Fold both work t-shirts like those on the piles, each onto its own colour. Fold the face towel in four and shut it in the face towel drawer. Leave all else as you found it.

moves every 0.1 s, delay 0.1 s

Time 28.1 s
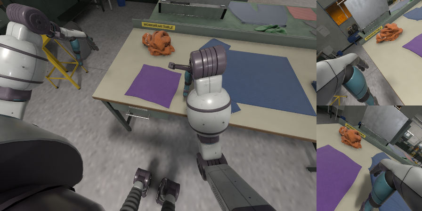C561 R539610343500600500534500594119t521487652i530630654m506630655e559642251 L399606395500600500466500406119t521513652i530370654m506370654e355604277 E519561

hold
E491497
E468491
E434482
E399472
E371465
E357461
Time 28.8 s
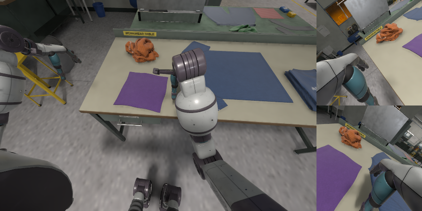C558 R517611348500600500515500599119t521487652i530630654m506630655e555643262 L369607370500600500486500401119t521513652i530370654m506370654e349605246 E507558

E358461
E375465
E404473
E442484
hold
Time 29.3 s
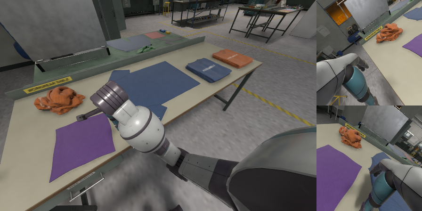C548 R441615331500600500449500586119t521487652i530630654m506630655e525647288 L312610257500600500551500414119t521513652i530370654m506370654e374609147 E469547

hold
hold
hold
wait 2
R506499505t500502501i500498501m500498500
R512499511t500505501i500495501m500495500
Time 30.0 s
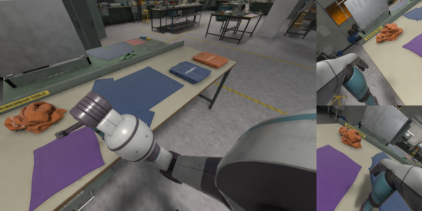C546 R431615325500600500441500581119t521487652i530630654m506630655e519647290 L310611238500600500559500419119t521513652i530370654m506370654e383609135 E463546

R521498520t500508501i500492501m500491500e518499515
R527497526t500510501i500491500m500490500e531494532
R534495533t500510500i500490500m500489500e545488547
R536495536t500511500i500490500m500489500e544489540
R538495538t500511500i500490500m500489500e537493525
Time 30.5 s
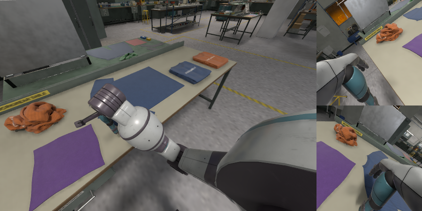C546 R442614335500600501441500581099t522498653i530617655m506618654e531645302 L310611238500600500559500419119t521513652i530370654m506370654e383609135 E463546

R538497536t500511500i500489500m500489500
R538497536t500511500i500489500m500489500
R538497536t500499500i500501500m500499500
R538496537t500509500i500495500m500497500
R538497537t500499500i500499500
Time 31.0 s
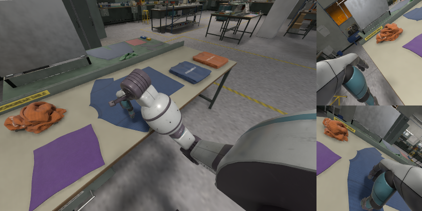C546 R462612353500600500441500581070t522513653i530603655m506603655e549643310 L310611238500600500559500419119t521513652i530370654m506370654e383609135 E463546

R537497537t500503500i500496500m500495500
R537497537t500501500i500498500m500499500
R538497537t501517498i500489499m500495499
R539497537t500500499i500499500m500499500
R539497537t499500500i500499500
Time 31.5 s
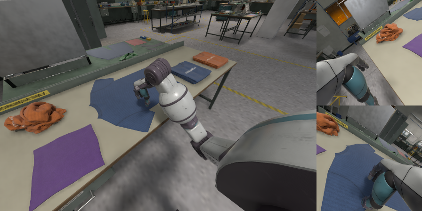C546 R481610372500600500441500581060t522519653i530598655m506600654e563639314 L310611238500600500559500419119t521513652i530370654m506370654e383609135 E463546

R537496537t499494500i500504500m500500501
R534496534t500498501i500501500
R530496531t500499500m500499500
R524498524
R517499517
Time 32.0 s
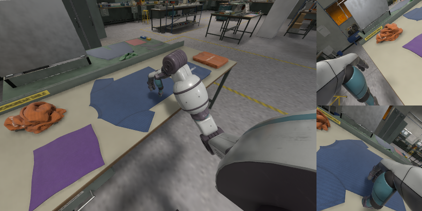C546 R499608389500600500441500581061t521518653i530598655m506598655e574635318 L310611238500600500559500419119t521513652i530370654m506370654e383609135 E463546

R509499508
hold
hold
hold
hold
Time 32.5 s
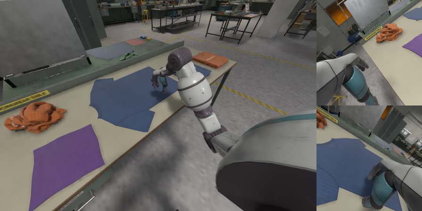C546 R504608393500600500441500581061t521517653i530598655m506598655e577633318 L310611238500600500559500419119t521513652i530370654m506370654e383609135 E463546

B501498500
B501495501
B502492501
R501501501 B503489501
B504486501
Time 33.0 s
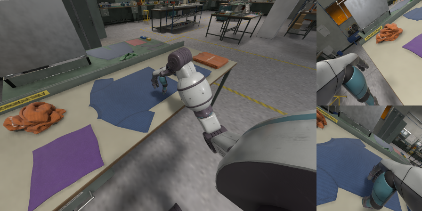C546 R504608393500600500441500581061t521517653i530598655m506598655e577633319 L311611238500600500559500419119t521513652i530370654m506370654e383609135 E463546

B504484502
B505481503
B506479503
B507477503
B507475503
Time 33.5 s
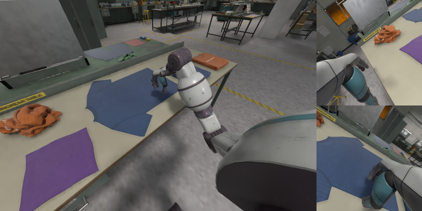C546 R504608393500600500441500581061t521517653i530598655m506598655e577633319 L310611238500600500559500419119t521513652i530370654m506370654e383609135 E463546

B507472504
B508469504
B509468504
B509466504
R500501501 B510465505
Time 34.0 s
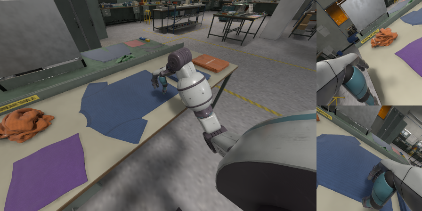C546 R504608393500600500441500581061t521517653i530598655m506598655e577633319 L310611238500600500559500419119t521513652i530370654m506370654e383609135 E463546

B510463505
B511462505
B511460505
B511459505
B511458505
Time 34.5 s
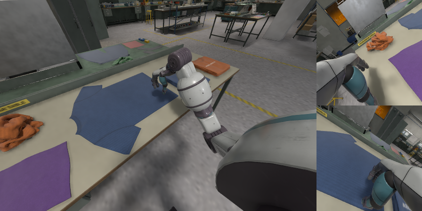C546 R504608393500600500441500581061t521517653i530598655m506598655e577633319 L310611238500600500559500419119t521513652i530370654m506370654e383609135 E463546

B511458505
B512457505
B512457505
B512457506
B512457506
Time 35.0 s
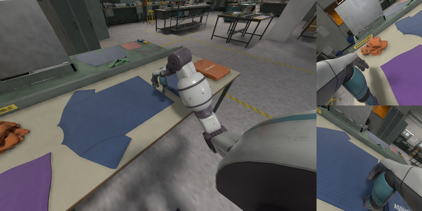C546 R504608393500600500441500581061t521517653i530598655m506598655e577633319 L310611238500600500559500419119t521513652i530370654m506370654e383609135 E463546

B512457506
B512457505
B511458505
B511459505
B511460505
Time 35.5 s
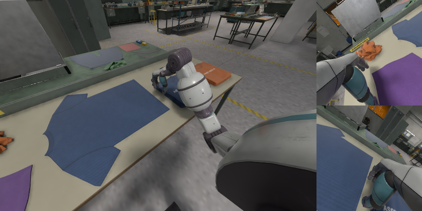C546 R504608393500600500441500581061t521517653i530598655m506598655e577633318 L310611238500600500559500419119t521513652i530370654m506370654e383609134 E463546

B511461505
B511462505
B510463505
B510465505
B509467504
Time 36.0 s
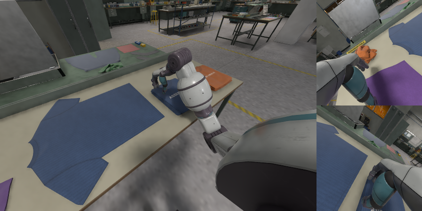C546 R504608393500600500441500581061t521517653i530598655m506598655e577633318 L310611238500600500559500419119t521513652i530370654m506370654e383609134 E463546

B508469504
B508470503
B508473504
B507475503
B506477503
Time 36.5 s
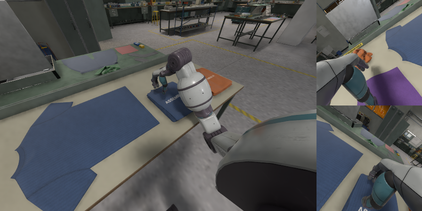C546 R504608393500600500441500581061t521517653i530598655m506598655e577633318 L310611238500600500559500419119t521513652i530370654m506370654e383609135 E463546

B505479502
B505482502
B504485502
B503488502
B503491502
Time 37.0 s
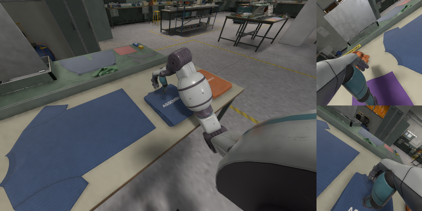C546 R504608393500600500441500581061t521517653i530598655m506598655e577633318 L310611238500600500559500419119t521513652i530370654m506370654e383609134 E463546

B502493501
hold
B500498500
hold
hold
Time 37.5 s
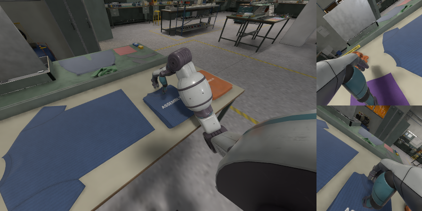C546 R504608393500600500441500581061t521517653i530598655m506598655e577633318 L310611238500600500559500419119t521513652i530370654m506370654e383609134 E463546

hold
hold
E504500
E523502
E555504
E589507
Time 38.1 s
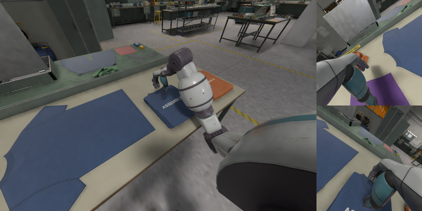C546 R507608393500600500443500582061t521517653i530598655m506598655e579633317 L311611241500600500558500418119t521513652i530370654m506370654e381609137 E464546

E613509
E617509
E601508
E568505
hold
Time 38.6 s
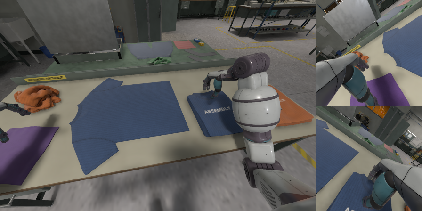C548 R585607370500600500489500599061t521517653i530598655m506598655e611633268 L339610331500600500511500401119t521513652i530370654m506370654e351608206 E493548

hold
hold
hold
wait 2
R498500503500499500500t500502500i500499500m500498500 L504500503500499500500t500499500i500501500m500501500
R495500506500497500500t500505500i500495500m500495500 L509500506500498500500t500496501i500504501m500505500
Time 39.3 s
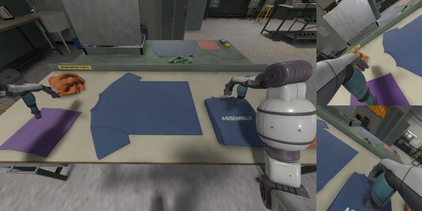C549 R601607358500600500502500600061t521517653i530598655m506598655e614632254 L353610351500600500498500400119t521513652i530370654m506370654e349608225 E500549

R493500511500495500500t501509499i500494499m500497499 L515500510500497500500t500492501i500508501m500508500
R491500514501493500500t500501500i500499500m500499500 L519500513500496500500t500490501i500510501m500510500
R488500518501492500500t500501500i500499500m500499500 L523501517501495499500t500489500i500510500m500511500
R486500520501490499500t500510499i500492499m500495499 L527500520501494499500t500490500i500510500m500511500
R484500523501489499500t500500501i500499500m500499500 L532501524501493499500t500490500i500510500m500511500
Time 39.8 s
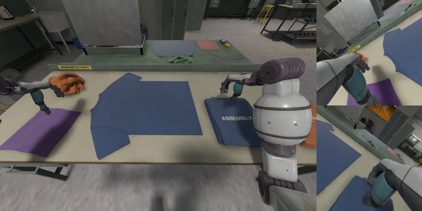C549 R598607363501600500493500600052t522522653i530595655m506595654e614631258 L361610356500600500504500400100t522502653i530382655m506381654e349608230 E500549

R484501525501488500500 L535500528501493500500t500489500i500510500m500511500
R484503527502487500500t500495501 L535500529501492499500t500488500i500511500m500511500
R484503526502487500500t500498500 L534499529501492499500t500489500i500510500m500511500
R484502526502487500500 L535500529501492499500t500490500i500511500m500511500e520510537
R484502525501487500500 L535500530501492500500t500498500i500502500m500501500e523510538
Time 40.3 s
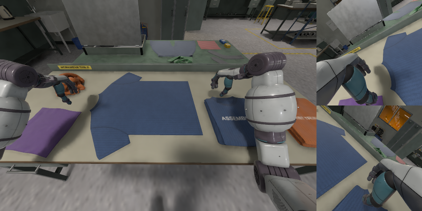C549 R590608376502600502472499596050t521523654i530593655m506593654e612627267 L378610369502600501517501402066t522486653i530399655m506399654e355611246 E500549

R484503525502487500500 L534500531501492499500t501486499i500509499m500504499e524509538
R484503524502487500500 L532499531501492499500t500501500i500503500m500502500e524507538
R483502524502487500500 L531500532501493499500t499499500i500503500m500504500
R483501524501487499500 L531501533501493500500t500495499i500504499m500502500
R483503524501487499500 L531501534501492500500t501480497i500512498m500505499
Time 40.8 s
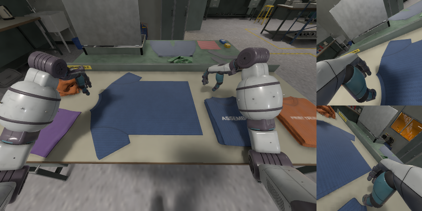C549 R582609389502600504451498587051t521523653i530593655m506593654e609622278 L394610384503600502531501405052t522478653i530407655m506406654e367614265 E500549

R484504524502487500500 L530502533501492500500t500501500i500499500m499500500
R485504524502488500500 L528501533502492499500t499506501m500500501
R485503523502488500500 L528500532502492499500m500498501
R485503523501487500500e486489520 L527500533501492500500
R485504522501487500500 L527501535501492500500
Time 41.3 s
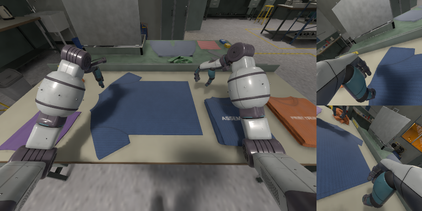C549 R574611401503600506433497574051t521523653i530593655m506593654e605616288 L409610401504600504544502410048t521476653i530408654m506407655e382615283 E500549

R486504523501487499500 L526501536501492500500
R487504523502487499500 L526502535501492499500
R487505523502488499500 L526502535502493500500
R487506523501488500500 L525504536502493500500
R487509522501488500500 L525507538502493500500
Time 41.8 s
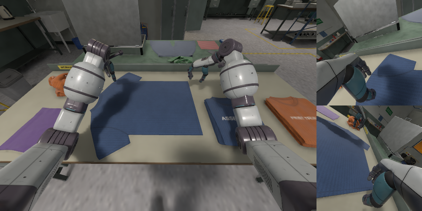C549 R567613413502600508417497556051t521523653i530593655m506593654e599609299 L423611419505600505556502417050t521477653i530407654m506407655e399611299 E500549

R487511522502488500500 L524510540501492499500
R487516522502489499500 L524515540501493500500e532485525
R487517522501489499500 L523518539502493500500
R488518521501489499500 L522523540502493500500
R487519521501488499500 L521526541502493499500
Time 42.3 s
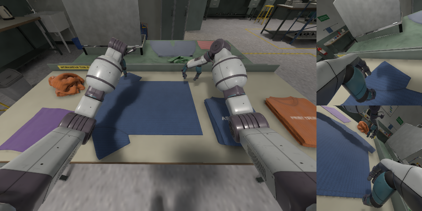C549 R561620425501599510408497538051t521523653i530593655m506593654e591601309 L436616438504600506566502425050t521477653i530407654m506407655e416604312 E500549

R488519519502489499500 L519525540502493499500
R489518517501490500500 L515523537502493500500
R492515513501492500500 L513519531502495500500
R494511511501494499500 L510516525502496500500
R496509508501495499500 L507513519501497500500
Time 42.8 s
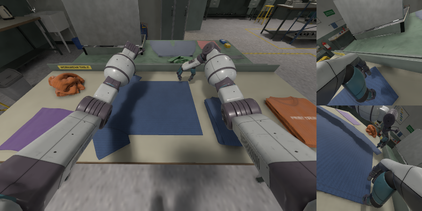C549 R555629434499599511402497520051t521523653i530593655m506593654e582590318 L445627457505600508574502433050t521477653i530407654m506407655e435591323 E500549

R497505506501496499500 L504509514501497500500
R498502504 L502506508
hold
hold
hold
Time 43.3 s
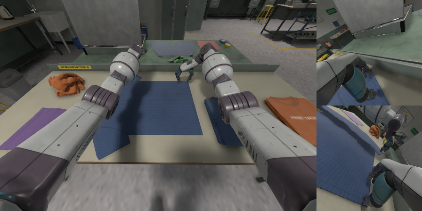C549 R554632437500599512401498514051t521523653i530593655m506593654e579585321 L448632464505600508577502436050t521477653i530407654m506407655e443582328 E500549

hold
R501504501500499500500 L501504501500499499500
R502508501500498500500 L501507502
R502510502500498499500 L502510502499498499500
R502509502500498499500 L502510502499497499500
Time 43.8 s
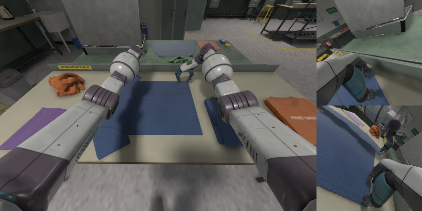C549 R554633437500599512401498513051t521523653i530593655m506593654e579585322 L448633464505599509577501437050t521477653i530407654m506407655e444582328 E500549

R501508502500498499500 L503510503499497499500
R501508501500498499500 L501508504
R500505501500498499500 L501505502500499499500
hold
R500500500 L500502500
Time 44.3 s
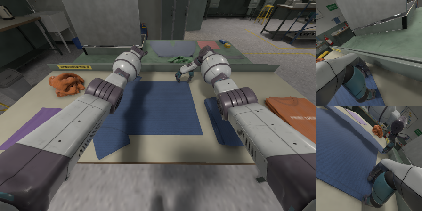C549 R555637438501599512400500510050t521523653i530593655m506593654e576582323 L449637465507599508580499440049t521477653i530407654m506407654e448576330 E500549

hold
hold
hold
R500503501 L500503500
R500505501 L500505500
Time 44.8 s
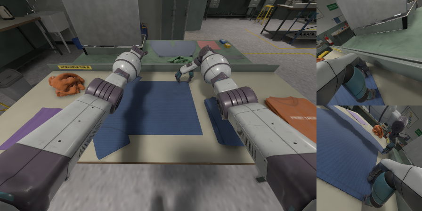C549 R555637438501599512400500509051t521523653i530593655m506593654e577581324 L449637465507599508580499440049t521477653i530407654m506407654e448576330 E500549

L500505500
hold
Lm500499501
Ri500499500
hold
R499504501t500504500i500497500m500497500 Lt500496500i500503500m500502500
R497504501t500505500i500495500m500495500 Lt500495500i500505500m500504500
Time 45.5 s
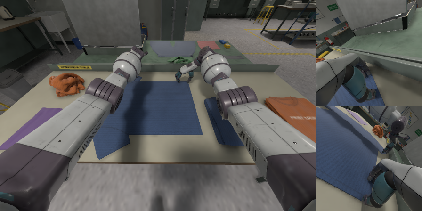C549 R555637438501599512400500509050t521523653i530593654m506593654e576581324 L449637466506599508580500440049t521477653i530407654m506407654e448576330 E500549

R496504501t500505500 Lt500495500
R495504501t500505500i500496500m500495500 Lt500496500i500505500m500504501
R494504501t500504500i500496500m500495500 Lt500496500i500505500m500503501
R494504501t500504500i500496500m500495500 Lt500496500i500505500m500503501
R494504501t501505500i500496500m500495500 Lt500496500i500505500m500504501
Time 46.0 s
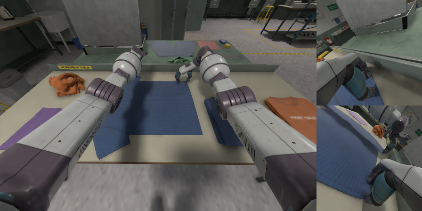C549 R553637439501599512400500509037t521529653i529586654m506585654e575581324 L449637466506599508580500440036t521471653i530415655m506414654e448576330 E500549

R494504501t501505500i500497501m500495500 Lt500496500i500505500m500504501
R494504501t501505500i500497501m500495500 Lt500495500i500505500m500504501
R495504501t500505500i500496500m500495500 Lt500495500i500505500m500504501
R496504501t500505500i500495500m500495500 Lt500495500i500505500m500504501
Rt500505500i501496500m500495500 Lt500495500i500505500m500504501
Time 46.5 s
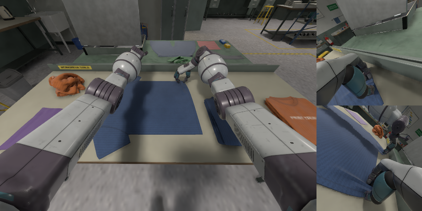C549 R550637439501599512400500509023t521535654i529578654m506578654e574582324 L449637466507599508580500440023t521465653i530423655m506421654e448576330 E500549

R499504501t501506500i501496500m500495500 Lt500495500i500505500m500504501
Rt501506500i500496500m500495500 Lt500494500i500505500m499504501
Rt500506500i500496500m500495500 Lt500494500i500505500m499504501
Rt500506500i500496500m500495500 Lt500494500i500505500m500504501
Rt500506500i500495500m500495500 Lt501493500i500506500m500504501
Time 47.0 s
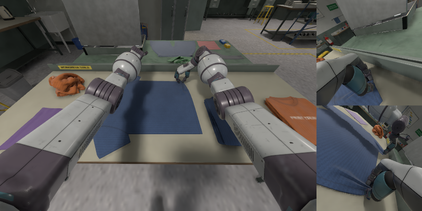C549 R550637439501599512400500509009t521543654i530572654m506570655e574582324 L449637466507599508580499440008t521458654i530430655m506429654e448576330 E500549

Rt501506500i500495500m500495500 Lt501493499i500506500m500504500
Rt501507500i500495500m500494500 Lt500492499i500506499m500505500
Rt501508499i500494500m500494499 Lt500493499i500506499m500505500
Rt500503499i500493499m500494499 Lt500498499
Rt500507498i500496498m500497498 Lt500495499i500503499m500502500
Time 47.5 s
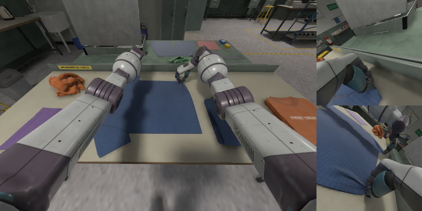C549 R549637439501599512400500509000t521547655i530568656m506565656e574582324 L449637466507599508580499440000t521454654i530435656m506436654e448576331 E500549

Rt502522493i499488495m500493496 Lt502481494i499512496m500504498
Rt504536486i499480491m501489494 Lt503466487i499519491m501508496
R501504501t506544479i499473487m501485492 L500503500t505456480i498526487m501511494
R500499500501500500500 L500494499501500500500t506457480m501511494
R500492499503500500500i497473487 L499482496503500500500
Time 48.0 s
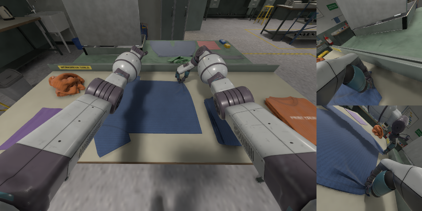C549 R549637439501599512400500509000t521550654i530568655m504557652e574582324 L449637465507599508580499440000t520452654i529437655m506437654e448576330 E500549

R500488497505500500500m502495497 L499473493504500500500
R501484495506500500500 L499469490505500500500
R500486493505500500500t506531484 L500469486505500500500e479521489
R501487492505500500500 L500472483504500500500e478521488
R500488490505500501500 L500474481504500500500
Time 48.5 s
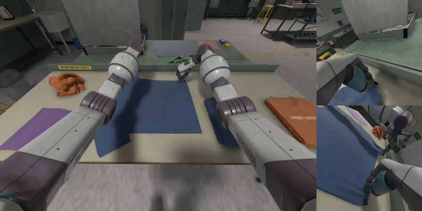C549 R549631437502598521400500510000t521560651i532566655m506554650e579590319 L449623461507598516580504440000t519449653i531442653m505437654e439588325 E500549

R500489488505500501500 L500476478504500500500
R500489488505500500500t500493502i498497499m499509504 L500476475504500500500
R501490487505500500500t500492502m499510504 L499477472504500500500
R500491485505500500500t500494501i498495498m500508504 L500480470504500499500
R501492484505500500500t501507497i498486495m500504502 L500483468504500499500
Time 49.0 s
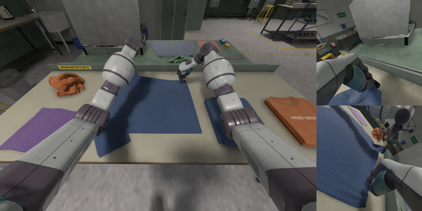C549 R550624431502595530400499510000t521559651i531569656m506556650e585600312 L448611449507597524580510441000t519449653i531442653m505437654e430600318 E500549

R501492484505500500500t502514494i498481493m500502501 L500485466504500500500
R500494485504500501500t503520490i498477490m500499500 L499487465503500500500e482519482
R499496490t502514494i498482492m500502501 L499491476502500500500
R500499496501499500500t502511496i496485494m500503502 L499496490
R500501500t502514494i494485493m500502501
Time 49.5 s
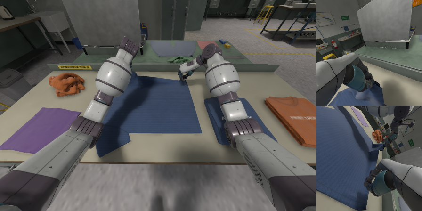C549 R549621425502593537401498510000t522560650i534567655m506556650e589608305 L448604435507595531580513441000t519449653i531442653m505437654e422610310 E500549

Ri497482493
Rt502509496i498484494m500503502
Rt502510496
Rt502508497i498485494
hold
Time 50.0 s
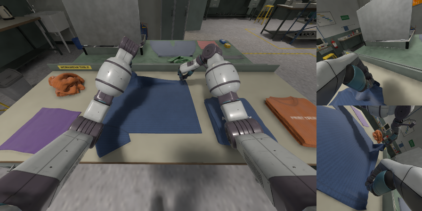C549 R550621425502593537400498509000t521560650i531569656m506556650e590608304 L448604435507595530580513441000t519449653i531442653m505437654e422610310 E500549

hold
Rt502509496
Ri498484494
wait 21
R499501504499500500500t501505497i498488495m500506502
R498502508497500500500t500486503i499505500m499520505
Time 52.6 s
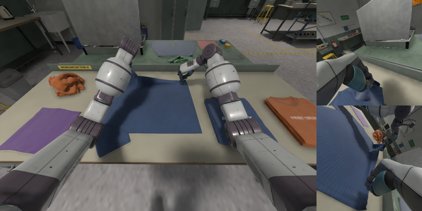C549 R550621425502593537400498509000t521560650i531569656m506556650e590608304 L448604435507595530580513441000t519449653i531442653m505437654e422610309 E500549

R496503514495500500500t500460504i501527500m499535506
R494505518493500500500t500454504i500529500m499541506
R493506520492500500500t499462501i499522499m500526501
R494508519492501500500i498515499m500517499
R495509517493501500500t500493499i499508499
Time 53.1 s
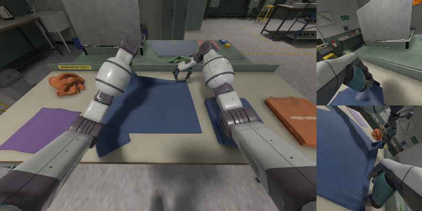C549 R547624432501597526400499509061t521516654i531597655m506596655e584599312 L448604435507595530580513441000t519449653i531442653m505437654e422610309 E500549

R495509515493500500500
R496508513492500500500
R497508510492500500500m500501500
R499510507494500499500
R499511504497500499500
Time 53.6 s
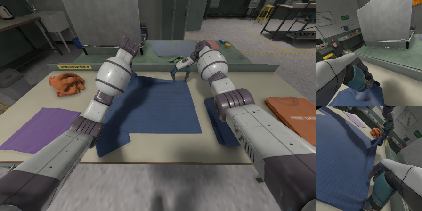C549 R545629438500599512400499509072t521512653i530604655m505604655e575583323 L448604435507595530580513441000t519449653i531442653m505437654e422610309 E500549

R500513502
R500514501
R500513501500500500500
R500511501
R500509501
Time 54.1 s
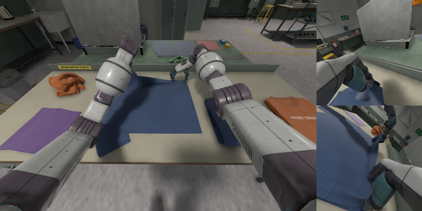C549 R545635439501599510400500509072t521512653i530604655m505604655e571579325 L448604435507595530580513441000t519449653i531442653m505437654e421610309 E500549

R501507501
R501505500
R501503500
R500503500
hold
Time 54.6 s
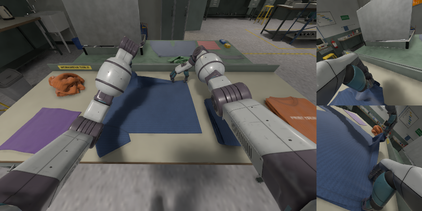C549 R545637440500599510400499509073t521512653i530605655m505604655e570578326 L448604435507595530580513441000t519449653i531442653m505437654e422610310 E500549

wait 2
Rt500504500i500497500m500496500
Rt500506500i500495500m500495500
R499503499m500495500
R498503499t500505500i500495500m500495500
Rt500504500i500495500m500495500
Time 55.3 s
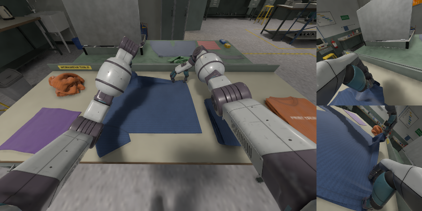C549 R545637440500599510400499509065t521516653i530601655m506600655e570578326 L448604435507595530580513441000t519449653i531442653m505437654e422610310 E500549

R499503500t500504500i500495500m500494500
R499503500t500504500i500495500m500494500
R499503500t500504500i500495500m500494500
R499503500t500504500i500495500m500494500
Rt500504500i500495500m500494500
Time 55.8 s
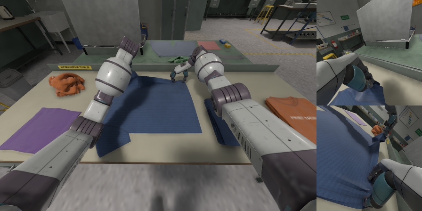C549 R544637439500599510400499509053t521521653i530596655m506591655e570579326 L448604435507595530580513441000t519449653i531442653m505437654e422610310 E500549

R499503500t500504500i500495500m500494500
R499503500t500504500i500495500m500494500
R499503500t500504500i500495500m500494500
R499503500t500504500i500495500m500494500
Rt500504500i500495500m500494500
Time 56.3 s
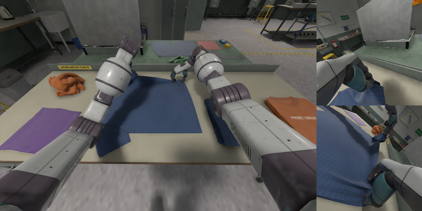C549 R544637439500599510400499509040t521526653i529591655m506582655e570579326 L448604435507595530580513441000t519449653i531442653m505437654e422610310 E500549

Rt500504500i500494500m500494500
Rt500505500i500494500m500494500
Rt500505500i501494500m500494500
Rt500505500i501494500m500494500
Rt500505500i500494500m500494500
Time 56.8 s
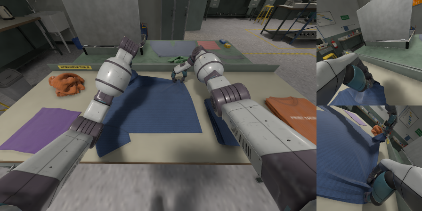C549 R543637440500599510400499509027t521532653i529584655m506572655e570579326 L448604435507595530580513441000t519449653i531442653m505437654e422610310 E500549

Rt500505500i500493500m500494500
Rt500505500i500493500m500494500
Rt500505500i500493499m500494499
Rt500505500i500493499
Rt500506500i500493500
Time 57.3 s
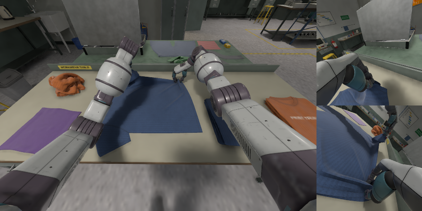C549 R543637440500599510400499509011t522538653i530576655m506563655e570579326 L448604435507595530580513441000t519449653i531442653m505437654e422610310 E500549

Rt500506500
R500502500t500507500i500493500
R500502500t500507500i500499499
R500501500t500508499
Rt500505499i500495499
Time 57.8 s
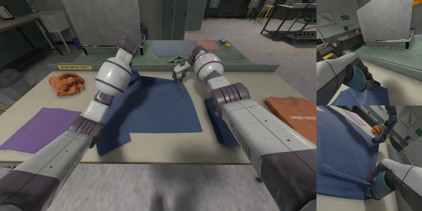C549 R543637439500599510400499509002t521544654i530570656m505562655e570579326 L448604435507595530580513441000t519449653i531442653m505437654e422610310 E500549

R501500500t501509497i500490498m501496499
R501499500t501514495i499486496m501494497
R501497500501500500500t502518494i499486495m501493497
R500494500503500500500
R500491499504500500500
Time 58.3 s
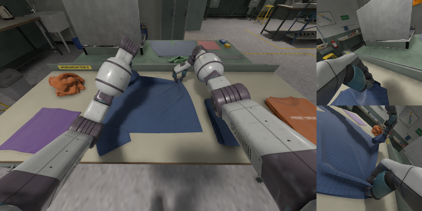C549 R544636439501599511400500509000t521545654i530567655m506563655e570580325 L448604435507595530580513441000t519449653i531442653m505437654e422610309 E500549

R500488497504500500500
R501485494505500500500
R501484491506500500500
R501483487507500500500
R501483485507500500500
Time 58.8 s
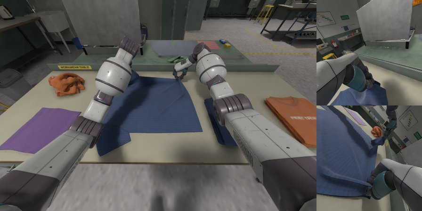C549 R544630437501598519400500509000t521545654i530566655m506563656e576590320 L448604435507595530580513441000t519449653i531442653m505437654e422610309 E500549

R502485481507500500500
R503487479507500501500
R503489477507500501500
R503491480506500500500
R501495488
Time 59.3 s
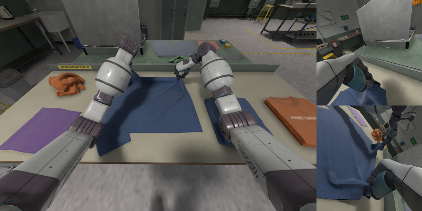C549 R544622429502595532400498510000t521545654i530566655m506563656e585604309 L448604435507595530580513441000t519449653i531442653m505436654e422610309 E500549

hold
hold
hold
hold
hold
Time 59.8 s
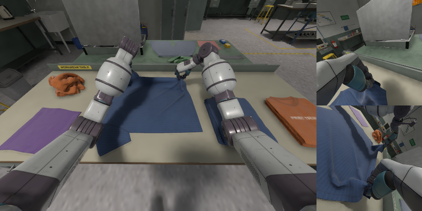C549 R545621426502594535400499510000t521545654i530566655m506563656e586607306 L448605435507595530580513441000t519449653i531442653m505436654e422610309 E500549

hold
hold
hold
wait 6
R501498494502500500500 L500497486502500500500
R501497487504500500500 L500495473503500500500
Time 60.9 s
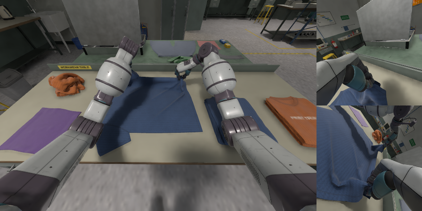C549 R545621426502594534400498510000t521545654i530566655m506563656e586607306 L448604435507595530580513441000t519449653i531442653m505436654e422610309 E500549

R502497482505500500500 L500494464504500500500
R501497482505500501500 L500494464504500500500
R502499483504500500500 L500498464504500500500e485518477
R502501483504500500500 L500502465504500500500e485518476
R502501484505500500500 L500504465504500500500e486518476
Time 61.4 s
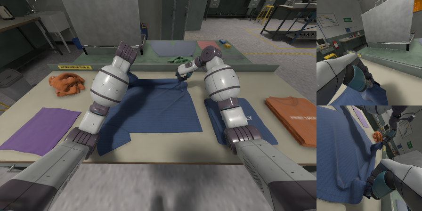C549 R545619418502591542400498510000t521545654i530566655m506563656e591614299 L448602420508593537580517442000t519449653i531442653m505436654e416619300 E500549

R501504483504499500500 L499505465504500500500e488518475
R502505484504499500500 L500506466504500500500e488517474
R500500502500500500500 L500502501499500500500
hold
hold
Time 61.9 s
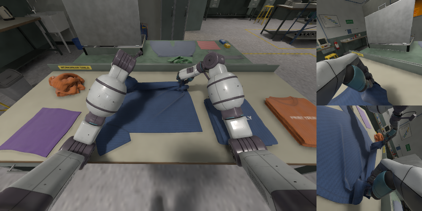C549 R546620412502588547400497509000t521545654i530566655m506563656e594620292 L448602410508591541580519443000t519449653i531442653m505436654e411624293 E500549

hold
hold
hold
Le495497501
Le482488503
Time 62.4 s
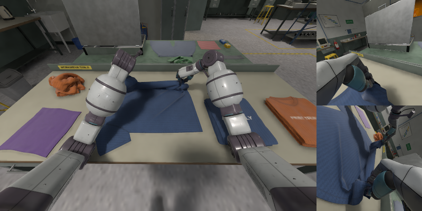C549 R545619414502589546400497509000t521545654i530566655m506563656e593618294 L448602410508591541580519443000t519449653i531442653m505436654e412624293 E500549

Le469479506
Le463473508
Le464471508
L500499500e466470508
Le469468508
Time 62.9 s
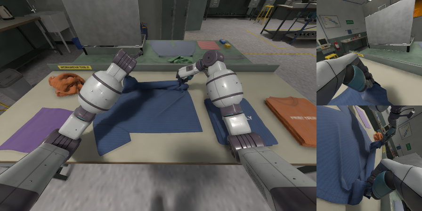C549 R545619414502589546400498509000t521545654i530566655m506563656e593618294 L448602410507591542580520443000t519449653i531442653m505436654e398614296 E500549

Lm502513493e471467507
Le473466507
Le474466507
Le477466507
Le484475505
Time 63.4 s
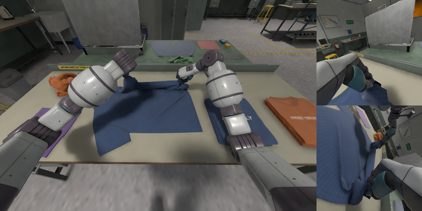C549 R545619414502589546400498509000t521545654i530566655m506563656e593618293 L448602410507591542580520443000t520449653i531441654m507436655e384598300 E500549

hold
hold
hold
hold
Re515491500
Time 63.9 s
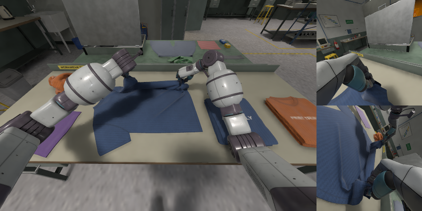C549 R545619414502589546400498509000t521545654i530566655m506563656e593618293 L448602410508591541580519443000t520449653i531441654m507436655e380591301 E500549

Re529483500
Re536477500
Re534477500
Re533475501
R500500500e531474501
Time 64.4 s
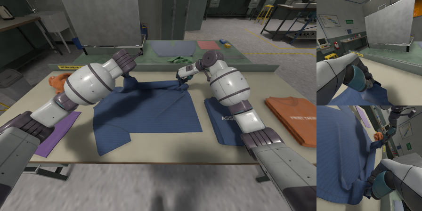C549 R545619414503589546400498509000t521545654i530566655m506563656e605611293 L448602410508591541580519443000t520449653i531441654m507436655e380591301 E500549

Re529473502
Re527472502
Re525471502
Re519476501
hold
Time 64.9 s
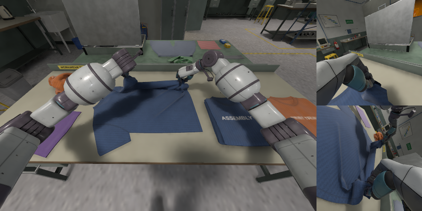C549 R545619414503589546400498509000t521545654i530566655m506563656e619597294 L448602410508591541580519443000t520449653i531441654m507436655e380591301 E500549

hold
hold
hold
hold
R501502495501500501500 L499503488501500500500
R502503489503500501500 L498506477502499500500
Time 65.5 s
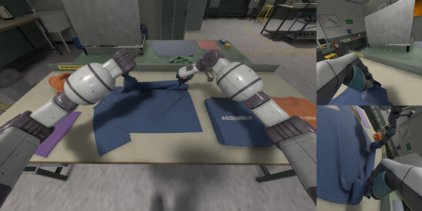C549 R545619414502589546400498509000t521545654i530566655m506563656e622594294 L448602410508591541580519443000t520449653i531441654m507436655e380591301 E500549

R502505485504500500500 L498509469503499500500e484508481
R502504485504500500500 L499509469504500500500e484506481
R501505486504500500500 L499512470504500500500e484508480
R501507486504500500500 L499515472504500500500e486510480
R501508487504500500500 L500516474503500500500e488509481
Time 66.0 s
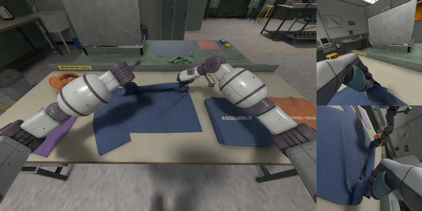C549 R546621408502586551400496509000t521545654i530566655m506563656e627597287 L447606397508588547580522445000t520449653i531441654m507436655e373595293 E500549

R502508488504500500500 L500516475503500500500e489508481
R502508489505500500500 L500517477504500500500e490508482
R502509490505500500500 L500520478504500500500
R501510491504500500500 L500521480503500500500
R501510492504500500500 L500519483503500500500
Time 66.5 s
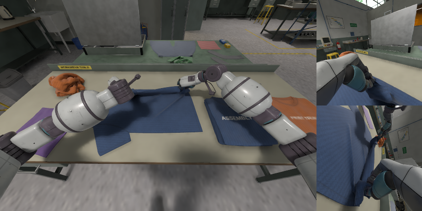C549 R547625402502581558400496509000t521545654i530566655m506563656e631600279 L446615385508585553580526446000t520449653i531441654m507436655e367600283 E500549

R501511493504499500500 L501521485504500500500
R501510493504499500500 L501521487504500500500
R501506496503500500500 L501515491
hold
hold
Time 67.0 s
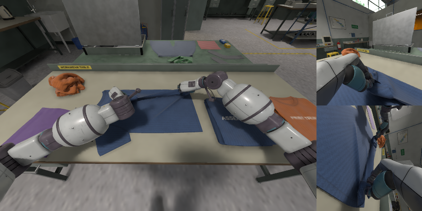C549 R547629399502577563400496508000t521545654i530566655m506563656e634602274 L447624378508581558580529448000t520449653i531441654m507436655e365604276 E500549

hold
hold
hold
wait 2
R501502503 L499504503e500498502
R502503505 L499508505e500499501
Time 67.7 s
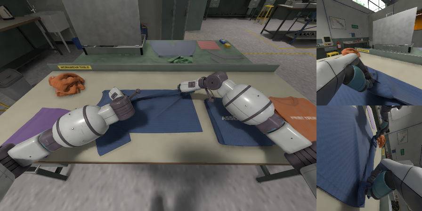C549 R547629399502577563400496508000t521545654i530566655m506563656e634602274 L447624377508581558580529448000t520449653i531441654m507436655e365604276 E500549

R503505507 L499510506e501501500
R503505507 L500510505e502503499
R503506506 L501510504e502503500
R502504505 L500509504
R502503503 L500506503
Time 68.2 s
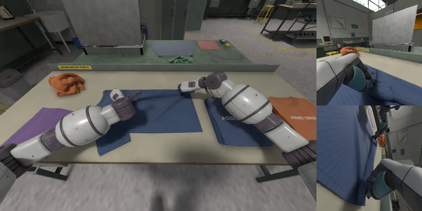C549 R548632402502577563400496508000t521545654i530566655m506563656e633603275 L447629380508581557580529448000t520449653i531441654m507436655e366605276 E500549

hold
hold
hold
hold
Rt501514495i500494497m500497497 Lt506467484i498517491m500509494
Rt500497499i500510501m499513500 Lt503493495i499492501m499491499
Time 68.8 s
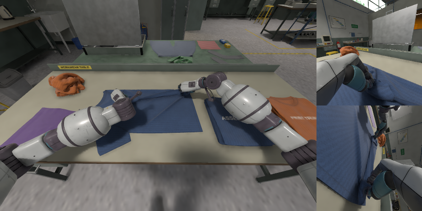C549 R549632402502577563400496508000t521545654i530566655m506563656e632603275 L447630381508581558580529448000t520449653i531441654m507436655e366605276 E500549

Rt500477500i500528501m500529501 Lt502524500i500468503m499473501
Rt500469500i500531500m500534501 Lt503532502i501460502m500469501
Ri500524499m501523499 Lt502537502i500473500m500477500
Ri500512499m500512498 Lt500520500i499485498m500486499
hold
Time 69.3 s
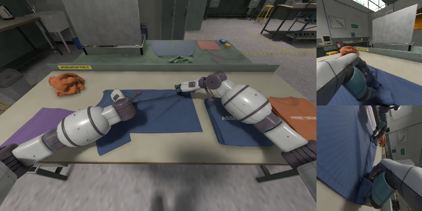C549 R549632402502577563400496508061t521517654i530598655m506597655e632603275 L447630381508581558580529448056t522480654i530404656m506404655e366605276 E500549

Rt500499500i500501500
hold
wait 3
L500500499
R499499499
L499500499
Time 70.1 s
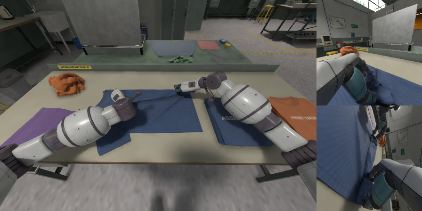C549 R549632402502577563400496508065t521515654i530600655m506600654e632603275 L447630380508581558580529448065t521485653i529400655m506399655e366605276 E500549

R500500498
L500500499
R500500498
L500500499
hold
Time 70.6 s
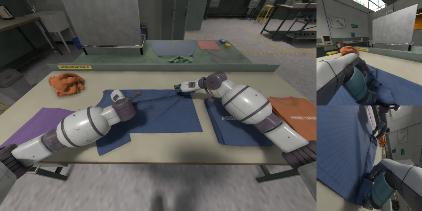C549 R549632402502577563400496508065t521515654i530600655m506600654e633603274 L447630380508581558580529448065t521485653i529400655m506399655e366605276 E500549

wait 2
R500493493 L500493493
R500485487 L500485486
R500480482 L500480482
R500481482 L500481482e494493499
R500482484 L500482484e494492500
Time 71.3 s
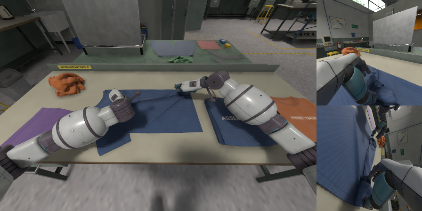C549 R548627397502577564400496508065t521515654i530600655m506600654e636601272 L446625376508581558580529448065t521485653i529400655m506399655e364604274 E500549

R500483486 L500483486
R500489491 L500489490
hold
hold
hold
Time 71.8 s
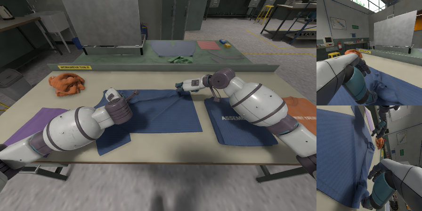C549 R548621391502577564400496508065t521515654i530600655m506600654e639599270 L446619370508581558580529448065t521485653i529400655m506399655e362602274 E500549

hold
hold
R501499501499502501500t500502500i500498500m500498500 L498499502499502501500t500496500i500502500m500502500
R502499502497504501500t500505500i500495500m500495500 L496499504498505502500t500493500i500505500m500505500
R503498504495506502500t500505500i500495500 L493499506497508503500t500493500m500505500
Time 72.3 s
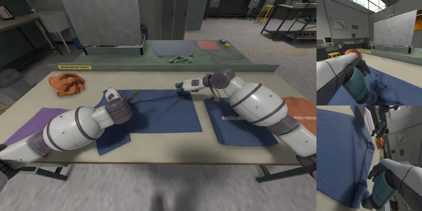C549 R548621392502578563401495509065t521515654i530600655m506600654e639599270 L446619370508582557580529447064t521484653i529400655m506399655e362602274 E500549

R503498505494508503500t500505500i500495500m500495500 L491499507496512504500i500505500m500505500
R505497506493510504500t500504500 L488498509494514505500t500497500m500501500
R506497507492511504500i500497500m500499500 L487498511493516506500t501485498i500510499m500505499e477471490
R506496508491512504500t500500499i500499500m500499500 L487498511493517506500t500501500i500501500m500501500e478470491
R506497508491512504500t500501500i500498500 L487497511494517506500t500503500m500501500e479471490
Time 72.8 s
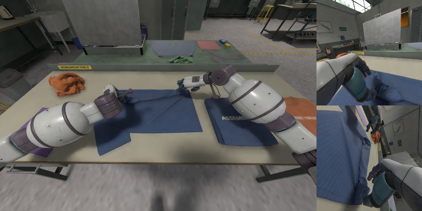C549 R551620394506584554403491524052t522522654i530594655m506594654e637599273 L442618374512587548565530430048t522475653i529408654m506405654e354592271 E500549

R506497508491512504500i500500499 L487497511493517505500
R506495508492512504500i500501500 L487496512493517505500
R507497508492512504500i500501500 L487497512493517505500
R507498507491512504500 L488498512494517506500
R506497508491512504500 L487497512494517506500
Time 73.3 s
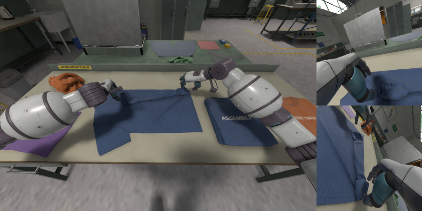C549 R554619397509592538411490545050t522523654i530594655m506593654e634599277 L436618379514593533538526411050t522477653i529407655m506407654e346580267 E500549

R505497508492512504500 L488498512493517505500
R506497508492512504500e496496509 L488497512493517505500
R507497507491512504500 L489498511493517505500
R507497508491512505500 L489497511493516506500e497483505
R506498507492512505500 L488498511493516506500
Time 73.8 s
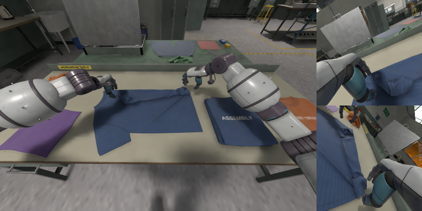C549 R557617400508597522424492564050t522523654i530593655m506593654e631597282 L430617384511598518508518402050t522477653i529407655m506407654e343571267 E500549

R506497507492512504500 L488497512494516506500
R506497507492512504500 L489499512494516505500
R506496508492511504500 L490498511494515505500
R506498507493509503500 L491498510494513504500
R505499505495507502500 L494499507496510503500
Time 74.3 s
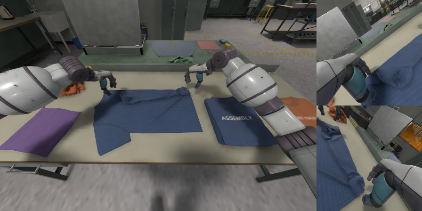C549 R560616403502600506439497579050t522523654i530593655m506593654e628596286 L424616390504600505479506402050t522477653i529407655m506407654e343566272 E500549

R503499504497505501500 L496499505497507502500
R502499502498503501500 L497500502499504502500
hold
L499500500500500500500
hold
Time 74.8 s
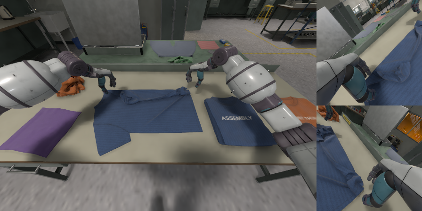C549 R562616404500600500446500584050t522523654i530593655m506593654e627596288 L422616392500600501468501405050t522477653i529407655m506407654e344565275 E500549

L500500500
R498500501500502500500t500504500i500497500m500497500 L503502500500498500500t500497500i500504500m500503500
R495500502500505500500t500506500i500495500m500495500 L507503502500495500500t500496500i500503500m500501500
R491502504500509500500i500495500m500495500 L512506504500490500500t501484497i500510498m500505499
R488505506500514500500t500502500i500499500m500499500 L517508505500486500500t500499500i500501500m500502500
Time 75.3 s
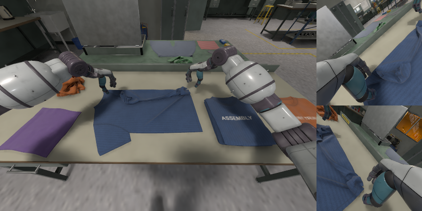C549 R561616405500600500449500586045t522526654i530591655m506591654e626596289 L423616392500600500471501404046t522475653i529410655m506408654e345566275 E500549

R487508507500517500500t500506498i500496499m500498499 L519511505500483500500t500494499i500505499m500503499e513509517
R488509507500518499500t500501500i500499500m500499500 L518511506500482501500t499506502i500497501m500500501
R490510506501518499500t500505499i500496500m500498500 L514512505500482501500
R492510504501517500500t500509498i500494499m500497499 L511514504500483501500
R494513503500514500500t500498500i500501500m500500501 L507515503500486500500
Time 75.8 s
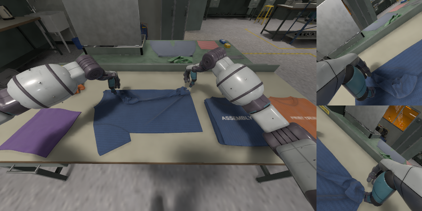C549 R555619408500600500474500597036t522531653i530587654m506587654e620600291 L431621394501600500499500400040t521472653i529412654m506411655e352571283 E500549

R496515503500508499500m500501501 L504516502500492500500
R497519502500503499500i500504501 L501518502
R499520501 L501521501500499501500
R500520501 L502519501
R500517501 L502516501
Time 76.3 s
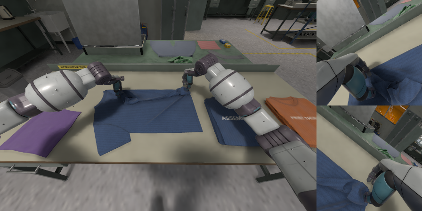C549 R553627409500600500487500599038t522529653i530587655m506587655e617604291 L433630396500600500513500401042t521473654i529411655m506410655e356576286 E500549

R500512501 L500510501
hold
hold
hold
hold
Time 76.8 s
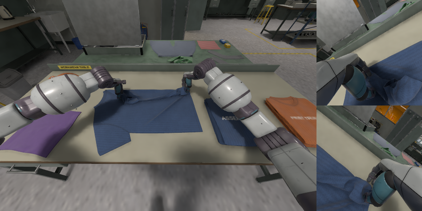C549 R553632409500600500487500599038t522529653i530587655m506587655e616606290 L434634396500600500513500401042t521473654i529411655m506410655e356578285 E500549

hold
Rt500501501i500498500m500498500 L501500499t500496500i500501500m500502500
R500500499t500505501i500495500m500494500 L501499498t500493500i500505500m500505500
Rt500505500i500495500 L502499497m500506500e498496499
Rt500506500i500495500m500494500 L502498497t500494500i501505500m500506500
R501500499t500506500i500495500m500494500 L502498497t500495500i501505500m500506500
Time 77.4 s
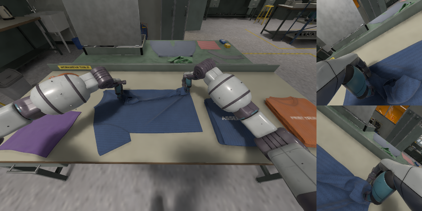C549 R553633409500600500487500599029t522533654i530583655m506582655e616606289 L434634395500600500513500401031t521467654i529416655m506416655e356578285 E500549

Ri500495500m500494500 L502499497t500495500i500505500m500506500
R501500499t500505500i500494500m500494500 L501498497t500494500i500505500m500506500
R500500499t500506500i500494500m500494500 L502498497t500494500i500505500m500506500
R500500499t499506500i500494500m500494500 Lt500494500i500505500m500506500
Rt499506500i500494500m500494500 Lt500494500i500505500m500506500
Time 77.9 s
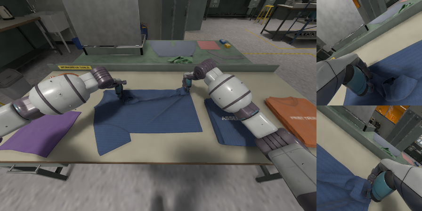C549 R553633409500600500487500599012t522541654i530574655m506573655e617606289 L435633394500600500513500401014t521459654i530423655m506425655e356577285 E500549

Rt500506500i500494500m500494500 Lt500494500i500505500m500506500
Rt500506499i500494499m500494499 Lt500494500i500506500m500506500
Rt500506499i500494499m500494499 Lt500494500i500506500m500506500
Rt500506499i500494499m500494499 Lt500494499i500506499m500506499
Rt500502499 Lt500493499i500507499m500506499
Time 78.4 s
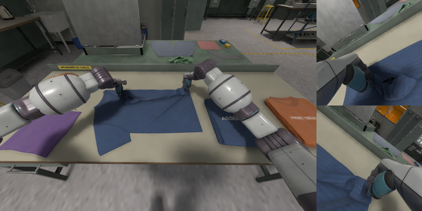C549 R553633409500600500487500599000t521546654i530568655m506565655e616606289 L435633394500600500513500401000t521451654i530430655m506434655e356577285 E500549

Ri500493499 Li500507499
Rt501509497i500495498 Li500504499m500501500
Rt501516496i499493497m501496498 Lt501488496i499508497m500502499
R501499501t502520494i499491496m501495497 L500497501t502482494i499512496m500504498
R501497502 L499493503t502481493i499513495
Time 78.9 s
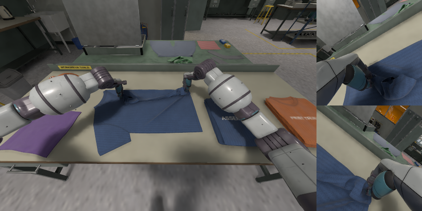C549 R554633409500600500487500599000t520546654i530566655m506563655e616606289 L435633394500600500513500401000t521450654i530431656m506438654e356577285 E500549

R501495503 L499486505
R501493504 L499482507
R502492505 L500478509
R503491505 L499476511
R502491505 L499474512
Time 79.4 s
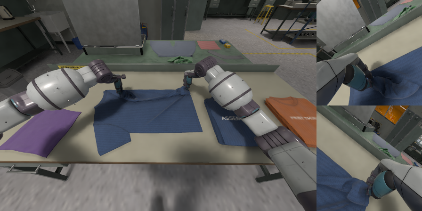C549 R554630411500600500487500599000t520547654i530566655m506563655e616605290 L435625397500600500513500401000t521449654i530431656m506440654e356575287 E500549

R502491506 L499475512e502488509
R502492505e501494505 L499475513
R502492505e502493504 L498475515
R502491505 L499475515
R503491505 L499475515
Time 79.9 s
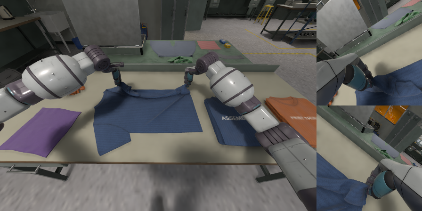C549 R555625413500600500487500599000t520547654i530566655m506563655e616602293 L434612404500600500513500401000t521449654i530431656m506440654e358570292 E500549

R503491505 L499474515
R504491504 L499474517
R504491504 L500473518
R504491504 L500474519
R503491504 L500474519
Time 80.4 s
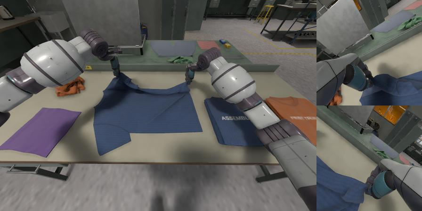C549 R557621415500600500487500599000t520547654i530566655m506563655e616599295 L434599412500600500513500401000t521449654i530431656m506440654e362566298 E500549

R503492503 L499476519
R503494503 L499481516e507489510
R502496502 L500486511
R501498501 L500493505
L500497502
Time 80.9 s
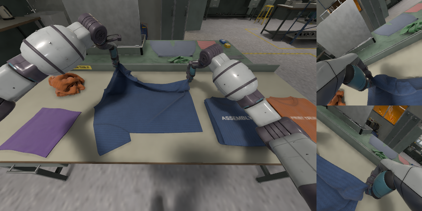C549 R559618417500600500487500599000t520547654i530566655m506563655e616598296 L434589420500600500513500401000t521449654i530431656m506440654e367561304 E500549

hold
hold
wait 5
L499500500
R501500502 L496502502
R501500504 L492504506
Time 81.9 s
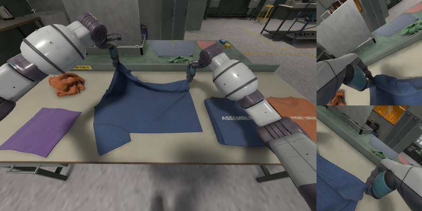C549 R559617417500600500487500599000t520547654i530566655m506563655e616597296 L433589420500600500513500401000t521449654i530431656m506440654e367560304 E500549

R502501507 L487507510
R502502510 L484509514
R503502511 L483511516
R502501512 L484512516
R503501512 L485513516
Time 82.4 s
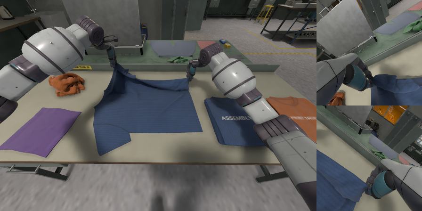C549 R560618421500600500487500599000t520547654i530566655m506563655e614597298 L427593426500600500513500401000t521449654i530431656m506440654e368561305 E500549

R502501512 L487513515
R502502512 L488514515501500500500
R502503513 L489515515
R502504514 L490516516
R503505514 L492516515
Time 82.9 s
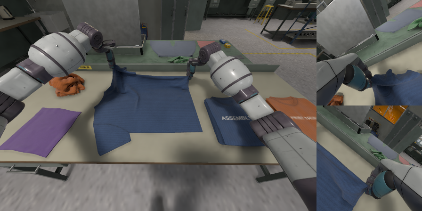C549 R561619427500600499487501599000t520547654i530566655m506563655e611595302 L420601434500600500513500401000t521449654i530431656m506440654e371564306 E500549

R502504512 L494514513e506501504
R501504508501501500500 L495510510
R500501504 L498504505
hold
hold
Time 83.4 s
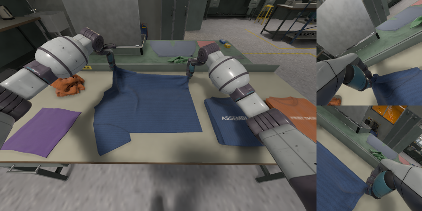C549 R562621432500600500488500599000t520547654i530566655m506563655e608594304 L418606439500600500513500401000t521449654i530431656m506440654e374565308 E500549

hold
hold
hold
hold
hold
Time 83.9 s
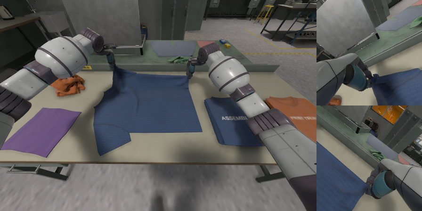C549 R562621432500600500488500599000t520547654i530566655m506563655e608594304 L418606439500600500513500401000t521449654i530431656m506440654e374565308 E500549

hold
hold
hold
hold
hold
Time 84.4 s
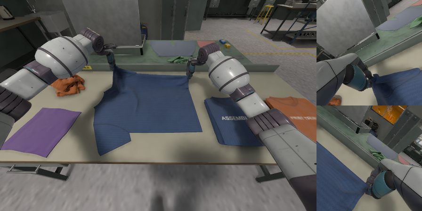C549 R562621432500600500488500599000t520547654i530566655m506563655e608594304 L418606439500600500513500401000t521449654i530431656m506440654e374565308 E500549

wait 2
R500499497501500500500 L500498496501500500500
R500497494502500500500 L500497491502500500500
R500495489504500500500 L500495483504500500500
R500494486505500500500 L500493476505500500500
R500494482506500500500 L499494470506500500500
R500494480507500500500 L498496468507500500500
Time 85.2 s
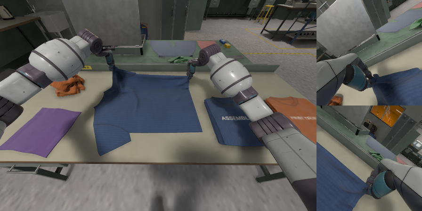C549 R562619428500600505488495599000t520547654i530566655m506563655e612597300 L418604433500600505513505401000t521449654i530431656m506440654e368566303 E500549

R500496479507499500500 L499500467507500499500e472503469
R500498480507499500500e520509479 L500502467507500499500e474502469
R500499479507500500500e519508478 L500504468507500500500e476502469
R499500479507500500500 L500507469507500500500
R500503478507500500500 L499509470507501500500
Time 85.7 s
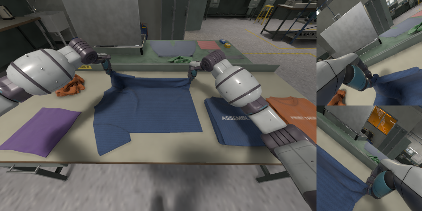C549 R561617419501598518487482598000t520547654i530566655m506563655e621601289 L418604417500598519513518403000t521449654i530431656m506440654e354568287 E500549

R500505478507500500500 L498513470507501499500t502483494
R500507479508500500500 L499515471507500499500
R499508480508500500500 L500516472507500500500
R499510481507500500500 L501517474507500500500
R499510483507500500500 L500519476507500500500e489503476
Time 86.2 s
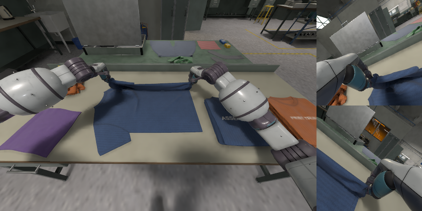C549 R561619408501595531488469594000t520547654i530566655m506563655e627608276 L417609403501595532513531406000t521449654i530431656m506440654e345571272 E500549

R499513483507500500500 L500522478507500500500e490503477
R500515484507500500500 L500524479507500500500
R501515485508500500500 L501526481507500500500
R500516487508500500500 L500527483508500500500
R500516489507500500500 L500526486507500500500
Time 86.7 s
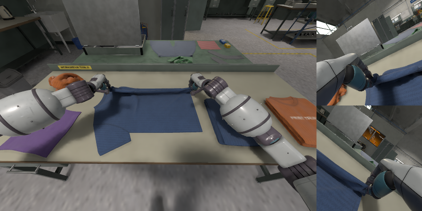C549 R561625401501590543488457589000t520547654i530566655m506563655e630614263 L417620392501590543513543411000t521449654i530431656m506440654e340574261 E500549

R500515491506500500500 L500523489506500500500
R500512494505500500500 L501518493505500500500
R500509496503500500500 L501514495
R500505498 L500507498502500500500
hold
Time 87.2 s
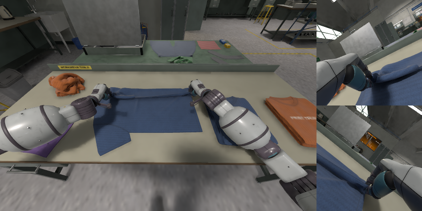C549 R561632397501586552487449585000t520547654i530566655m506563655e630620254 L417630388501585552513552415000t521449654i530431656m506440654e340579255 E500549

hold
L500500500
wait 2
R500501501t503516495 L500501500t502484495i499513496
Rt502506497i500500498m500504499 L499502499t501496498i499503498m500493501
Rt501487500i500518501m500515500 L499503499t501516500i500486500m500477503
R500501500t501476500i500523500m500527500 L499502498t501526500i499483499m499474502
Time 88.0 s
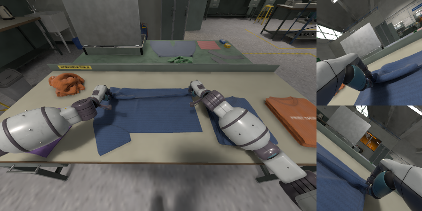C549 R561632397501586552487449585000t520548654i530566655m506564655e629620254 L417631387501585553513552416000t521449654i530431656m506439654e340580255 E500549

Rt500474501i500522500m500523500e502499500 L500501498t501529500i500478499m500476500
R500500499t500484500i500513499m500516500 L500501497t500517499m501486498e498496500
R500499497t500494500 L501500496i500492500
R500498495 L500498495
R500498492 L500496493m500499500
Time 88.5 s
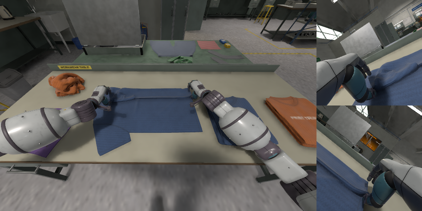C549 R561632396501586552487449585050t521523654i530592655m506593655e630620254 L417632386501585553513552416049t522477653i530407654m506408654e339578254 E500549

R500496491 L500495492
R500495491 L500494491498501500500
R500494492499501500500 L500494491497502501500
R500492491497501500500 L499492491495503501500
R501490490496501500500 L499490491494503501500
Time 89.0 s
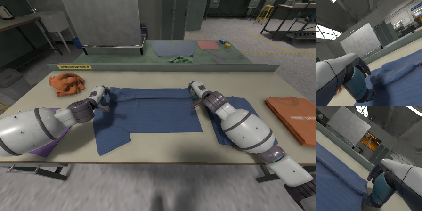C549 R561630392501586552488449585051t521522654i530593655m506593655e631619251 L417629382501586551512551415050t522477653i530407655m506407654e337575252 E500549

R502486490496501501500 L498487490493503501500
R502485489496501501500 L499486489493504502500
R502482488495501501500e510487505 L497484489493504502500
R503480488495501500500e510485505 L497482489492504502500
R504479487495502500500e510486504 L497480489492504501500
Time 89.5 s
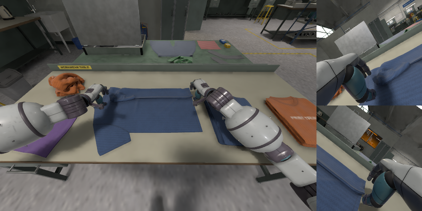C549 R561624386501589546490455589051t521522654i530593655m506593655e635615252 L416623376501591541505541409050t522477653i530407655m506407654e334567250 E500549

R504478487496502501500e509487504 L497479489493504501500
R503480488496501501500e509489504 L497482489494503501500
R503483491497500500500 L497484491495503501500
R501491494498500500500 L499490495497502501500
hold
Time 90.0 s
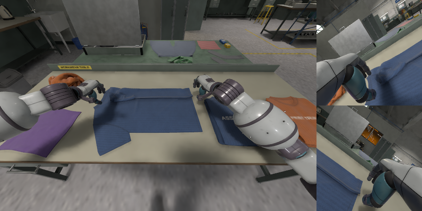C549 R563614380501592540492460591051t521522654i530593655m506593655e640609254 L415614371501595531498531405050t522477653i530407655m506407654e332559247 E500549

L500500500
hold
hold
R500499500 B496501500
B484502499
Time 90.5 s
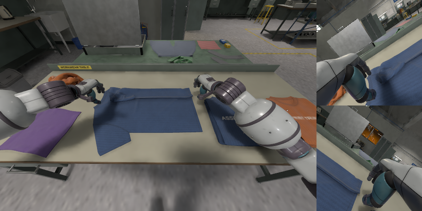C549 R563613379501592539492461592051t521522654i530593655m506593655e640609254 L415613370501595530498530405050t522477653i530407655m506407654e331558247 E500549

B468504498
B454506497
B448507497
B451506498
B464504498
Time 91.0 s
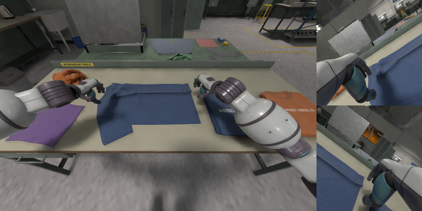C549 R563613380501592539492461592051t521522654i530593655m506593655e640609254 L415613370501595530498530405050t522477653i530407655m506407654e331558247 E500549

B482502499
hold
R501505506
hold
hold
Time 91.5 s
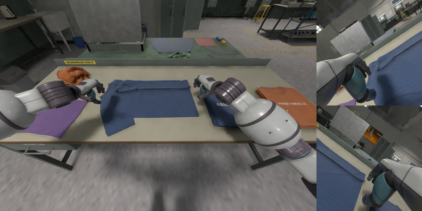C549 R563613379501592539492461592051t521522654i530593655m506593655e640609253 L415613370501595530498530405050t522477653i530407655m506407654e331558246 E500549

hold
hold
hold
hold
hold
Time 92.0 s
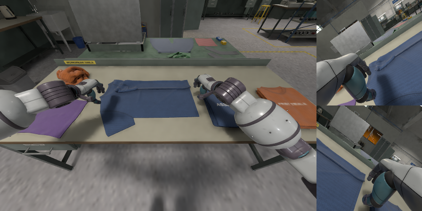C549 R563613379501592539492461592051t521522654i530593655m506593655e640609254 L415613370501595530498530405050t522477653i530407655m506407654e331558247 E500549

hold
R492500496501500500500t500503500i500498500m500497500 L503500493499501500500t500502500i500498499m500497500
R483500493 L507501486498502500500i500498499
R472501487502499500500m500498500 L513502477496503501500i500498500
R464501483504499499500 L517502471494504501500
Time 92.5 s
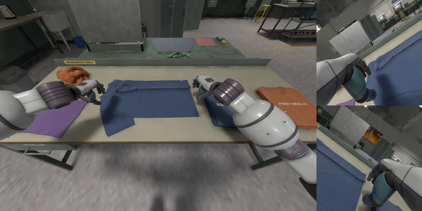C549 R560613378501592540492460592047t521524654i530592655m506591655e638610254 L416613367501596529496529404053t522479653i530405654m506405654e331557246 E500549

R458503479505499499500 L520504466493505501500
R454503478505499499500e475524503 L519506465492506501500
R454504477505498499500e475523503 L518508466491507501500
R456504477505498499500e474523501 L517510468491507501500
R459506478505499499500e473523498 L516512471491506501500
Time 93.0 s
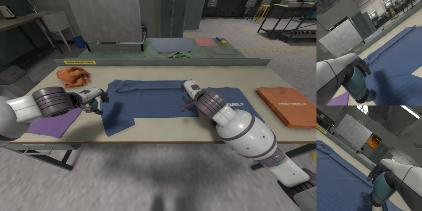C549 R539614369501588547490453588046t521525654i530591655m506591655e627621256 L425616351501598518487518402055t522479653i530404655m506404654e330555243 E500549

R460506479505499500500e473522497 L515511475492506501500
R463509479504499500500 L512512479492506500500
R464509479504498499500 L510513482492506500500
R465509480504499499500 L508514486493505501500
R466511479503499500500e475518493 L507515488494504501500
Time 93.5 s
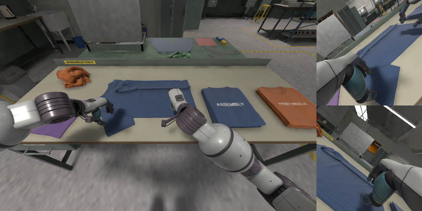C549 R520617359501584554487446583046t521525654i530591655m506591655e614633254 L431622338500600504477504403055t522479653i530404655m506404654e330556243 E500549

R467513479e475517492 L505518490
R468515479e475516491 L504520491
R472516482e477515491 L504521493
R478514487e483511492 L503519495
R487511492 L502516498
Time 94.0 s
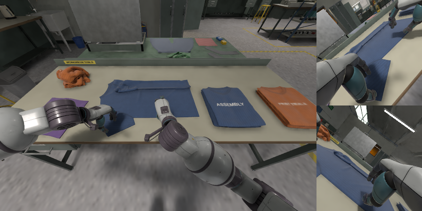C549 R503623349501582557487444582046t521525654i530591655m506591655e601641250 L434631332499600499473499404055t522479653i530404655m506404654e331559244 E500549

R493507496 L501512500
R498505498 L500510500
R499502499 L499507500
R499501499 L499504500
hold
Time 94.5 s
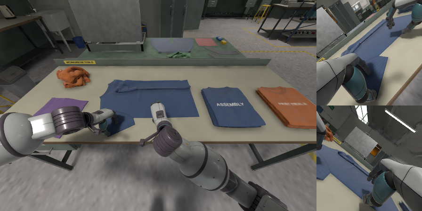C549 R499627346501583556487444582046t521525654i530591655m506591655e598644248 L434637332500600499473499404055t522479653i530404655m506404654e331562245 E500549

L500502500
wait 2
L499502499m500500501
hold
L500502501t500496500i500503500m500503500
L501502503t500495500i500505500m500505500
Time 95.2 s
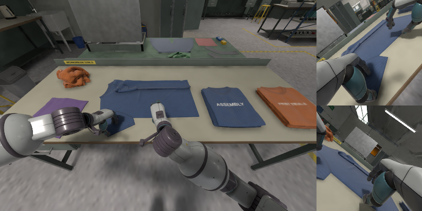C549 R499627346501583556487444582046t521525654i530591655m506591655e598644248 L434637332500600500473499404055t522479653i530404655m506404655e331562244 E500549

L501502504m500505500
L501502504t500496500i500505500m500505500
L501502504i500505500m500505500
L501501504t500497500i500505500m500504500
L501501505t500497500i500504500m500504500
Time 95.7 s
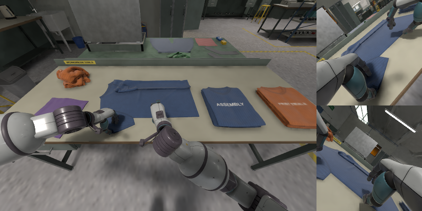C549 R499627346501583556487444582046t521525654i530591655m506591655e598644248 L435638334500600499473499404042t522474653i529411654m506411654e332563246 E500549

L501502505t500497500i500504500m500504500
L501502505t500497500i500504500m500504500
L501501505t500496500i500504500m500504500
L501501505m500504500
L501501504t499496500i500503500m500504500
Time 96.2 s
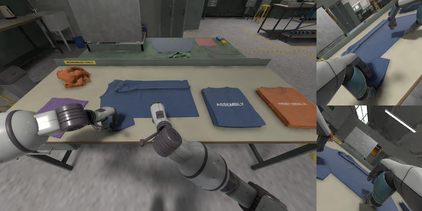C549 R499627346501583556487444582046t521525654i530591655m506591655e598644248 L436638336500600499473499404031t522470653i529419654m506418654e333564248 E500549

L501501503t499496500i500503501m500504501
Lt500496500m500503501
Lt500496500i500503500m500504500
Lt500496500i501505500m500505500
Lt500496500m500505500
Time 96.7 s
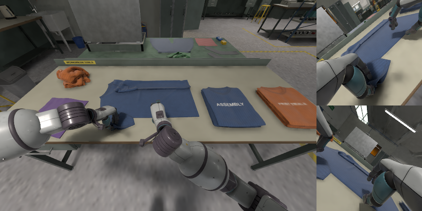C549 R499627346501583556487444582046t521525654i530591655m506591655e598644248 L436637337500600499473499404020t521464653i529424655m506424654e333565249 E500549

Lt500495500i500504500m500504500
Lt500495500i500505500m500505500
Lt500495500m500505500
Lt500495500i500505500m500505500
Lt500495500i500505500m500505500
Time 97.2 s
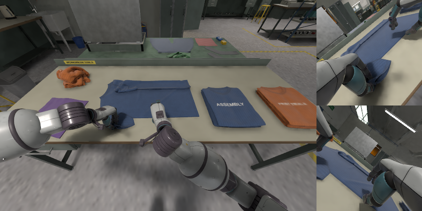C549 R499627346501583556487444582046t521525654i530591655m506591655e598644248 L436637337500600499473499404006t522458653i530432655m506432655e333565249 E500549

L500501500t500495500i500505500m500505500
L500500500t500495500i500505500m500505500
L500499500t500494500i500505499
L500498500t500496499i500503499m500501499
L500494501t501489497i499508497m500504498
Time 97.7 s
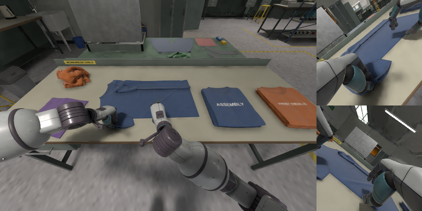C549 R499627346501583556487444582046t521525654i530591655m506591655e598644248 L436637337500600499473499404000t521455654i530436655m506438655e333565249 E500549

L500488502t501484495i499511496m500505498
L500480504t502479494i499512496m500506498e499490504
L499473507
L499470510
L500470511i499513495
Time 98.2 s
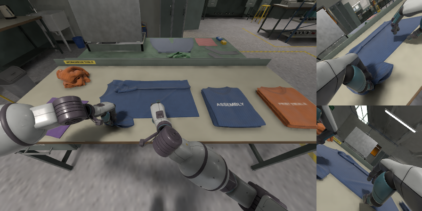C549 R499627346501583556487444582046t521525654i530591655m506591655e598644248 L436630339500600499473499404000t521454655i530437655m506440655e333562250 E500549

L501471513
L499473515
L499476518
L499477520
L499478523
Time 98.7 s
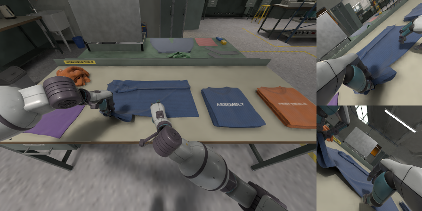C549 R499627346501583556487444582046t521525654i530591655m506591655e598644248 L436616346500600499473499404000t521454655i531436655m505439655e334560254 E500549

L498479526
L499483525
L500487521
L500492513
L500496506
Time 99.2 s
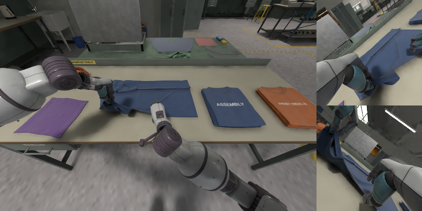C549 R499627346501583556487444582046t521525654i530591655m506591655e598644248 L435606357500600498473498404000t521454655i531436655m505439655e337561262 E500549

hold
hold
hold
hold
hold
hold
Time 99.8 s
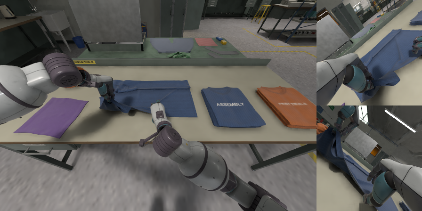C549 R499627346501583556487444582046t521525654i530591655m506591655e598644248 L435605359500600499473499404000t521454655i531436655m505439655e338561263 E500549

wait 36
R497501500t500498500i500502500m500502500
R493502500t500495500i500505500m500506500
R488502501501501500500t500491500i500508500m500509500
R485502502t500490500i500509500m500509500
R481503503e481505506
R479503505500501501500e480504508
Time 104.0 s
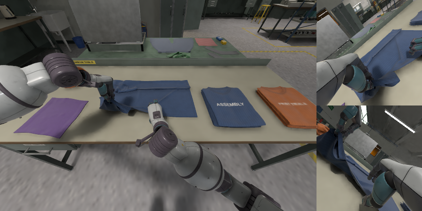C549 R495628347501582557487443582062t521517654i530599655m506599655e593645248 L435605359499600499473499404000t521454655i531436655m505439655e338561263 E500549

R478503508
R479503511501501501500
R481504512501501501500
R484503513501502501500
R488503514
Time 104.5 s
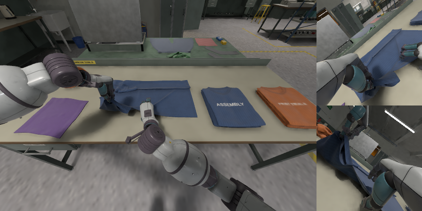C549 R485630351501582558490443581068t521514654i530602655m506602655e582648252 L435605359499600499473499404000t521454655i531436655m505439655e338561263 E500549

R490503516e490499511
R492503521e494497514
R494502524500500501500e494496515
R497501525e496495514
R501501523
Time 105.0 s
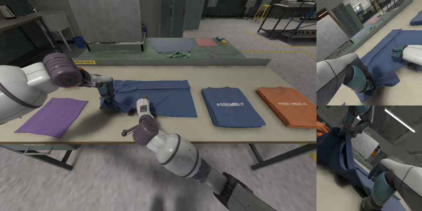C549 R480631361501581558491442581068t521514654i530602655m506602655e576647258 L435605359499600499473499404000t521454655i531436655m505439655e338561263 E500549

R508500519
R516500514
R521500506
R524500500e523496495
R523500497e524496494
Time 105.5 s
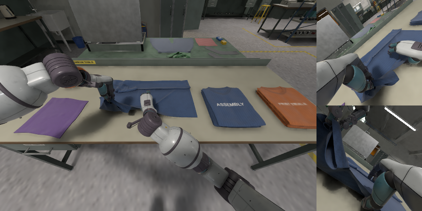C549 R485631369501582558491442581068t521514654i530602655m506602655e580645261 L435605359500600499473499404000t521454655i531436655m505439655e338561263 E500549

R524500497
R523500497
R524500497
R524500498
R524500497e524494493
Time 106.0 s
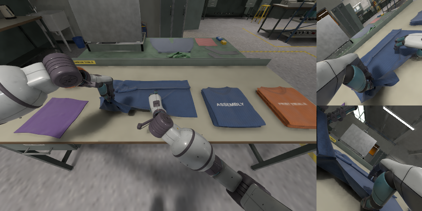C549 R497631367501581558491442581068t521514654i530602655m506602655e591643257 L435605359500600499473499404000t521454655i531436655m505439655e338561263 E500549

R524499498e525492493
R524500499e524492492
R523499499e522493492
R523501499e522493491
R523501499e521493491
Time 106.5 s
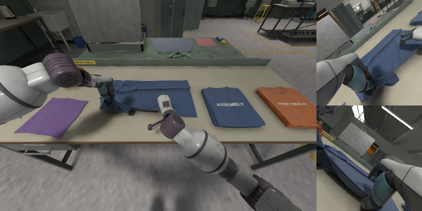C549 R509631366501581558491442581068t521514654i530602655m506602655e602640253 L435605359500600499473499404000t521454655i531436655m505439655e338561263 E500549

R521500499e519493491
R518501498e517494492
R515500499e514494494
R512501499e511495495
R508500499e508497496
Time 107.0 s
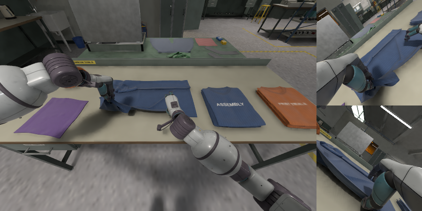C549 R519631365501581558491442581068t521514654i530602655m506602655e612636249 L435605359500600499473499404000t521454655i531436655m505439655e338561263 E500549

R504500499e505498498
hold
R500500500
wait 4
R504500500
R510500500
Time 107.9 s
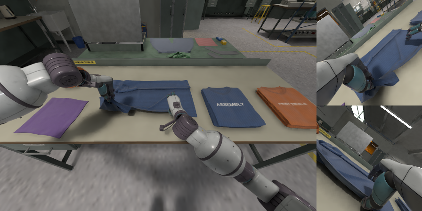C549 R521631365501582558491442581068t521514654i530602655m506602655e614635248 L435605359500600499473499404000t521454655i531436655m505439655e338561263 E500549

R517500500
R523500500
R526500500t500500499
R526500500e524485490
R525500501e523485491
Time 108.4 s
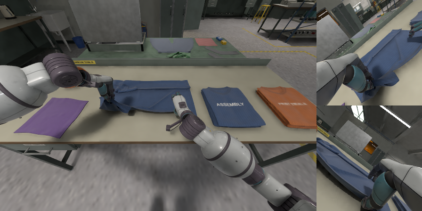C549 R530631365501582558491442581068t521514654i530602655m506602655e621631244 L435605359500600499473499404000t521454655i531436655m505439655e338561263 E500549

R525500501e522485491
R524501500e521486490
R525499500e521485490
R525500501e520485489
R526500501e520483489
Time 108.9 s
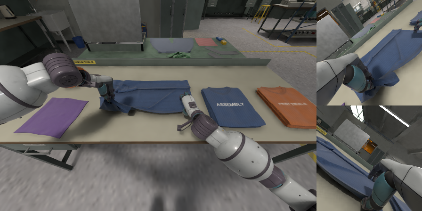C549 R542631365501581558491442581068t521514653i530602655m506602655e632624239 L435605359500600499473499404000t521454655i531436655m505439655e338561263 E500549

R526500501e520482489
R525500500e519483489
R521500500e515487491
R514500500e510491494
R507500501e505495497
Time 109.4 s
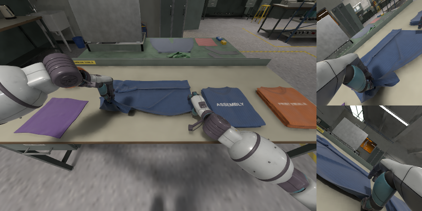C549 R554631365501582558491442581068t521514653i530602655m506602655e641616234 L435605359500600499473499404000t521454655i531436655m505439655e338561263 E500549

hold
hold
R500500500
hold
hold
hold
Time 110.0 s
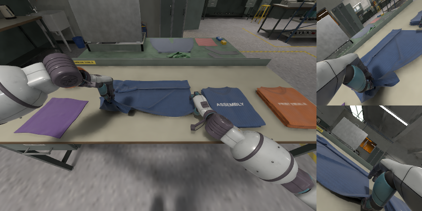C549 R556631365501581558491442581068t521514653i530602655m506602655e642614233 L435605359500600499473499404000t521454655i531436655m505439655e338561263 E500549

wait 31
R500501498t500502501i500499500m500498500
R500502497t500506501i500495500m500495500
R500503496m500495500
R501503496t500504500i500495500m500495500
R501503496t500504500i500495500m500495500
R500503496t500504500i500495500m500494500
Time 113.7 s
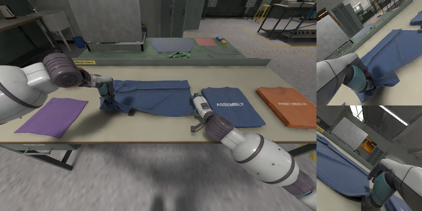C549 R557632363501581558491442581056t521520654i530596655m506596655e642614232 L435605359500600499473499404000t521454655i531436655m505439655e338561263 E500549

R500503496t500504500i500495500m500495500
R500503496t500504500i500495500m500495500
R500503496t500504500i500495500m500495500
R500503496t500504500i500495500m500495500
R500503496t500504500i500495500m500494500
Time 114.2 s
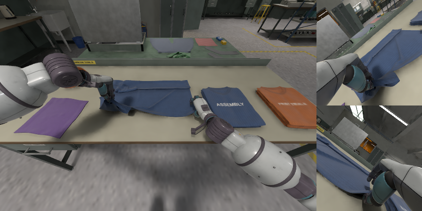C549 R557634361501582558491442581040t521528653i530588655m506588655e643614230 L435605359500600499473499404000t521454655i531436655m505439655e338561263 E500549

R500503497t500503500i500495500m500494500
R500503497t500503500i500495500m500494500
R501502497t500503500i500495500m500494500
Rt500503500i500495500m500494500
Rt500503500i500495500m500494500
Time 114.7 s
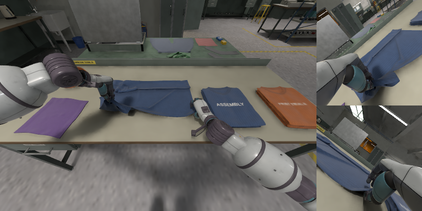C549 R557635360501582558491442581024t521535653i530581655m506578655e643615228 L435605359500600499473499404000t521454655i531436655m505439655e338561263 E500549

Rt500503500i500495500m500494500
Rt500504500i500495500m500494500
Rt500504500i500495500m500494500
Rt500504500i500495500m500494499
Rt500504500i500494500m500494499
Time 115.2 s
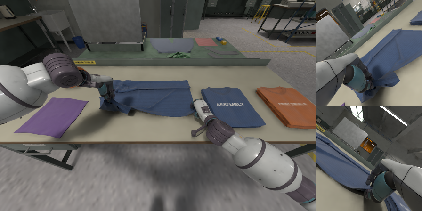C549 R557635360501582558491442581011t521540653i530573655m506569655e643614227 L435605359500600499473499404000t521454655i531436655m505439655e338561263 E500549

Rt500504500i500494500m500495500
Rt500504500i500494500m500496500
Rt500504500i500494500m500496500
Rt500504500i500494499
R500497502497500500500t500505500 L499499503
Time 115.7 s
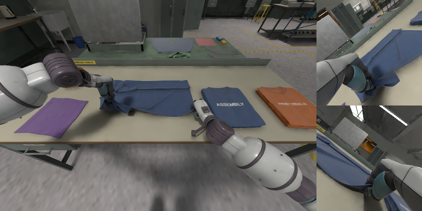C549 R557635360501581558491442581000t522545653i530565656m506562655e643614227 L435605359500600499473499404000t521454655i531436655m505439655e338561263 E500549

R500492504494500500500t500506500i500496499 L498496506499499500500
R500485508489500500500t500504499i500496499 L497493512498498500500
R501483510485500500500t501510497i499491497m500496498 L496491515498497500500
R502481513483500500500t501516494i499487495m500494497e506478543 L496489518498497500500e506497513
R501482514482500500500t501518494i499487495 L495489518498497500500e506496514
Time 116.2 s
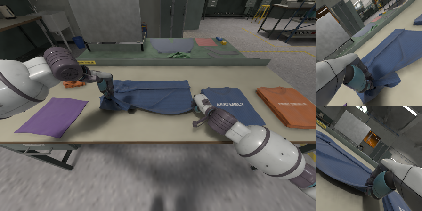C549 R557630362501590544492456589000t521545654i530563655m506561654e645610237 L434602364500600497476497403000t521454655i531436655m505439655e339561266 E500549

R501483516482500500500 L495489518498497500500
R501484517482500500500 L494489517498497500500
R502486519482500500500 L495489517498497500500
R502487520483500500500 L495489517498497500500
R501490519485500500500 L496490515498497501500
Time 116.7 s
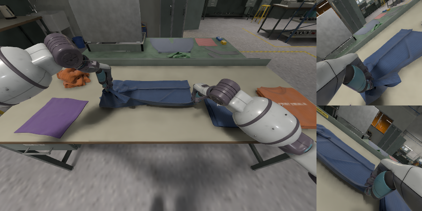C549 R558622369501599515492485599000t521546654i530563655m505560654e643602258 L432597372500600492481493402000t521454655i531436655m505439655e342560273 E500549

R501492516488500500500 L497492512
R500495510493500500500 L499495507499499500500
R501497504497500500500 L499498502
hold
L500499499
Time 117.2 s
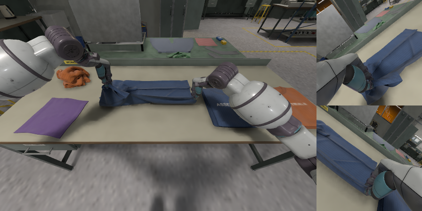C549 R558620374500600500492500600000t521546654i530563655m505560654e638600270 L431594376500599490484490402000t521454655i531436655m505439655e345560277 E500549

hold
hold
hold
hold
R500500499
hold
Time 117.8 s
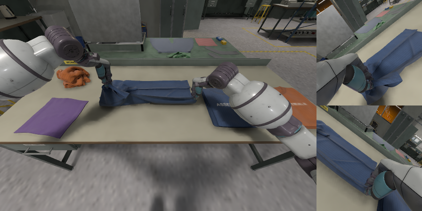C549 R558620374500600500492500600000t521546654i530563655m505560654e638600270 L431594376500600490484490402000t521454655i531436655m505439655e345560277 E500549

hold
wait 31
R500501502499500500500 L500501505
R500501505498500500500 L499503511499500500500
R501502509496500500500 L500506519
R502503513495500500500 L500508524498500500500
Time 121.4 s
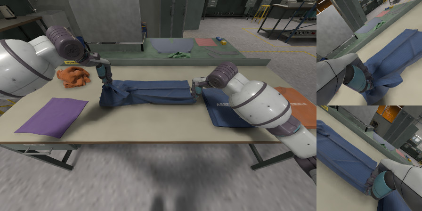C549 R558620375500600499492501600000t521546654i530563655m505560654e638600271 L431595378500599490484490402000t521454655i531436655m505439655e346561279 E500549

R502503514494500500500 L500511527
R501504514494500500500 L501512527498500500500e513504518
R500504514494500500500 L500514526e513503517
R501504513494500500500 L500515525499500500500
R501505513494500500500 L500518525499500500500
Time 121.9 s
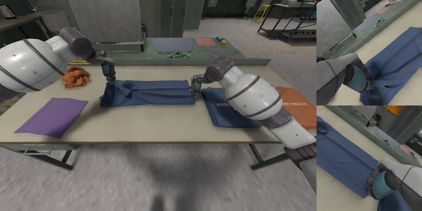C549 R559622381500599489492511599000t521546654i530563655m505560654e633599278 L431600391500599486484486402000t521454655i531436655m505439655e352563287 E500549

R501506512494500500500 L500521524498500500500
R501507513493500500500 L501523523498500500500
R501507513493500500500 L501525522498500501500
R501509512493500500500 L501526520499500501500
R500509510494500500500 L501526518499500500500
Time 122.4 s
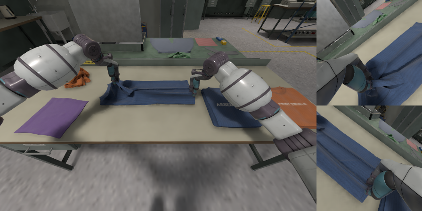C549 R560625387500597477492523597000t521546654i530563655m505560654e627598285 L431611403500598482483482403000t521454655i531436655m505439655e360568295 E500549

R500509509494500500500 L501525514
R500509508494500499500 L502525511e509507507
R500510507494500499500 L501524509e506506505
R500509506494500500500e492496510 L501523508
R499509505495500500500 L501518506
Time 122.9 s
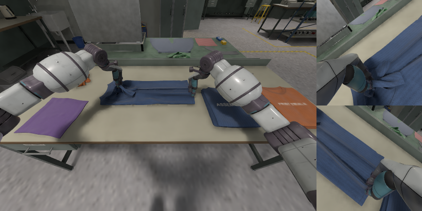C549 R560629391500594466492534594000t521546654i530563655m505560654e622598291 L432623410500598480483480403000t521454655i531436655m505439655e365572299 E500549

R500504504497500500500 L500511504
R500503501 L500506501500499500500
L500502500
hold
hold
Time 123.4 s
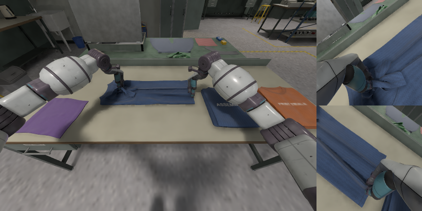C549 R560632392500592461491539592000t521546654i530563655m505560654e619597294 L432629412500598480484480403000t521454655i531436655m505439655e367574299 E500549

hold
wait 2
Rt502515495i499490496m501498498 L500501500502500500500t502483494i498511496m501503498
R500501500t501502498i499504500m500511501 L500502500504500500500t501497497i499496500m500490500
Rt500483500i500523501m500522502 L499504501505500500500t501517499i499480501m500478500
R500501501t500474500i499528501m500533501 L499504502507500500500t501526499i500470501m500464502
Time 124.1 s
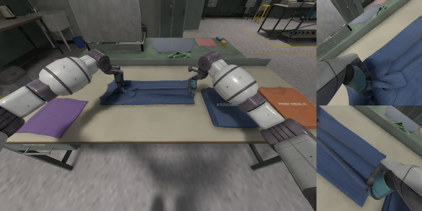C549 R560632392500592461491539592000t521546653i530564655m506562654e619597294 L432629412500599483484483403000t520454654i530436655m506438655e366574298 E500549

Rt500475501i500523500 L500503503508500500500t501526500i500471498m500474500
R500500502i500515498m500515499 L500502504508500500500t500514500i500483498
R500500503 L501501506507500500500
R500500505t500499499i500504499 L500501509505500500500
R500499507 L500500513505500500500
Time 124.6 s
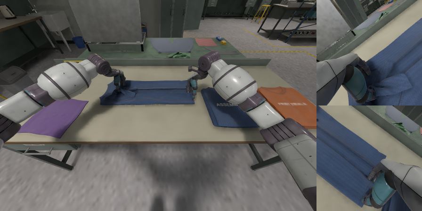C549 R560632393500592461491539592055t521520654i530595654m506595655e619597294 L432631414500600495484495401055t521480653i530404655m506404655e364577295 E500549

R501498508 L501500516504500500500
R500497508 L502500516504500500500
R500497507 L503499514504501500500
R500495504502499500500 L502498509504502500500
R501494501505497500500 L502497504503504500500
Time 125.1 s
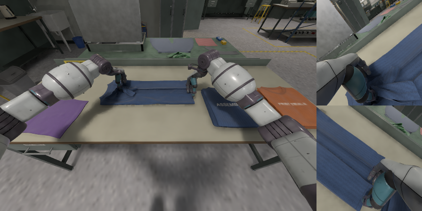C549 R560631397500592461491539592056t521520653i530596654m506596654e617596297 L433631422500600502484502401056t521480653i530404655m506404655e367578297 E500549

R503491498508494501500 L504494501501506500500
R505488496510493502500 L507489500500508500500
R508484494511492502500 L512485499499510500500
R511483493511492502500 L514483498499510500500
R513479492511491502500 L517480497498510500500e503489508
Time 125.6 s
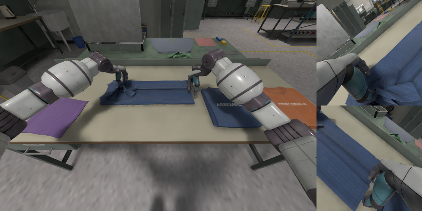C549 R562626396502597474482526595056t521520653i530596654m506596654e623596291 L436627423501600504472504404056t521480653i530404655m506404655e367577298 E500549

R515477491511492502500 L518477497498510500500e504487510
R517474489511492502500 L521473497498510500500
R518473489510492502500 L522473497499509500500
R516476489509493502500 L520474497499508500500
R513482491507495502500 L515480498499506500500
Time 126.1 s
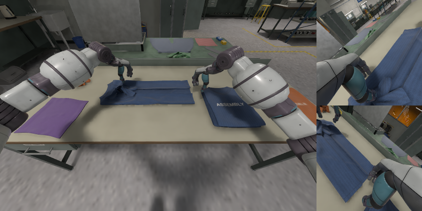C549 R569614392502600494467506594056t521520653i530596654m506596654e635594280 L446615421500600501456501410056t521480653i530404655m506404655e370571303 E500549

R507491494503497501500 L509489499499504500500
hold
hold
hold
hold
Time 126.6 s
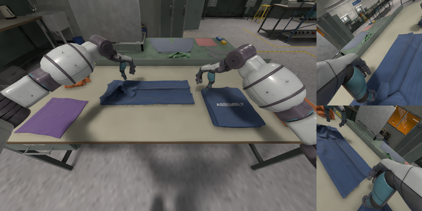C549 R573609390501600500463500593056t521520653i530596654m506596654e640592275 L450609420500600500451500413056t521480653i530404655m506404655e371570305 E500549

hold
hold
L500500500
B502501500
B507506500
B516514500
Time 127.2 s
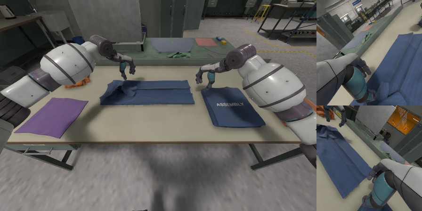C549 R573609390501600500463500593056t521520653i530596654m506596654e640592275 L450609420500600500451500413056t521480653i530404655m506404655e371570305 E500549

R498501502500500500500 B525522500
B533528500
B538532500
B540535500
B540535500
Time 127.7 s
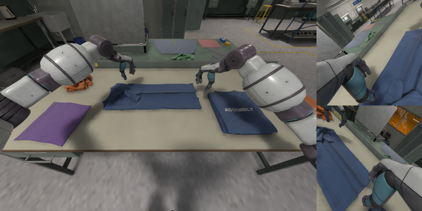C549 R573609390500600500463500593056t521520653i530596654m506596654e640592275 L450609420500600500451500413056t521480653i530404655m506404655e371570305 E500549

B539534500
B535530500
B529525500
B521518500
B512510500
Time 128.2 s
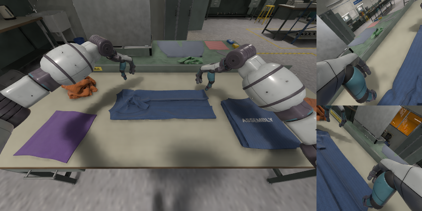C549 R573610390501600500463500593056t521520653i530596654m506596654e640592274 L450610420501600500451500413056t521480653i530404655m506404655e372569304 E500549

hold
hold
hold
hold
hold
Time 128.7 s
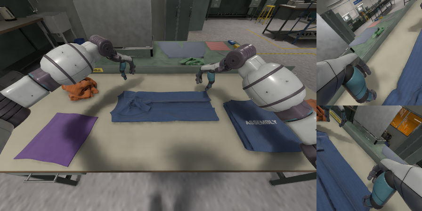C549 R572609390500600500463500593056t521520653i530596654m506596654e639592276 L450609420500600500451501413056t521480653i530404655m506404655e371570306 E500549

R499500498500499500500 L506501500500501500500
R501499494500497500500 L515500497500503500500
R502499490500495500500 L525498494500505500500
R502500487500493500500 L530499492500506500500
R500501484500492500500 L537500491500507500500
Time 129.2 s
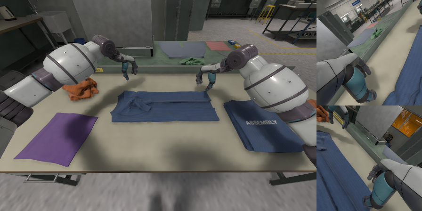C549 R573609388501600500459500591056t521520653i530596654m506596654e641592274 L455609419500600500448500415056t521480653i530404655m506404655e373570306 E500549

R500502482499491500500 L543501491500508500500
R502502480499489500500 L548501490500510500500e520501515
R502501478499488500500 L552500489500511500500e523500516
R502502478500488500500 L552500490500511500500e525500517
R502501480500488500500 L551500491499511500500
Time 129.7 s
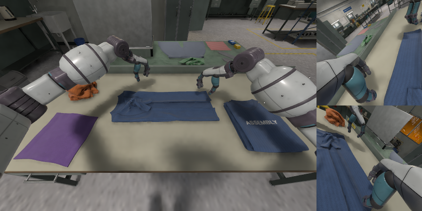C549 R573610378501600500444501583056t521520653i530596654m506596654e646590267 L477609414500600500435500424056t521480653i530404655m506404655e382571312 E500549

R502503481499487501500 L549502491499511500500
R502502482499487501500 L549501492500511500500
R502503483499488500500 L548502492500511500500
R503503483499488500500 L547502492500511500500
R502503484499488500500 L546501493500511500500e530499514
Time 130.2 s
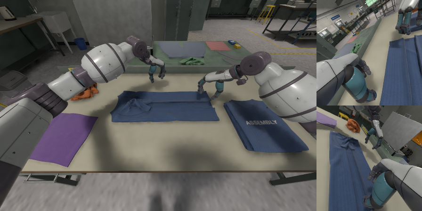C549 R574611369501600501428500569056t521520653i530596654m506596654e650588261 L502610409499600500422499438056t521480653i530404655m506404655e397573320 E500549

R501503484499488500500 L545502494500511500500e531498513
R501504485499488500500 L544502495500511500500e532499512
R503505486499488500500 L543504495500511500500e534501511
R503506487499488500500 L542505496500511500500e534501510
R503505488500487500500 L541505496500511500500
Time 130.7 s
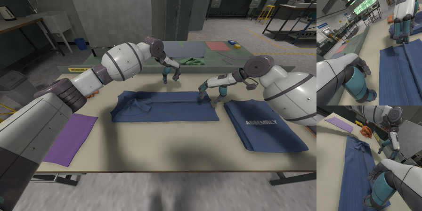C549 R575613361502600500415501552056t521520653i530596654m506596654e652587257 L525611405499600500411499454056t521480653i530404655m506404655e413573326 E500549

R503505489500487500500 L539505497500511500500
R503505490499488500500 L539504497500511500500
R504504491499488500500 L538503498500511500500
R504505492499488500500 L538503498500511500500
R504505493499489500500 L537503499500510500500
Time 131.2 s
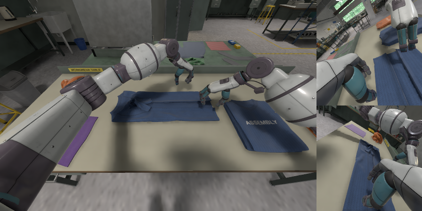C549 R576615356502600500405502532056t521520653i530596654m506596654e653587256 L545613403499600499404498472056t521480653i530404655m506404655e432573330 E500549

R503506493499490500500 L537503500500509500500e538494503
R504507493500494500500 L535507501e535494502
R504510493500497500500 L534511501
R504514494 L532516500
R504516495 L531519500
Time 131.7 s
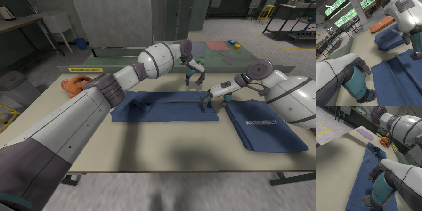C549 R578619352502600500402502519056t521520653i530596654m506596654e653587255 L563616403498600499401498484056t521480653i530404655m506404655e452571331 E500549

R505517496 L528522500e526497498
R505516497 L525521501e522489500
R505515497 L520517502e518486501
R504513498 L516515501e516490500
R503510499 L512512501e512494499
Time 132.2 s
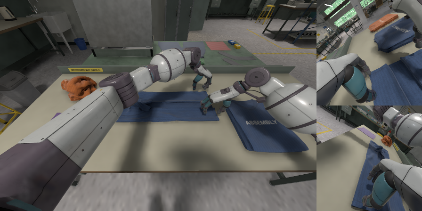C549 R581627350502600500402502518056t521520653i530596654m506596654e654588251 L577626403498600499401498484056t521480653i530404655m506404655e466569330 E500549

R502507499 L508508501e509496499
R501504499 L504504501e505498500
L501501501e501499500
R500500500
hold
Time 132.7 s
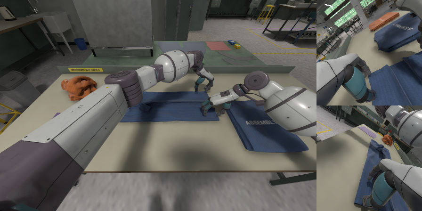C549 R582630349502600500402502518056t521520653i530596654m506596654e654589249 L580630404498600499401498484056t521480653i530404655m506404655e470566330 E500549

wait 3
R500500499 L501500500
R501500499
L501500499
hold
hold
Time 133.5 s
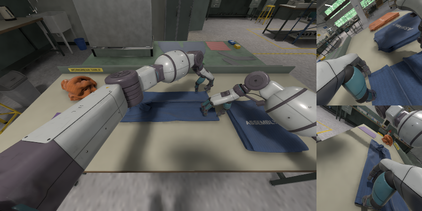C549 R582630349502600500402502518056t521520653i530596654m506596654e655588249 L581630403498600499401498484056t521480653i530404655m506404655e470566330 E500549

hold
R499505499 L500505499
R499510499 L501510498e500500500
R499514498 L501514497
R500513499 L502512498e500499500
R500513499 L501513497e501502499
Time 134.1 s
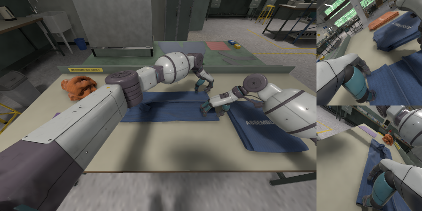C549 R582633349502600500402502518056t521520653i530596654m506596654e654589248 L581633403498600499401498484056t521480653i530404655m506404655e470567330 E500549

R500511499 L501511498e501503499
R500507499 L500508498e500504499
Rm500501500 L500504499m500499500
hold
Rt500500501i500501501
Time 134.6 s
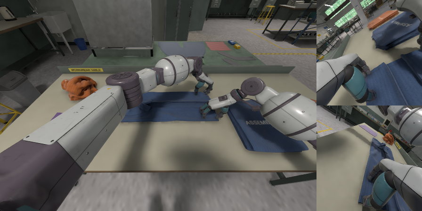C549 R582637349501600500402501518055t521520653i530595654m506595654e654591248 L582637402499600500401499484056t521480653i529404655m506404654e470568330 E500549

Li501499500
Rt500502500i500499500m500499500 Lt500497500i501502500m500502500
R498504501t500505500i500495500m500496501 L498504500t500494500i500505500m500505500
R496504501 L497504500
R495503501t500505500i500495500m500495500 L495504501t500495500i500505500m500505500
R496504501t500504500i500495500m500495500 L495504501t500495500i500505500m500505500
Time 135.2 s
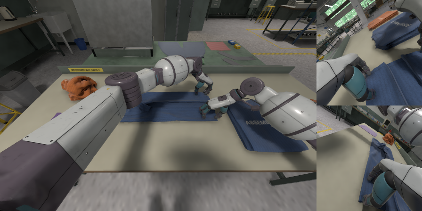C549 R581637349501600500402501518048t521523653i530591655m506592655e654591248 L581637402499600500401499484047t521476654i530408654m506409654e469568330 E500549

R497504501t500504500i500495500m500495500 L494504501m500505500
R497504501t500504500i500495500m500495500 L494504501t500496500i500505500m500505500
R497504501t500505500i500495500m500495500 L494504501t500495500i500504500m500504500
R496504501t501505500i500495500m500495500 L495504501t500495500i500504500m500504500
R497504500t501505500i500495500m500495500 L495504500t500495500i500504500m500504500
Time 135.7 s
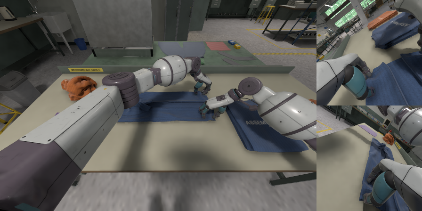C549 R579637349502600500402501518036t521528653i530584655m506584654e653592249 L579637402499600500401499484034t522469654i530414654m506416654e467568331 E500549

R497504500t500506500i500495500m500495500 L495504500t500495499i500504500m500504500
R496504500t500506500i500495500m500495500 L495504501t499495499i500504500m500504500
R495504501t500506500i500495500m500495500 L495504501t500496500i500504500m500504500
Rt500506499i500496500m500495500 Li500504500m500504500
Rt500506499i500496500m500496500 Lt500498500i500504500m500504500
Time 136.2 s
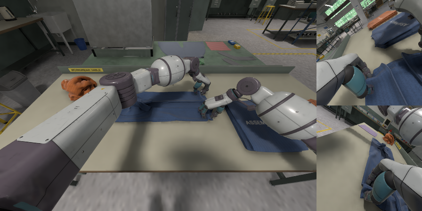C549 R577637349502600500402502518021t521535654i529576654m506576654e652593250 L577637402499600500401499484021t522462653i529420654m506422654e464569331 E500549

Rt501506499i500496500m500495500 Lt500497500i500504500m500504500
Rt501504500i500496500m500495500 Lt499496500i500504500m500504500
Rt501504500i500495500m500495500 Li500504500m500504500
Rt500504500i500495500m500495500 Lt500496500i500504500m500504500
Rt500505500i500495500m500495500 Lt500495500i501504500m500504500
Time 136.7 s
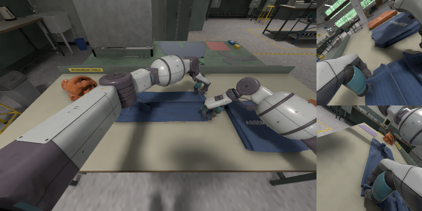C549 R577637349502600500402502518010t521540653i529570655m506570655e652593250 L577637402499600499401499484011t521458653i529426654m506428654e464569331 E500549

Rt500506500i500494500m500494500 Li501504500m500505500
Rt501501500i500493500m500494500 Lt500494500i500505500m500505500
R501504500i500492499m500498499 L500503500t500499499i500505500m500505500
R501503500t501510498i500494498m501496498 L500502500t500499499i500506499m500506499
R502501500t501516496i500492496m501495497 L500501501i500501499m500507499
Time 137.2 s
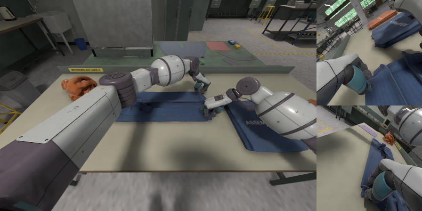C549 R576637349502600500402502518007t521538654i530565656m505566655e652593250 L577637401499600499401499484007t521458654i530430655m506432655e464568331 E500549

R501500501t502521494i500491496m501493497 L500500501m500507499
R500496501t502521494i500491496 L499496501t500492498i500504499m500502499
R499490500m500493497 L499490500t501486497i500508498m501502498
R497481500t502522494 L498482501t501481495i499512497m501504497
R494474500 L496473501e491483504
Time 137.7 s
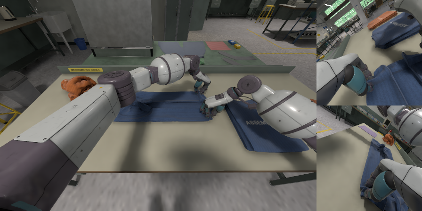C549 R576634349502600500402502518005t521539654i530561654m506565655e652592250 L576634401498600499401498484005t522458654i530432655m506434655e463567331 E500549

R491469500 L492468501
R490467499m501493497 L489467501t501482494i500510496m500507497
R488469499e500491511 L487470499
R487470499i499491497 L486470500
R485471499 L485470501
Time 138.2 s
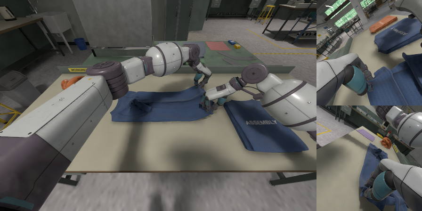C549 R571618349502600500402502518004t521539655i530561654m506565655e653589255 L571619402498600500401498484004t521458654i530433655m505434655e457560334 E500549

R481473499 L483472501
R479474499t502522494 L480473502e479486502
R477476500 L476475501e476485502
R476478500 L477477500e477487501
R479482500i499490496m500493497 L480481501e481491500
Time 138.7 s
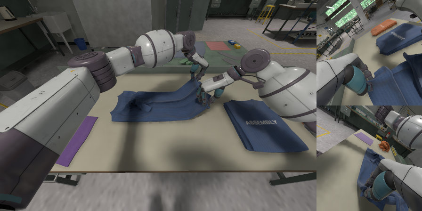C549 R561605349502600500402502518004t521539655i530563655m506565655e650587263 L561605402498600500401498484004t521458654i530433655m505434655e446553335 E500549

R486488500t502522494 L487489500e489495500
R494495500 L494496500e495498500
Ri499490496 L500499500e499499500
Rt502523493m501492496
hold
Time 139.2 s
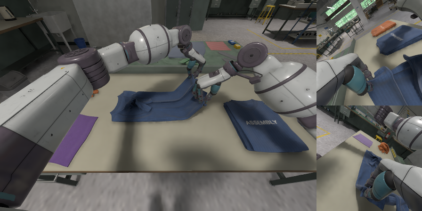C549 R556601349502600500402502518004t521539655i530561654m505565655e647587268 L557601402498600499401498484004t521458654i530433654m505434655e441550335 E500549

hold
hold
hold
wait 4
R496497500 L496496500500500499500
R491493500500500499500 L491493500
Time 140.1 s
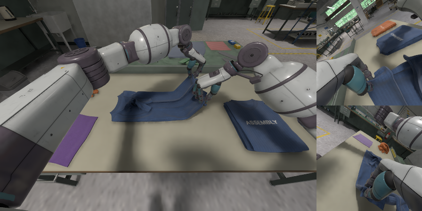C549 R556601349502600500402502518004t521539655i530561654m506565655e647587268 L557600402498600499401498484004t521458654i530433654m505434655e441550335 E500549

R485488499500500498500 L484488501500500498500
R479484499500500497500 L479485501500500497500
R473481499500500496500 L474481501500500496500
R467479500500500496500 L469480501500500496500e469496496
R462480499500500495500 L464480501500501495500e465497494
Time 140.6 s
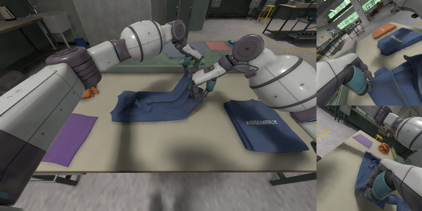C549 R549594349505600500402505518004t521539655i530561654m506564655e642586276 L549594402502600500401502484004t521458654i530433655m505434655e432549335 E500549

R459482499500500495500 L461482500500501495500e462499492
R457486499500500495500 L457487499499500495500e460505490
R456488500500500494500 L456489499499500494500e459508488
R456489499500500494500 L454490500499500493500e459509486
R455491498500500493500 L453490499500500493500e459510484
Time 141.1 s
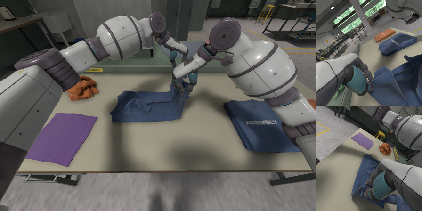C549 R529586349515599500403514519004t521538655i530561654m506564655e627584295 L530586403511599500402511484004t521458654i530433655m505434655e412550331 E500549

R455493498500500493500 L452493499500500493500e461511483
R455495498500500493500 L454495499499500493500e464512482
R455498499500500494500e462485529 L455499500499500493500e467513482
R455502500500500494500e468477527 L456503501499500494500e470514482
R456505500501500494500e467479525 L455508501500500494500e471516481
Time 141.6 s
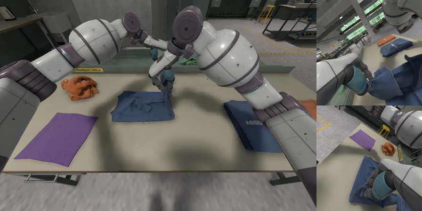C549 R507583348527596499405526519004t521538655i530561654m506564655e608579312 L507583403523597500404523484004t521457654i530433655m505434655e393555322 E500549

R456509500501500494500e462488521 L454511501500500494500e473517480
R455514500500500494500 L454515501499500493500e475518480
R455517501500499494500 L456517501499500493500e477516480
R457520501500500494500 L458521501499500494500e480518481
R459521501501500495500 L461521501500500494500e483519481
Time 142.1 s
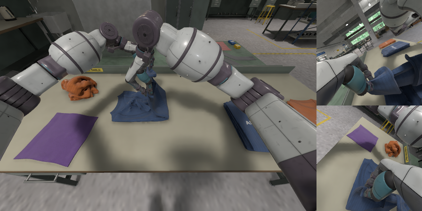C549 R484588349538593499409537518004t521538655i530560654m506563655e588573324 L485588403534594499407534484004t521457654i530433655m505434656e379564312 E500549

R461522500501500495500 L462523500500500494500e486519483
R462524499501499495500e466493508 L463524500500500495500e488517484
R463528499500499495500e471481510 L465527501500500495500e491517485
R465531500500500495500e474475510 L466531501500500495500e493518487
R468534500500500496500e472486507 L468534500500500494500e495519487
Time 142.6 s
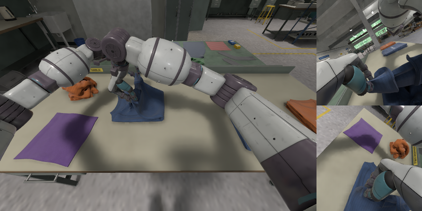C549 R465600349547588499413547518004t521538655i530560654m506563655e568569329 L466600404544590499411543484003t521457654i530433655m505434656e371573304 E500549

R470535500501500496500 L471536500500500495500e497519489
R475535500501500496500 L474536500500500495500e500518491
R479534500500500496500 L478535500500500496500e502517493
R484530500500500497500 L484531500500500496500e503515495
R488526500500500498500 L488526499500500497500
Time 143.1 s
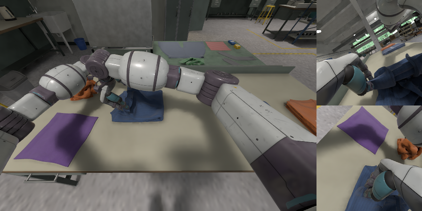C549 R451617350555583499418554518004t520538655i530560654m506563655e553568331 L452617404552585499416551484003t521457654i530433655m505434656e370583298 E500549

R492520500501499498500 L492520499500500498500
R495515500 L494514500500500499500
R497508499 L498507500
R499504500500500500500
R500500500
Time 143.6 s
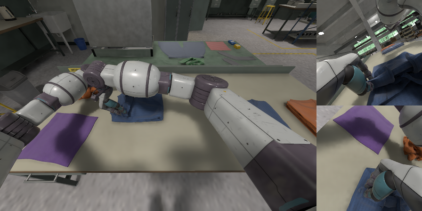C549 R447626350558582499420557518004t520538655i530560654m506563654e547572329 L448626404555583499418554484003t521457654i530433655m505434656e372587297 E500549

L500500500
hold
hold
R500501500500500502500 L500501500500500501500
R501502500500500504500 L500502500500500503500
R501504500500500506500 L500503500500500507500
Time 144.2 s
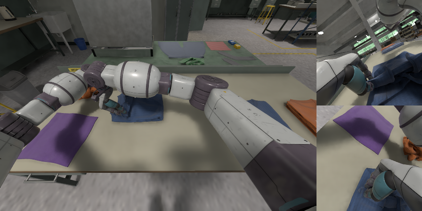C549 R447626350557582499419556518004t520538655i530560654m506563654e547572329 L448627404554584499417554484003t521457654i530433655m505434656e372587297 E500549

R501505500500500509500 L500504500500500509500
R501506500500500510500 L500505500500500510500
R501506500500500510500 L500505500500500510500
R500503500500500506500
hold
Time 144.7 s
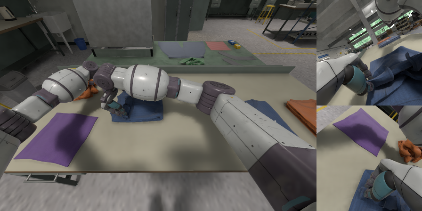C549 R447629350544590500412543518004t520538655i530560654m506563654e555578328 L447629404541591499410540484003t521457654i530433655m505434656e370583298 E500549

L499501500
hold
hold
R500502500500500505500i499493497m500495498 L501502500500500505500t501483495m501506497
R499503499500500509500t502515496i500502500m500503499 L500503500500500509500t501492497i500502498m501499498
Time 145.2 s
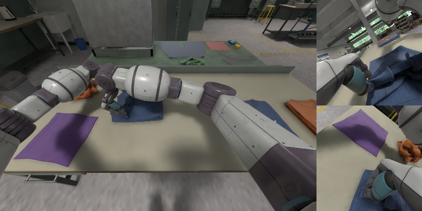C549 R446629350543590500411542518004t520538655i530560654m506563655e557578327 L447629404540592499410540484003t521457654i530433655m505434656e370583298 E500549

R500504500500500510500t501500498i500518502m500515500 L499502500500500510500t500506499i500488500m500486499
R499503500499500510500t501490499i500525502m500523500 L497502500500500510500t500514499i500480500m500478500e497486504
R497504500499500510500t501486499i500524500m500521500 L496503500500500510500t500516500i499480500m500482499
R496503500500500511500i500516498 L495501501500500511500i500488500
R495503500500500511500t500496500i500506499m500504500 L494502500500500511500t500504500i500496500
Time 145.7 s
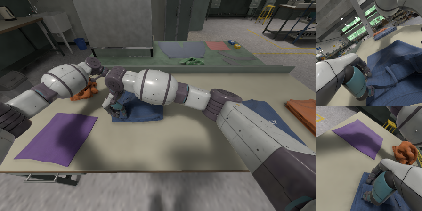C549 R445631350527596499405526518037t521529654i530586656m505587655e564585324 L445631404524597499404523484037t521470653i530413654m506413654e369578300 E500549

R494502500500500510500i500501499 L493501500500500510500
R493502500500501509500e508509495 L492501500500500508500i500501500
R491501500500500507500 L491500500500500506500
R491501500500500504500 L490500500500500504500
R489501500500500502500 L490500500500500503500
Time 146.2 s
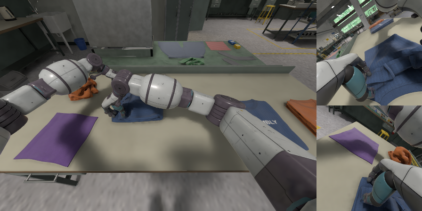C549 R440632350512599499402512518041t521527654i530588654m505589655e568590321 L441632404509600499402509484041t521472653i530412654m506411654e368573301 E500549

R488500500 L490500500
R488500500500500501500 L489500500500500501500
R489500500500500502500 L489500500
R489501500 L488500500500500501500
R488500500 L487500500e496495498
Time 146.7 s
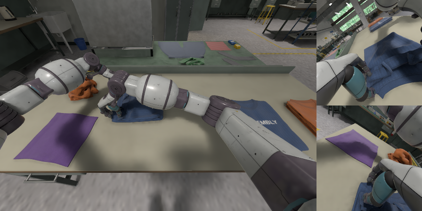C549 R435632350509600499402509519041t521527654i530588654m505589655e564591321 L435632404507600500401507484041t521472653i530412654m506411654e367572300 E500549

R487500499500500501500 L486500500500500501500
R486500500 L485500500500500501500
R485501500500500501500 L485500500
R484499500501500501500 L485500500500500502500
R484499500501500501500 L485501500
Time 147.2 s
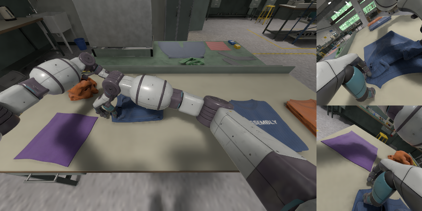C549 R428633350508600499402508518041t521527654i530588654m505589655e558592321 L428632404505600500401505484041t521472653i530412654m506411654e365571299 E500549

R487499500 L488501499
R491500500500500501500 L491500499
R496500500
R499500500
L500500500
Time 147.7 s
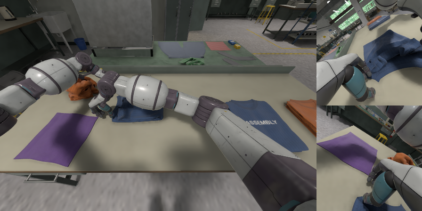C549 R423632350507600500402507519041t521527654i530588654m505589655e554592322 L423632404504600500401504484040t521472653i530412654m506411654e364570298 E500549

hold
hold
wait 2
R500495500t500499500i500502500m500502500 L500495500500500501500t500504500i500496500m500497500
R501490500500500501500t500495500i500505500m500505500 L499490500t500507500i500493500m500493500
R501482500500500502500t500492500i500508500m500508500 L498482500500500501500t500510500i500490500m500490500
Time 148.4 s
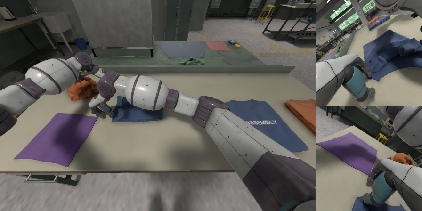C549 R423632350507600500402507519041t521527654i530589654m505589655e554592322 L423632404504600500401503484042t521473653i530411654m506411654e364570298 E500549

R502478499500500502500t500489500i500510500m500510500 L498478500500500502500t500511500i500489500m500489500e496487501
R503474499500500502500t500489500i500511500m500511500e506489505 L499474500500500502500t500511500i500489500m500489500e497484502
R504475498500500502500t500490500i500510500m500509500e507490505 L499475501500500503500
R504478498500503502500i500506500e507492503 L500478501
R504483498500506502500 L501483501499500502500
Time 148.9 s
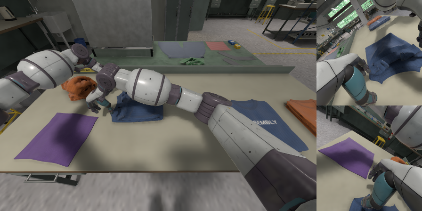C549 R424621350503600500402503519070t521513654i530603655m505603655e556588324 L422621404500600500401500484072t521488653i530395654m506395654e362564298 E500549

R506485499500512501500 L501485500
R509487498500517501500 L502487500
R512488497500519500500 L503487500
R516488497500519500500 L503487501
R519489497500519500500 L504489501
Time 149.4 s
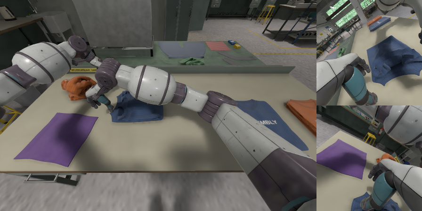C549 R428613348501600500408501540075t521510654i530606655m505605655e560587323 L423613404498600499401498484075t521489653i530394654m506394654e362561299 E500549

R523490497500519500500 L504490501
R525491497501519500500 L506491500
R527492497501519500500e517499499 L506491500
R530493497500519499500 L507493500
R531493497500519499500 L508494500
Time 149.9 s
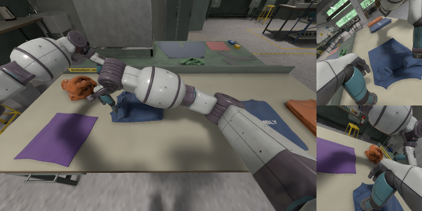C549 R439608347500600500427500568075t521510654i530606655m505605655e568589322 L425608405499600499401498484075t521489653i530394654m506394654e363560300 E500549

R531495497500518499500 L509496500
R529498496500516499500 L508497500
R525500496500513499500 L506499500
R518501497500509499500 L504499500
R509501499 L502500500
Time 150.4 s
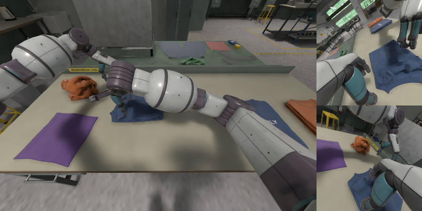C549 R454606344500600500450500587075t521510654i530606655m505605655e576590320 L429606405498600499401498484075t521489653i530394654m506394654e364559301 E500549

R503501500500501499500
hold
hold
hold
B499501498
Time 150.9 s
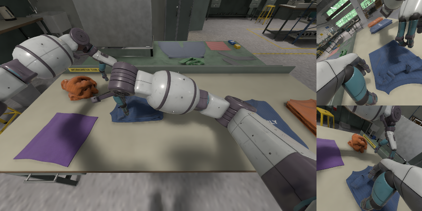C549 R456606344500600500453500588075t521510654i530606655m505605655e577591319 L430606405499600499401498484075t521489653i530394654m506394654e364559302 E500549

B497504491
B495510481
B494517471
B492523462
R498500500 B490528453
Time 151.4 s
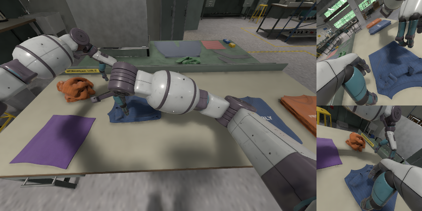C549 R456606344500600500453500588075t521510654i530606655m505605655e577591319 L429605405498600499401498484075t521489653i530394654m506394654e363559302 E500549

L499501500 B488532446
B488536440
B487538436
B487539434
B487540433
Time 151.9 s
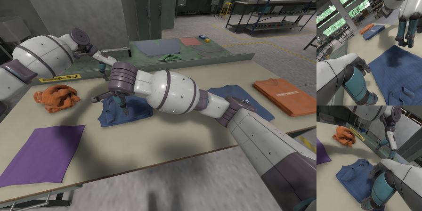C549 R456606344500600500453500588075t521510654i530606655m505605655e577591319 L430606405499600499401498484075t521489653i530394654m506394654e364559302 E500549

B487540433
B487538435
B488535440
B489532446
B490528452
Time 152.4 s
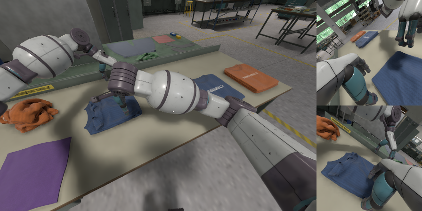C549 R456606344500600500453500588075t521510654i530606655m505605655e577591319 L430606405499600499401498484075t521489653i530394654m506394654e364559302 E500549

B491524460
B493518469
B495512479
B498506489
hold
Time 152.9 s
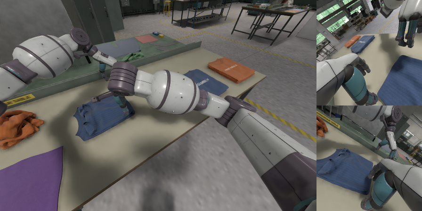C549 R456606344501600500453500588075t521510654i530606655m505605655e578591319 L430606405499600499401498484075t521489653i530394654m506394654e365559302 E500549

hold
hold
hold
R500501501499503500500 L500501499500499501500
R500502503498506500500 L500503499499498502500
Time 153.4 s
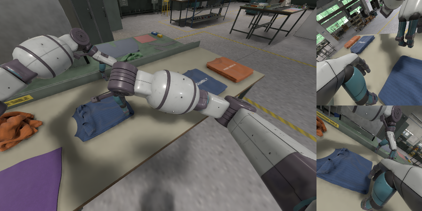C549 R456606344500600500453500588075t521510654i530606655m505605655e577591319 L430606404498600499401498484075t521489653i530394654m506394654e364559301 E500549

R500505505497510500500 L500505500499496502500
R500506507496514500500 L500506500499494503500
R500507508495516500500e486504501 L499506499499493504500
R499506507495517500500e488495505 L499506498499493504500
R500507508495517500500e492486508 L499506498498493504500
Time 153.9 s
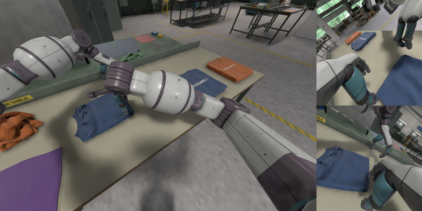C549 R456608346499600494471506595075t521510654i530606655m505605655e573593319 L429608404494600497403493477075t521489653i530394654m506394654e363559301 E500549

R500506508496517500500e493481510 L500507498498493504500
R500506509496518500500e493481510 L500507499498493505500
R500507508495518500500e492482509 L499507498499493505500
R500506508495517500500e493481509 L499506498499493504500
R501506508495517500500e493481508 L499507498499493504500
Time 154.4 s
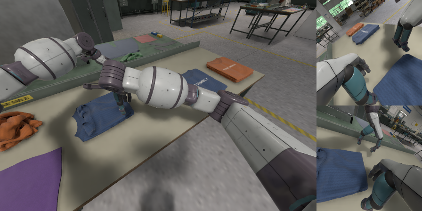C549 R456612350496599486501514599075t521510654i530606655m505605655e569585323 L428612403486599493408485465075t521489653i530394654m506394654e363558300 E500549

R501506508495517500500e493482508 L499507499498493504500
R501506509495517500500e493482507 L499507499498493504500
R501507508495517500500e492483507 L499508498498493504500
R500506508495517500500e492483506 L499507499499493505500
R500507507495517500500e493484506 L500506498499494505500
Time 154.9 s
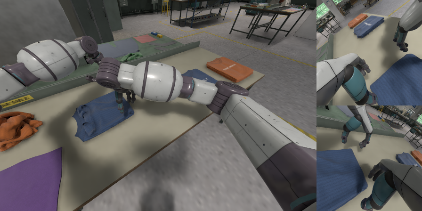C549 R456615354490597479530523593075t521510654i530606655m505605655e566576327 L427615402481597488414477454075t521489653i530394654m506394654e362557300 E500549

R501506507495516500500e494483506 L500506498499494504500
R501505505496512500500e495486505 L499506499499495503500
R500503503497508500500e497490503 L499504500499497502500
R500501501499504500500
hold
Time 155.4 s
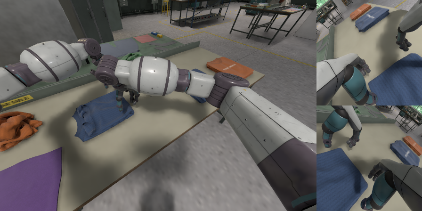C549 R456618357484596475551530581075t521510654i530606655m505605655e564569329 L427618401476596484420471447075t521489653i530394654m506394654e363557301 E500549

L500500499500499500500
R500500500
L500500500
hold
hold
hold
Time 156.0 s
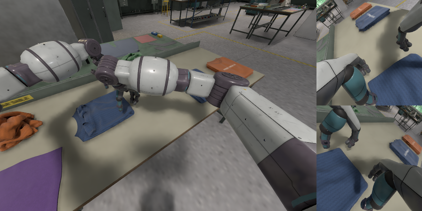C549 R456618357484596475552530580075t521510654i530606655m505605655e563569330 L427618401476596483421471446075t521489653i530394654m506394654e363557301 E500549

R499500501 L500500501
hold
hold
L499500500
hold
hold
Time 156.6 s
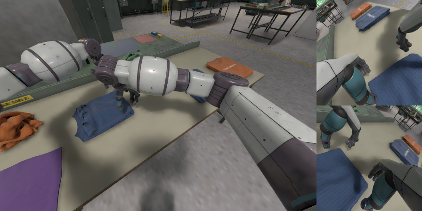C549 R456618357484596475552530580075t521510654i530606655m505605655e563569330 L427618401476596483421471447075t521489653i530394654m506394654e363557301 E500549

R500503503499501500500t500502500i500498500m500498500e500496501 L500503500500500501500t500498500i500501500
R500506506498502501500m500499500e501492502 L500507501499500502500i500502500m500503500
R500510508498503501500t501506500i500495500m500497500e502488503 L499511502498500502500
R501513509498504502500t500501500i500499500m500499500e502486503 L498514502498499503500
R501515509497505502500t500502500i500497500m500498500e502487503 L498515502498499503500i500501500
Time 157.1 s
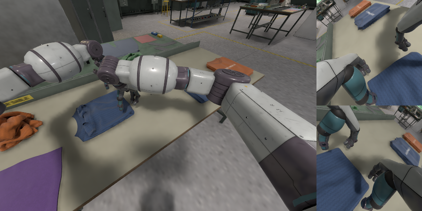C549 R455621359482595474554532578069t522514654i530602655m505603655e563566330 L426621402474595482422468447071t521487653i530396654m506397654e364557302 E500549

R500513508497505502500t500499500i500501500m501500500e502494501 L499515502498499503500
R500514504498504502500 L499515501
R499514502498503502500m500501500 L500514500499500502500
R499516501 L499515499
R499516501 L499515499
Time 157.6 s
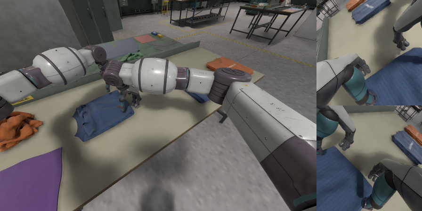C549 R455628362477593471558537572070t521513654i530603655m506603655e564565331 L426629402470593479424463447070t521487653i530397654m506397654e367560304 E500549

R499514500 L498513499
R498510498 L498510499
R498505498
R500502499 L499502500
hold
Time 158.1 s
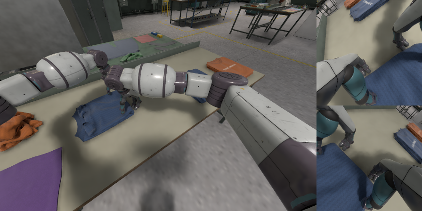C549 R455633361477593471558537572070t521513654i530603655m506603655e563569330 L425634402470593479424463447070t521487653i530397654m506397654e367562304 E500549

hold
hold
R500501501t500502500i500496500m500496500 L501501500t500496500i500504500m500503500
R500502501t500504500i500495500m500495500 L501502501t500494500i500505500m500505500
R500503501i500495500m500495500 L501502501i500505500
R501502501t500504500i500495500m500495500 L501502501t500495500i500505500m500504500
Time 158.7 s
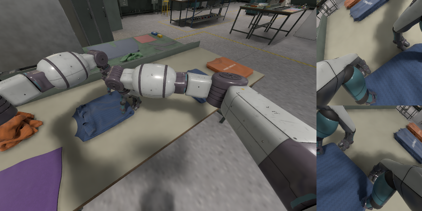C549 R455634362477593471558537572064t522515654i530599655m506600655e563569330 L425634402470593479424463447063t521483653i530401654m506400654e368562304 E500549

R501502501t500504500i500495500m500495500 L501502501t500496500i500505500m500504500
R501502501i500495500m500494500 L501502501i500505500m500504500
R501502501t500504500i500495500m500494500 L501502501t500497500i500504500m500504500
R501502501t500504500i500495500m500494500 L501503501t500497500i500504500m500504500
R501502501t500505500i500495500m500494500 L501503500t500496500i500504500m500504500
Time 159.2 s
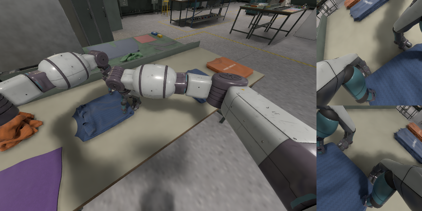C549 R455635362477593471558537572051t522521654i530591654m506591655e563570330 L426635403470593479424463447051t521478653i530408654m506406654e368563304 E500549

R500502501t500505500i500495500m500494500 L501503500i500504500m500504500
R500502501t500505499i500495500m500494499 L501503500t500496500i500504500m500504500
R500503501t500506499i500495500m500494499 L501503500i500503500m500504500
R501503501t499506500i500495500m500495500 L500504500t500496500i500503500m500504500
R501503501i500496500m500496500 L500504500t500496500i500503500m500504500
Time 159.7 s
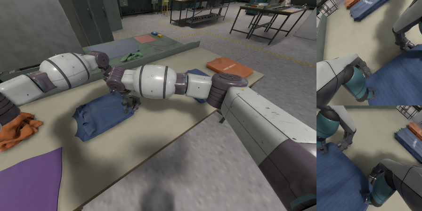C549 R456636363477593471558537572034t522528653i529583654m506582654e564570329 L426636403470593479424463447039t522474653i530415654m506413654e369563305 E500549

Rt500504500i500496500m500496500e500497501 Lt500496500m500504500
Rt500506500i500496500m500495500 Lt500496500i500502501m500504500
Ri500497500 Lt500496500i500502501m500504500
Rt500506499i500496500m500496500 Lt500496500i500502501m500504500
Rt500506499i500496500m500495500 Lt500496500i500504500m500504500
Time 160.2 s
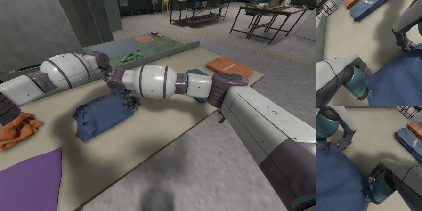C549 R456636363477593471558537572022t522534654i529577654m506576654e564569330 L427636403470593479424463447028t522468653i530420654m506419654e369563305 E500549

Rt500506499m500495500 Lt500496500i500504500m500504500
Ri500496500m500495500 Lt499496500i500504500m500504500
Rt500504500i500496500m500495500 Lt499496500i500504500m500504500
Rt500504500i500495500m500495500 Lt500495500i500504500m500504500
Rt499505500i500495500m500495500 Lt500495500i500504500m500504500
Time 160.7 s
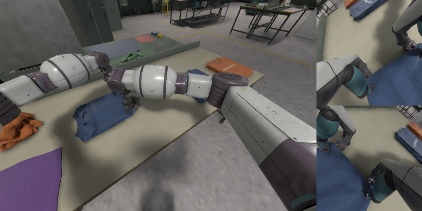C549 R456636363477593471558537572011t522539653i529572655m506569655e564569330 L426637403470593479424463447017t521463653i530426654m506425654e369564305 E500549

Rt499506500i500494500m500494500 Lt500495500i500504500m500504500
Rt500507500i500493500m500494500 Lt500494500i500505500m500504500
Rt500502499i500492499 Lt500493499i500505500m500504500
Rt500506498m500497498 Lt500492499i500506500m500505500
R500500500t501514496i500491497m500495497 L500500500t500497499i500507499m500505500
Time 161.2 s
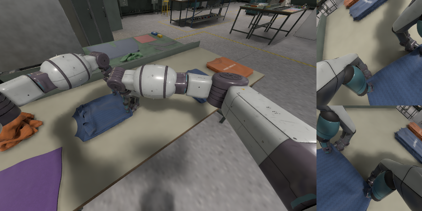C549 R456636363477593471558537572006t521539654i530566656m506563656e564569330 L426637403470593479424463447009t522459654i530430655m506430655e369564305 E500549

R500498500t501521495i500489496m501493497 L500498500i500507499m500505500e499495500
R500497500t502524493i499487494m501492496 L500497500i500503499m500506500
R500496500 L500496500m500506499
R500494499501500499500i499488495 L499494499500500499500t500491498i500506498m500502498
R499489499502500498500 L498489499502500498500t501484496i499510497m500503497
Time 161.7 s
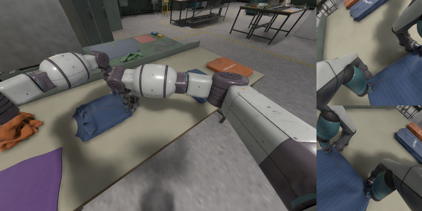C549 R456635363477593471558537572002t521541654i529565655m506563655e564569330 L427636403470593479424463447007t522461654i530433655m506436655e369562305 E500549

R497481498504500497500 L497480499503500496500t501479494i499514495m500504497
R496474496506500496500 L495474498504500494500t501478493i499513495
R496470495507500495500 L494469497505499493500i499513495m501505498
R495470494507500494500e487470507 L494470496505499493500
R494471494506500494500e485458508 L494470496505500493500
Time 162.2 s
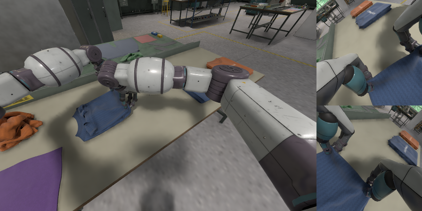C549 R455624362483596479561527575002t521542654i530565655m506563655e561563331 L425624402478596485421473444004t522459654i529435655m506435654e363560300 E500549

R493469496507500494500e483451507 L493470497505500492500m500506497
R493469495507500494500e482451505 L492470497505500492500
R493470494507500494500m501492496e480451502 L491471496505500492500e484492483
R493471493507500494500e479450500 L491471494505500492500
R493470495507500494500e477448497 L491470494506500492500
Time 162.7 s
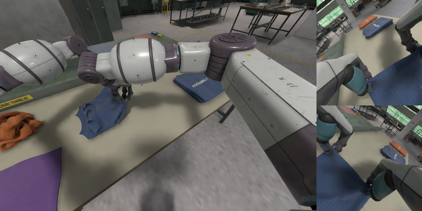C549 R452609360493599492563511577002t521542654i530566655m506563655e553540334 L422609400491599494419489443004t522459654i529434655m505435654e355557292 E500549

R494475495506500494500e480455496 L493476494504500493500
R495480497504500495500e485467496 L495481496503500495500
R497489498502500497500e490482497 L498489498502500497500
hold
hold
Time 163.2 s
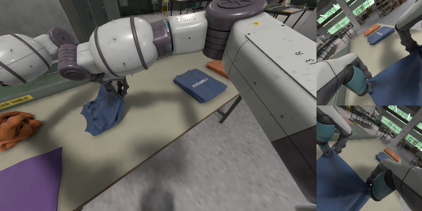C549 R450599358500600500563500577002t521542654i530566655m506563656e544521333 L420599399500600500418500442003t522458654i529434655m505435654e349555285 E500549

hold
L499500500
hold
hold
hold
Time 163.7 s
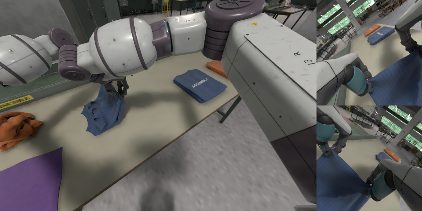C549 R449599358500600500563500577002t521542654i530566655m506563656e544521333 L419599399500600500418500442003t522458654i529434655m505435654e349554285 E500549

L499500500
hold
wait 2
R499497498501499499500 L499497499501500499500
R497494497502499499500 L498494498501500498500
R494490495504499498500e493497499 L495490497502499497500
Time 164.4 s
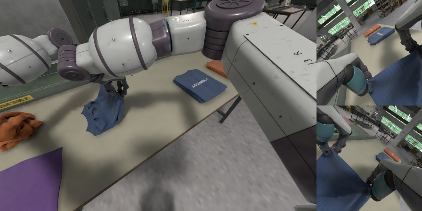C549 R449599358501600500563499578002t521542654i530566655m506563656e544521333 L419599398501600501418501442003t522458654i529434655m505435654e348554284 E500549

R493488494505499497500e489500499 L494488496503499496500
R492486494505499496500e487503499 L492486494504499495500
R492483494506499495500e485498498 L491483494505499493500
R491481493507498494500 L490480494506498492500
R492479492509498493500 L490479493506498492500
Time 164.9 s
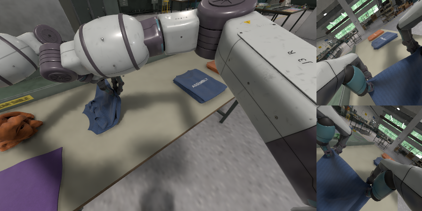C549 R446591356507599509561489578002t521542654i530566655m506563656e538520332 L416591396510599507420512441003t522458654i529434655m505435654e344553278 E500549

R492475493510498493500 L490474494507498491500
R495474494510498493500 L491474494507498491500
R496474495509497493500e484471490 L493474495507497490500
R498473497509496493500e487465488 L496473496507496491500
R501472498508495494500e495466489 L498473496507495492500
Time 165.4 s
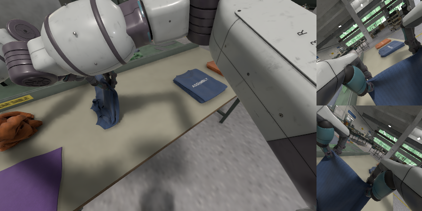C549 R443579353518595525555469578002t522543654i530566655m506563656e529510329 L412578394524595519426531440003t522458654i529434655m505435654e338553268 E500549

R504470499508494496500e502471491 L499472496506494493500
R509468502507493497500e510471492 L500469497506493494500
R512469503507492497500e518474494 L502469496506492495500
R515470505507492496500e522484498 L503470494506492495500
R516471505507492496500e524488499 L503472493506492494500
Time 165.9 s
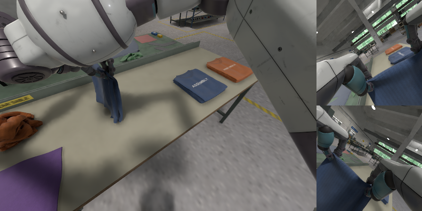C549 R447563355521589540543455579002t522543654i530566655m506563656e531494324 L412563393531589533437545436003t522458654i529434655m505435654e334549259 E500549

R516474506507492496500e524492500 L503474494506492494500
R516478507507492497500e526495501 L503479493506492495500
R517483507506493498500e527494500 L504483494505492496500
R518486508504493498500 L505487495504493497500
R519488508503492499500 L508489496503493498500
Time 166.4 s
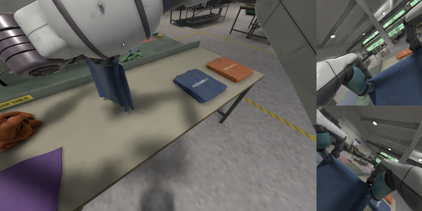C549 R455552358519583552529444578002t522543654i530566656m506563656e544490324 L414552390533583545451555433003t522458654i529434655m505435654e331545251 E500549

R519489509502492500500 L509489496502492499500
R521490508501492500500 L512490497501492500500
R522490508501492500500 L513490497501492500500
R523490509501492500500e540492493 L515491497501493500500
R525491510501493500500e541493492 L516491497501492500500
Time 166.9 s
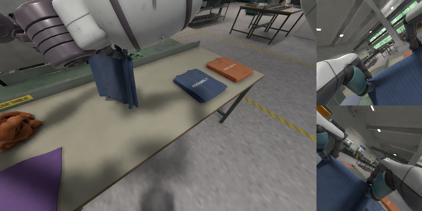C549 R465546363513581557518442579002t522543654i530566656m506563656e561486322 L419546388528581551461558429003t522458654i529434655m505435654e331544250 E500549

R526491511501493501500e543494490 L519491498502492500500
R527492511501492501500 L521492498502492500500e504501513
R528492513501492500500 L522493499501493500500
R529493513501492500500 L523492499501492500500
R530496513501492500500 L525494500501492500500
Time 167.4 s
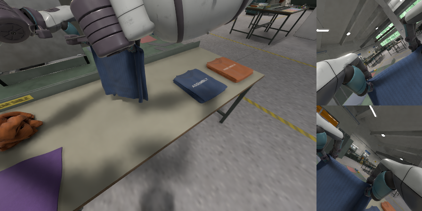C549 R478542369505580560507440580002t523543654i530566656m506563656e582484317 L429542387521580556471560425003t521458654i529434655m505435654e332544256 E500549

R531496514501492501500e549508484 L527493501502492500500
R532495514501492501500e549507481 L529494502501492500500
R533493514501492501500e549509479 L531494502501492500500
R534494514501492500500e550512478 L532494502502492500500
R536495515501492500500e549514476 L534496502502492500500e521505538
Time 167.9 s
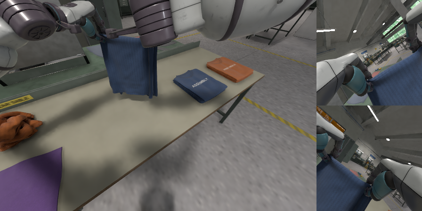C549 R493539375497579561496439579002t523543654i530566656m506563656e606487308 L443539388514579560482562423003t521458654i529434655m505435654e339548270 E500549

R537496516502492501500e548515473 L535497503501492500500e524504540
R537495516502492501500e546516472 L536497503501493500500e528504542
R537497516501492501500e543517472 L535498502501493501500e529505541
R535497515501493501500e539517473 L533498501501493501500e530503538
R532498513501494501500e534516475 L530498501501493500500e529501534
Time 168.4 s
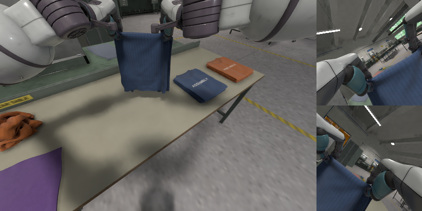C549 R510537382489578562486437576002t523543654i530566656m506563655e628494295 L460537389506577563492563423003t521458654i529434655m505435654e351551289 E500549

R529500511501494501500e527515478 L527498502501494500500
R525500511500495500500 L523500502501495500500
R521500510500496500500 L520500502500496500500
R516500508501497501500 L516500501500497500500
R512501505501498501500 L512499501500498501500
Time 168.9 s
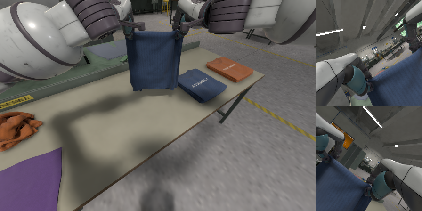C549 R523537388484577562480436574001t523543654i530566656m506563655e641500285 L472537390501577564499564423003t521458653i529434655m505435654e365552304 E500549

R507500503 L507500500
R502499501500499500500 L502499500501499500500
hold
hold
hold
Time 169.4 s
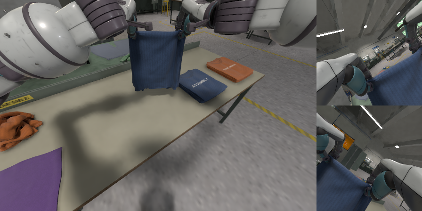C549 R525537389482577562478436573001t523543654i530566656m506563655e644502282 L475537390500576565501565424003t521458653i529434655m505435654e369552307 E500549

R501500500
hold
L501500500
hold
hold
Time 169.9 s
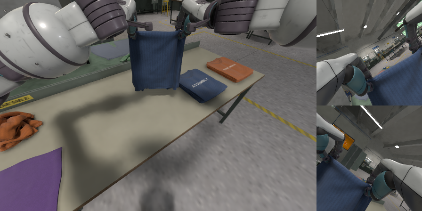C549 R526537389482577562479436573001t523543654i530566656m506563655e644502282 L475537390500576565500565424003t521458653i529434655m505435654e369552307 E500549

R501500500
L500500500
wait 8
B500498501
B501496502
B501494502
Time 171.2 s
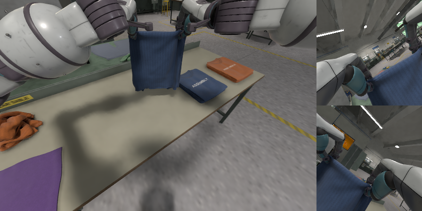C549 R526537389482577562478436573001t523543654i530566656m506563655e644503282 L475537390500576565501565424003t521458653i529434655m505435654e369552307 E500549

B501493503
B501491504
B501489505
B501487506
B502485506
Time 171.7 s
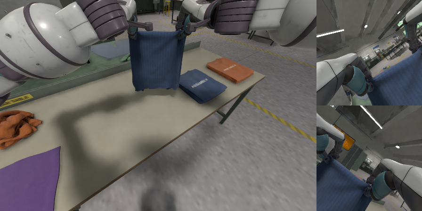C549 R526537389482577562478436573001t523543654i530566656m506563655e643503282 L475537390500576565501565424003t521458653i529434655m505435654e369552307 E500549

B502484507
B502482508
B502480509
R500499499 B503478510
B503476510
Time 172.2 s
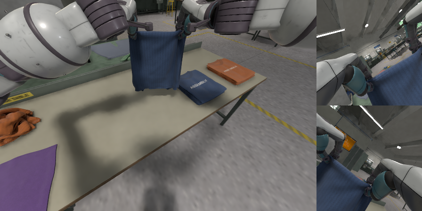C549 R526537389482577562479436573001t523543654i530566656m506563655e643503282 L475537390500576565501565424003t521458653i529434655m505435654e368552308 E500549

B503475511
B503473512
B504472513
B504470513
B504469513
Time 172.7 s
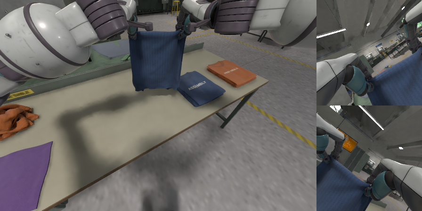C549 R526537389482577562479436573001t523543654i530566656m506563655e643503281 L475537390500576565501565424003t521458653i529434655m505435654e368552308 E500549

B504467514
B504466515
B505465516
B505464516
B505463516
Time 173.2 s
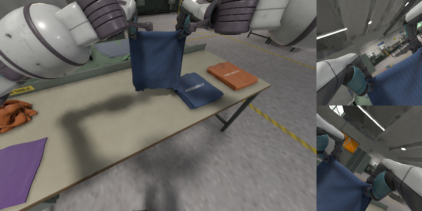C549 R526537389482576562479436573001t523543654i530566656m506563655e642503281 L475537390500576565500565424003t521458653i529434655m505435654e368552308 E500549

B505462517
B505461517
B505460518
B505459518
B505458519
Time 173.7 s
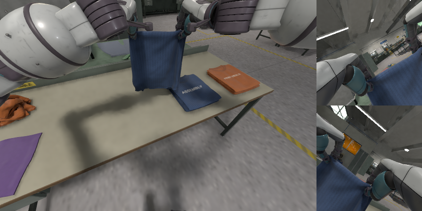C549 R526537389482577562479436573001t524543654i530566656m506563655e642503281 L475537390500576565500565424003t521458653i529434655m505435654e368552308 E500549

B506458518
B506457519
B506457519
B505457519
B506457519
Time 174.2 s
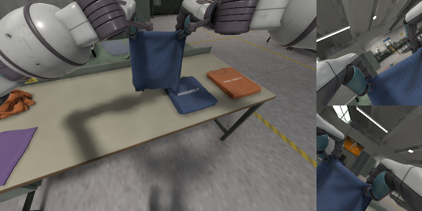C549 R526537389482577562479436573001t524543654i530566656m506562655e642502281 L475537390500576565500565424003t521458653i529434655m505435654e367552308 E500549

B506456519
B506455520
B505455520
B506456520
B506456519
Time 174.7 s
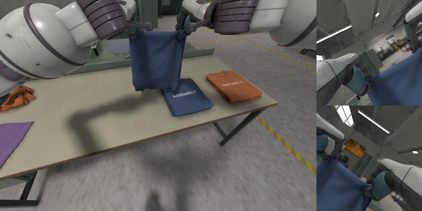C549 R526537389482577562479436573001t524543654i530566656m506562655e642502281 L475537390500576565500565424003t521458653i529434655m505435654e367552308 E500549

B506457519
B505457519
B506457519
B506457519
B506458518
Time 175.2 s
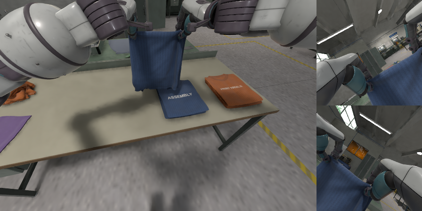C549 R526537389482577562479436573001t524543654i530566656m506562655e642503281 L475537390500576565501565424003t521458653i529434655m505435654e368552308 E500549

B505459518
B505459518
B505460518
B505461517
B505462516
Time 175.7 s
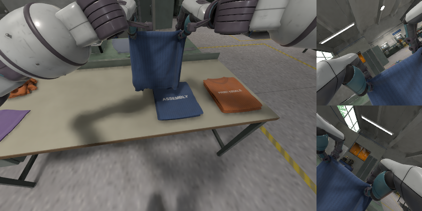C549 R526537389482577562479436573001t524543654i530566656m506562655e642503281 L475537390500576565500565424003t521458653i529434655m505435654e368552308 E500549

B505463516
B505464516
B504466516
B504467515
B504468514
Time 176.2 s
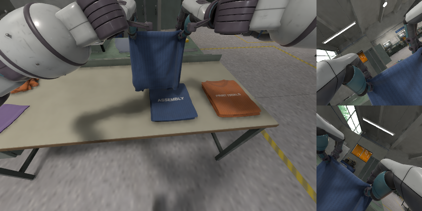C549 R526537389482577562479436573001t524543654i530566656m506562655e642502281 L475537390500576565500565424003t521458653i529434655m505435654e368552308 E500549

B504469513
B504471513
B503472512
B503474512
B503475511
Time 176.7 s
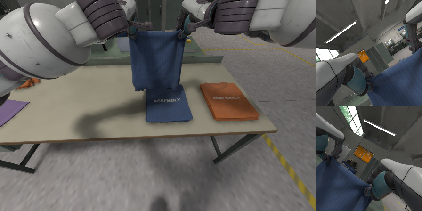C549 R526537389482577562479436573001t524543654i530566656m506562655e643502281 L475537390500576565500565424003t521458653i529434655m505435654e368552308 E500549

B503477510
B503478509
B502480509
B502482508
B502484507
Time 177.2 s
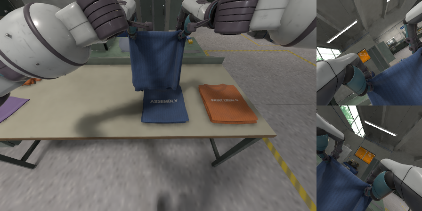C549 R526537389482577562479436573001t524543654i530566656m506562655e643502282 L475537390500576565500565424003t521458653i529434655m505435654e368552307 E500549

B502486506
B501488505
B501490505
B501492504
B501493503
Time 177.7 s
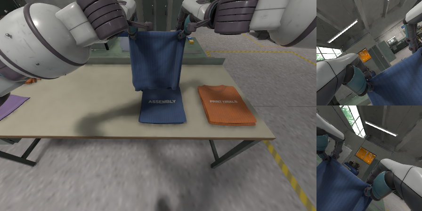C549 R526537389482577562479436573001t524543654i530566656m506562655e643503282 L475537390500576565500565424003t521458653i529434655m505435654e369552307 E500549

B501495502
hold
hold
hold
hold
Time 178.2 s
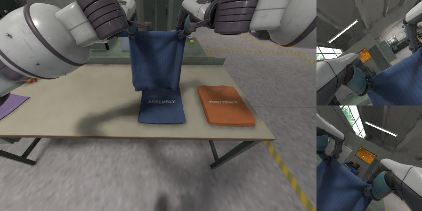C549 R526537389482577562479436573001t524543654i530566656m506562655e644503282 L475537390500576565500565424003t521458653i529434655m505435654e369552307 E500549

hold
hold
hold
R500500500
hold
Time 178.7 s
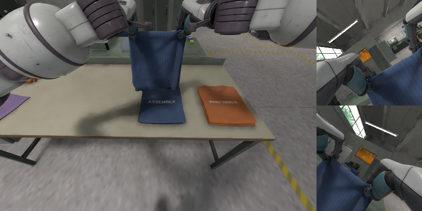C549 R526537389482576562479436573001t524543654i530566656m506562655e644503282 L475537390500576565500565424003t521458653i529434655m505435654e369552307 E500549

hold
hold
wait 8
R501500503 L501500503
R502500506 L501500506
R503500510 L502500510
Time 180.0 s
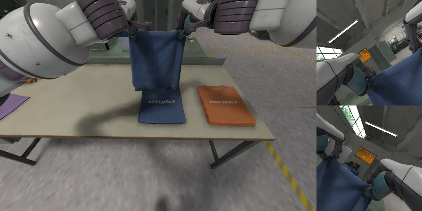C549 R526537389482576562479436573001t524543654i530566656m506562655e644503282 L475537390500576565501565424003t521458653i529434655m505435654e369552308 E500549

R505500512500501500500 L502500512
R506500515 L504501515
R506500517500501500500 L504501517
R506500520500501500500e496499505 L505501519500501500500
R506500521500501500500e495497505 L505500521
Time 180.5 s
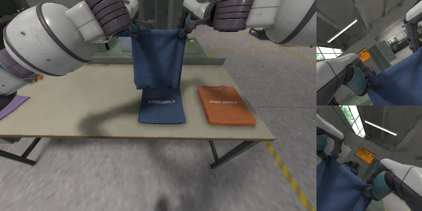C549 R528537396483577562479436574001t524543654i530566656m506562655e643503284 L477537397500576565501565424003t521458653i529434655m505435654e372553310 E500549

R507501523501502500500e495499506 L506501523e509498507
R507502523 L507502525e510499508
R507504524500502500500 L506502525e510500508
R507504523 L506503524e509502507
R505505522500501500500 L505503522
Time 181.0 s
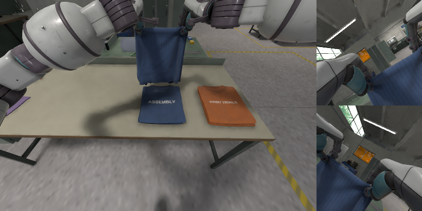C549 R531538407484577562481436574001t524543654i530566656m506562655e640503288 L480538409500577564500564423003t521458653i529434655m505435654e377553314 E500549

R504502520501501500500 L504503521501501500500
R503505519501502500500 L503505519
R502505518 L502506518
R500509518500501500500e492504510 L501508518
R500513519e492504510 L500512519
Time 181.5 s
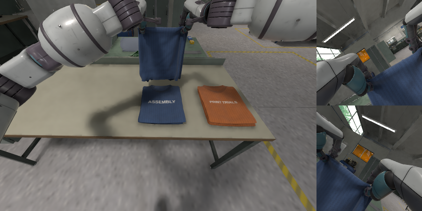C549 R534541417486577563483436575001t524543654i530566656m506562655e636505292 L482540419500576565499565424003t521458653i529434655m505435654e382554317 E500549

R500517519e493510511 L499518519
R501521517e494514511 L499521517
R501522512e496515509 L500523514
R501518508e498512506 L499519509
R500514498e501509502 L499514499
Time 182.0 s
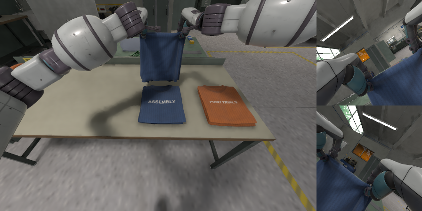C549 R534549426486577562483436575001t524543654i530566656m506562655e633510298 L482549428501576564499564424003t521458653i529434655m505435654e385558317 E500549

R500511489e505509498 L499510489
R500508479e509506493 L499508480
R500508474e512506490 L500508474
R500509473e511504490 L500509473
R500509475e511504490 L500510475499500500500
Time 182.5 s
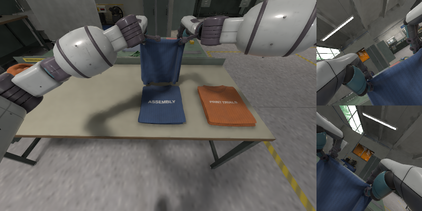C549 R534556420486577563483436575001t524543654i530566656m506562655e636514296 L482555422501576565499565424003t521458653i529434655m505435654e382562315 E500549

R499512478e508506493 L500513478
R499514480e508510494 L500513480
R500516482e507511495 L499515482
R500516483e507510495 L499515483
R500519483e507509495 L500518482
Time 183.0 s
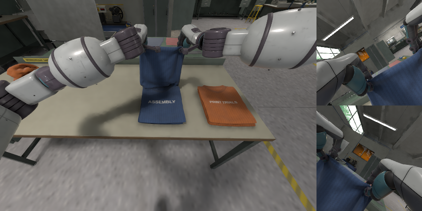C549 R533561409486576563483435575001t524543654i530566656m506562655e640518292 L482561411501576565499565424003t521458653i529434655m505435654e377565311 E500549

R499519483e506509496 L500517483
R499518482e505509497 L499519482
R499517482e505510496 L499518483e493507492
R500517482e506510495 L499517483e493507492
R501517482e506510495 L500517482e494507492
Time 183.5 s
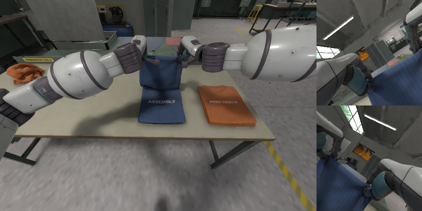C549 R533570400486577563483436575001t524543654i530566656m506562655e643523290 L481570402501576564499564424003t521458653i529434655m505435654e374570307 E500549

R501519482e506511495 L500519482e495510492
R500517483e505510496 L500517483e495509492
R499518483e504510497 L500518483e495509492
R499518483500500500500e504510497 L500518483e495509492
R500516484e504509497 L499516484e495509492
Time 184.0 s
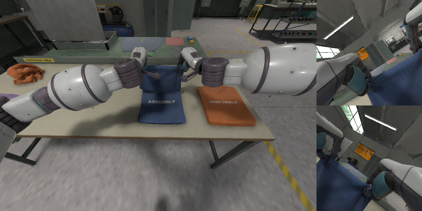C549 R532580391486577563483436575001t524543654i530566656m506562655e646528288 L481579393501576565499565424003t521458653i529434655m505435654e371575303 E500549

R500515486e503508497 L500515485e496508493
R500514487 L499513487
R500512488 L500512489
R500510490 L499511491
R500508492 L499508492
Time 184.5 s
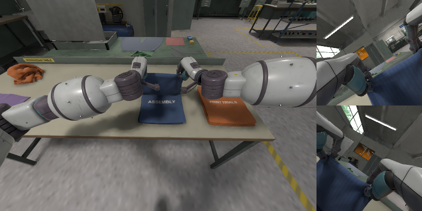C549 R532587384486576563483435575001t524543654i530566656m506562655e647533286 L481586386501576564499564424003t521458653i529434655m505435654e369579299 E500549

R500506494 L499507493
R501505496 L500505495
R501503498 L500503497
hold
R500500500
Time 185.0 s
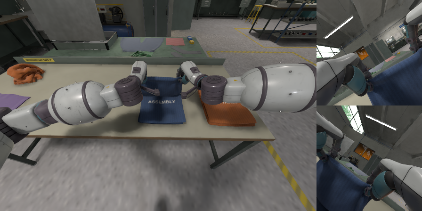C549 R532590381486576563483435575001t524543654i530566656m506562655e648535285 L481589383501577564499564423003t521458653i529434655m505435654e368581298 E500549

hold
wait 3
R499500499 L499499500
hold
hold
hold
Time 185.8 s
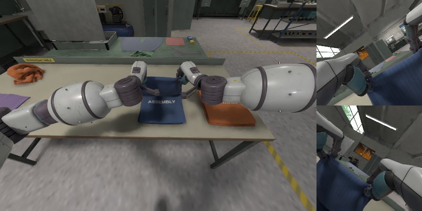C549 R532590381486576563483436575001t524543654i530566656m506562655e648535286 L480589383501577564499564423003t521458653i529434655m505435654e368581297 E500549

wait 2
R500503497 L500503497
R500507494 L500507494
R501512489e502505498 L500512489e497504495
R501515485e502507498 L500516486e496506493
R501519482e503510497 L500519482e496509492
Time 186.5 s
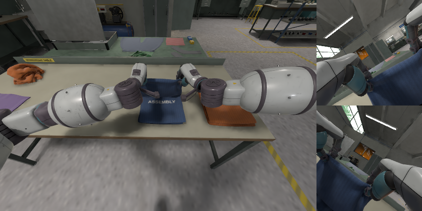C549 R532593379486577563483436575001t524543654i530566656m506562655e648536285 L481592381501577564499564423003t521458653i529434655m505435654e368582296 E500549

R501521480e503513496 L501520481e497511491
R500521479e503513496 L501520481e498511491
R500520480e502512496 L501520481e498511491
R500521480e502513497 L500522479e497512490
R500520479e502513496 L499521480e497511489
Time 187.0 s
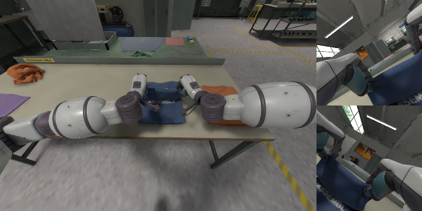C549 R532603369486576563483435575001t524543654i530566656m506562655e650542283 L481602371501576564499564424003t521458653i529434655m505435654e366587292 E500549

R500520479e502513497 L500520479e497511489
R500521479e501513497 L500521478e498511489
R500521479e501514497 L500522478e498512489
R500521479e501514497 L500521479e498512488
R500521480e500514497 L500520479e498511489
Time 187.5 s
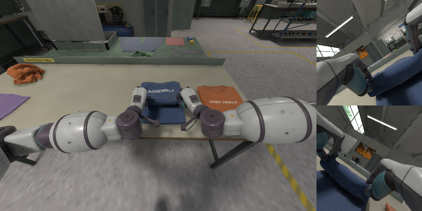C549 R532613358486576563483435574001t524543654i530566656m506562655e650549281 L480612361501576564499564424003t521458653i529434655m505435654e365592286 E500549

R500519479e500513497 L499519479e498510489
R499518478e500513497 L499518478e498510489
R499516477e500513497 L500516477e498510489
R500514477e500512496 L501514477e499509490
R500512478e501510496 L500512479e499509491
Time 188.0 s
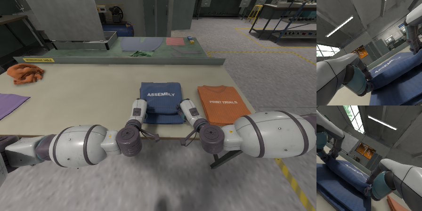C549 R531622348486576563483435575001t524543654i530566656m506562655e650556280 L480621350501576564499564424003t521458653i529434655m505435654e364598281 E500549

R500509483e501507497 L500509483e499507492
R500507488 L499507488e499504495
L499503494
R500502498
hold
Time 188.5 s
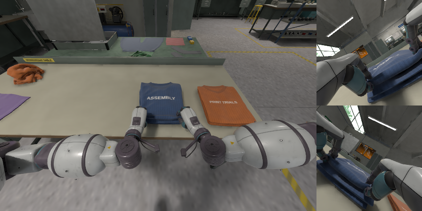C549 R531626340486576563483435574001t524543654i530567656m506562655e651559279 L480625342501576565499565424003t521458654i529434655m505435654e363601277 E500549

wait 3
R500502498 L500501498
R501503495 L500502495
R501504494 L500502494
R500504494 L500502494
L500502497
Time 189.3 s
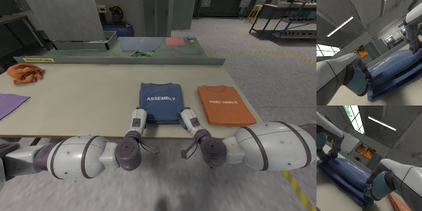C549 R531627339486576563483435574001t524543654i530567656m506562655e651560278 L480626341501576564499564424003t521458654i529434655m505435655e363601277 E500549

hold
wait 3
R500502500m500493497 Lt502481494m501506497
R501501500t498511496i499494497m500501498 L500500501t502489497i501505498m501498499
R501500501t497494499i500514501m500515500 L499499501t501505499i501488500m500485500
R501499501t497483500i500520500m501521500 L499498501t500516500i501478500m500478500
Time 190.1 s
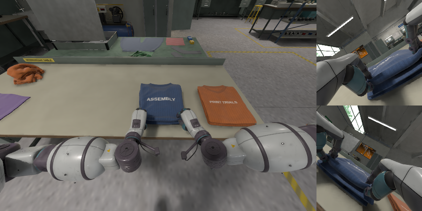C549 R531627338486576563483435574003t524544654i530568656m505565655e651560278 L480626340501577564499564424005t521458653i530433656m506432654e363602276 E500549

R500498501t498479500i500521500m500525500 L498497501t500518500i500476499m500479500
R500498500t498479500i500514498m500517499 Lt500518500
R501500500t499481500m500508499 L498500501t500516500i500494499m500495500
Rt499486500i500502499 L498501501t499514500
R503500501 L497501500t499513501
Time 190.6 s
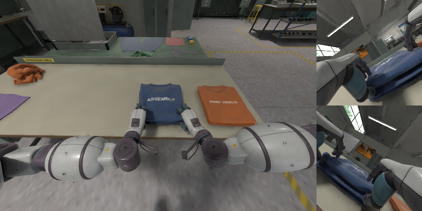C549 R532626338486577563483436575050t521521653i530591654m506591654e652559277 L479625340501576564499564424042t523472652i530409654m506409654e363601276 E500549

R504500500499500500500t500503500i500499500 L495502498499501500500t498513501
R509500497498500500500t501507500e507493491 L490502496498501500500
R514500496t501508500e511491485 L486503495t496512502
R519500495498500500500e514490478 L482502495499501500500t498502501
R521501494498500500500e516491474 L481500494498501500500t500493500
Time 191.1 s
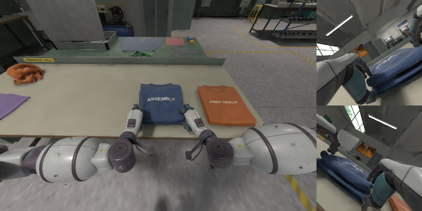C549 R536626337486578562483437576047t522524653i530591654m506591654e654557273 L475625338502578563499563422055t521485653i530409654m506409654e359598273 E500549

R522501494498500499500 L479500495t501491500
R522500497498500499500e516495469 L478499498498501500500t501493500e480478485
R520498502496500499500e515495469 L476499503496502500500t500496500e478472485
R519496507495500499500 L476497510494504500500e477466485
R518492514494500499500 L474495517493504501500e477464485
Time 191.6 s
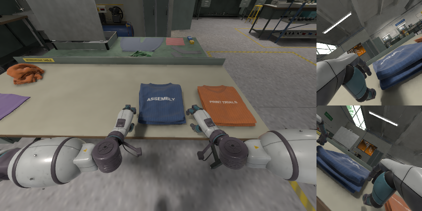C549 R547626335487581557483441579046t522525653i530591654m506591654e662554259 L464625338503581559496559419046t521475653i530409654m506409654e348588266 E500549

R518489520493500499500 L472492523493504501500e478463485
R518487524493500499500 L471491527493504500500e481463486
R519486525494500498500 L472489529494504500500e482466486
R520484524494500498500 L472487529494504500500e487469488
R522484524494500499500 L473485528494502500500e490473491
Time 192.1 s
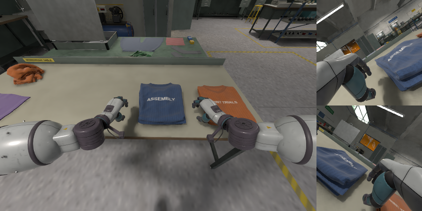C549 R556620345489587548481451585046t522525653i530591654m506591654e665546251 L450621350506587549489549414046t521475653i530409654m506409654e338570259 E500549

R524481526495500499500 L473482528495501500500e492475493
R525480528495500499500 L473480528495500500500
R526477530495500499500 L472476529495500500500
R526475531495500499500 L472473530495500500500
R527472533496500498500 L471470531495500501500
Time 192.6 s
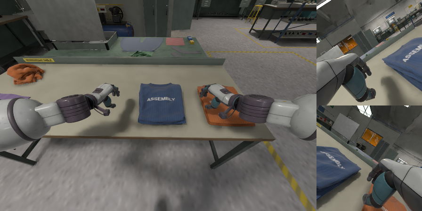C549 R569611359491591540480459589046t522525653i530591654m506591654e667539246 L437612364506591540488541409046t521475653i530409654m506409654e334558255 E500549

R527472532496501498500 L473469531496500501500
R524476528496501499500 L478473526497500500500
R518483520 L484480519497500500500
R510491511499500500500 L491489510
hold
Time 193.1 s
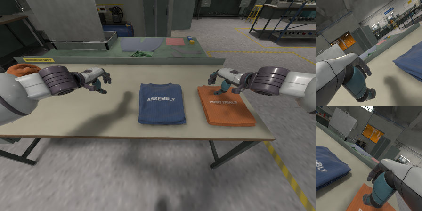C549 R581599371492594534480465592046t522525653i530591654m506591654e667533246 L426599377505594534487534407046t521475653i530409654m506409654e333552256 E500549

hold
hold
hold
hold
B500501500
B500503500
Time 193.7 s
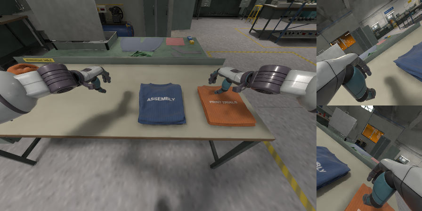C549 R581599372492594534480465592046t522525653i530591654m506591654e667533246 L426599377505594534488534407046t521475653i530409654m506409654e333551256 E500549

B501505500
B501506500
B501507500
B501509500
B501510500
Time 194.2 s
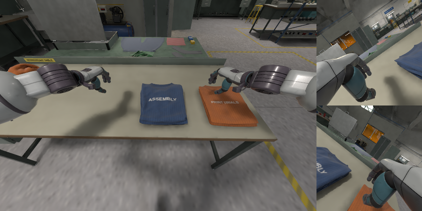C549 R581599372492594534480465592046t522525653i530591654m506591654e667533246 L426599377505594534488534407046t521475653i530409654m506409654e334551256 E500549

B501512500
B501513500
B502515500
B502516500
B502517499
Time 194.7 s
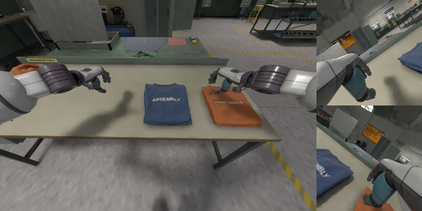C549 R581599372492594534480465592046t522525653i530591654m506591654e668533246 L426599377505594534488534407046t521475653i530409654m506409654e334551256 E500549

B502518499
B502520500
B502522500
B502523500
B503524499
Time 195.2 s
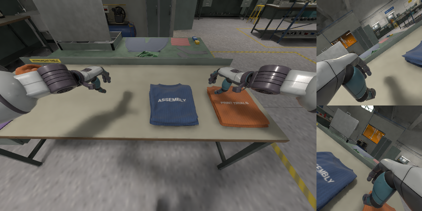C549 R581599372492594534480465592046t522525653i530591654m506591654e668533247 L426599377505594534488534407046t521475653i530409654m506409654e334551256 E500549

B503525500
B503527500
B503528500
R499500500 B503529499
B504530499
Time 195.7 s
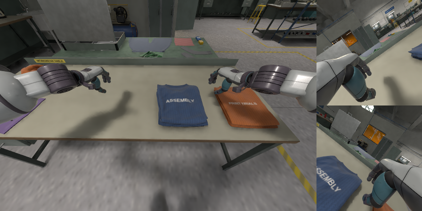C549 R581599372492594534480465592046t522525653i530591654m506591654e668533246 L426599377505594534488534407046t521475653i530409654m506409654e335551256 E500549

B504531500
B504532500
B503533500
B503534499
B504536499
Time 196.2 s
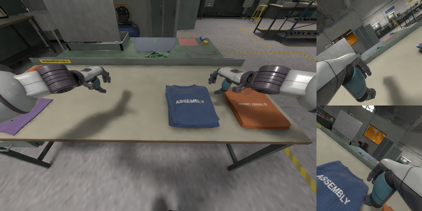C549 R581599372492594534480465592046t522525653i530591654m506591654e668533246 L426599377505594534488534407046t521475653i530409654m506409654e335551256 E500549

B504537499
B504537500
B504537500
B505538500
B505540499
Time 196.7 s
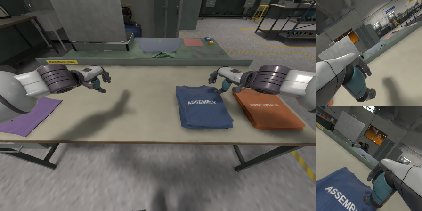C549 R581599372492594534480465592046t522525653i530591654m506591654e669533246 L426599377505594534488534407046t521475653i530409654m506409654e335551256 E500549

B504540499
B504541499
B505541500
B505542500
B505542500
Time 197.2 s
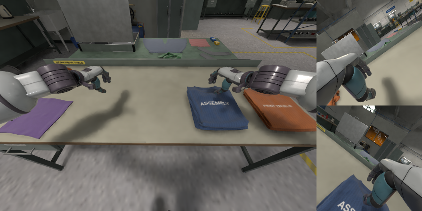C549 R581599372492594534480465592046t522525653i530591654m506591654e669533247 L426599377505594534488534407046t521475653i530409654m506409654e336551256 E500549

B505543499
B505543499
B504544499
B504544500
B505544500
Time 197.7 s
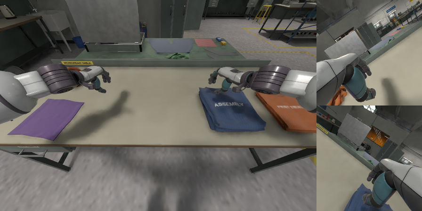C549 R581599372492594534480465592046t522525653i530591654m506591654e669533246 L426599377505594534488534407046t521475653i530409654m506409654e336551256 E500549

B505544500
B505545499
B505545499
B505545499
B505544500
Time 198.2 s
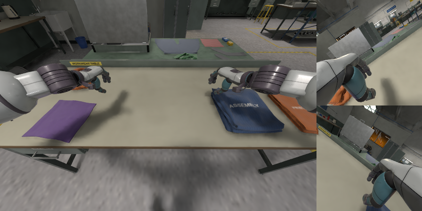C549 R581599372492594534480465592046t522525653i530591654m506591654e669533246 L426599377505594534488534407046t521475653i530409654m506409654e336551256 E500549

B505545500
B505545499
B505545499
B505544499
B505543500
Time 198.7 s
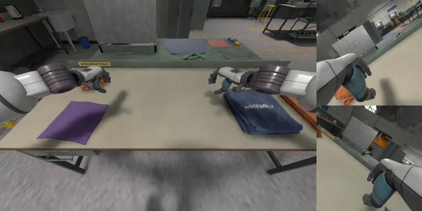C549 R581599372492594534480465592046t522525653i530591654m506591654e669533246 L426599377505594534488534407046t521475653i530409654m506409654e336551256 E500549

B505543499
B505543500
B505543499
B505543500
B505542499
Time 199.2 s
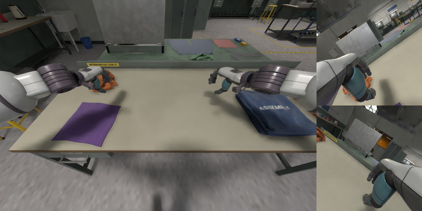C549 R581599372492594534480465592046t522525653i530591654m506591654e669533246 L426599377505594534488534407046t521475653i530409654m506409654e336551256 E500549

B504542500
B504541499
B504540500
B505539499
B505539500
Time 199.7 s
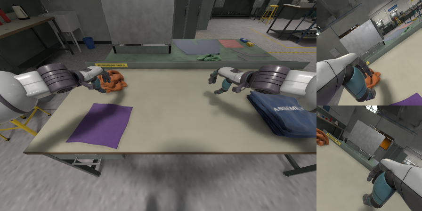C549 R581599372492594534480465592046t522525653i530591654m506591654e669533246 L426599377505594534488534407046t521475653i530409654m506409654e335551256 E500549

B504538499
B504537500
B504536499
B504536500
B504535499
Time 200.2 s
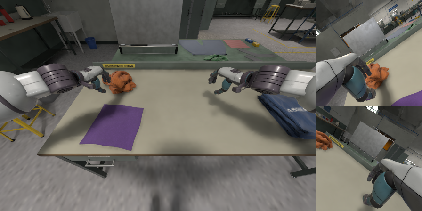C549 R581599372492594534480465592046t522525653i530591654m506591654e669533247 L426599377505594534488534407046t521475653i530409654m506409654e335551256 E500549

B504533500
B504532500
B503531500
B503531499
B503529499
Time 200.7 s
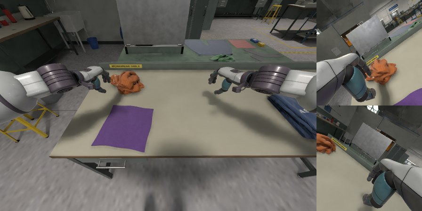C549 R581599372492594534480465592046t522525653i530591654m506591654e668533246 L426599377505594534488534407046t521475653i530409654m506409654e335551256 E500549

B503528500
B503527500
B503526500
B503524499
B503523500
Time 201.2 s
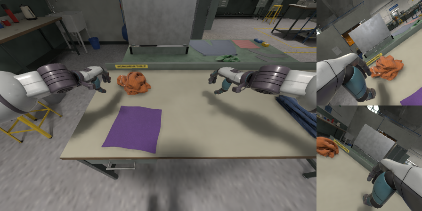C549 R581599372492594534480465592046t522525653i530591654m506591654e668533246 L426599377505594534488534407046t521475653i530409654m506409654e335551256 E500549

B502522500
B502520500
B502519499
B502518500
B502516500
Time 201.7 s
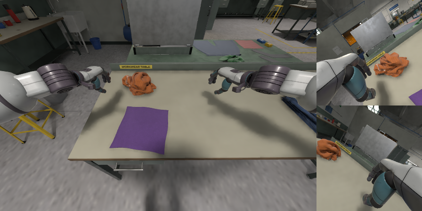C549 R581599372492594534480465592046t522525653i530591654m506591654e668533247 L426599377505594534488534407046t521475653i530409654m506409654e334551256 E500549

B502515500
B502513499
B501512500
B501510500
B501509500
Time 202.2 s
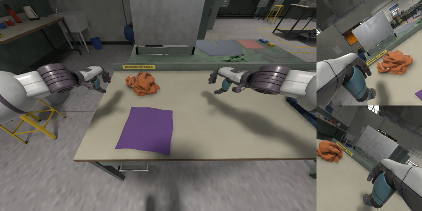C549 R581599372492594534480465592046t522525653i530591654m506591654e668533246 L426599377505594534488534407046t521475653i530409654m506409654e334551256 E500549

B501508500
B500506500
B500505500
hold
hold
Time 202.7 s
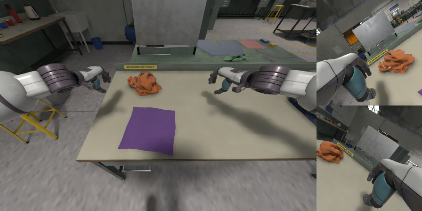C549 R581599372492594534480465592046t522525653i530591654m506591654e667533247 L426599377505594534488534407046t521475653i530409654m506409654e334551256 E500549

hold
R496501506499500500500t500499500i500502500m500501500
R491501512498501501500
R483501520497502501500
R479501526496502501500
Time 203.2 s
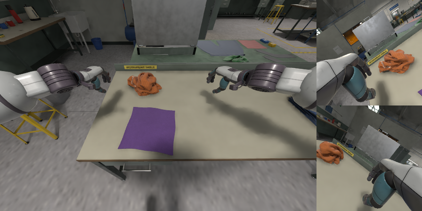C549 R578599375492594532481467592048t522524653i530592654m506592654e666532250 L426599377505594534488534407046t521475653i530409654m506409654e333551257 E500549

R473502533495503501500
R470504538494503501500e474486553
R467507539493504501500e469486556
R466507539493504502500e466487553
R466509537493504502500e465493550
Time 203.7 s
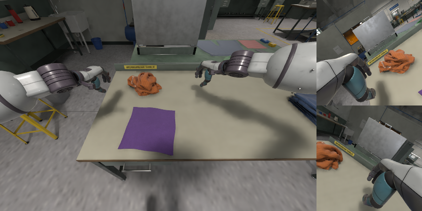C549 R564601392491597522487477596048t522524653i530592654m506592654e655526274 L426599377505594534488534407046t521475653i530409654m506409654e333551256 E500549

R465506536494504502500e463494547
R466513532493504501500e463499544
R466507531494504502500e463496539
R467511526493503501500e463498536
R468509524494504502500e463499533
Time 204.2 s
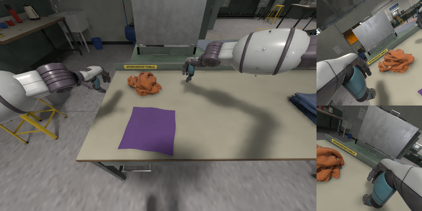C549 R547606409488599510494489599048t522524653i530593654m506592654e637524297 L426599377505594534488534407046t521475653i530409654m506409654e333552256 E500549

R468513520493504502500
R468514518494504502500
R467515515495503501500
R467516511496502501500e468506522
R465517509
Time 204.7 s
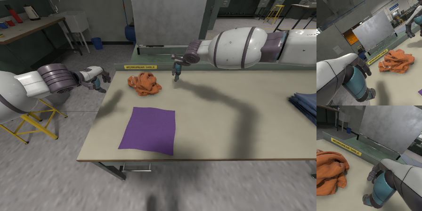C549 R530613418486599500500500600048t522524653i530593654m506592654e619526313 L426599377505594534488534407046t521475653i530409654m506409654e333551256 E500549

R463519508499501500500
R463522506
R464523505e469511516
R470523504
R477522503
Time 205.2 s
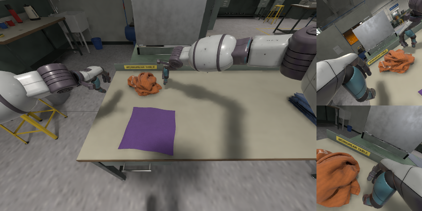C549 R512623422485599498501502600048t522524653i530593654m506592654e603531322 L426599377505594534488534407046t521475653i530409654m506409654e333551256 E500549

R486522501
R493519501
R496517501
R497516501
R497513501e495506502
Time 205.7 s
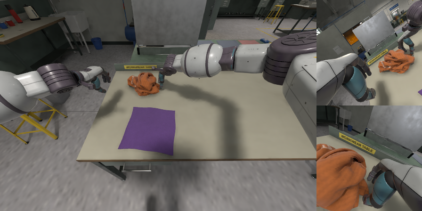C549 R506633423485599498501502600048t522524653i530593654m506592654e596538326 L426599377505594534488534407046t521475653i530409654m506409654e333551256 E500549

R499511500e497504501
R500507500e499502500
R500505500
hold
Rt500500501
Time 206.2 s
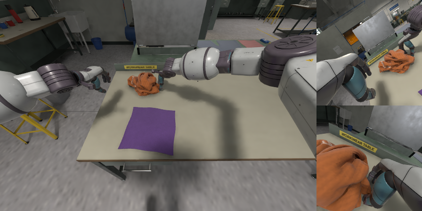C549 R506637423485599499501502600048t522524653i530593654m506592654e595540326 L426599377505594534488534407046t521475653i530409654m506409654e333551256 E500549

hold
Rm500501501
hold
Rt500504500i500497500m500498501
R499502500t500506500i500496501m500496501
R498503500i500496500
R497503500t500505500i500495500m500495500
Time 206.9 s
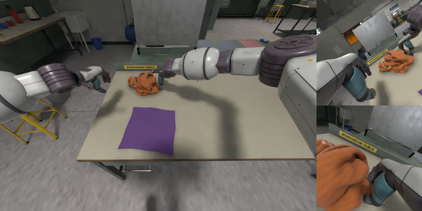C549 R506637423485599499501501600042t522528654i530590655m506590654e595540326 L426599377505594534488534407046t521475653i530409654m506409654e333551256 E500549

R496503500t500505500i500494500m500495500
R496503500t500505500
R496503500t500505500i500495500m500496501
R496503500t500505500i500494500m500496501
Rt499505500i500494500m500496501
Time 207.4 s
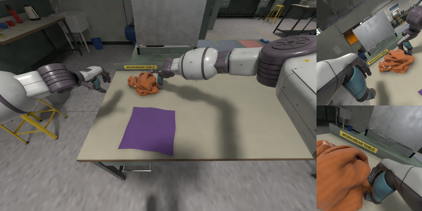C549 R504637423486599499501501600027t522535654i530582655m506582654e593541327 L426599377505594534488534407046t521475653i530409654m506409654e333551256 E500549

Rt499505500i500494500m500496501
Rt500505500i500494500m500496501
Rt500505500i500494500m500496501
Rt500506499i500494499m500495500
Rt500506500i500493500m500495500
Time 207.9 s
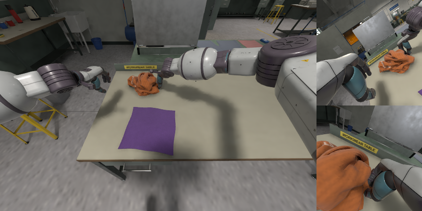C549 R504637424485599499501501600012t521542654i530573655m506576654e593541327 L426599377505594534488534407046t521475653i530409654m506409654e333551256 E500549

Rt500505500i500494500m500495500
Rt500505500i500494500m500496501
Rt500507499i500492499m500496500
Rt500507499i500492498m500496500
Rt500503499i499495499m500495500
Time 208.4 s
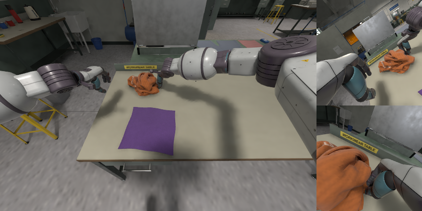C549 R504637424485599499501501600002t521546654i531567656m506569654e593541327 L426599377505594534488534407046t521475653i530409654m506409654e333551257 E500549

Ri499497499
Rm500495500
R499502499m500495500
R499501499m500495500
R500500499t501510497i500494498m500499499
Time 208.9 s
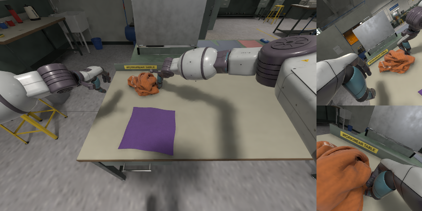C549 R504637423485599499501502600002t521543655i530564655m506564655e593541327 L426599377505594534488534407046t521475653i530409654m506409654e333551256 E500549

R501498499t502517495i500490496m500498497
R504495499t502524493i499486495m500496497
R508491499t502524492m501494497
R514485499t502519494i499490496m501496498e513489495
R518480499t501514496i500492497m500497499e515484494
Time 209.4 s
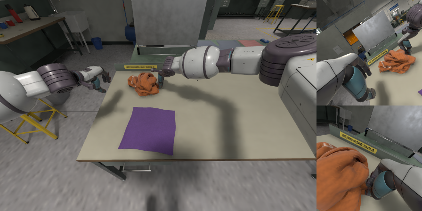C549 R506635423485599498501502600000t521544654i530564655m506565655e595539326 L426599377505594534488534407046t521475653i530409654m506409654e333551256 E500549

R521474499
R523471498500500500500
R524469497502500498500
R524469496503500496500e518477490
R521467497503500495500
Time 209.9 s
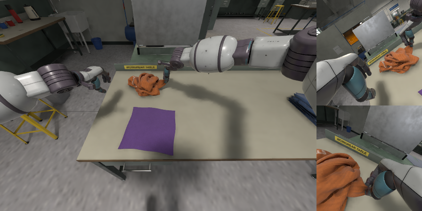C549 R517621422487599501501499600000t521544654i531564655m505566655e604532322 L426599377505594534488534407046t521475653i530409654m506409654e333551256 E500549

R521467497503500495500
R520467497503500496500t501515496i498490496m501496498
R521466497503500496500t501513496i499491497e514478489
R519465496503500496500
R518465495503500495500
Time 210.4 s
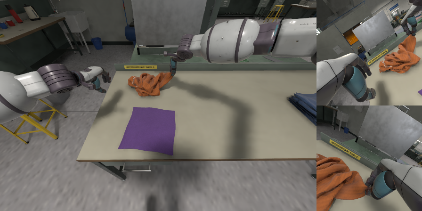C549 R528604420494600507501493600000t521544654i530565656m506566655e613521316 L426599377505594534488534407046t521475653i530409654m506409654e333551256 E500549

R517466495503501496500i499491497
R517465496504501497500t501515496i499491497e512482488
R517465496504500498500t501514496e515482485
R516463495505500499500e515484485
R515463494506500500500e516486484
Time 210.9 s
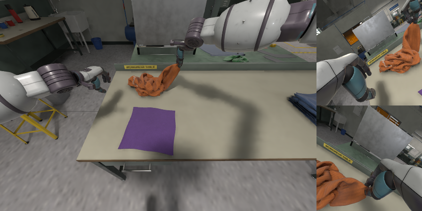C549 R537586418500599514501486599000t521544654i531564655m506566655e620511309 L426599377505594534488534407046t521475653i530409654m506409654e333551256 E500549

R514464493506500500500
R515464494506500500500
R515463495506500500500
R512467496506500500500e513490485
R509472496505500500500e509490488
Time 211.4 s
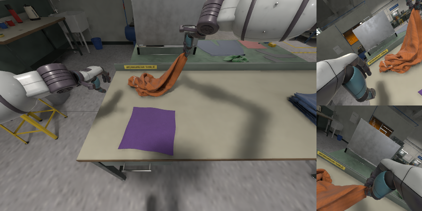C549 R544568415500597525501475597000t521544654i531564655m506566655e629506300 L426599377505594534488534407046t521475653i530409654m506409654e333551256 E500549

R506479496503500500500e506492491
R504486497502500500500e505497494
R502493499e502497497
Re500497499
hold
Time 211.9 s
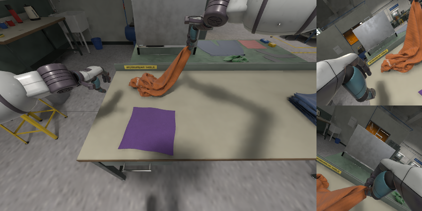C549 R546560414500596529501471596000t521544654i531564655m506566655e632503296 L426599377505594534488534407046t521475653i530409654m506409654e333551256 E500549

hold
hold
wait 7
R500494500501500500500
R500487499503499500500
R499478499504499500500
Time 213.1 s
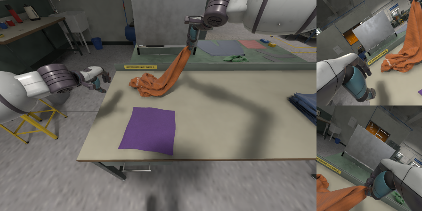C549 R546559414500595530501470595000t521544654i531564655m506566655e632502296 L426599377505594534488534407046t521475653i530409654m506409654e333551256 E500549

R498471498505499500500
R497462498507498500500e503490492
R497457497508498501500t502515496i499491497e505488489
R498451496509498501500t502517495i498489496m500495498e505487488
R498448495509498501500t502519495i498488496e506489488
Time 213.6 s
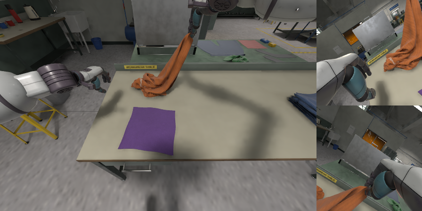C549 R545541414499591541499459591000t521544654i531564655m506566655e634498292 L426599377505594534488534407046t521475653i530409654m506409654e333551256 E500549

R497448494510497500500t502520494i499487495m500494497e506490488
R496450494510497500500t503522493i499486495e505490489
R496450494510498501500t503522492i499485494e503489490
R495450495510498501500e502489491
R495450494510497501500m501494497e503498495
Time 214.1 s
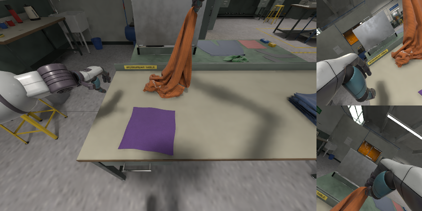C549 R543515412496583555495444583000t520544655i530562655m505565655e636493286 L426599377505594534488534407046t521475653i530409654m506409654e333551256 E500549

R496449493510497501500e504503497
R497449493509498501500
R497448493510498501500
R495447493510498502500e500499499
R495447494510498502500e500503502
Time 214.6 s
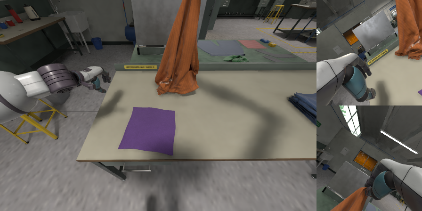C549 R541489409493573568493431572000t520543654i530562654m506565655e637491284 L426599377505594534488534407046t521475653i530409654m506409654e333551256 E500549

R495447494509497502500e498498501
R495448493510497501500e498493498
R495447491510497502500
R495448490510498502500e496499504
R494448490510498502500e495501506
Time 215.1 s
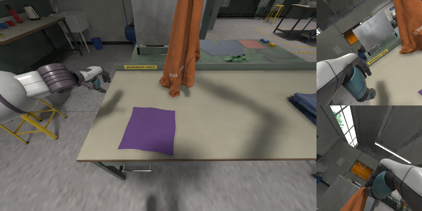C549 R538461406488560579492420560000t520543654i530562654m506565654e636489284 L426599377505594534488534407046t521475653i530409654m506409654e333551256 E500549

R494451491510498502500e495497504
R493452490510498502500e495492500
R492452488510497501500e494490500
R490455484509497501500e494498505
R490455479509497502500e493499507
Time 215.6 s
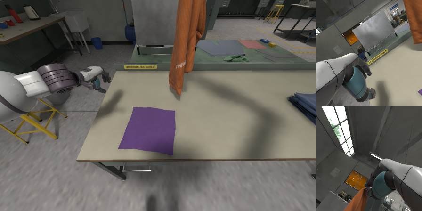C549 R535436401483547587491412546000t520543654i530561654m506565654e633487285 L426599377505594534488534407046t521475653i530409654m506409654e333551256 E500549

R489461475508498502500
R489465472507498502500
R490470471506498502500
R491475473506498502500e498498501
R494481480e497504506
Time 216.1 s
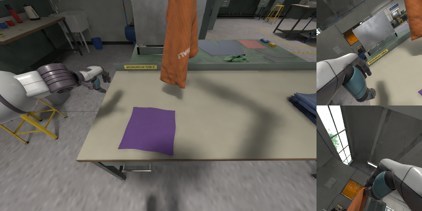C549 R529418388479535591493406534000t520543654i530561654m506564654e631484286 L426599377505594534488534407046t521475653i530409654m506409654e333551256 E500549

R495488487503499501500
R497495495
hold
hold
hold
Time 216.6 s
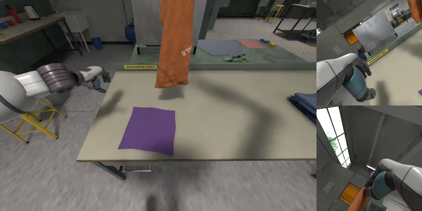C549 R527413383477532592493405531000t520543654i530561654m506564654e630485287 L426599377505594534488534407046t521475653i530409654m506409654e333551256 E500549

hold
E499498
E497482
E493453
E489417
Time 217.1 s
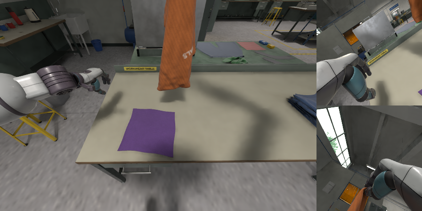C547 R526413383477532592493405531000t520543654i530561654m506564654e630486288 L425599376505594534488534407046t521475653i530409654m506409654e333552255 E500547

E485388
E483373
E484378
E487400
E492436
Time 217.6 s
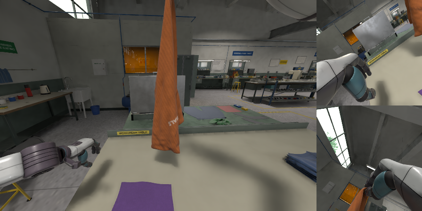C515 R514425381469532590490405530000t520543654i530561654m506564654e625497295 L413611367502594534496534406046t521475653i530409654m506409654e332564238 E495515

hold
hold
hold
hold
hold
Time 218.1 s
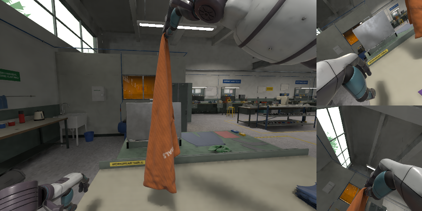C506 R510429382467532589490405530000t520543654i530561654m506564654e623501298 L410615365501594534498534406046t521475653i530409654m506409654e332567235 E494506

hold
hold
hold
hold
hold
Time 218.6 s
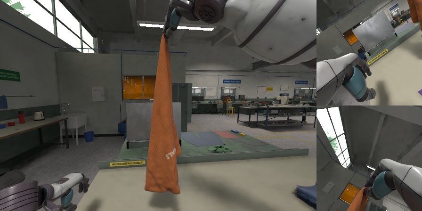C506 R510429382467532589490405530000t520543654i530561654m506564654e623501298 L410615365501594534498534406046t521475653i530409654m506409654e332568235 E494506

hold
hold
hold
hold
hold
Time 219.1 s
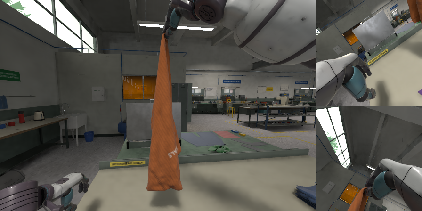C506 R510429382467532589490405530000t520543654i530561654m506564654e623501298 L410615365501594534498534406046t521475653i530409654m506409654e332568235 E494506

hold
hold
hold
hold
hold
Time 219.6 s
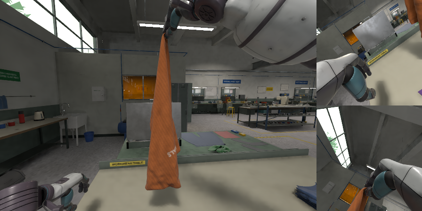C506 R510429382467532589490405530000t520543654i530561654m506564654e623501298 L410615365501594534498534406046t521475653i530409654m506409654e332568235 E494506

hold
hold
hold
hold
hold
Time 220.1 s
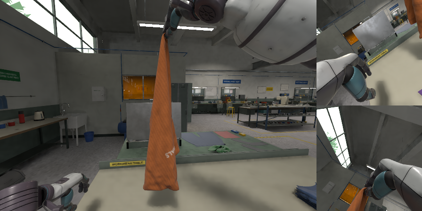C506 R510429382467532589490405530000t520543654i530561654m506564654e623501298 L410615365501594534498534406046t521475653i530409654m506409654e332568235 E494506

hold
hold
hold
hold
hold
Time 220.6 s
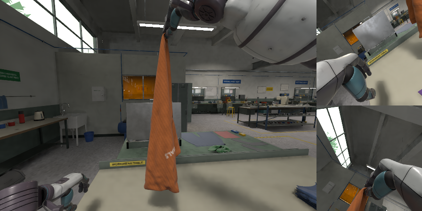C506 R510429382467532589490405530000t520543654i530561654m506564654e623501298 L410615365501594534498534406046t521475653i530409654m506409654e332568235 E494506

hold
hold
hold
hold
hold
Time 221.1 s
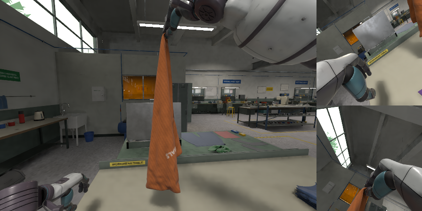C506 R510429382467532589490405530000t520543654i530561654m506564654e623501298 L410615365501594534498534406046t521475653i530409654m506409654e332568235 E494506

hold
hold
hold
hold
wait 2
B500497500
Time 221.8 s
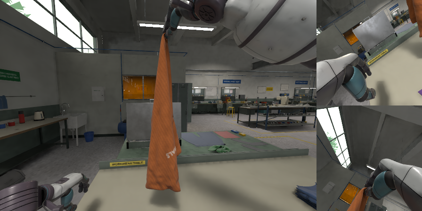C506 R510429382467532589490405530000t520543654i530561654m506564654e623501298 L410615365501594534498534406046t521475653i530409654m506409654e332568235 E494506

B499494500
B499491500
B499488500
B499485500
B499482500
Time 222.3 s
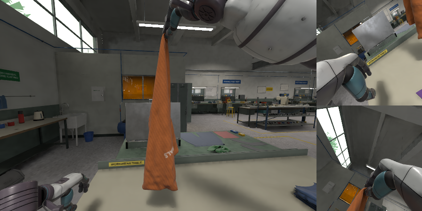C506 R510429382467532589490405530000t520543654i530561654m506564654e624501298 L410615365501594534498534406046t521475653i530409654m506409654e332568235 E494506

R501500500 B498479500
B498477501
B498474501
B498472500
B498470500
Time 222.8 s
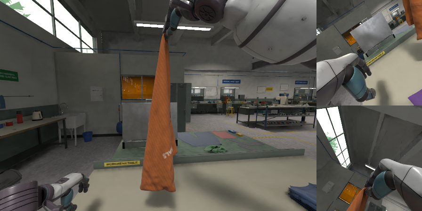C506 R510429382467532589490405530000t520543654i530561654m506564654e624501298 L410615365501594534498534406046t521475653i530409654m506409654e332568235 E494506

B497468500
B497465501
B497463501
B497462501
B497461500
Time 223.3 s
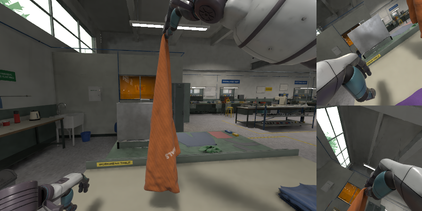C506 R510429382467532589490405530000t520543654i530561654m506564654e624501298 L410615365501594534498534406046t521475653i530409654m506409654e332568235 E494506

B497460500
B497459500
B496458501
B496457501
B497457501
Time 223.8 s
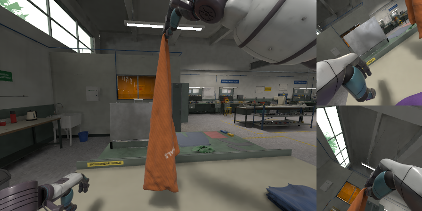C506 R510429382467532589490405530000t520543654i530561654m506564654e624501298 L410615365501594534498534406046t521475653i530409654m506409654e332567235 E494506

B497457500
B497457500
B496458500
B496458501
B497459501
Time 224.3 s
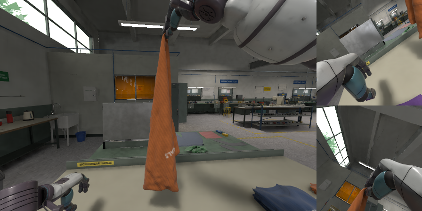C506 R510429382467532589490405530000t520543654i530561654m506564654e623501298 L410615365501594534498534406046t521475653i530409654m506409654e332567235 E494506

B497460501
B497462500
B497463500
B497464500
B497466501
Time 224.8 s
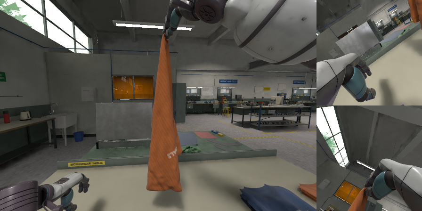C506 R510429382467532589490405530000t520543654i530561654m506564654e623501298 L410615365501594534498534406046t521475653i530409654m506409654e332568235 E494506

B497468501
B498470501
B498472500
B498475500
B498478500
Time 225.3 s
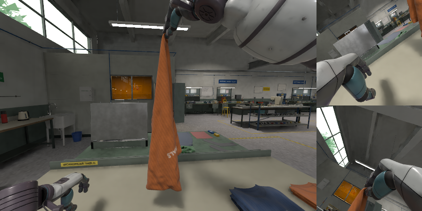C506 R510429382467531589490405530000t520543654i530561654m506564654e623501298 L410615365501594534498534406046t521475653i530409654m506409654e332568235 E494506

B498481500
B499483500
B499486500
B499489500
B499492500
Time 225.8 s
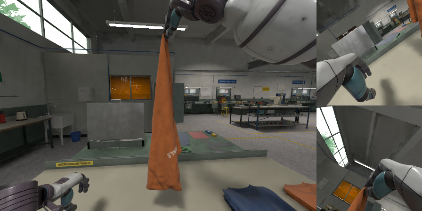C506 R510429382467531589490405530000t520543654i530561654m506564654e623501298 L410615365501594534498534406046t521475653i530409654m506409654e332568235 E494506

B500495500
hold
hold
hold
hold
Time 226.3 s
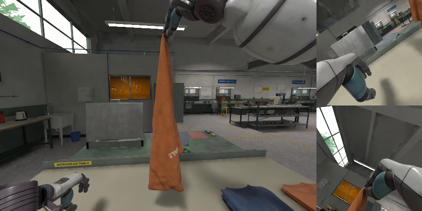C506 R510429382467532589490405530000t520543654i530561654m506564654e623501298 L410615365501594534498534406046t521475653i530409654m506409654e332568235 E494506

L503494501501503500500t500503500i500497500m500497500
L507488502502506499500t500506500i500494500m500494500
L512480503503510498500t500510500i500491500m500491500
L515474503504513497500t500510500i500490500m500490500
L518468504505515496500
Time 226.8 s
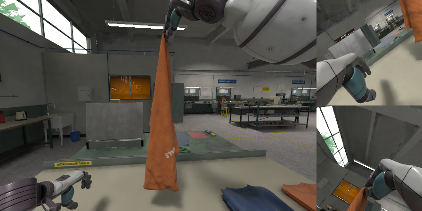C506 R510429382467532589490405530000t520543654i530561654m506564654e623501298 L413611366505593536491536407057t521480653i530404654m506403654e331567234 E494506

L520465504505517496500
L522464504505518496500m500499500
L522463505505518496500
L521464506505518495500
L520464507505518495500e502489511
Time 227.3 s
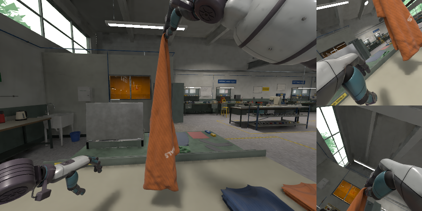C506 R510429382467531589490405530000t520543654i530561654m506564654e623501298 L424593368521589540468545417070t521487653i530397654m506397654e331563235 E494506

L520464507505518495500
L521463507505518496500
L522463507505518496500
L521463507505518496500
L521464507505518495500
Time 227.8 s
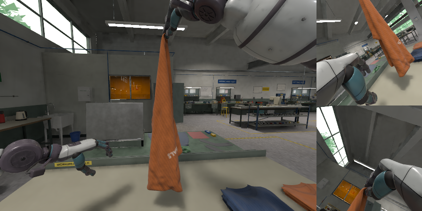C506 R510429382467532589490405530000t520543654i530561654m506564654e624501298 L435575371539584538448554434070t521487653i530397654m506397654e333560243 E494506

L521465506506518495500
L521466506506518495500
L520467507505518496500e516510535
L519468507504517496500e517507535
L517470506504515497500
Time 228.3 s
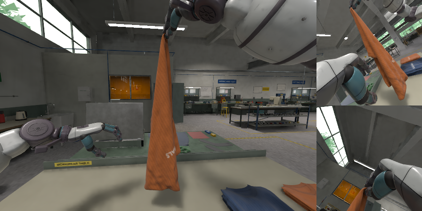C506 R510429382467532589490405530000t520543654i530561654m506564654e624501298 L446557374556577531435564458070t521487653i530397654m506397654e340565258 E494506

L513476504503511497500
L509483503502508498500
L505492501501504499500
hold
hold
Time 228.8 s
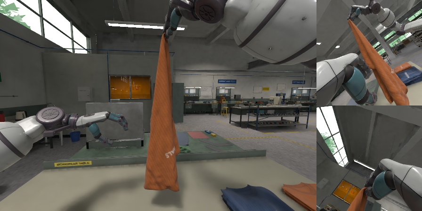C506 R510429382467532589490405530000t520543654i530561654m506564654e623501298 L453546375564573524431568474070t521487653i530397654m506397654e346567270 E494506

hold
L500500500
hold
hold
hold
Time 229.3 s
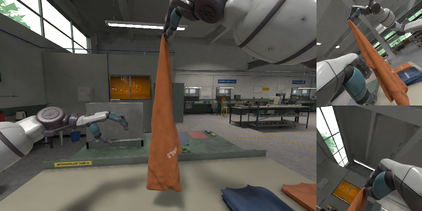C506 R510429382467532589490405530000t520543654i530561654m506564654e623501298 L453546375564573524432568474070t521487653i530397654m506397654e346567270 E494506

L501500500
hold
hold
hold
hold
hold
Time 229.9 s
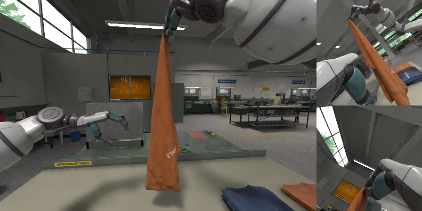C506 R510429382467532589490405530000t520543654i530561654m506564654e623501298 L453546375564573524432568474070t521487653i530397654m506397654e346567270 E494506

hold
hold
hold
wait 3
R500499499500498500500
R501499499500496500500
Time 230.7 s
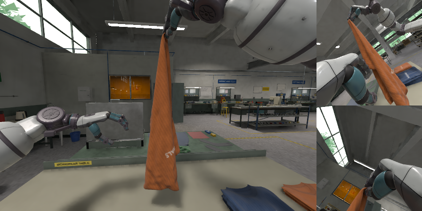C506 R510429382467532589490405530000t520543654i530561654m506564654e623501298 L453546375564573524432568474070t521487653i530397654m506397654e346567270 E494506

R502500499500493500500
R502500499500490500500 L500500500
R503501500500487500500
R503501500500485500500
R504501500500484500500e512507493
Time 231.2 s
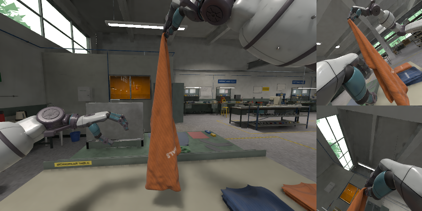C506 R510429381456532584485405528000t520543654i530561654m506564654e627504297 L453546375564573524432568474070t521487653i530397654m506397654e346567270 E494506

R503499499500484500500
R504499498500483501500
R502500498500483501500
R503500500499483501500e503506501
R503499500499484500500e497514511
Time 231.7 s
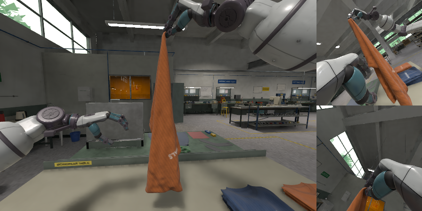C506 R511429380435532569478405523000t520543654i530561654m506564654e632507294 L453545375564573524432568474070t521487653i530397654m506397654e346567270 E494506

R503499500500484500500
R502500500500483500500
R501500501500483501500
R500500500500483501500
R500500500500483500500
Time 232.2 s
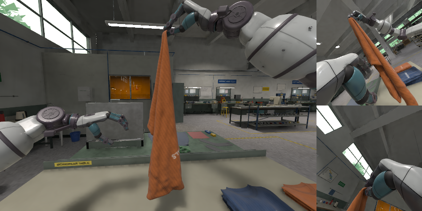C506 R511429379418532548473405517000t520543654i530561654m506564654e627518304 L453545375564573524431568474070t521487653i530397654m506397654e346567270 E494506

R501500499500483500500e474518525
R501500499500483500500
R501501500500483500500
R500500500500483500500
R500501501500483500500
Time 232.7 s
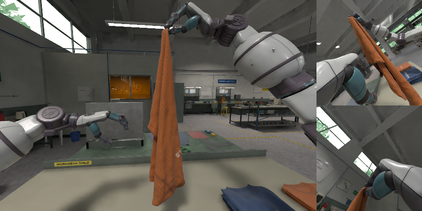C506 R512428377408532524469405508000t520543654i530561654m506564654e614526316 L453545375564573524432568474070t521487653i530397654m506397654e346567270 E494506

R500501500499483500500
R499500499499483500500
R499500499500484500500e464501516
R499500500500484499500e458500516
R498501500500486499500
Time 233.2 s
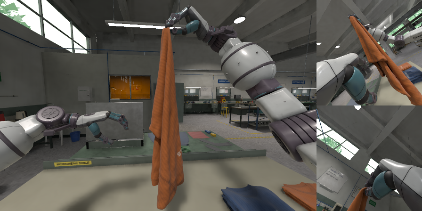C506 R512428376405531497469405499000t520543654i530561654m506564654e599528324 L453545375564573524431568474070t521487653i530397654m506397654e346567270 E494506

R497501501499488499500e469494509
R498501500499491499500
R499500499500493499500
hold
R501499499500499500500
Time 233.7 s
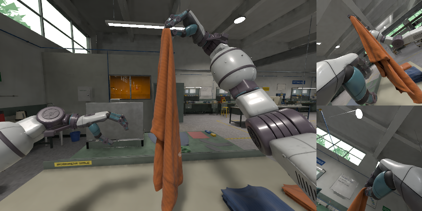C506 R512429376407532479469405494000t520543655i530561654m506564654e586527329 L453545375564573524432568474070t521487653i530397654m506397654e346567269 E494506

hold
hold
hold
hold
hold
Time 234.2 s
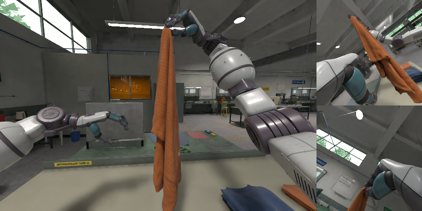C506 R512429376408531478469405494000t520543655i530561654m506564654e585526329 L453545375564573524432568474070t521487653i530397654m506397654e346567270 E494506

hold
hold
hold
hold
hold
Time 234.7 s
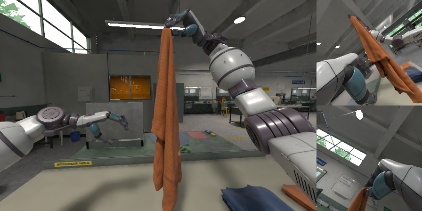C506 R512429376408532478469405494000t520543655i530561654m506564654e585526329 L453545375564573524432568474070t521487653i530397654m506397654e346567270 E494506

hold
hold
hold
hold
hold
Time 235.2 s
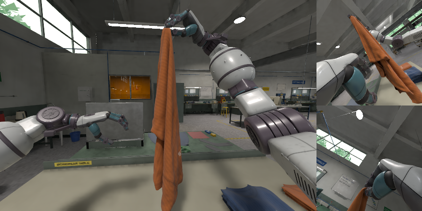C506 R512429376408532478469405494000t520543655i530561654m506564654e585526329 L453545375564573524432568474070t521487653i530397654m506397654e346567270 E494506

hold
hold
hold
hold
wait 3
L501499501498500499500t500497500i500503500m500502500
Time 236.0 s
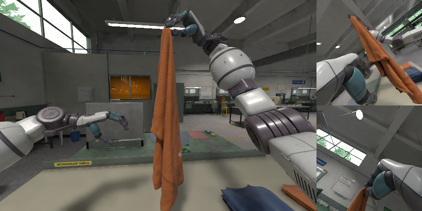C506 R512429376408532478469405494000t520543655i530561654m506564654e585526329 L453545375564573524432568474070t521487653i530397654m506397654e346567270 E494506

L501498503496500498500t500495500i500505500m500505500
L502497504492500496500i500503500m500501500
R500500500 L503496506490500495500t500499500m500501500
L504495507487499494500i500501500m500501500e504494507
L503494509484499493500t501494500i500505500m500503500
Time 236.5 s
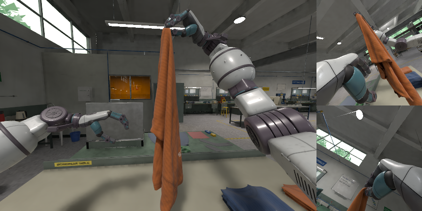C506 R512429376408532478469405494000t520543655i530561654m506564654e585526329 L454544377568572515435568466063t521483653i530400654m506399654e348567272 E494506

L504493509483499492500t500499500i500501500m500501500
L505495509483499492500t500497500i500502500m500501500
L505495509483498493500t500502500i500499500
L504495509483498493500
L504494508484499492500
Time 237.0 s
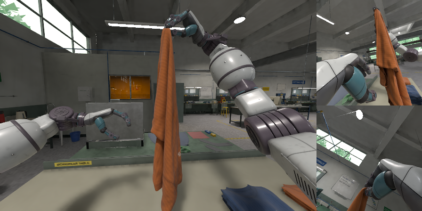C506 R512429376408532478469405494000t520543655i530561654m506564654e585527329 L456541381576564496445562444059t521481653i530403654m506401654e351565277 E494506

L504494508484499492500
L504495509484498492500e508506510
L505495509483498493500e508506509
L505496509483499492500e508508509
L504494509484499492500e509509509
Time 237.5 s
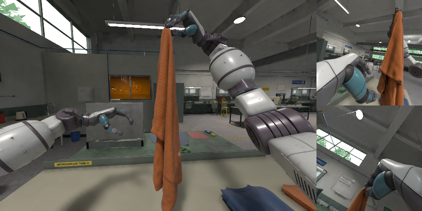C506 R512429376408532478469405494000t520543655i530561654m506564654e585527329 L459538385584550481454550427060t521482653i530402654m506401654e355567282 E494506

L505496508483499492500e510514510
L504494508483499492500e510513509
L504497508483499493500e508510507
L504495508484498493500e505503505
L504496507484498492500e504505504
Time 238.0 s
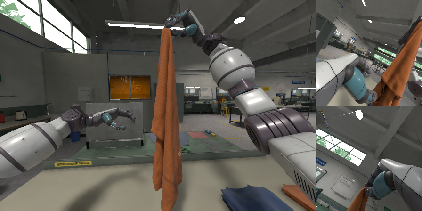C506 R512429376408532478469405494000t520543655i530561654m506564654e585526329 L461534388590531470460531414060t521482653i530402654m506401654e360572286 E494506

L505496507483499492500e506509504
L505497507483499492500e507508506
L505496508484499493500e507508505
L504497507485499493500e506510504
L504497506488499494500e505507503
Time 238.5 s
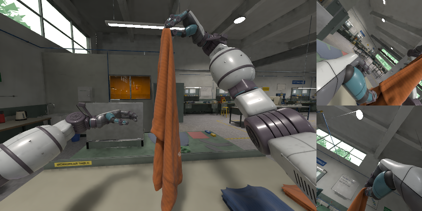C506 R512429376408532478469405494000t520543655i530561654m506564654e585527329 L464532392593510466465510407060t521482653i530402654m506401654e362575289 E494506

L503497504491499496500e502502501
L502497502494499497500
L501500501496499498500
hold
L500500500
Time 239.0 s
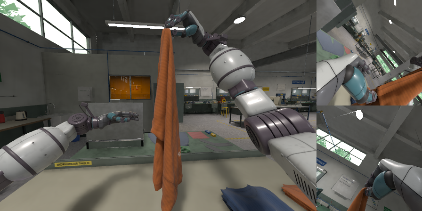C506 R512429376408532478469405494000t520543655i530561654m506564654e585527329 L465530394594499466466500406060t521482653i530402654m506401654e364577290 E494506

hold
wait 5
L505499500500501500500t500497500i500502500m500503500
L510498500t500495500i500504500m500505500
L518497499500502500500t500499500i499500500m500501500
L522496498500503500500t500495500i500503500m500501500
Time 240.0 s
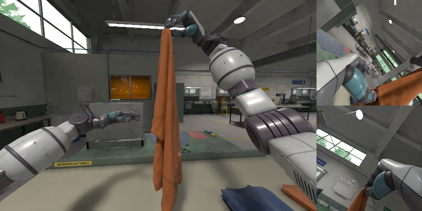C506 R512429376408532478469405494000t520543655i530561654m506564654e585527329 L467530394594499466466500406056t522480653i530404654m506404654e365577291 E494506

L526496497500503500500t500499500i500501500m500501500
L526497497500503500500t500498500
L526497496500503500500t500492499i500505500m500504500e509496509
L525497496500503500500t500499500i500501500m500501500
L524497496500502500500t500501500
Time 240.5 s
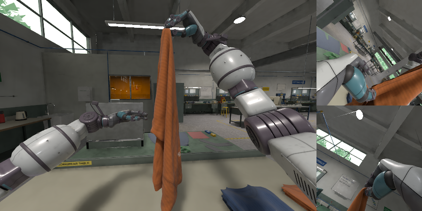C506 R512429376408532478469405494000t520543655i530561654m506564654e585527329 L479529392592500461461500408049t522476653i530407654m506406654e370576296 E494506

L525500495500502500500
L526500494
L525501494
L524500493e504497504
L523500492
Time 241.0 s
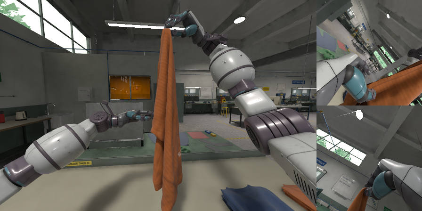C506 R512429376408532478469405494000t520543655i530561654m506564654e585527329 L492528389591500458458500409050t521477653i530407654m506407654e375576300 E494506

L518499492
L514500494
L506499497
L502500499
hold
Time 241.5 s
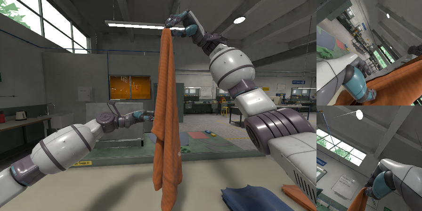C506 R512429376408532478469405494000t520543655i530561654m506564654e585527329 L500528386591499458458500409050t522477653i530407654m506407654e376575301 E494506

hold
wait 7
L500500498t500499500m500501500
L500500497t500496500i500504500m500504500
L499500497t500495500m500505500
L499500497i500505500m500505500
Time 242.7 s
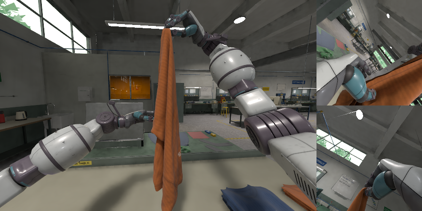C506 R512429376408532478469405494000t520543655i530561654m506564654e585527329 L500528386591500458458500409048t522476653i530408654m506408654e376575300 E494506

L499500497t500496500i500504500m500505500
Lt500496500i500504500m500505500
L499500498i500504500m500505500
L499500497t500496500i500504500m500505500
L499499497t500496500i500504500m500505500
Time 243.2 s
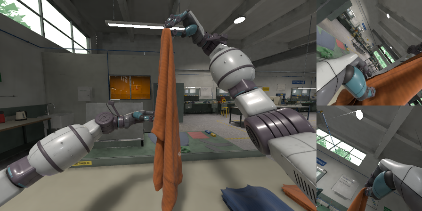C506 R512429376408532478469405494000t520543655i530561654m506564654e585527329 L499528384591500458458500409034t522470653i530415654m506416654e375576300 E494506

L499499497t500496500i500504500m500505500
Lt500496500i500504500m500505500
Lt499496500i500505500m500505500
Lt499496500i500505500m500505500
Lt500495500i500505500m500505500
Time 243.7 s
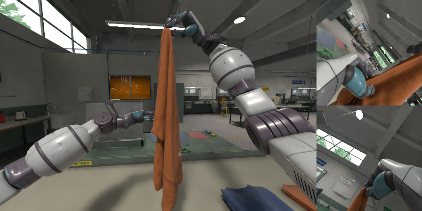C506 R512429376408532478469405494000t520543655i530561654m506564654e585527329 L499528383591500458458500409021t522464653i530421655m506424655e374576299 E494506

Lt500495500i500505500m500505500
Lt500495500i500505500m500505500
Lt500495500i500505500m500505500
Lt500495500i500505500m500505500
Lt500495500i500505500m500505500
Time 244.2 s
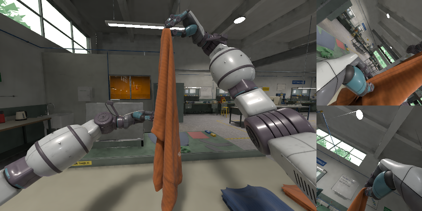C506 R512429376408532478469405494000t520543655i530561654m506564654e585527329 L499528383591500458458500409007t521457653i530429655m506431655e374576299 E494506

Lt500495500i500505500m500506500
Lt500495500i500506500m500505500
L498499499t500493499i500506499
L492497499t500495499i500504499
L485495500t500488496i500508497m500505497
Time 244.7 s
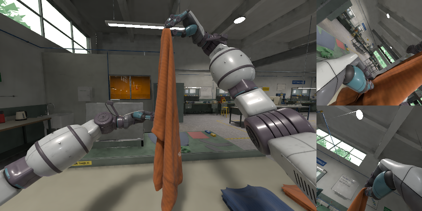C506 R512429376408532478469405494000t520543655i530561654m506564654e585527329 L499528383591500458458500409000t522454654i530434656m506437656e374576299 E494506

L478494500t501482494i499512496m501507496e490495493
L474494500t502479493i499514495m501508496
L473493499
L474493500
L474493500
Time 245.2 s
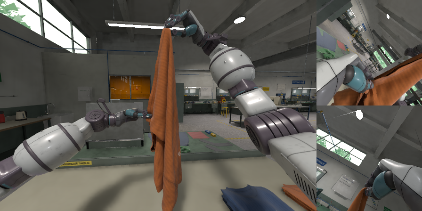C506 R512429376408532478469405494000t520543655i530561654m506564654e585527329 L488525383591500458458500409000t522452654i530436655m506438655e369574295 E494506

L476493501
L479494501
L484495500
L491497500
Le498496499
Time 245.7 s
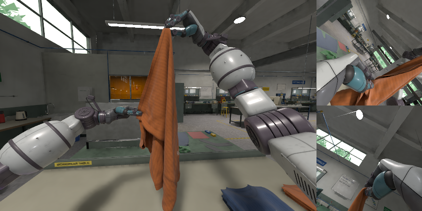C506 R512429376408532478469405494000t520543655i530561654m506564654e585527329 L477522383591500458458500409000t522452654i530436655m506438655e366574292 E494506

hold
hold
hold
hold
hold
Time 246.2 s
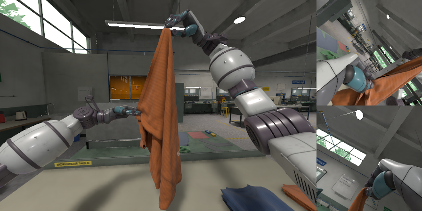C506 R512429376408532478469405494000t520543655i530561654m506564654e585527329 L476521383591500458458500409000t522452654i530436655m506438655e365573292 E494506

hold
hold
hold
hold
hold
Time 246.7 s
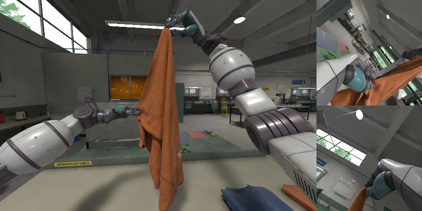C506 R512429376408532478469405494000t520543655i530561654m506564654e585527329 L476521383591500458458500409000t522452654i530436655m506438655e365573292 E494506

hold
hold
hold
hold
hold
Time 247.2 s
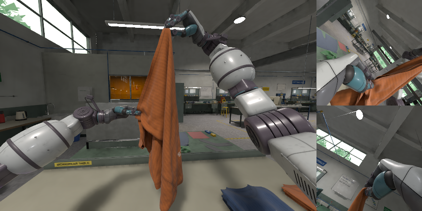C506 R512429376408532478469405494000t520543655i530561654m506564654e585527329 L476521383591500458458500409000t522452654i530436655m506438655e365573292 E494506

hold
hold
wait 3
Lm501495501
hold
hold
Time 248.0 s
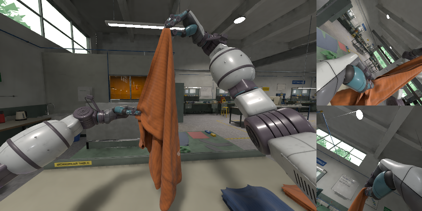C506 R512429376408532478469405494000t520543655i530561654m506564654e585527329 L476521383591500458458500409000t522452654i530436655m506438655e365573292 E494506

Lm500495500
Lt502481493
Lm500495500
Lm500495500
hold
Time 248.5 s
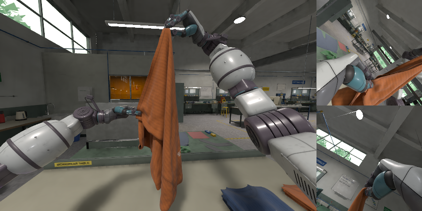C506 R512429376408532478469405494000t520543655i530561654m506564654e585527329 L476521383591500458458500409000t521450654i531435656m507430656e365573292 E494506

Lm500496499
Lm500496499
Lm500496499
Lm500496499
Lm500496499
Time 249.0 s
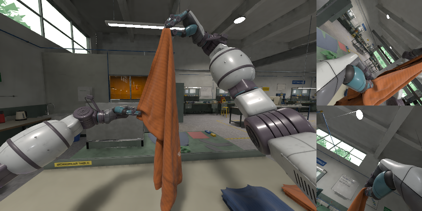C506 R512429376408532478469405494000t520543655i530561654m506564654e585527329 L476521383591500458458500409001t521450654i531435656m507423655e365573292 E494506

Lm500496499
Lm500495500
Lm500494500
Lm500494500
Lm500494500
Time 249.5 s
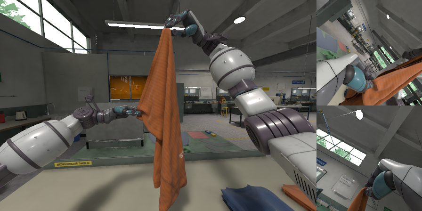C506 R512429376408532478469405494000t520543655i530561654m506564654e585527329 L476521383591500458458500409004t521450653i531435656m507416654e365573292 E494506

Lm500493501
Lm500493501
Lm500493501
Lm499493500
Lm499493500
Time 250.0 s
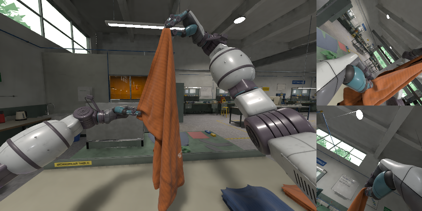C506 R512429376408532478469405494000t520543655i530561654m506564654e585527329 L476521383591500458458500409009t520450653i531434656m506406655e365573292 E494506

Lm500493500
Lm500493500
Lm500494500
hold
hold
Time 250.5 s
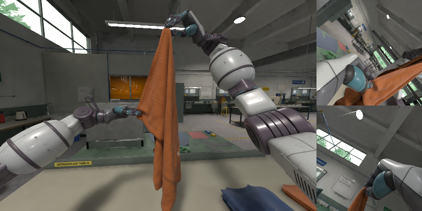C506 R512429376408532478469405494000t520543655i530561654m506564654e585527329 L476521383591500458458500409015t520450653i531435656m506395655e365573292 E494506

hold
hold
hold
hold
hold
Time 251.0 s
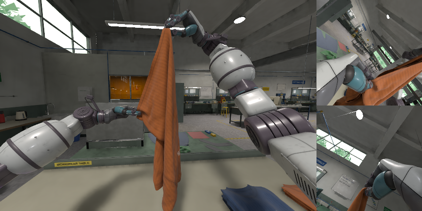C506 R512429376408532478469405494000t520543655i530561654m506564654e585527329 L476521383591500458458500409015t520449653i531435656m506393655e365573292 E494506

hold
hold
hold
hold
hold
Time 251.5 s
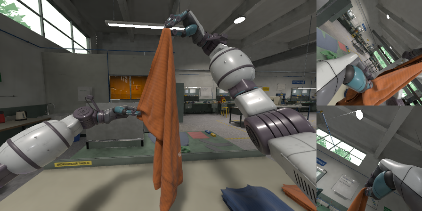C506 R512429376408532478469405494000t520543655i530561654m506564654e585527329 L476521383591500458458500409015t520449653i531435656m506393655e365573292 E494506

hold
hold
hold
hold
hold
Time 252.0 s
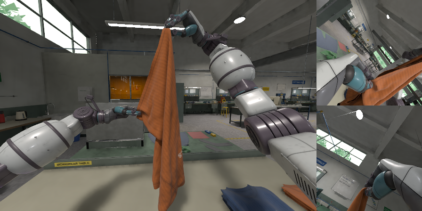C506 R512429376408532478469405494000t520543655i530561654m506564654e585527329 L476521383591500458458500409015t520449653i531435656m506393655e365573292 E494506

hold
hold
hold
hold
Lm500507500
Lm499504502
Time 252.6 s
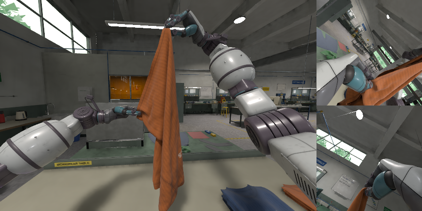C506 R512429376408532478469405494000t520543655i530561654m506564654e585527329 L476521383591500458458500409015t520449653i531435656m506393655e365573292 E494506

Lm499509499
Lm499509498
Lm500509498
Lm500509498
Lm501509498
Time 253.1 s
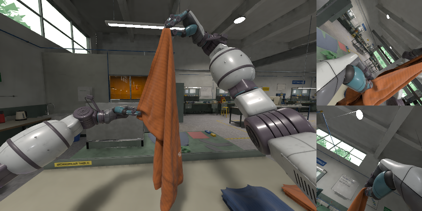C506 R512429376408532478469405494000t520543655i530561654m506564654e585527329 L476521383591500458458500409009t520449653i531435656m505406654e365573292 E494506

Lm501509497
Lm501508497
Lm500508498
Lm500507498
Lm500506499
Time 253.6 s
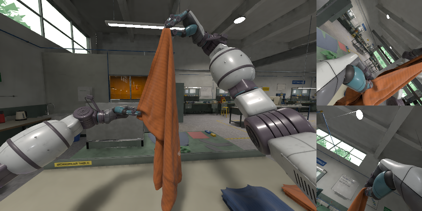C506 R512429376408532478469405494000t520543655i530561654m506564654e585527329 L476521383591500458458500409002t520449653i531435656m506419650e365573292 E494506

Lm500506498
Lm500506498
Lm500506498
Lm501506498
R501500500500501500500 L498498500501499501500m501506498
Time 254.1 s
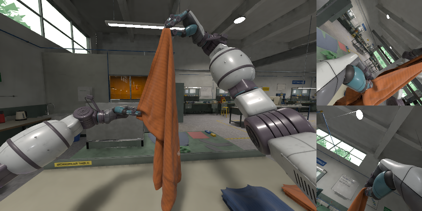C506 R512429376408532478469405494000t520543655i530561654m506564654e585527329 L476521383591500458458500409000t520449653i531434656m506429647e365573292 E494506

R502501500500502499500 L495497499502498502500m500506498
R503501499500504499500 L493494498503497504500m500506498
R504501498500505499500 L491493497504496505500m500506498
R505502498499506499500 L489490497505496506500m501506498
R506503498499507499500 L488490496506495506500m501506497
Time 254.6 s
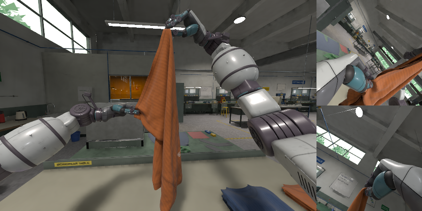C506 R513430376407533483468405495000t520543655i530561654m506564654e588528328 L474520383592505462462502408000t520449653i531434656m506435646e363570290 E494506

R506504499499509499500 L486488495507494507500m500506497
R507505499499509499500 L484486495508492509500m500507497
R507505498499510498500 L483483494508492509500
R508504497499510498500e528505490 L483483494508492510500
R508504497500511498500 L484484494508492510500m500507496
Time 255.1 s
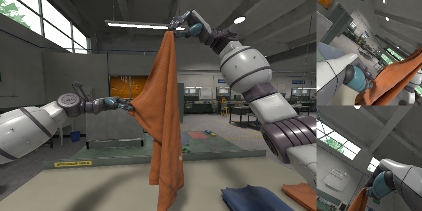C506 R516432376406535496465406502000t520543655i530561654m506564654e598532326 L467514382594521474471509405000t520450653i531435656m506436646e356561284 E494506

R508505498500511498500 L486483493509492510500e486476482
R507505498499511499500 L486484493509492509500
R507506498499511499500 L485483494509492509500
R507507499499510498500 L486484494508492510500
R506506499499510498500 L488483494508492510500
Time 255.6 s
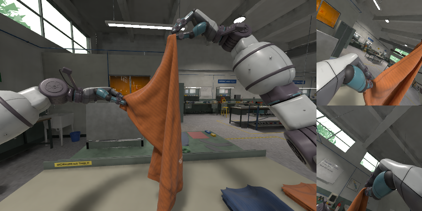C506 R519435376408537513464407510000t520543655i530561654m506564654e611534320 L459507380592539492483520404000t520450653i531435656m506437646e350551276 E494506

R506506498499510498500 L489483494509492510500
R507507497499511498500 L489483494509492509500
R507506497499511498500 L490483493509492509500
R506506497500511498500 L491484494508492510500
R506507497500510498500 L492483494508492510500e496482488
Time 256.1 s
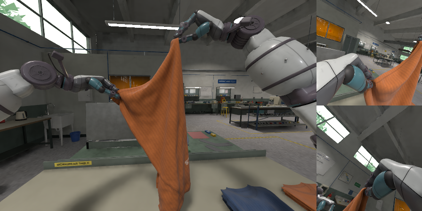C506 R523439376413541529463409518000t520543654i530561654m506564654e623534312 L453499377584553511492532406000t520450653i531435656m506437646e346543270 E494506

R506508498499511498500 L493483494509492510500e496481488
R506508499499511498500 L494483494509492509500
R505507497499511498500 L494483493509492509500
R505507498499510498500e519492480 L494484493508491509500
R505508498499510498500 L494483493508492510500
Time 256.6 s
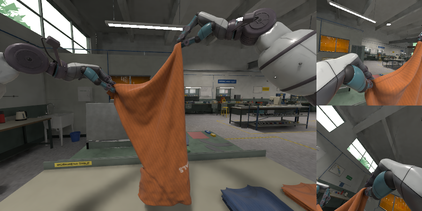C506 R526443375422544544464410526000t520543654i530561654m506564654e633532304 L448492376572563531498545411000t520450653i531435656m506437646e344535265 E494506

R505508498499511498500 L495483493509492510500
R505508497499511498500 L495482493509492510500
R504509497499511498500 L495483493508492510500
R504509498499511498500 L495482493508492509500
R504510499499511498500 L496484493509492509500e501486494
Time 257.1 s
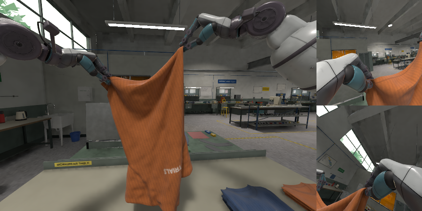C506 R529447375432547556467412534000t520543654i530561654m506564654e640528295 L445483373555567550502558419000t520450653i531435656m506437646e344529262 E494506

R504510499500510498500 L496483493509492509500
R504511498499510498500 L496483492509492510500
R504509497499511498500 L497482493508492510500
R503510498499511498500 L498483493508491510500
R502510499499511498500 L499483493508492509500
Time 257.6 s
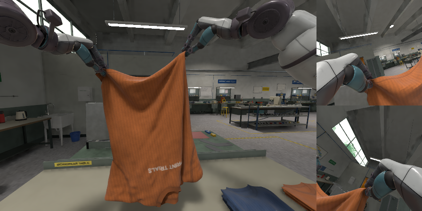C506 R531452374445550567472413541000t520543654i530561654m506564654e644526290 L442474370536566566502570429000t520450653i531435656m506437646e345523260 E494506

R503511499499511498500e503496495 L500484493509492509500
R503510498499510498500e502494495 L500484494508492509500
R503510498499509498500 L500485494508493508500
R504509498499508498500 L499486495507494507500
R502508499499507498500 L499489496505495506500
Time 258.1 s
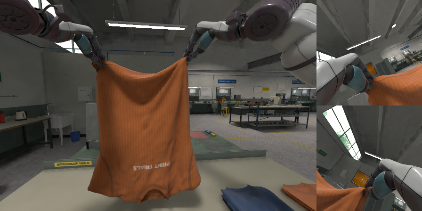C506 R533457374459552575477415547000t520543654i530561654m506564654e645524288 L441465367516559579500580440000t520450653i531435656m506437646e347518260 E494506

R501506499500506498500 L500491496504495506500
R500504500500505499500 L501494497504496504500
R501504500499503499500 L501496497503497503500
hold
R500501500500501500500
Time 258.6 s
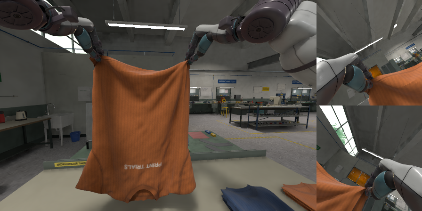C506 R534461374468554578480416550000t520543654i530561654m506564654e644524288 L440461365506554584497584446000t520450653i531435656m506437646e348515261 E494506

hold
hold
hold
hold
R501499499
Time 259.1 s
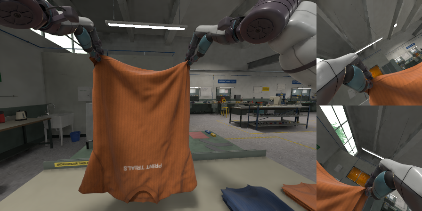C506 R534461374468554578480416550000t519543654i530561654m506564654e644524288 L440461365505554584497584446000t520450653i531435656m506437646e348515261 E494506

hold
hold
hold
hold
hold
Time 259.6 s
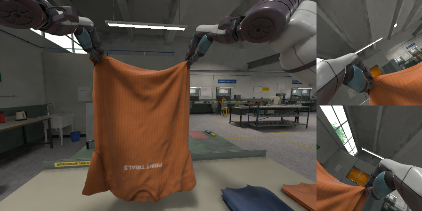C506 R535461374468554578480416550000t519543654i530561654m506564654e644524288 L440461365505554584497584446000t520450653i531435656m506437646e348515261 E494506

R500500500
hold
hold
hold
hold
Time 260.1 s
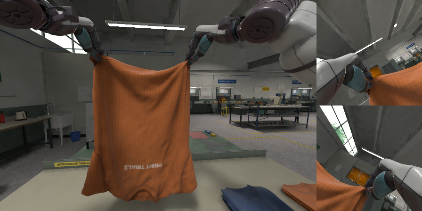C506 R535461374468554578480416550000t519543654i530561654m506564654e644524288 L440461365505554584497584446000t520450653i531435656m506437646e348515261 E494506

hold
hold
hold
hold
hold
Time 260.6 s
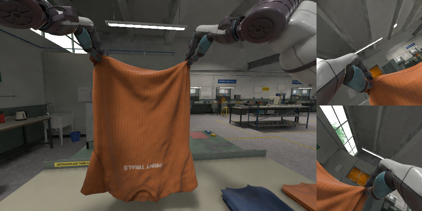C506 R535461374468554578480416550000t519543654i530561654m506564654e644524288 L440461365505554584497584446000t520450653i531435656m506437646e348515261 E494506

hold
hold
hold
hold
hold
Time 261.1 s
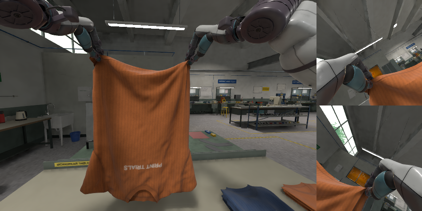C506 R535461374468554578480416550000t519543654i530561654m506564654e644524288 L440461365505554584497584446000t520450653i531435656m506437646e348515261 E494506

hold
hold
hold
hold
hold
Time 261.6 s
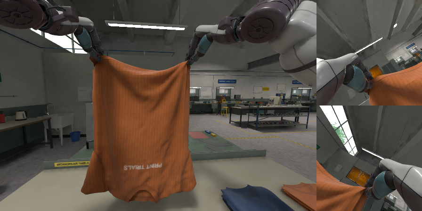C506 R535461374468554578480416550000t519543654i530561654m506564654e644524288 L440461365505554584497584446000t520450653i531435656m506437646e348515261 E494506

hold
hold
hold
hold
hold
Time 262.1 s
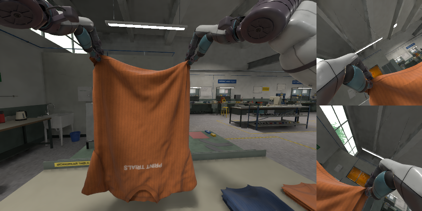C506 R535461374468554578480416550000t519543654i530561654m506564654e644524288 L440461365505554584497584446000t520450653i531435656m506437646e348515261 E494506

hold
hold
hold
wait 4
B500500499
B499504493
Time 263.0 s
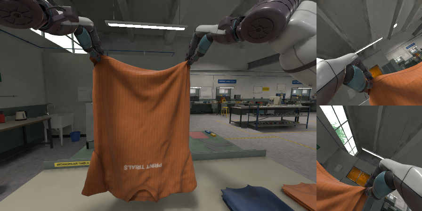C506 R535461374468554578480416550000t519543654i530561654m506564654e644524288 L440461365505554584497584446000t520450653i531435656m506437646e348515261 E494506

B496510483
B494518471
B492525460
B491530452
B490534446
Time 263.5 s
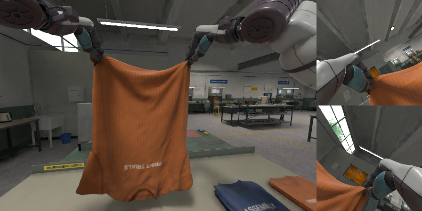C506 R535461374468554578480416550000t519543654i530561654m506564654e644524288 L440461365505554584497584446000t520450653i531435656m506437646e348515261 E494506

B490536441
B490538438
B490537439
B490536442
B490533447
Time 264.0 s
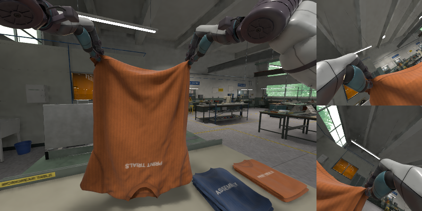C506 R535461374468554578480416550000t519543654i530561654m506564654e644524288 L440461365505554584497584446000t520450653i531435656m506437646e348515261 E494506

B491529453
B493523462
B495517472
L502500502 B497510483
hold
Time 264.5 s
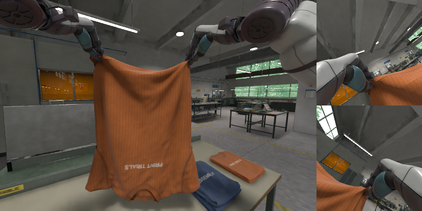C506 R534461374468554578480416550000t519543654i530561654m506564654e645524289 L440461365505554584497584446000t520450653i531435656m506437646e349515262 E494506

hold
hold
hold
hold
hold
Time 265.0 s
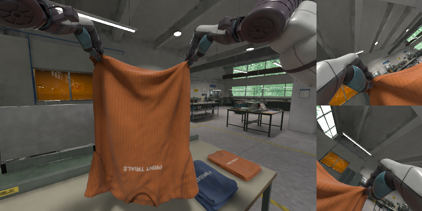C506 R535461374468554578480416550000t519543654i530561654m506564654e644524288 L440461365505554584497584446000t520450653i531435656m506437646e348515261 E494506

hold
hold
hold
hold
hold
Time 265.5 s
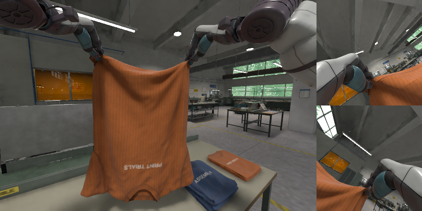C506 R535461374468554578480416550000t519543654i530561654m506564654e644524288 L440461365505554584497584446000t520450653i531435656m506437646e348515261 E494506

R501500500 L501500504
R503501500500501500500 L502501508500501500500
R505501500500502500500 L503502514500502500500
R506502500500502500500 L504502517501503500500
R507502500500503500500 L505503522501504500500
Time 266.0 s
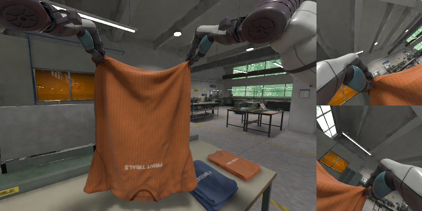C506 R536461374469554579481416550000t519543654i530561654m506564654e645524288 L441461368506554584496584446000t520450653i531435656m506437646e349515263 E494506

R508502500499504500500 L505503525501505500500
R508502500499504500500 L507503529501505500500e507504514
R507503500499504500500 L508503532501505499500e508502514
R508503500500504500500 L509503534501505499500e509503516
R508503499500505500500 L510503534502506499500e510504517
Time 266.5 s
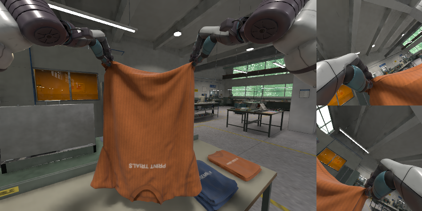C506 R540462374474554580484416552000t519543654i530561654m506564654e646524287 L444462381512553584492585447000t520450653i531435656m506437646e352517269 E494506

R508502500499505499500 L510503534502506500500
R507503501499505499500 L510503533502506500500
R505502501500504500500 L511503532501505499500
R504504501499504500500 L512504532501505499500
R504503502499504500500 L514503531502505500500e514500517
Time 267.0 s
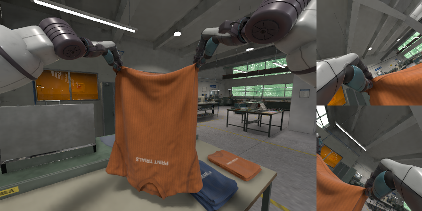C506 R544464374481555581488416554000t519543654i530561654m506564654e646524286 L450464398521552583488585450000t520450653i531435656m506437646e358519279 E494506

R504503502500505500500 L514503531502505500500
R503503502500505500500 L515502530502505499500
R502503501499504500500 L515503531501506499500
R502503501499504500500 L516502532501506499500
R502503501499505499500 L515502532501505500500
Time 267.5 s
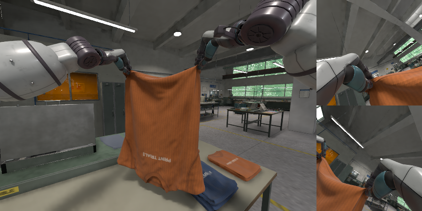C506 R545465375486556582492417555000t519543654i530561654m506564654e646524287 L458465414529550581484586452000t520450653i531435656m506437646e367519288 E494506

R502503501500505499500 L517503531502505500500e521497518
R502503501500505500500 L517502530502505500500
R502503501500504500500 L517502530502505499500
R501502501499504500500 L517503530501505499500
R500502501499504500500 L517505529501505499500
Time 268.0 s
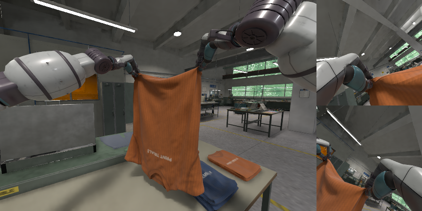C506 R547467375493556582496417556000t519543654i530561654m506564654e644523288 L467466430537549579480587455000t520450653i531435656m506437646e378517297 E494506

R499503502499505500500 L517503528502505500500
R499503502500505500500e495494503 L518504528502505500500
R498503503500505500500 L519503529501505499500
R498502504500504500500 L519503529501505499500
R497503505499504499500 L520503529501505500500
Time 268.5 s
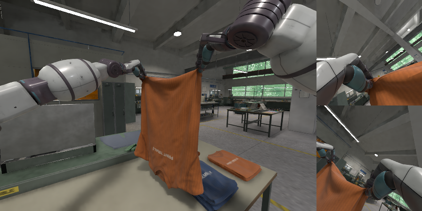C506 R547469377500557582501418557000t519543654i530561654m506564654e642520290 L476468444544548576476588459000t520450653i531435656m506437645e392516306 E494506

R497504506499504499500 L520504529501505500500
R496503506499505500500 L521503528502505500500
R497502506500505500500 L519502526502504499500
R496501505500504500500 L518502523502503499500
R497501504500503500500 L515502520501503500500
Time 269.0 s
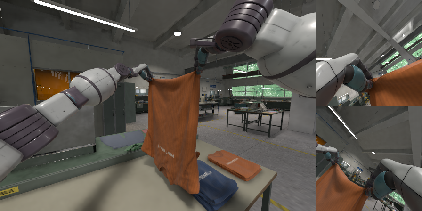C506 R545470379506558581505419558000t519543654i530561654m506564654e638518293 L487470458552547572473589462000t520450653i531435656m506437645e416524318 E494506

R497501503500502500500 L513502516501502500500
R497502503500502500500 L511500512501501500500m501507497
L508500509501501500500
R498500501 Lm501507496
hold
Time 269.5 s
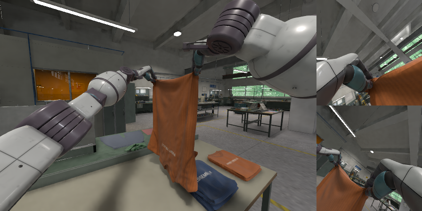C506 R544471381509558581507419558000t519543654i530561654m506564654e635518296 L494471466556545570472589464000t520450653i531435656m506437646e436521322 E494506

L499499500
hold
hold
E502507
E507529
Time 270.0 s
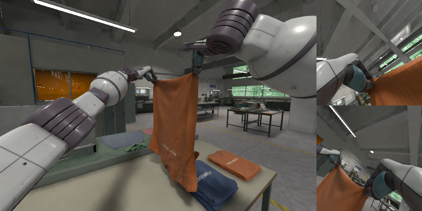C506 R544471382509558581507419558000t519543654i530561654m506564654e635518296 L494471466556545570472589465000t520450653i531435656m506437645e438520322 E494506

E514558
E520582
E521585
E516565
hold
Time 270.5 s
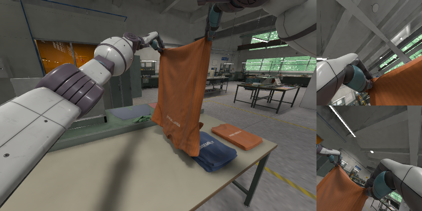C521 R554465378515558580511419557000t519543654i530561654m506564654e639512286 L510465466560545566470589467000t520450653i531435656m506437645e444514325 E498521

hold
hold
hold
hold
hold
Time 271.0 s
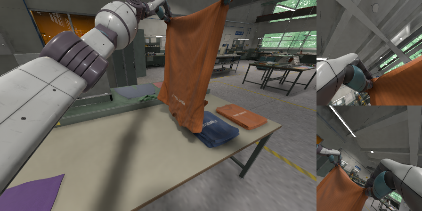C529 R559462376518558580513419557000t519543654i530561654m506564654e641509282 L518462466562545564468589468000t520450653i531435656m506437645e448511328 E500529

hold
hold
hold
hold
hold
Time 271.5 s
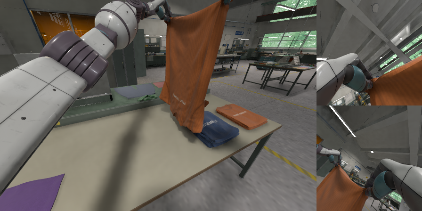C529 R559462376518558580513419557000t519543654i530561654m506564654e641509282 L518462466562545564468589468000t520450653i531435656m506437645e448511328 E500529

hold
hold
hold
hold
hold
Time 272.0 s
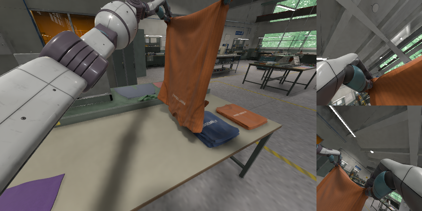C529 R559462376518558580513419557000t519543654i530561654m506564654e641509282 L518462466562545564468589468000t520450653i531435656m506437645e448511328 E500529

hold
hold
hold
hold
hold
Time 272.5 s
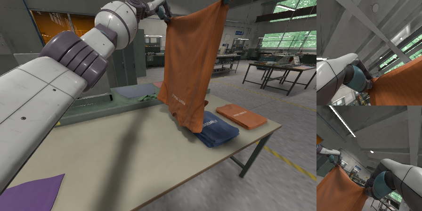C529 R559462376518558580513419557000t519543654i530561654m506564654e641509282 L518462466562545564468589468000t520450653i531435656m506437645e448511328 E500529

hold
hold
hold
hold
hold
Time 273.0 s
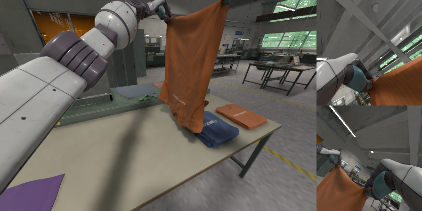C529 R559462376518558580513419557000t519543654i530561654m506564654e641509282 L518462466562545564468589468000t520450653i531435656m506437646e448511328 E500529

hold
hold
hold
hold
hold
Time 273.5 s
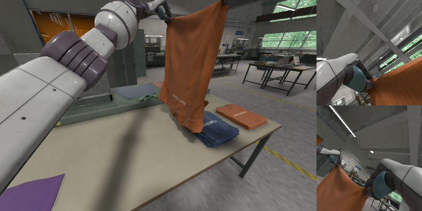C529 R559462376518558580513419557000t519543654i530561654m506564654e641509282 L518462466562545564468589468000t520450653i531435656m506437646e448511328 E500529

hold
hold
hold
hold
hold
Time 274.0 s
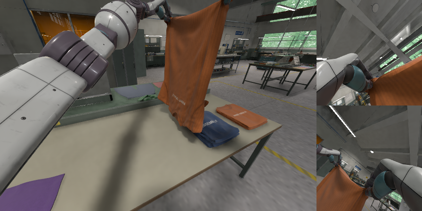C529 R559462376518558580513419557000t519543654i530561654m506564654e641509282 L518462466562545564468589468000t520450653i531435656m506437646e448511328 E500529

hold
R500505500 L500504500
R500510500499500500500 L500510500
R499516500e504504497 L499517500
R499519499 L499521500499500500500
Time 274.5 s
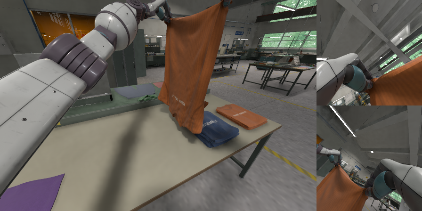C529 R559464377518558579513419557000t519543654i530561654m506564654e642510282 L518463466562545564468589468000t520450653i531435656m506437646e446513328 E500529

R499523499499499500500 L498525500499500501500
R498526498498499501500 L498526499e479519503
R496528497497499501500 L496527497499500501500
R490527495497498500500 L490527495498500501500
R481525492496497500500e497502504 L480525491498501502500
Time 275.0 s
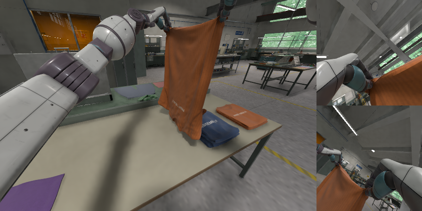C529 R558476376516560578513420559000t519543654i530561654m506564654e644514281 L517476465561547564467588466000t520450653i531435656m506437646e435523330 E500529

R473523488495497501500e493498508 L472523488498501502500
R469521486495498501500e490495511 L468523485498501502500
R468522486495498500500e488497514 L469523484497501502500
R472522487496498500500e490498512 L472524486497501502500
R475524488496497501500 L475523487498501502500
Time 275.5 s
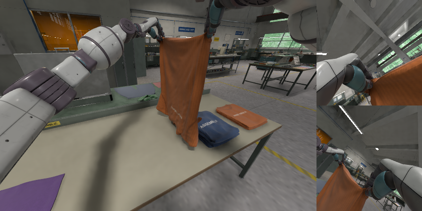C529 R546488370512565575511424565000t519543654i530561654m506564654e642515285 L505489460560551562464586463000t520450653i531435656m506437646e415532328 E500529

R479526489496498501500 L475525489498500502500
R478528489495498500500 L475526490498500502500
R476527489495498500500 L475526490497501502500
R476526489496498500500e489502511 L475528490497501502500e474513488
R477526490496498500500e491501511 L476527489498501502500
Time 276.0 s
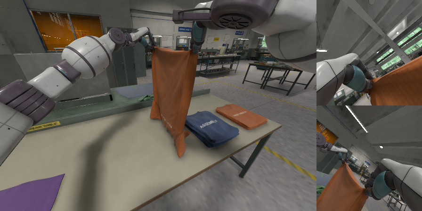C529 R534502364509570570508429570000t519543654i530561654m506564654e636516291 L492502454558555560462583460000t520450653i531435656m506437645e398539323 E500529

R479527490496498500500e489503512 L477527489498500502500
R478528489496498501500e488506514 L477527489498500502500
R477528489496497501500e486506514 L477527489498500502500
R476528489496498500500e485504515 L476528489497501502500
R475528489496498500500e483504516 L477527489497501502500
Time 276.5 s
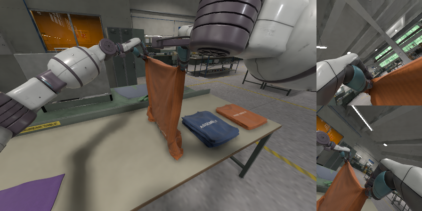C529 R522516359505575566506433574000t519543654i530561654m506564654e630519298 L480516449556559558459581458000t520450653i531435656m506437645e385546316 E500529

R476528489496498500500e483506516 L476527489
R477526489496498500500e483507516 L476526489498500502500
R477528488496498500500e482507516 L477527488498500502500
R477526488496498500500e479506516 L477525488498501502500
R476525488496498500500e478505516 L476526488498501502500
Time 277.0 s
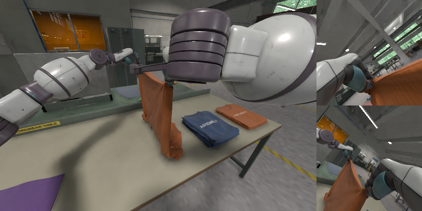C529 R510530353503579562504438578000t519543654i530561654m506564654e622521306 L468529443554563556456578455000t520450653i531435656m506437645e374553309 E500529

R476526488496498500500e479506516 L476527488
R475526489497498500500 L476528489498500501500
R475526490497498500500 L476526490498500501500
R475526490497498500500 L477526490497500502500
R476526489496498500500 L477526489
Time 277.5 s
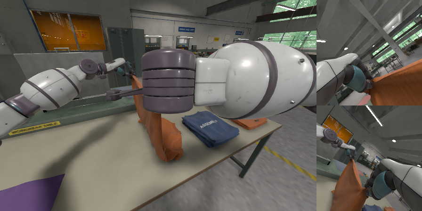C529 R497543348501582557501443582000t519543654i530561654m506564654e610525314 L456543437552566554454575453000t520450653i531435656m506437645e366560301 E500529

R478523489497498500500e476506512 L479522490498500502500
R481521490497498500500e481494507 L480521491
R485516492e486486504 L484516492499501501500
R488513493498499500500e487488503 L486515493499501501500
R491511494498499500500e491494503 L490512496
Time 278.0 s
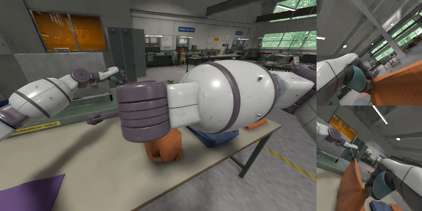C529 R487555343499584554498446584000t519543654i530561654m506564654e600526320 L446555432551568552452573451000t520450653i531435656m506437645e359566293 E500529

R493506497498499500500e494491501 L493506498499500501500
R497505498e497494500 L496507498
Re500497500
hold
hold
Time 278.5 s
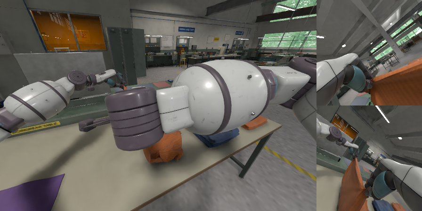C529 R484558341499585552498448585000t519543654i530561654m506564654e597523320 L442558431550570551451572450000t520450653i531435656m506437645e358567291 E500529

hold
hold
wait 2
L500501500
hold
hold
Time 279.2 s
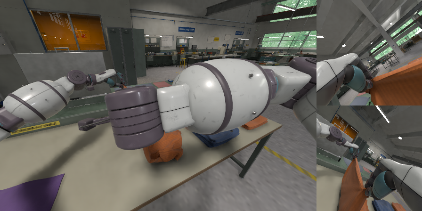C529 R484557341499586552498448586000t519543654i530561654m506564654e597523320 L442558431550570551451572450000t520450653i531435656m506437645e358567291 E500529

hold
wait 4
R497504498 L497504499
R494508497499499500500e493501503 L493508497e496500494
R489515495e488495504 L488515495499500501500e494503491
R485518493498499500500e483488504 L484518493e493506489
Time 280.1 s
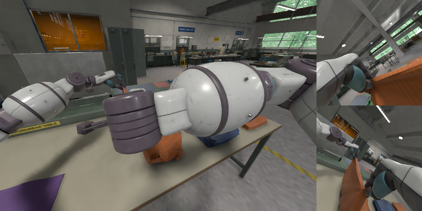C529 R482560341498586551497449586000t519543654i530561654m506564654e595524321 L440560430550570551451571450000t520450653i531435656m506437645e357568290 E500529

R480525490497498499500e475495507 L481526491498500501500
R476527490497498499500e472506510 L477526490499500501500e493506491
R474532489497498500500e469510511 L476530489498500502500e490511483
R474532489497498500500e467498508 L476531488498500502500e490512482
R475534487496498500500e467500508 L474534487498500502500e490514482
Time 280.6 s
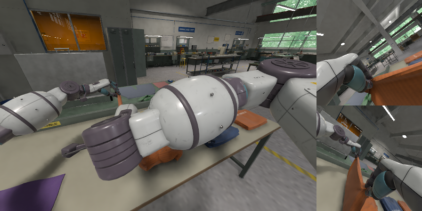C529 R471574336497588548494452588000t519543654i530561654m506564654e583523325 L430573425548573549449569448000t520450653i531435656m506438645e352572283 E500529

R474530487496497500500e467508508 L473529488499500501500e491510482
R474532486496497499500e467519508 L472532488498500502500
R473532488496498499500e467521508 L473533488497500502500
R473532488496498500500e467520506 L473533489
R472531488496498500500 L472532489498500502500
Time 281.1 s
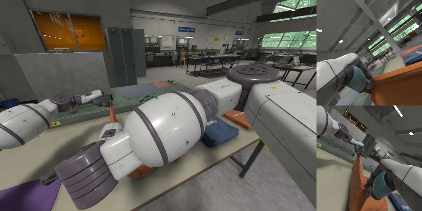C529 R458590329497591542491458590000t519544654i530561654m506564654e566528329 L416590419546576547447565446000t520450653i531435656m506438645e348577274 E500529

R472529487497497500500 L472531488498500502500
R472529486497497500500 L472530487498500502500
R473529486497498500500e468520501 L472531487498500502500
R472529486496498500500e469519500 L471530487498500502500
R471529486496498500500e471527499 L470530487498500502500
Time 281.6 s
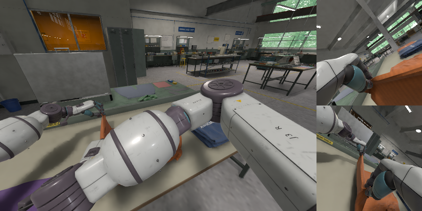C529 R444605323496593536487463592000t519544654i530561654m506564654e550539331 L402606413543578545445562444000t520450653i531435656m506438645e345582266 E500529

R470530486497497500500e476545498 L470529487498500502500
R470530486497497500500e479561495 L471529487498500502500
R471530487496497500500e482567491 L471529487497500502500
R471529488495497500500e484566487 L472529487497500502500
R471527489495497500500e486563484 L472528487497500503500
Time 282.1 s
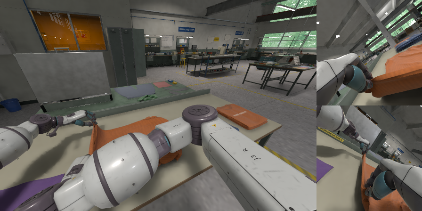C529 R429620316495595530483470594000t519544654i530561654m506564654e537562329 L386621406541581542444558442000t520450653i531435656m506438645e342585259 E500529

R470528487495496500500e485561481 L471527486497500503500
R470527486494495499500e485560478 L470527485496500504500
R469525486494495499500e484557474 L469525485496500504500
R470522487495496499500e483551473 L471522485496500504500
R474518487496497500500e483536478 L473517487497500503500
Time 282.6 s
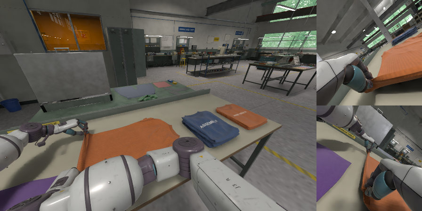C529 R413634309496598519476481595000t519544654i530561654m506564654e529592320 L371634399536585537440552439000t520450653i531435656m506438645e341586255 E500529

R478514488497497500500e484527482 L477513489497500502500
R482508492498498500500e488520485 L482508492
R487507494498499500500e491517487 L488506494499500501500
Re496510493 L493503497
R498501498
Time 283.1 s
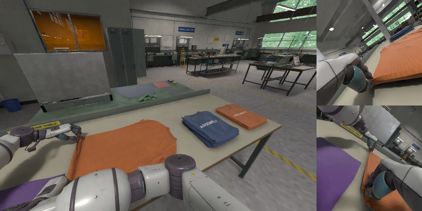C529 R404640305497599514473486595000t519544654i530561654m506564654e521606310 L362640394534587535439548437000t520450653i531435656m506438645e340585253 E500529

R500499500 L500500500
hold
hold
E502507
E508529
E516557
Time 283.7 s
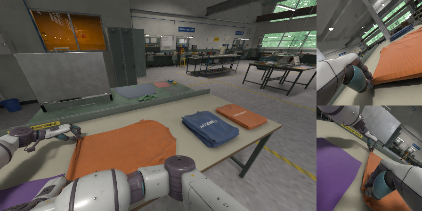C529 R403639304496599514473485595000t519544654i530561654m506564654e521607310 L362640394534588535439548437000t520450653i531435656m506438645e340585253 E500529

E522577
E522575
E515552
hold
hold
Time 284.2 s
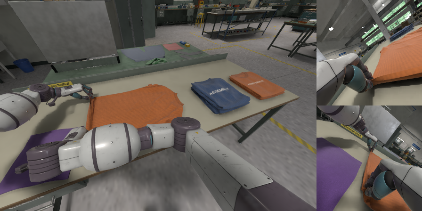C547 R411633316498599515482485597000t519544654i530561654m506564654e528600310 L377633409537588531433548443000t520450653i531435656m506438645e343578270 E505547

hold
hold
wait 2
R500503498t504522493i499489496m500496498
R499505497t503510496i500502500m500505499
R499505495t502490499i500519502m500515500
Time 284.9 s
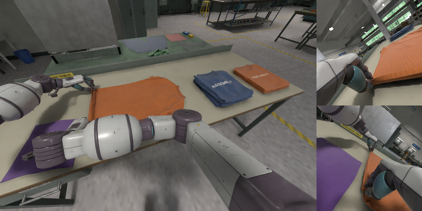C549 R412632317498599515483485597000t519544654i530561654m506564654e529600310 L379632410537588531433548444000t520450653i531435656m506438645e343578272 E506549

R499504495t502476500i499529501m500529501
R499504494t501472500i499527499m500525500e500507495
R500503494t500483500i500519498m500517500e499510493
R500501494e499508494
R500499495i500503500e498504497
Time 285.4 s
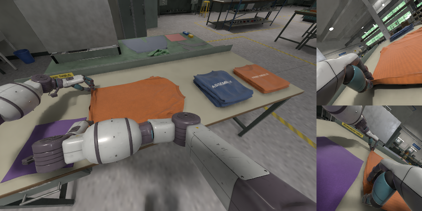C549 R411635314498599514483485597053t521520653i530593655m506594654e528603308 L379633410537588531433548444000t520450653i531435656m506438645e343578272 E506549

R500496496t500501500
R500493496t500501500 L500500500
R501489498
R501485500
R502480501
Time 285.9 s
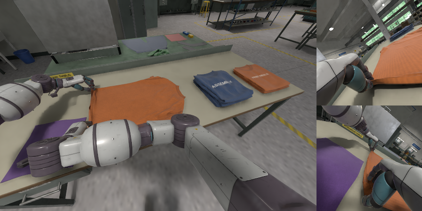C549 R411632312498599515483485597056t521520653i530596655m506596654e527603307 L379633410537588531433548444000t520450653i531435656m506438645e343578272 E506549

R503476502e499489507
R505475502500499500500
R508475504500498500500
R515477506499497500500e514485512
R521478510499496499500e524469522
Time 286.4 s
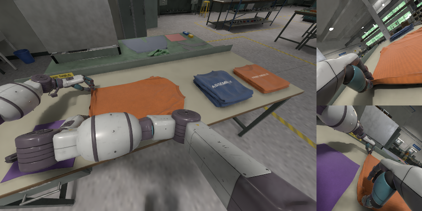C549 R413621313497599515482485597056t521520653i530596655m506596654e528599310 L379633410537588531433548444000t520450653i531435656m506438645e343578272 E506549

R528479514499495499500e534455528
R533481517499495499500e543447529
R539483520499495500500e552444527
R544484523498494500500e558456518
R548485525498494500500e564472508
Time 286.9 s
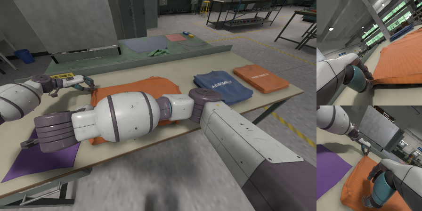C549 R428611320497599514474486595056t521520653i530596655m506596654e546578322 L379633410537588531433548444000t520450653i531435656m506438645e343578272 E506549

R549486526498495500500
R551487527498495499500
R551490527498495499500e565489491
R550490527499495500500e563496485
R549491525499495500500e559500482
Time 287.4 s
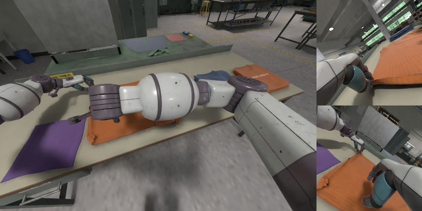C549 R453604332496599511464489593056t521520653i530596655m506596654e578568322 L379633410537588531433548444000t520450653i531435656m506438645e343578272 E506549

R547494523498495500500e555499480
R544494521499495500500e551494480
R542494521500495500500e548491479
R543495520500495500500e547491477
R543496520500495500500e545491476
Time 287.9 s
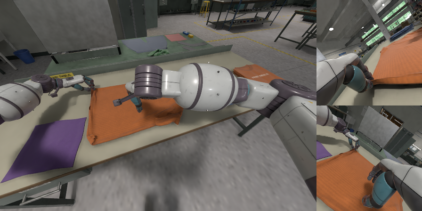C549 R476600343496599509456490589056t521520653i530596655m506596654e605566312 L379633410537588531433548444000t520450653i531435656m506438645e343578272 E506549

R543495519500495500500e542491475
R542495520500495500500e540491474
R542495521499496500500e537490474
R542496521499496500500e534490474
R543495522500495500500e532491474
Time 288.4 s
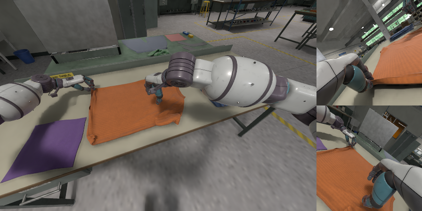C549 R498598353495599509448490585056t521520653i530596655m506596654e626561299 L379632410537588531433548444000t520450653i531435656m506438645e343578272 E506549

R543495522500495500500e530491474
R543496521500495500500e528491474
R543496520500496500500
R543497520500496500500
R543497520500495500500
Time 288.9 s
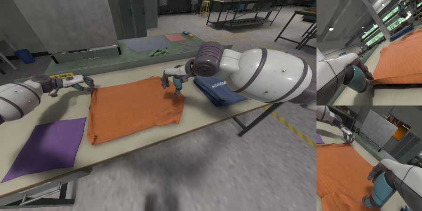C549 R520596363495600508441490580056t521520653i530596655m506596654e640557286 L379633410537588531433548444000t520450653i531435656m506438645e343578272 E506549

R544496522500495500500
R545496522500495500500
R543497521500496500500e513493484
R539498519500496500500e510494487
R535499517500496500500e507497490
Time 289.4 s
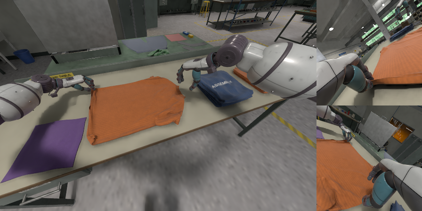C549 R542594373494599508435490575056t521520653i530596655m506596654e648554276 L379633410537588531433548444000t520450653i531435656m506438645e343578272 E506549

R529500514500497500500e505498493
R524501511500498500500
R519501509500498500500
R514500507
R508501504
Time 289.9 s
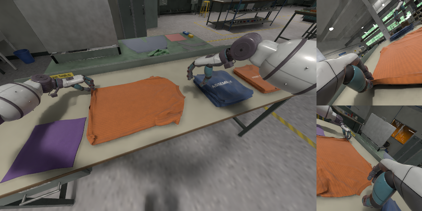C549 R556593380493599508431490571056t521520653i530596655m506596654e651553272 L379632410537588531433548444000t520450653i531435656m506438645e343578272 E506549

R502500501
hold
hold
L501500501
L503500501500501500500 B501499502
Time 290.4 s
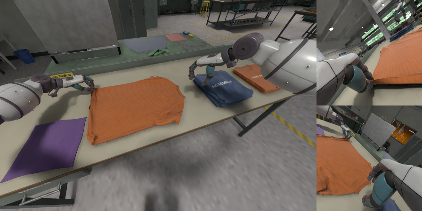C549 R558594381493599508430490571056t521520653i530596655m506596654e651553272 L379632410537588531433548444000t520450653i531435656m506438645e343578272 E506549

L505500502 B502499504
L507500503499501500500 B503498506
L510501504499502500500 B503498508
L512501504500502500500 B504498510
L514500505500502500500 B505498512
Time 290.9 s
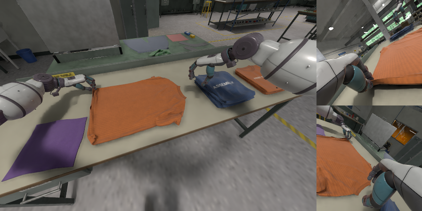C549 R558594381493599508430490571056t521520653i530596655m506596654e651553272 L382632411538588530432548445000t520450653i531435656m506438645e344578274 E506549

L516499506500503500500 B506497514
L519500507500503500500 B507496516
L521501506500503500500e506501510 B507496518
L523500506500504500500 B508496519
L524499507500504500500 B508495520
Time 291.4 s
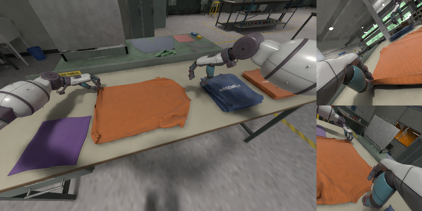C549 R558594381493599508430490571056t521520653i530596655m506596654e651553272 L391633414539588528429548448000t520450653i531435656m506438645e347580278 E506549

L526501507500504500500 B509495521
L528501507500505500500 B510495523
L529500507500505500500 B510495524
L530501507500505500500e511503514 B510494525
L530500506500505500500e510501514 B510494525
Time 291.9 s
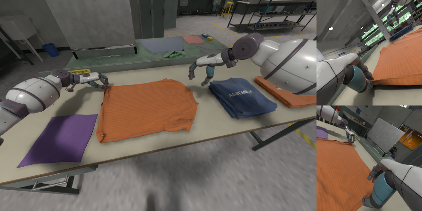C549 R558594381493599508430490571056t521520653i530596655m506596654e651553272 L404633417541588525425548454000t520450653i531435656m506438645e353583285 E506549

L532498505500505500500 B511494525
L532500505500505500500 B511495526
L532500505500505500500 B511495526
L531501504500505500500 B511494526
L532500503500505500500 B511494526
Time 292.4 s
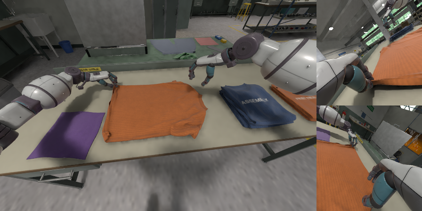C549 R558594381493599508430490571056t521520653i530596655m506596654e651553272 L420632419543588521422548461000t520450653i531435656m506438645e359585291 E506549

L532499502500505500500e512501513 B511494526
L531500502500505500500e512500513 B510495525
L529500502500505500500 B510495524
L528501501500505500500 B510495523
L527499500500504500500 B510495522
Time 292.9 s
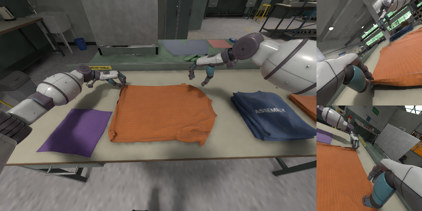C549 R558594381493599507430490571056t521520653i530596655m506596654e651553272 L436633420545588517418548468000t520450653i531435656m506438645e365586298 E506549

L526500500500504500500 B509495521
L525500500500504500500 B508495519
L522500499500504500500 B507496518
L520499499500503500500e507499507 B507497516
L518499499500503500500 B506497515
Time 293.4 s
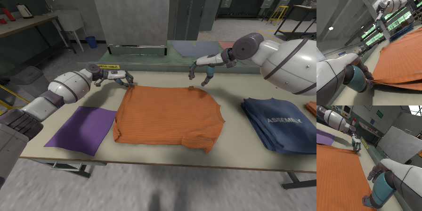C549 R558594381493599507430490571056t521520653i530596655m506596654e651553272 L449633420546588514416548474000t520450653i531435656m506438645e371588302 E506549

L515500499 B505497513
L513501499500502500500 B504497511
L511499499 B504498509
L509499499500502500500 B503498506
L505500499 B502499505
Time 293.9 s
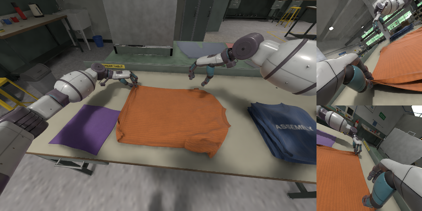C549 R558594381493599507430490571056t521520653i530596655m506596654e651553272 L457633419546588512415548477000t520450653i531435656m506438645e374588305 E506549

L503501500
hold
hold
hold
hold
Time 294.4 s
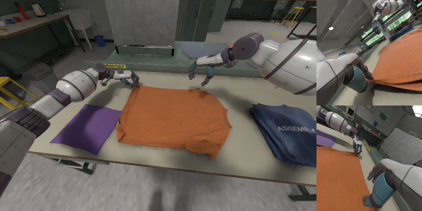C549 R558594381493599508430490571056t521520653i530596655m506596654e651553272 L458633419546588512415548478000t520450653i531435656m506438645e375589305 E506549

hold
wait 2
R507502510500496499500t500499500i500501500m500501500
R514506521499491498500t500496500i500503500m500503500
R521513533498486498500
R524520538498483497500
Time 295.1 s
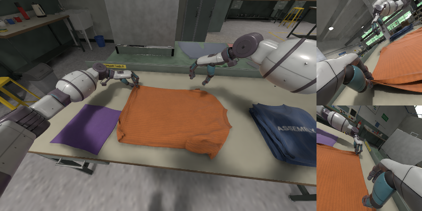C549 R561595385494600507426491567058t521519653i530597655m506597654e649554274 L458633419546588512415548478000t520450653i531435656m506438645e375589306 E506549

R524526540498482497500t500499500
R521529538498481496500e468510535
R518532535498481496500e465508537
R515534532499482496500e463507536
R513541528499484496500
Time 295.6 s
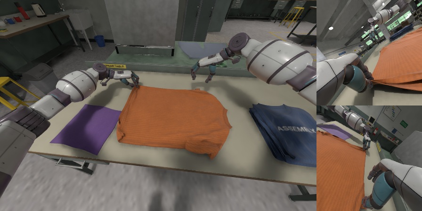C549 R572607403497600501409497541062t521517653i530599655m506599654e635560290 L458633419546588512415548478000t520450653i531435656m506438645e375589305 E506549

R511542524500487496500
R508541517500490497500
R506534512500493498500
R504520506
R502508502
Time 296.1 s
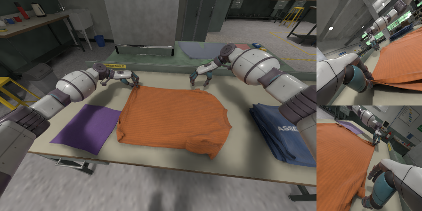C549 R577627413500600500402500520062t521517653i530599655m506599654e618566303 L458633419546588512415548478000t520450653i531435656m506438645e375589305 E506549

hold
hold
R500500500500500499500
hold
R499502500
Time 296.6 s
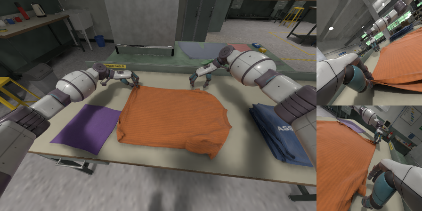C549 R578629414501600500402501519062t521517653i530599655m506599654e617567304 L458633419546588512415548478000t520450653i531435656m506438645e375589305 E506549

R500507500
R500512499
R500514499
R499514499
R499513499e500503499
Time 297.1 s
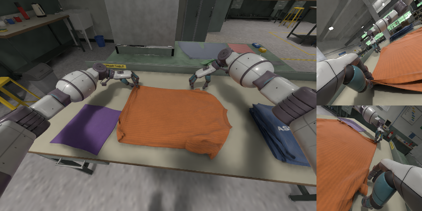C549 R578633414502600500402502519062t521517653i530599655m506599654e617569304 L458633419546588512415548478000t520450653i531435656m506438645e375589305 E506549

R500510499e500501499
hold
R500501500
hold
hold
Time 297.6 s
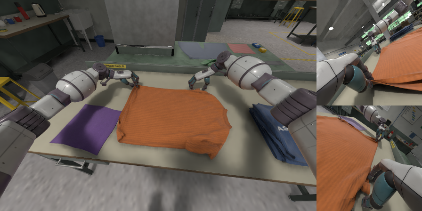C549 R578637414502600500402502519062t521517653i530599655m506599654e616570304 L458633419546588512415548478000t520450653i531435656m506438645e375589305 E506549

Rt500502500i500498500m500499500
Rt500505500i500495500m500495500
Rt500505500
Rt500505500i500494500m500495500
Rt500504500i500494500m500495500
Rt500504500i500494500m500495500
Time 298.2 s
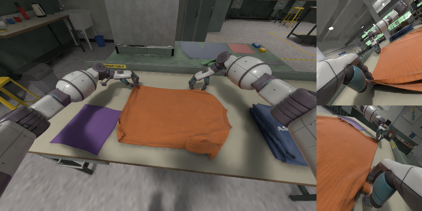C549 R578637414501600500402501519051t521522653i530593655m506593654e616570304 L458633419546588512415548478000t520450653i531435656m506438645e375589305 E506549

Rt500504500i500494500m500495500
Rt500504500i500494500m500495500
Rt500504500i500494500m500495500
Rt500504500i500494500m500495500
Rt500505500i500493500m500495500
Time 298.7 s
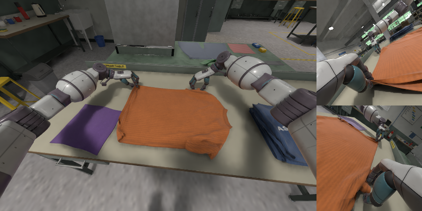C549 R578637414502600500402502519037t522528653i530584655m506585654e616570304 L458633419546588512415548478000t520450653i531435656m506438645e375589305 E506549

Rt500505500i500493500m500495500
Rt500505500i500493500m500495500
Rt500505500i500493500m500495500
Rt500505500i500493500m500495500
Rt499505500i500493500m500495500
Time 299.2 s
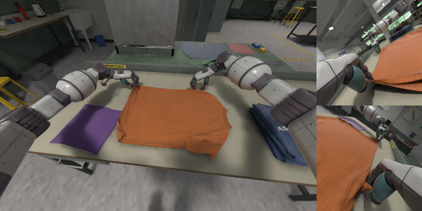C549 R578637414502600500402502519021t522535653i530573655m506578654e616570304 L458633419546588512415548478000t520450653i531435656m506438645e375589305 E506549

Rt499505500i500493499m500495500
Rt500506500i500493499m500495500
Rt500506500i500493499m500495500
Rt500506500m500495500
Rt500507499m500495500
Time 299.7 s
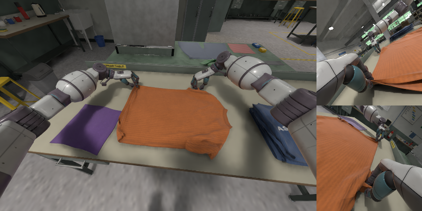C549 R578637414502600500402502519006t521541654i530564655m506570655e616570304 L458633419546588512415548478000t520450653i531435656m506438645e375589305 E506549

Rt500508499i500496499m500495500
Rt500504499i500498499m500495500
Rm500495500
Rt501507498i500494498m500499499
Rt501513496i500490497m500499498
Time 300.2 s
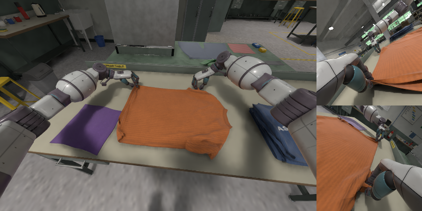C549 R578637414502600500402502519000t521543654i530565655m506562655e616570304 L458633419546588512415548478000t520450653i531435656m506438645e375589305 E506549

Rt502518495i499487496m500498498
Rt502519494i499486495
hold
R500499500t502519494m500498499
R500497501
R500496501
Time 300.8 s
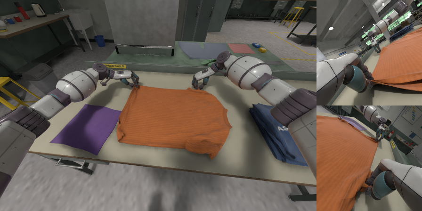C549 R578637414502600500402502519000t521545654i531564655m506560653e616570304 L458633419546588512415548478000t520450653i531435656m506438645e375589305 E506549

R500496501
R500496504501501500500
R499495510502502501500
R498493516504503501500i498486495
R498492519505504501500
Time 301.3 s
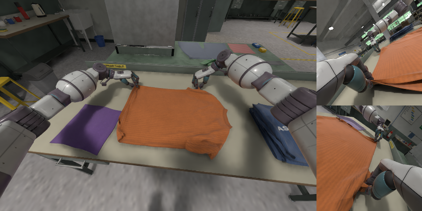C549 R578635416501600501402501520000t520546654i531564655m506560652e616569305 L458633419546588512415548478000t520450653i531435656m506438645e375589305 E506549

R498490521505505500500
R499490520506506500500
R498489520506506500500
R498490519507506500500
R496489519507506500500e500495502
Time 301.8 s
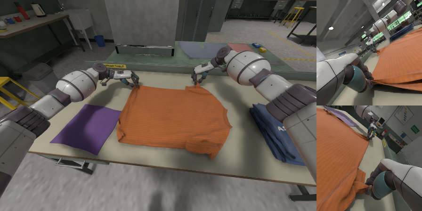C549 R577630426501600510404498529000t520546654i531564655m506560652e612568307 L458633419546588512415548478000t520450653i531435656m506438645e375589305 E506549

R496490517507506500500e503495501
R497491514506505500500
R497495510504504500500
hold
R499498502
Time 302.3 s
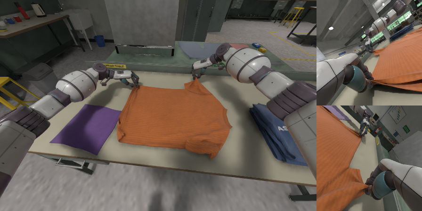C549 R575625434502598519407495537000t520546654i531564655m506560652e612566308 L458633419546588512415548478000t520450653i531435656m506438645e375589305 E506549

R500500500501500500500
hold
hold
hold
hold
hold
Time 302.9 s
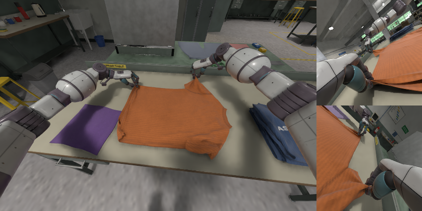C549 R575625435502598520408494538000t520546654i531564655m506560652e613566308 L458633419546588512415548478000t520450653i531435656m506438645e375589305 E506549

R500496499 L500499500
R500491497 L500497499
R500485495 L500495498501500500500
R499482493501500500500 L499493497502500500500
R498477490 L499492496
R499474488502500500500 L499491495502500500500
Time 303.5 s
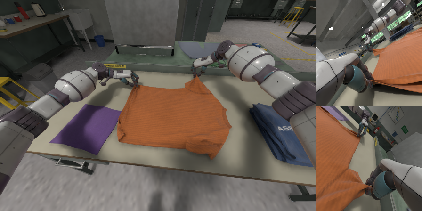C549 R575620433502598521408494538000t520546654i531564655m506560652e616564306 L458631418546588513415548478000t520450653i531435656m506438645e374588304 E506549

R499470484e523488486 L499491494502500499500
R499469480502499500500e525487484 L499490492502500499500
R499469476502499500500e526488482 L498488491502500500500
R499471474502500500500e526490480 L499487491503500500500
R499473472e525490479 L498489491
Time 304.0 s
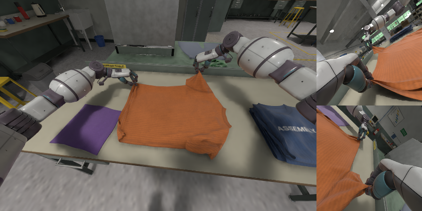C549 R574606424503597524407494537000t520546654i531564655m506560652e628559298 L458626415547587516415549480000t520450653i531435656m506438645e369587301 E506549

R498475471501500501500e524491479 L498491490502501499500
R497477469501499501500e524492476 L498491489503501499500
R497480467502500500500 L498492487
R497482465502500500500 L498491487502500500500
R497485463 L498493487502500500500
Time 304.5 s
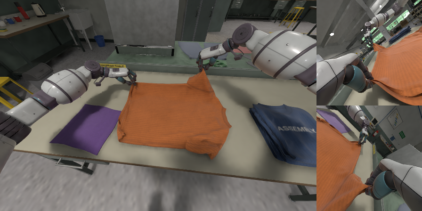C549 R573593409504596528408493537000t520546654i531564655m506560652e640554286 L457621410547586520416551483000t520450653i531435656m506438645e364586296 E506549

R498488462501499500500 L498495487503500499500
R498491461501500500500e521494472 L498497486
R497495460501500500500e521494470 L497497486502500500500
R497497460501500500500e519495471 L497497485502500500500
R496501460501499501500e518498470 L498499484503500500500
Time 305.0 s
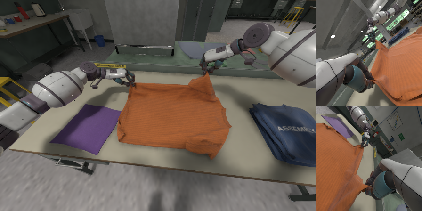C549 R571588390505595531408492537000t520546654i531564655m506560652e651552272 L455618403548585523416552484000t520450653i531435656m506438645e358585290 E506549

R496504461502499501500 L497500484503500499500
R496507462 L498501484
R496511463501500500500 L497503485502501499500e490496487
R497515464501500500500 L498504485502501500500e490496488
R497518465502500500500 L497505486503500500500
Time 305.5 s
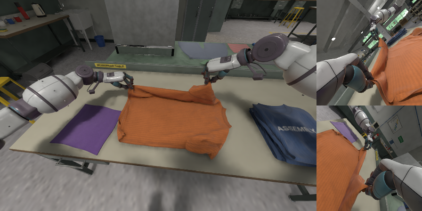C549 R569590371504594535407491537000t520546654i531564655m506560652e659551257 L454618395548583527416553487000t520450653i531435656m506438645e352584283 E506549

R497521465 L498506486
R496521466502500500500 L498506487502500499500
R497523468e508498475 L498507487502500500500
R498525470501499500500 L498509487503500500500
R498527473502499500500 L498509488503500500500
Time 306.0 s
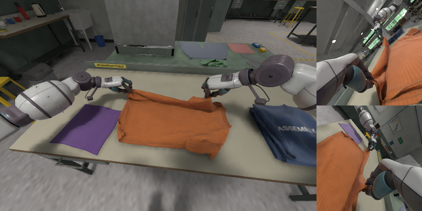C549 R567600354505592538408490537000t520546653i531564655m506560652e664552242 L453621389549582530416554489000t520450653i531435656m506438645e348584276 E506549

R498531474 L498511488502501499500
R498532477502500500500 L498511489502501499500
R499532480 L498512491502500500500
R500531484502500500500 L498512492502500500500
R501528488 L499510493502500500500
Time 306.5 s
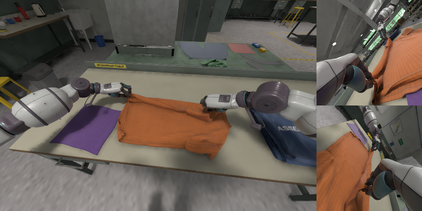C549 R566615341505591541407489536000t520546653i531564655m506560652e666554232 L452626383549580534417555491000t520450653i531435656m506438645e346586270 E506549

R500525490501500500500 L499508495502500500500
R499522492501500499500 L499507496502500500500
R500517495 L499506497
R500512497 L500505498e499499498
R500506499 L500502499
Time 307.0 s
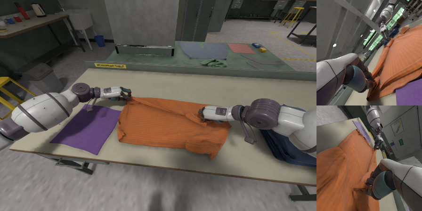C549 R566627337505590543407489536000t520546653i531564655m506560652e666557229 L451630380549579536417555493000t520450653i531435656m506438645e345588267 E506549

hold
hold
R500500500501500500500
hold
hold
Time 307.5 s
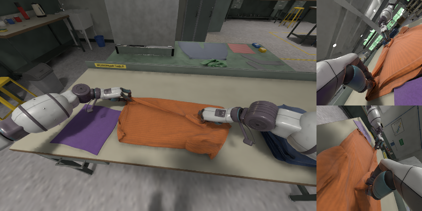C549 R566629336505590543407489536000t520546653i531564655m506560652e666557229 L451631380549579536417555493000t520450653i531435656m506438645e345587267 E506549

hold
R501493503499500500500 L500497502
R501485507 L500494503
R500473511499500500500 L501490506498500500500
R500466513498500500500e500491509 L502488508
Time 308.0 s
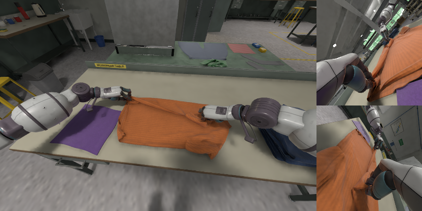C549 R566625338505590543407489536000t520546653i531564655m506560652e666556229 L451629381549579536417555493000t520450653i531435656m506438645e345587268 E506549

R501457520497500500500e499488515 L503485511497500501500
R501455526497500501500 L503485513497500501500
R502457532497500501500 L503485516496500500500
R502462535497500500500 L503488517496500500500
R502465540497500500500 L502489519497500501500
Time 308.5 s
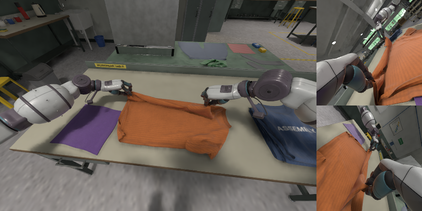C549 R567604350504592539407489536000t520546653i531564655m506560652e665552237 L453623387549581531417554490000t520450653i531435656m506438645e347585274 E506549

R502469544497500500500 L502490520497499501500e508496518
R504473547e486497539 L502492520497499501500e509497519
R504478549498500500500e485496539 L502493520497500500500e510498519
R504484551498500500500e482498540 L503495520497500500500
R504490553497500500500e479501541 L503496521497500500500
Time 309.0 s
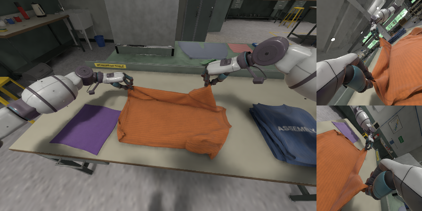C549 R569590372504594534407491536000t520546653i531564655m506560652e659551256 L454618397548583527416553487000t520450653i531435656m506438645e352584283 E506549

R504497554e477503541 L503499521497500501500
R504502554498501500500e476504539 L503503521496500501500
R505507553498501500500e474506538 L503504521496499501500
R506511552498501500500e472505537 L503505520497499501500
R505518549498500499500e471507535 L504508519497500501500
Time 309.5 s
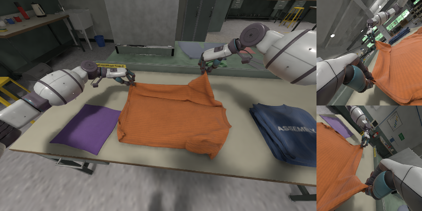C549 R571590399503596529407492537000t520546653i531564655m506560652e648553277 L456619407547585521416551483000t520450653i531435656m506438645e360584293 E506549

R505523547498500499500e470508533 L503509519497500500500
R504526542e471510530 L502510517497500500500
R504525537499501500500e473509525 L501510514
R503521527 L501508509498500501500
R503515518500501499500 L502505506
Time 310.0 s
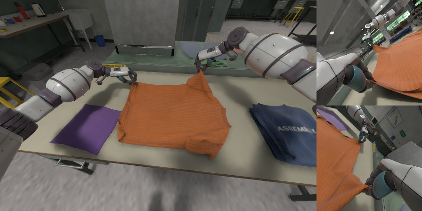C549 R574602420502597525407493537000t520546653i531564655m506560652e633557293 L457624415547586517415550481000t520450653i531435656m506438645e368586300 E506549

R503509508 L501502503
hold
hold
hold
hold
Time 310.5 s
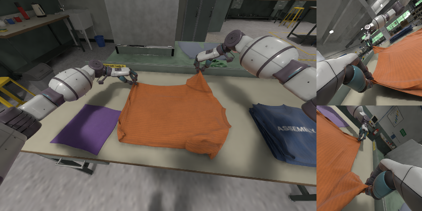C549 R574605424503597525408493538000t520546653i531564655m506560652e629559297 L457625417547587516415549481000t520450653i531435656m506438645e370586302 E506549

hold
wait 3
R499497497
R498494493 L500499498
R497491487501500500500 L500497495501500500500
R497489481 L499496492502500500500
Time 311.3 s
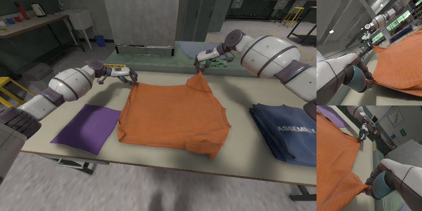C549 R574604422504597525408494538000t520546653i531564655m506560652e630558296 L457625416547587516415549480000t520450653i531435656m506438645e370586302 E506549

R497487474501499500500 L499496489502500500500
R496486470502499500500e523494478 L500496488502500499500
R495487466502500500500e525493475 L501496487502500499500
R495489465e523494475 L500497486503500500500
R494491465501500501500e521496475 L499496487503500500500
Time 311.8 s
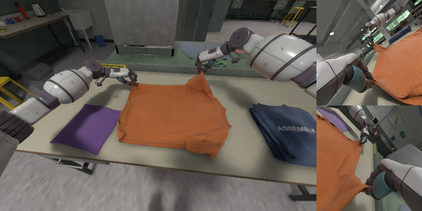C549 R572597410504596528407493537000t520546653i531564655m506560652e640556286 L457623411547586519415550482000t520450653i531435656m506438645e365586297 E506549

R494493467502500501500 L500498487503500499500
R494496467 L500500487502500499500
R494498467501499500500 L501501487502500499500
R495502466501499500500 L500500488502500500500
R496506466502500500500e516498475 L500502488502501500500
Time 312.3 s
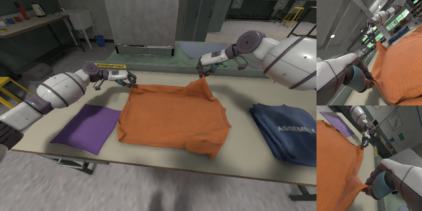C549 R569594393504595531408491537000t520546653i531564655m506560652e649555274 L457622405548585523416552484000t520450653i531435656m506438645e360587291 E506549

R496510466502500500500 L501501488503501499500
R497512468 L500502489503500499500
R496515470501499500500 L499502489
R497515471502500500500 L499502489502500500500
R497517472 L499503488503500500500e492498490
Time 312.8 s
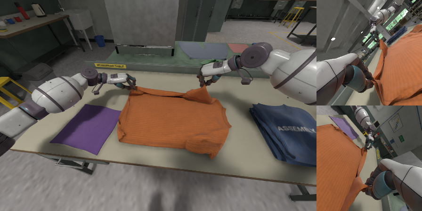C549 R566599376504594535407491536000t520546653i531564655m506560652e656555261 L457622399548583527416553487000t520450653i531435656m506438645e356587286 E506549

R498517473501500500500 L499503489503500500500e492498489
R497518475501499500500 L498504489502500499500e493500490
R498520476502499500500 L498506490502501499500
R497522477 L498507491503501500500
R498521479502500500500e506501483 L498507491503500500500
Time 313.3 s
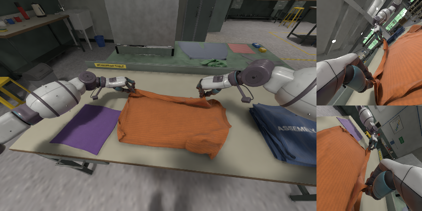C549 R565608363505592538407490536000t520546653i531564655m506560652e661556251 L456624393549582530417554489000t520450653i531435656m506438645e352587281 E506549

R497523480502500500500e505501485 L499507491502500500500
R498523480502500500500 L499507491502500500500
R498524480502500500500 L499507493503500500500
R499523483 L499508493
R500522486501500500500 L500506494502500499500
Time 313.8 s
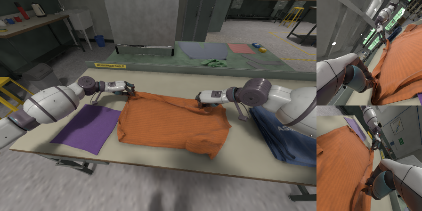C549 R564619353505591541407489536000t520546653i531564655m506560652e663558243 L455628389549580534416554492000t520450653i531435656m506438645e350588276 E506549

R500518489501500500500 L500505495
R500514491501500500500 L501504497502500500500
R499510493501500500500 L501503498
L500502498
R500502499
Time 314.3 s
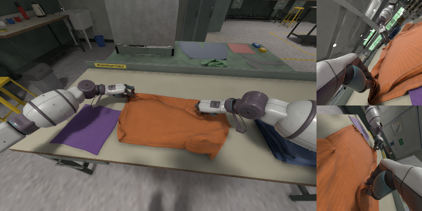C549 R563628348505590543407488536000t520546653i531564655m506560652e664560239 L456630387549579537417555493000t520450653i531435656m506438645e350590273 E506549

hold
hold
hold
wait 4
R500500500501500500500 L499499499502500501500
R499500500503500499500 L498498497505500502500
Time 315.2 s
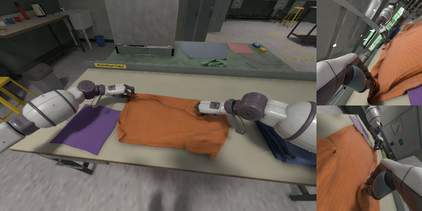C549 R563628347505590543407488536000t520546653i531564655m506560652e664561238 L455630387549579537417555493000t520450653i531435656m506438645e349590273 E506549

R499500499504500499500 L497497495508501503500
R499500498505500499500 L496496494510501504500
R500500498506500500500 L495496493511501504500
R499501498506500500500 L496498493512501505500
R499502498506500499500 L497500493511501505500e493495489
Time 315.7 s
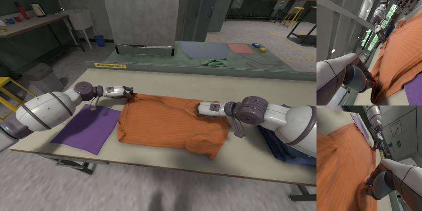C549 R563628347506586550407486535000t520546653i531564655m506560652e664561236 L453629385545575548414550503000t520450653i531435656m506438645e347589269 E506549

R499501499506500499500 L497500493511501505500
R499501499506500499500 L496502493511502505500
R499502498506500499500 L497503492511502505500
R499503498506500499500 L497503493511502506500
R499502498506500500500 L498504493510502506500
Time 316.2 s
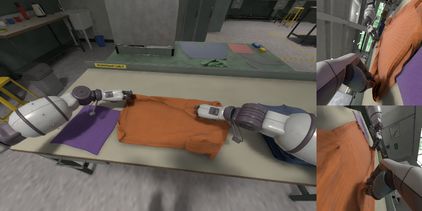C549 R563629347508580559407484533000t520546653i531564655m506560652e664563233 L451629382540568562410541514000t520450653i531435656m506438645e344588263 E506549

R500502499505500500500 L498505494509502505500
R500502499504500500500 L498504495506501503500
L499502497503501502500
hold
R500500500
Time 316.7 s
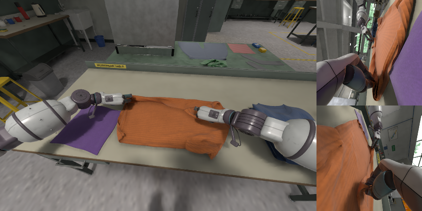C549 R562629347508576564407482532000t520546653i531564655m506560652e664566231 L451631380538563568408533521000t520450653i531435656m506438645e343589260 E506549

hold
hold
R500500499t503514496i499489496m500502501 L500501499t501506500i499490500m500490511
R500501498t502500498i499507501m500514502 Lt502510500i499486498m501485512
R499501497t502485500i499519500m500523502 L500502497t502515499i498482496m501479511
R499502496t502478500i499524499m500527501 L499501495t501515500i499485498m501486502
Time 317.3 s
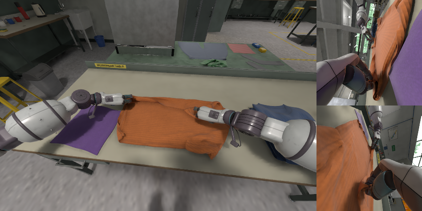C549 R562630346508576564407482532001t520546653i531568656m506567653e664566230 L451631380538563568408533520009t522456653i530426654m506426656e343589260 E506549

R499501494t501479500i499522499m500517500 L499501493t500511500i500491501m500491498
R499500492t500490500i500511499m500510500 L499500493t499509500i501493502m499493497
R499498491 L500499492t499508500i501494501m499493498e495494495
R499497491 L500498490e494493494
R499495489 L500496489e493491493
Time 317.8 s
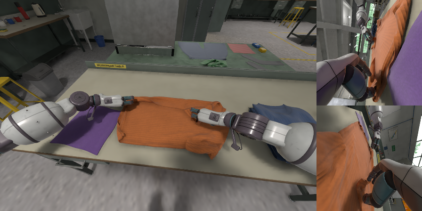C549 R562629342508576564407482532046t522525653i530591655m506591654e665565228 L450631376538563568408533520041t521473653i530411654m506411654e341587257 E506549

R499493488 L499494489e493490493
R499492490499501501500 L499491491498498500500e492485496
R500492493497503502500 L499490493495495500500e491478500
R500487493494506503500 L499485493491491500500e488465503
R501483492492509504500 L498482492488489500500e487455506
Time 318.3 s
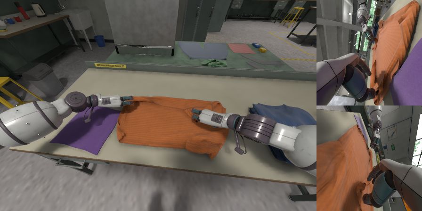C549 R561625338508578562408482535046t522525653i530591655m506591654e666563225 L450627371534566567407534514045t521474653i530409654m506409654e337580255 E506549

R501482491492509505500 L497481490488488500500
R502485492492508505500 L497483489488489500500
R503486493492508504500 L498484490488490500500
R504486494492508504500 L499485492488490499500
R505487494492509505500 L499485493488489499500
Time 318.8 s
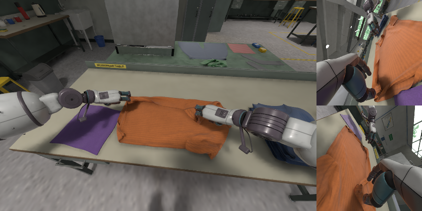C549 R562618333510587549416481551046t522525653i530591655m506591654e667559224 L448619366521579557406533489045t521475653i530409654m506409654e332561257 E506549

R507486494492509505500 L498484493487488500500
R508486493492509505500 L498483493486487500500
R510486493491510505500 L498484493486486500500
R511487494491510506500 L498486493486486500500
R513487495491510506500 L499486493486486500500
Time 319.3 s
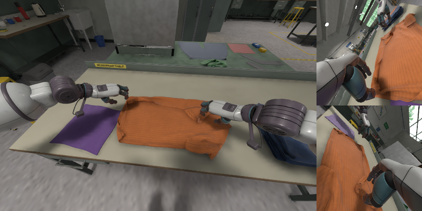C549 R566611329508594534428482567046t522525653i530591655m506591654e668554221 L446612362510591541412528462045t521475653i530409654m506409654e331557257 E506549

R514488495491510505500 L499486494486486500500
R515489495490510505500 L499488494486486501500
R515490496491510505500 L499490495486487501500e504501512
R512493497493508504500 L499492497489490500500
R508496498495505503500 L500495498492493500500
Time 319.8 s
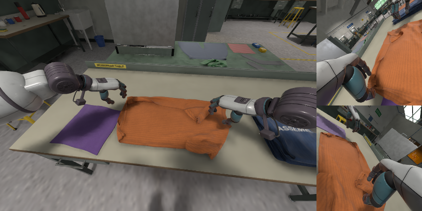C549 R573606325503598518442487581046t522525653i530591655m506591654e669549216 L445606358502598520424515437045t521475653i530409654m506409654e333557261 E506549

R504498499
L500499500
L499500500500500500500
hold
L500500500
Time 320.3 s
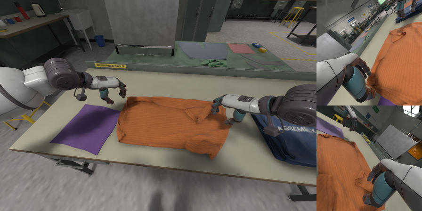C549 R574605325502599515445488583046t522525653i530591655m506591654e669547215 L445605358502599515427511433045t521475653i530409654m506409654e334558263 E506549

B496500500
B483500500
B467500499
R500497495 B453500499
R500495493501501500500 B447500498
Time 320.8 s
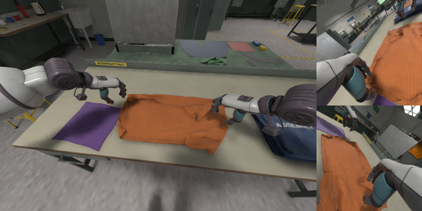C549 R574606324502599514445489583046t522525653i530591655m506591654e669547215 L445606357502599514427511433045t521475653i530409654m506409654e334557263 E506549

B450500499
B463500499
B481500500
hold
hold
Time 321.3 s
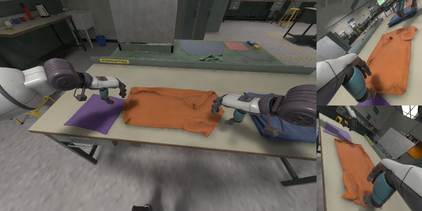C549 R575605325502599516445488583046t522525653i530591655m506591654e669548217 L445605358502599516427512433045t521475653i530409654m506409654e334558265 E506549

hold
hold
hold
hold
hold
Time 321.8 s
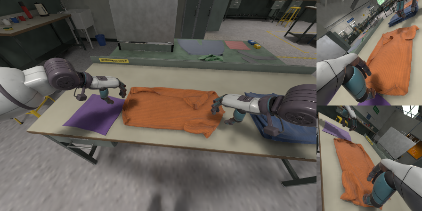C549 R575605325502599515445488583046t522525653i530591655m506591654e669547216 L445605358502599515427512433045t521475653i530409654m506409654e334558264 E506549

hold
hold
R500500499
R500500500499501500500t500498500i500502500m500503500 L500501499500499500500t500503500i500498500m500497500
R499503501498504500500t500497500i500503500 L502504498499497500500
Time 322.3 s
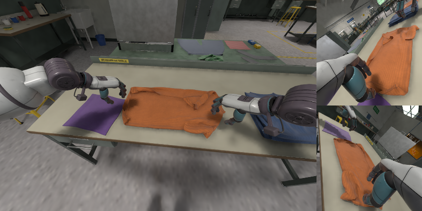C549 R575605325502599515446488583046t522525653i530591655m506591654e669547215 L445605358502599515427511433045t521475653i530409654m506409654e334558263 E506549

R498506503496508500500t500497500 L504507497498494500500m500498500
R497510504493512500500 L506510495496491500500
R497512505491515500500 L507513493495489501500
R497512505490517500500 L508514492495488501500
R498512505491517500500 L508514492496487501500
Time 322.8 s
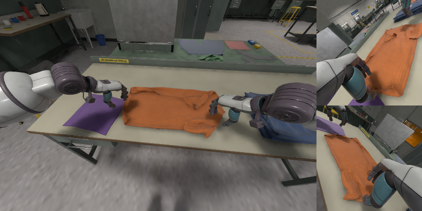C549 R574609326503600504462498592052t521522653i530594655m506594654e668552222 L447610355500600509437507423050t521477653i530407654m506407654e335560265 E506549

R498512505491517500500 L507514492496487500500
R498513505490516500500 L508515492495488500500
R497512505490516500500 L507514493495488501500
R497512505490516499500 L507514494495488501500
R497512505491517499500 L506515494495487501500
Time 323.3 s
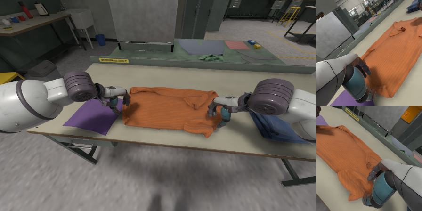C549 R572616328500599486490514599052t521522653i530594655m506594654e665561234 L451617351498600501455500411050t521477653i530407654m506407654e339567270 E506549

R497512505491517499500 L507515492495488501500
R497513505491517500500e490511524 L507515491495488501500
R497512504491515500500 L507513493496489501500
R498509503493511500500 L505510495497491500500
R499505502495507499500 L504506497498494500500
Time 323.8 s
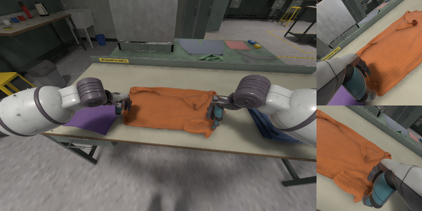C549 R571621329494596471518530594052t521522653i530594655m506594654e660568246 L454624347498600492475492404050t521477653i530407654m506407654e343575274 E506549

R500502501498504499500 L502503498
hold
R500500500500500500500
hold
L500501500
R500505500 L500505500e500498500
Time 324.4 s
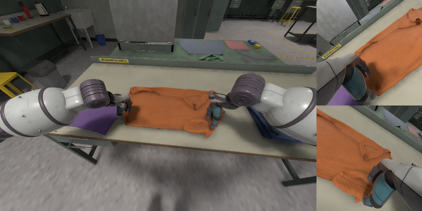C549 R570622329493595469522532592052t521522653i530594655m506594654e658569249 L454625346498600491478490403050t521477653i530407654m506407654e345577276 E506549

R499511499 L499511499
R499516499 L499514499
R499517500 L499516499
R500517500 L500515499
R501515500 L499515499
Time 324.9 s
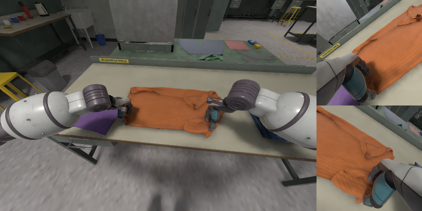C549 R570629329493595468522532592052t521522653i530594655m506594654e658571249 L454632346498600491478490403050t521477653i530407654m506407654e345578275 E506549

R500510499 L499510500
hold
L500500500
R500500500
hold
Rt500503500i500498500m500498500 Lt500498500i500501500m500502500
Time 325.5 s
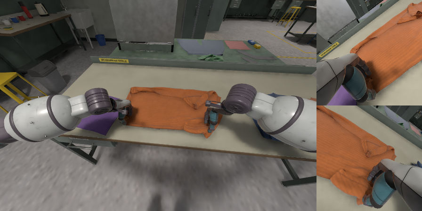C549 R570632329493595469522532592052t521522653i530594655m506594654e658573248 L454635346498600491478490403050t521477653i530407654m506407654e345580274 E506549

R501501500t500506500i500495500m500496500 L500501500t500495500i500504500m500505500
R501503501i500495500m500496500
R500504501t500504500i500495500m500496500 Lt500496500i500504500m500505500
R500504501t500504500i500495500m500496500 Lt500497500i500504500m500505500
R500503501i500495500m500496500 Lt500497500m500505500
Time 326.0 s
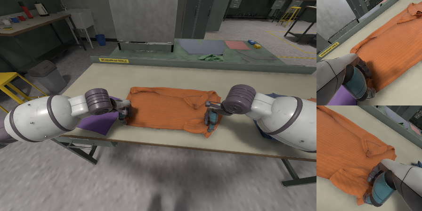C549 R570633329493595469522532592040t522528653i530588655m506589654e658573248 L454635346498600491478490403040t521472653i530412654m506413654e345580274 E506549

R500503501t500504500i500495500m500496500 L500501500t500497500i500503500m500505500
R500503501t500504500i500495500m500496500 Lt500497500i500503500m500505500
R500503501t500504500i500495500m500496500 L501501501t500497500i500503500m500505500
R500502501t500504500i500494500m500496500 Lt500496500i500503500m500505500
Rt500504500i500494500m500496500 Li500503500m500505500
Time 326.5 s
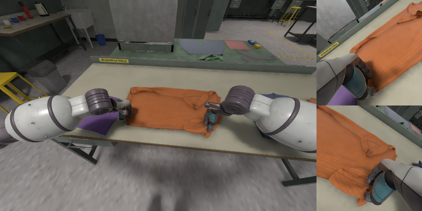C549 R570635330493595469522532592028t522533653i530580655m506583654e657574248 L454635346498600491478490403029t521468653i530417654m506420654e345580274 E506549

Rt500504500i500494500m500496500 Lt500496500i500503500m500505500
Rt499505500i500494500m500496500 Lt500496500i500503500m500505500
Rt499505500i500494500m500496501 Lt500496500i500503500m500505500
Rt500505500i500494500m500496501 Lt500496500i500503500m500505500
Rt500505500i500494500m500495500 Lt500496500i500503500m500505500
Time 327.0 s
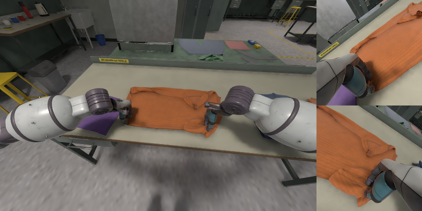C549 R570635330493595469522532592014t521540653i530571655m506577655e657574248 L454635346498600491478490403018t521463653i530421654m506428655e345580274 E506549

Rt500505500i500493500m500494500 Lt500496500i500503500m500505500
Rt500505500i500493500m500494500 Lt500496500i500504500m500505500
Rt500505500i500493499m500494500 Lt500496500m500506499
Rt500506499m500494499 Lt500496500i500504500m500506499
Rt500507499m500494499 Lt500496500i500504500m500505500
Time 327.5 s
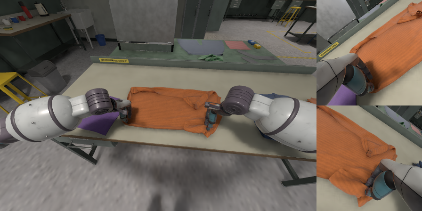C549 R570635330493595469522532592001t521545654i530564655m506568655e657574248 L454635346498600491478490403006t522457653i530426654m506436654e345580274 E506549

R500498500t501503499i500497499m500494499 L500498500t500495500i500504500
R500496500i500497499m500495500 L499497500t499495500i500504500
R500495500t501509498i499493498m500498499 L499496500t499494500i500505500
R500495500t502516495i499490496m501498498 L499496499t500494499i500505500
R501491501t502520494i499487495m501496497 L498494500t500492499i500506500
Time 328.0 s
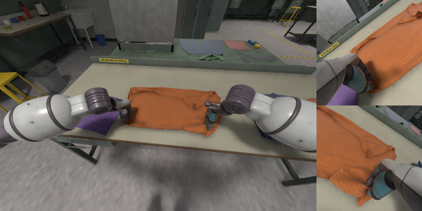C549 R570633330493595469522532592000t521545654i530564655m505563655e657574248 L454634346498600491478490403000t522453654i530431655m505437656e345580274 E506549

R501486502 L497493501t500497499i500507500
R501481502 L495491502i500508499
R501479503 L494490502t500489497m501504498
R502478505 L493489504t501482495i499509496m501506497
R503478508e500491507 L493490506t501478493i499512495m501507496
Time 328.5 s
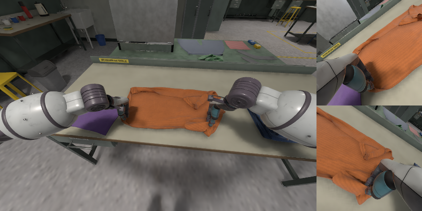C549 R571625331493595469522532592000t521547654i531564655m506564654e658571249 L452630346498600491478491403000t522453654i530435656m506438655e344577273 E506549

R503479510e500491508 L493490507
R503480512e499491509 L493491507
R503483512e498495508 L495492507i499513495
R503487511 L496494506
R501494506
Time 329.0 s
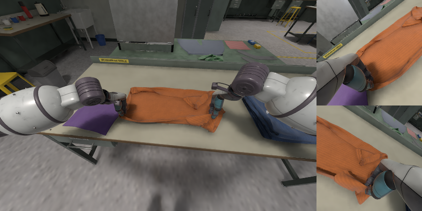C549 R573615336493595469522532592000t521547654i531564655m506564654e658568253 L449626350498600491478490403000t522451654i531433656m506439655e342574273 E506549

hold
hold
L500499500
hold
hold
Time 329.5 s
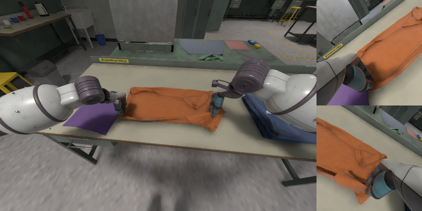C549 R573614337493595469522532592000t521547654i531564655m506564654e657567254 L448625350498600491478490403000t522451654i531433656m506439655e342574273 E506549

L500499500
hold
hold
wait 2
R500497505 L500499502499500500500
R500494509500499500500 L500498505498500501500
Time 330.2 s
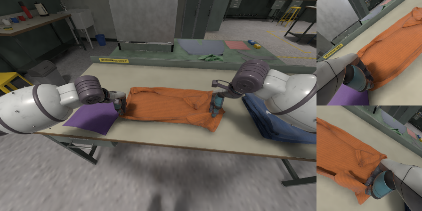C549 R573614337493595469522532592000t521547654i531564655m506564654e657567254 L448625350498600491478490403000t522451654i531433656m506439655e342574273 E506549

R500492516499498500500 L501497509497500501500
R499491520 L502497512497500501500
R499491524499498500500 L502497514496500501500
R499492525499497500500 L501498514496500501500
R498494525499497500500 L501498514496500501500
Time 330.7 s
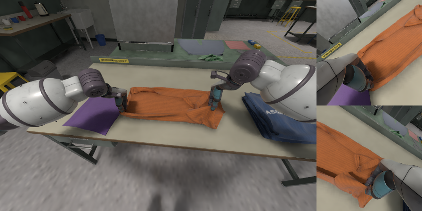C549 R573610347494594467519534592000t521547654i531564655m506564654e654568260 L449623355497599485479485404000t522451654i531433656m506439655e345575278 E506549

R498496525499497501500 L501499514496500501500e509501514
R499498525 L502499515496500501500e510501515
R500501525500497500500 L501501515495500501500e510502515
R500505525499496500500 L501503514495500501500
R500509526499496500500 L501504514495500501500
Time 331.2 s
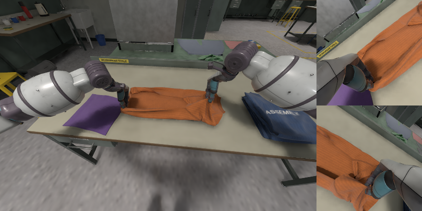C549 R573609359495593465514536592000t521547654i531564655m506563654e649569269 L450623362495597477479476405000t522451654i531433656m506439655e350577285 E506549

R500513526499496500500e489502515 L502505514495500501500
R500517524499496500500 L501506513495500501500
R500517522499496500500 L501508512495500501500
R499517521499496500500i498486495 L500508512495500501500
R500517520498496500500 L501508511494500502500
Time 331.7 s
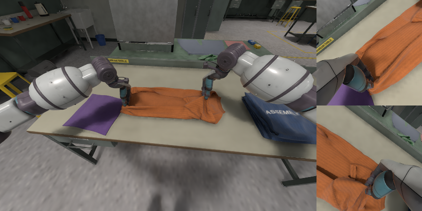C549 R573616371497592461508539592000t521547654i531564655m506563654e643571277 L450626368493595468479467408000t522451654i531433656m506439655e356579292 E506549

R500519518498496500500t502519494 L502509510494500502500
R500519516498497500500 L502510510495500501500
R499518513498498500500 L501509508496500501500
R499513510499498500500 L500506506497500501500
R499510506 L500505504498500501500
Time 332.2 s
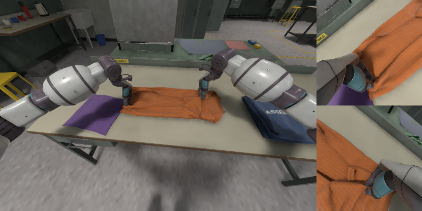C549 R573625379499590457502543590000t520546654i530564655m506563654e637574283 L451630373491591459480458411000t522452654i531434656m506439655e362581297 E506549

R501505503
R501502501500500500500
L500499500500500500500
hold
hold
hold
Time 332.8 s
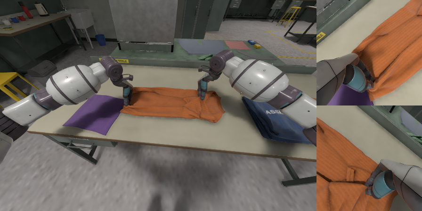C549 R573627381500590457502543590000t520546654i530564655m506563654e635575285 L451631373491590458480457412000t522452654i531434656m506439655e364582298 E506549

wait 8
R498500504499500500500 L501501500499500500500
R496500508497500500500 L501501501498500500500
R494500511496500500500 L501502502498500500500
R494501513497500500500 L501502503498500500500
R494502513498500500500 L502502501498500500500
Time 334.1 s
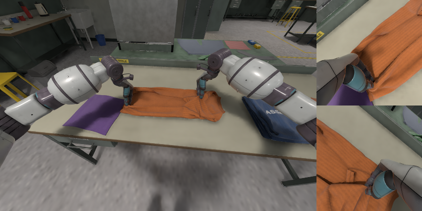C549 R571627384499588453502547588000t520546654i530564655m506563654e632575288 L451632374491589456481455413000t522452654i531434656m506439655e365582299 E506549

R495503511 L502501501498500501500
R496505509 L502501501
R496505508 L502501501499500500500
R498504505e497498504 L501501501499500500500
L500501500
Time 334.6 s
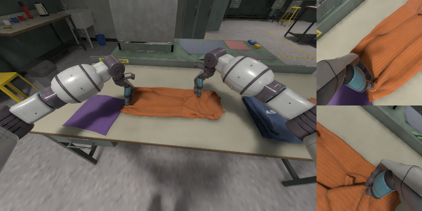C549 R569629389499588452501548588000t520546654i530564655m506563654e627576293 L452632374490588454481453414000t522452654i531434656m506439655e366583301 E506549

R500500500
hold
hold
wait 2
L500501500
hold
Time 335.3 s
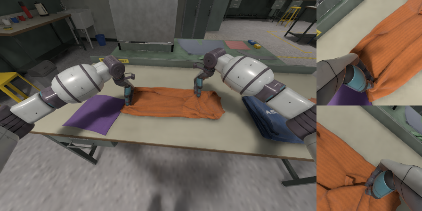C549 R569629389499588452502548588000t520546654i530564655m506563654e627575293 L452632374490588453481452414000t522452654i531434656m506439655e367583301 E506549

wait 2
R500499501t502516494i499490496m500498498 L500499501t501484494i499510496m500503498
R500499502t501500498i500506500m499512501 Lt500501498i499494499m499488500
R500498502t501479500i500525501m500527502 L500498502t499523500i499478501m500475501
R500498502t501470500i499531500m500531501 L500498502t500530500i499470500m500470501
R500497503t501472500i499525499m501520499 L500497503t500530500i500474499m501479500
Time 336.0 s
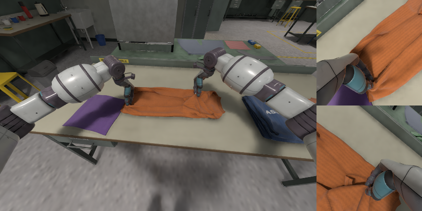C549 R569629390499588452502548588009t521544653i530571656m505575655e627575294 L452632375490588453481452414007t522455653i530427655m505428655e367583301 E506549

R500497504t500486499i500515498m500513498 L501497504t500515499i500486498m500484499
R501497506i500507499m500506499 L501496506
R501496507t500499500m500504500 L501496507
R501495508 L501494509
R500493509 L501493509
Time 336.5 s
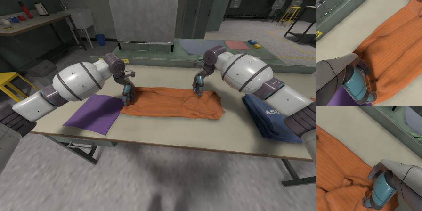C549 R569627392499588452501548588062t521517653i530599654m506599654e625574295 L452631377490588453481452414062t522483653i530401654m506401655e368582303 E506549

R500493508 L501493507500501500500
R500494505501499500500 L500494504501503499500
R500494504502498500500 L500492504501505498500
R499491504502497500500 L500489505501507498500
R498487506502496501500 L501486506501509498500
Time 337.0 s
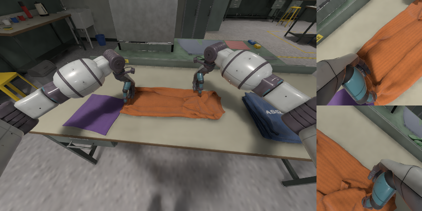C549 R570624395500588453500547588063t521516653i530599654m506599654e624573297 L453627380489588454477453415062t521483653i530401654m506401655e369581304 E506549

R498486507503496501500 L501484507502511497500e499491503
R497485508503495501500 L501484507502512496500
R495485508504495501500 L501485505502513496500
R493488507504494502500 L501489503502514496500
R493490506505494502500 L501490503502516495500
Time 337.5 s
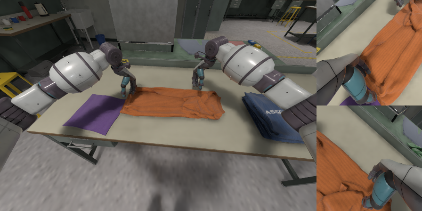C549 R568617399502591458493542590063t521516653i530599654m506599654e623570299 L453620384486590459459457420062t521483653i530401654m506401655e369578306 E506549

R493492506505493502500 L502491503502517495500
R492492506505493502500 L502491502503518495500
R490493506505493502500 L503492502503518494500
R489493506505493502500 L504492502502518494500
R488493506505493502500 L505492502502518494500
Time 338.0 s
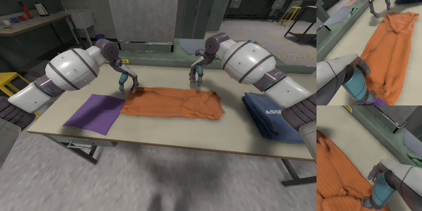C549 R564613403504594466481534592063t521516653i530599654m506599654e623570299 L454615385482593468433465434062t521483653i530401654m506401655e369578306 E506549

R487493506505493502500 L506492501503518495500
R486494506505493502500e498498502 L506493501503518495500
R485494506505493502500 L506492500502518495500
R484493506505493502500 L507492501502518495500
R483494506505493502500 L508493500502518495500e505499505
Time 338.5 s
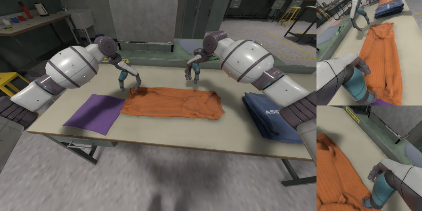C549 R558610406504597475468525591063t521516653i530599654m506599654e621569300 L457612386483596478413475458062t521483653i530401654m506401655e371578307 E506549

R482494506505493502500 L508494501502518494500e505499506
R482495506505493502500 L508495501502518494500
R480495506505493502500 L509495500502518495500
R478496506505493502500 L510495499503518495500
R477498506505493502500 L510495499503518495500
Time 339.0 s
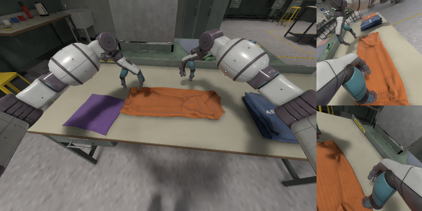C549 R549606410504599484456516588063t521516653i530599654m506599654e618570302 L461608386487598488402485487062t521483653i530401654m506401655e374578310 E506549

R477499506505493502500e491502505 L511496499502518495500
R477498506505493502500e492501504 L511496500502518495500
R476498505505493502500e491502505 L512498499502518495500
R475500503505494502500e491505505 L512499499502517495500
R475499503505494502500e491505504 L511499499502516496500
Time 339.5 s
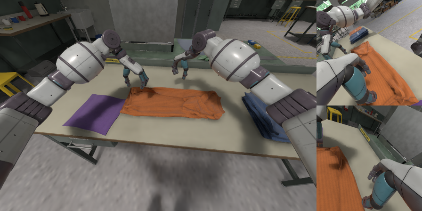C549 R537606414503600493445507583063t521517653i530599654m506599654e613572305 L467606386493600496402494519062t521483653i530401654m506401655e380579314 E506549

R478499503504495502500 L510498499502514496500
R482499502503495502500 L508499499502511497500
R487501501502497501500 L506500499501508497500
R490500501502498501500 L505500499501506498500
L502500499500504499500
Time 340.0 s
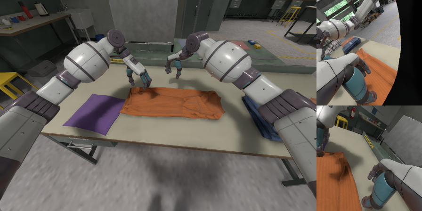C549 R527605415500600499438501579063t521517653i530599654m506599654e609574307 L472606386500600500408500540062t521483653i530401654m506401655e385581316 E506549

R498500500 L501500499
hold
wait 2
B500499501
B501496505
B501491510
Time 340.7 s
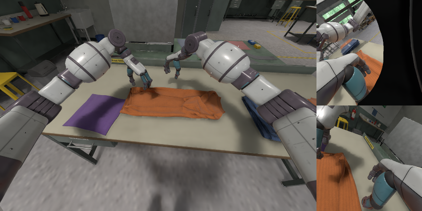C549 R525606415500600500437500578063t521517653i530599654m506599654e609574307 L473606385500600500410501543062t521483653i530401654m506401655e386581317 E506549

B501486516
B502482522
B503477527
B503473532
B504470536
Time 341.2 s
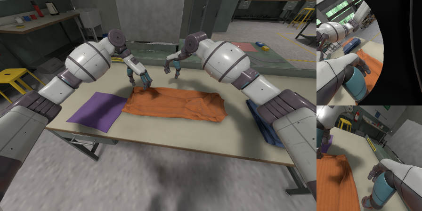C549 R525605415500600500437500578063t521517653i530599654m506599654e609574308 L473606386501600500410501543062t521483653i530401654m506401655e386581317 E506549

B504467539
B505464542
B505462545
B506461547
B505460548
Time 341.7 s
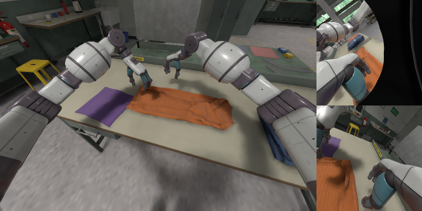C549 R525605415500600500437500578063t521517653i530599654m506599654e609574308 L473606385501600500410501543062t521483653i530401654m506401655e386581317 E506549

B505460548
B505460548
B506461546
B506462545
B505464543
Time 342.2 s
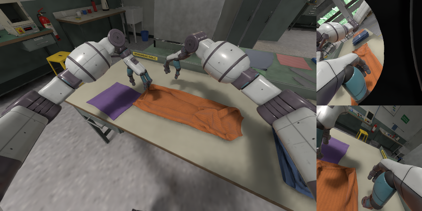C549 R525605415500600500437500578063t521517653i530599654m506599654e609574308 L473606386501600500410501543062t521483653i530401654m506401655e386581317 E506549

B504467540
B504470536
B503473531
B502477527
B502481522
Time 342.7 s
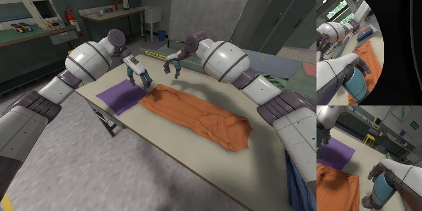C549 R525605415500600500437500578063t521517653i530599654m506599654e609574308 L473606386501600500410501543062t521483653i530401654m506401655e386581317 E506549

B502486517
B501491511
B500496505
hold
hold
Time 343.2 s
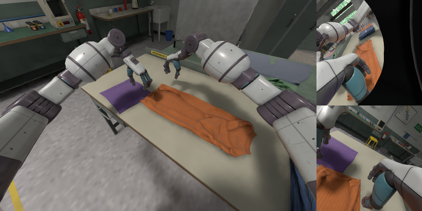C549 R525606415500600500437500578063t521517653i530599654m506599654e608574307 L473606385500600500410501543062t521483653i530401654m506401655e385581317 E506549

hold
hold
hold
Le495491501
Le490480502
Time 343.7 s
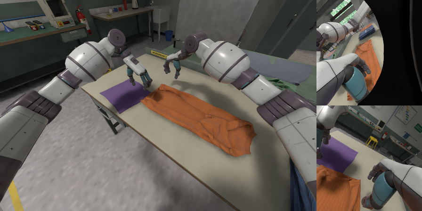C549 R525606415500600500437500578063t521517653i530599654m506599654e609574307 L473606385500600500410501543062t521483653i530401654m506401655e386581317 E506549

Le486473502
Le487472502
Le488472501
Le490472501
Le491472501
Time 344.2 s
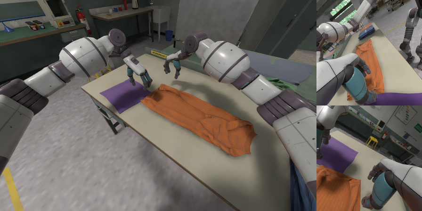C549 R525606415500600500437500578063t521517653i530599654m506599654e609574307 L473606385500600500410500543062t521483653i530401654m506401655e380569318 E506549

Le492472502
Le493472502
hold
Le498491500
hold
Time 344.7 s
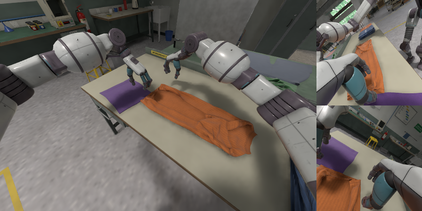C549 R525605415500600500437500578063t521517653i530599654m506599654e609574307 L473605385500600500410500543062t521483653i530401654m506401655e377555319 E506549

hold
hold
hold
R496508501500497500500 L505507498500499500500
R492516502500494500500 L511515495500497500500
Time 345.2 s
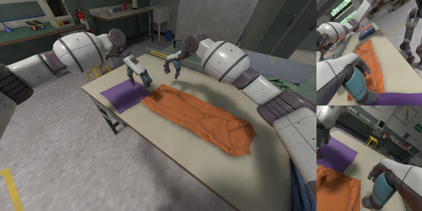C549 R525606415500600500437500578063t521517653i530599654m506599654e609574307 L473606385500600500410501543062t521483653i530401654m506401655e376555319 E506549

R489526503499491499500 L516524493500496501500
R489529505499489499500 L517528493501496501500
R490533504500488499500 L517531493501496501500e503510500
R491534502500489500500 L515533492500496501500e502509499
R493534501500493500500 L514533493500497500500
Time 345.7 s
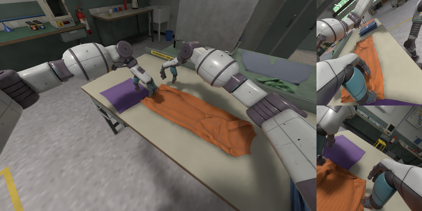C549 R520619417501600499425501566063t521517653i530599654m506599654e602579309 L481619382499600500407499537062t521483653i530401654m506401655e378560319 E506549

R494533501500496500500 L512533494500498500500
R496529501 L510530496
R497524501 L507526497
R498516501 L504518498
R499511500 L501513499
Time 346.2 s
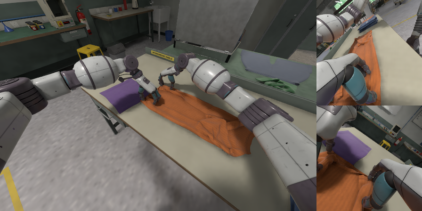C549 R518634418501600499421501562063t521516653i530599654m506599654e597585309 L486634379498600500406498535062t521483653i530401654m506401655e381566319 E506549

R500508499e501500499 L500509500
R500508499 L500508500
L500505500
R500505500
R500504500
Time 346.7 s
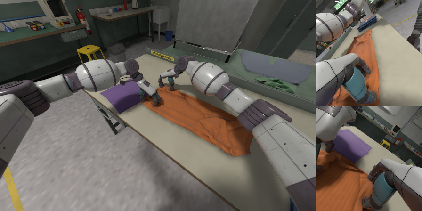C549 R518637418501600500421501562063t521517653i530599654m506599654e597586309 L486637380499600500406499535062t521483653i530401654m506401654e382569319 E506549

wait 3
R502504499t500505500i500497500m500497500 L502503500t500494500i500503500m500503500
R504505497t500506500i500495500m500495500 L504502500t500493500i500505500m500505500
R505505496 L505502499
R505504496t500505500i500495500m500496500 L505502499t500496500i500504500m500504500
R505504497i500495500m500496500 L504502499t500497500i500504500m500504500
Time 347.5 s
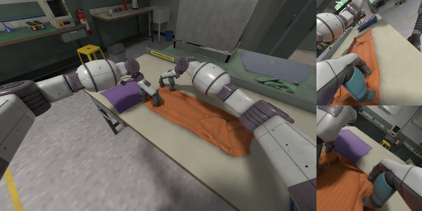C549 R519637417501600500421501562053t521522653i530596654m506595654e598587308 L487637379499600500406499535051t522477653i530406654m506406654e382569319 E506549

R505505497t501503500m500496500 L504502499t500497500i500504500m500504500
R506504496t501503500i500495500m500496500 L505502499t500497500i500503501m500504501
R506504496t500503500m500496500 L506503498t500496500i500503501m500504501e501497502
R506504496t500503500i500496500m500496500 L506502498t500496500i500503501m500504501
R506504497t500503500i500495500m500496500 L505502499t500496500i500504500m500505500
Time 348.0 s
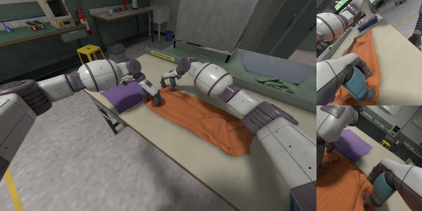C549 R521637415501600500421501562042t521527653i530590654m506589654e601587306 L490637378499600500406499535039t522473653i530413654m506414654e383569320 E506549

Rt500503500m500496500 L503503500t500496500i500505500m500505500
Rt500503500i500495500m500496500 Lt500496500i500505500m500505500
Rt500503500i500495500m500496500 Lt500496500i500504500m500504500
Ri500495500m500496500 Lt500495500i500505500m500504500
Rt500503500i500495500m500496500 Lt499495500i500505500m500504500
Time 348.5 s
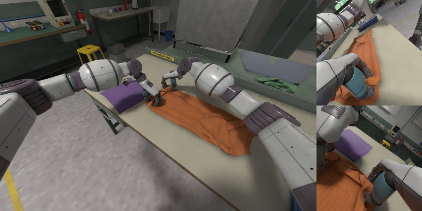C549 R522636414501600500421501562033t521531653i530585655m506583654e602587306 L491637378499600500406499535027t522468653i530420654m506421654e383568321 E506549

Rt500504500i500495500m500496500 Lt499495500m500504500
Ri500495500m500496500 Lt500495500i500505500m500504500
Rt500504500i500494500m500496500 Lt500494500i500505500m500505500
Rt500505500i500494500m500496500 Lt500494500i500505500
Ri500494500m500496500 Lt500494500i500506500m500505500
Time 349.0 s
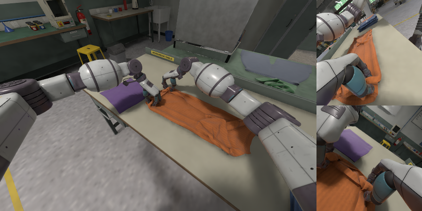C549 R522636414501600500421501562024t521534653i530579655m506577654e602587306 L491637378499600500406499535015t521461654i530426655m506427654e383568321 E506549

Rt500506500i500493499m500495500 Lt500493500i500506500m500505500
Rt500506500i500492499m500495500 Lt501492499i500507499m500505500
R501503500t500507499i500495499m500495500 L499502501t501491499i500506499m500506500
R500502500t500502500i500499500m500495500 L499500501t501496499i500502499m500506500
R500501501t500501499m500494499 L499499501m500507499
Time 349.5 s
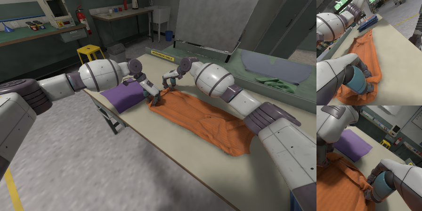C549 R522636414501600500421501562015t521537654i530573655m506571655e602587306 L491637378499600500406499535006t520458655i530431656m506432656e383568321 E506549

R500498501m500494499 L500496501t501490497i500506498m500503498
R502489500m500494499 L501488500t502484496i500510497m501504497
R503480499m500495500 L502479499t502478494i499513496m501505497
R505472499m500495500 L503472497i499513496m501506497
R506471498t501506499i500495498m500500499 L504471496t502479493e497486501
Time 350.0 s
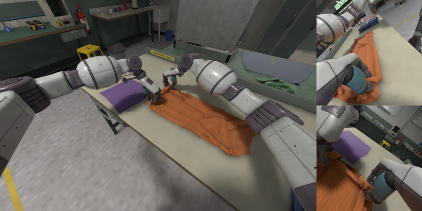C549 R523631414501600500421501562012t521537653i530574655m506564655e603585305 L491631377498600500406498535004t521457654i530433655m506433655e383566320 E506549

R507470498t501512497i500491497m500498498 L506471495m500507496e498485502
R508471497t502517495i500488496m500497497 L507471495500500500500i500513495e499486503
R509475496t501515496 L507474493e499489502
R508479496 L506478494
R504486498 L504487496
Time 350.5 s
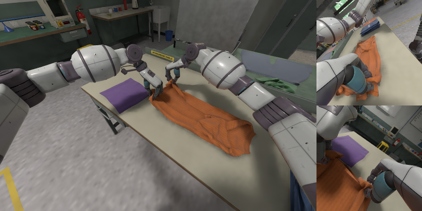C549 R526617412501600500421501562004t522542652i530568653m506563654e608580306 L494617375498600501406498535003t521457654i531433655m506433655e382560321 E506549

Rm501495498
Rt501513496i499492497
hold
hold
hold
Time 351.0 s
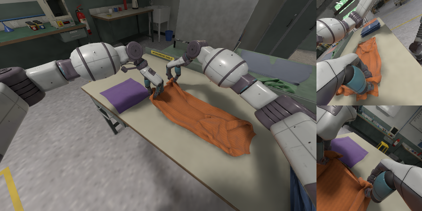C549 R527615412501600499421501562004t522542652i529568653m506563654e609578306 L495615374498600500406498535003t521457654i531433655m506433655e382559322 E506549

R500499500
hold
L500500500
hold
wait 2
R502497498 L502496498
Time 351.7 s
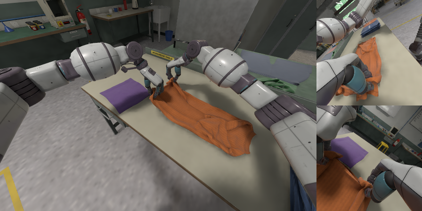C549 R527614412501600499421501562004t522542652i529568653m506563654e608578306 L495615374498600500406498535003t521457654i531433655m506433655e382559322 E506549

R505492496 L505492496
R508486494 L508486494
R510482493499501499500e511489497 L510482492
R514479491e514487496 L514478489500501499500
R516475489e517487494 L517476487
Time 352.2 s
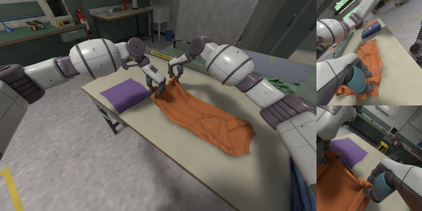C549 R530609410502600499422502562004t522542652i529568653m506563654e612576305 L498609372498600500406498535003t521457654i531433655m506433655e383557323 E506549

R521473486 L520475484499501499500
R523472484 L522474483499501499500e508488507
R525475482499501499500 L524476481499501499500
R525478481 L524479480499501499500
R526481480 L526481480499501498500
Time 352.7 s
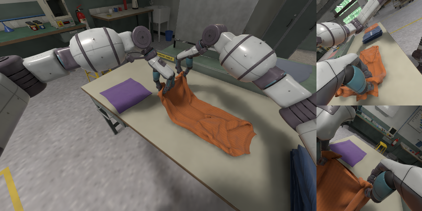C549 R541596401503600499422503563004t522542652i529568653m506563654e621570300 L509596363500600500407500536003t521457654i531433655m506433655e386552325 E506549

R528484480498500499500 L528483480499501498500
R530485479498501499500t501514496 L530484479499502498500e516493509
R531484479498501499500 L532486478e518492510
R533486478498501499500 L532487477499502498500e520494510
R533489477 L533490475e519497509
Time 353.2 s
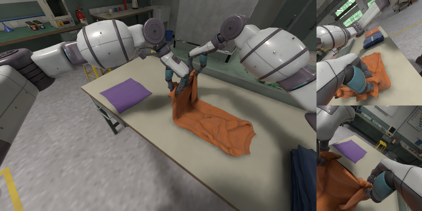C549 R555587391504600497423505564004t522542653i529568653m506564654e633567291 L524588352503600498408503539003t521457654i531433655m506433655e394549329 E506549

R533490476499501499500 L532491477499501498500e520497509
R532492476499501498500 L532493477499501498500e521499509
R532496477498501498500 L532496477499502498500e523500509
R532500478 L530498477499502498500
R532507479498501499500 L530504477499502498500
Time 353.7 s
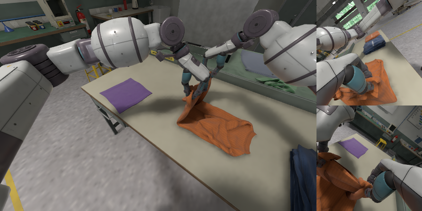C549 R571583378507600496424508565004t522542653i529568653m506564654e645564278 L540584340505600497409506541003t521457654i531433655m506433655e405547334 E506549

R531512479498501499500 L530509477499502498500
R530516480498501499500e518497471 L530514478500502498500e522508506
R530519479 L529518479499501498500e521509505
R528522478499501499500 L528522479499501498500e521513504
R527524478499501499500 L527526479499502497500e521517503
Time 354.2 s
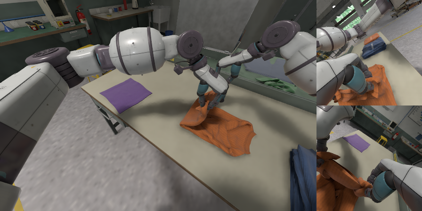C549 R587591367508599494425510566004t521542653i529568653m506564654e654563263 L555590328508600495410509544003t521457654i531433655m505433655e416550337 E506549

R525524480498501498500 L527525480
R525524481 L525525482500502498500
R524525483 L524525483499501498500
R524526484499501499500 L522527484499501498500
R522528485 L521529484
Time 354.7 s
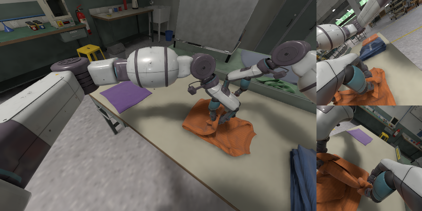C549 R599603357510599492426513566004t521542653i529568653m506564654e660563248 L568603319511599493412513546003t521457654i531433655m505433655e427559338 E506549

R520530486 L519531484500501499500e518515499
R519529487 L518530486
R516527489 L516528488500501499500
R514525491499500499500 L513524490
R510522493 L510520492500501499500
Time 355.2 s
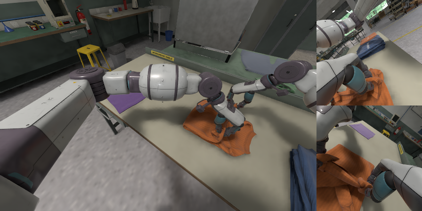C549 R609617351510599491427514567004t521542653i529568653m506563654e664563237 L577618311512599493413514547003t521456654i531433655m505433655e436567338 E506549

R507516496 L507515495
R505511497 L505511496500500499500
R503506498 L503506498
L501502499
hold
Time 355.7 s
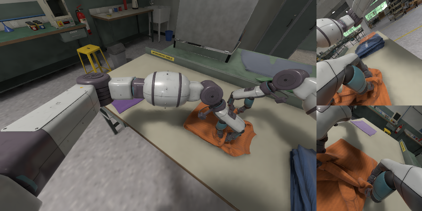C549 R612624349511599490427515567004t521542653i529568653m506563654e664564234 L580624309513599493413515548003t521456654i531433655m505433655e440572336 E506549

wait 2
R502501498i500493498 L502501498i499512495m501507497
R504502497t501504498i500503500m499506500 L504502497t501491497i499501499m500497500
R506503495t500485501i501521502m499520501 L506504496t500514500i499480501m500484500e506499500
R507504495t500472501i500532501m500533501 L508504496t500529499i499468500m500471500
R507503494t500470500i500529500m500526500 L508503495t500533499i499471499m500474499
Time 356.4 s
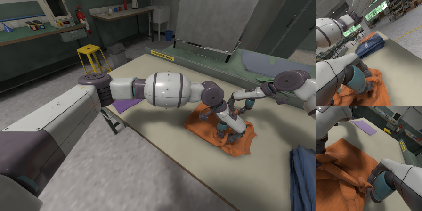C549 R613625347511599490427515567011t522541652i529574654m505570654e665563232 L581625308513599492413515548009t521457654i530428656m506427655e441573336 E506549

R507502494500501500500t500482500i500518500m501519500 L508502494t500521499i500480498m500481499
R508500494i500507500m500511500 L508500494m500490500
R509499493t500499500i500502500m500507500 L509498493t500501500m500494500
R510498492 L510497492i500499500
R511496491 L511495492
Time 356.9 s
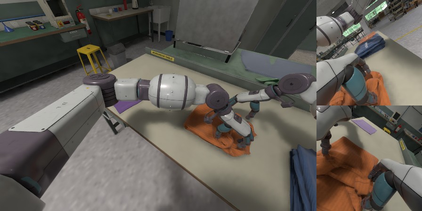C549 R617626344511599490428515567071t521512653i530603655m506603655e666561228 L586626305513599492413515548071t521488653i530397654m506398655e445573336 E506549

R511492491 L511492492
R509489492 L509489493
R506490496 L505490495501499500500
R503492499 L501493498501498501500e502489503
R501492501499500499500 L500493499501497502500
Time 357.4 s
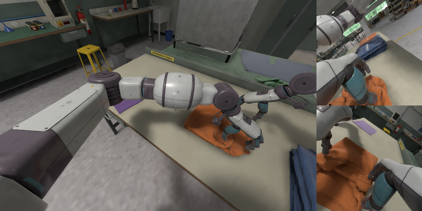C549 R622622341511599490428515567070t522513653i530603655m506603655e667557224 L590622302513599493413514547071t521487653i530396654m506396655e450571337 E506549

R501489502 L499490499501496502500
R501488502 L499488498501496503500
R502487502499500499500 L499488498501495503500
R501491502 L500491499
hold
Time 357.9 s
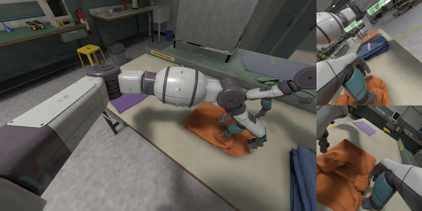C549 R622616341512599489428516567070t522513653i530603655m506603655e667556225 L590617301509600496410510541071t521487653i530396654m506396655e451564338 E506549

L500500500500500501500
hold
L500500500500500500500
R500496500 L500496500500498501500
R500489501499500499500 L499490499501496503500
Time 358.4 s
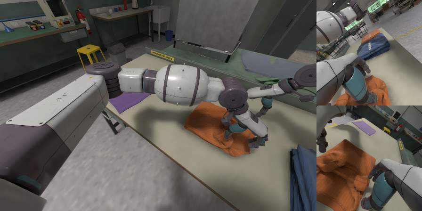C549 R622615341513599488428517567070t522513653i530603655m506603655e667557225 L589616301508600496409509540071t521487653i530396654m506396655e452563339 E506549

R501485503e500495505 L499485498502493505500
R501486503499500498500 L498485499503492506500
R501488503499500498500 L497487499502489505500e503474504
R499492504 L495489500501486503500e499479503
R499493505498499499500 L492491501500483502500
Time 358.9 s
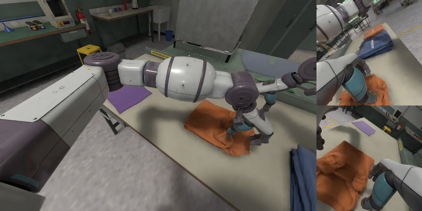C549 R623609342515598487428520567070t522513653i530603655m506603655e667555228 L588610301500600499404501529071t521487653i530396654m506396655e454554340 E506549

R497493507 L490492503500482502500
R495494509499500498500 L489492505500482502500
R493496509499500498500 L488493505500482502500
R492496510 L486494506500482502500
R492495512499499499500 L485494508500482502500
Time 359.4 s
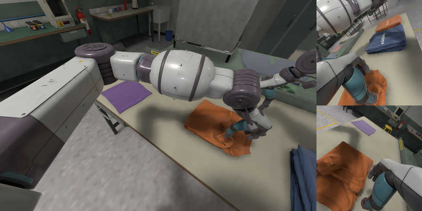C549 R621606346517597485428523566070t522513653i530603655m506603655e666557233 L583605302497600499400497498071t521487653i530396654m506396655e450548341 E506549

R491495513499500499500 L484494509500482501500e489493500
R489496513498500498500 L483494509500482501500e489491500
R488497513 L483494509500482502500
R487498513499499498500 L483495509499482502500
R487498514 L483495510499482502500
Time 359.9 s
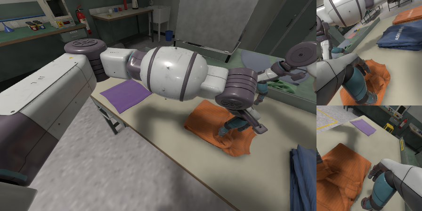C549 R617604352519597483428526565070t522513653i530603655m506603655e663560243 L575603307495600497406495467071t521487653i530396654m506396655e444545341 E506549

R487498514499500499500 L483496510500482502500
R486498513499500499500 L484497511500482503500
R486499512499499498500 L485498511500483503500e496492501
R486499511 L486499511500483502500e498493500
R487500510499500499500 L487500510499482502500e499496500
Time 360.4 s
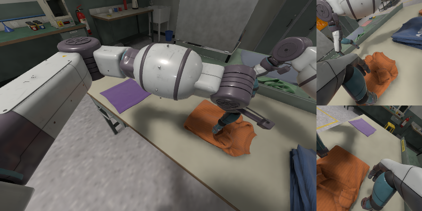C549 R610603359521596481428528564070t522513653i530603655m506603655e659563253 L567601312494600494421491439071t521487653i530396654m506396655e441543341 E506549

R488500509499500499500 L488500509498481502500e500499500
R488501508 L488501510497481502500e499501500
R487501509499499499500 L488502510496481501500e497502500
R487502509 L487503511496481501500
R486503509 L487504511496481501500
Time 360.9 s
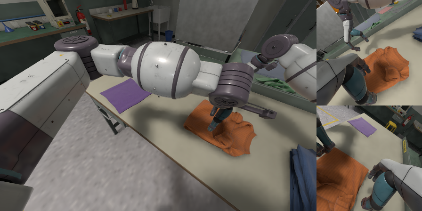C549 R604603364523595480429531563070t522513653i530603655m506603655e655565260 L560601317495599487445486417071t521487653i530396654m506396655e439543341 E506549

R487502509500500499500 L487504511496482501500
R486503509499500498500 L488505509496482501500
R485504509 L488505509496481501500
R484505509500499499500 L488505510496481501500e498505499
R484505508500499499500 L489506511496481501500e496504500
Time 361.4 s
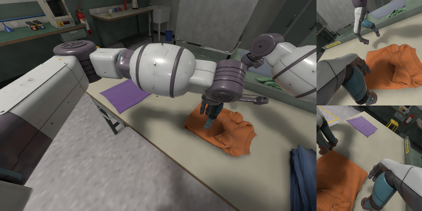C549 R597605368525594478429533562070t522513653i530603655m506603655e651567268 L554603322500598479475479405071t521487653i530396654m506396655e437547341 E506549

R484505507 L489507511496481501500e498506499
R484507507499500499500 L489509511495481501500e496508499
R484506508 L489508512496481501500
R483507509499499499500 L489510511496482501500
R484507508 L489509510496482501500e497505499
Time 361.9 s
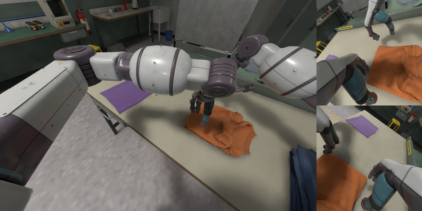C549 R589608372526594478429535561070t522513653i530603655m506603655e646569274 L549607328507596472508471405071t521487653i530396654m506396655e434550340 E506549

R484507508 L491509510496483501500e496492501
R485507506500500499500e492501511 L492508509497485501500e497488501
R486507506 L493508508497486501500e498496500
R488505505500499499500 L493507508497488500500e497503499
R490505504 L494507507498490500500
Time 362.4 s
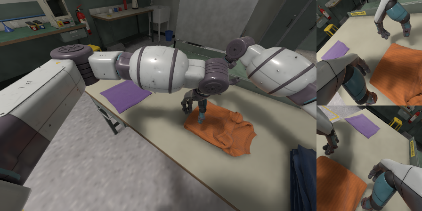C549 R581611376528593477429536560070t522513653i530603655m506603655e641570280 L544611332515594469535466413071t521487653i530396654m506396655e432549340 E506549

R491504502 L495505505498492501500
R494503501500500500500 L497503504499494501500
R496502500 L499502502499496500500
hold
hold
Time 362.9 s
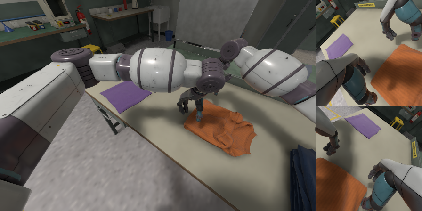C549 R577613377529593477429537560070t522513653i530603655m506603655e639571282 L543613335519593468546463420071t521487653i530396654m506396655e431552340 E506549

hold
R502511498 L502511500500498500500
R503523496 L503522501500496500500
R504531494 L503531502500496500500
R504529495 L503529503501496500500e504514498
R504528495 L502529502500495500500e505514498
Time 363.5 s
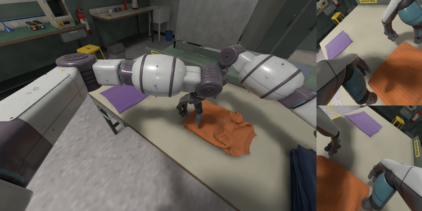C549 R578620376529593477429537559070t522513653i530603655m506603655e639574280 L543621335520593469550463422071t521487653i530396654m506396655e432556339 E506549

R503527494 L502527501500495500500e505513498
R502521496 L501522500
R501513499500500500500 L500513500
R500508501 L499508500
R500507500 L499506500
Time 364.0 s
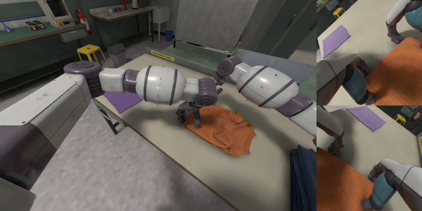C549 R579632374529593477429537560070t522513653i530603655m506603655e640578277 L544632336522593470554463425071t521487653i530396654m506396655e434562338 E506549

R500504499
hold
hold
hold
R499501501t500505500i500497500m500496500 L499502500t500496500i500504500m500504500
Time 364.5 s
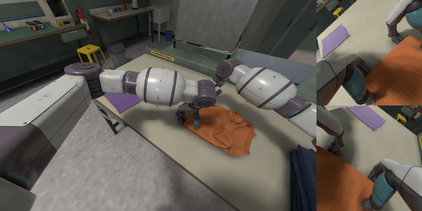C549 R579634374529593477429537560070t522513653i530603655m506603655e640579277 L544634336522593470554463425071t521487653i530397654m506396654e434563338 E506549

R499503501t500506500i500495500m500495500 L499503501t500494500i500505500m500505500
R498504501t500506500m500495500 L499504501i500505500m500505500
R499504500t500504500i500495500m500495500 L499504501t500496500i500505500m500505500
R499504500t500504500i500495500m500495500 L499504501t500496500i500505500m500505500
R499505500i500495500m500494500 L499505500i500505500m500505500
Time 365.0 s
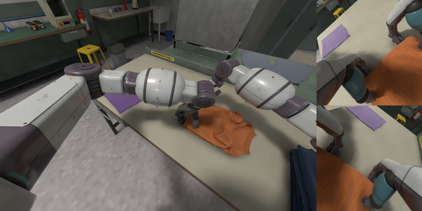C549 R579634374528593477429537560057t522519653i529597655m506597655e640580277 L544635336522593470554463425058t521481653i530404654m506403655e434564338 E506549

R499505501t500503500i500495500m500494500 L500505500t500496500i500504500m500505500
R500505501t500504500i500496500m500494500 L500505500t500496500i500504500m500505500
R500506501i500496500m500494500 L500505500t500496500i500503501m500505500
R500506501t500504500i500496500m500494499 L500506500t500496500i500503501m500505500
Rt499504500i500497501m500494500 Lt500496500i500503501m500505500
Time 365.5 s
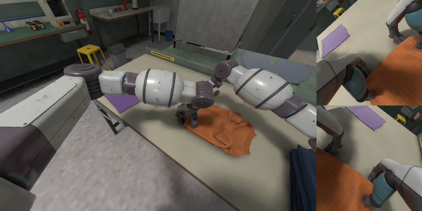C549 R578636375528593477428536560043t522524653i529587654m506588655e639580278 L543636337522593471554464424044t521476653i530413654m506411654e433564338 E506549

Rt499504500i500497501m500495500 L501505499499500500500t500496500i500503500m500505500
Rt500504500i501497501m500495500 Lt500495500i500504500m500505500
Rt500505500i500496500m500495500 Lt500495500m500505500
Rt500505500i500496500m500495500 Lt500495500i500502501m500505500
Rt500505500i500496500m500495500 Lt500495500i500502501m500505500
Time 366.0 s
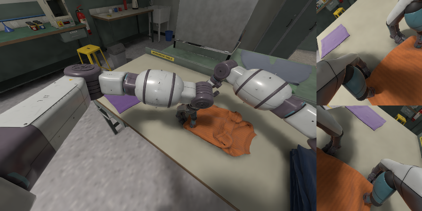C549 R578636375528593477429536560030t521529653i530580654m506579655e638581278 L543637337522593471555464425030t522470653i530420654m506419654e433564338 E506549

Rt500505500i500497501m500495500 Lt500494500i500502501m500505500
Rt500506500i500497501m500495500 Lt500494500i500504500m500505500
Rt500506500i500496500m500495500 Lt500494500i500504500m500505500
Rt500506500i500494500m500494500 Lt500494500i500505500m500505500
Rt500506500i500494500m500494500 Lt500493499i500504500m500505500
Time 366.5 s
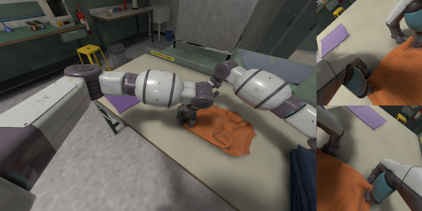C549 R578636375529593477429537560017t521536654i530574655m506572655e638581278 L543637337522593470555463425018t522464654i530425654m506426655e433565338 E506549

Rt500507500i500494500m500494500 Lt499493499i500505500m500506500
Rt500508499i500493499m500493499 Lt499493499i500505500m500506499
Rt500503499i500492499m500492499 L500500500t499494500i500505500m500506500
Ri500492499m500492498 Lt500496500i500506500m500506500
Ri500493499 Lt500498499i500507499m500506499
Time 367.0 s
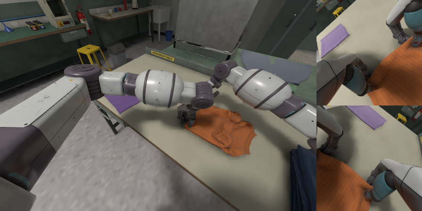C549 R578636375529593477429537560009t522537654i530567655m505566656e638581278 L543637337522593470554463425008t522459654i530430655m506433656e433565338 E506549

Rt500512498i500496498m501497498 Li500508499m500507499
Rt501519495i500493496m501495497 Lt500492498i500504498m500503498
Rt502526493i499489495m501493496 Lt501484497i500507497m501504498
Rm500492496 Lt501478494i499510495m501505496
Lt501477493i499512495m501507496
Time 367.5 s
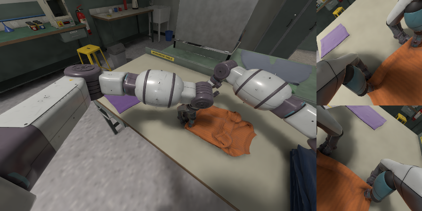C549 R578636375529593477429537560005t522539654i530564655m506564655e638581278 L543637337522593470554463425005t522459654i530434655m506435656e433565338 E506549

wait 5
R500500500 L500500500
R500498500 L500498500
R500497500 L500497501
R500496500 L500496501
R501495500 L500495500
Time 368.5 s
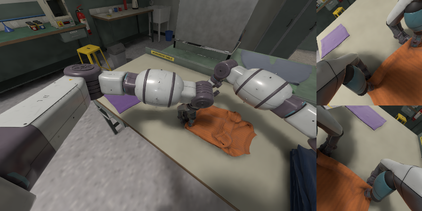C549 R578635375529593477429537560005t522540654i529565655m505564655e639580278 L543636337522593470554463425003t522458654i529434655m506435655e433564338 E506549

R501493500500500501500 L500493499501501501500
R501490500501501501500 L500490499
R501487500501501502500e505493498 L500487499502501501500
R502483499502501502500 L501483500502501501500e503486503
R502480498502501502500 L501481500503502502500
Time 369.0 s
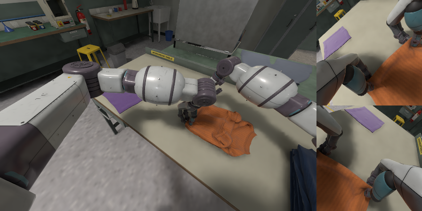C549 R578631375527594477429535561004t522540654i529565655m505564655e640578277 L543631336520594472554465423003t522458654i529434655m506435655e433562338 E506549

R502477498502501503500 L502477500503503503500
R503474498502501504500 L503475499503503503500e508480504
R505470498503501505500 L504470498504503503500e511462506
R506467496504501505500 L504467497505503504500e515454505
R508467495505502505500 L505465496506504504500e518444503
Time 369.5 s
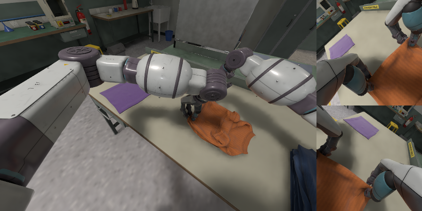C549 R580618374521596482428528563004t522540654i529565655m505564655e644574274 L544618336515596477552472419003t522458654i529434655m506435655e437551340 E506549

R508467494505502506500 L505466496506504504500e517448501
R509469493505502507500 L505467495507504505500e517458500
R510468493506502507500 L505468494507504505500e519457497
R511466494506502507500 L506467495508504505500e519452495
R510466493506502507500 L506466495508504505500e517455494
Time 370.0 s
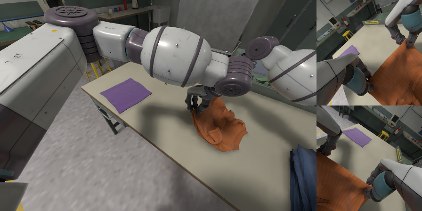C549 R584601371510599491428513568004t522540654i529565655m505564655e651570266 L546602334507599488547486413003t522458654i529434655m506435655e445527341 E506549

R509468492506502507500e513492481 L505468494508504505500e517460492
R510466493506502507500e513488479 L505466496508504505500e517450488
R510465492506502507500 L506466497508504505500e518451486
R509469491506503507500 L507468496509505505500e519451483
R510468492507503508500 L507466496509505504500e518449479
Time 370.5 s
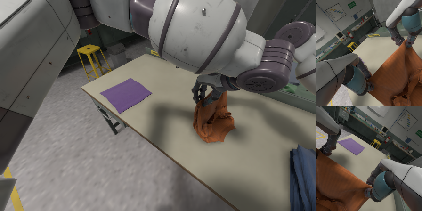C549 R588584368499600502430498571004t521541654i529565655m505565656e657564256 L549585333498600503542503409003t522457654i529433655m506435655e454503336 E506549

R511466492508503508500 L507463497510505504500e515453479
R512467491508504508500 L505466497510505504500e510467484
R511466492508504508500 L504467498510505504500e509474486
R511466493508504508500 L503466500510506504500e506473485
R509469492508504507500 L503467500510506504500e504474485
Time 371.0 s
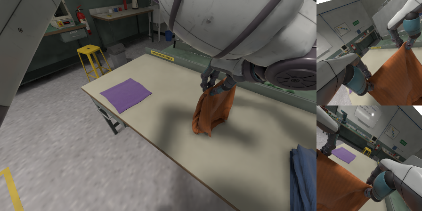C549 R593567364486598516436478573004t521541654i529565655m505565656e663560244 L551568332493598520532522408003t522457654i529433655m506435655e461483327 E506549

R507470492508505507500 L501468500510506503500e500476485
R505468492508506507500t502521494 L498468501510506503500e495477486
R502469493507507506500 L492468505510507503500e486477487
R498468495508507506500 L488468510510508502500e479478488
R492469497508508506500 L483469514510509502500e469485493
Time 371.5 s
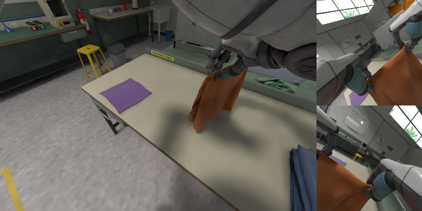C549 R595551361478592531447462575004t521541654i529566655m505565656e666554232 L550551335491592538520539410003t522457654i529433655m506435655e459471319 E506549

R489470498508510505500 L479469517509509502500e461491496
R486471500508510505500 L475470520509509501500e455492494
R483472502508510504500 L473472521509508500500e452491492
R481476503507510503500 L473477521508508500500e452494492
R480480503506510503500 L474481520506508500500e453497492
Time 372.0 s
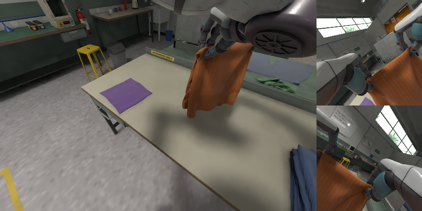C549 R588536361477585547463448577004t521541654i529566655m505565656e667550228 L539536344496585553506553415003t522457654i529433655m506435656e440465316 E506549

R480486503505509502500 L475487520505507500500e453506497
R479489503504508501500 L475489519504507500500e452521505
R478492504503508501500 L475491519503506500500e453523504
R476492505503508501500 L473491520503506500500e451527503
R474492505503508501500 L472492519503506500500e450531502
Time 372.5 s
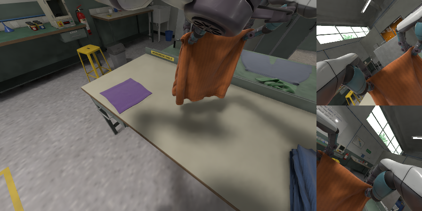C549 R578530364482581556477441577004t520541654i529566655m505566656e665553237 L527529355503581559496559419003t522457654i529433655m506435655e416470316 E506549

R472492504503508500500 L470493519503506499500e449529497
R471492504503507500500 L469493520503506499500e451520489
R470494504503507500500 L469493521503505499500e453516485
R469494506502507500500 L468494521503505499500e454518483
R467496507502507500500 L467496520502505499500e455519481
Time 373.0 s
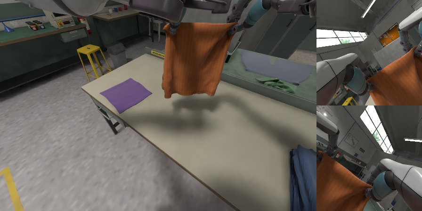C549 R564526366489578562487437577004t520541654i529565655m505566656e659558255 L512525365509578562488563423003t522457654i529433655m506435655e392481313 E506549

R468496508501506500500 L467496519501504499500e458518480
R470497507501506500500 L470497517501504499500e463517481
R473498506501505499500 L474498514501503500500
R476498506501504499500 L477498512501503500500
R479499505500503500500 L480499510
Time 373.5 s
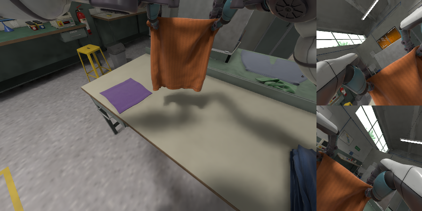C549 R550524370495577564494436576004t520541654i529565655m505566656e647560276 L498523374513577563483564425003t523457654i529433655m506435655e373490304 E506549

R482500504500503500500 L482500509
R486500502 L487499507501501499500
R490499501501502500500 L490500505e490504492
R495499501 Le494499494
R498500500 L499499501500501500500
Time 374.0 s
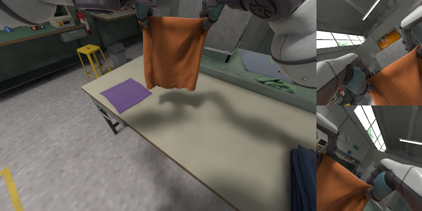C549 R542524372498576565498435576004t520541654i529565655m505566656e639560286 L490524378515576563483565426003t523457654i529433655m506435655e364495299 E506549

hold
L500500500
hold
hold
B499499499
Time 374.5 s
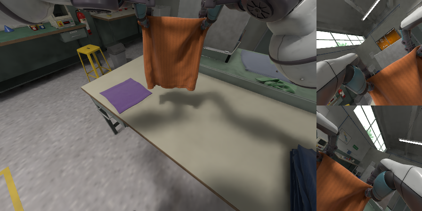C549 R542524372498576565498435576004t520541654i529565655m505566656e638560287 L490524378515576563482564426003t523457654i529433655m506435655e363495298 E506549

B498497499
B497495498
B496492497
B495490496
B494488495
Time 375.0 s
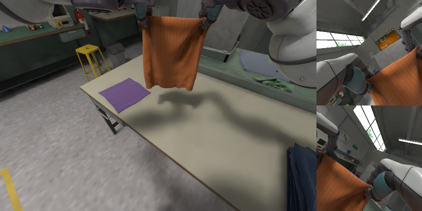C549 R542524372498576565498435576004t520541654i529565655m505566656e638560288 L490524378515576563482564426003t523457654i529433655m506435655e363495298 E506549

B493487494
B492485493
B491483493
Ri500487495 B490481492
B488479491
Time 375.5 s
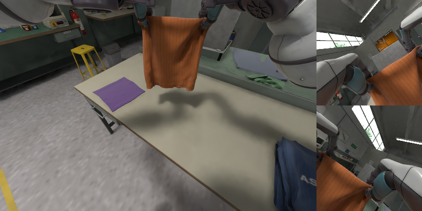C549 R542524372498576565498435576004t520541654i529565655m505566656e637560288 L490524378515576563482564426003t523457654i529433655m506435655e363495299 E506549

B487477490
B487476490
B486474489
B485472488
B484471488
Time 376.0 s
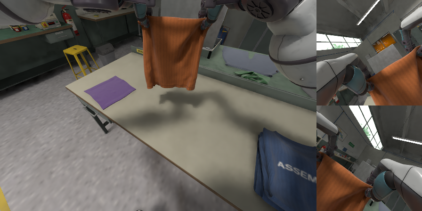C549 R542524372498576565498435576004t520541654i530565655m505566656e637560289 L490524378515576563482564426003t523457654i529433655m506435655e362495299 E506549

B484470487
B483468486
B482466485
B480465486
B480464485
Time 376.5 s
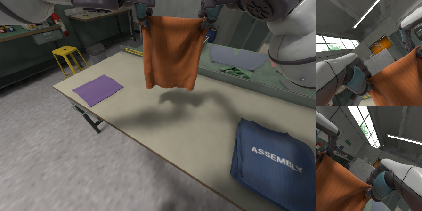C549 R542524372498576565498435576004t520541654i530565655m505566656e636560289 L490524378515576563482564426003t523457654i529433655m506435655e362495299 E506549

B480463484
B479462483
B478461484
B478460483
B478459483
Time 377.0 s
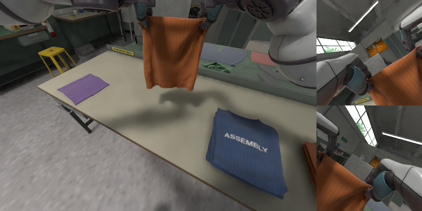C549 R542524372498576565498435576004t520541654i530565655m505566656e636560289 L490524378515576563482564426003t523457654i529433655m506435655e361495299 E506549

B477459482
B477458482
B477458482
B476457482
B476457482
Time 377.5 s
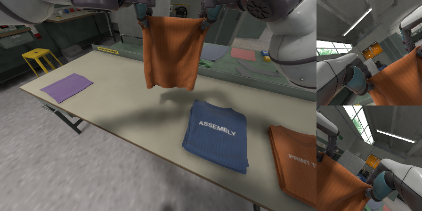C549 R542524372498576565498435576004t520541654i530565655m505566656e636560289 L490523378515576563482564426003t523457654i529433655m506435655e361495299 E506549

B476456481
B476456481
B476456481
B476456482
B476456482
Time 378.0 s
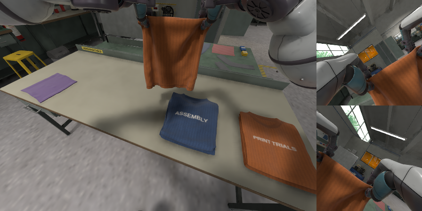C549 R542524372498576565498435576004t520541654i530565655m505566656e635560289 L490523378515576563482564426003t523457654i529433655m506435655e361495299 E506549

B476457482
B476457481
B476458481
B477458482
B477459483
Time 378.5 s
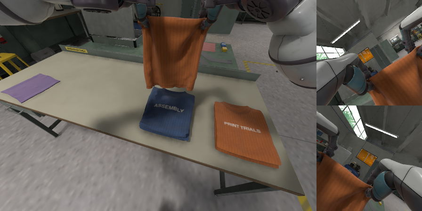C549 R542524372498576565498435576004t519541654i530565655m505566656e636560289 L490524378515576563482564426003t523457654i529433655m506435655e361495299 E506549

B478459483
B478460483
B479461483
B479462484
B479463484
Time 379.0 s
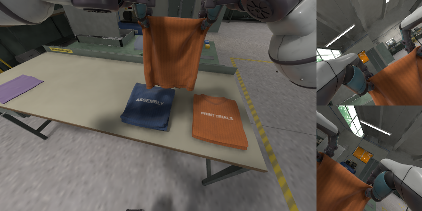C549 R542524372498576565498435576004t519541654i530565655m505566656e636560289 L490523378515576563482564426003t523457654i529433655m506435655e361495299 E506549

B480464485
B481465485
B482466486
B482468486
B483469487
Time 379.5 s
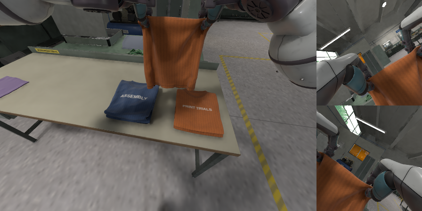C549 R542524372498576565498435576004t519541654i530565655m505566656e636560289 L490523378515576563482565426003t523457654i529433655m506435655e361495299 E506549

B484471487
L499499500 B485472488
B486474489
B487475490
B488477490
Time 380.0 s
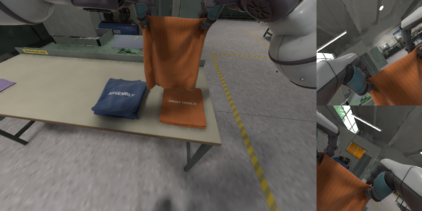C549 R542524372498576565498435576004t519541654i530565655m505566656e637560288 L490523378515576563482565426003t523457654i529433655m506435655e362495299 E506549

B488479491
B489481492
B491483493
B492484493
B493486494
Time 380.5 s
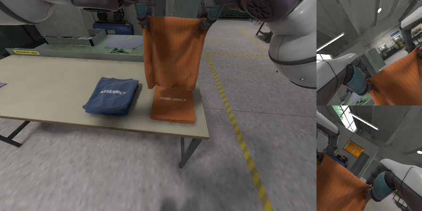C549 R542524372498576565498435576004t519541654i530565655m505566656e637560288 L490523378515576563482565426003t523457654i529433655m506435655e363495299 E506549

B494488495
B495491496
B496493497
B497495498
B498496499
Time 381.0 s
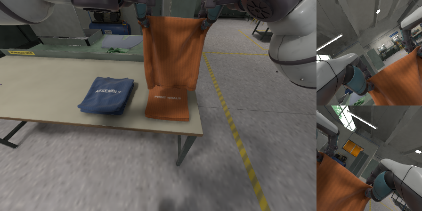C549 R542524372498576565498435576004t519541654i530565655m505566656e638560288 L490523378515576563482565426003t523457654i529433655m506435655e363495299 E506549

hold
hold
hold
hold
E495500
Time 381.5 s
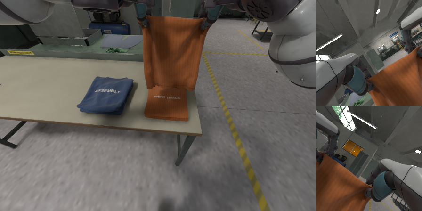C549 R542524372498576565498435576004t519541654i530565655m505566656e638560287 L490523378515576563482565426003t523457654i529433655m506435655e364495298 E506549

E484500
E475500
E476500
hold
hold
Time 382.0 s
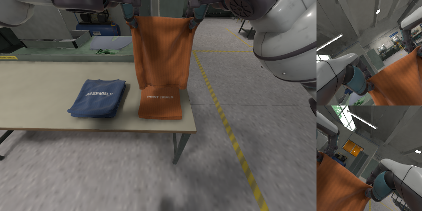C549 R530524375492576564491435576004t519541654i530565655m505566656e633560299 L478523377510576564488565425003t523457654i529433655m506435655e358495287 E501549

hold
hold
hold
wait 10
R499500503 L500500504
R499500508 L500500509
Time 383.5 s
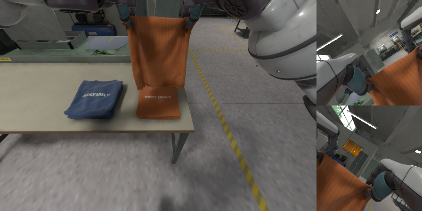C549 R528524376491576564490435576004t519541654i530565655m505566656e632560301 L476523377509576564489565424003t523457654i529433655m506435655e358495285 E500549

R499500513 L499501514
R500501517 L499501517
R499502520500500500500 L499501520e505500506
R499502522 L500501522e508499508
R499502525 L499502525e507500508
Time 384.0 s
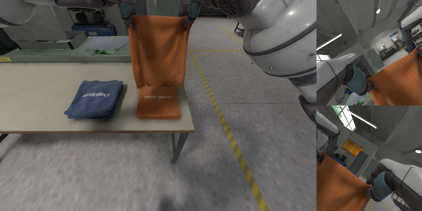C549 R527524382492577564490436576004t519541654i530565655m505566656e630561302 L476524384509577564489564424003t523457654i529433655m506435655e359495287 E500549

R499503527 L499503527
R499505531 L498504531
R499507533e491503506 L498506533501499500500
R499508535e492503506 L498508536e511504515
R499508535m502490496e492503506 L499510536e511504514
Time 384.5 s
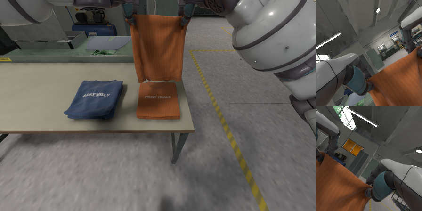C549 R527527397492577563490436576004t519541654i530565655m505566656e626562305 L475526398508577564490564424003t523457654i529433655m506435655e363497292 E500549

R500510534 L499511535e510507514
R500512533m501490495 L499512533e510510515
R500513531i499487495 L498513532e510509514
R500514530 L499514531e511508514
R500515529 L500515529
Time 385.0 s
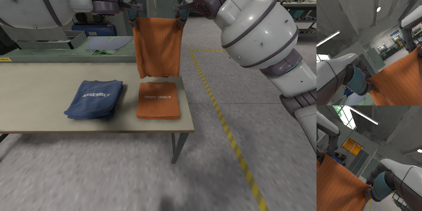C549 R527532414492577563490436576004t519541654i531565655m505566656e621564309 L475531416508576564490564424003t523457654i529433655m506435655e369500300 E500549

R499515529 L501515527
R499517528 L500517526
R499518528 L499518527e511510513
R500522528 L499522527
R500526527 L500526526
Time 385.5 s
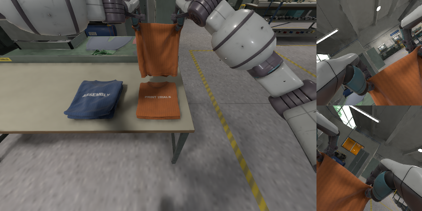C549 R527540429492577563490436576004t519541654i531564655m505566656e616568311 L475540430508577564490564424003t523457654i529433655m506435655e374505307 E500549

R500528521 L499530520
R499525512e498510498 L500527512e505516508
R500520494e507510492 L500521493e497510501
R501515476 L501515476e489508494
R500514464 L501513465e484508490
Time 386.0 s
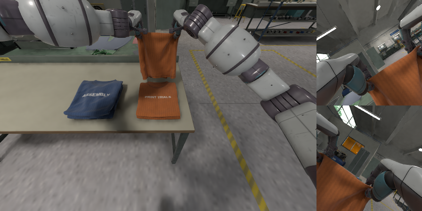C549 R527553436492577564490436576004t519541654i531564655m505566656e614573310 L475553437508576564490564424003t523457654i529433655m506435655e378512311 E500549

R500516462500499500500 L501514463e485508490
R500519466 L500518467e485508490
R500524471 L500523471e487511492
R500522474 L500523474e490510494
R500526474 L500527474e491511496
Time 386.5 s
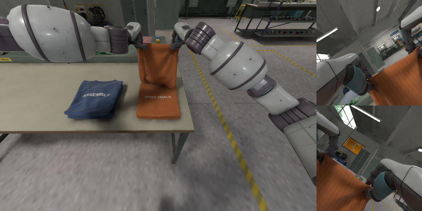C549 R527562420491576564489435575004t519541654i531564655m505566656e622580302 L475561421508576565490565425003t523457654i529433655m506435655e370517307 E500549

R501526474 L499528474
R501526474 L499527474
R501525474 L499525475
R500526474 L499526475e493513495
R500527474 L500526475e494512496
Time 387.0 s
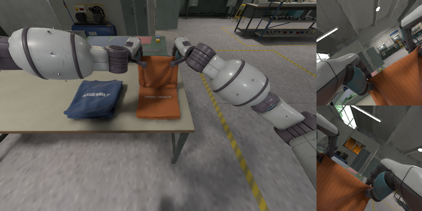C549 R527574407491576564489435575004t519541654i531564655m505566656e627588293 L474574408508576565490565425003t523457654i529433655m506435655e365524304 E500549

R500526474 L500526474e496512497
R500529474 L500529474e495515497
R500523476 L501524475e496513497
R500525475 L501525475
R500526474 L501526474
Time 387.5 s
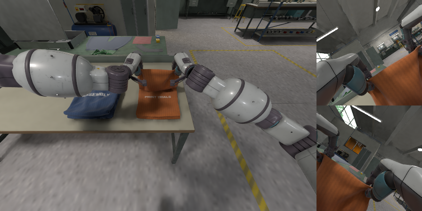C549 R527587394491576564490435576004t519541654i531564655m505566656e631596283 L474587395508576565490565425003t523457654i529433655m506435655e362531302 E500549

R500526474e507511482 L500526475e497515497
R499525475e507509482 L500527475e497514498
R500526475e507509481 L500527476e498515498
R501526474 L500527476e498517498
R500527474 L500527475e499517498
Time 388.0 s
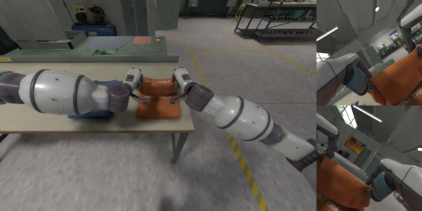C549 R526601381491576564489435576004t519541654i531564655m505566656e635601273 L474601382508576565490565425003t523457654i529433655m506435655e361539301 E500549

R500526475 L501526475e500517499
R500525475 L501525475e501517499
R500526475 L501526474e500516499
R500523475 L500522475
R500522475 L500521475
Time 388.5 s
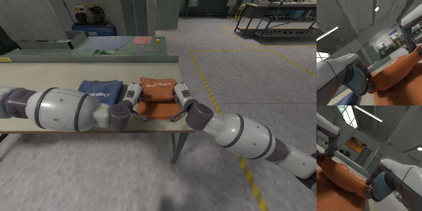C549 R526613368491576564489435576004t519541654i531564655m505565656e638607263 L474614369508576565490565425003t523457654i529433655m506435655e360548300 E500549

R500519476 L500519476
R500517478 L500517478e500512498
R500514481 L500514480e501509499
R501512483 L500511483
R501510485 L499510484
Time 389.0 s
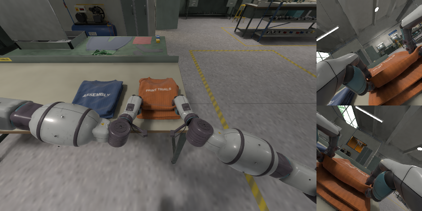C549 R526623356491576564489435576004t519541654i531564655m505565656e639610253 L474623358508576565490565425003t523457654i529433655m506435655e360555299 E500549

R499508487e502501494 L499506487
R499506490 L500505489
R500505492 L501505491
R501504495
hold
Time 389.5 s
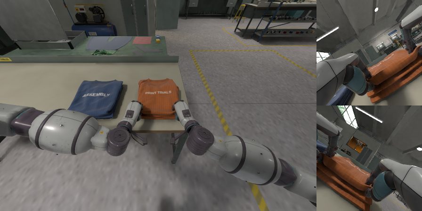C549 R526626350491576564489435575004t519541654i531565655m505566656e640611249 L474626352508576565490565425003t523457654i529433655m506435655e360559297 E500549

R500503500 L500501500499500500500
hold
hold
hold
R501502499t504519494i498489496m501491496 L499500499t500482494i500511496m501506497
R501502498t503507497i499502499m501503498 Lt499494497i500499499m500495499
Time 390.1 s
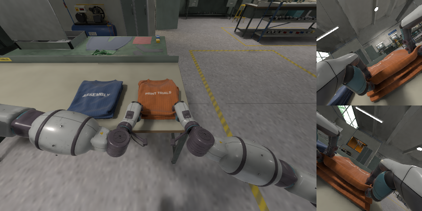C549 R526626350491576564489435575004t519541654i531565655m505566656e640611249 L474626351508576564490565424003t523457654i529433655m506435655e360559297 E500549

R502501497t502490500i499518501m501513498 L498500497t498511499i501483500m500485499
R504501497t502482500i500520499m501520499 L497500497t498519499i500477499m500481499e498496499
R506500496t501480500i500524498m501524499 L494499496t498521500i500477499m500481499
R508499496499500500500i500515499m500516500 L492499496499500500500t499517500i500487499m500485500
R510498495498500499500t500496500i500507500m500507500 L490500494498500500500t500505500i500496500m500492500
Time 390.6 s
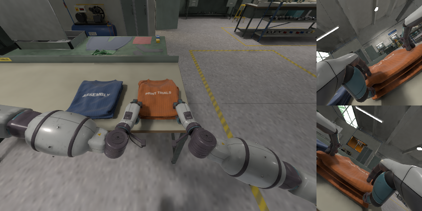C549 R528627348491576564489436576045t521525653i530589654m506590655e642610247 L472626349508576564490565424044t521475653i530409654m506413654e358558296 E500549

R512498496497500499500t500501500 L487498495497500500500t500499500
R515498496496500499500m500499500 L485498496496500501500
R518497497494500500500t500501500 L483497498495500501500i500501500e485486484
R520495498493500499500 L482496498494500501500e483483482
R521492500493500499500 L480493500493500501500e482480479
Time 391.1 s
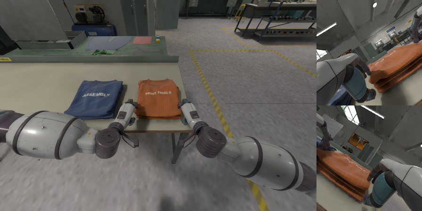C549 R535625346492581558489441580049t521524653i530592655m506592655e648603245 L465625347507580559489559420049t521476653i530407654m506408654e352554289 E500549

R519487503492499498500 L480486503491501501500e480475475
R519480505489498498500 L481479506489503501500e480468473
R519471510486496497500 L481471510486505502500
R520466514485495497500 L481467514484506503500
R519463520484495497500e510458521 L482463519484506503500
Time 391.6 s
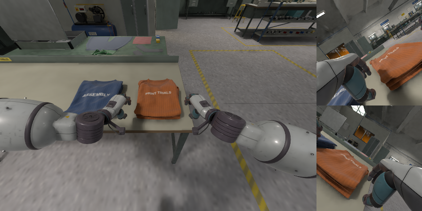C549 R545616347493590542484457589049t521524653i530592655m506592655e656587247 L455616350507590543484543411048t521476653i530408654m506408654e342541277 E500549

R517464525484495496500e504465525 L483463524485506503500
R515464532485495496500 L485464531485505503500
R512466536485496497500 L487465536485505503500e505470503
R508471536487496497500 L492470535486505503500e509475511
R504477532489497498500 L496475531489504502500
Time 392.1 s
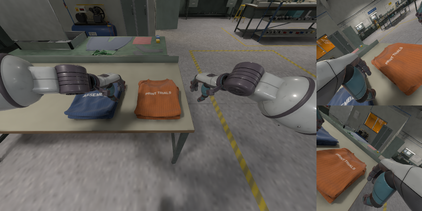C549 R553600361496598517475482595049t521524653i530592655m506592655e657572261 L448600363504598518473518406048t521476653i530408654m506408654e340523271 E500549

R501488518494498499500 L499486518494502501500
R501493507 L500493507
R500499499
hold
hold
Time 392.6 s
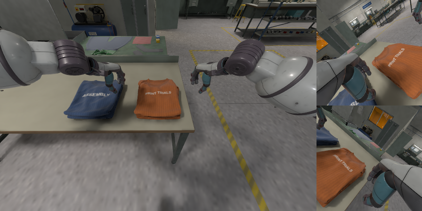C549 R554594367497599510472490595049t521524653i530592655m506592655e653570270 L447594369503599510470510405048t521476653i530408654m506408654e344517275 E500549

hold
hold
R500501500
R500501500 L500500500
hold
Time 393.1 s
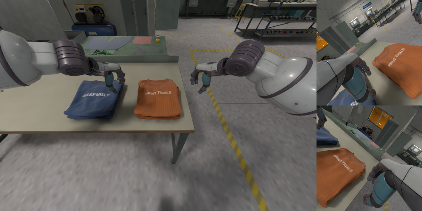C549 R554594367497599510472490595049t521524653i530592655m506592655e653570270 L447594369503599510470510405048t521476653i530408654m506408654e343517275 E500549

hold
hold
B500502500
B499504500
B499506500
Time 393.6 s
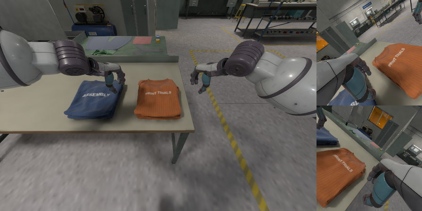C549 R554595367497599510472490595049t521524653i530592655m506592655e653570270 L447594369503599510470510405048t521476653i530408654m506408654e343517275 E500549

B499508500
B499510500
B499512500
B498514500
R500500500 B498516500
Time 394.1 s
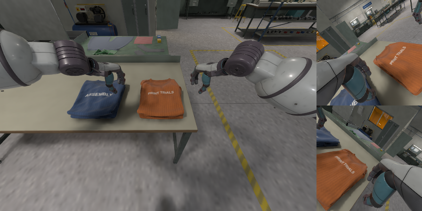C549 R554595367497599510472490595049t521524653i530592655m506592655e654570270 L447594369503599510470510405048t521476653i530408654m506408654e344517275 E500549

B498517500
B498519500
B497521500
B497524500
B497525500
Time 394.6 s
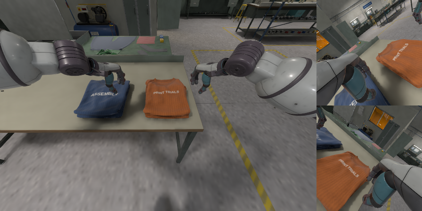C549 R554595367497599510472490595049t521524653i530592655m506592655e654570269 L447594369503599510470510405048t521476653i530408654m506408654e344517275 E500549

B496527500
B496528500
B496530500
B496531501
B496533501
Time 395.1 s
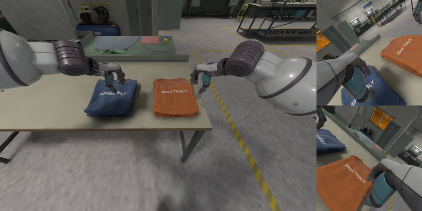C549 R554595367497599510472490595049t521524653i530592655m506592655e655570270 L447594369503599510470511405048t521476653i530408654m506408654e345517275 E500549

B496534500
B496535500
B495536500
B495538500
B495539500
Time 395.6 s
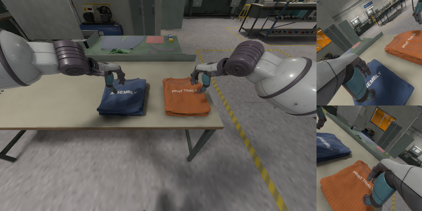C549 R554595367497599510472490595049t521524653i530592655m506592655e655570270 L447594369503599510470510405048t521476653i530408654m506408654e345517275 E500549

B495540500
B495541500
B495541500
B495542500
B494542501
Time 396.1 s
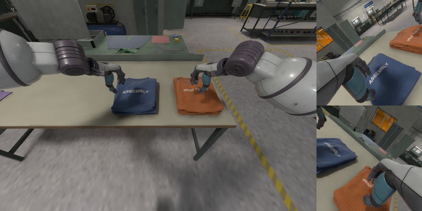C549 R554595367497599510472490595049t521524653i530592655m506592655e655570270 L447594369503599510470511405048t521476653i530408654m506408654e346517275 E500549

B494543500
B494543500
B495544500
B495544501
B494544500
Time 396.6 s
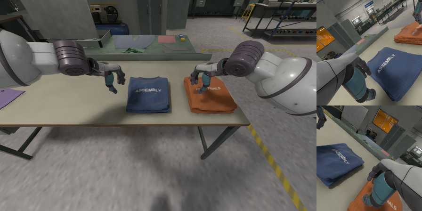C549 R554595367497599510472490595049t521524653i530592655m506592655e655570270 L447594369503599510470511405048t521476653i530408654m506408654e346517276 E500549

B494544500
B494544500
B495544501
B495544500
B495544500
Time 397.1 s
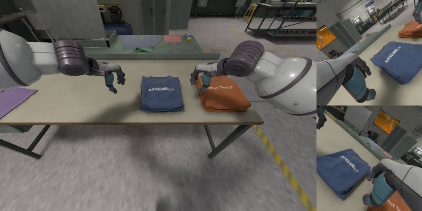C549 R554595367497599510472490595049t521524653i530592655m506592655e655570270 L447594369503599510470511405048t521476653i530408654m506408654e346517276 E500549

B494543500
B494542500
B494541500
B495541500
B495540501
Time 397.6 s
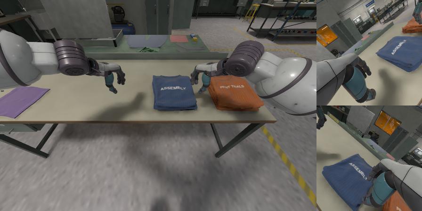C549 R554595367497599510472490595049t521524653i530592655m506592655e655570270 L447594369503599510470511405048t521476653i530408654m506408654e346517276 E500549

B495539500
B495538500
B495537500
B496536501
B496534500
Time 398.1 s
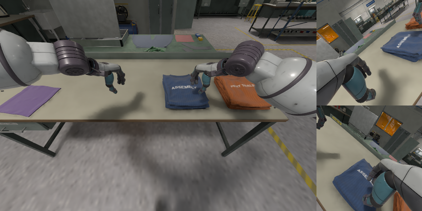C549 R554595367497599510472490595049t521524653i530592655m506592655e655570270 L447594369503599510470511405048t521476653i530408654m506408654e345517276 E500549

B496533500
B496532500
B496530500
B496528500
B496527500
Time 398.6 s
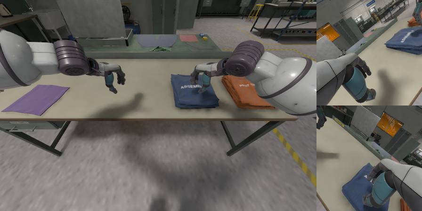C549 R554595367497599510472490595049t521524653i530592655m506592655e655570270 L447594369503599510470511405048t521476653i530408654m506408654e345517275 E500549

B497526500
B497524500
B497522500
B497520500
B498518500
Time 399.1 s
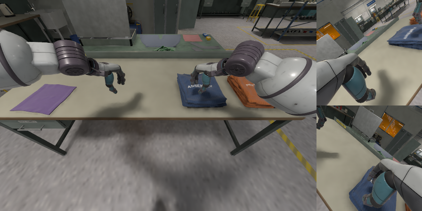C549 R554595367497599510472490595049t521524653i530592655m506592655e654570270 L447594369503599510470511405048t521476653i530408654m506408654e345517275 E500549

B498516500
B498515500
B499513500
B499511501
B499508501
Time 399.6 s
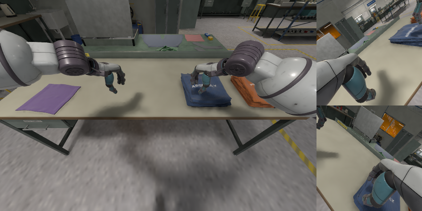C549 R554595367497599510472490595049t521524653i530592655m506592655e654570270 L447594369503599510470511405048t521476653i530408654m506408654e344517275 E500549

B499506500
B499504499
L501500500
B500501500
B500502501
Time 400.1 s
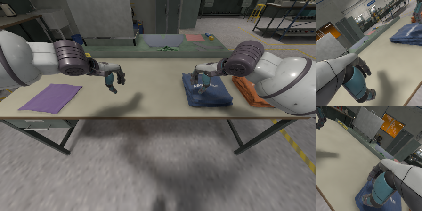C549 R554595367497599510472490595049t521524653i530592655m506592655e653570270 L447594369503599510470511405048t521476653i530408654m506408654e344517275 E500549

B500504500
B499506500
B499509500
B498511500
B498513500
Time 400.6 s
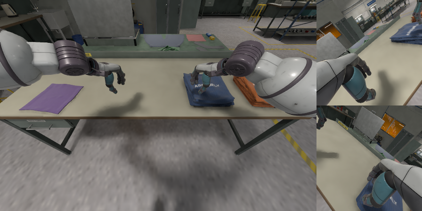C549 R554595367497599510472490595049t521524653i530592655m506592655e654570270 L447594369503599510470510405048t521476653i530408654m506408654e344517275 E500549

B498514500
B498516500
B498518500
B498521500
B497523500
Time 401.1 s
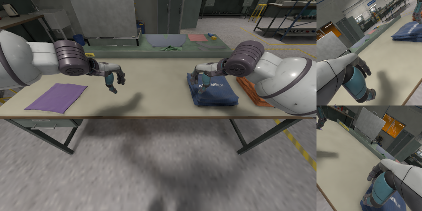C549 R554595367497599510472490595049t521524653i530592655m506592655e654570269 L447594369503599510470510405048t521476653i530408654m506408654e344517275 E500549

B497524500
B496525500
B496527500
B496529500
B496531500
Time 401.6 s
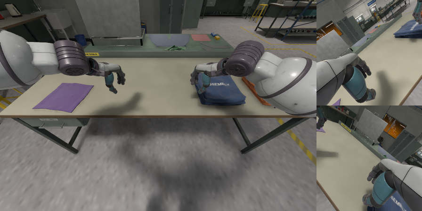C549 R554595367497599510472490595049t521524653i530592655m506592655e654570270 L447594369503599510470510405048t521476653i530408654m506408654e345517275 E500549

B496532500
B496534500
B495535500
B495536500
B495537500
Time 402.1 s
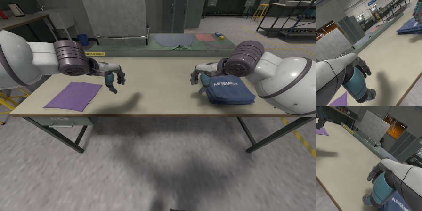C549 R554595367497599510472490595049t521524653i530592655m506592655e655570270 L447594369503599510470510405048t521476653i530408654m506408654e345517275 E500549

B495539500
B495540500
B495540500
B495541500
B494542499
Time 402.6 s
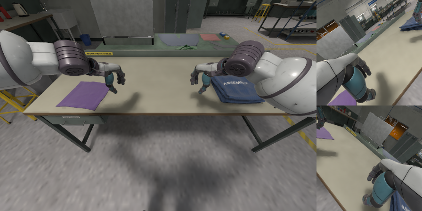C549 R554595367497599510472490595049t521524653i530592655m506592655e655570270 L447594369503599510470511405048t521476653i530408654m506408654e346517275 E500549

B494543499
B494543500
B494543501
B494543500
B494544500
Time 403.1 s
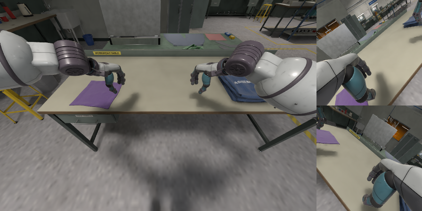C549 R554595367497599510472490595049t521524653i530592655m506592655e656570270 L447594369503599510470511405048t521476653i530408654m506408654e346517276 E500549

B495544500
B495544500
B494544500
B494544500
B494544500
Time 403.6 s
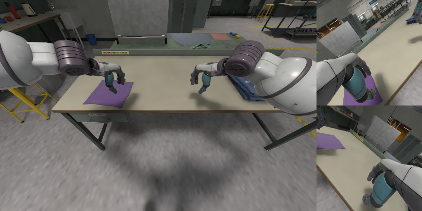C549 R554595367497599510472490595049t521524653i530592655m506592655e655570270 L447594369503599510470510405048t521476653i530408654m506408654e346517275 E500549

B494543499
B494542500
B495542500
B495541500
B495541499
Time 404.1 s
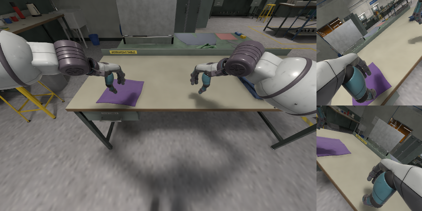C549 R554595367497599510472490595049t521524653i530592655m506592655e655570270 L447594369503599510470511405048t521476653i530408654m506408654e346517275 E500549

B494539500
B495539500
B495537500
B495536500
B495535500
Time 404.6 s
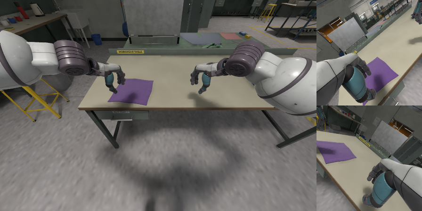C549 R554595367497599510472490595049t521524653i530592655m506592655e655570270 L447594369503599510470511405048t521476653i530408654m506408654e345517276 E500549

B496534500
B496533500
B496531500
B496529500
B496527500
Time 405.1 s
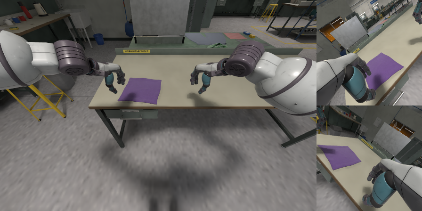C549 R554595367497599510472490595049t521524653i530592655m506592655e655570270 L447594369503599510470511405048t521476653i530408654m506408654e345517275 E500549

B496526500
B497524500
B497522500
B497521500
B498519500
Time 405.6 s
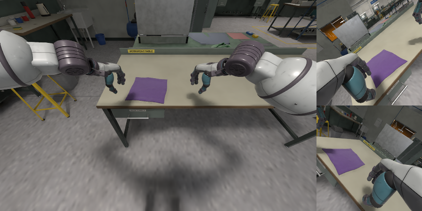C549 R554595367497599510472490595049t521524653i530592655m506592655e655570270 L447594369503599510470511405048t521476653i530408654m506408654e345517275 E500549

B498517500
B498514500
B498512500
B499510500
B499509500
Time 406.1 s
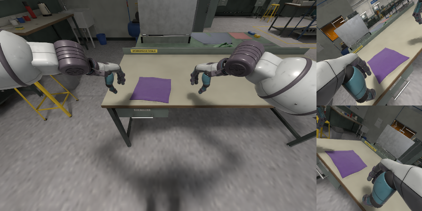C549 R554595367497599510472490595049t521524653i530592655m506592655e654570270 L447594369503599510470511405048t521476653i530408654m506408654e344517275 E500549

B499507500
B499505500
hold
hold
hold
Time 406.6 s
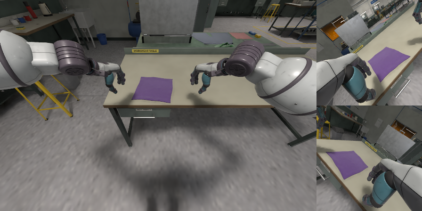C549 R554595367497599510472490595049t521524653i530592655m506592655e653570270 L447594369503599510470511405048t521476653i530408654m506408654e344517275 E500549

hold
hold
hold
R493500506500501500500 L503500508
R485501514499503500500 L508501517499499500500
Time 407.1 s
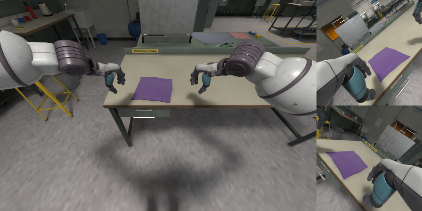C549 R554595367497599510472490595049t521524653i530592655m506592655e653570270 L447594369503599510470511405048t521476653i530408654m506408654e344517275 E500549

R474503525499505500500 L513503529498498500500
R467506532498507500500 L516507537498497500500e524492534
R463509535498508499500 L517510542498496500500e529493538
R464511534498509499500 L517511543499496501500e531495538
R466514531499509499500 L516515540499496501500e530502536
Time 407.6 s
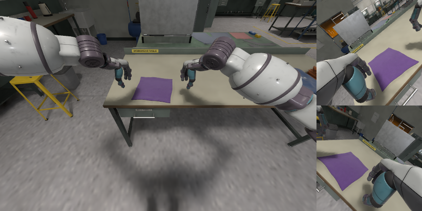C549 R540597381498600507482493598049t521524653i530592655m506592655e640576286 L454597385502600507474507404048t521476653i530408654m506408654e354514289 E500549

R469513530499509499500 L515515538499497500500e529502532
R472515530499509499500 L513517535499497500500
R475519529499509500500e465508524 L510520533499496500500
R479519528499509500500 L509521532499496501500
R482520527499509500500 L509522530499496501500
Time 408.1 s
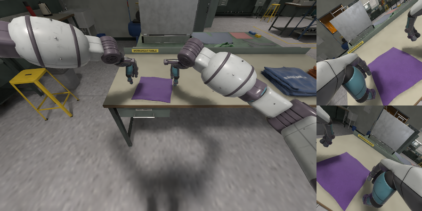C549 R526605396499600503498497600049t521524653i530592655m506592655e620582303 L461605403501600503480503402048t521476653i530408654m506408654e369515305 E500549

R486523526499509499500 L509524528499497501500
R490524525499508499500 L506525527499497500500
R495526524499507499500 L503527525499497500500e521513517
R498528523499506500500 L501528523499497500500
R500531520 L501530520
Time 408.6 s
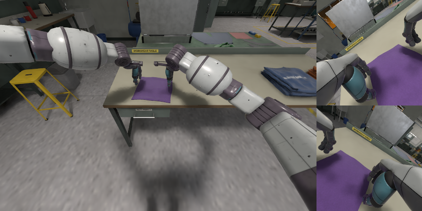C549 R520617409500600500512500599049t521524653i530592655m506592655e606586310 L465618417500600500485500401048t521476653i530408654m506408654e381522316 E500549

R500535516500501500500e491510500 L499533517
R500530512 L499528513500500500500
R500521509 L499520508
R500510504 L500510503
R501504501
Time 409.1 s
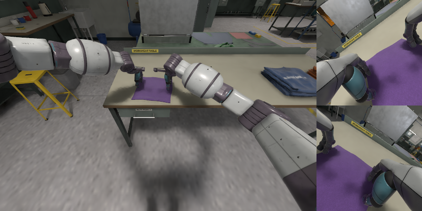C549 R520631416500600499514501599049t521524653i530592655m506592655e601590311 L465631423500600498486498401048t521476653i530408654m506408654e388530321 E500549

R500500499500500500500
hold
hold
hold
hold
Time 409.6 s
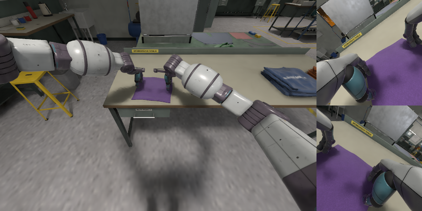C549 R520631416500600499514501599049t521524653i530592655m506592655e600590311 L465632424500600499486499401048t521476653i530408654m506408654e388531321 E500549

R500499500
hold
R500499500
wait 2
R501504500 L500503501
R501509501500501500500 L500507502e503502502
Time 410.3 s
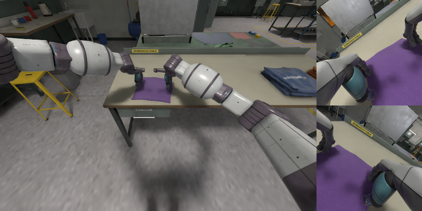C549 R520631416500600499514501599049t521524653i530592655m506592655e600590311 L465632424500600499486499401048t521476653i530408654m506408654e388531321 E500549

R501512501 L500511502500501500500e504504503
R501512502 L500512503e505503503
R501510502 L500510503e504504502
R501510501 L501510502e504505502
R501507499 Le502507502
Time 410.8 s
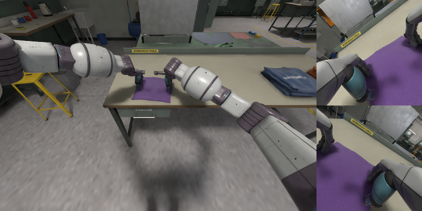C549 R521636416500600499514501599049t521524653i530592655m506592655e600592310 L465637425500600499485499401048t521476653i530408654m506408654e390533322 E500549

hold
R500502500500501500500 Lm500500501
hold
Lt500500501
Rt500503500i500497500m500497500 Lt500498500i500502500m500502500
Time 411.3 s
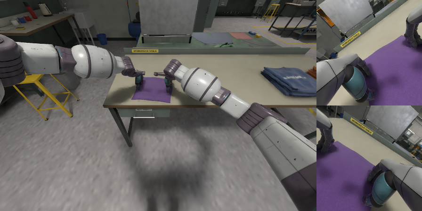C549 R521637416500600499515501599048t521524653i530592655m506592654e600593310 L465637425500600499486499401048t521476653i530408654m506408655e390534322 E500549

Rt500505500i500495500m500495500 Lt500496500i500504500m500505500
Ri500495500 Lt500495500m500505500
Rt500505500i500495500m500495500 Li500504500m500505500
Rt500504500i500495500m500495500 Lt500496500i500504500m500505500
Rt500504500i500495500 Lt500496500m500505500
Rt500505500i500495500m500496500 Lt500496500i500503500m500505500
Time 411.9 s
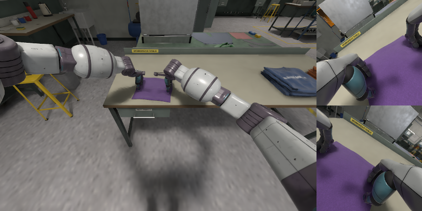C549 R521637416500600499515501599036t521529653i530585655m506585654e600593310 L465637425500600499485499401037t521471653i530413654m506414654e390534322 E500549

Rt500505500i500495500m500496500 Lt500496500i500503500m500505500
Rt500505500i500494500m500496500 Lt500495500i500503500m500505500
Rt500505500i500494500m500496501 Lt500495500i500503500m500505500
Rt500506500i500494500m500496501 Lt500495500i500503501m500505500
Rt500506499i500494499m500496500 Lt500495500i500504501m500505500
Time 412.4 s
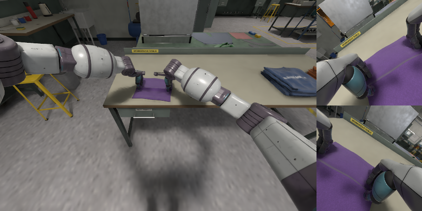C549 R521637416500600499515501599024t522535654i530578655m506579654e600593310 L465637425500600499485499401026t522466653i530418654m506421655e390534322 E500549

Rt500506500i500493500m500495500 Lt500495500i500505500m500506500
Rt500506500i500494500m500495500 Lt500495500i500507500m500506500
Rt500505500i500494500m500496500 Lt499494499i500508499m500506499
Rt500506499i500493499m500495500 Lt499494500i500507500m500506500
Rt500507499i500493499m500495500 L499503500t499495500i500507500m500505500
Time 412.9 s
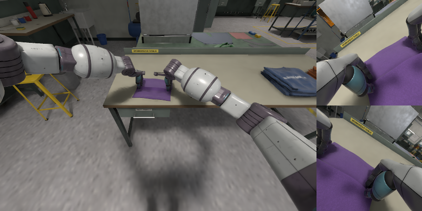C549 R521637416500600499515501599009t522542654i530570655m506572654e600593310 L465637425501600499485499401012t522460653i530425655m506429655e390534322 E500549

Ri500493499m500495500 Lt500496500i500506500m500505500
Rt500504500i500493499m500495500 Lt500494499i500507499m500506499
Rt500501500m500495500 Lt500493499i500508499m500506499
Rt500501499i500498499m500494499 Lt500495500i500508499m500505500
Rt500506499i500497499m500499499 Lt500496499i500504499m500501500
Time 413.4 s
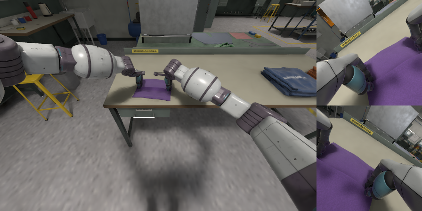C549 R521637416500600499515501599002t522543655i530564655m506566655e600593310 L465637425501600499485499401001t521456654i530432656m506436655e390534322 E500549

Rt500512497i499494498m500498498 Lt501489497i500508497m500504498
Rt501517496i499490497m500497498 Lt502482495i499511496m501506497
R500501501t501519494i499488496m500495498 L499502501t502480494i499513495m501507497
R501499501t501519494 L499501501
R501498501i499489496m501494498 L499499501
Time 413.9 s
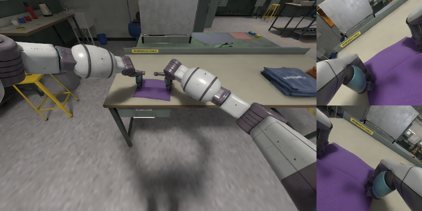C549 R521637416500600499515501599000t521544654i530562655m506565654e600593310 L465637425501600499485499401000t521455654i530435655m506437655e390534322 E500549

R501497501 L499498500
R500495500 L499495500
R501492500501500500500 L499492500
R501486500t502516495 L499486501501501500500
R501481500502500500500 L500482501502501500500
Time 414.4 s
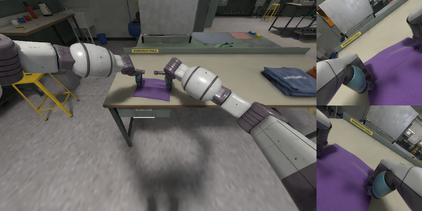C549 R521635416500600499515501599000t521548653i529559654m506564655e600592310 L465635425500600499486499401000t521454654i530436655m506438655e389533322 E500549

R500477501503500500500e505490503 L500479501504500500500e495488496
R500479501504500499500 L499479502504500500500
R501479503504500499500 L499478503504500499500
R501479504504500499500 L500479503504500499500
R501479505505499499500 L500479503505499499500
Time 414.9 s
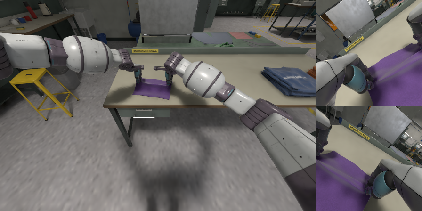C549 R521624417501600505515495599000t521547654i529560654m506564655e602588311 L465625426501600504485505401000t521454654i530436655m506438655e386528320 E500549

R500480505506498499500 L500479502506499499500e493493495
R500481505507498499500 L499479502507499499500e492492494
R500480507508497499500 L499479503508499499500
R499481508508496499500 L499481502508499499500
R500480510509496500500 L498481503509498499500
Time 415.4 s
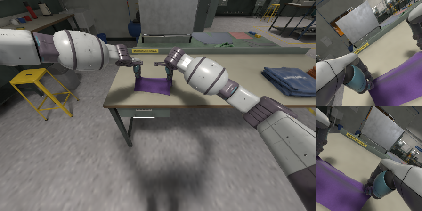C549 R522614420502599516512484598000t521548654i529560654m506564655e604585312 L465614428503599515487516402000t521454654i530435655m506438655e382525317 E500549

R500480510510496500500e508494499 L498481503509498499500
R501481510510496499500 L500482504510498499500
R501484508509496500500 L500485504509498500500
R501489506507497500500 L500490503507498500500e496501497
R500494504504498500500 L500494501e499499499
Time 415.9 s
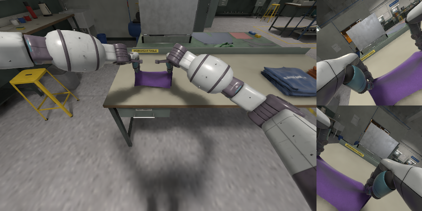C549 R522604426502595531505469595000t521548654i529560654m506564655e607583311 L464604430503595531490531405000t521454654i530435655m506438655e377527314 E500549

R500497502
hold
Ri500491496
hold
hold
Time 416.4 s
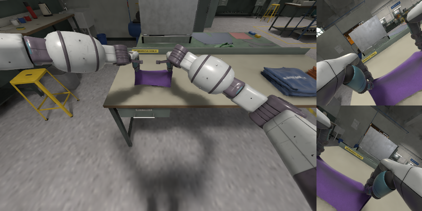C549 R522603427502594534503465594000t521548654i529560654m506564655e608583310 L464603431503594534491534406000t521454654i530435655m506438655e377527314 E500549

hold
hold
hold
hold
hold
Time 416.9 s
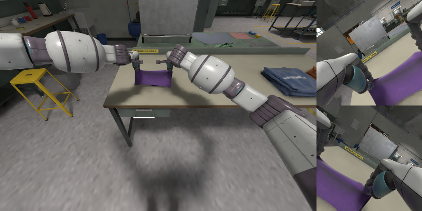C549 R522603427501594535503465594000t521547654i530559654m506564655e608583310 L464603431503594534491534406000t521454654i530435655m506438655e377527314 E500549

hold
hold
hold
hold
hold
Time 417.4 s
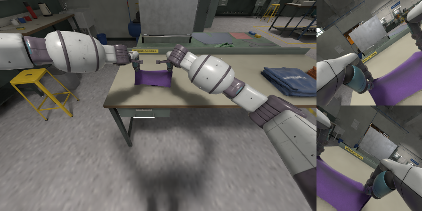C549 R522603427501594535503465594000t521547654i530559654m506564655e608583310 L464603431503594534491534406000t521454654i530435655m506438655e377527314 E500549

hold
hold
hold
hold
hold
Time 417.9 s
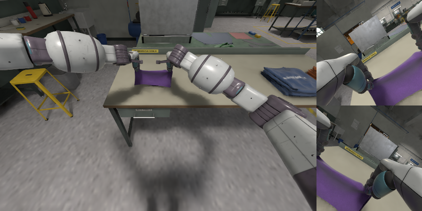C549 R522603427501594535503465594000t521547654i530559654m506564655e608583310 L464603431503594534491534406000t521454654i530435655m506438655e377527314 E500549

hold
hold
hold
R500496501503499500500 L500496501503500500500
R500491503506499500500 L500492502506500500500
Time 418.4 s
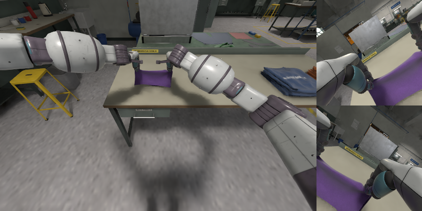C549 R522603427501594535503465594000t521547654i530559653m506564655e608583310 L464603431503594534491534406000t521454654i530435655m506438655e377527314 E500549

R501488503507499500500 L500489502507499499500
R501487503507499500500 L500488502508499499500
R500487504507498500500 L500488502508500499500
R500489504507498500500 L499490502507500500500
R500493503 L500492501
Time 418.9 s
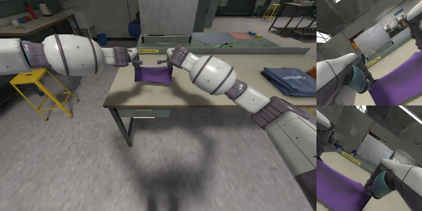C549 R522596429500589546501454589000t521547654i530559654m506564655e609584309 L464597432504589546492546411000t521453654i530435655m506438655e374530312 E500549

R500498501502500500500
hold
hold
hold
hold
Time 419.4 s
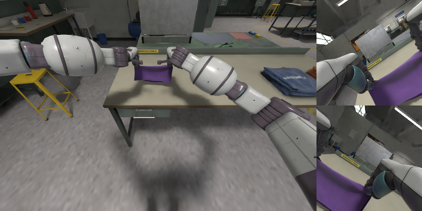C549 R522595430500588548501452588000t521547654i530559654m506564655e610584309 L464596433504588548492548412000t521453654i530435655m506438655e374531312 E500549

hold
hold
hold
hold
hold
hold
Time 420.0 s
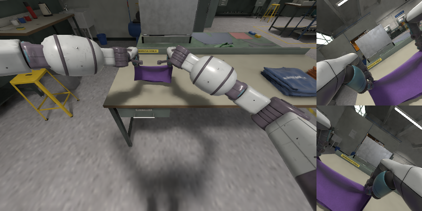C549 R522595430500588548501452588000t521547654i530559654m506564655e610584309 L464596433504588548492548412000t521453654i530435655m506438655e374531312 E500549

hold
hold
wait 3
R500503500 L500503500501500500500e501500501
R500508500501500500500 L500507500e501503501
R499513499502500500500 L500513499502499500500e499509500
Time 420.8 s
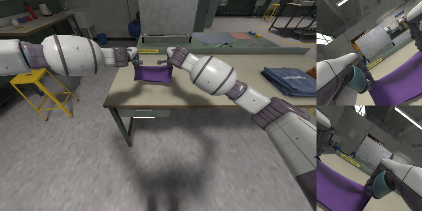C549 R522595430500588548501452588000t521547654i530559654m506564655e610584309 L464596433504588548492548413000t521453654i530435655m506438655e374531312 E500549

R499515499503499500500e503508495 L499514498503499500500e498513500
R500519497503499500500e504510493 L500520495503499500500e497517499
R501517496504499500500e505510491 L500518494504499499500e497517498
R501516490504499500500 L500517489504499499500
R501517485503498500500 L500516483503500500500
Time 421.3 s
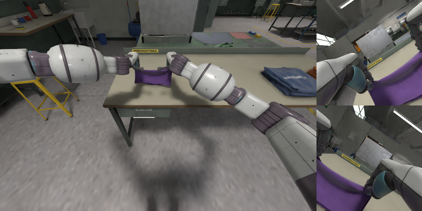C549 R521603429500585552500448585000t521547654i530559654m506564655e611588306 L464603431504585552494552415000t521453654i530435655m506438655e373537312 E500549

R501514481503498500500 L499513478503500500500
R501513479503498500500 L499512476503499500500e491511492
R500512479503499500500 L500513477503499500500
R500514480503500500500 L500513480503500500500
R500515481503500500500e508511487 L500515481503500500500
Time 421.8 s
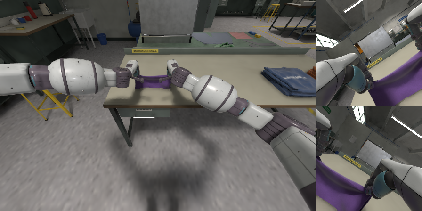C549 R522610420498582557497443582000t521547654i530559654m506564655e616595299 L464610421504582557495557418000t521453654i530435655m506438655e369543308 E500549

R499515482503500500500e508510487 L500515481503500500500
R500515482503500500500e507510487 L500515481503500500500
R500516482503500500500 L500515481503500500500
R501516482503500500500 L500515481503500500500e495511494
R500514482503499500500 L501514482503501500500e495509494
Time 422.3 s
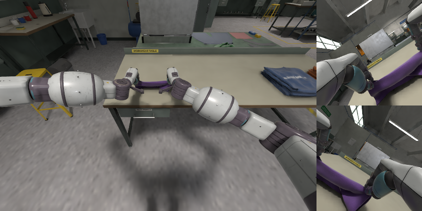C549 R521617411498579561497439579000t521547654i530559654m506564655e619600291 L464617412504579561495561421000t521453654i530435655m506438655e365550304 E500549

R500515482503499500500 L500514483503501500500e496511494
R500516482503499500500 L500516482503500500500e496513494
R500517482503500500500 L500516483503500500500e496513494
R500516483 L500517484503500500500e497512495
R500516483502500500500 L500516484
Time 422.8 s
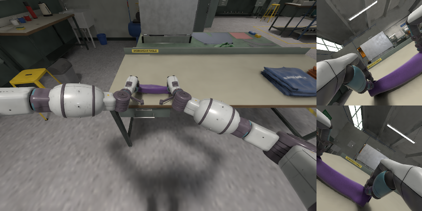C549 R521625402497576565496435576000t521547654i530559654m506564655e622606284 L464624403505576565494565424000t521453654i530435655m506438655e363556301 E500549

R500516484502500500500 L501516483502500500500
R500514486502500500500 L501514486502500500500
R500512488502500500500 L501514488
R500510491 L500510492501500500500
R500507494 L500507494
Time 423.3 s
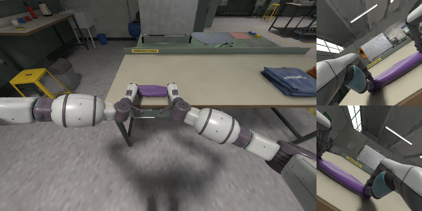C549 R521632394497573568497432573000t521547654i530559653m506564655e623611277 L464631395505574568495568427000t521453654i530435655m506438655e362562299 E500549

R500503497 L500503497
hold
hold
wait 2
Rt502513496i499496499m500498498 L500500499t501486495i500509497m500504497
R500499499t501498499i500514504m499511500 Lt501500498i500496499m500491499
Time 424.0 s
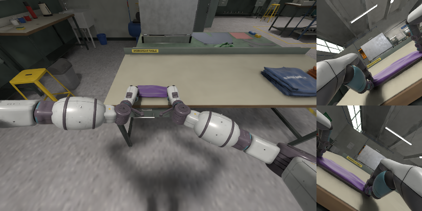C549 R521634392497573568497432573000t521547654i530559654m506564655e623612276 L464633394505573568494568427000t521453654i530435655m506438655e362563298 E500549

R500498498t500479500i501526502m499523500 L500498498t500515500i500481501m500483500
R501497497t501477500i501530501m500527500 L500497497t500520500i500479501m500479500e499496500
R501496496t500478500i500525498m500520499 L500496495t500520500i500479499m500484499e498495499
R500495494 L500496494t500510500i500490499m500488500e497496498
R500495492m500503500 L499495492t500503500i500496499m500494500e496498497
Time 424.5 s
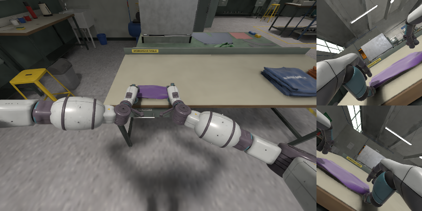C549 R521632391497573568497432573047t521525653i530591655m506593654e624612275 L464632392505573568494568427038t522472653i530413655m506416654e362563298 E500549

R500494491e505497499 L499494491e495498496
R500493490e505496499 L500493490e495497495
R499491490e504496498 L500493490e495497496
R500495492499499500500e505497498 L499496491e496498496
R502496496499498500500e507494499 L498497493501500499500e496499496
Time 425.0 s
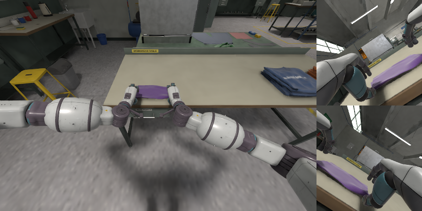C549 R521629386497573568497432573052t521522653i530595655m506594655e626611275 L464629387505573568494568427043t522474653i530410655m506411654e360561296 E500549

R503495498498497500500 L498496494
R504493498497495499500 L498496492501500500500
R505490498496494499500 L497495490501500500500
R505490498495494499500 L496496489502500500500
R504494498496496500500 L497497492
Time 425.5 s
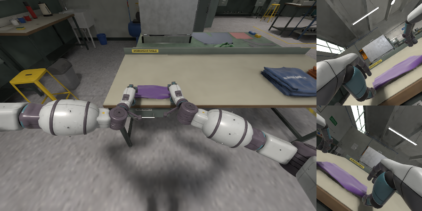C549 R523626385493576564490435576052t521522653i530595655m506594655e631606274 L462627383505572569495569428043t522474653i530410655m506411654e357561294 E500549

hold
hold
R500500501
hold
R501497500499498500500 L499499497
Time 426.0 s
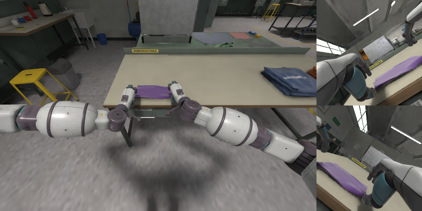C549 R523625385491578562489437577052t521522653i530595655m506594655e633602274 L462626382505571570495570429043t522474653i530410655m506411654e356561292 E500549

R502492499497494499500 L498498490501500500500
R504488499495492499500 L497497485502500500500e495499494
R503486500494491499500 L498498483502500500500
R502487501493491499500 L499498484502500500500
R501488502493490499500 L500500484502500500500
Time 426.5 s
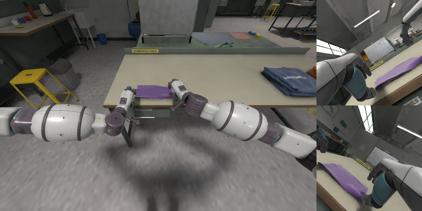C549 R524620384486582556479443579052t521522653i530595655m506594655e638595275 L461625376505570572495572431043t522474653i530410655m506411654e354561290 E500549

R500489502493488498500 L500502485503500500500
R499489504493486496500 L501505483504499500500e500508498
R498488508493484495500 L502508481504499500500e504511500
R496488511492483494500 L503512480504498500500e504514500
R494488514492483494500 L503516480504498500500e506518500
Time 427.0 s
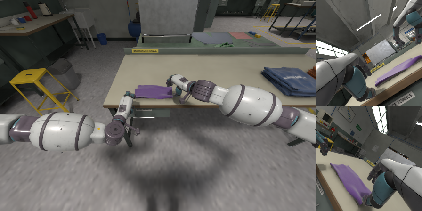C549 R523615386481589542457454578052t521522653i530595655m506594655e643580280 L461627367505565576496576435043t522474653i530410655m506411654e353565288 E500549

R492488516492483495500 L505518481504498500500e508520502
R490490517492483495500 L506520482504499500500e509521502
R489490518492483495500 L506521483504499500500e510521503
R488491518492484494500 L506521485504498500500e511521503
R488494518492484494500 L506522488504498500500e513522504
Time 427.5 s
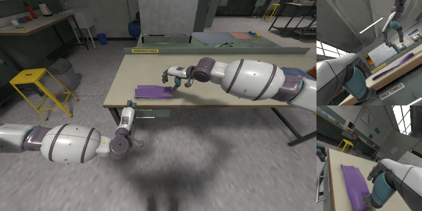C549 R519610393480595524432469567052t521522653i530595655m506594655e639558293 L463636358503560580498580440043t522474653i530410655m506411654e357574288 E500549

R487495517493484494500 L506521492504499500500e513520504
R488498514494484495500e475491524 L506520495504499500500e512518505
R487498512496486495500 L506517498503499500500e512515505
R488498511497487495500 L507516500503500500500
R487501510498487495500 L506516500503500500500
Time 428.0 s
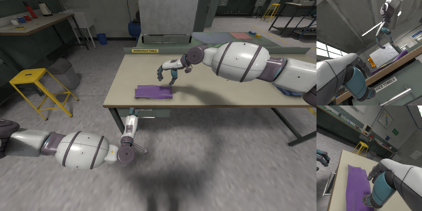C549 R513609400485598510414482549052t521522653i530595655m506594655e628550306 L466646355501554584499584446043t522474653i530410655m506411654e363584290 E500549

R486501510498487495500 L506516500503500500500
R485502510498488495500 L506517500502500500500
R484501510499488495500 L506516501502500500500e512511504
R485502509499488495500 L506516501502500500500e513511505
R485503510499487495500 L506516501503500500500e513511505
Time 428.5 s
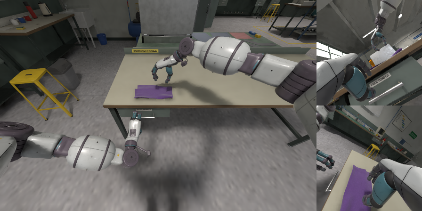C549 R506609405492600505405491529052t521522653i530595655m506594655e614552316 L469654355501550586499586450043t522474653i530410655m506411654e369591292 E500549

R485505510498488495500 L506516501503500500500
R485504509499489496500 L506514501
R487505507499491496500 L505513501502500500500
R490505505499492496500 L505511501
R491503504499494497500 L504508502501500500500
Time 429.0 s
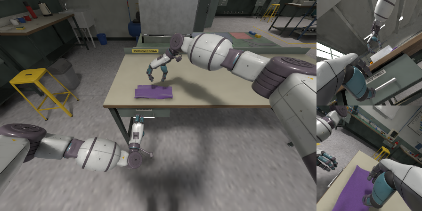C549 R500612409499600501400499510052t521522653i530595655m506594655e599553324 L472661356501546589499589454043t522474653i530410655m506411654e375597293 E500549

R493502503500495498500 L503506502501500500500
R495502502 L502504501
R499501500500499499500
R500500500
hold
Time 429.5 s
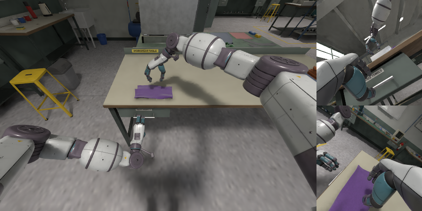C549 R498613410501600500400501504052t521522653i530595655m506594655e592553326 L473663357501545589499589455043t522474653i530410655m506411654e377599293 E500549

hold
R493502503e494496502 L500501503
R486503506 L500502505
R477505509500501500500 L501504508
R474508511 L500507509e505500505
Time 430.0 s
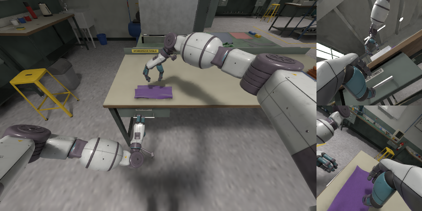C549 R494613412501600500400501504052t521522653i530595655m506594655e589552328 L473663358501545589499589455043t522474653i530410655m506411654e377599293 E500549

R472511512500502500500 L500507510
R473512512 L500507511
R475515511501502500500 L500507511
R477515511 L501506510
R480516510501502500500 L500505510
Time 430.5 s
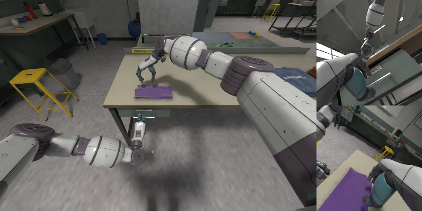C549 R481619418501600500400501507052t521522653i530595655m506594655e574555331 L474667363501545589499589455043t522474653i530410655m506411654e380600295 E500549

R481517509e473505502 L500505510
R484520509e474506501 L499505510
R486521509 L500504510
R489522507 L500504508
R492516505 L500502507
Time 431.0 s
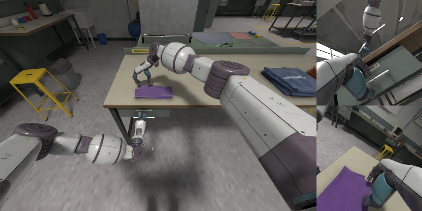C549 R473629423501600500400501508052t521522653i530595655m506594655e560560332 L474670368501545589499589455043t522474653i530410655m506411654e382601296 E500549

R496509502 L500501504e503498504
hold
hold
L500501499
hold
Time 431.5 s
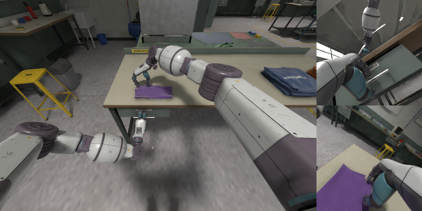C549 R471632424501600500400501508052t521522653i530595655m506594655e555562332 L474670370501545589499589455043t522474653i530410655m506411654e382600297 E500549

R500502501
R501505501
R501508501
R502509502
R502509502
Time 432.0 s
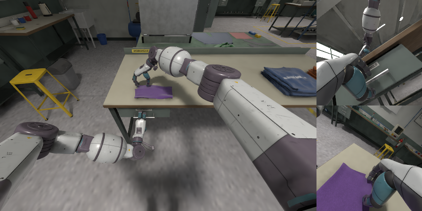C549 R471634424501600500400501508052t521522653i530595655m506594655e554563332 L474670370501545589499589455043t522474653i530410655m506411654e383600297 E500549

R502510502
R501508501
hold
hold
hold
R503503500t500503500i500498500m500498500
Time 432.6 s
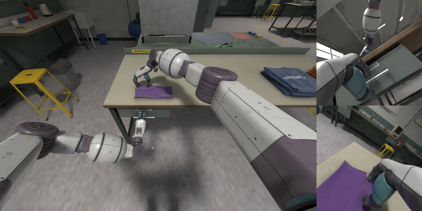C549 R472637425501600500400501508052t521522653i530594655m506594654e552565332 L474670370501545589499589455043t522474653i530410655m506411654e383600297 E500549

R505503500t500506500i500495500m500495500
R506504500
R506504500t500504500i500495500m500495500
R506504500t500504500i500495500m500495500
R506504500t500503500i500495500m500495500
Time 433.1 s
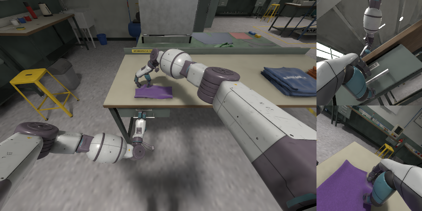C549 R474637425501600501400501508041t521528653i530590655m506588654e554565332 L474670370501545589499589455043t522474653i530410655m506411654e383600297 E500549

R506504500t500503500i500495500m500495500
R506504500t500503500i500495500m500495500
R507504500t500503500i500495500m500496500
R507504499t500503500i500495500m500496500
Rt500503500i500495500m500496500
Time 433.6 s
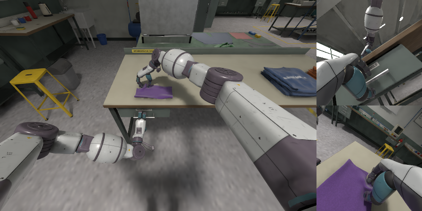C549 R476637425501600501400501508027t522534653i530582655m506581654e557565331 L474670370501545589499589455043t522474653i530410655m506411654e383600297 E500549

Ri500495500m500496500
Rt500503500i500495500m500496500
Ri500495500m500496500
Rt500503500i500495500m500496500
Rt500503500i500495500m500496500
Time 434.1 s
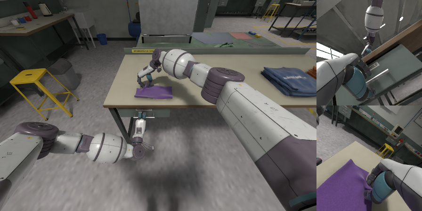C549 R477637424501600501400501508017t521538653i530575655m506574654e558565331 L474670370501545589499589455043t522474653i530410655m506411654e383600297 E500549

Rt500504500i500495500m500496500
Rt500504500i500495500m500496500
Rt500504500i500495500m500496500
Rt500505500i500494500m500496500
Rt500506500i500494500m500496501
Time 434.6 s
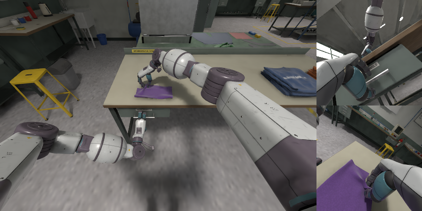C549 R477637424501600501400501508008t522540653i530569655m506568654e558565331 L474670370501545589499589455043t522474653i530410655m506411654e383600297 E500549

R501504501t500507499i500499499m500495500
R501502501t500502499i500500499m500495500
R501501500t500505499i500496499m500499499
R501499500t500509498i500492499m500499499
R501497500t501514496i500490497m500498498e503494501
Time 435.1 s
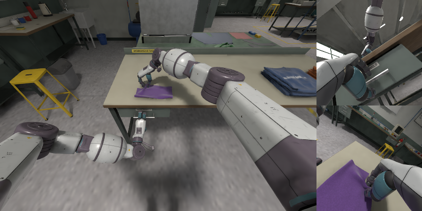C549 R477637424501600500400501508004t522542654i530566655m506565655e558565331 L474670370501545589499589455043t522474653i530410655m506411654e383600297 E500549

R500494499t501516495i500489496m500496498
R499490498500499500500m501495498
R497487494500498500500
R496484492500498500500
R496485491500498500500
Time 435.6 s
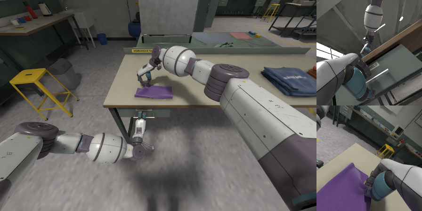C549 R477632423501600501400501507002t522543654i531565655m506565655e560562332 L474670370501545589499589455043t522474653i530410655m506411654e383600297 E500549

R496486491500497500500
R496489489499497500500
R495490488499496500500
R495492486500496500500
R494493486500496500500
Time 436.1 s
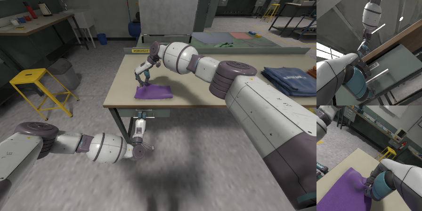C549 R474626417502600501400502501002t522543654i531565655m506565655e565560332 L474670370501545589499589455043t522474653i530410655m506411654e383600297 E500549

R496495487499497500500
R496496490499497500500e504496499
R498498494e503496500
hold
hold
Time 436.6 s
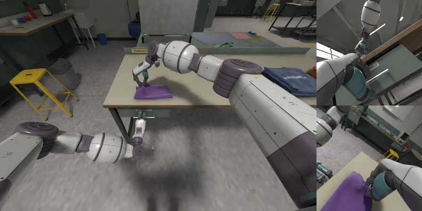C549 R472624412502600501400502497002t523543654i531565655m506565655e568558332 L474670370501545589499589455043t522474653i530410655m506411654e383600297 E500549

hold
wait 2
R500505504
R500510507500499500500
R500514508
R501515507
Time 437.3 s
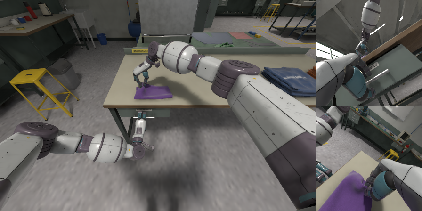C549 R472626414502600500400502496002t523543654i531565655m506565655e566559332 L474670370501545589499589455043t522474653i530410655m506411654e382600297 E500549

R502516506
R502517505
R501515504
R502513504
R501508502
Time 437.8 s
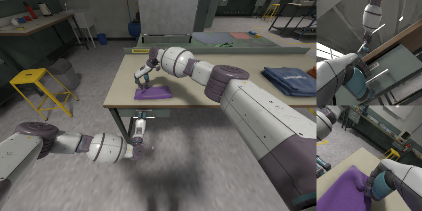C549 R473633417502600500400502496002t523543654i531565655m506565655e561564331 L474670370501545589499589455043t522474653i530410655m506411654e383600297 E500549

hold
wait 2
R500501500
hold
hold
R499500498t500513496i499492497m500498498
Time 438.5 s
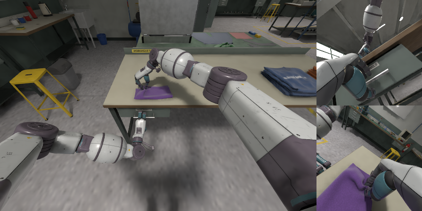C549 R473636417502600500400502496002t523543654i531565655m506565655e560565331 L474670370501545589499589455043t522474653i530410655m506411654e383600297 E500549

R497500497t499501499i499506500m499509500
R496501496t499485500i499521501m499523501
R495501497t499479500i499525500m500527500
R493500498t499479500i499523499e498496500
R492500498t500486499i500520497
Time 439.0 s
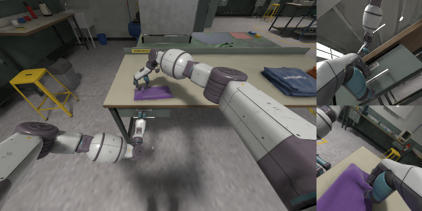C549 R472636416502600500400502496030t522532654i530581656m505585655e560565331 L474670370501545589499589455043t522474653i530410655m506411654e383600297 E500549

R492500498t500491499i500516498
R492501498t500496499i500507499
R493500499t500501500i500497501
R495499500t500504501i500499502
R497498501t501509500i500497501m500498500
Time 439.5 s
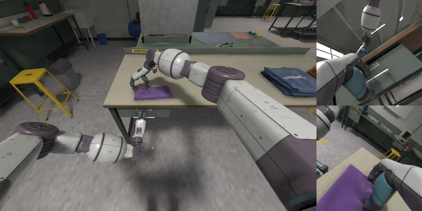C549 R468636415502600500400502496059t521518652i529600653m506594654e558564331 L474670370501545589499589455043t522474653i530410655m506411654e383600297 E500549

R498497501t500501500m499500500
R498498500t500499500i500495500m500501500
R499499500m500501500
Rt500499500
hold
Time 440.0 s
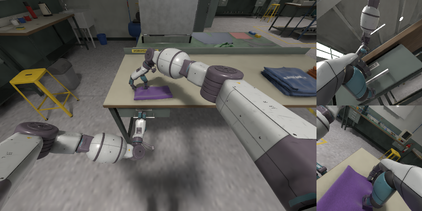C549 R467635415502600500400502496053t521522653i529595655m506594654e557564332 L474670370501545589499589455043t522474653i530410655m506411654e383600297 E500549

hold
R500498500 Lt500494500i500504500m500503500
R501495499 Lt500493500i500506500m500505500
R501490499 Lt500493500m500505500
R502487498 Lt500495500i500506500m500505500
R501485498 Lt500496500i500506500m500505500
R502486498 Lt500496500i500506500m500505500
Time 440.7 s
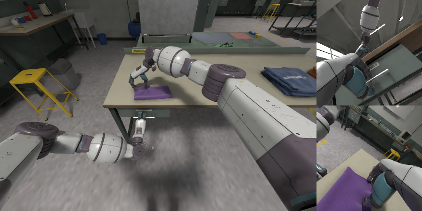C549 R467631415502600501400502496053t521522653i529594655m506594654e559562332 L474670370501545589499589455029t522466653i530417655m506416654e383600297 E500549

R502487497 Lt500495500i500506500m500505500
R504488497 Lt499495500i500506500m500505500
R507489497e513492499 Lt499495500i500506500m500505500
R510489497e515492499 Lt500495500i500506500m500505500
R514490497500501500500e518493499 Lt500495500i500506500m500505500
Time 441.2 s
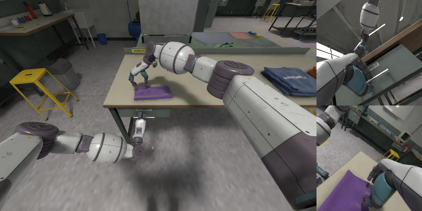C549 R469625413502600501400502496053t521522653i529594655m506594654e563559332 L474670370501545589499589455014t521459654i530426655m506424655e383600297 E500549

R517491497e520495498 Lt500494500i500502500m500505500
R520491497e522496498 Lt500498499i500503499m500501500
R521492496e523497497 Lt502485495i499512496m500504498
R524494496499501500500e525497496 Lt503472488i499521491m501509495
R526494496e525497495 Lt505463482i499528487m501513493
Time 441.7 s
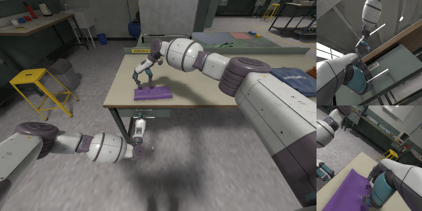C549 R478620412502600501400502497053t521522653i529594655m506594654e574556331 L474670370501545589499589455007t521456654i530429656m506428655e382600297 E500549

R528495496e526498494 Lt505463483
R527495496e525497493
R522496497500501500500
R515497498
R507499498
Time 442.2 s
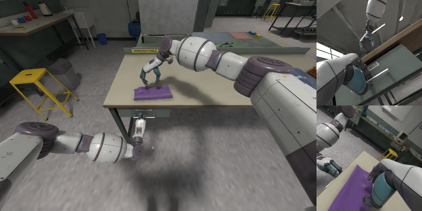C549 R491618410502600501400502499053t521522653i529594655m506594654e586555328 L473670370501545589499589455004t521454653i529430655m506429654e383600297 E500549

hold
hold
hold
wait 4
L500499497
L500499496
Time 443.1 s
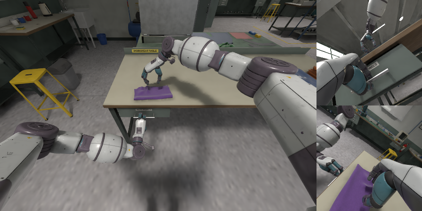C549 R492617409502600501400502499053t521522653i529594655m506594654e588555327 L474670370501545589499589455004t521454653i529430655m506429654e383600297 E500549

L500499494
R500499499 L499499491
L499499489
L500499488
L500499487
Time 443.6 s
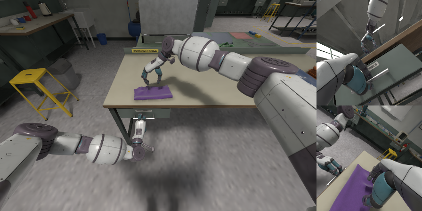C549 R492617409502600501400502499053t521522653i529594655m506594654e588555327 L473670367501545589499589455004t521454653i529430655m506429654e382601296 E500549

L500499487
L500499487
L500499488e499500499
L500499491
hold
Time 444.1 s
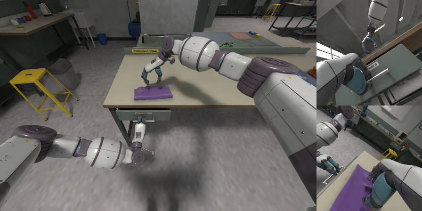C549 R492617409502600501400502499053t521522653i529594655m506594654e588555327 L474670361501545589499589455004t521454653i529430655m506429654e381602294 E500549

hold
hold
L500499496
L500499492
L500499486
L500499482e494507489
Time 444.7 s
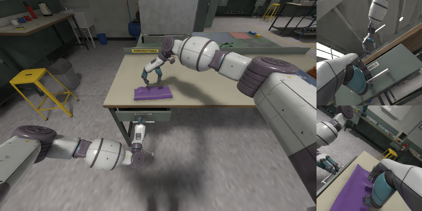C549 R492617409502600501400502499053t521522653i529594655m506594654e588555327 L473670359501545589499589455004t521454653i529430655m506429654e381602294 E500549

L500500476e491512481
L500500473
L500499470
L500499471e492510483
L500499470e491513477
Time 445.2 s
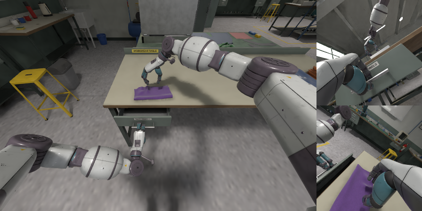C549 R492617409502600501400502499053t521522653i529594655m506594654e588555327 L473670348501546589499589454004t521454653i529430655m506429654e377606287 E500549

L500499470e492512478
L499499469e492511477
L499498470e491512475
L499498469
L499498469
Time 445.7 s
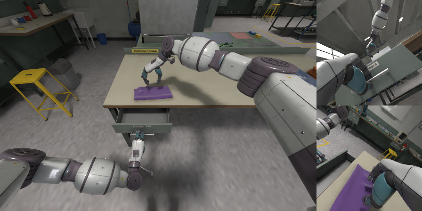C549 R492617409502600501400502499053t521522653i529594655m506594654e588555327 L473670333501546589499589454004t521454653i529431655m506429654e373612276 E500549

L499498469e494508481
L499499470e493510475
L498499470e494509475
L498499471e494509475
L499499475e494509475
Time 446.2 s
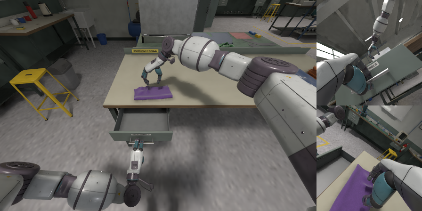C549 R492617409502600501400502499053t521522653i529594655m506594654e588555327 L473670319501546589499589454004t522454653i529431655m506430653e370617266 E500549

L499499479
L499499484
L499500489
L499499494t503464483m500510496
R500500500 L499499497
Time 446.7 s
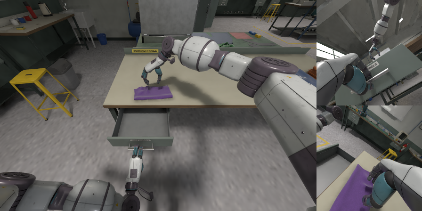C549 R492617409502600501400502499053t521522653i529594655m506594654e588555327 L473670311501545589499589455003t522454653i529432654m506430653e369620258 E500549

hold
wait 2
R499504497500499500500t500497500i500503500m500503500
R498508494500498500500
R497514492500497500500
R496517492500497500500
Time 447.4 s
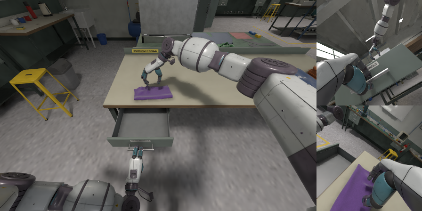C549 R492619408502600501400502497056t521520653i529596655m506597655e588556327 L473670311501545589499589455002t522454653i529432654m506431653e369620258 E500549

R497519492500497500500
R498519494500497500500e498508499
R500519496500497500500
R500519497500497500500
R500520498
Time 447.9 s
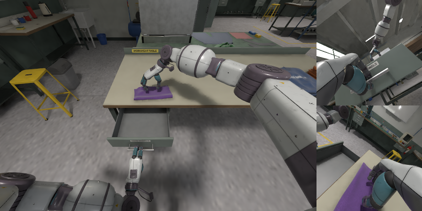C549 R491628405502600501400502492058t521519653i529597655m506597655e587560327 L473670311501545589499589455002t521454652i529432654m506431653e369620258 E500549

R499519499
R500517499
R500513499
hold
R500505500
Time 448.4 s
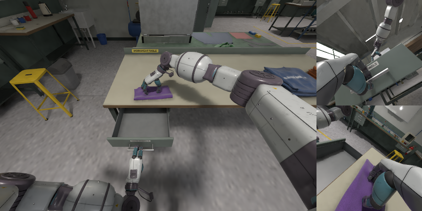C549 R491636405501600501400501491058t521519653i529597655m506597654e586566326 L473671311501545589499589455002t522454652i529432654m506431653e369620258 E500549

hold
Ri501501500
hold
Rt500504500i500497500m500497500
Rt500505500i500495500m500496500
hold
Rt500504500i500495500m500496500
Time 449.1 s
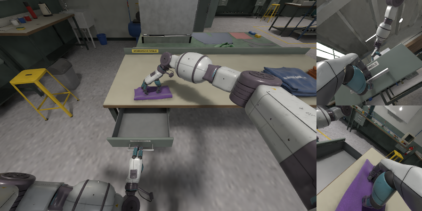C549 R491637405501600501400501491055t521520653i530595655m506595654e586566326 L473671311501545589499589455001t521454652i529433654m506431653e369620258 E500549

Rt500504500i500495500m500496500
Ri500495500m500496501
Rt500504500i500495500m500496501
Rt500504500i500495500m500496501
Rt500504500i500495500m500495500
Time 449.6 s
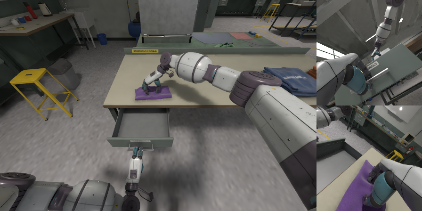C549 R491637405501600501400501491045t521524653i530589655m506590654e585566326 L473671311501545589499589455001t521454652i529433654m506431653e369620258 E500549

Rt500504500i500495500m500495500
Rt500505500i500495500m500495500
Rt500505500i500494500m500495500 Lt502465484i500523489
Rt500505500i500495500m500496500
Rt500505500i500494500m500496500
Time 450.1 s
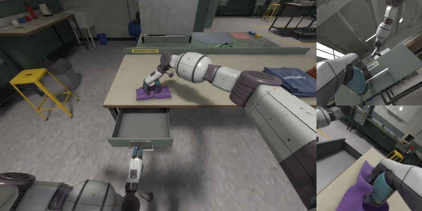C549 R491637405501600501400501491034t521528653i530582655m506583654e585566326 L473671311501545589499589455001t521454652i529433654m506431653e369620258 E500549

Rt500506500i500494500m500496501
Rt500506500i500494500m500496501
Rt500506500i500494500m500496501
Rt500506500i500493500m500495500
Rt500507500i500493500m500495500
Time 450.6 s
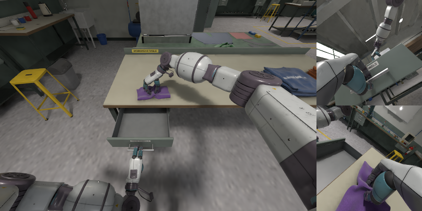C549 R491636405501600501400501491021t521534654i530575655m506576655e585566326 L473671311502545589499589455001t521454652i528433654m506431653e369620258 E500549

Rt500507499i500492499m500495499
Rt500505499i500491499m500495500
Rt501503499i500496499m500495500
Rm500495500
R501505499m500494500
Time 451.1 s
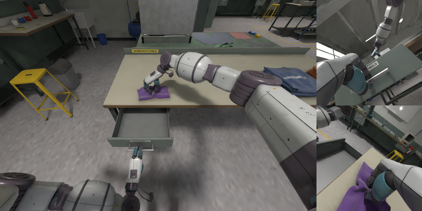C549 R491636405501600501400501491012t521537654i530568656m506570655e585566326 L473671311502545589499589455001t521454652i528433654m506431653e369620258 E500549

Rm500494500
Rm500494499
Rt501507499i500495499m500498499
Rt501512498i500492498m500498498
Rt502517496i500489496m500496497
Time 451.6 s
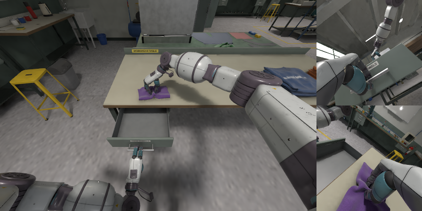C549 R491636405501600501400501491010t521536654i530567655m506565655e586566326 L473671311502545589499589455001t521454652i528433654m506431653e369620258 E500549

Rt502518496i499489496
Ri499489496m500496498
Rt501515496
R499503499t501515496m501495499
R499501500
R499500500i500490496
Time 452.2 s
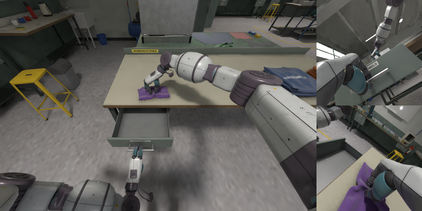C549 R491636405502600501400502491004t521540654i530565655m506564654e586566326 L473671311501545589499589455001t521454652i528433654m506431653e369620258 E500549

R499498499t501516495i500489496e500496501
R499494499e501494501
R499489499e502493501
R499482499m500496498e503491501
R499476499e504488501
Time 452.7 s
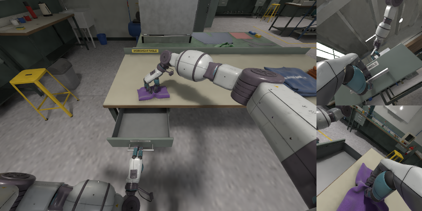C549 R491633405502600501400502491002t522542653i531564655m506563654e586564326 L473671311502545589499589455001t521453652i528433654m506432653e369620257 E500549

R500474499e504487502
R500476499e504488501
R500475500e502488502
R499475500e502487501
R499475499500501500500
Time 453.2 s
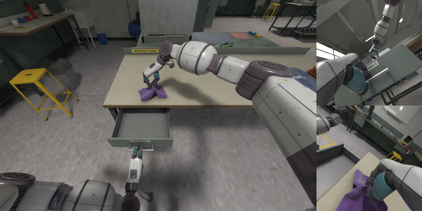C549 R490621405502600501400502491001t522542653i531564655m506563654e588557327 L473671311502545589499589455001t521453652i528433654m506432653e369620257 E500549

R500475498500502499500
R501475497
R501474497500502499500
R502475497500502499500e506483500
R502475497499502499500
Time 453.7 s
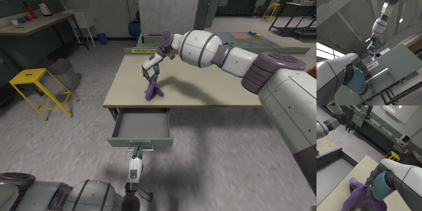C549 R491608404503600501400503494001t522542653i531564655m506563654e590551327 L473671311502545589499589455001t521453652i528433654m506432653e369620257 E500549

R501474496500502499500
R499478495500502499500t501515496 Lt502465484m500507497
R500482497500501499500
R500488498
Rm500496498
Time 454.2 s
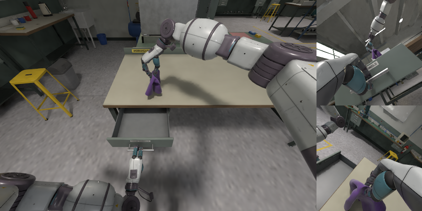C549 R491597402505600501400505496001t522542654i531564655m506563654e592544327 L473670311502545589499589455001t521453652i528433654m505432653e369620258 E500549

hold
hold
hold
hold
hold
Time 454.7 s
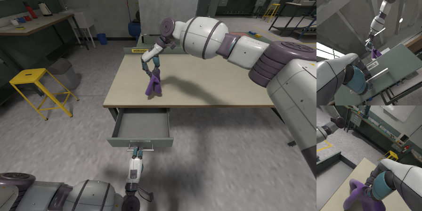C549 R491597402505600500400505496001t522542654i531564655m506563654e592543327 L473670311502545589499589455001t521453652i528433654m505432653e369620257 E500549

hold
hold
hold
hold
hold
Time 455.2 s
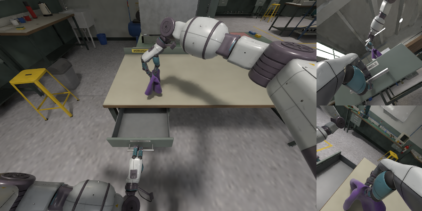C549 R491597402505600500400505496001t522542654i531564655m506563654e592543327 L473670311502545589499589455001t521453652i528433654m505432653e369620257 E500549

hold
hold
hold
hold
hold
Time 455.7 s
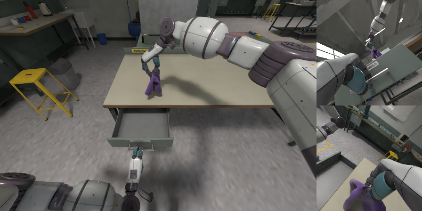C549 R491597402505600500400505496001t522542654i531564655m506563654e592543327 L473670311502545589499589455001t521453652i528433654m505432653e369620257 E500549

hold
hold
hold
Lt501465484i500522490
hold
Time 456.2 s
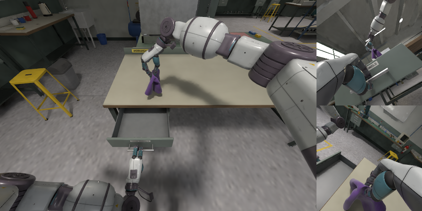C549 R491597402505600500400505496001t522542654i531564655m506563654e592543327 L473670311502545589499589455001t521453652i529433654m505432653e369620257 E500549

Li499520491
Li495513494
hold
Lt503466484i496514494
Li499518492
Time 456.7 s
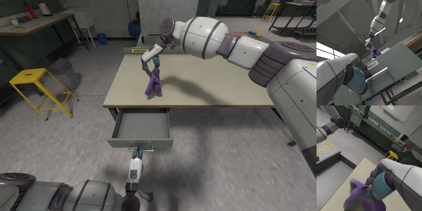C549 R491597402505600500400505496001t522542654i531564655m506563654e592543327 L473671311501546589500589454000t519451652i530435653m505434652e369620257 E500549

hold
hold
Li494511495m501503498
Lt503466484i492509496m500502499
Li493511495
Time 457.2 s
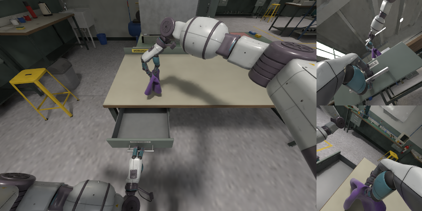C549 R491597402505600500400505496001t522542654i531564655m506563654e592543327 L472671311501546589500589454000t520451652i534436653m506436652e369620257 E500549

Lt507468485i496520490m501505497
Lm501505497
hold
hold
Lt506468485
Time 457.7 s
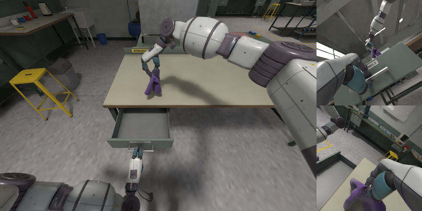C549 R491597402505600500400505496001t522542654i531564655m506563654e592543327 L473671311501545589499589455000t520450652i531437653m506436651e369620257 E500549

hold
hold
hold
hold
hold
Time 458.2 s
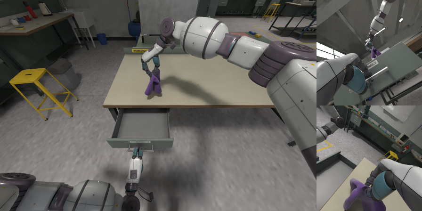C549 R491597402505600500400505496001t522542654i531564655m506563654e592543327 L473671311501545589499589455000t520450652i531437653m506436651e369620257 E500549

R501499496
R501499493
R502498490500501499500
R502498488
R503498486e511495496
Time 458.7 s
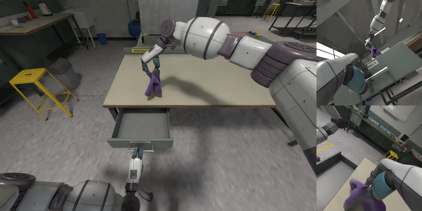C549 R492596399505600500400505497001t522542654i531564655m506563654e594543326 L472671311501545589499589455000t520450652i531437653m506436651e369620257 E500549

R503499484
R503498481
R504500479
R505499477500500499500
R505499475500501499500e518495492
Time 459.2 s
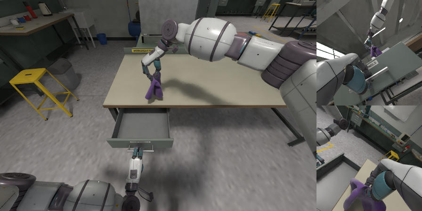C549 R493597391506600501400506497001t522542654i531564655m506563654e601542324 L473671311501545589499589455000t520450652i531437653m506436651e369620257 E500549

R504498474e517494492
R504499473e518496491
R504499474
R505500475499500499500
R505499476
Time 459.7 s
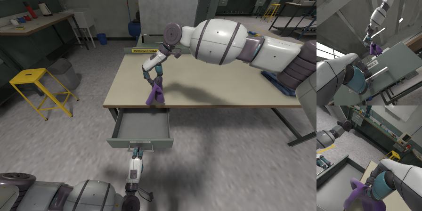C549 R495596378507600501400507498001t522542654i531564655m506563654e609540319 L472671311501545589499589455000t520450652i531437653m506436651e369620257 E500549

R505500475500501499500
R505503475500501499500
R505505474e513497492
R506509474499500499500
R505511473500501499500
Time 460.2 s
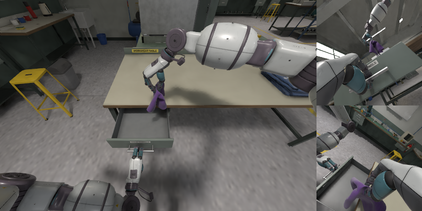C549 R498598366509600501400509499001t522542654i531564655m506563654e616540315 L473672311501545589499589455000t520450652i531437653m506436651e369620257 E500549

R505517473
R505519475500501499500
R505520479499500499500
R504520482499500498500e506504496
R502521487e503504498
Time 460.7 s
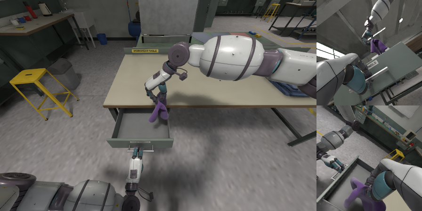C549 R500607354511599500401511500001t522542654i531564655m506563654e622543311 L472672311501545589499589455000t520450652i531437653m506436651e369620257 E500549

R500521491500501498500
R500522495
R499524496500500498500
R499526498500500497500
R498526498e493508504
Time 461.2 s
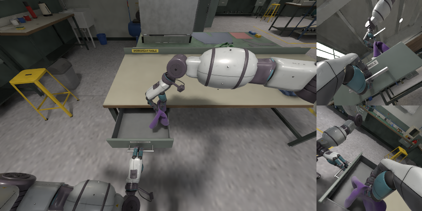C549 R500619351514599500401514501001t522542654i531564655m506562654e622546311 L472671311501545589499589455000t520450652i531437653m506437651e369620257 E500549

R499527499501500498500e494508503
R500528498501500498500e494509503
R500527498500501497500
R499525498500501497500
R496522499501500497500
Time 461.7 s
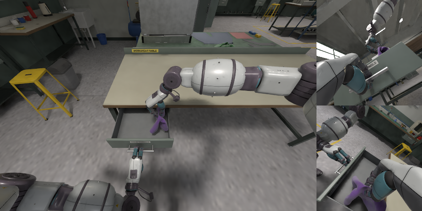C549 R500633350519598499402519502001t522542654i531564655m506562654e618551313 L472671311501545589500589455000t520451652i531437653m506437651e369620257 E500549

R494522498501500496500
R488521498500500495500
R481519498500500494500
R476518499501500493500m500496498e467502517
R475518499501500493500e465501517
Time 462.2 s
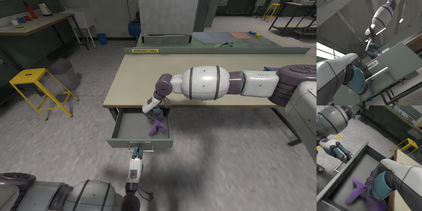C549 R494644350527596499404527501001t522542654i531564655m506562654e610556317 L472671311501545589500589455000t520451652i531438652m506437651e369620257 E500549

R476517499501500494500e466502515
R478517499500500494500
R479516499500500494500
R478516499501500493500
R478516498501500493500
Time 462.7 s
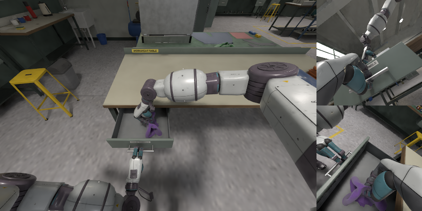C549 R483653350537593499407537502001t522542654i531563655m505562654e592558325 L473671311501545589500589455000t520451652i531438652m506437651e369620257 E500549

R478515498501500494500t501516495
R479516498500500494500
R479516499501499494500e465505506
R479517500501500495500e465505505
R479515500501500495500
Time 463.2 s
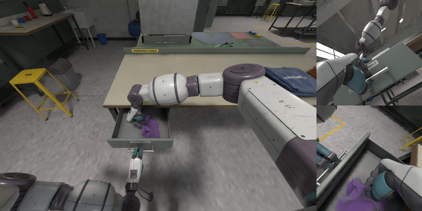C549 R473661350548588499412548501001t522542654i531563655m505562654e574562329 L472671311501545589500589455000t520451652i531438652m506437651e369620257 E500549

R481514499500500495500
R481511498500499496500
R483509499501500497500
R485507499501500498500
R487506500501500498500
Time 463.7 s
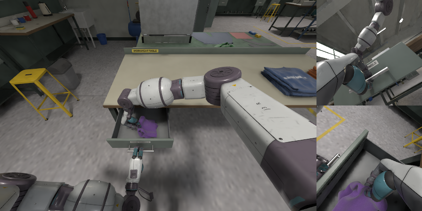C549 R464668350554584499416554501001t522542654i531563655m505561654e559566331 L473671311501545589500589455000t520451652i531438652m506437651e369620257 E500549

R490505500
R491504499501500498500
R494502499
R496501499
hold
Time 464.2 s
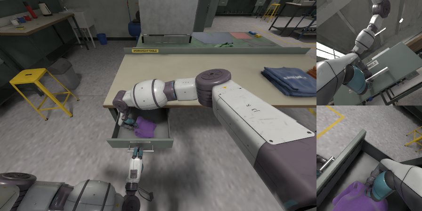C549 R459670351557582499418557502000t522541654i531563655m505561654e552567330 L473671311501545589500589455000t520451652i531438652m506437651e369620257 E500549

hold
hold
Rt501513496i499493497m501500499
R499500500t500501498i499507500m500512501
R499499500500500501500t500488500i499521501m500522502
R499498499500500502500t500483500i499523500m500526501
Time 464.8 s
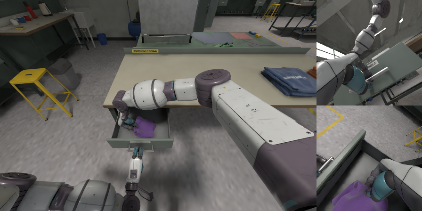C549 R459670351556583500417556502005t522542653i530567655m506568654e551568330 L473671311501545589500589455000t520451652i531438652m506437651e369620257 E500549

R499497499500500503500t500484501i500522500m500517500
R499496498500500504500i500511499m500509499e508498501
R498495499500500506500t500498500i500504500e511498501
R498494500500500507500m500502500
R498494500500500508500
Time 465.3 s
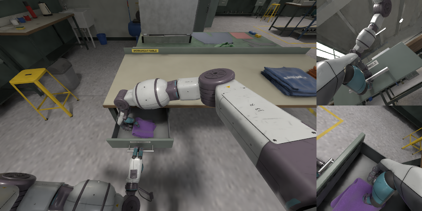C549 R458669351550587500414550502045t522525653i530591655m506590654e555567330 L473671311501545589500589455000t520451652i531438652m506437651e369620257 E500549

R497492498500500508500
R498488499500500508500
R500484499500500507500
R501479499500500508500
R502474499500500510500e526493499
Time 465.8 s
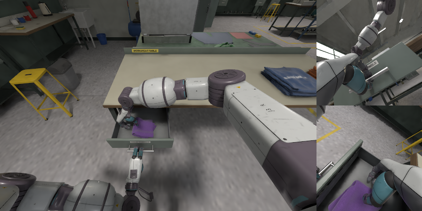C549 R456663351538592500408538502045t522525653i530591655m506591654e563567330 L473671311501545589500589455000t520451652i531438652m506437651e369620257 E500549

R503472500500500511500e529493498
R505472500500500511500e530494496
R510473500500500511500e534497494
R514472501500500511500e537496493
R520472502499500510500e540497491
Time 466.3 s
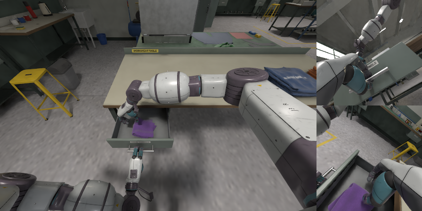C549 R458650351520598501402520502045t522525653i530591655m506591654e578564328 L473671311501545589500589455000t520451652i531438652m506437651e369620257 E500549

R523471503499500510500e540496489
R523476503499500509500
R518482502500500507500
R510491501
R503496500
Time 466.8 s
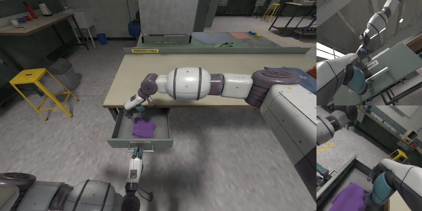C549 R467638352505600501400505502045t522525653i530591655m506591654e596563323 L472671311501545589500589455000t520451652i531438652m506437651e369620257 E500549

R500500499499500500500
hold
hold
R504500497499499502500t500504500i500495500m500497500
R509502495498499504500t500503500i500497500m500499500
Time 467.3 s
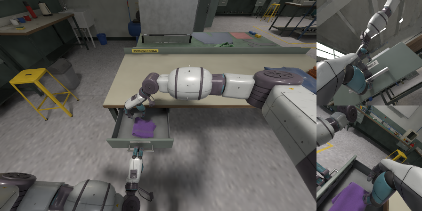C549 R468638352505600500400505502045t522525653i530591655m506591654e597563322 L473671311501545589500589455000t520451652i531438652m506437651e369620257 E500549

R515505492497498506500t500507499i500495499m500498500
R519507490496497508500t500502500i500499500m500498500
R520510489495497509500t500502500i500497500m500499500
R519513489494497509500t500506499i500495499m500498499e523521481
R518515490494497509500t500499500i500500499m500500501e520522481
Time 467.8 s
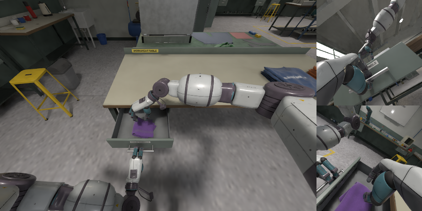C549 R475642348492600494400492497036t522531653i530585655m506588654e607570315 L472671311501545589500589455000t520451652i531438652m506437651e369620257 E500549

R518517491494497509500i500502500m500499500e519524480
R517518490494497509500
R516518490495497509500
R515521490496498507500
R514524490497499505500
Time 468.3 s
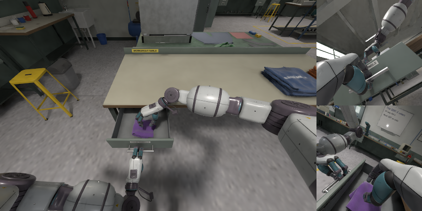C549 R483650343477596484403476494036t522530653i530586655m506587654e616582305 L473671311501545589500589455000t520451652i531438652m506438651e369620257 E500549

R513527491498499504500e506518485
R512529492498499503500
R509525494498499503500
R506520494
R503515496500499501500
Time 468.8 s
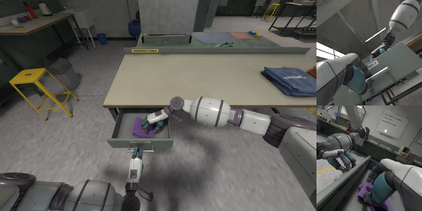C549 R488664339471594480405470493037t522530653i530586655m506587654e619593297 L473671311501545589500589455000t520451652i531438652m506438651e369620257 E500549

R501515496
R500513497
R500511497
R500508498e498501500
R500506499
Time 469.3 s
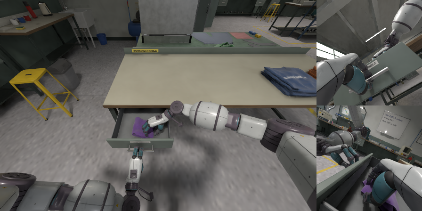C549 R489671337471594479405469492037t522530653i530586655m506587654e618597295 L473671311501545589500589455000t520451652i531438652m506438651e369620257 E500549

hold
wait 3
Rm500499500
Rt500503500i500497500m500497500
R499500499t500505500i500495500m500496500
R497500499m500495500
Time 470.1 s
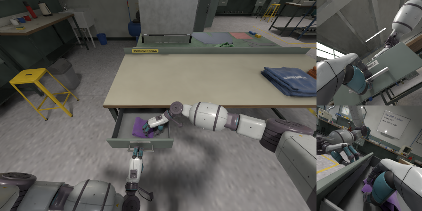C549 R489672338471594480405469492034t522531653i530585655m506585654e617598295 L473671311501545589500589455000t520451652i531438652m506438651e369620257 E500549

R496501499t500504500i500495500m500495500
R496500499t500504500i500495500m500495500
R497500499i500495500m500495500
R496500499t499504500i500495500m500495500
R496501499t499504500i500495500m500495500
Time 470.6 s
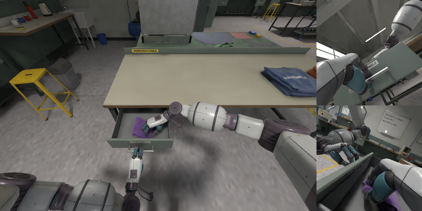C549 R487672338471594480405469492021t522537653i530577655m506579654e616598295 L473671311501545589500589455000t520451652i531438652m506438651e369620257 E500549

Rt500504500i500495500m500495500
R498500499t500505500i500495500m500495500
R499500499t500505500i500495500m500495500
Rt500505500i500494500m500494500
Rt499506500i500494500m500494500
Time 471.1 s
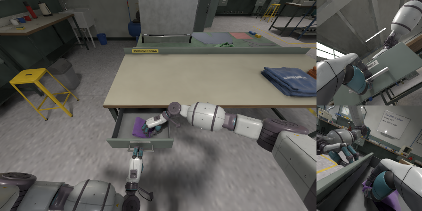C549 R486672337471594480405469492010t522542654i530570655m506573655e615598296 L473671311501545589500589455000t520451652i531438652m506438651e369620257 E500549

Rt499507499i500493499m500499499
Rt499503499i500492499
Rt500509498m500494498
Rt500514496i500491497m500492498
Rt501518494i499490495m500491497
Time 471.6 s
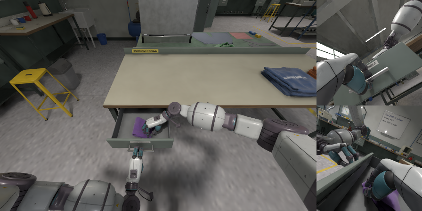C549 R486672337471594480405469492006t522542654i530565656m506572655e616598296 L473671311501545589500589455000t520451652i531438652m506438651e369620257 E500549

Rt501518494i499489495
Ri499489496m501493498
R501500499t501516495m501494498
R500499499
R500497499
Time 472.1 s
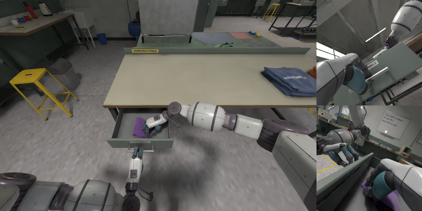C549 R486672337471594480405469492003t522545654i530566656m506568655e616598296 L473671311501545589500589455000t520451652i531438652m506438651e369620257 E500549

R500496499
R500494499500501499500
R498492498499502499500
R496488498499503498500
R494486497499503497500e501487508
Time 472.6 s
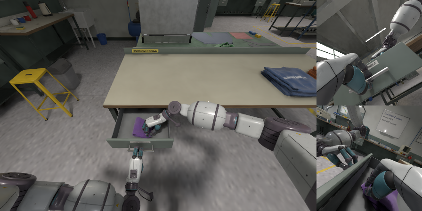C549 R485670337472594479405470494002t522545654i530566656m506567654e616597296 L473671311501545589500589455000t520451652i531438652m506438651e369620257 E500549

R492483497499504497500e501485510
R491484497499504498500e500486509
R491485497498504498500
R490486497499504497500
R490488496499504497500
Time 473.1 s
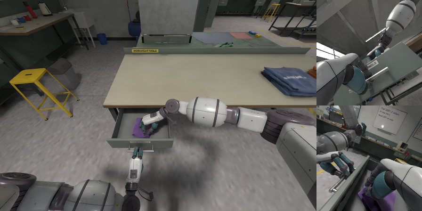C549 R481662336475594479403475502002t521545654i530566656m506566654e616590300 L473671311501545589500589455000t520451652i531439652m506438651e369620257 E500549

R490490496499503498500
R493493498499502499500
hold
hold
hold
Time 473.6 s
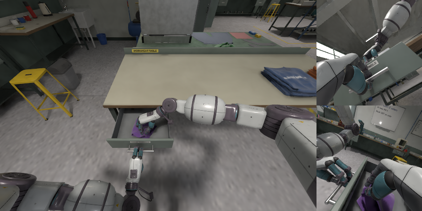C549 R478659335477595478403477506002t521545654i530566656m506566654e615587303 L473671311501545589500589455000t520451652i531439652m506438651e369620257 E500549

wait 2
R499502497500501499500
R498506496500502499500
R496509495500502498500
R497511495499503498500
R497512495499503498500
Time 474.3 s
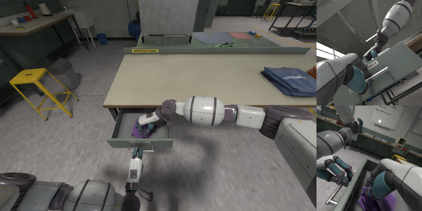C549 R477662334478595478402479508002t521545654i530566656m506566654e614587304 L472671311501545589500589455000t520451652i531439652m506438651e369620257 E500549

R499513495499503499500
R498513496500502499500e497502501
R499513497500502499500e497502502
R499512498
R499510498500501499500
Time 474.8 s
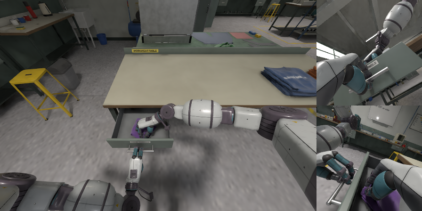C549 R476668332479595478402482513001t521545654i530566656m506566654e613588304 L473671311501545589500589455000t520451652i531438652m506438651e369620257 E500549

R499505499
hold
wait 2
R501500499t501513496i499491496m500499499
R501499499t501501498i500504499m500509500
R502498499t500488500i500517500m500516501
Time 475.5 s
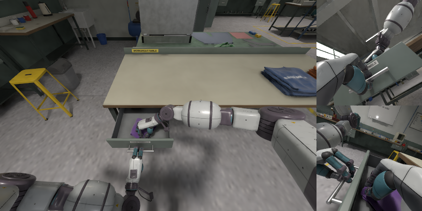C549 R476670332480595478402482513001t521545654i530566656m506566654e612589304 L473671311501545589500589455000t520451652i531439652m506438651e369620257 E500549

R503497500t500482500i500520500m500520501
R504497500t500483501i500519500m500518501
R504497500i500509499m500513500
R504497500t500497500m500504500
R504496500m500499500
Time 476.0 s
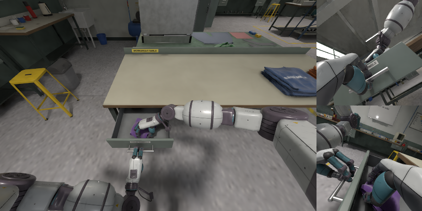C549 R478669332480595478402482513041t521528653i530588655m506590654e614589303 L473671311501545589500589455000t520451652i531439652m506438651e369620257 E500549

R505495500m500497500
R504495500
R503496499m500499500
R501498499
hold
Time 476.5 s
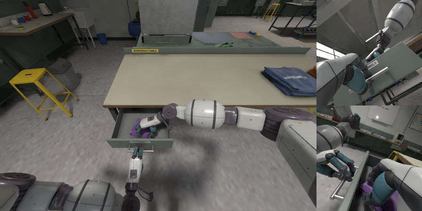C549 R479667333480595478402482513042t521527653i530589654m506589654e615588303 L473671311501545589500589455000t520451652i531439652m506438651e369620257 E500549

hold
hold
R500493500
R501485502
R502474504e505484504
R504467505e507480505
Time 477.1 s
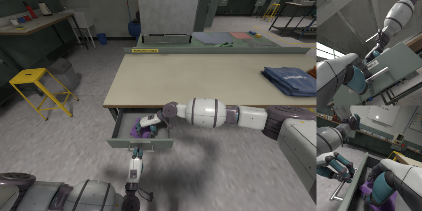C549 R480664333480595478402482513042t521527653i530589654m506589654e616587303 L473671311501545589500589455000t520451652i531439652m506438651e369620257 E500549

R506463506e509478504
R509464505500501500500
R512463505500502500500
R514463505501503499500
R518465505501503499500e518476495
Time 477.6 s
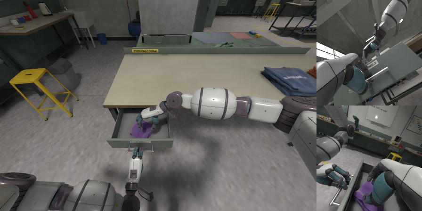C549 R484646336480596479403482515042t521527653i530589654m506589654e621577304 L473671311501545589500589455000t520451652i531439652m506438650e369620257 E500549

R521466504501503499500
R524469505501503499500
R525472504501503499500
R528475505501504499500
R530477504501504499500e524483483
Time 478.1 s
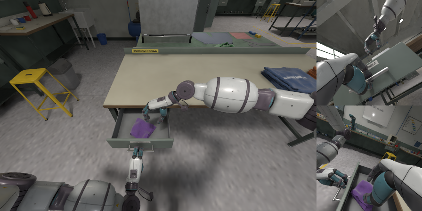C549 R495631339480596483403484520042t521527653i530589654m506589654e631567299 L473671311501545589500589455000t520451652i531439652m506438650e369620257 E500549

R533480503501504499500e524484481
R533482503501503499500e523486480
R528487503500503499500e519490482
R520492502500502500500e513492487
R510496500e505497494
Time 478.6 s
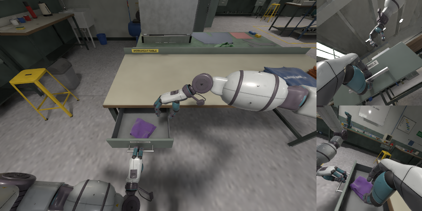C549 R510622341480597485405485526042t521527653i530589654m506589654e642559290 L472671311501545589500589455000t520451652i531439652m506438650e369620257 E500549

hold
hold
hold
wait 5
R502498498501501500500t500496500i500504500m500504500 L500495500
R505497498t500493500i500507500m500507500 L500495502
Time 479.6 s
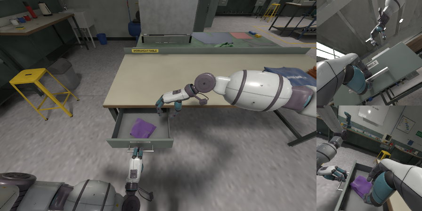C549 R512622341480597485405485526042t521527653i530589654m506589654e644559288 L473671311501545589500589455000t520451652i531439652m506438650e369620257 E500549

R507496498501502500500t500490500i500510500m500510500 L500495504
R509496499500503500500t500489500i500511500m500511500 L500496506
R511496499501504500500t500489500i500511500m500511500 L500496508
R513496498501504500500t500488500i500511500m500511500 L500495510
R514495498501505499500t501488500i500511500m500511500 L500495511
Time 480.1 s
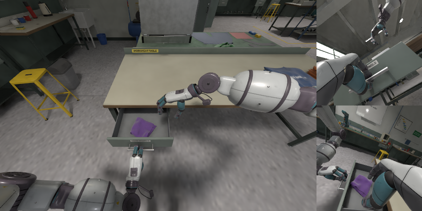C549 R516620341480597487406484530068t521514653i530603654m506602654e647557284 L473671314501545589500589455000t520451652i531439652m506438650e369620258 E500549

R516494499501506499500t501488500i500511500m500511500 L500496513
R518494499502506500500t500489500i500511500m500511500 L501495514e500495509
R522494498502506500500t500489500i500511500m500511500 L501495516
R523494498502507500500t500489499i500507501m500511500 L501495518
R524493498502508499500t500491498i500509499m500510500 L501495519
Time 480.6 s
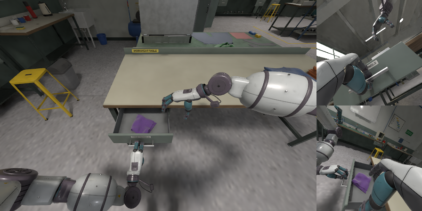C549 R524618341479598492409484539105t521496654i530621655m506620655e653554276 L473671320501545589500589455000t520451652i531439652m506438650e370619261 E500549

R524493498502508499500e515489476 L501495519
R525492498502507500500t500497499e514488476 L501495518
R525492498502507500500 L501495518
R524492498502508500500 L501496518i498516492e501495510
R524492499502508499500 L501495519
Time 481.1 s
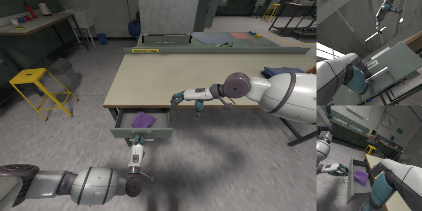C549 R537614340479598498415483550119t521486652i530629654m506630655e661549263 L473671330501545589500589455000t520451652i531439652m506438650e370618264 E500549

R524493500502508499500 L501495519
R524493500502507499500 L500496518
R523491499502507500500 L500496518
R523491498502508500500 L501496518
R523492497502508500500 L501496519e501495510
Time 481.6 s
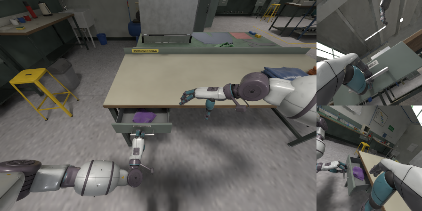C549 R548610340480598504422482560119t521486652i530630654m506630655e666547251 L473671339501545589500589455000t520451652i532440652m506438650e372617268 E500549

R523493498502508499500 L501496519e501494511
R524493500502508499500 L500496519e501495510
R524492500502507499500 L500496519e501495508
R524493499502507500500 L500496518
R524492499502508500500 L500496518
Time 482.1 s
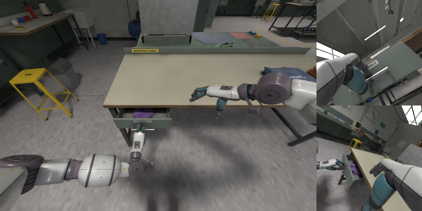C549 R560606340482598510431481570119t521486652i530630654m506630655e669543238 L473671348501545589500589455000t520451652i532440652m506438650e373615272 E500549

R524493498502508500500 L500496518
R524492499502508499500 L501496518
R523493499502507499500 L501496518
R522494499502507499500 L500496518e502495510
R522494499502507500500 L500496518i497515492e502494510
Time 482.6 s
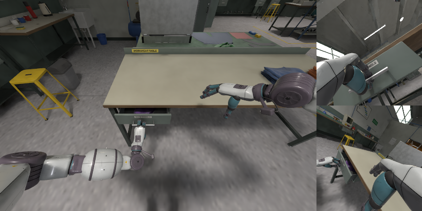C549 R572603340484598515441478578119t521486652i530630654m506630655e671541227 L473671358501545589500589455000t520451652i532440652m506438650e375615275 E500549

R520494499502507500500 L500496516e502495508
R518494499502506499500 L500495515e501496506
R514495498502505499500 L499496512i500516492e500496505
R513495498501504499500 L499496511
R512496498501504500500 L499496509
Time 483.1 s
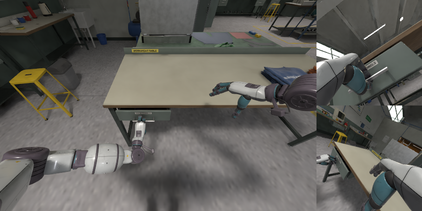C549 R582600340487597520450476583119t521486652i530630654m506630655e671539218 L473671365501545589500589455000t519451652i529440652m506438650e377614278 E500549

R511497499501504500500 L500496508
R509497499501503500500 L501496506
R506497499 L501496505
hold
hold
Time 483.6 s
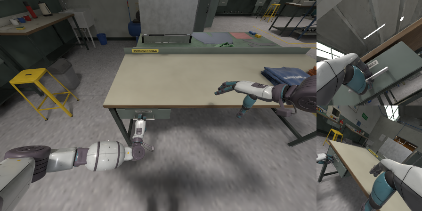C549 R586599339488597522455475586119t521486652i530630654m506630655e672538214 L473671369501545589500589455000t520451652i532440652m506439650e378614279 E500549

R501500499
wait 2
R500499499
hold
L501496501
hold
L501496503
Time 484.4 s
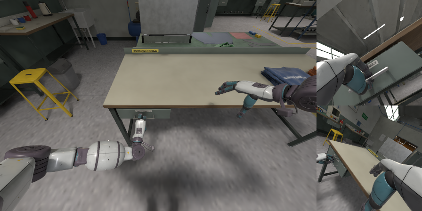C549 R587599339488597522454475586119t521486652i530630654m506630655e672538214 L473671370501545589500589455000t520451652i532440652m506439650e378613279 E500549

L501496504
L501496505
L501496504
L501496503
L501496503
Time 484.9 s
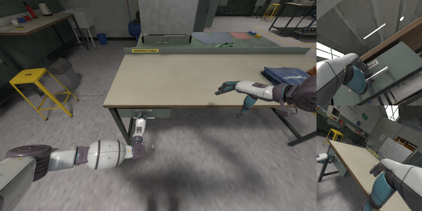C549 R587599339488597522454475586119t521486652i530630654m506630655e672538214 L473671372501545589500589455000t520451652i532440652m506439650e378613280 E500549

L501496502
Lt506466484i496516492m500503499
L501496501
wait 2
L501496500t503482493i497508496m500501499
L501495499t501500500i500499500m500499500
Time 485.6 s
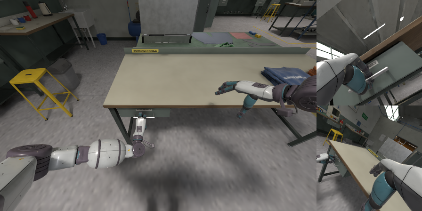C549 R587599339488597522454475585119t521486652i530630654m506630655e672538214 L473671373501545589500589455000t520451652i533441652m506440650e379613280 E500549

L500495497t500501500
L500495495i501499500e496496501
L500497493i501498500m500498500e497497501
L500498492t501495498m500498500
L500497490t501497498i501494500m500494500
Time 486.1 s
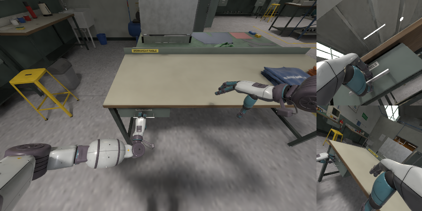C549 R587599339488597522454475586119t521486652i530630654m506630655e671538214 L474669372502545589499589455001t519459654i533439652m506437650e378612281 E500549

L500495488t502502498i500485501m500486502
L500495487t502506499i498478502m500482503
L500495487t502509498i498480502m500482503
R500500500500501500500 L499495487t501510499i497489501m500490502
L499494485t500505501i498497501
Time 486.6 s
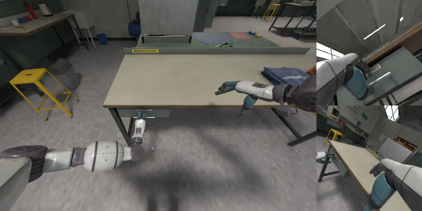C549 R587599340488597522455475585119t521486652i530630654m506630655e671538214 L474667367502545589499589455033t522468652i532415654m506416653e376612279 E500549

L499492483t500500502e493496496
L501490482t500498501
L501493488
hold
hold
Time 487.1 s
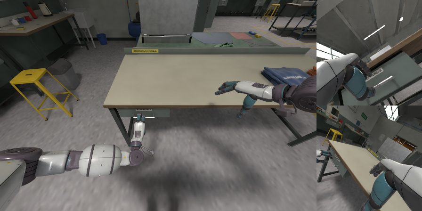C549 R587599340489597522455475586119t521486652i530630654m506630655e671538214 L473663360501545589499589455036t522471653i530414655m506414654e372611277 E500549

hold
L499498495t499504500i500496499m500496500
L499495489t499507500i500493499m500492500
L497492480t500510500i500490500m500489500
L496488475t500511500i500489500m500489500e489495491
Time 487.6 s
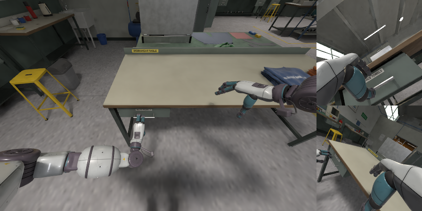C549 R587599340489597522455475586119t521486652i530630654m506630655e671538214 L473662357501545589499589455046t521475653i530409654m506409654e371611276 E500549

L494485473t500512500i500489500m500489500e487493491
L494482475499500500500t500512500i500489500m500489500e486491491
L492482476497500500500t500511500i500489500m500489500e484490489
L491481478495500500500t500511500i499489500m500489500e482487489
L489481478494500500500t500511500i499489500m500489500e481486488
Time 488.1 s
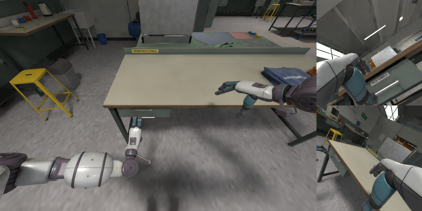C549 R587599340488597522455475586119t521486652i530630654m506630655e671538214 L469654344501548588499588452081t521493653i530391654m506391654e364607271 E500549

L489479479494500500500t500512500i500489500m500489500e481484488
L487478480494500500500t500512500i500489500m500489500e480482488
L485478481494500500500t500511499m500489500e480480487
L484478482494500500500t500508499i500495500m500491500e479478486
L483476483494500500500i500495499e479476485
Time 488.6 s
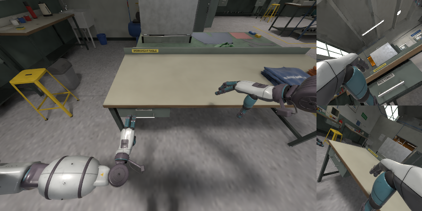C549 R587599340488597522455475586119t521486652i530630654m506630655e671538214 L463644334501558582499582442117t521511653i530375654m506374654e354598265 E500549

L482475484494500500500e478474484
L482476486494500500500e479473484
L485479490495500500500
L490485494497500500500
L495492497
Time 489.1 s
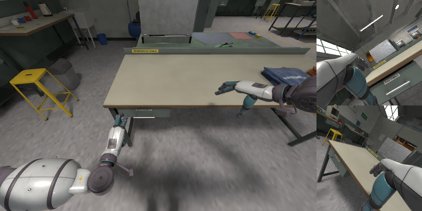C549 R587599340488597522455475586119t521486652i530630654m506630655e671538214 L455633327501565576499576435119t521514651i530370653m506370654e344586257 E500549

hold
hold
hold
E496498
E478491
E447478
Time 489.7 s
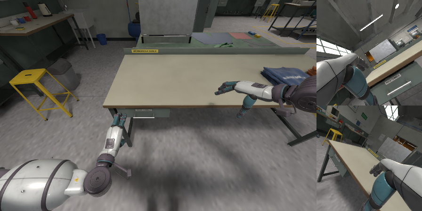C549 R586599340488597522455475586119t521486652i530630654m506630655e672538215 L453632326501566575499575434119t521514651i530370653m506370654e342584255 E500549

E412464
E383452
E367445
E368445
E386453
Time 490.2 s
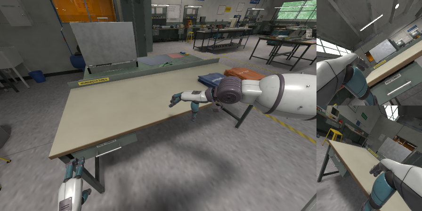C537 R524603366479597514420475554119t521486652i530630654m506630655e659542296 L414636291465566567530575442119t521514651i530370653m506370654e349588176 E472537

E419466
hold
hold
hold
hold
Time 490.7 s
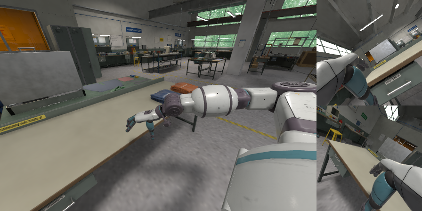C529 R476606366476597506406475523119t521486652i530630654m506630655e626545346 L398639257444566551548575456119t521514651i530370653m506370654e377591127 E452529

hold
hold
hold
hold
hold
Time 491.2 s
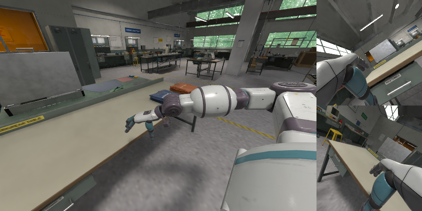C529 R475606366476597506406475523119t521486652i530630654m506630655e626545347 L398639257444566551549575456119t521514651i530370653m506370654e377591127 E451529

hold
hold
hold
hold
hold
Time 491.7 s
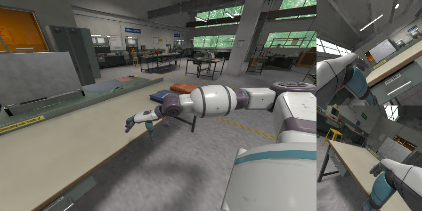C529 R475606366476597506406475523119t521486652i530630654m506630655e626545347 L398639257444566551549575456119t521514651i530370653m506370654e377591127 E451529

done
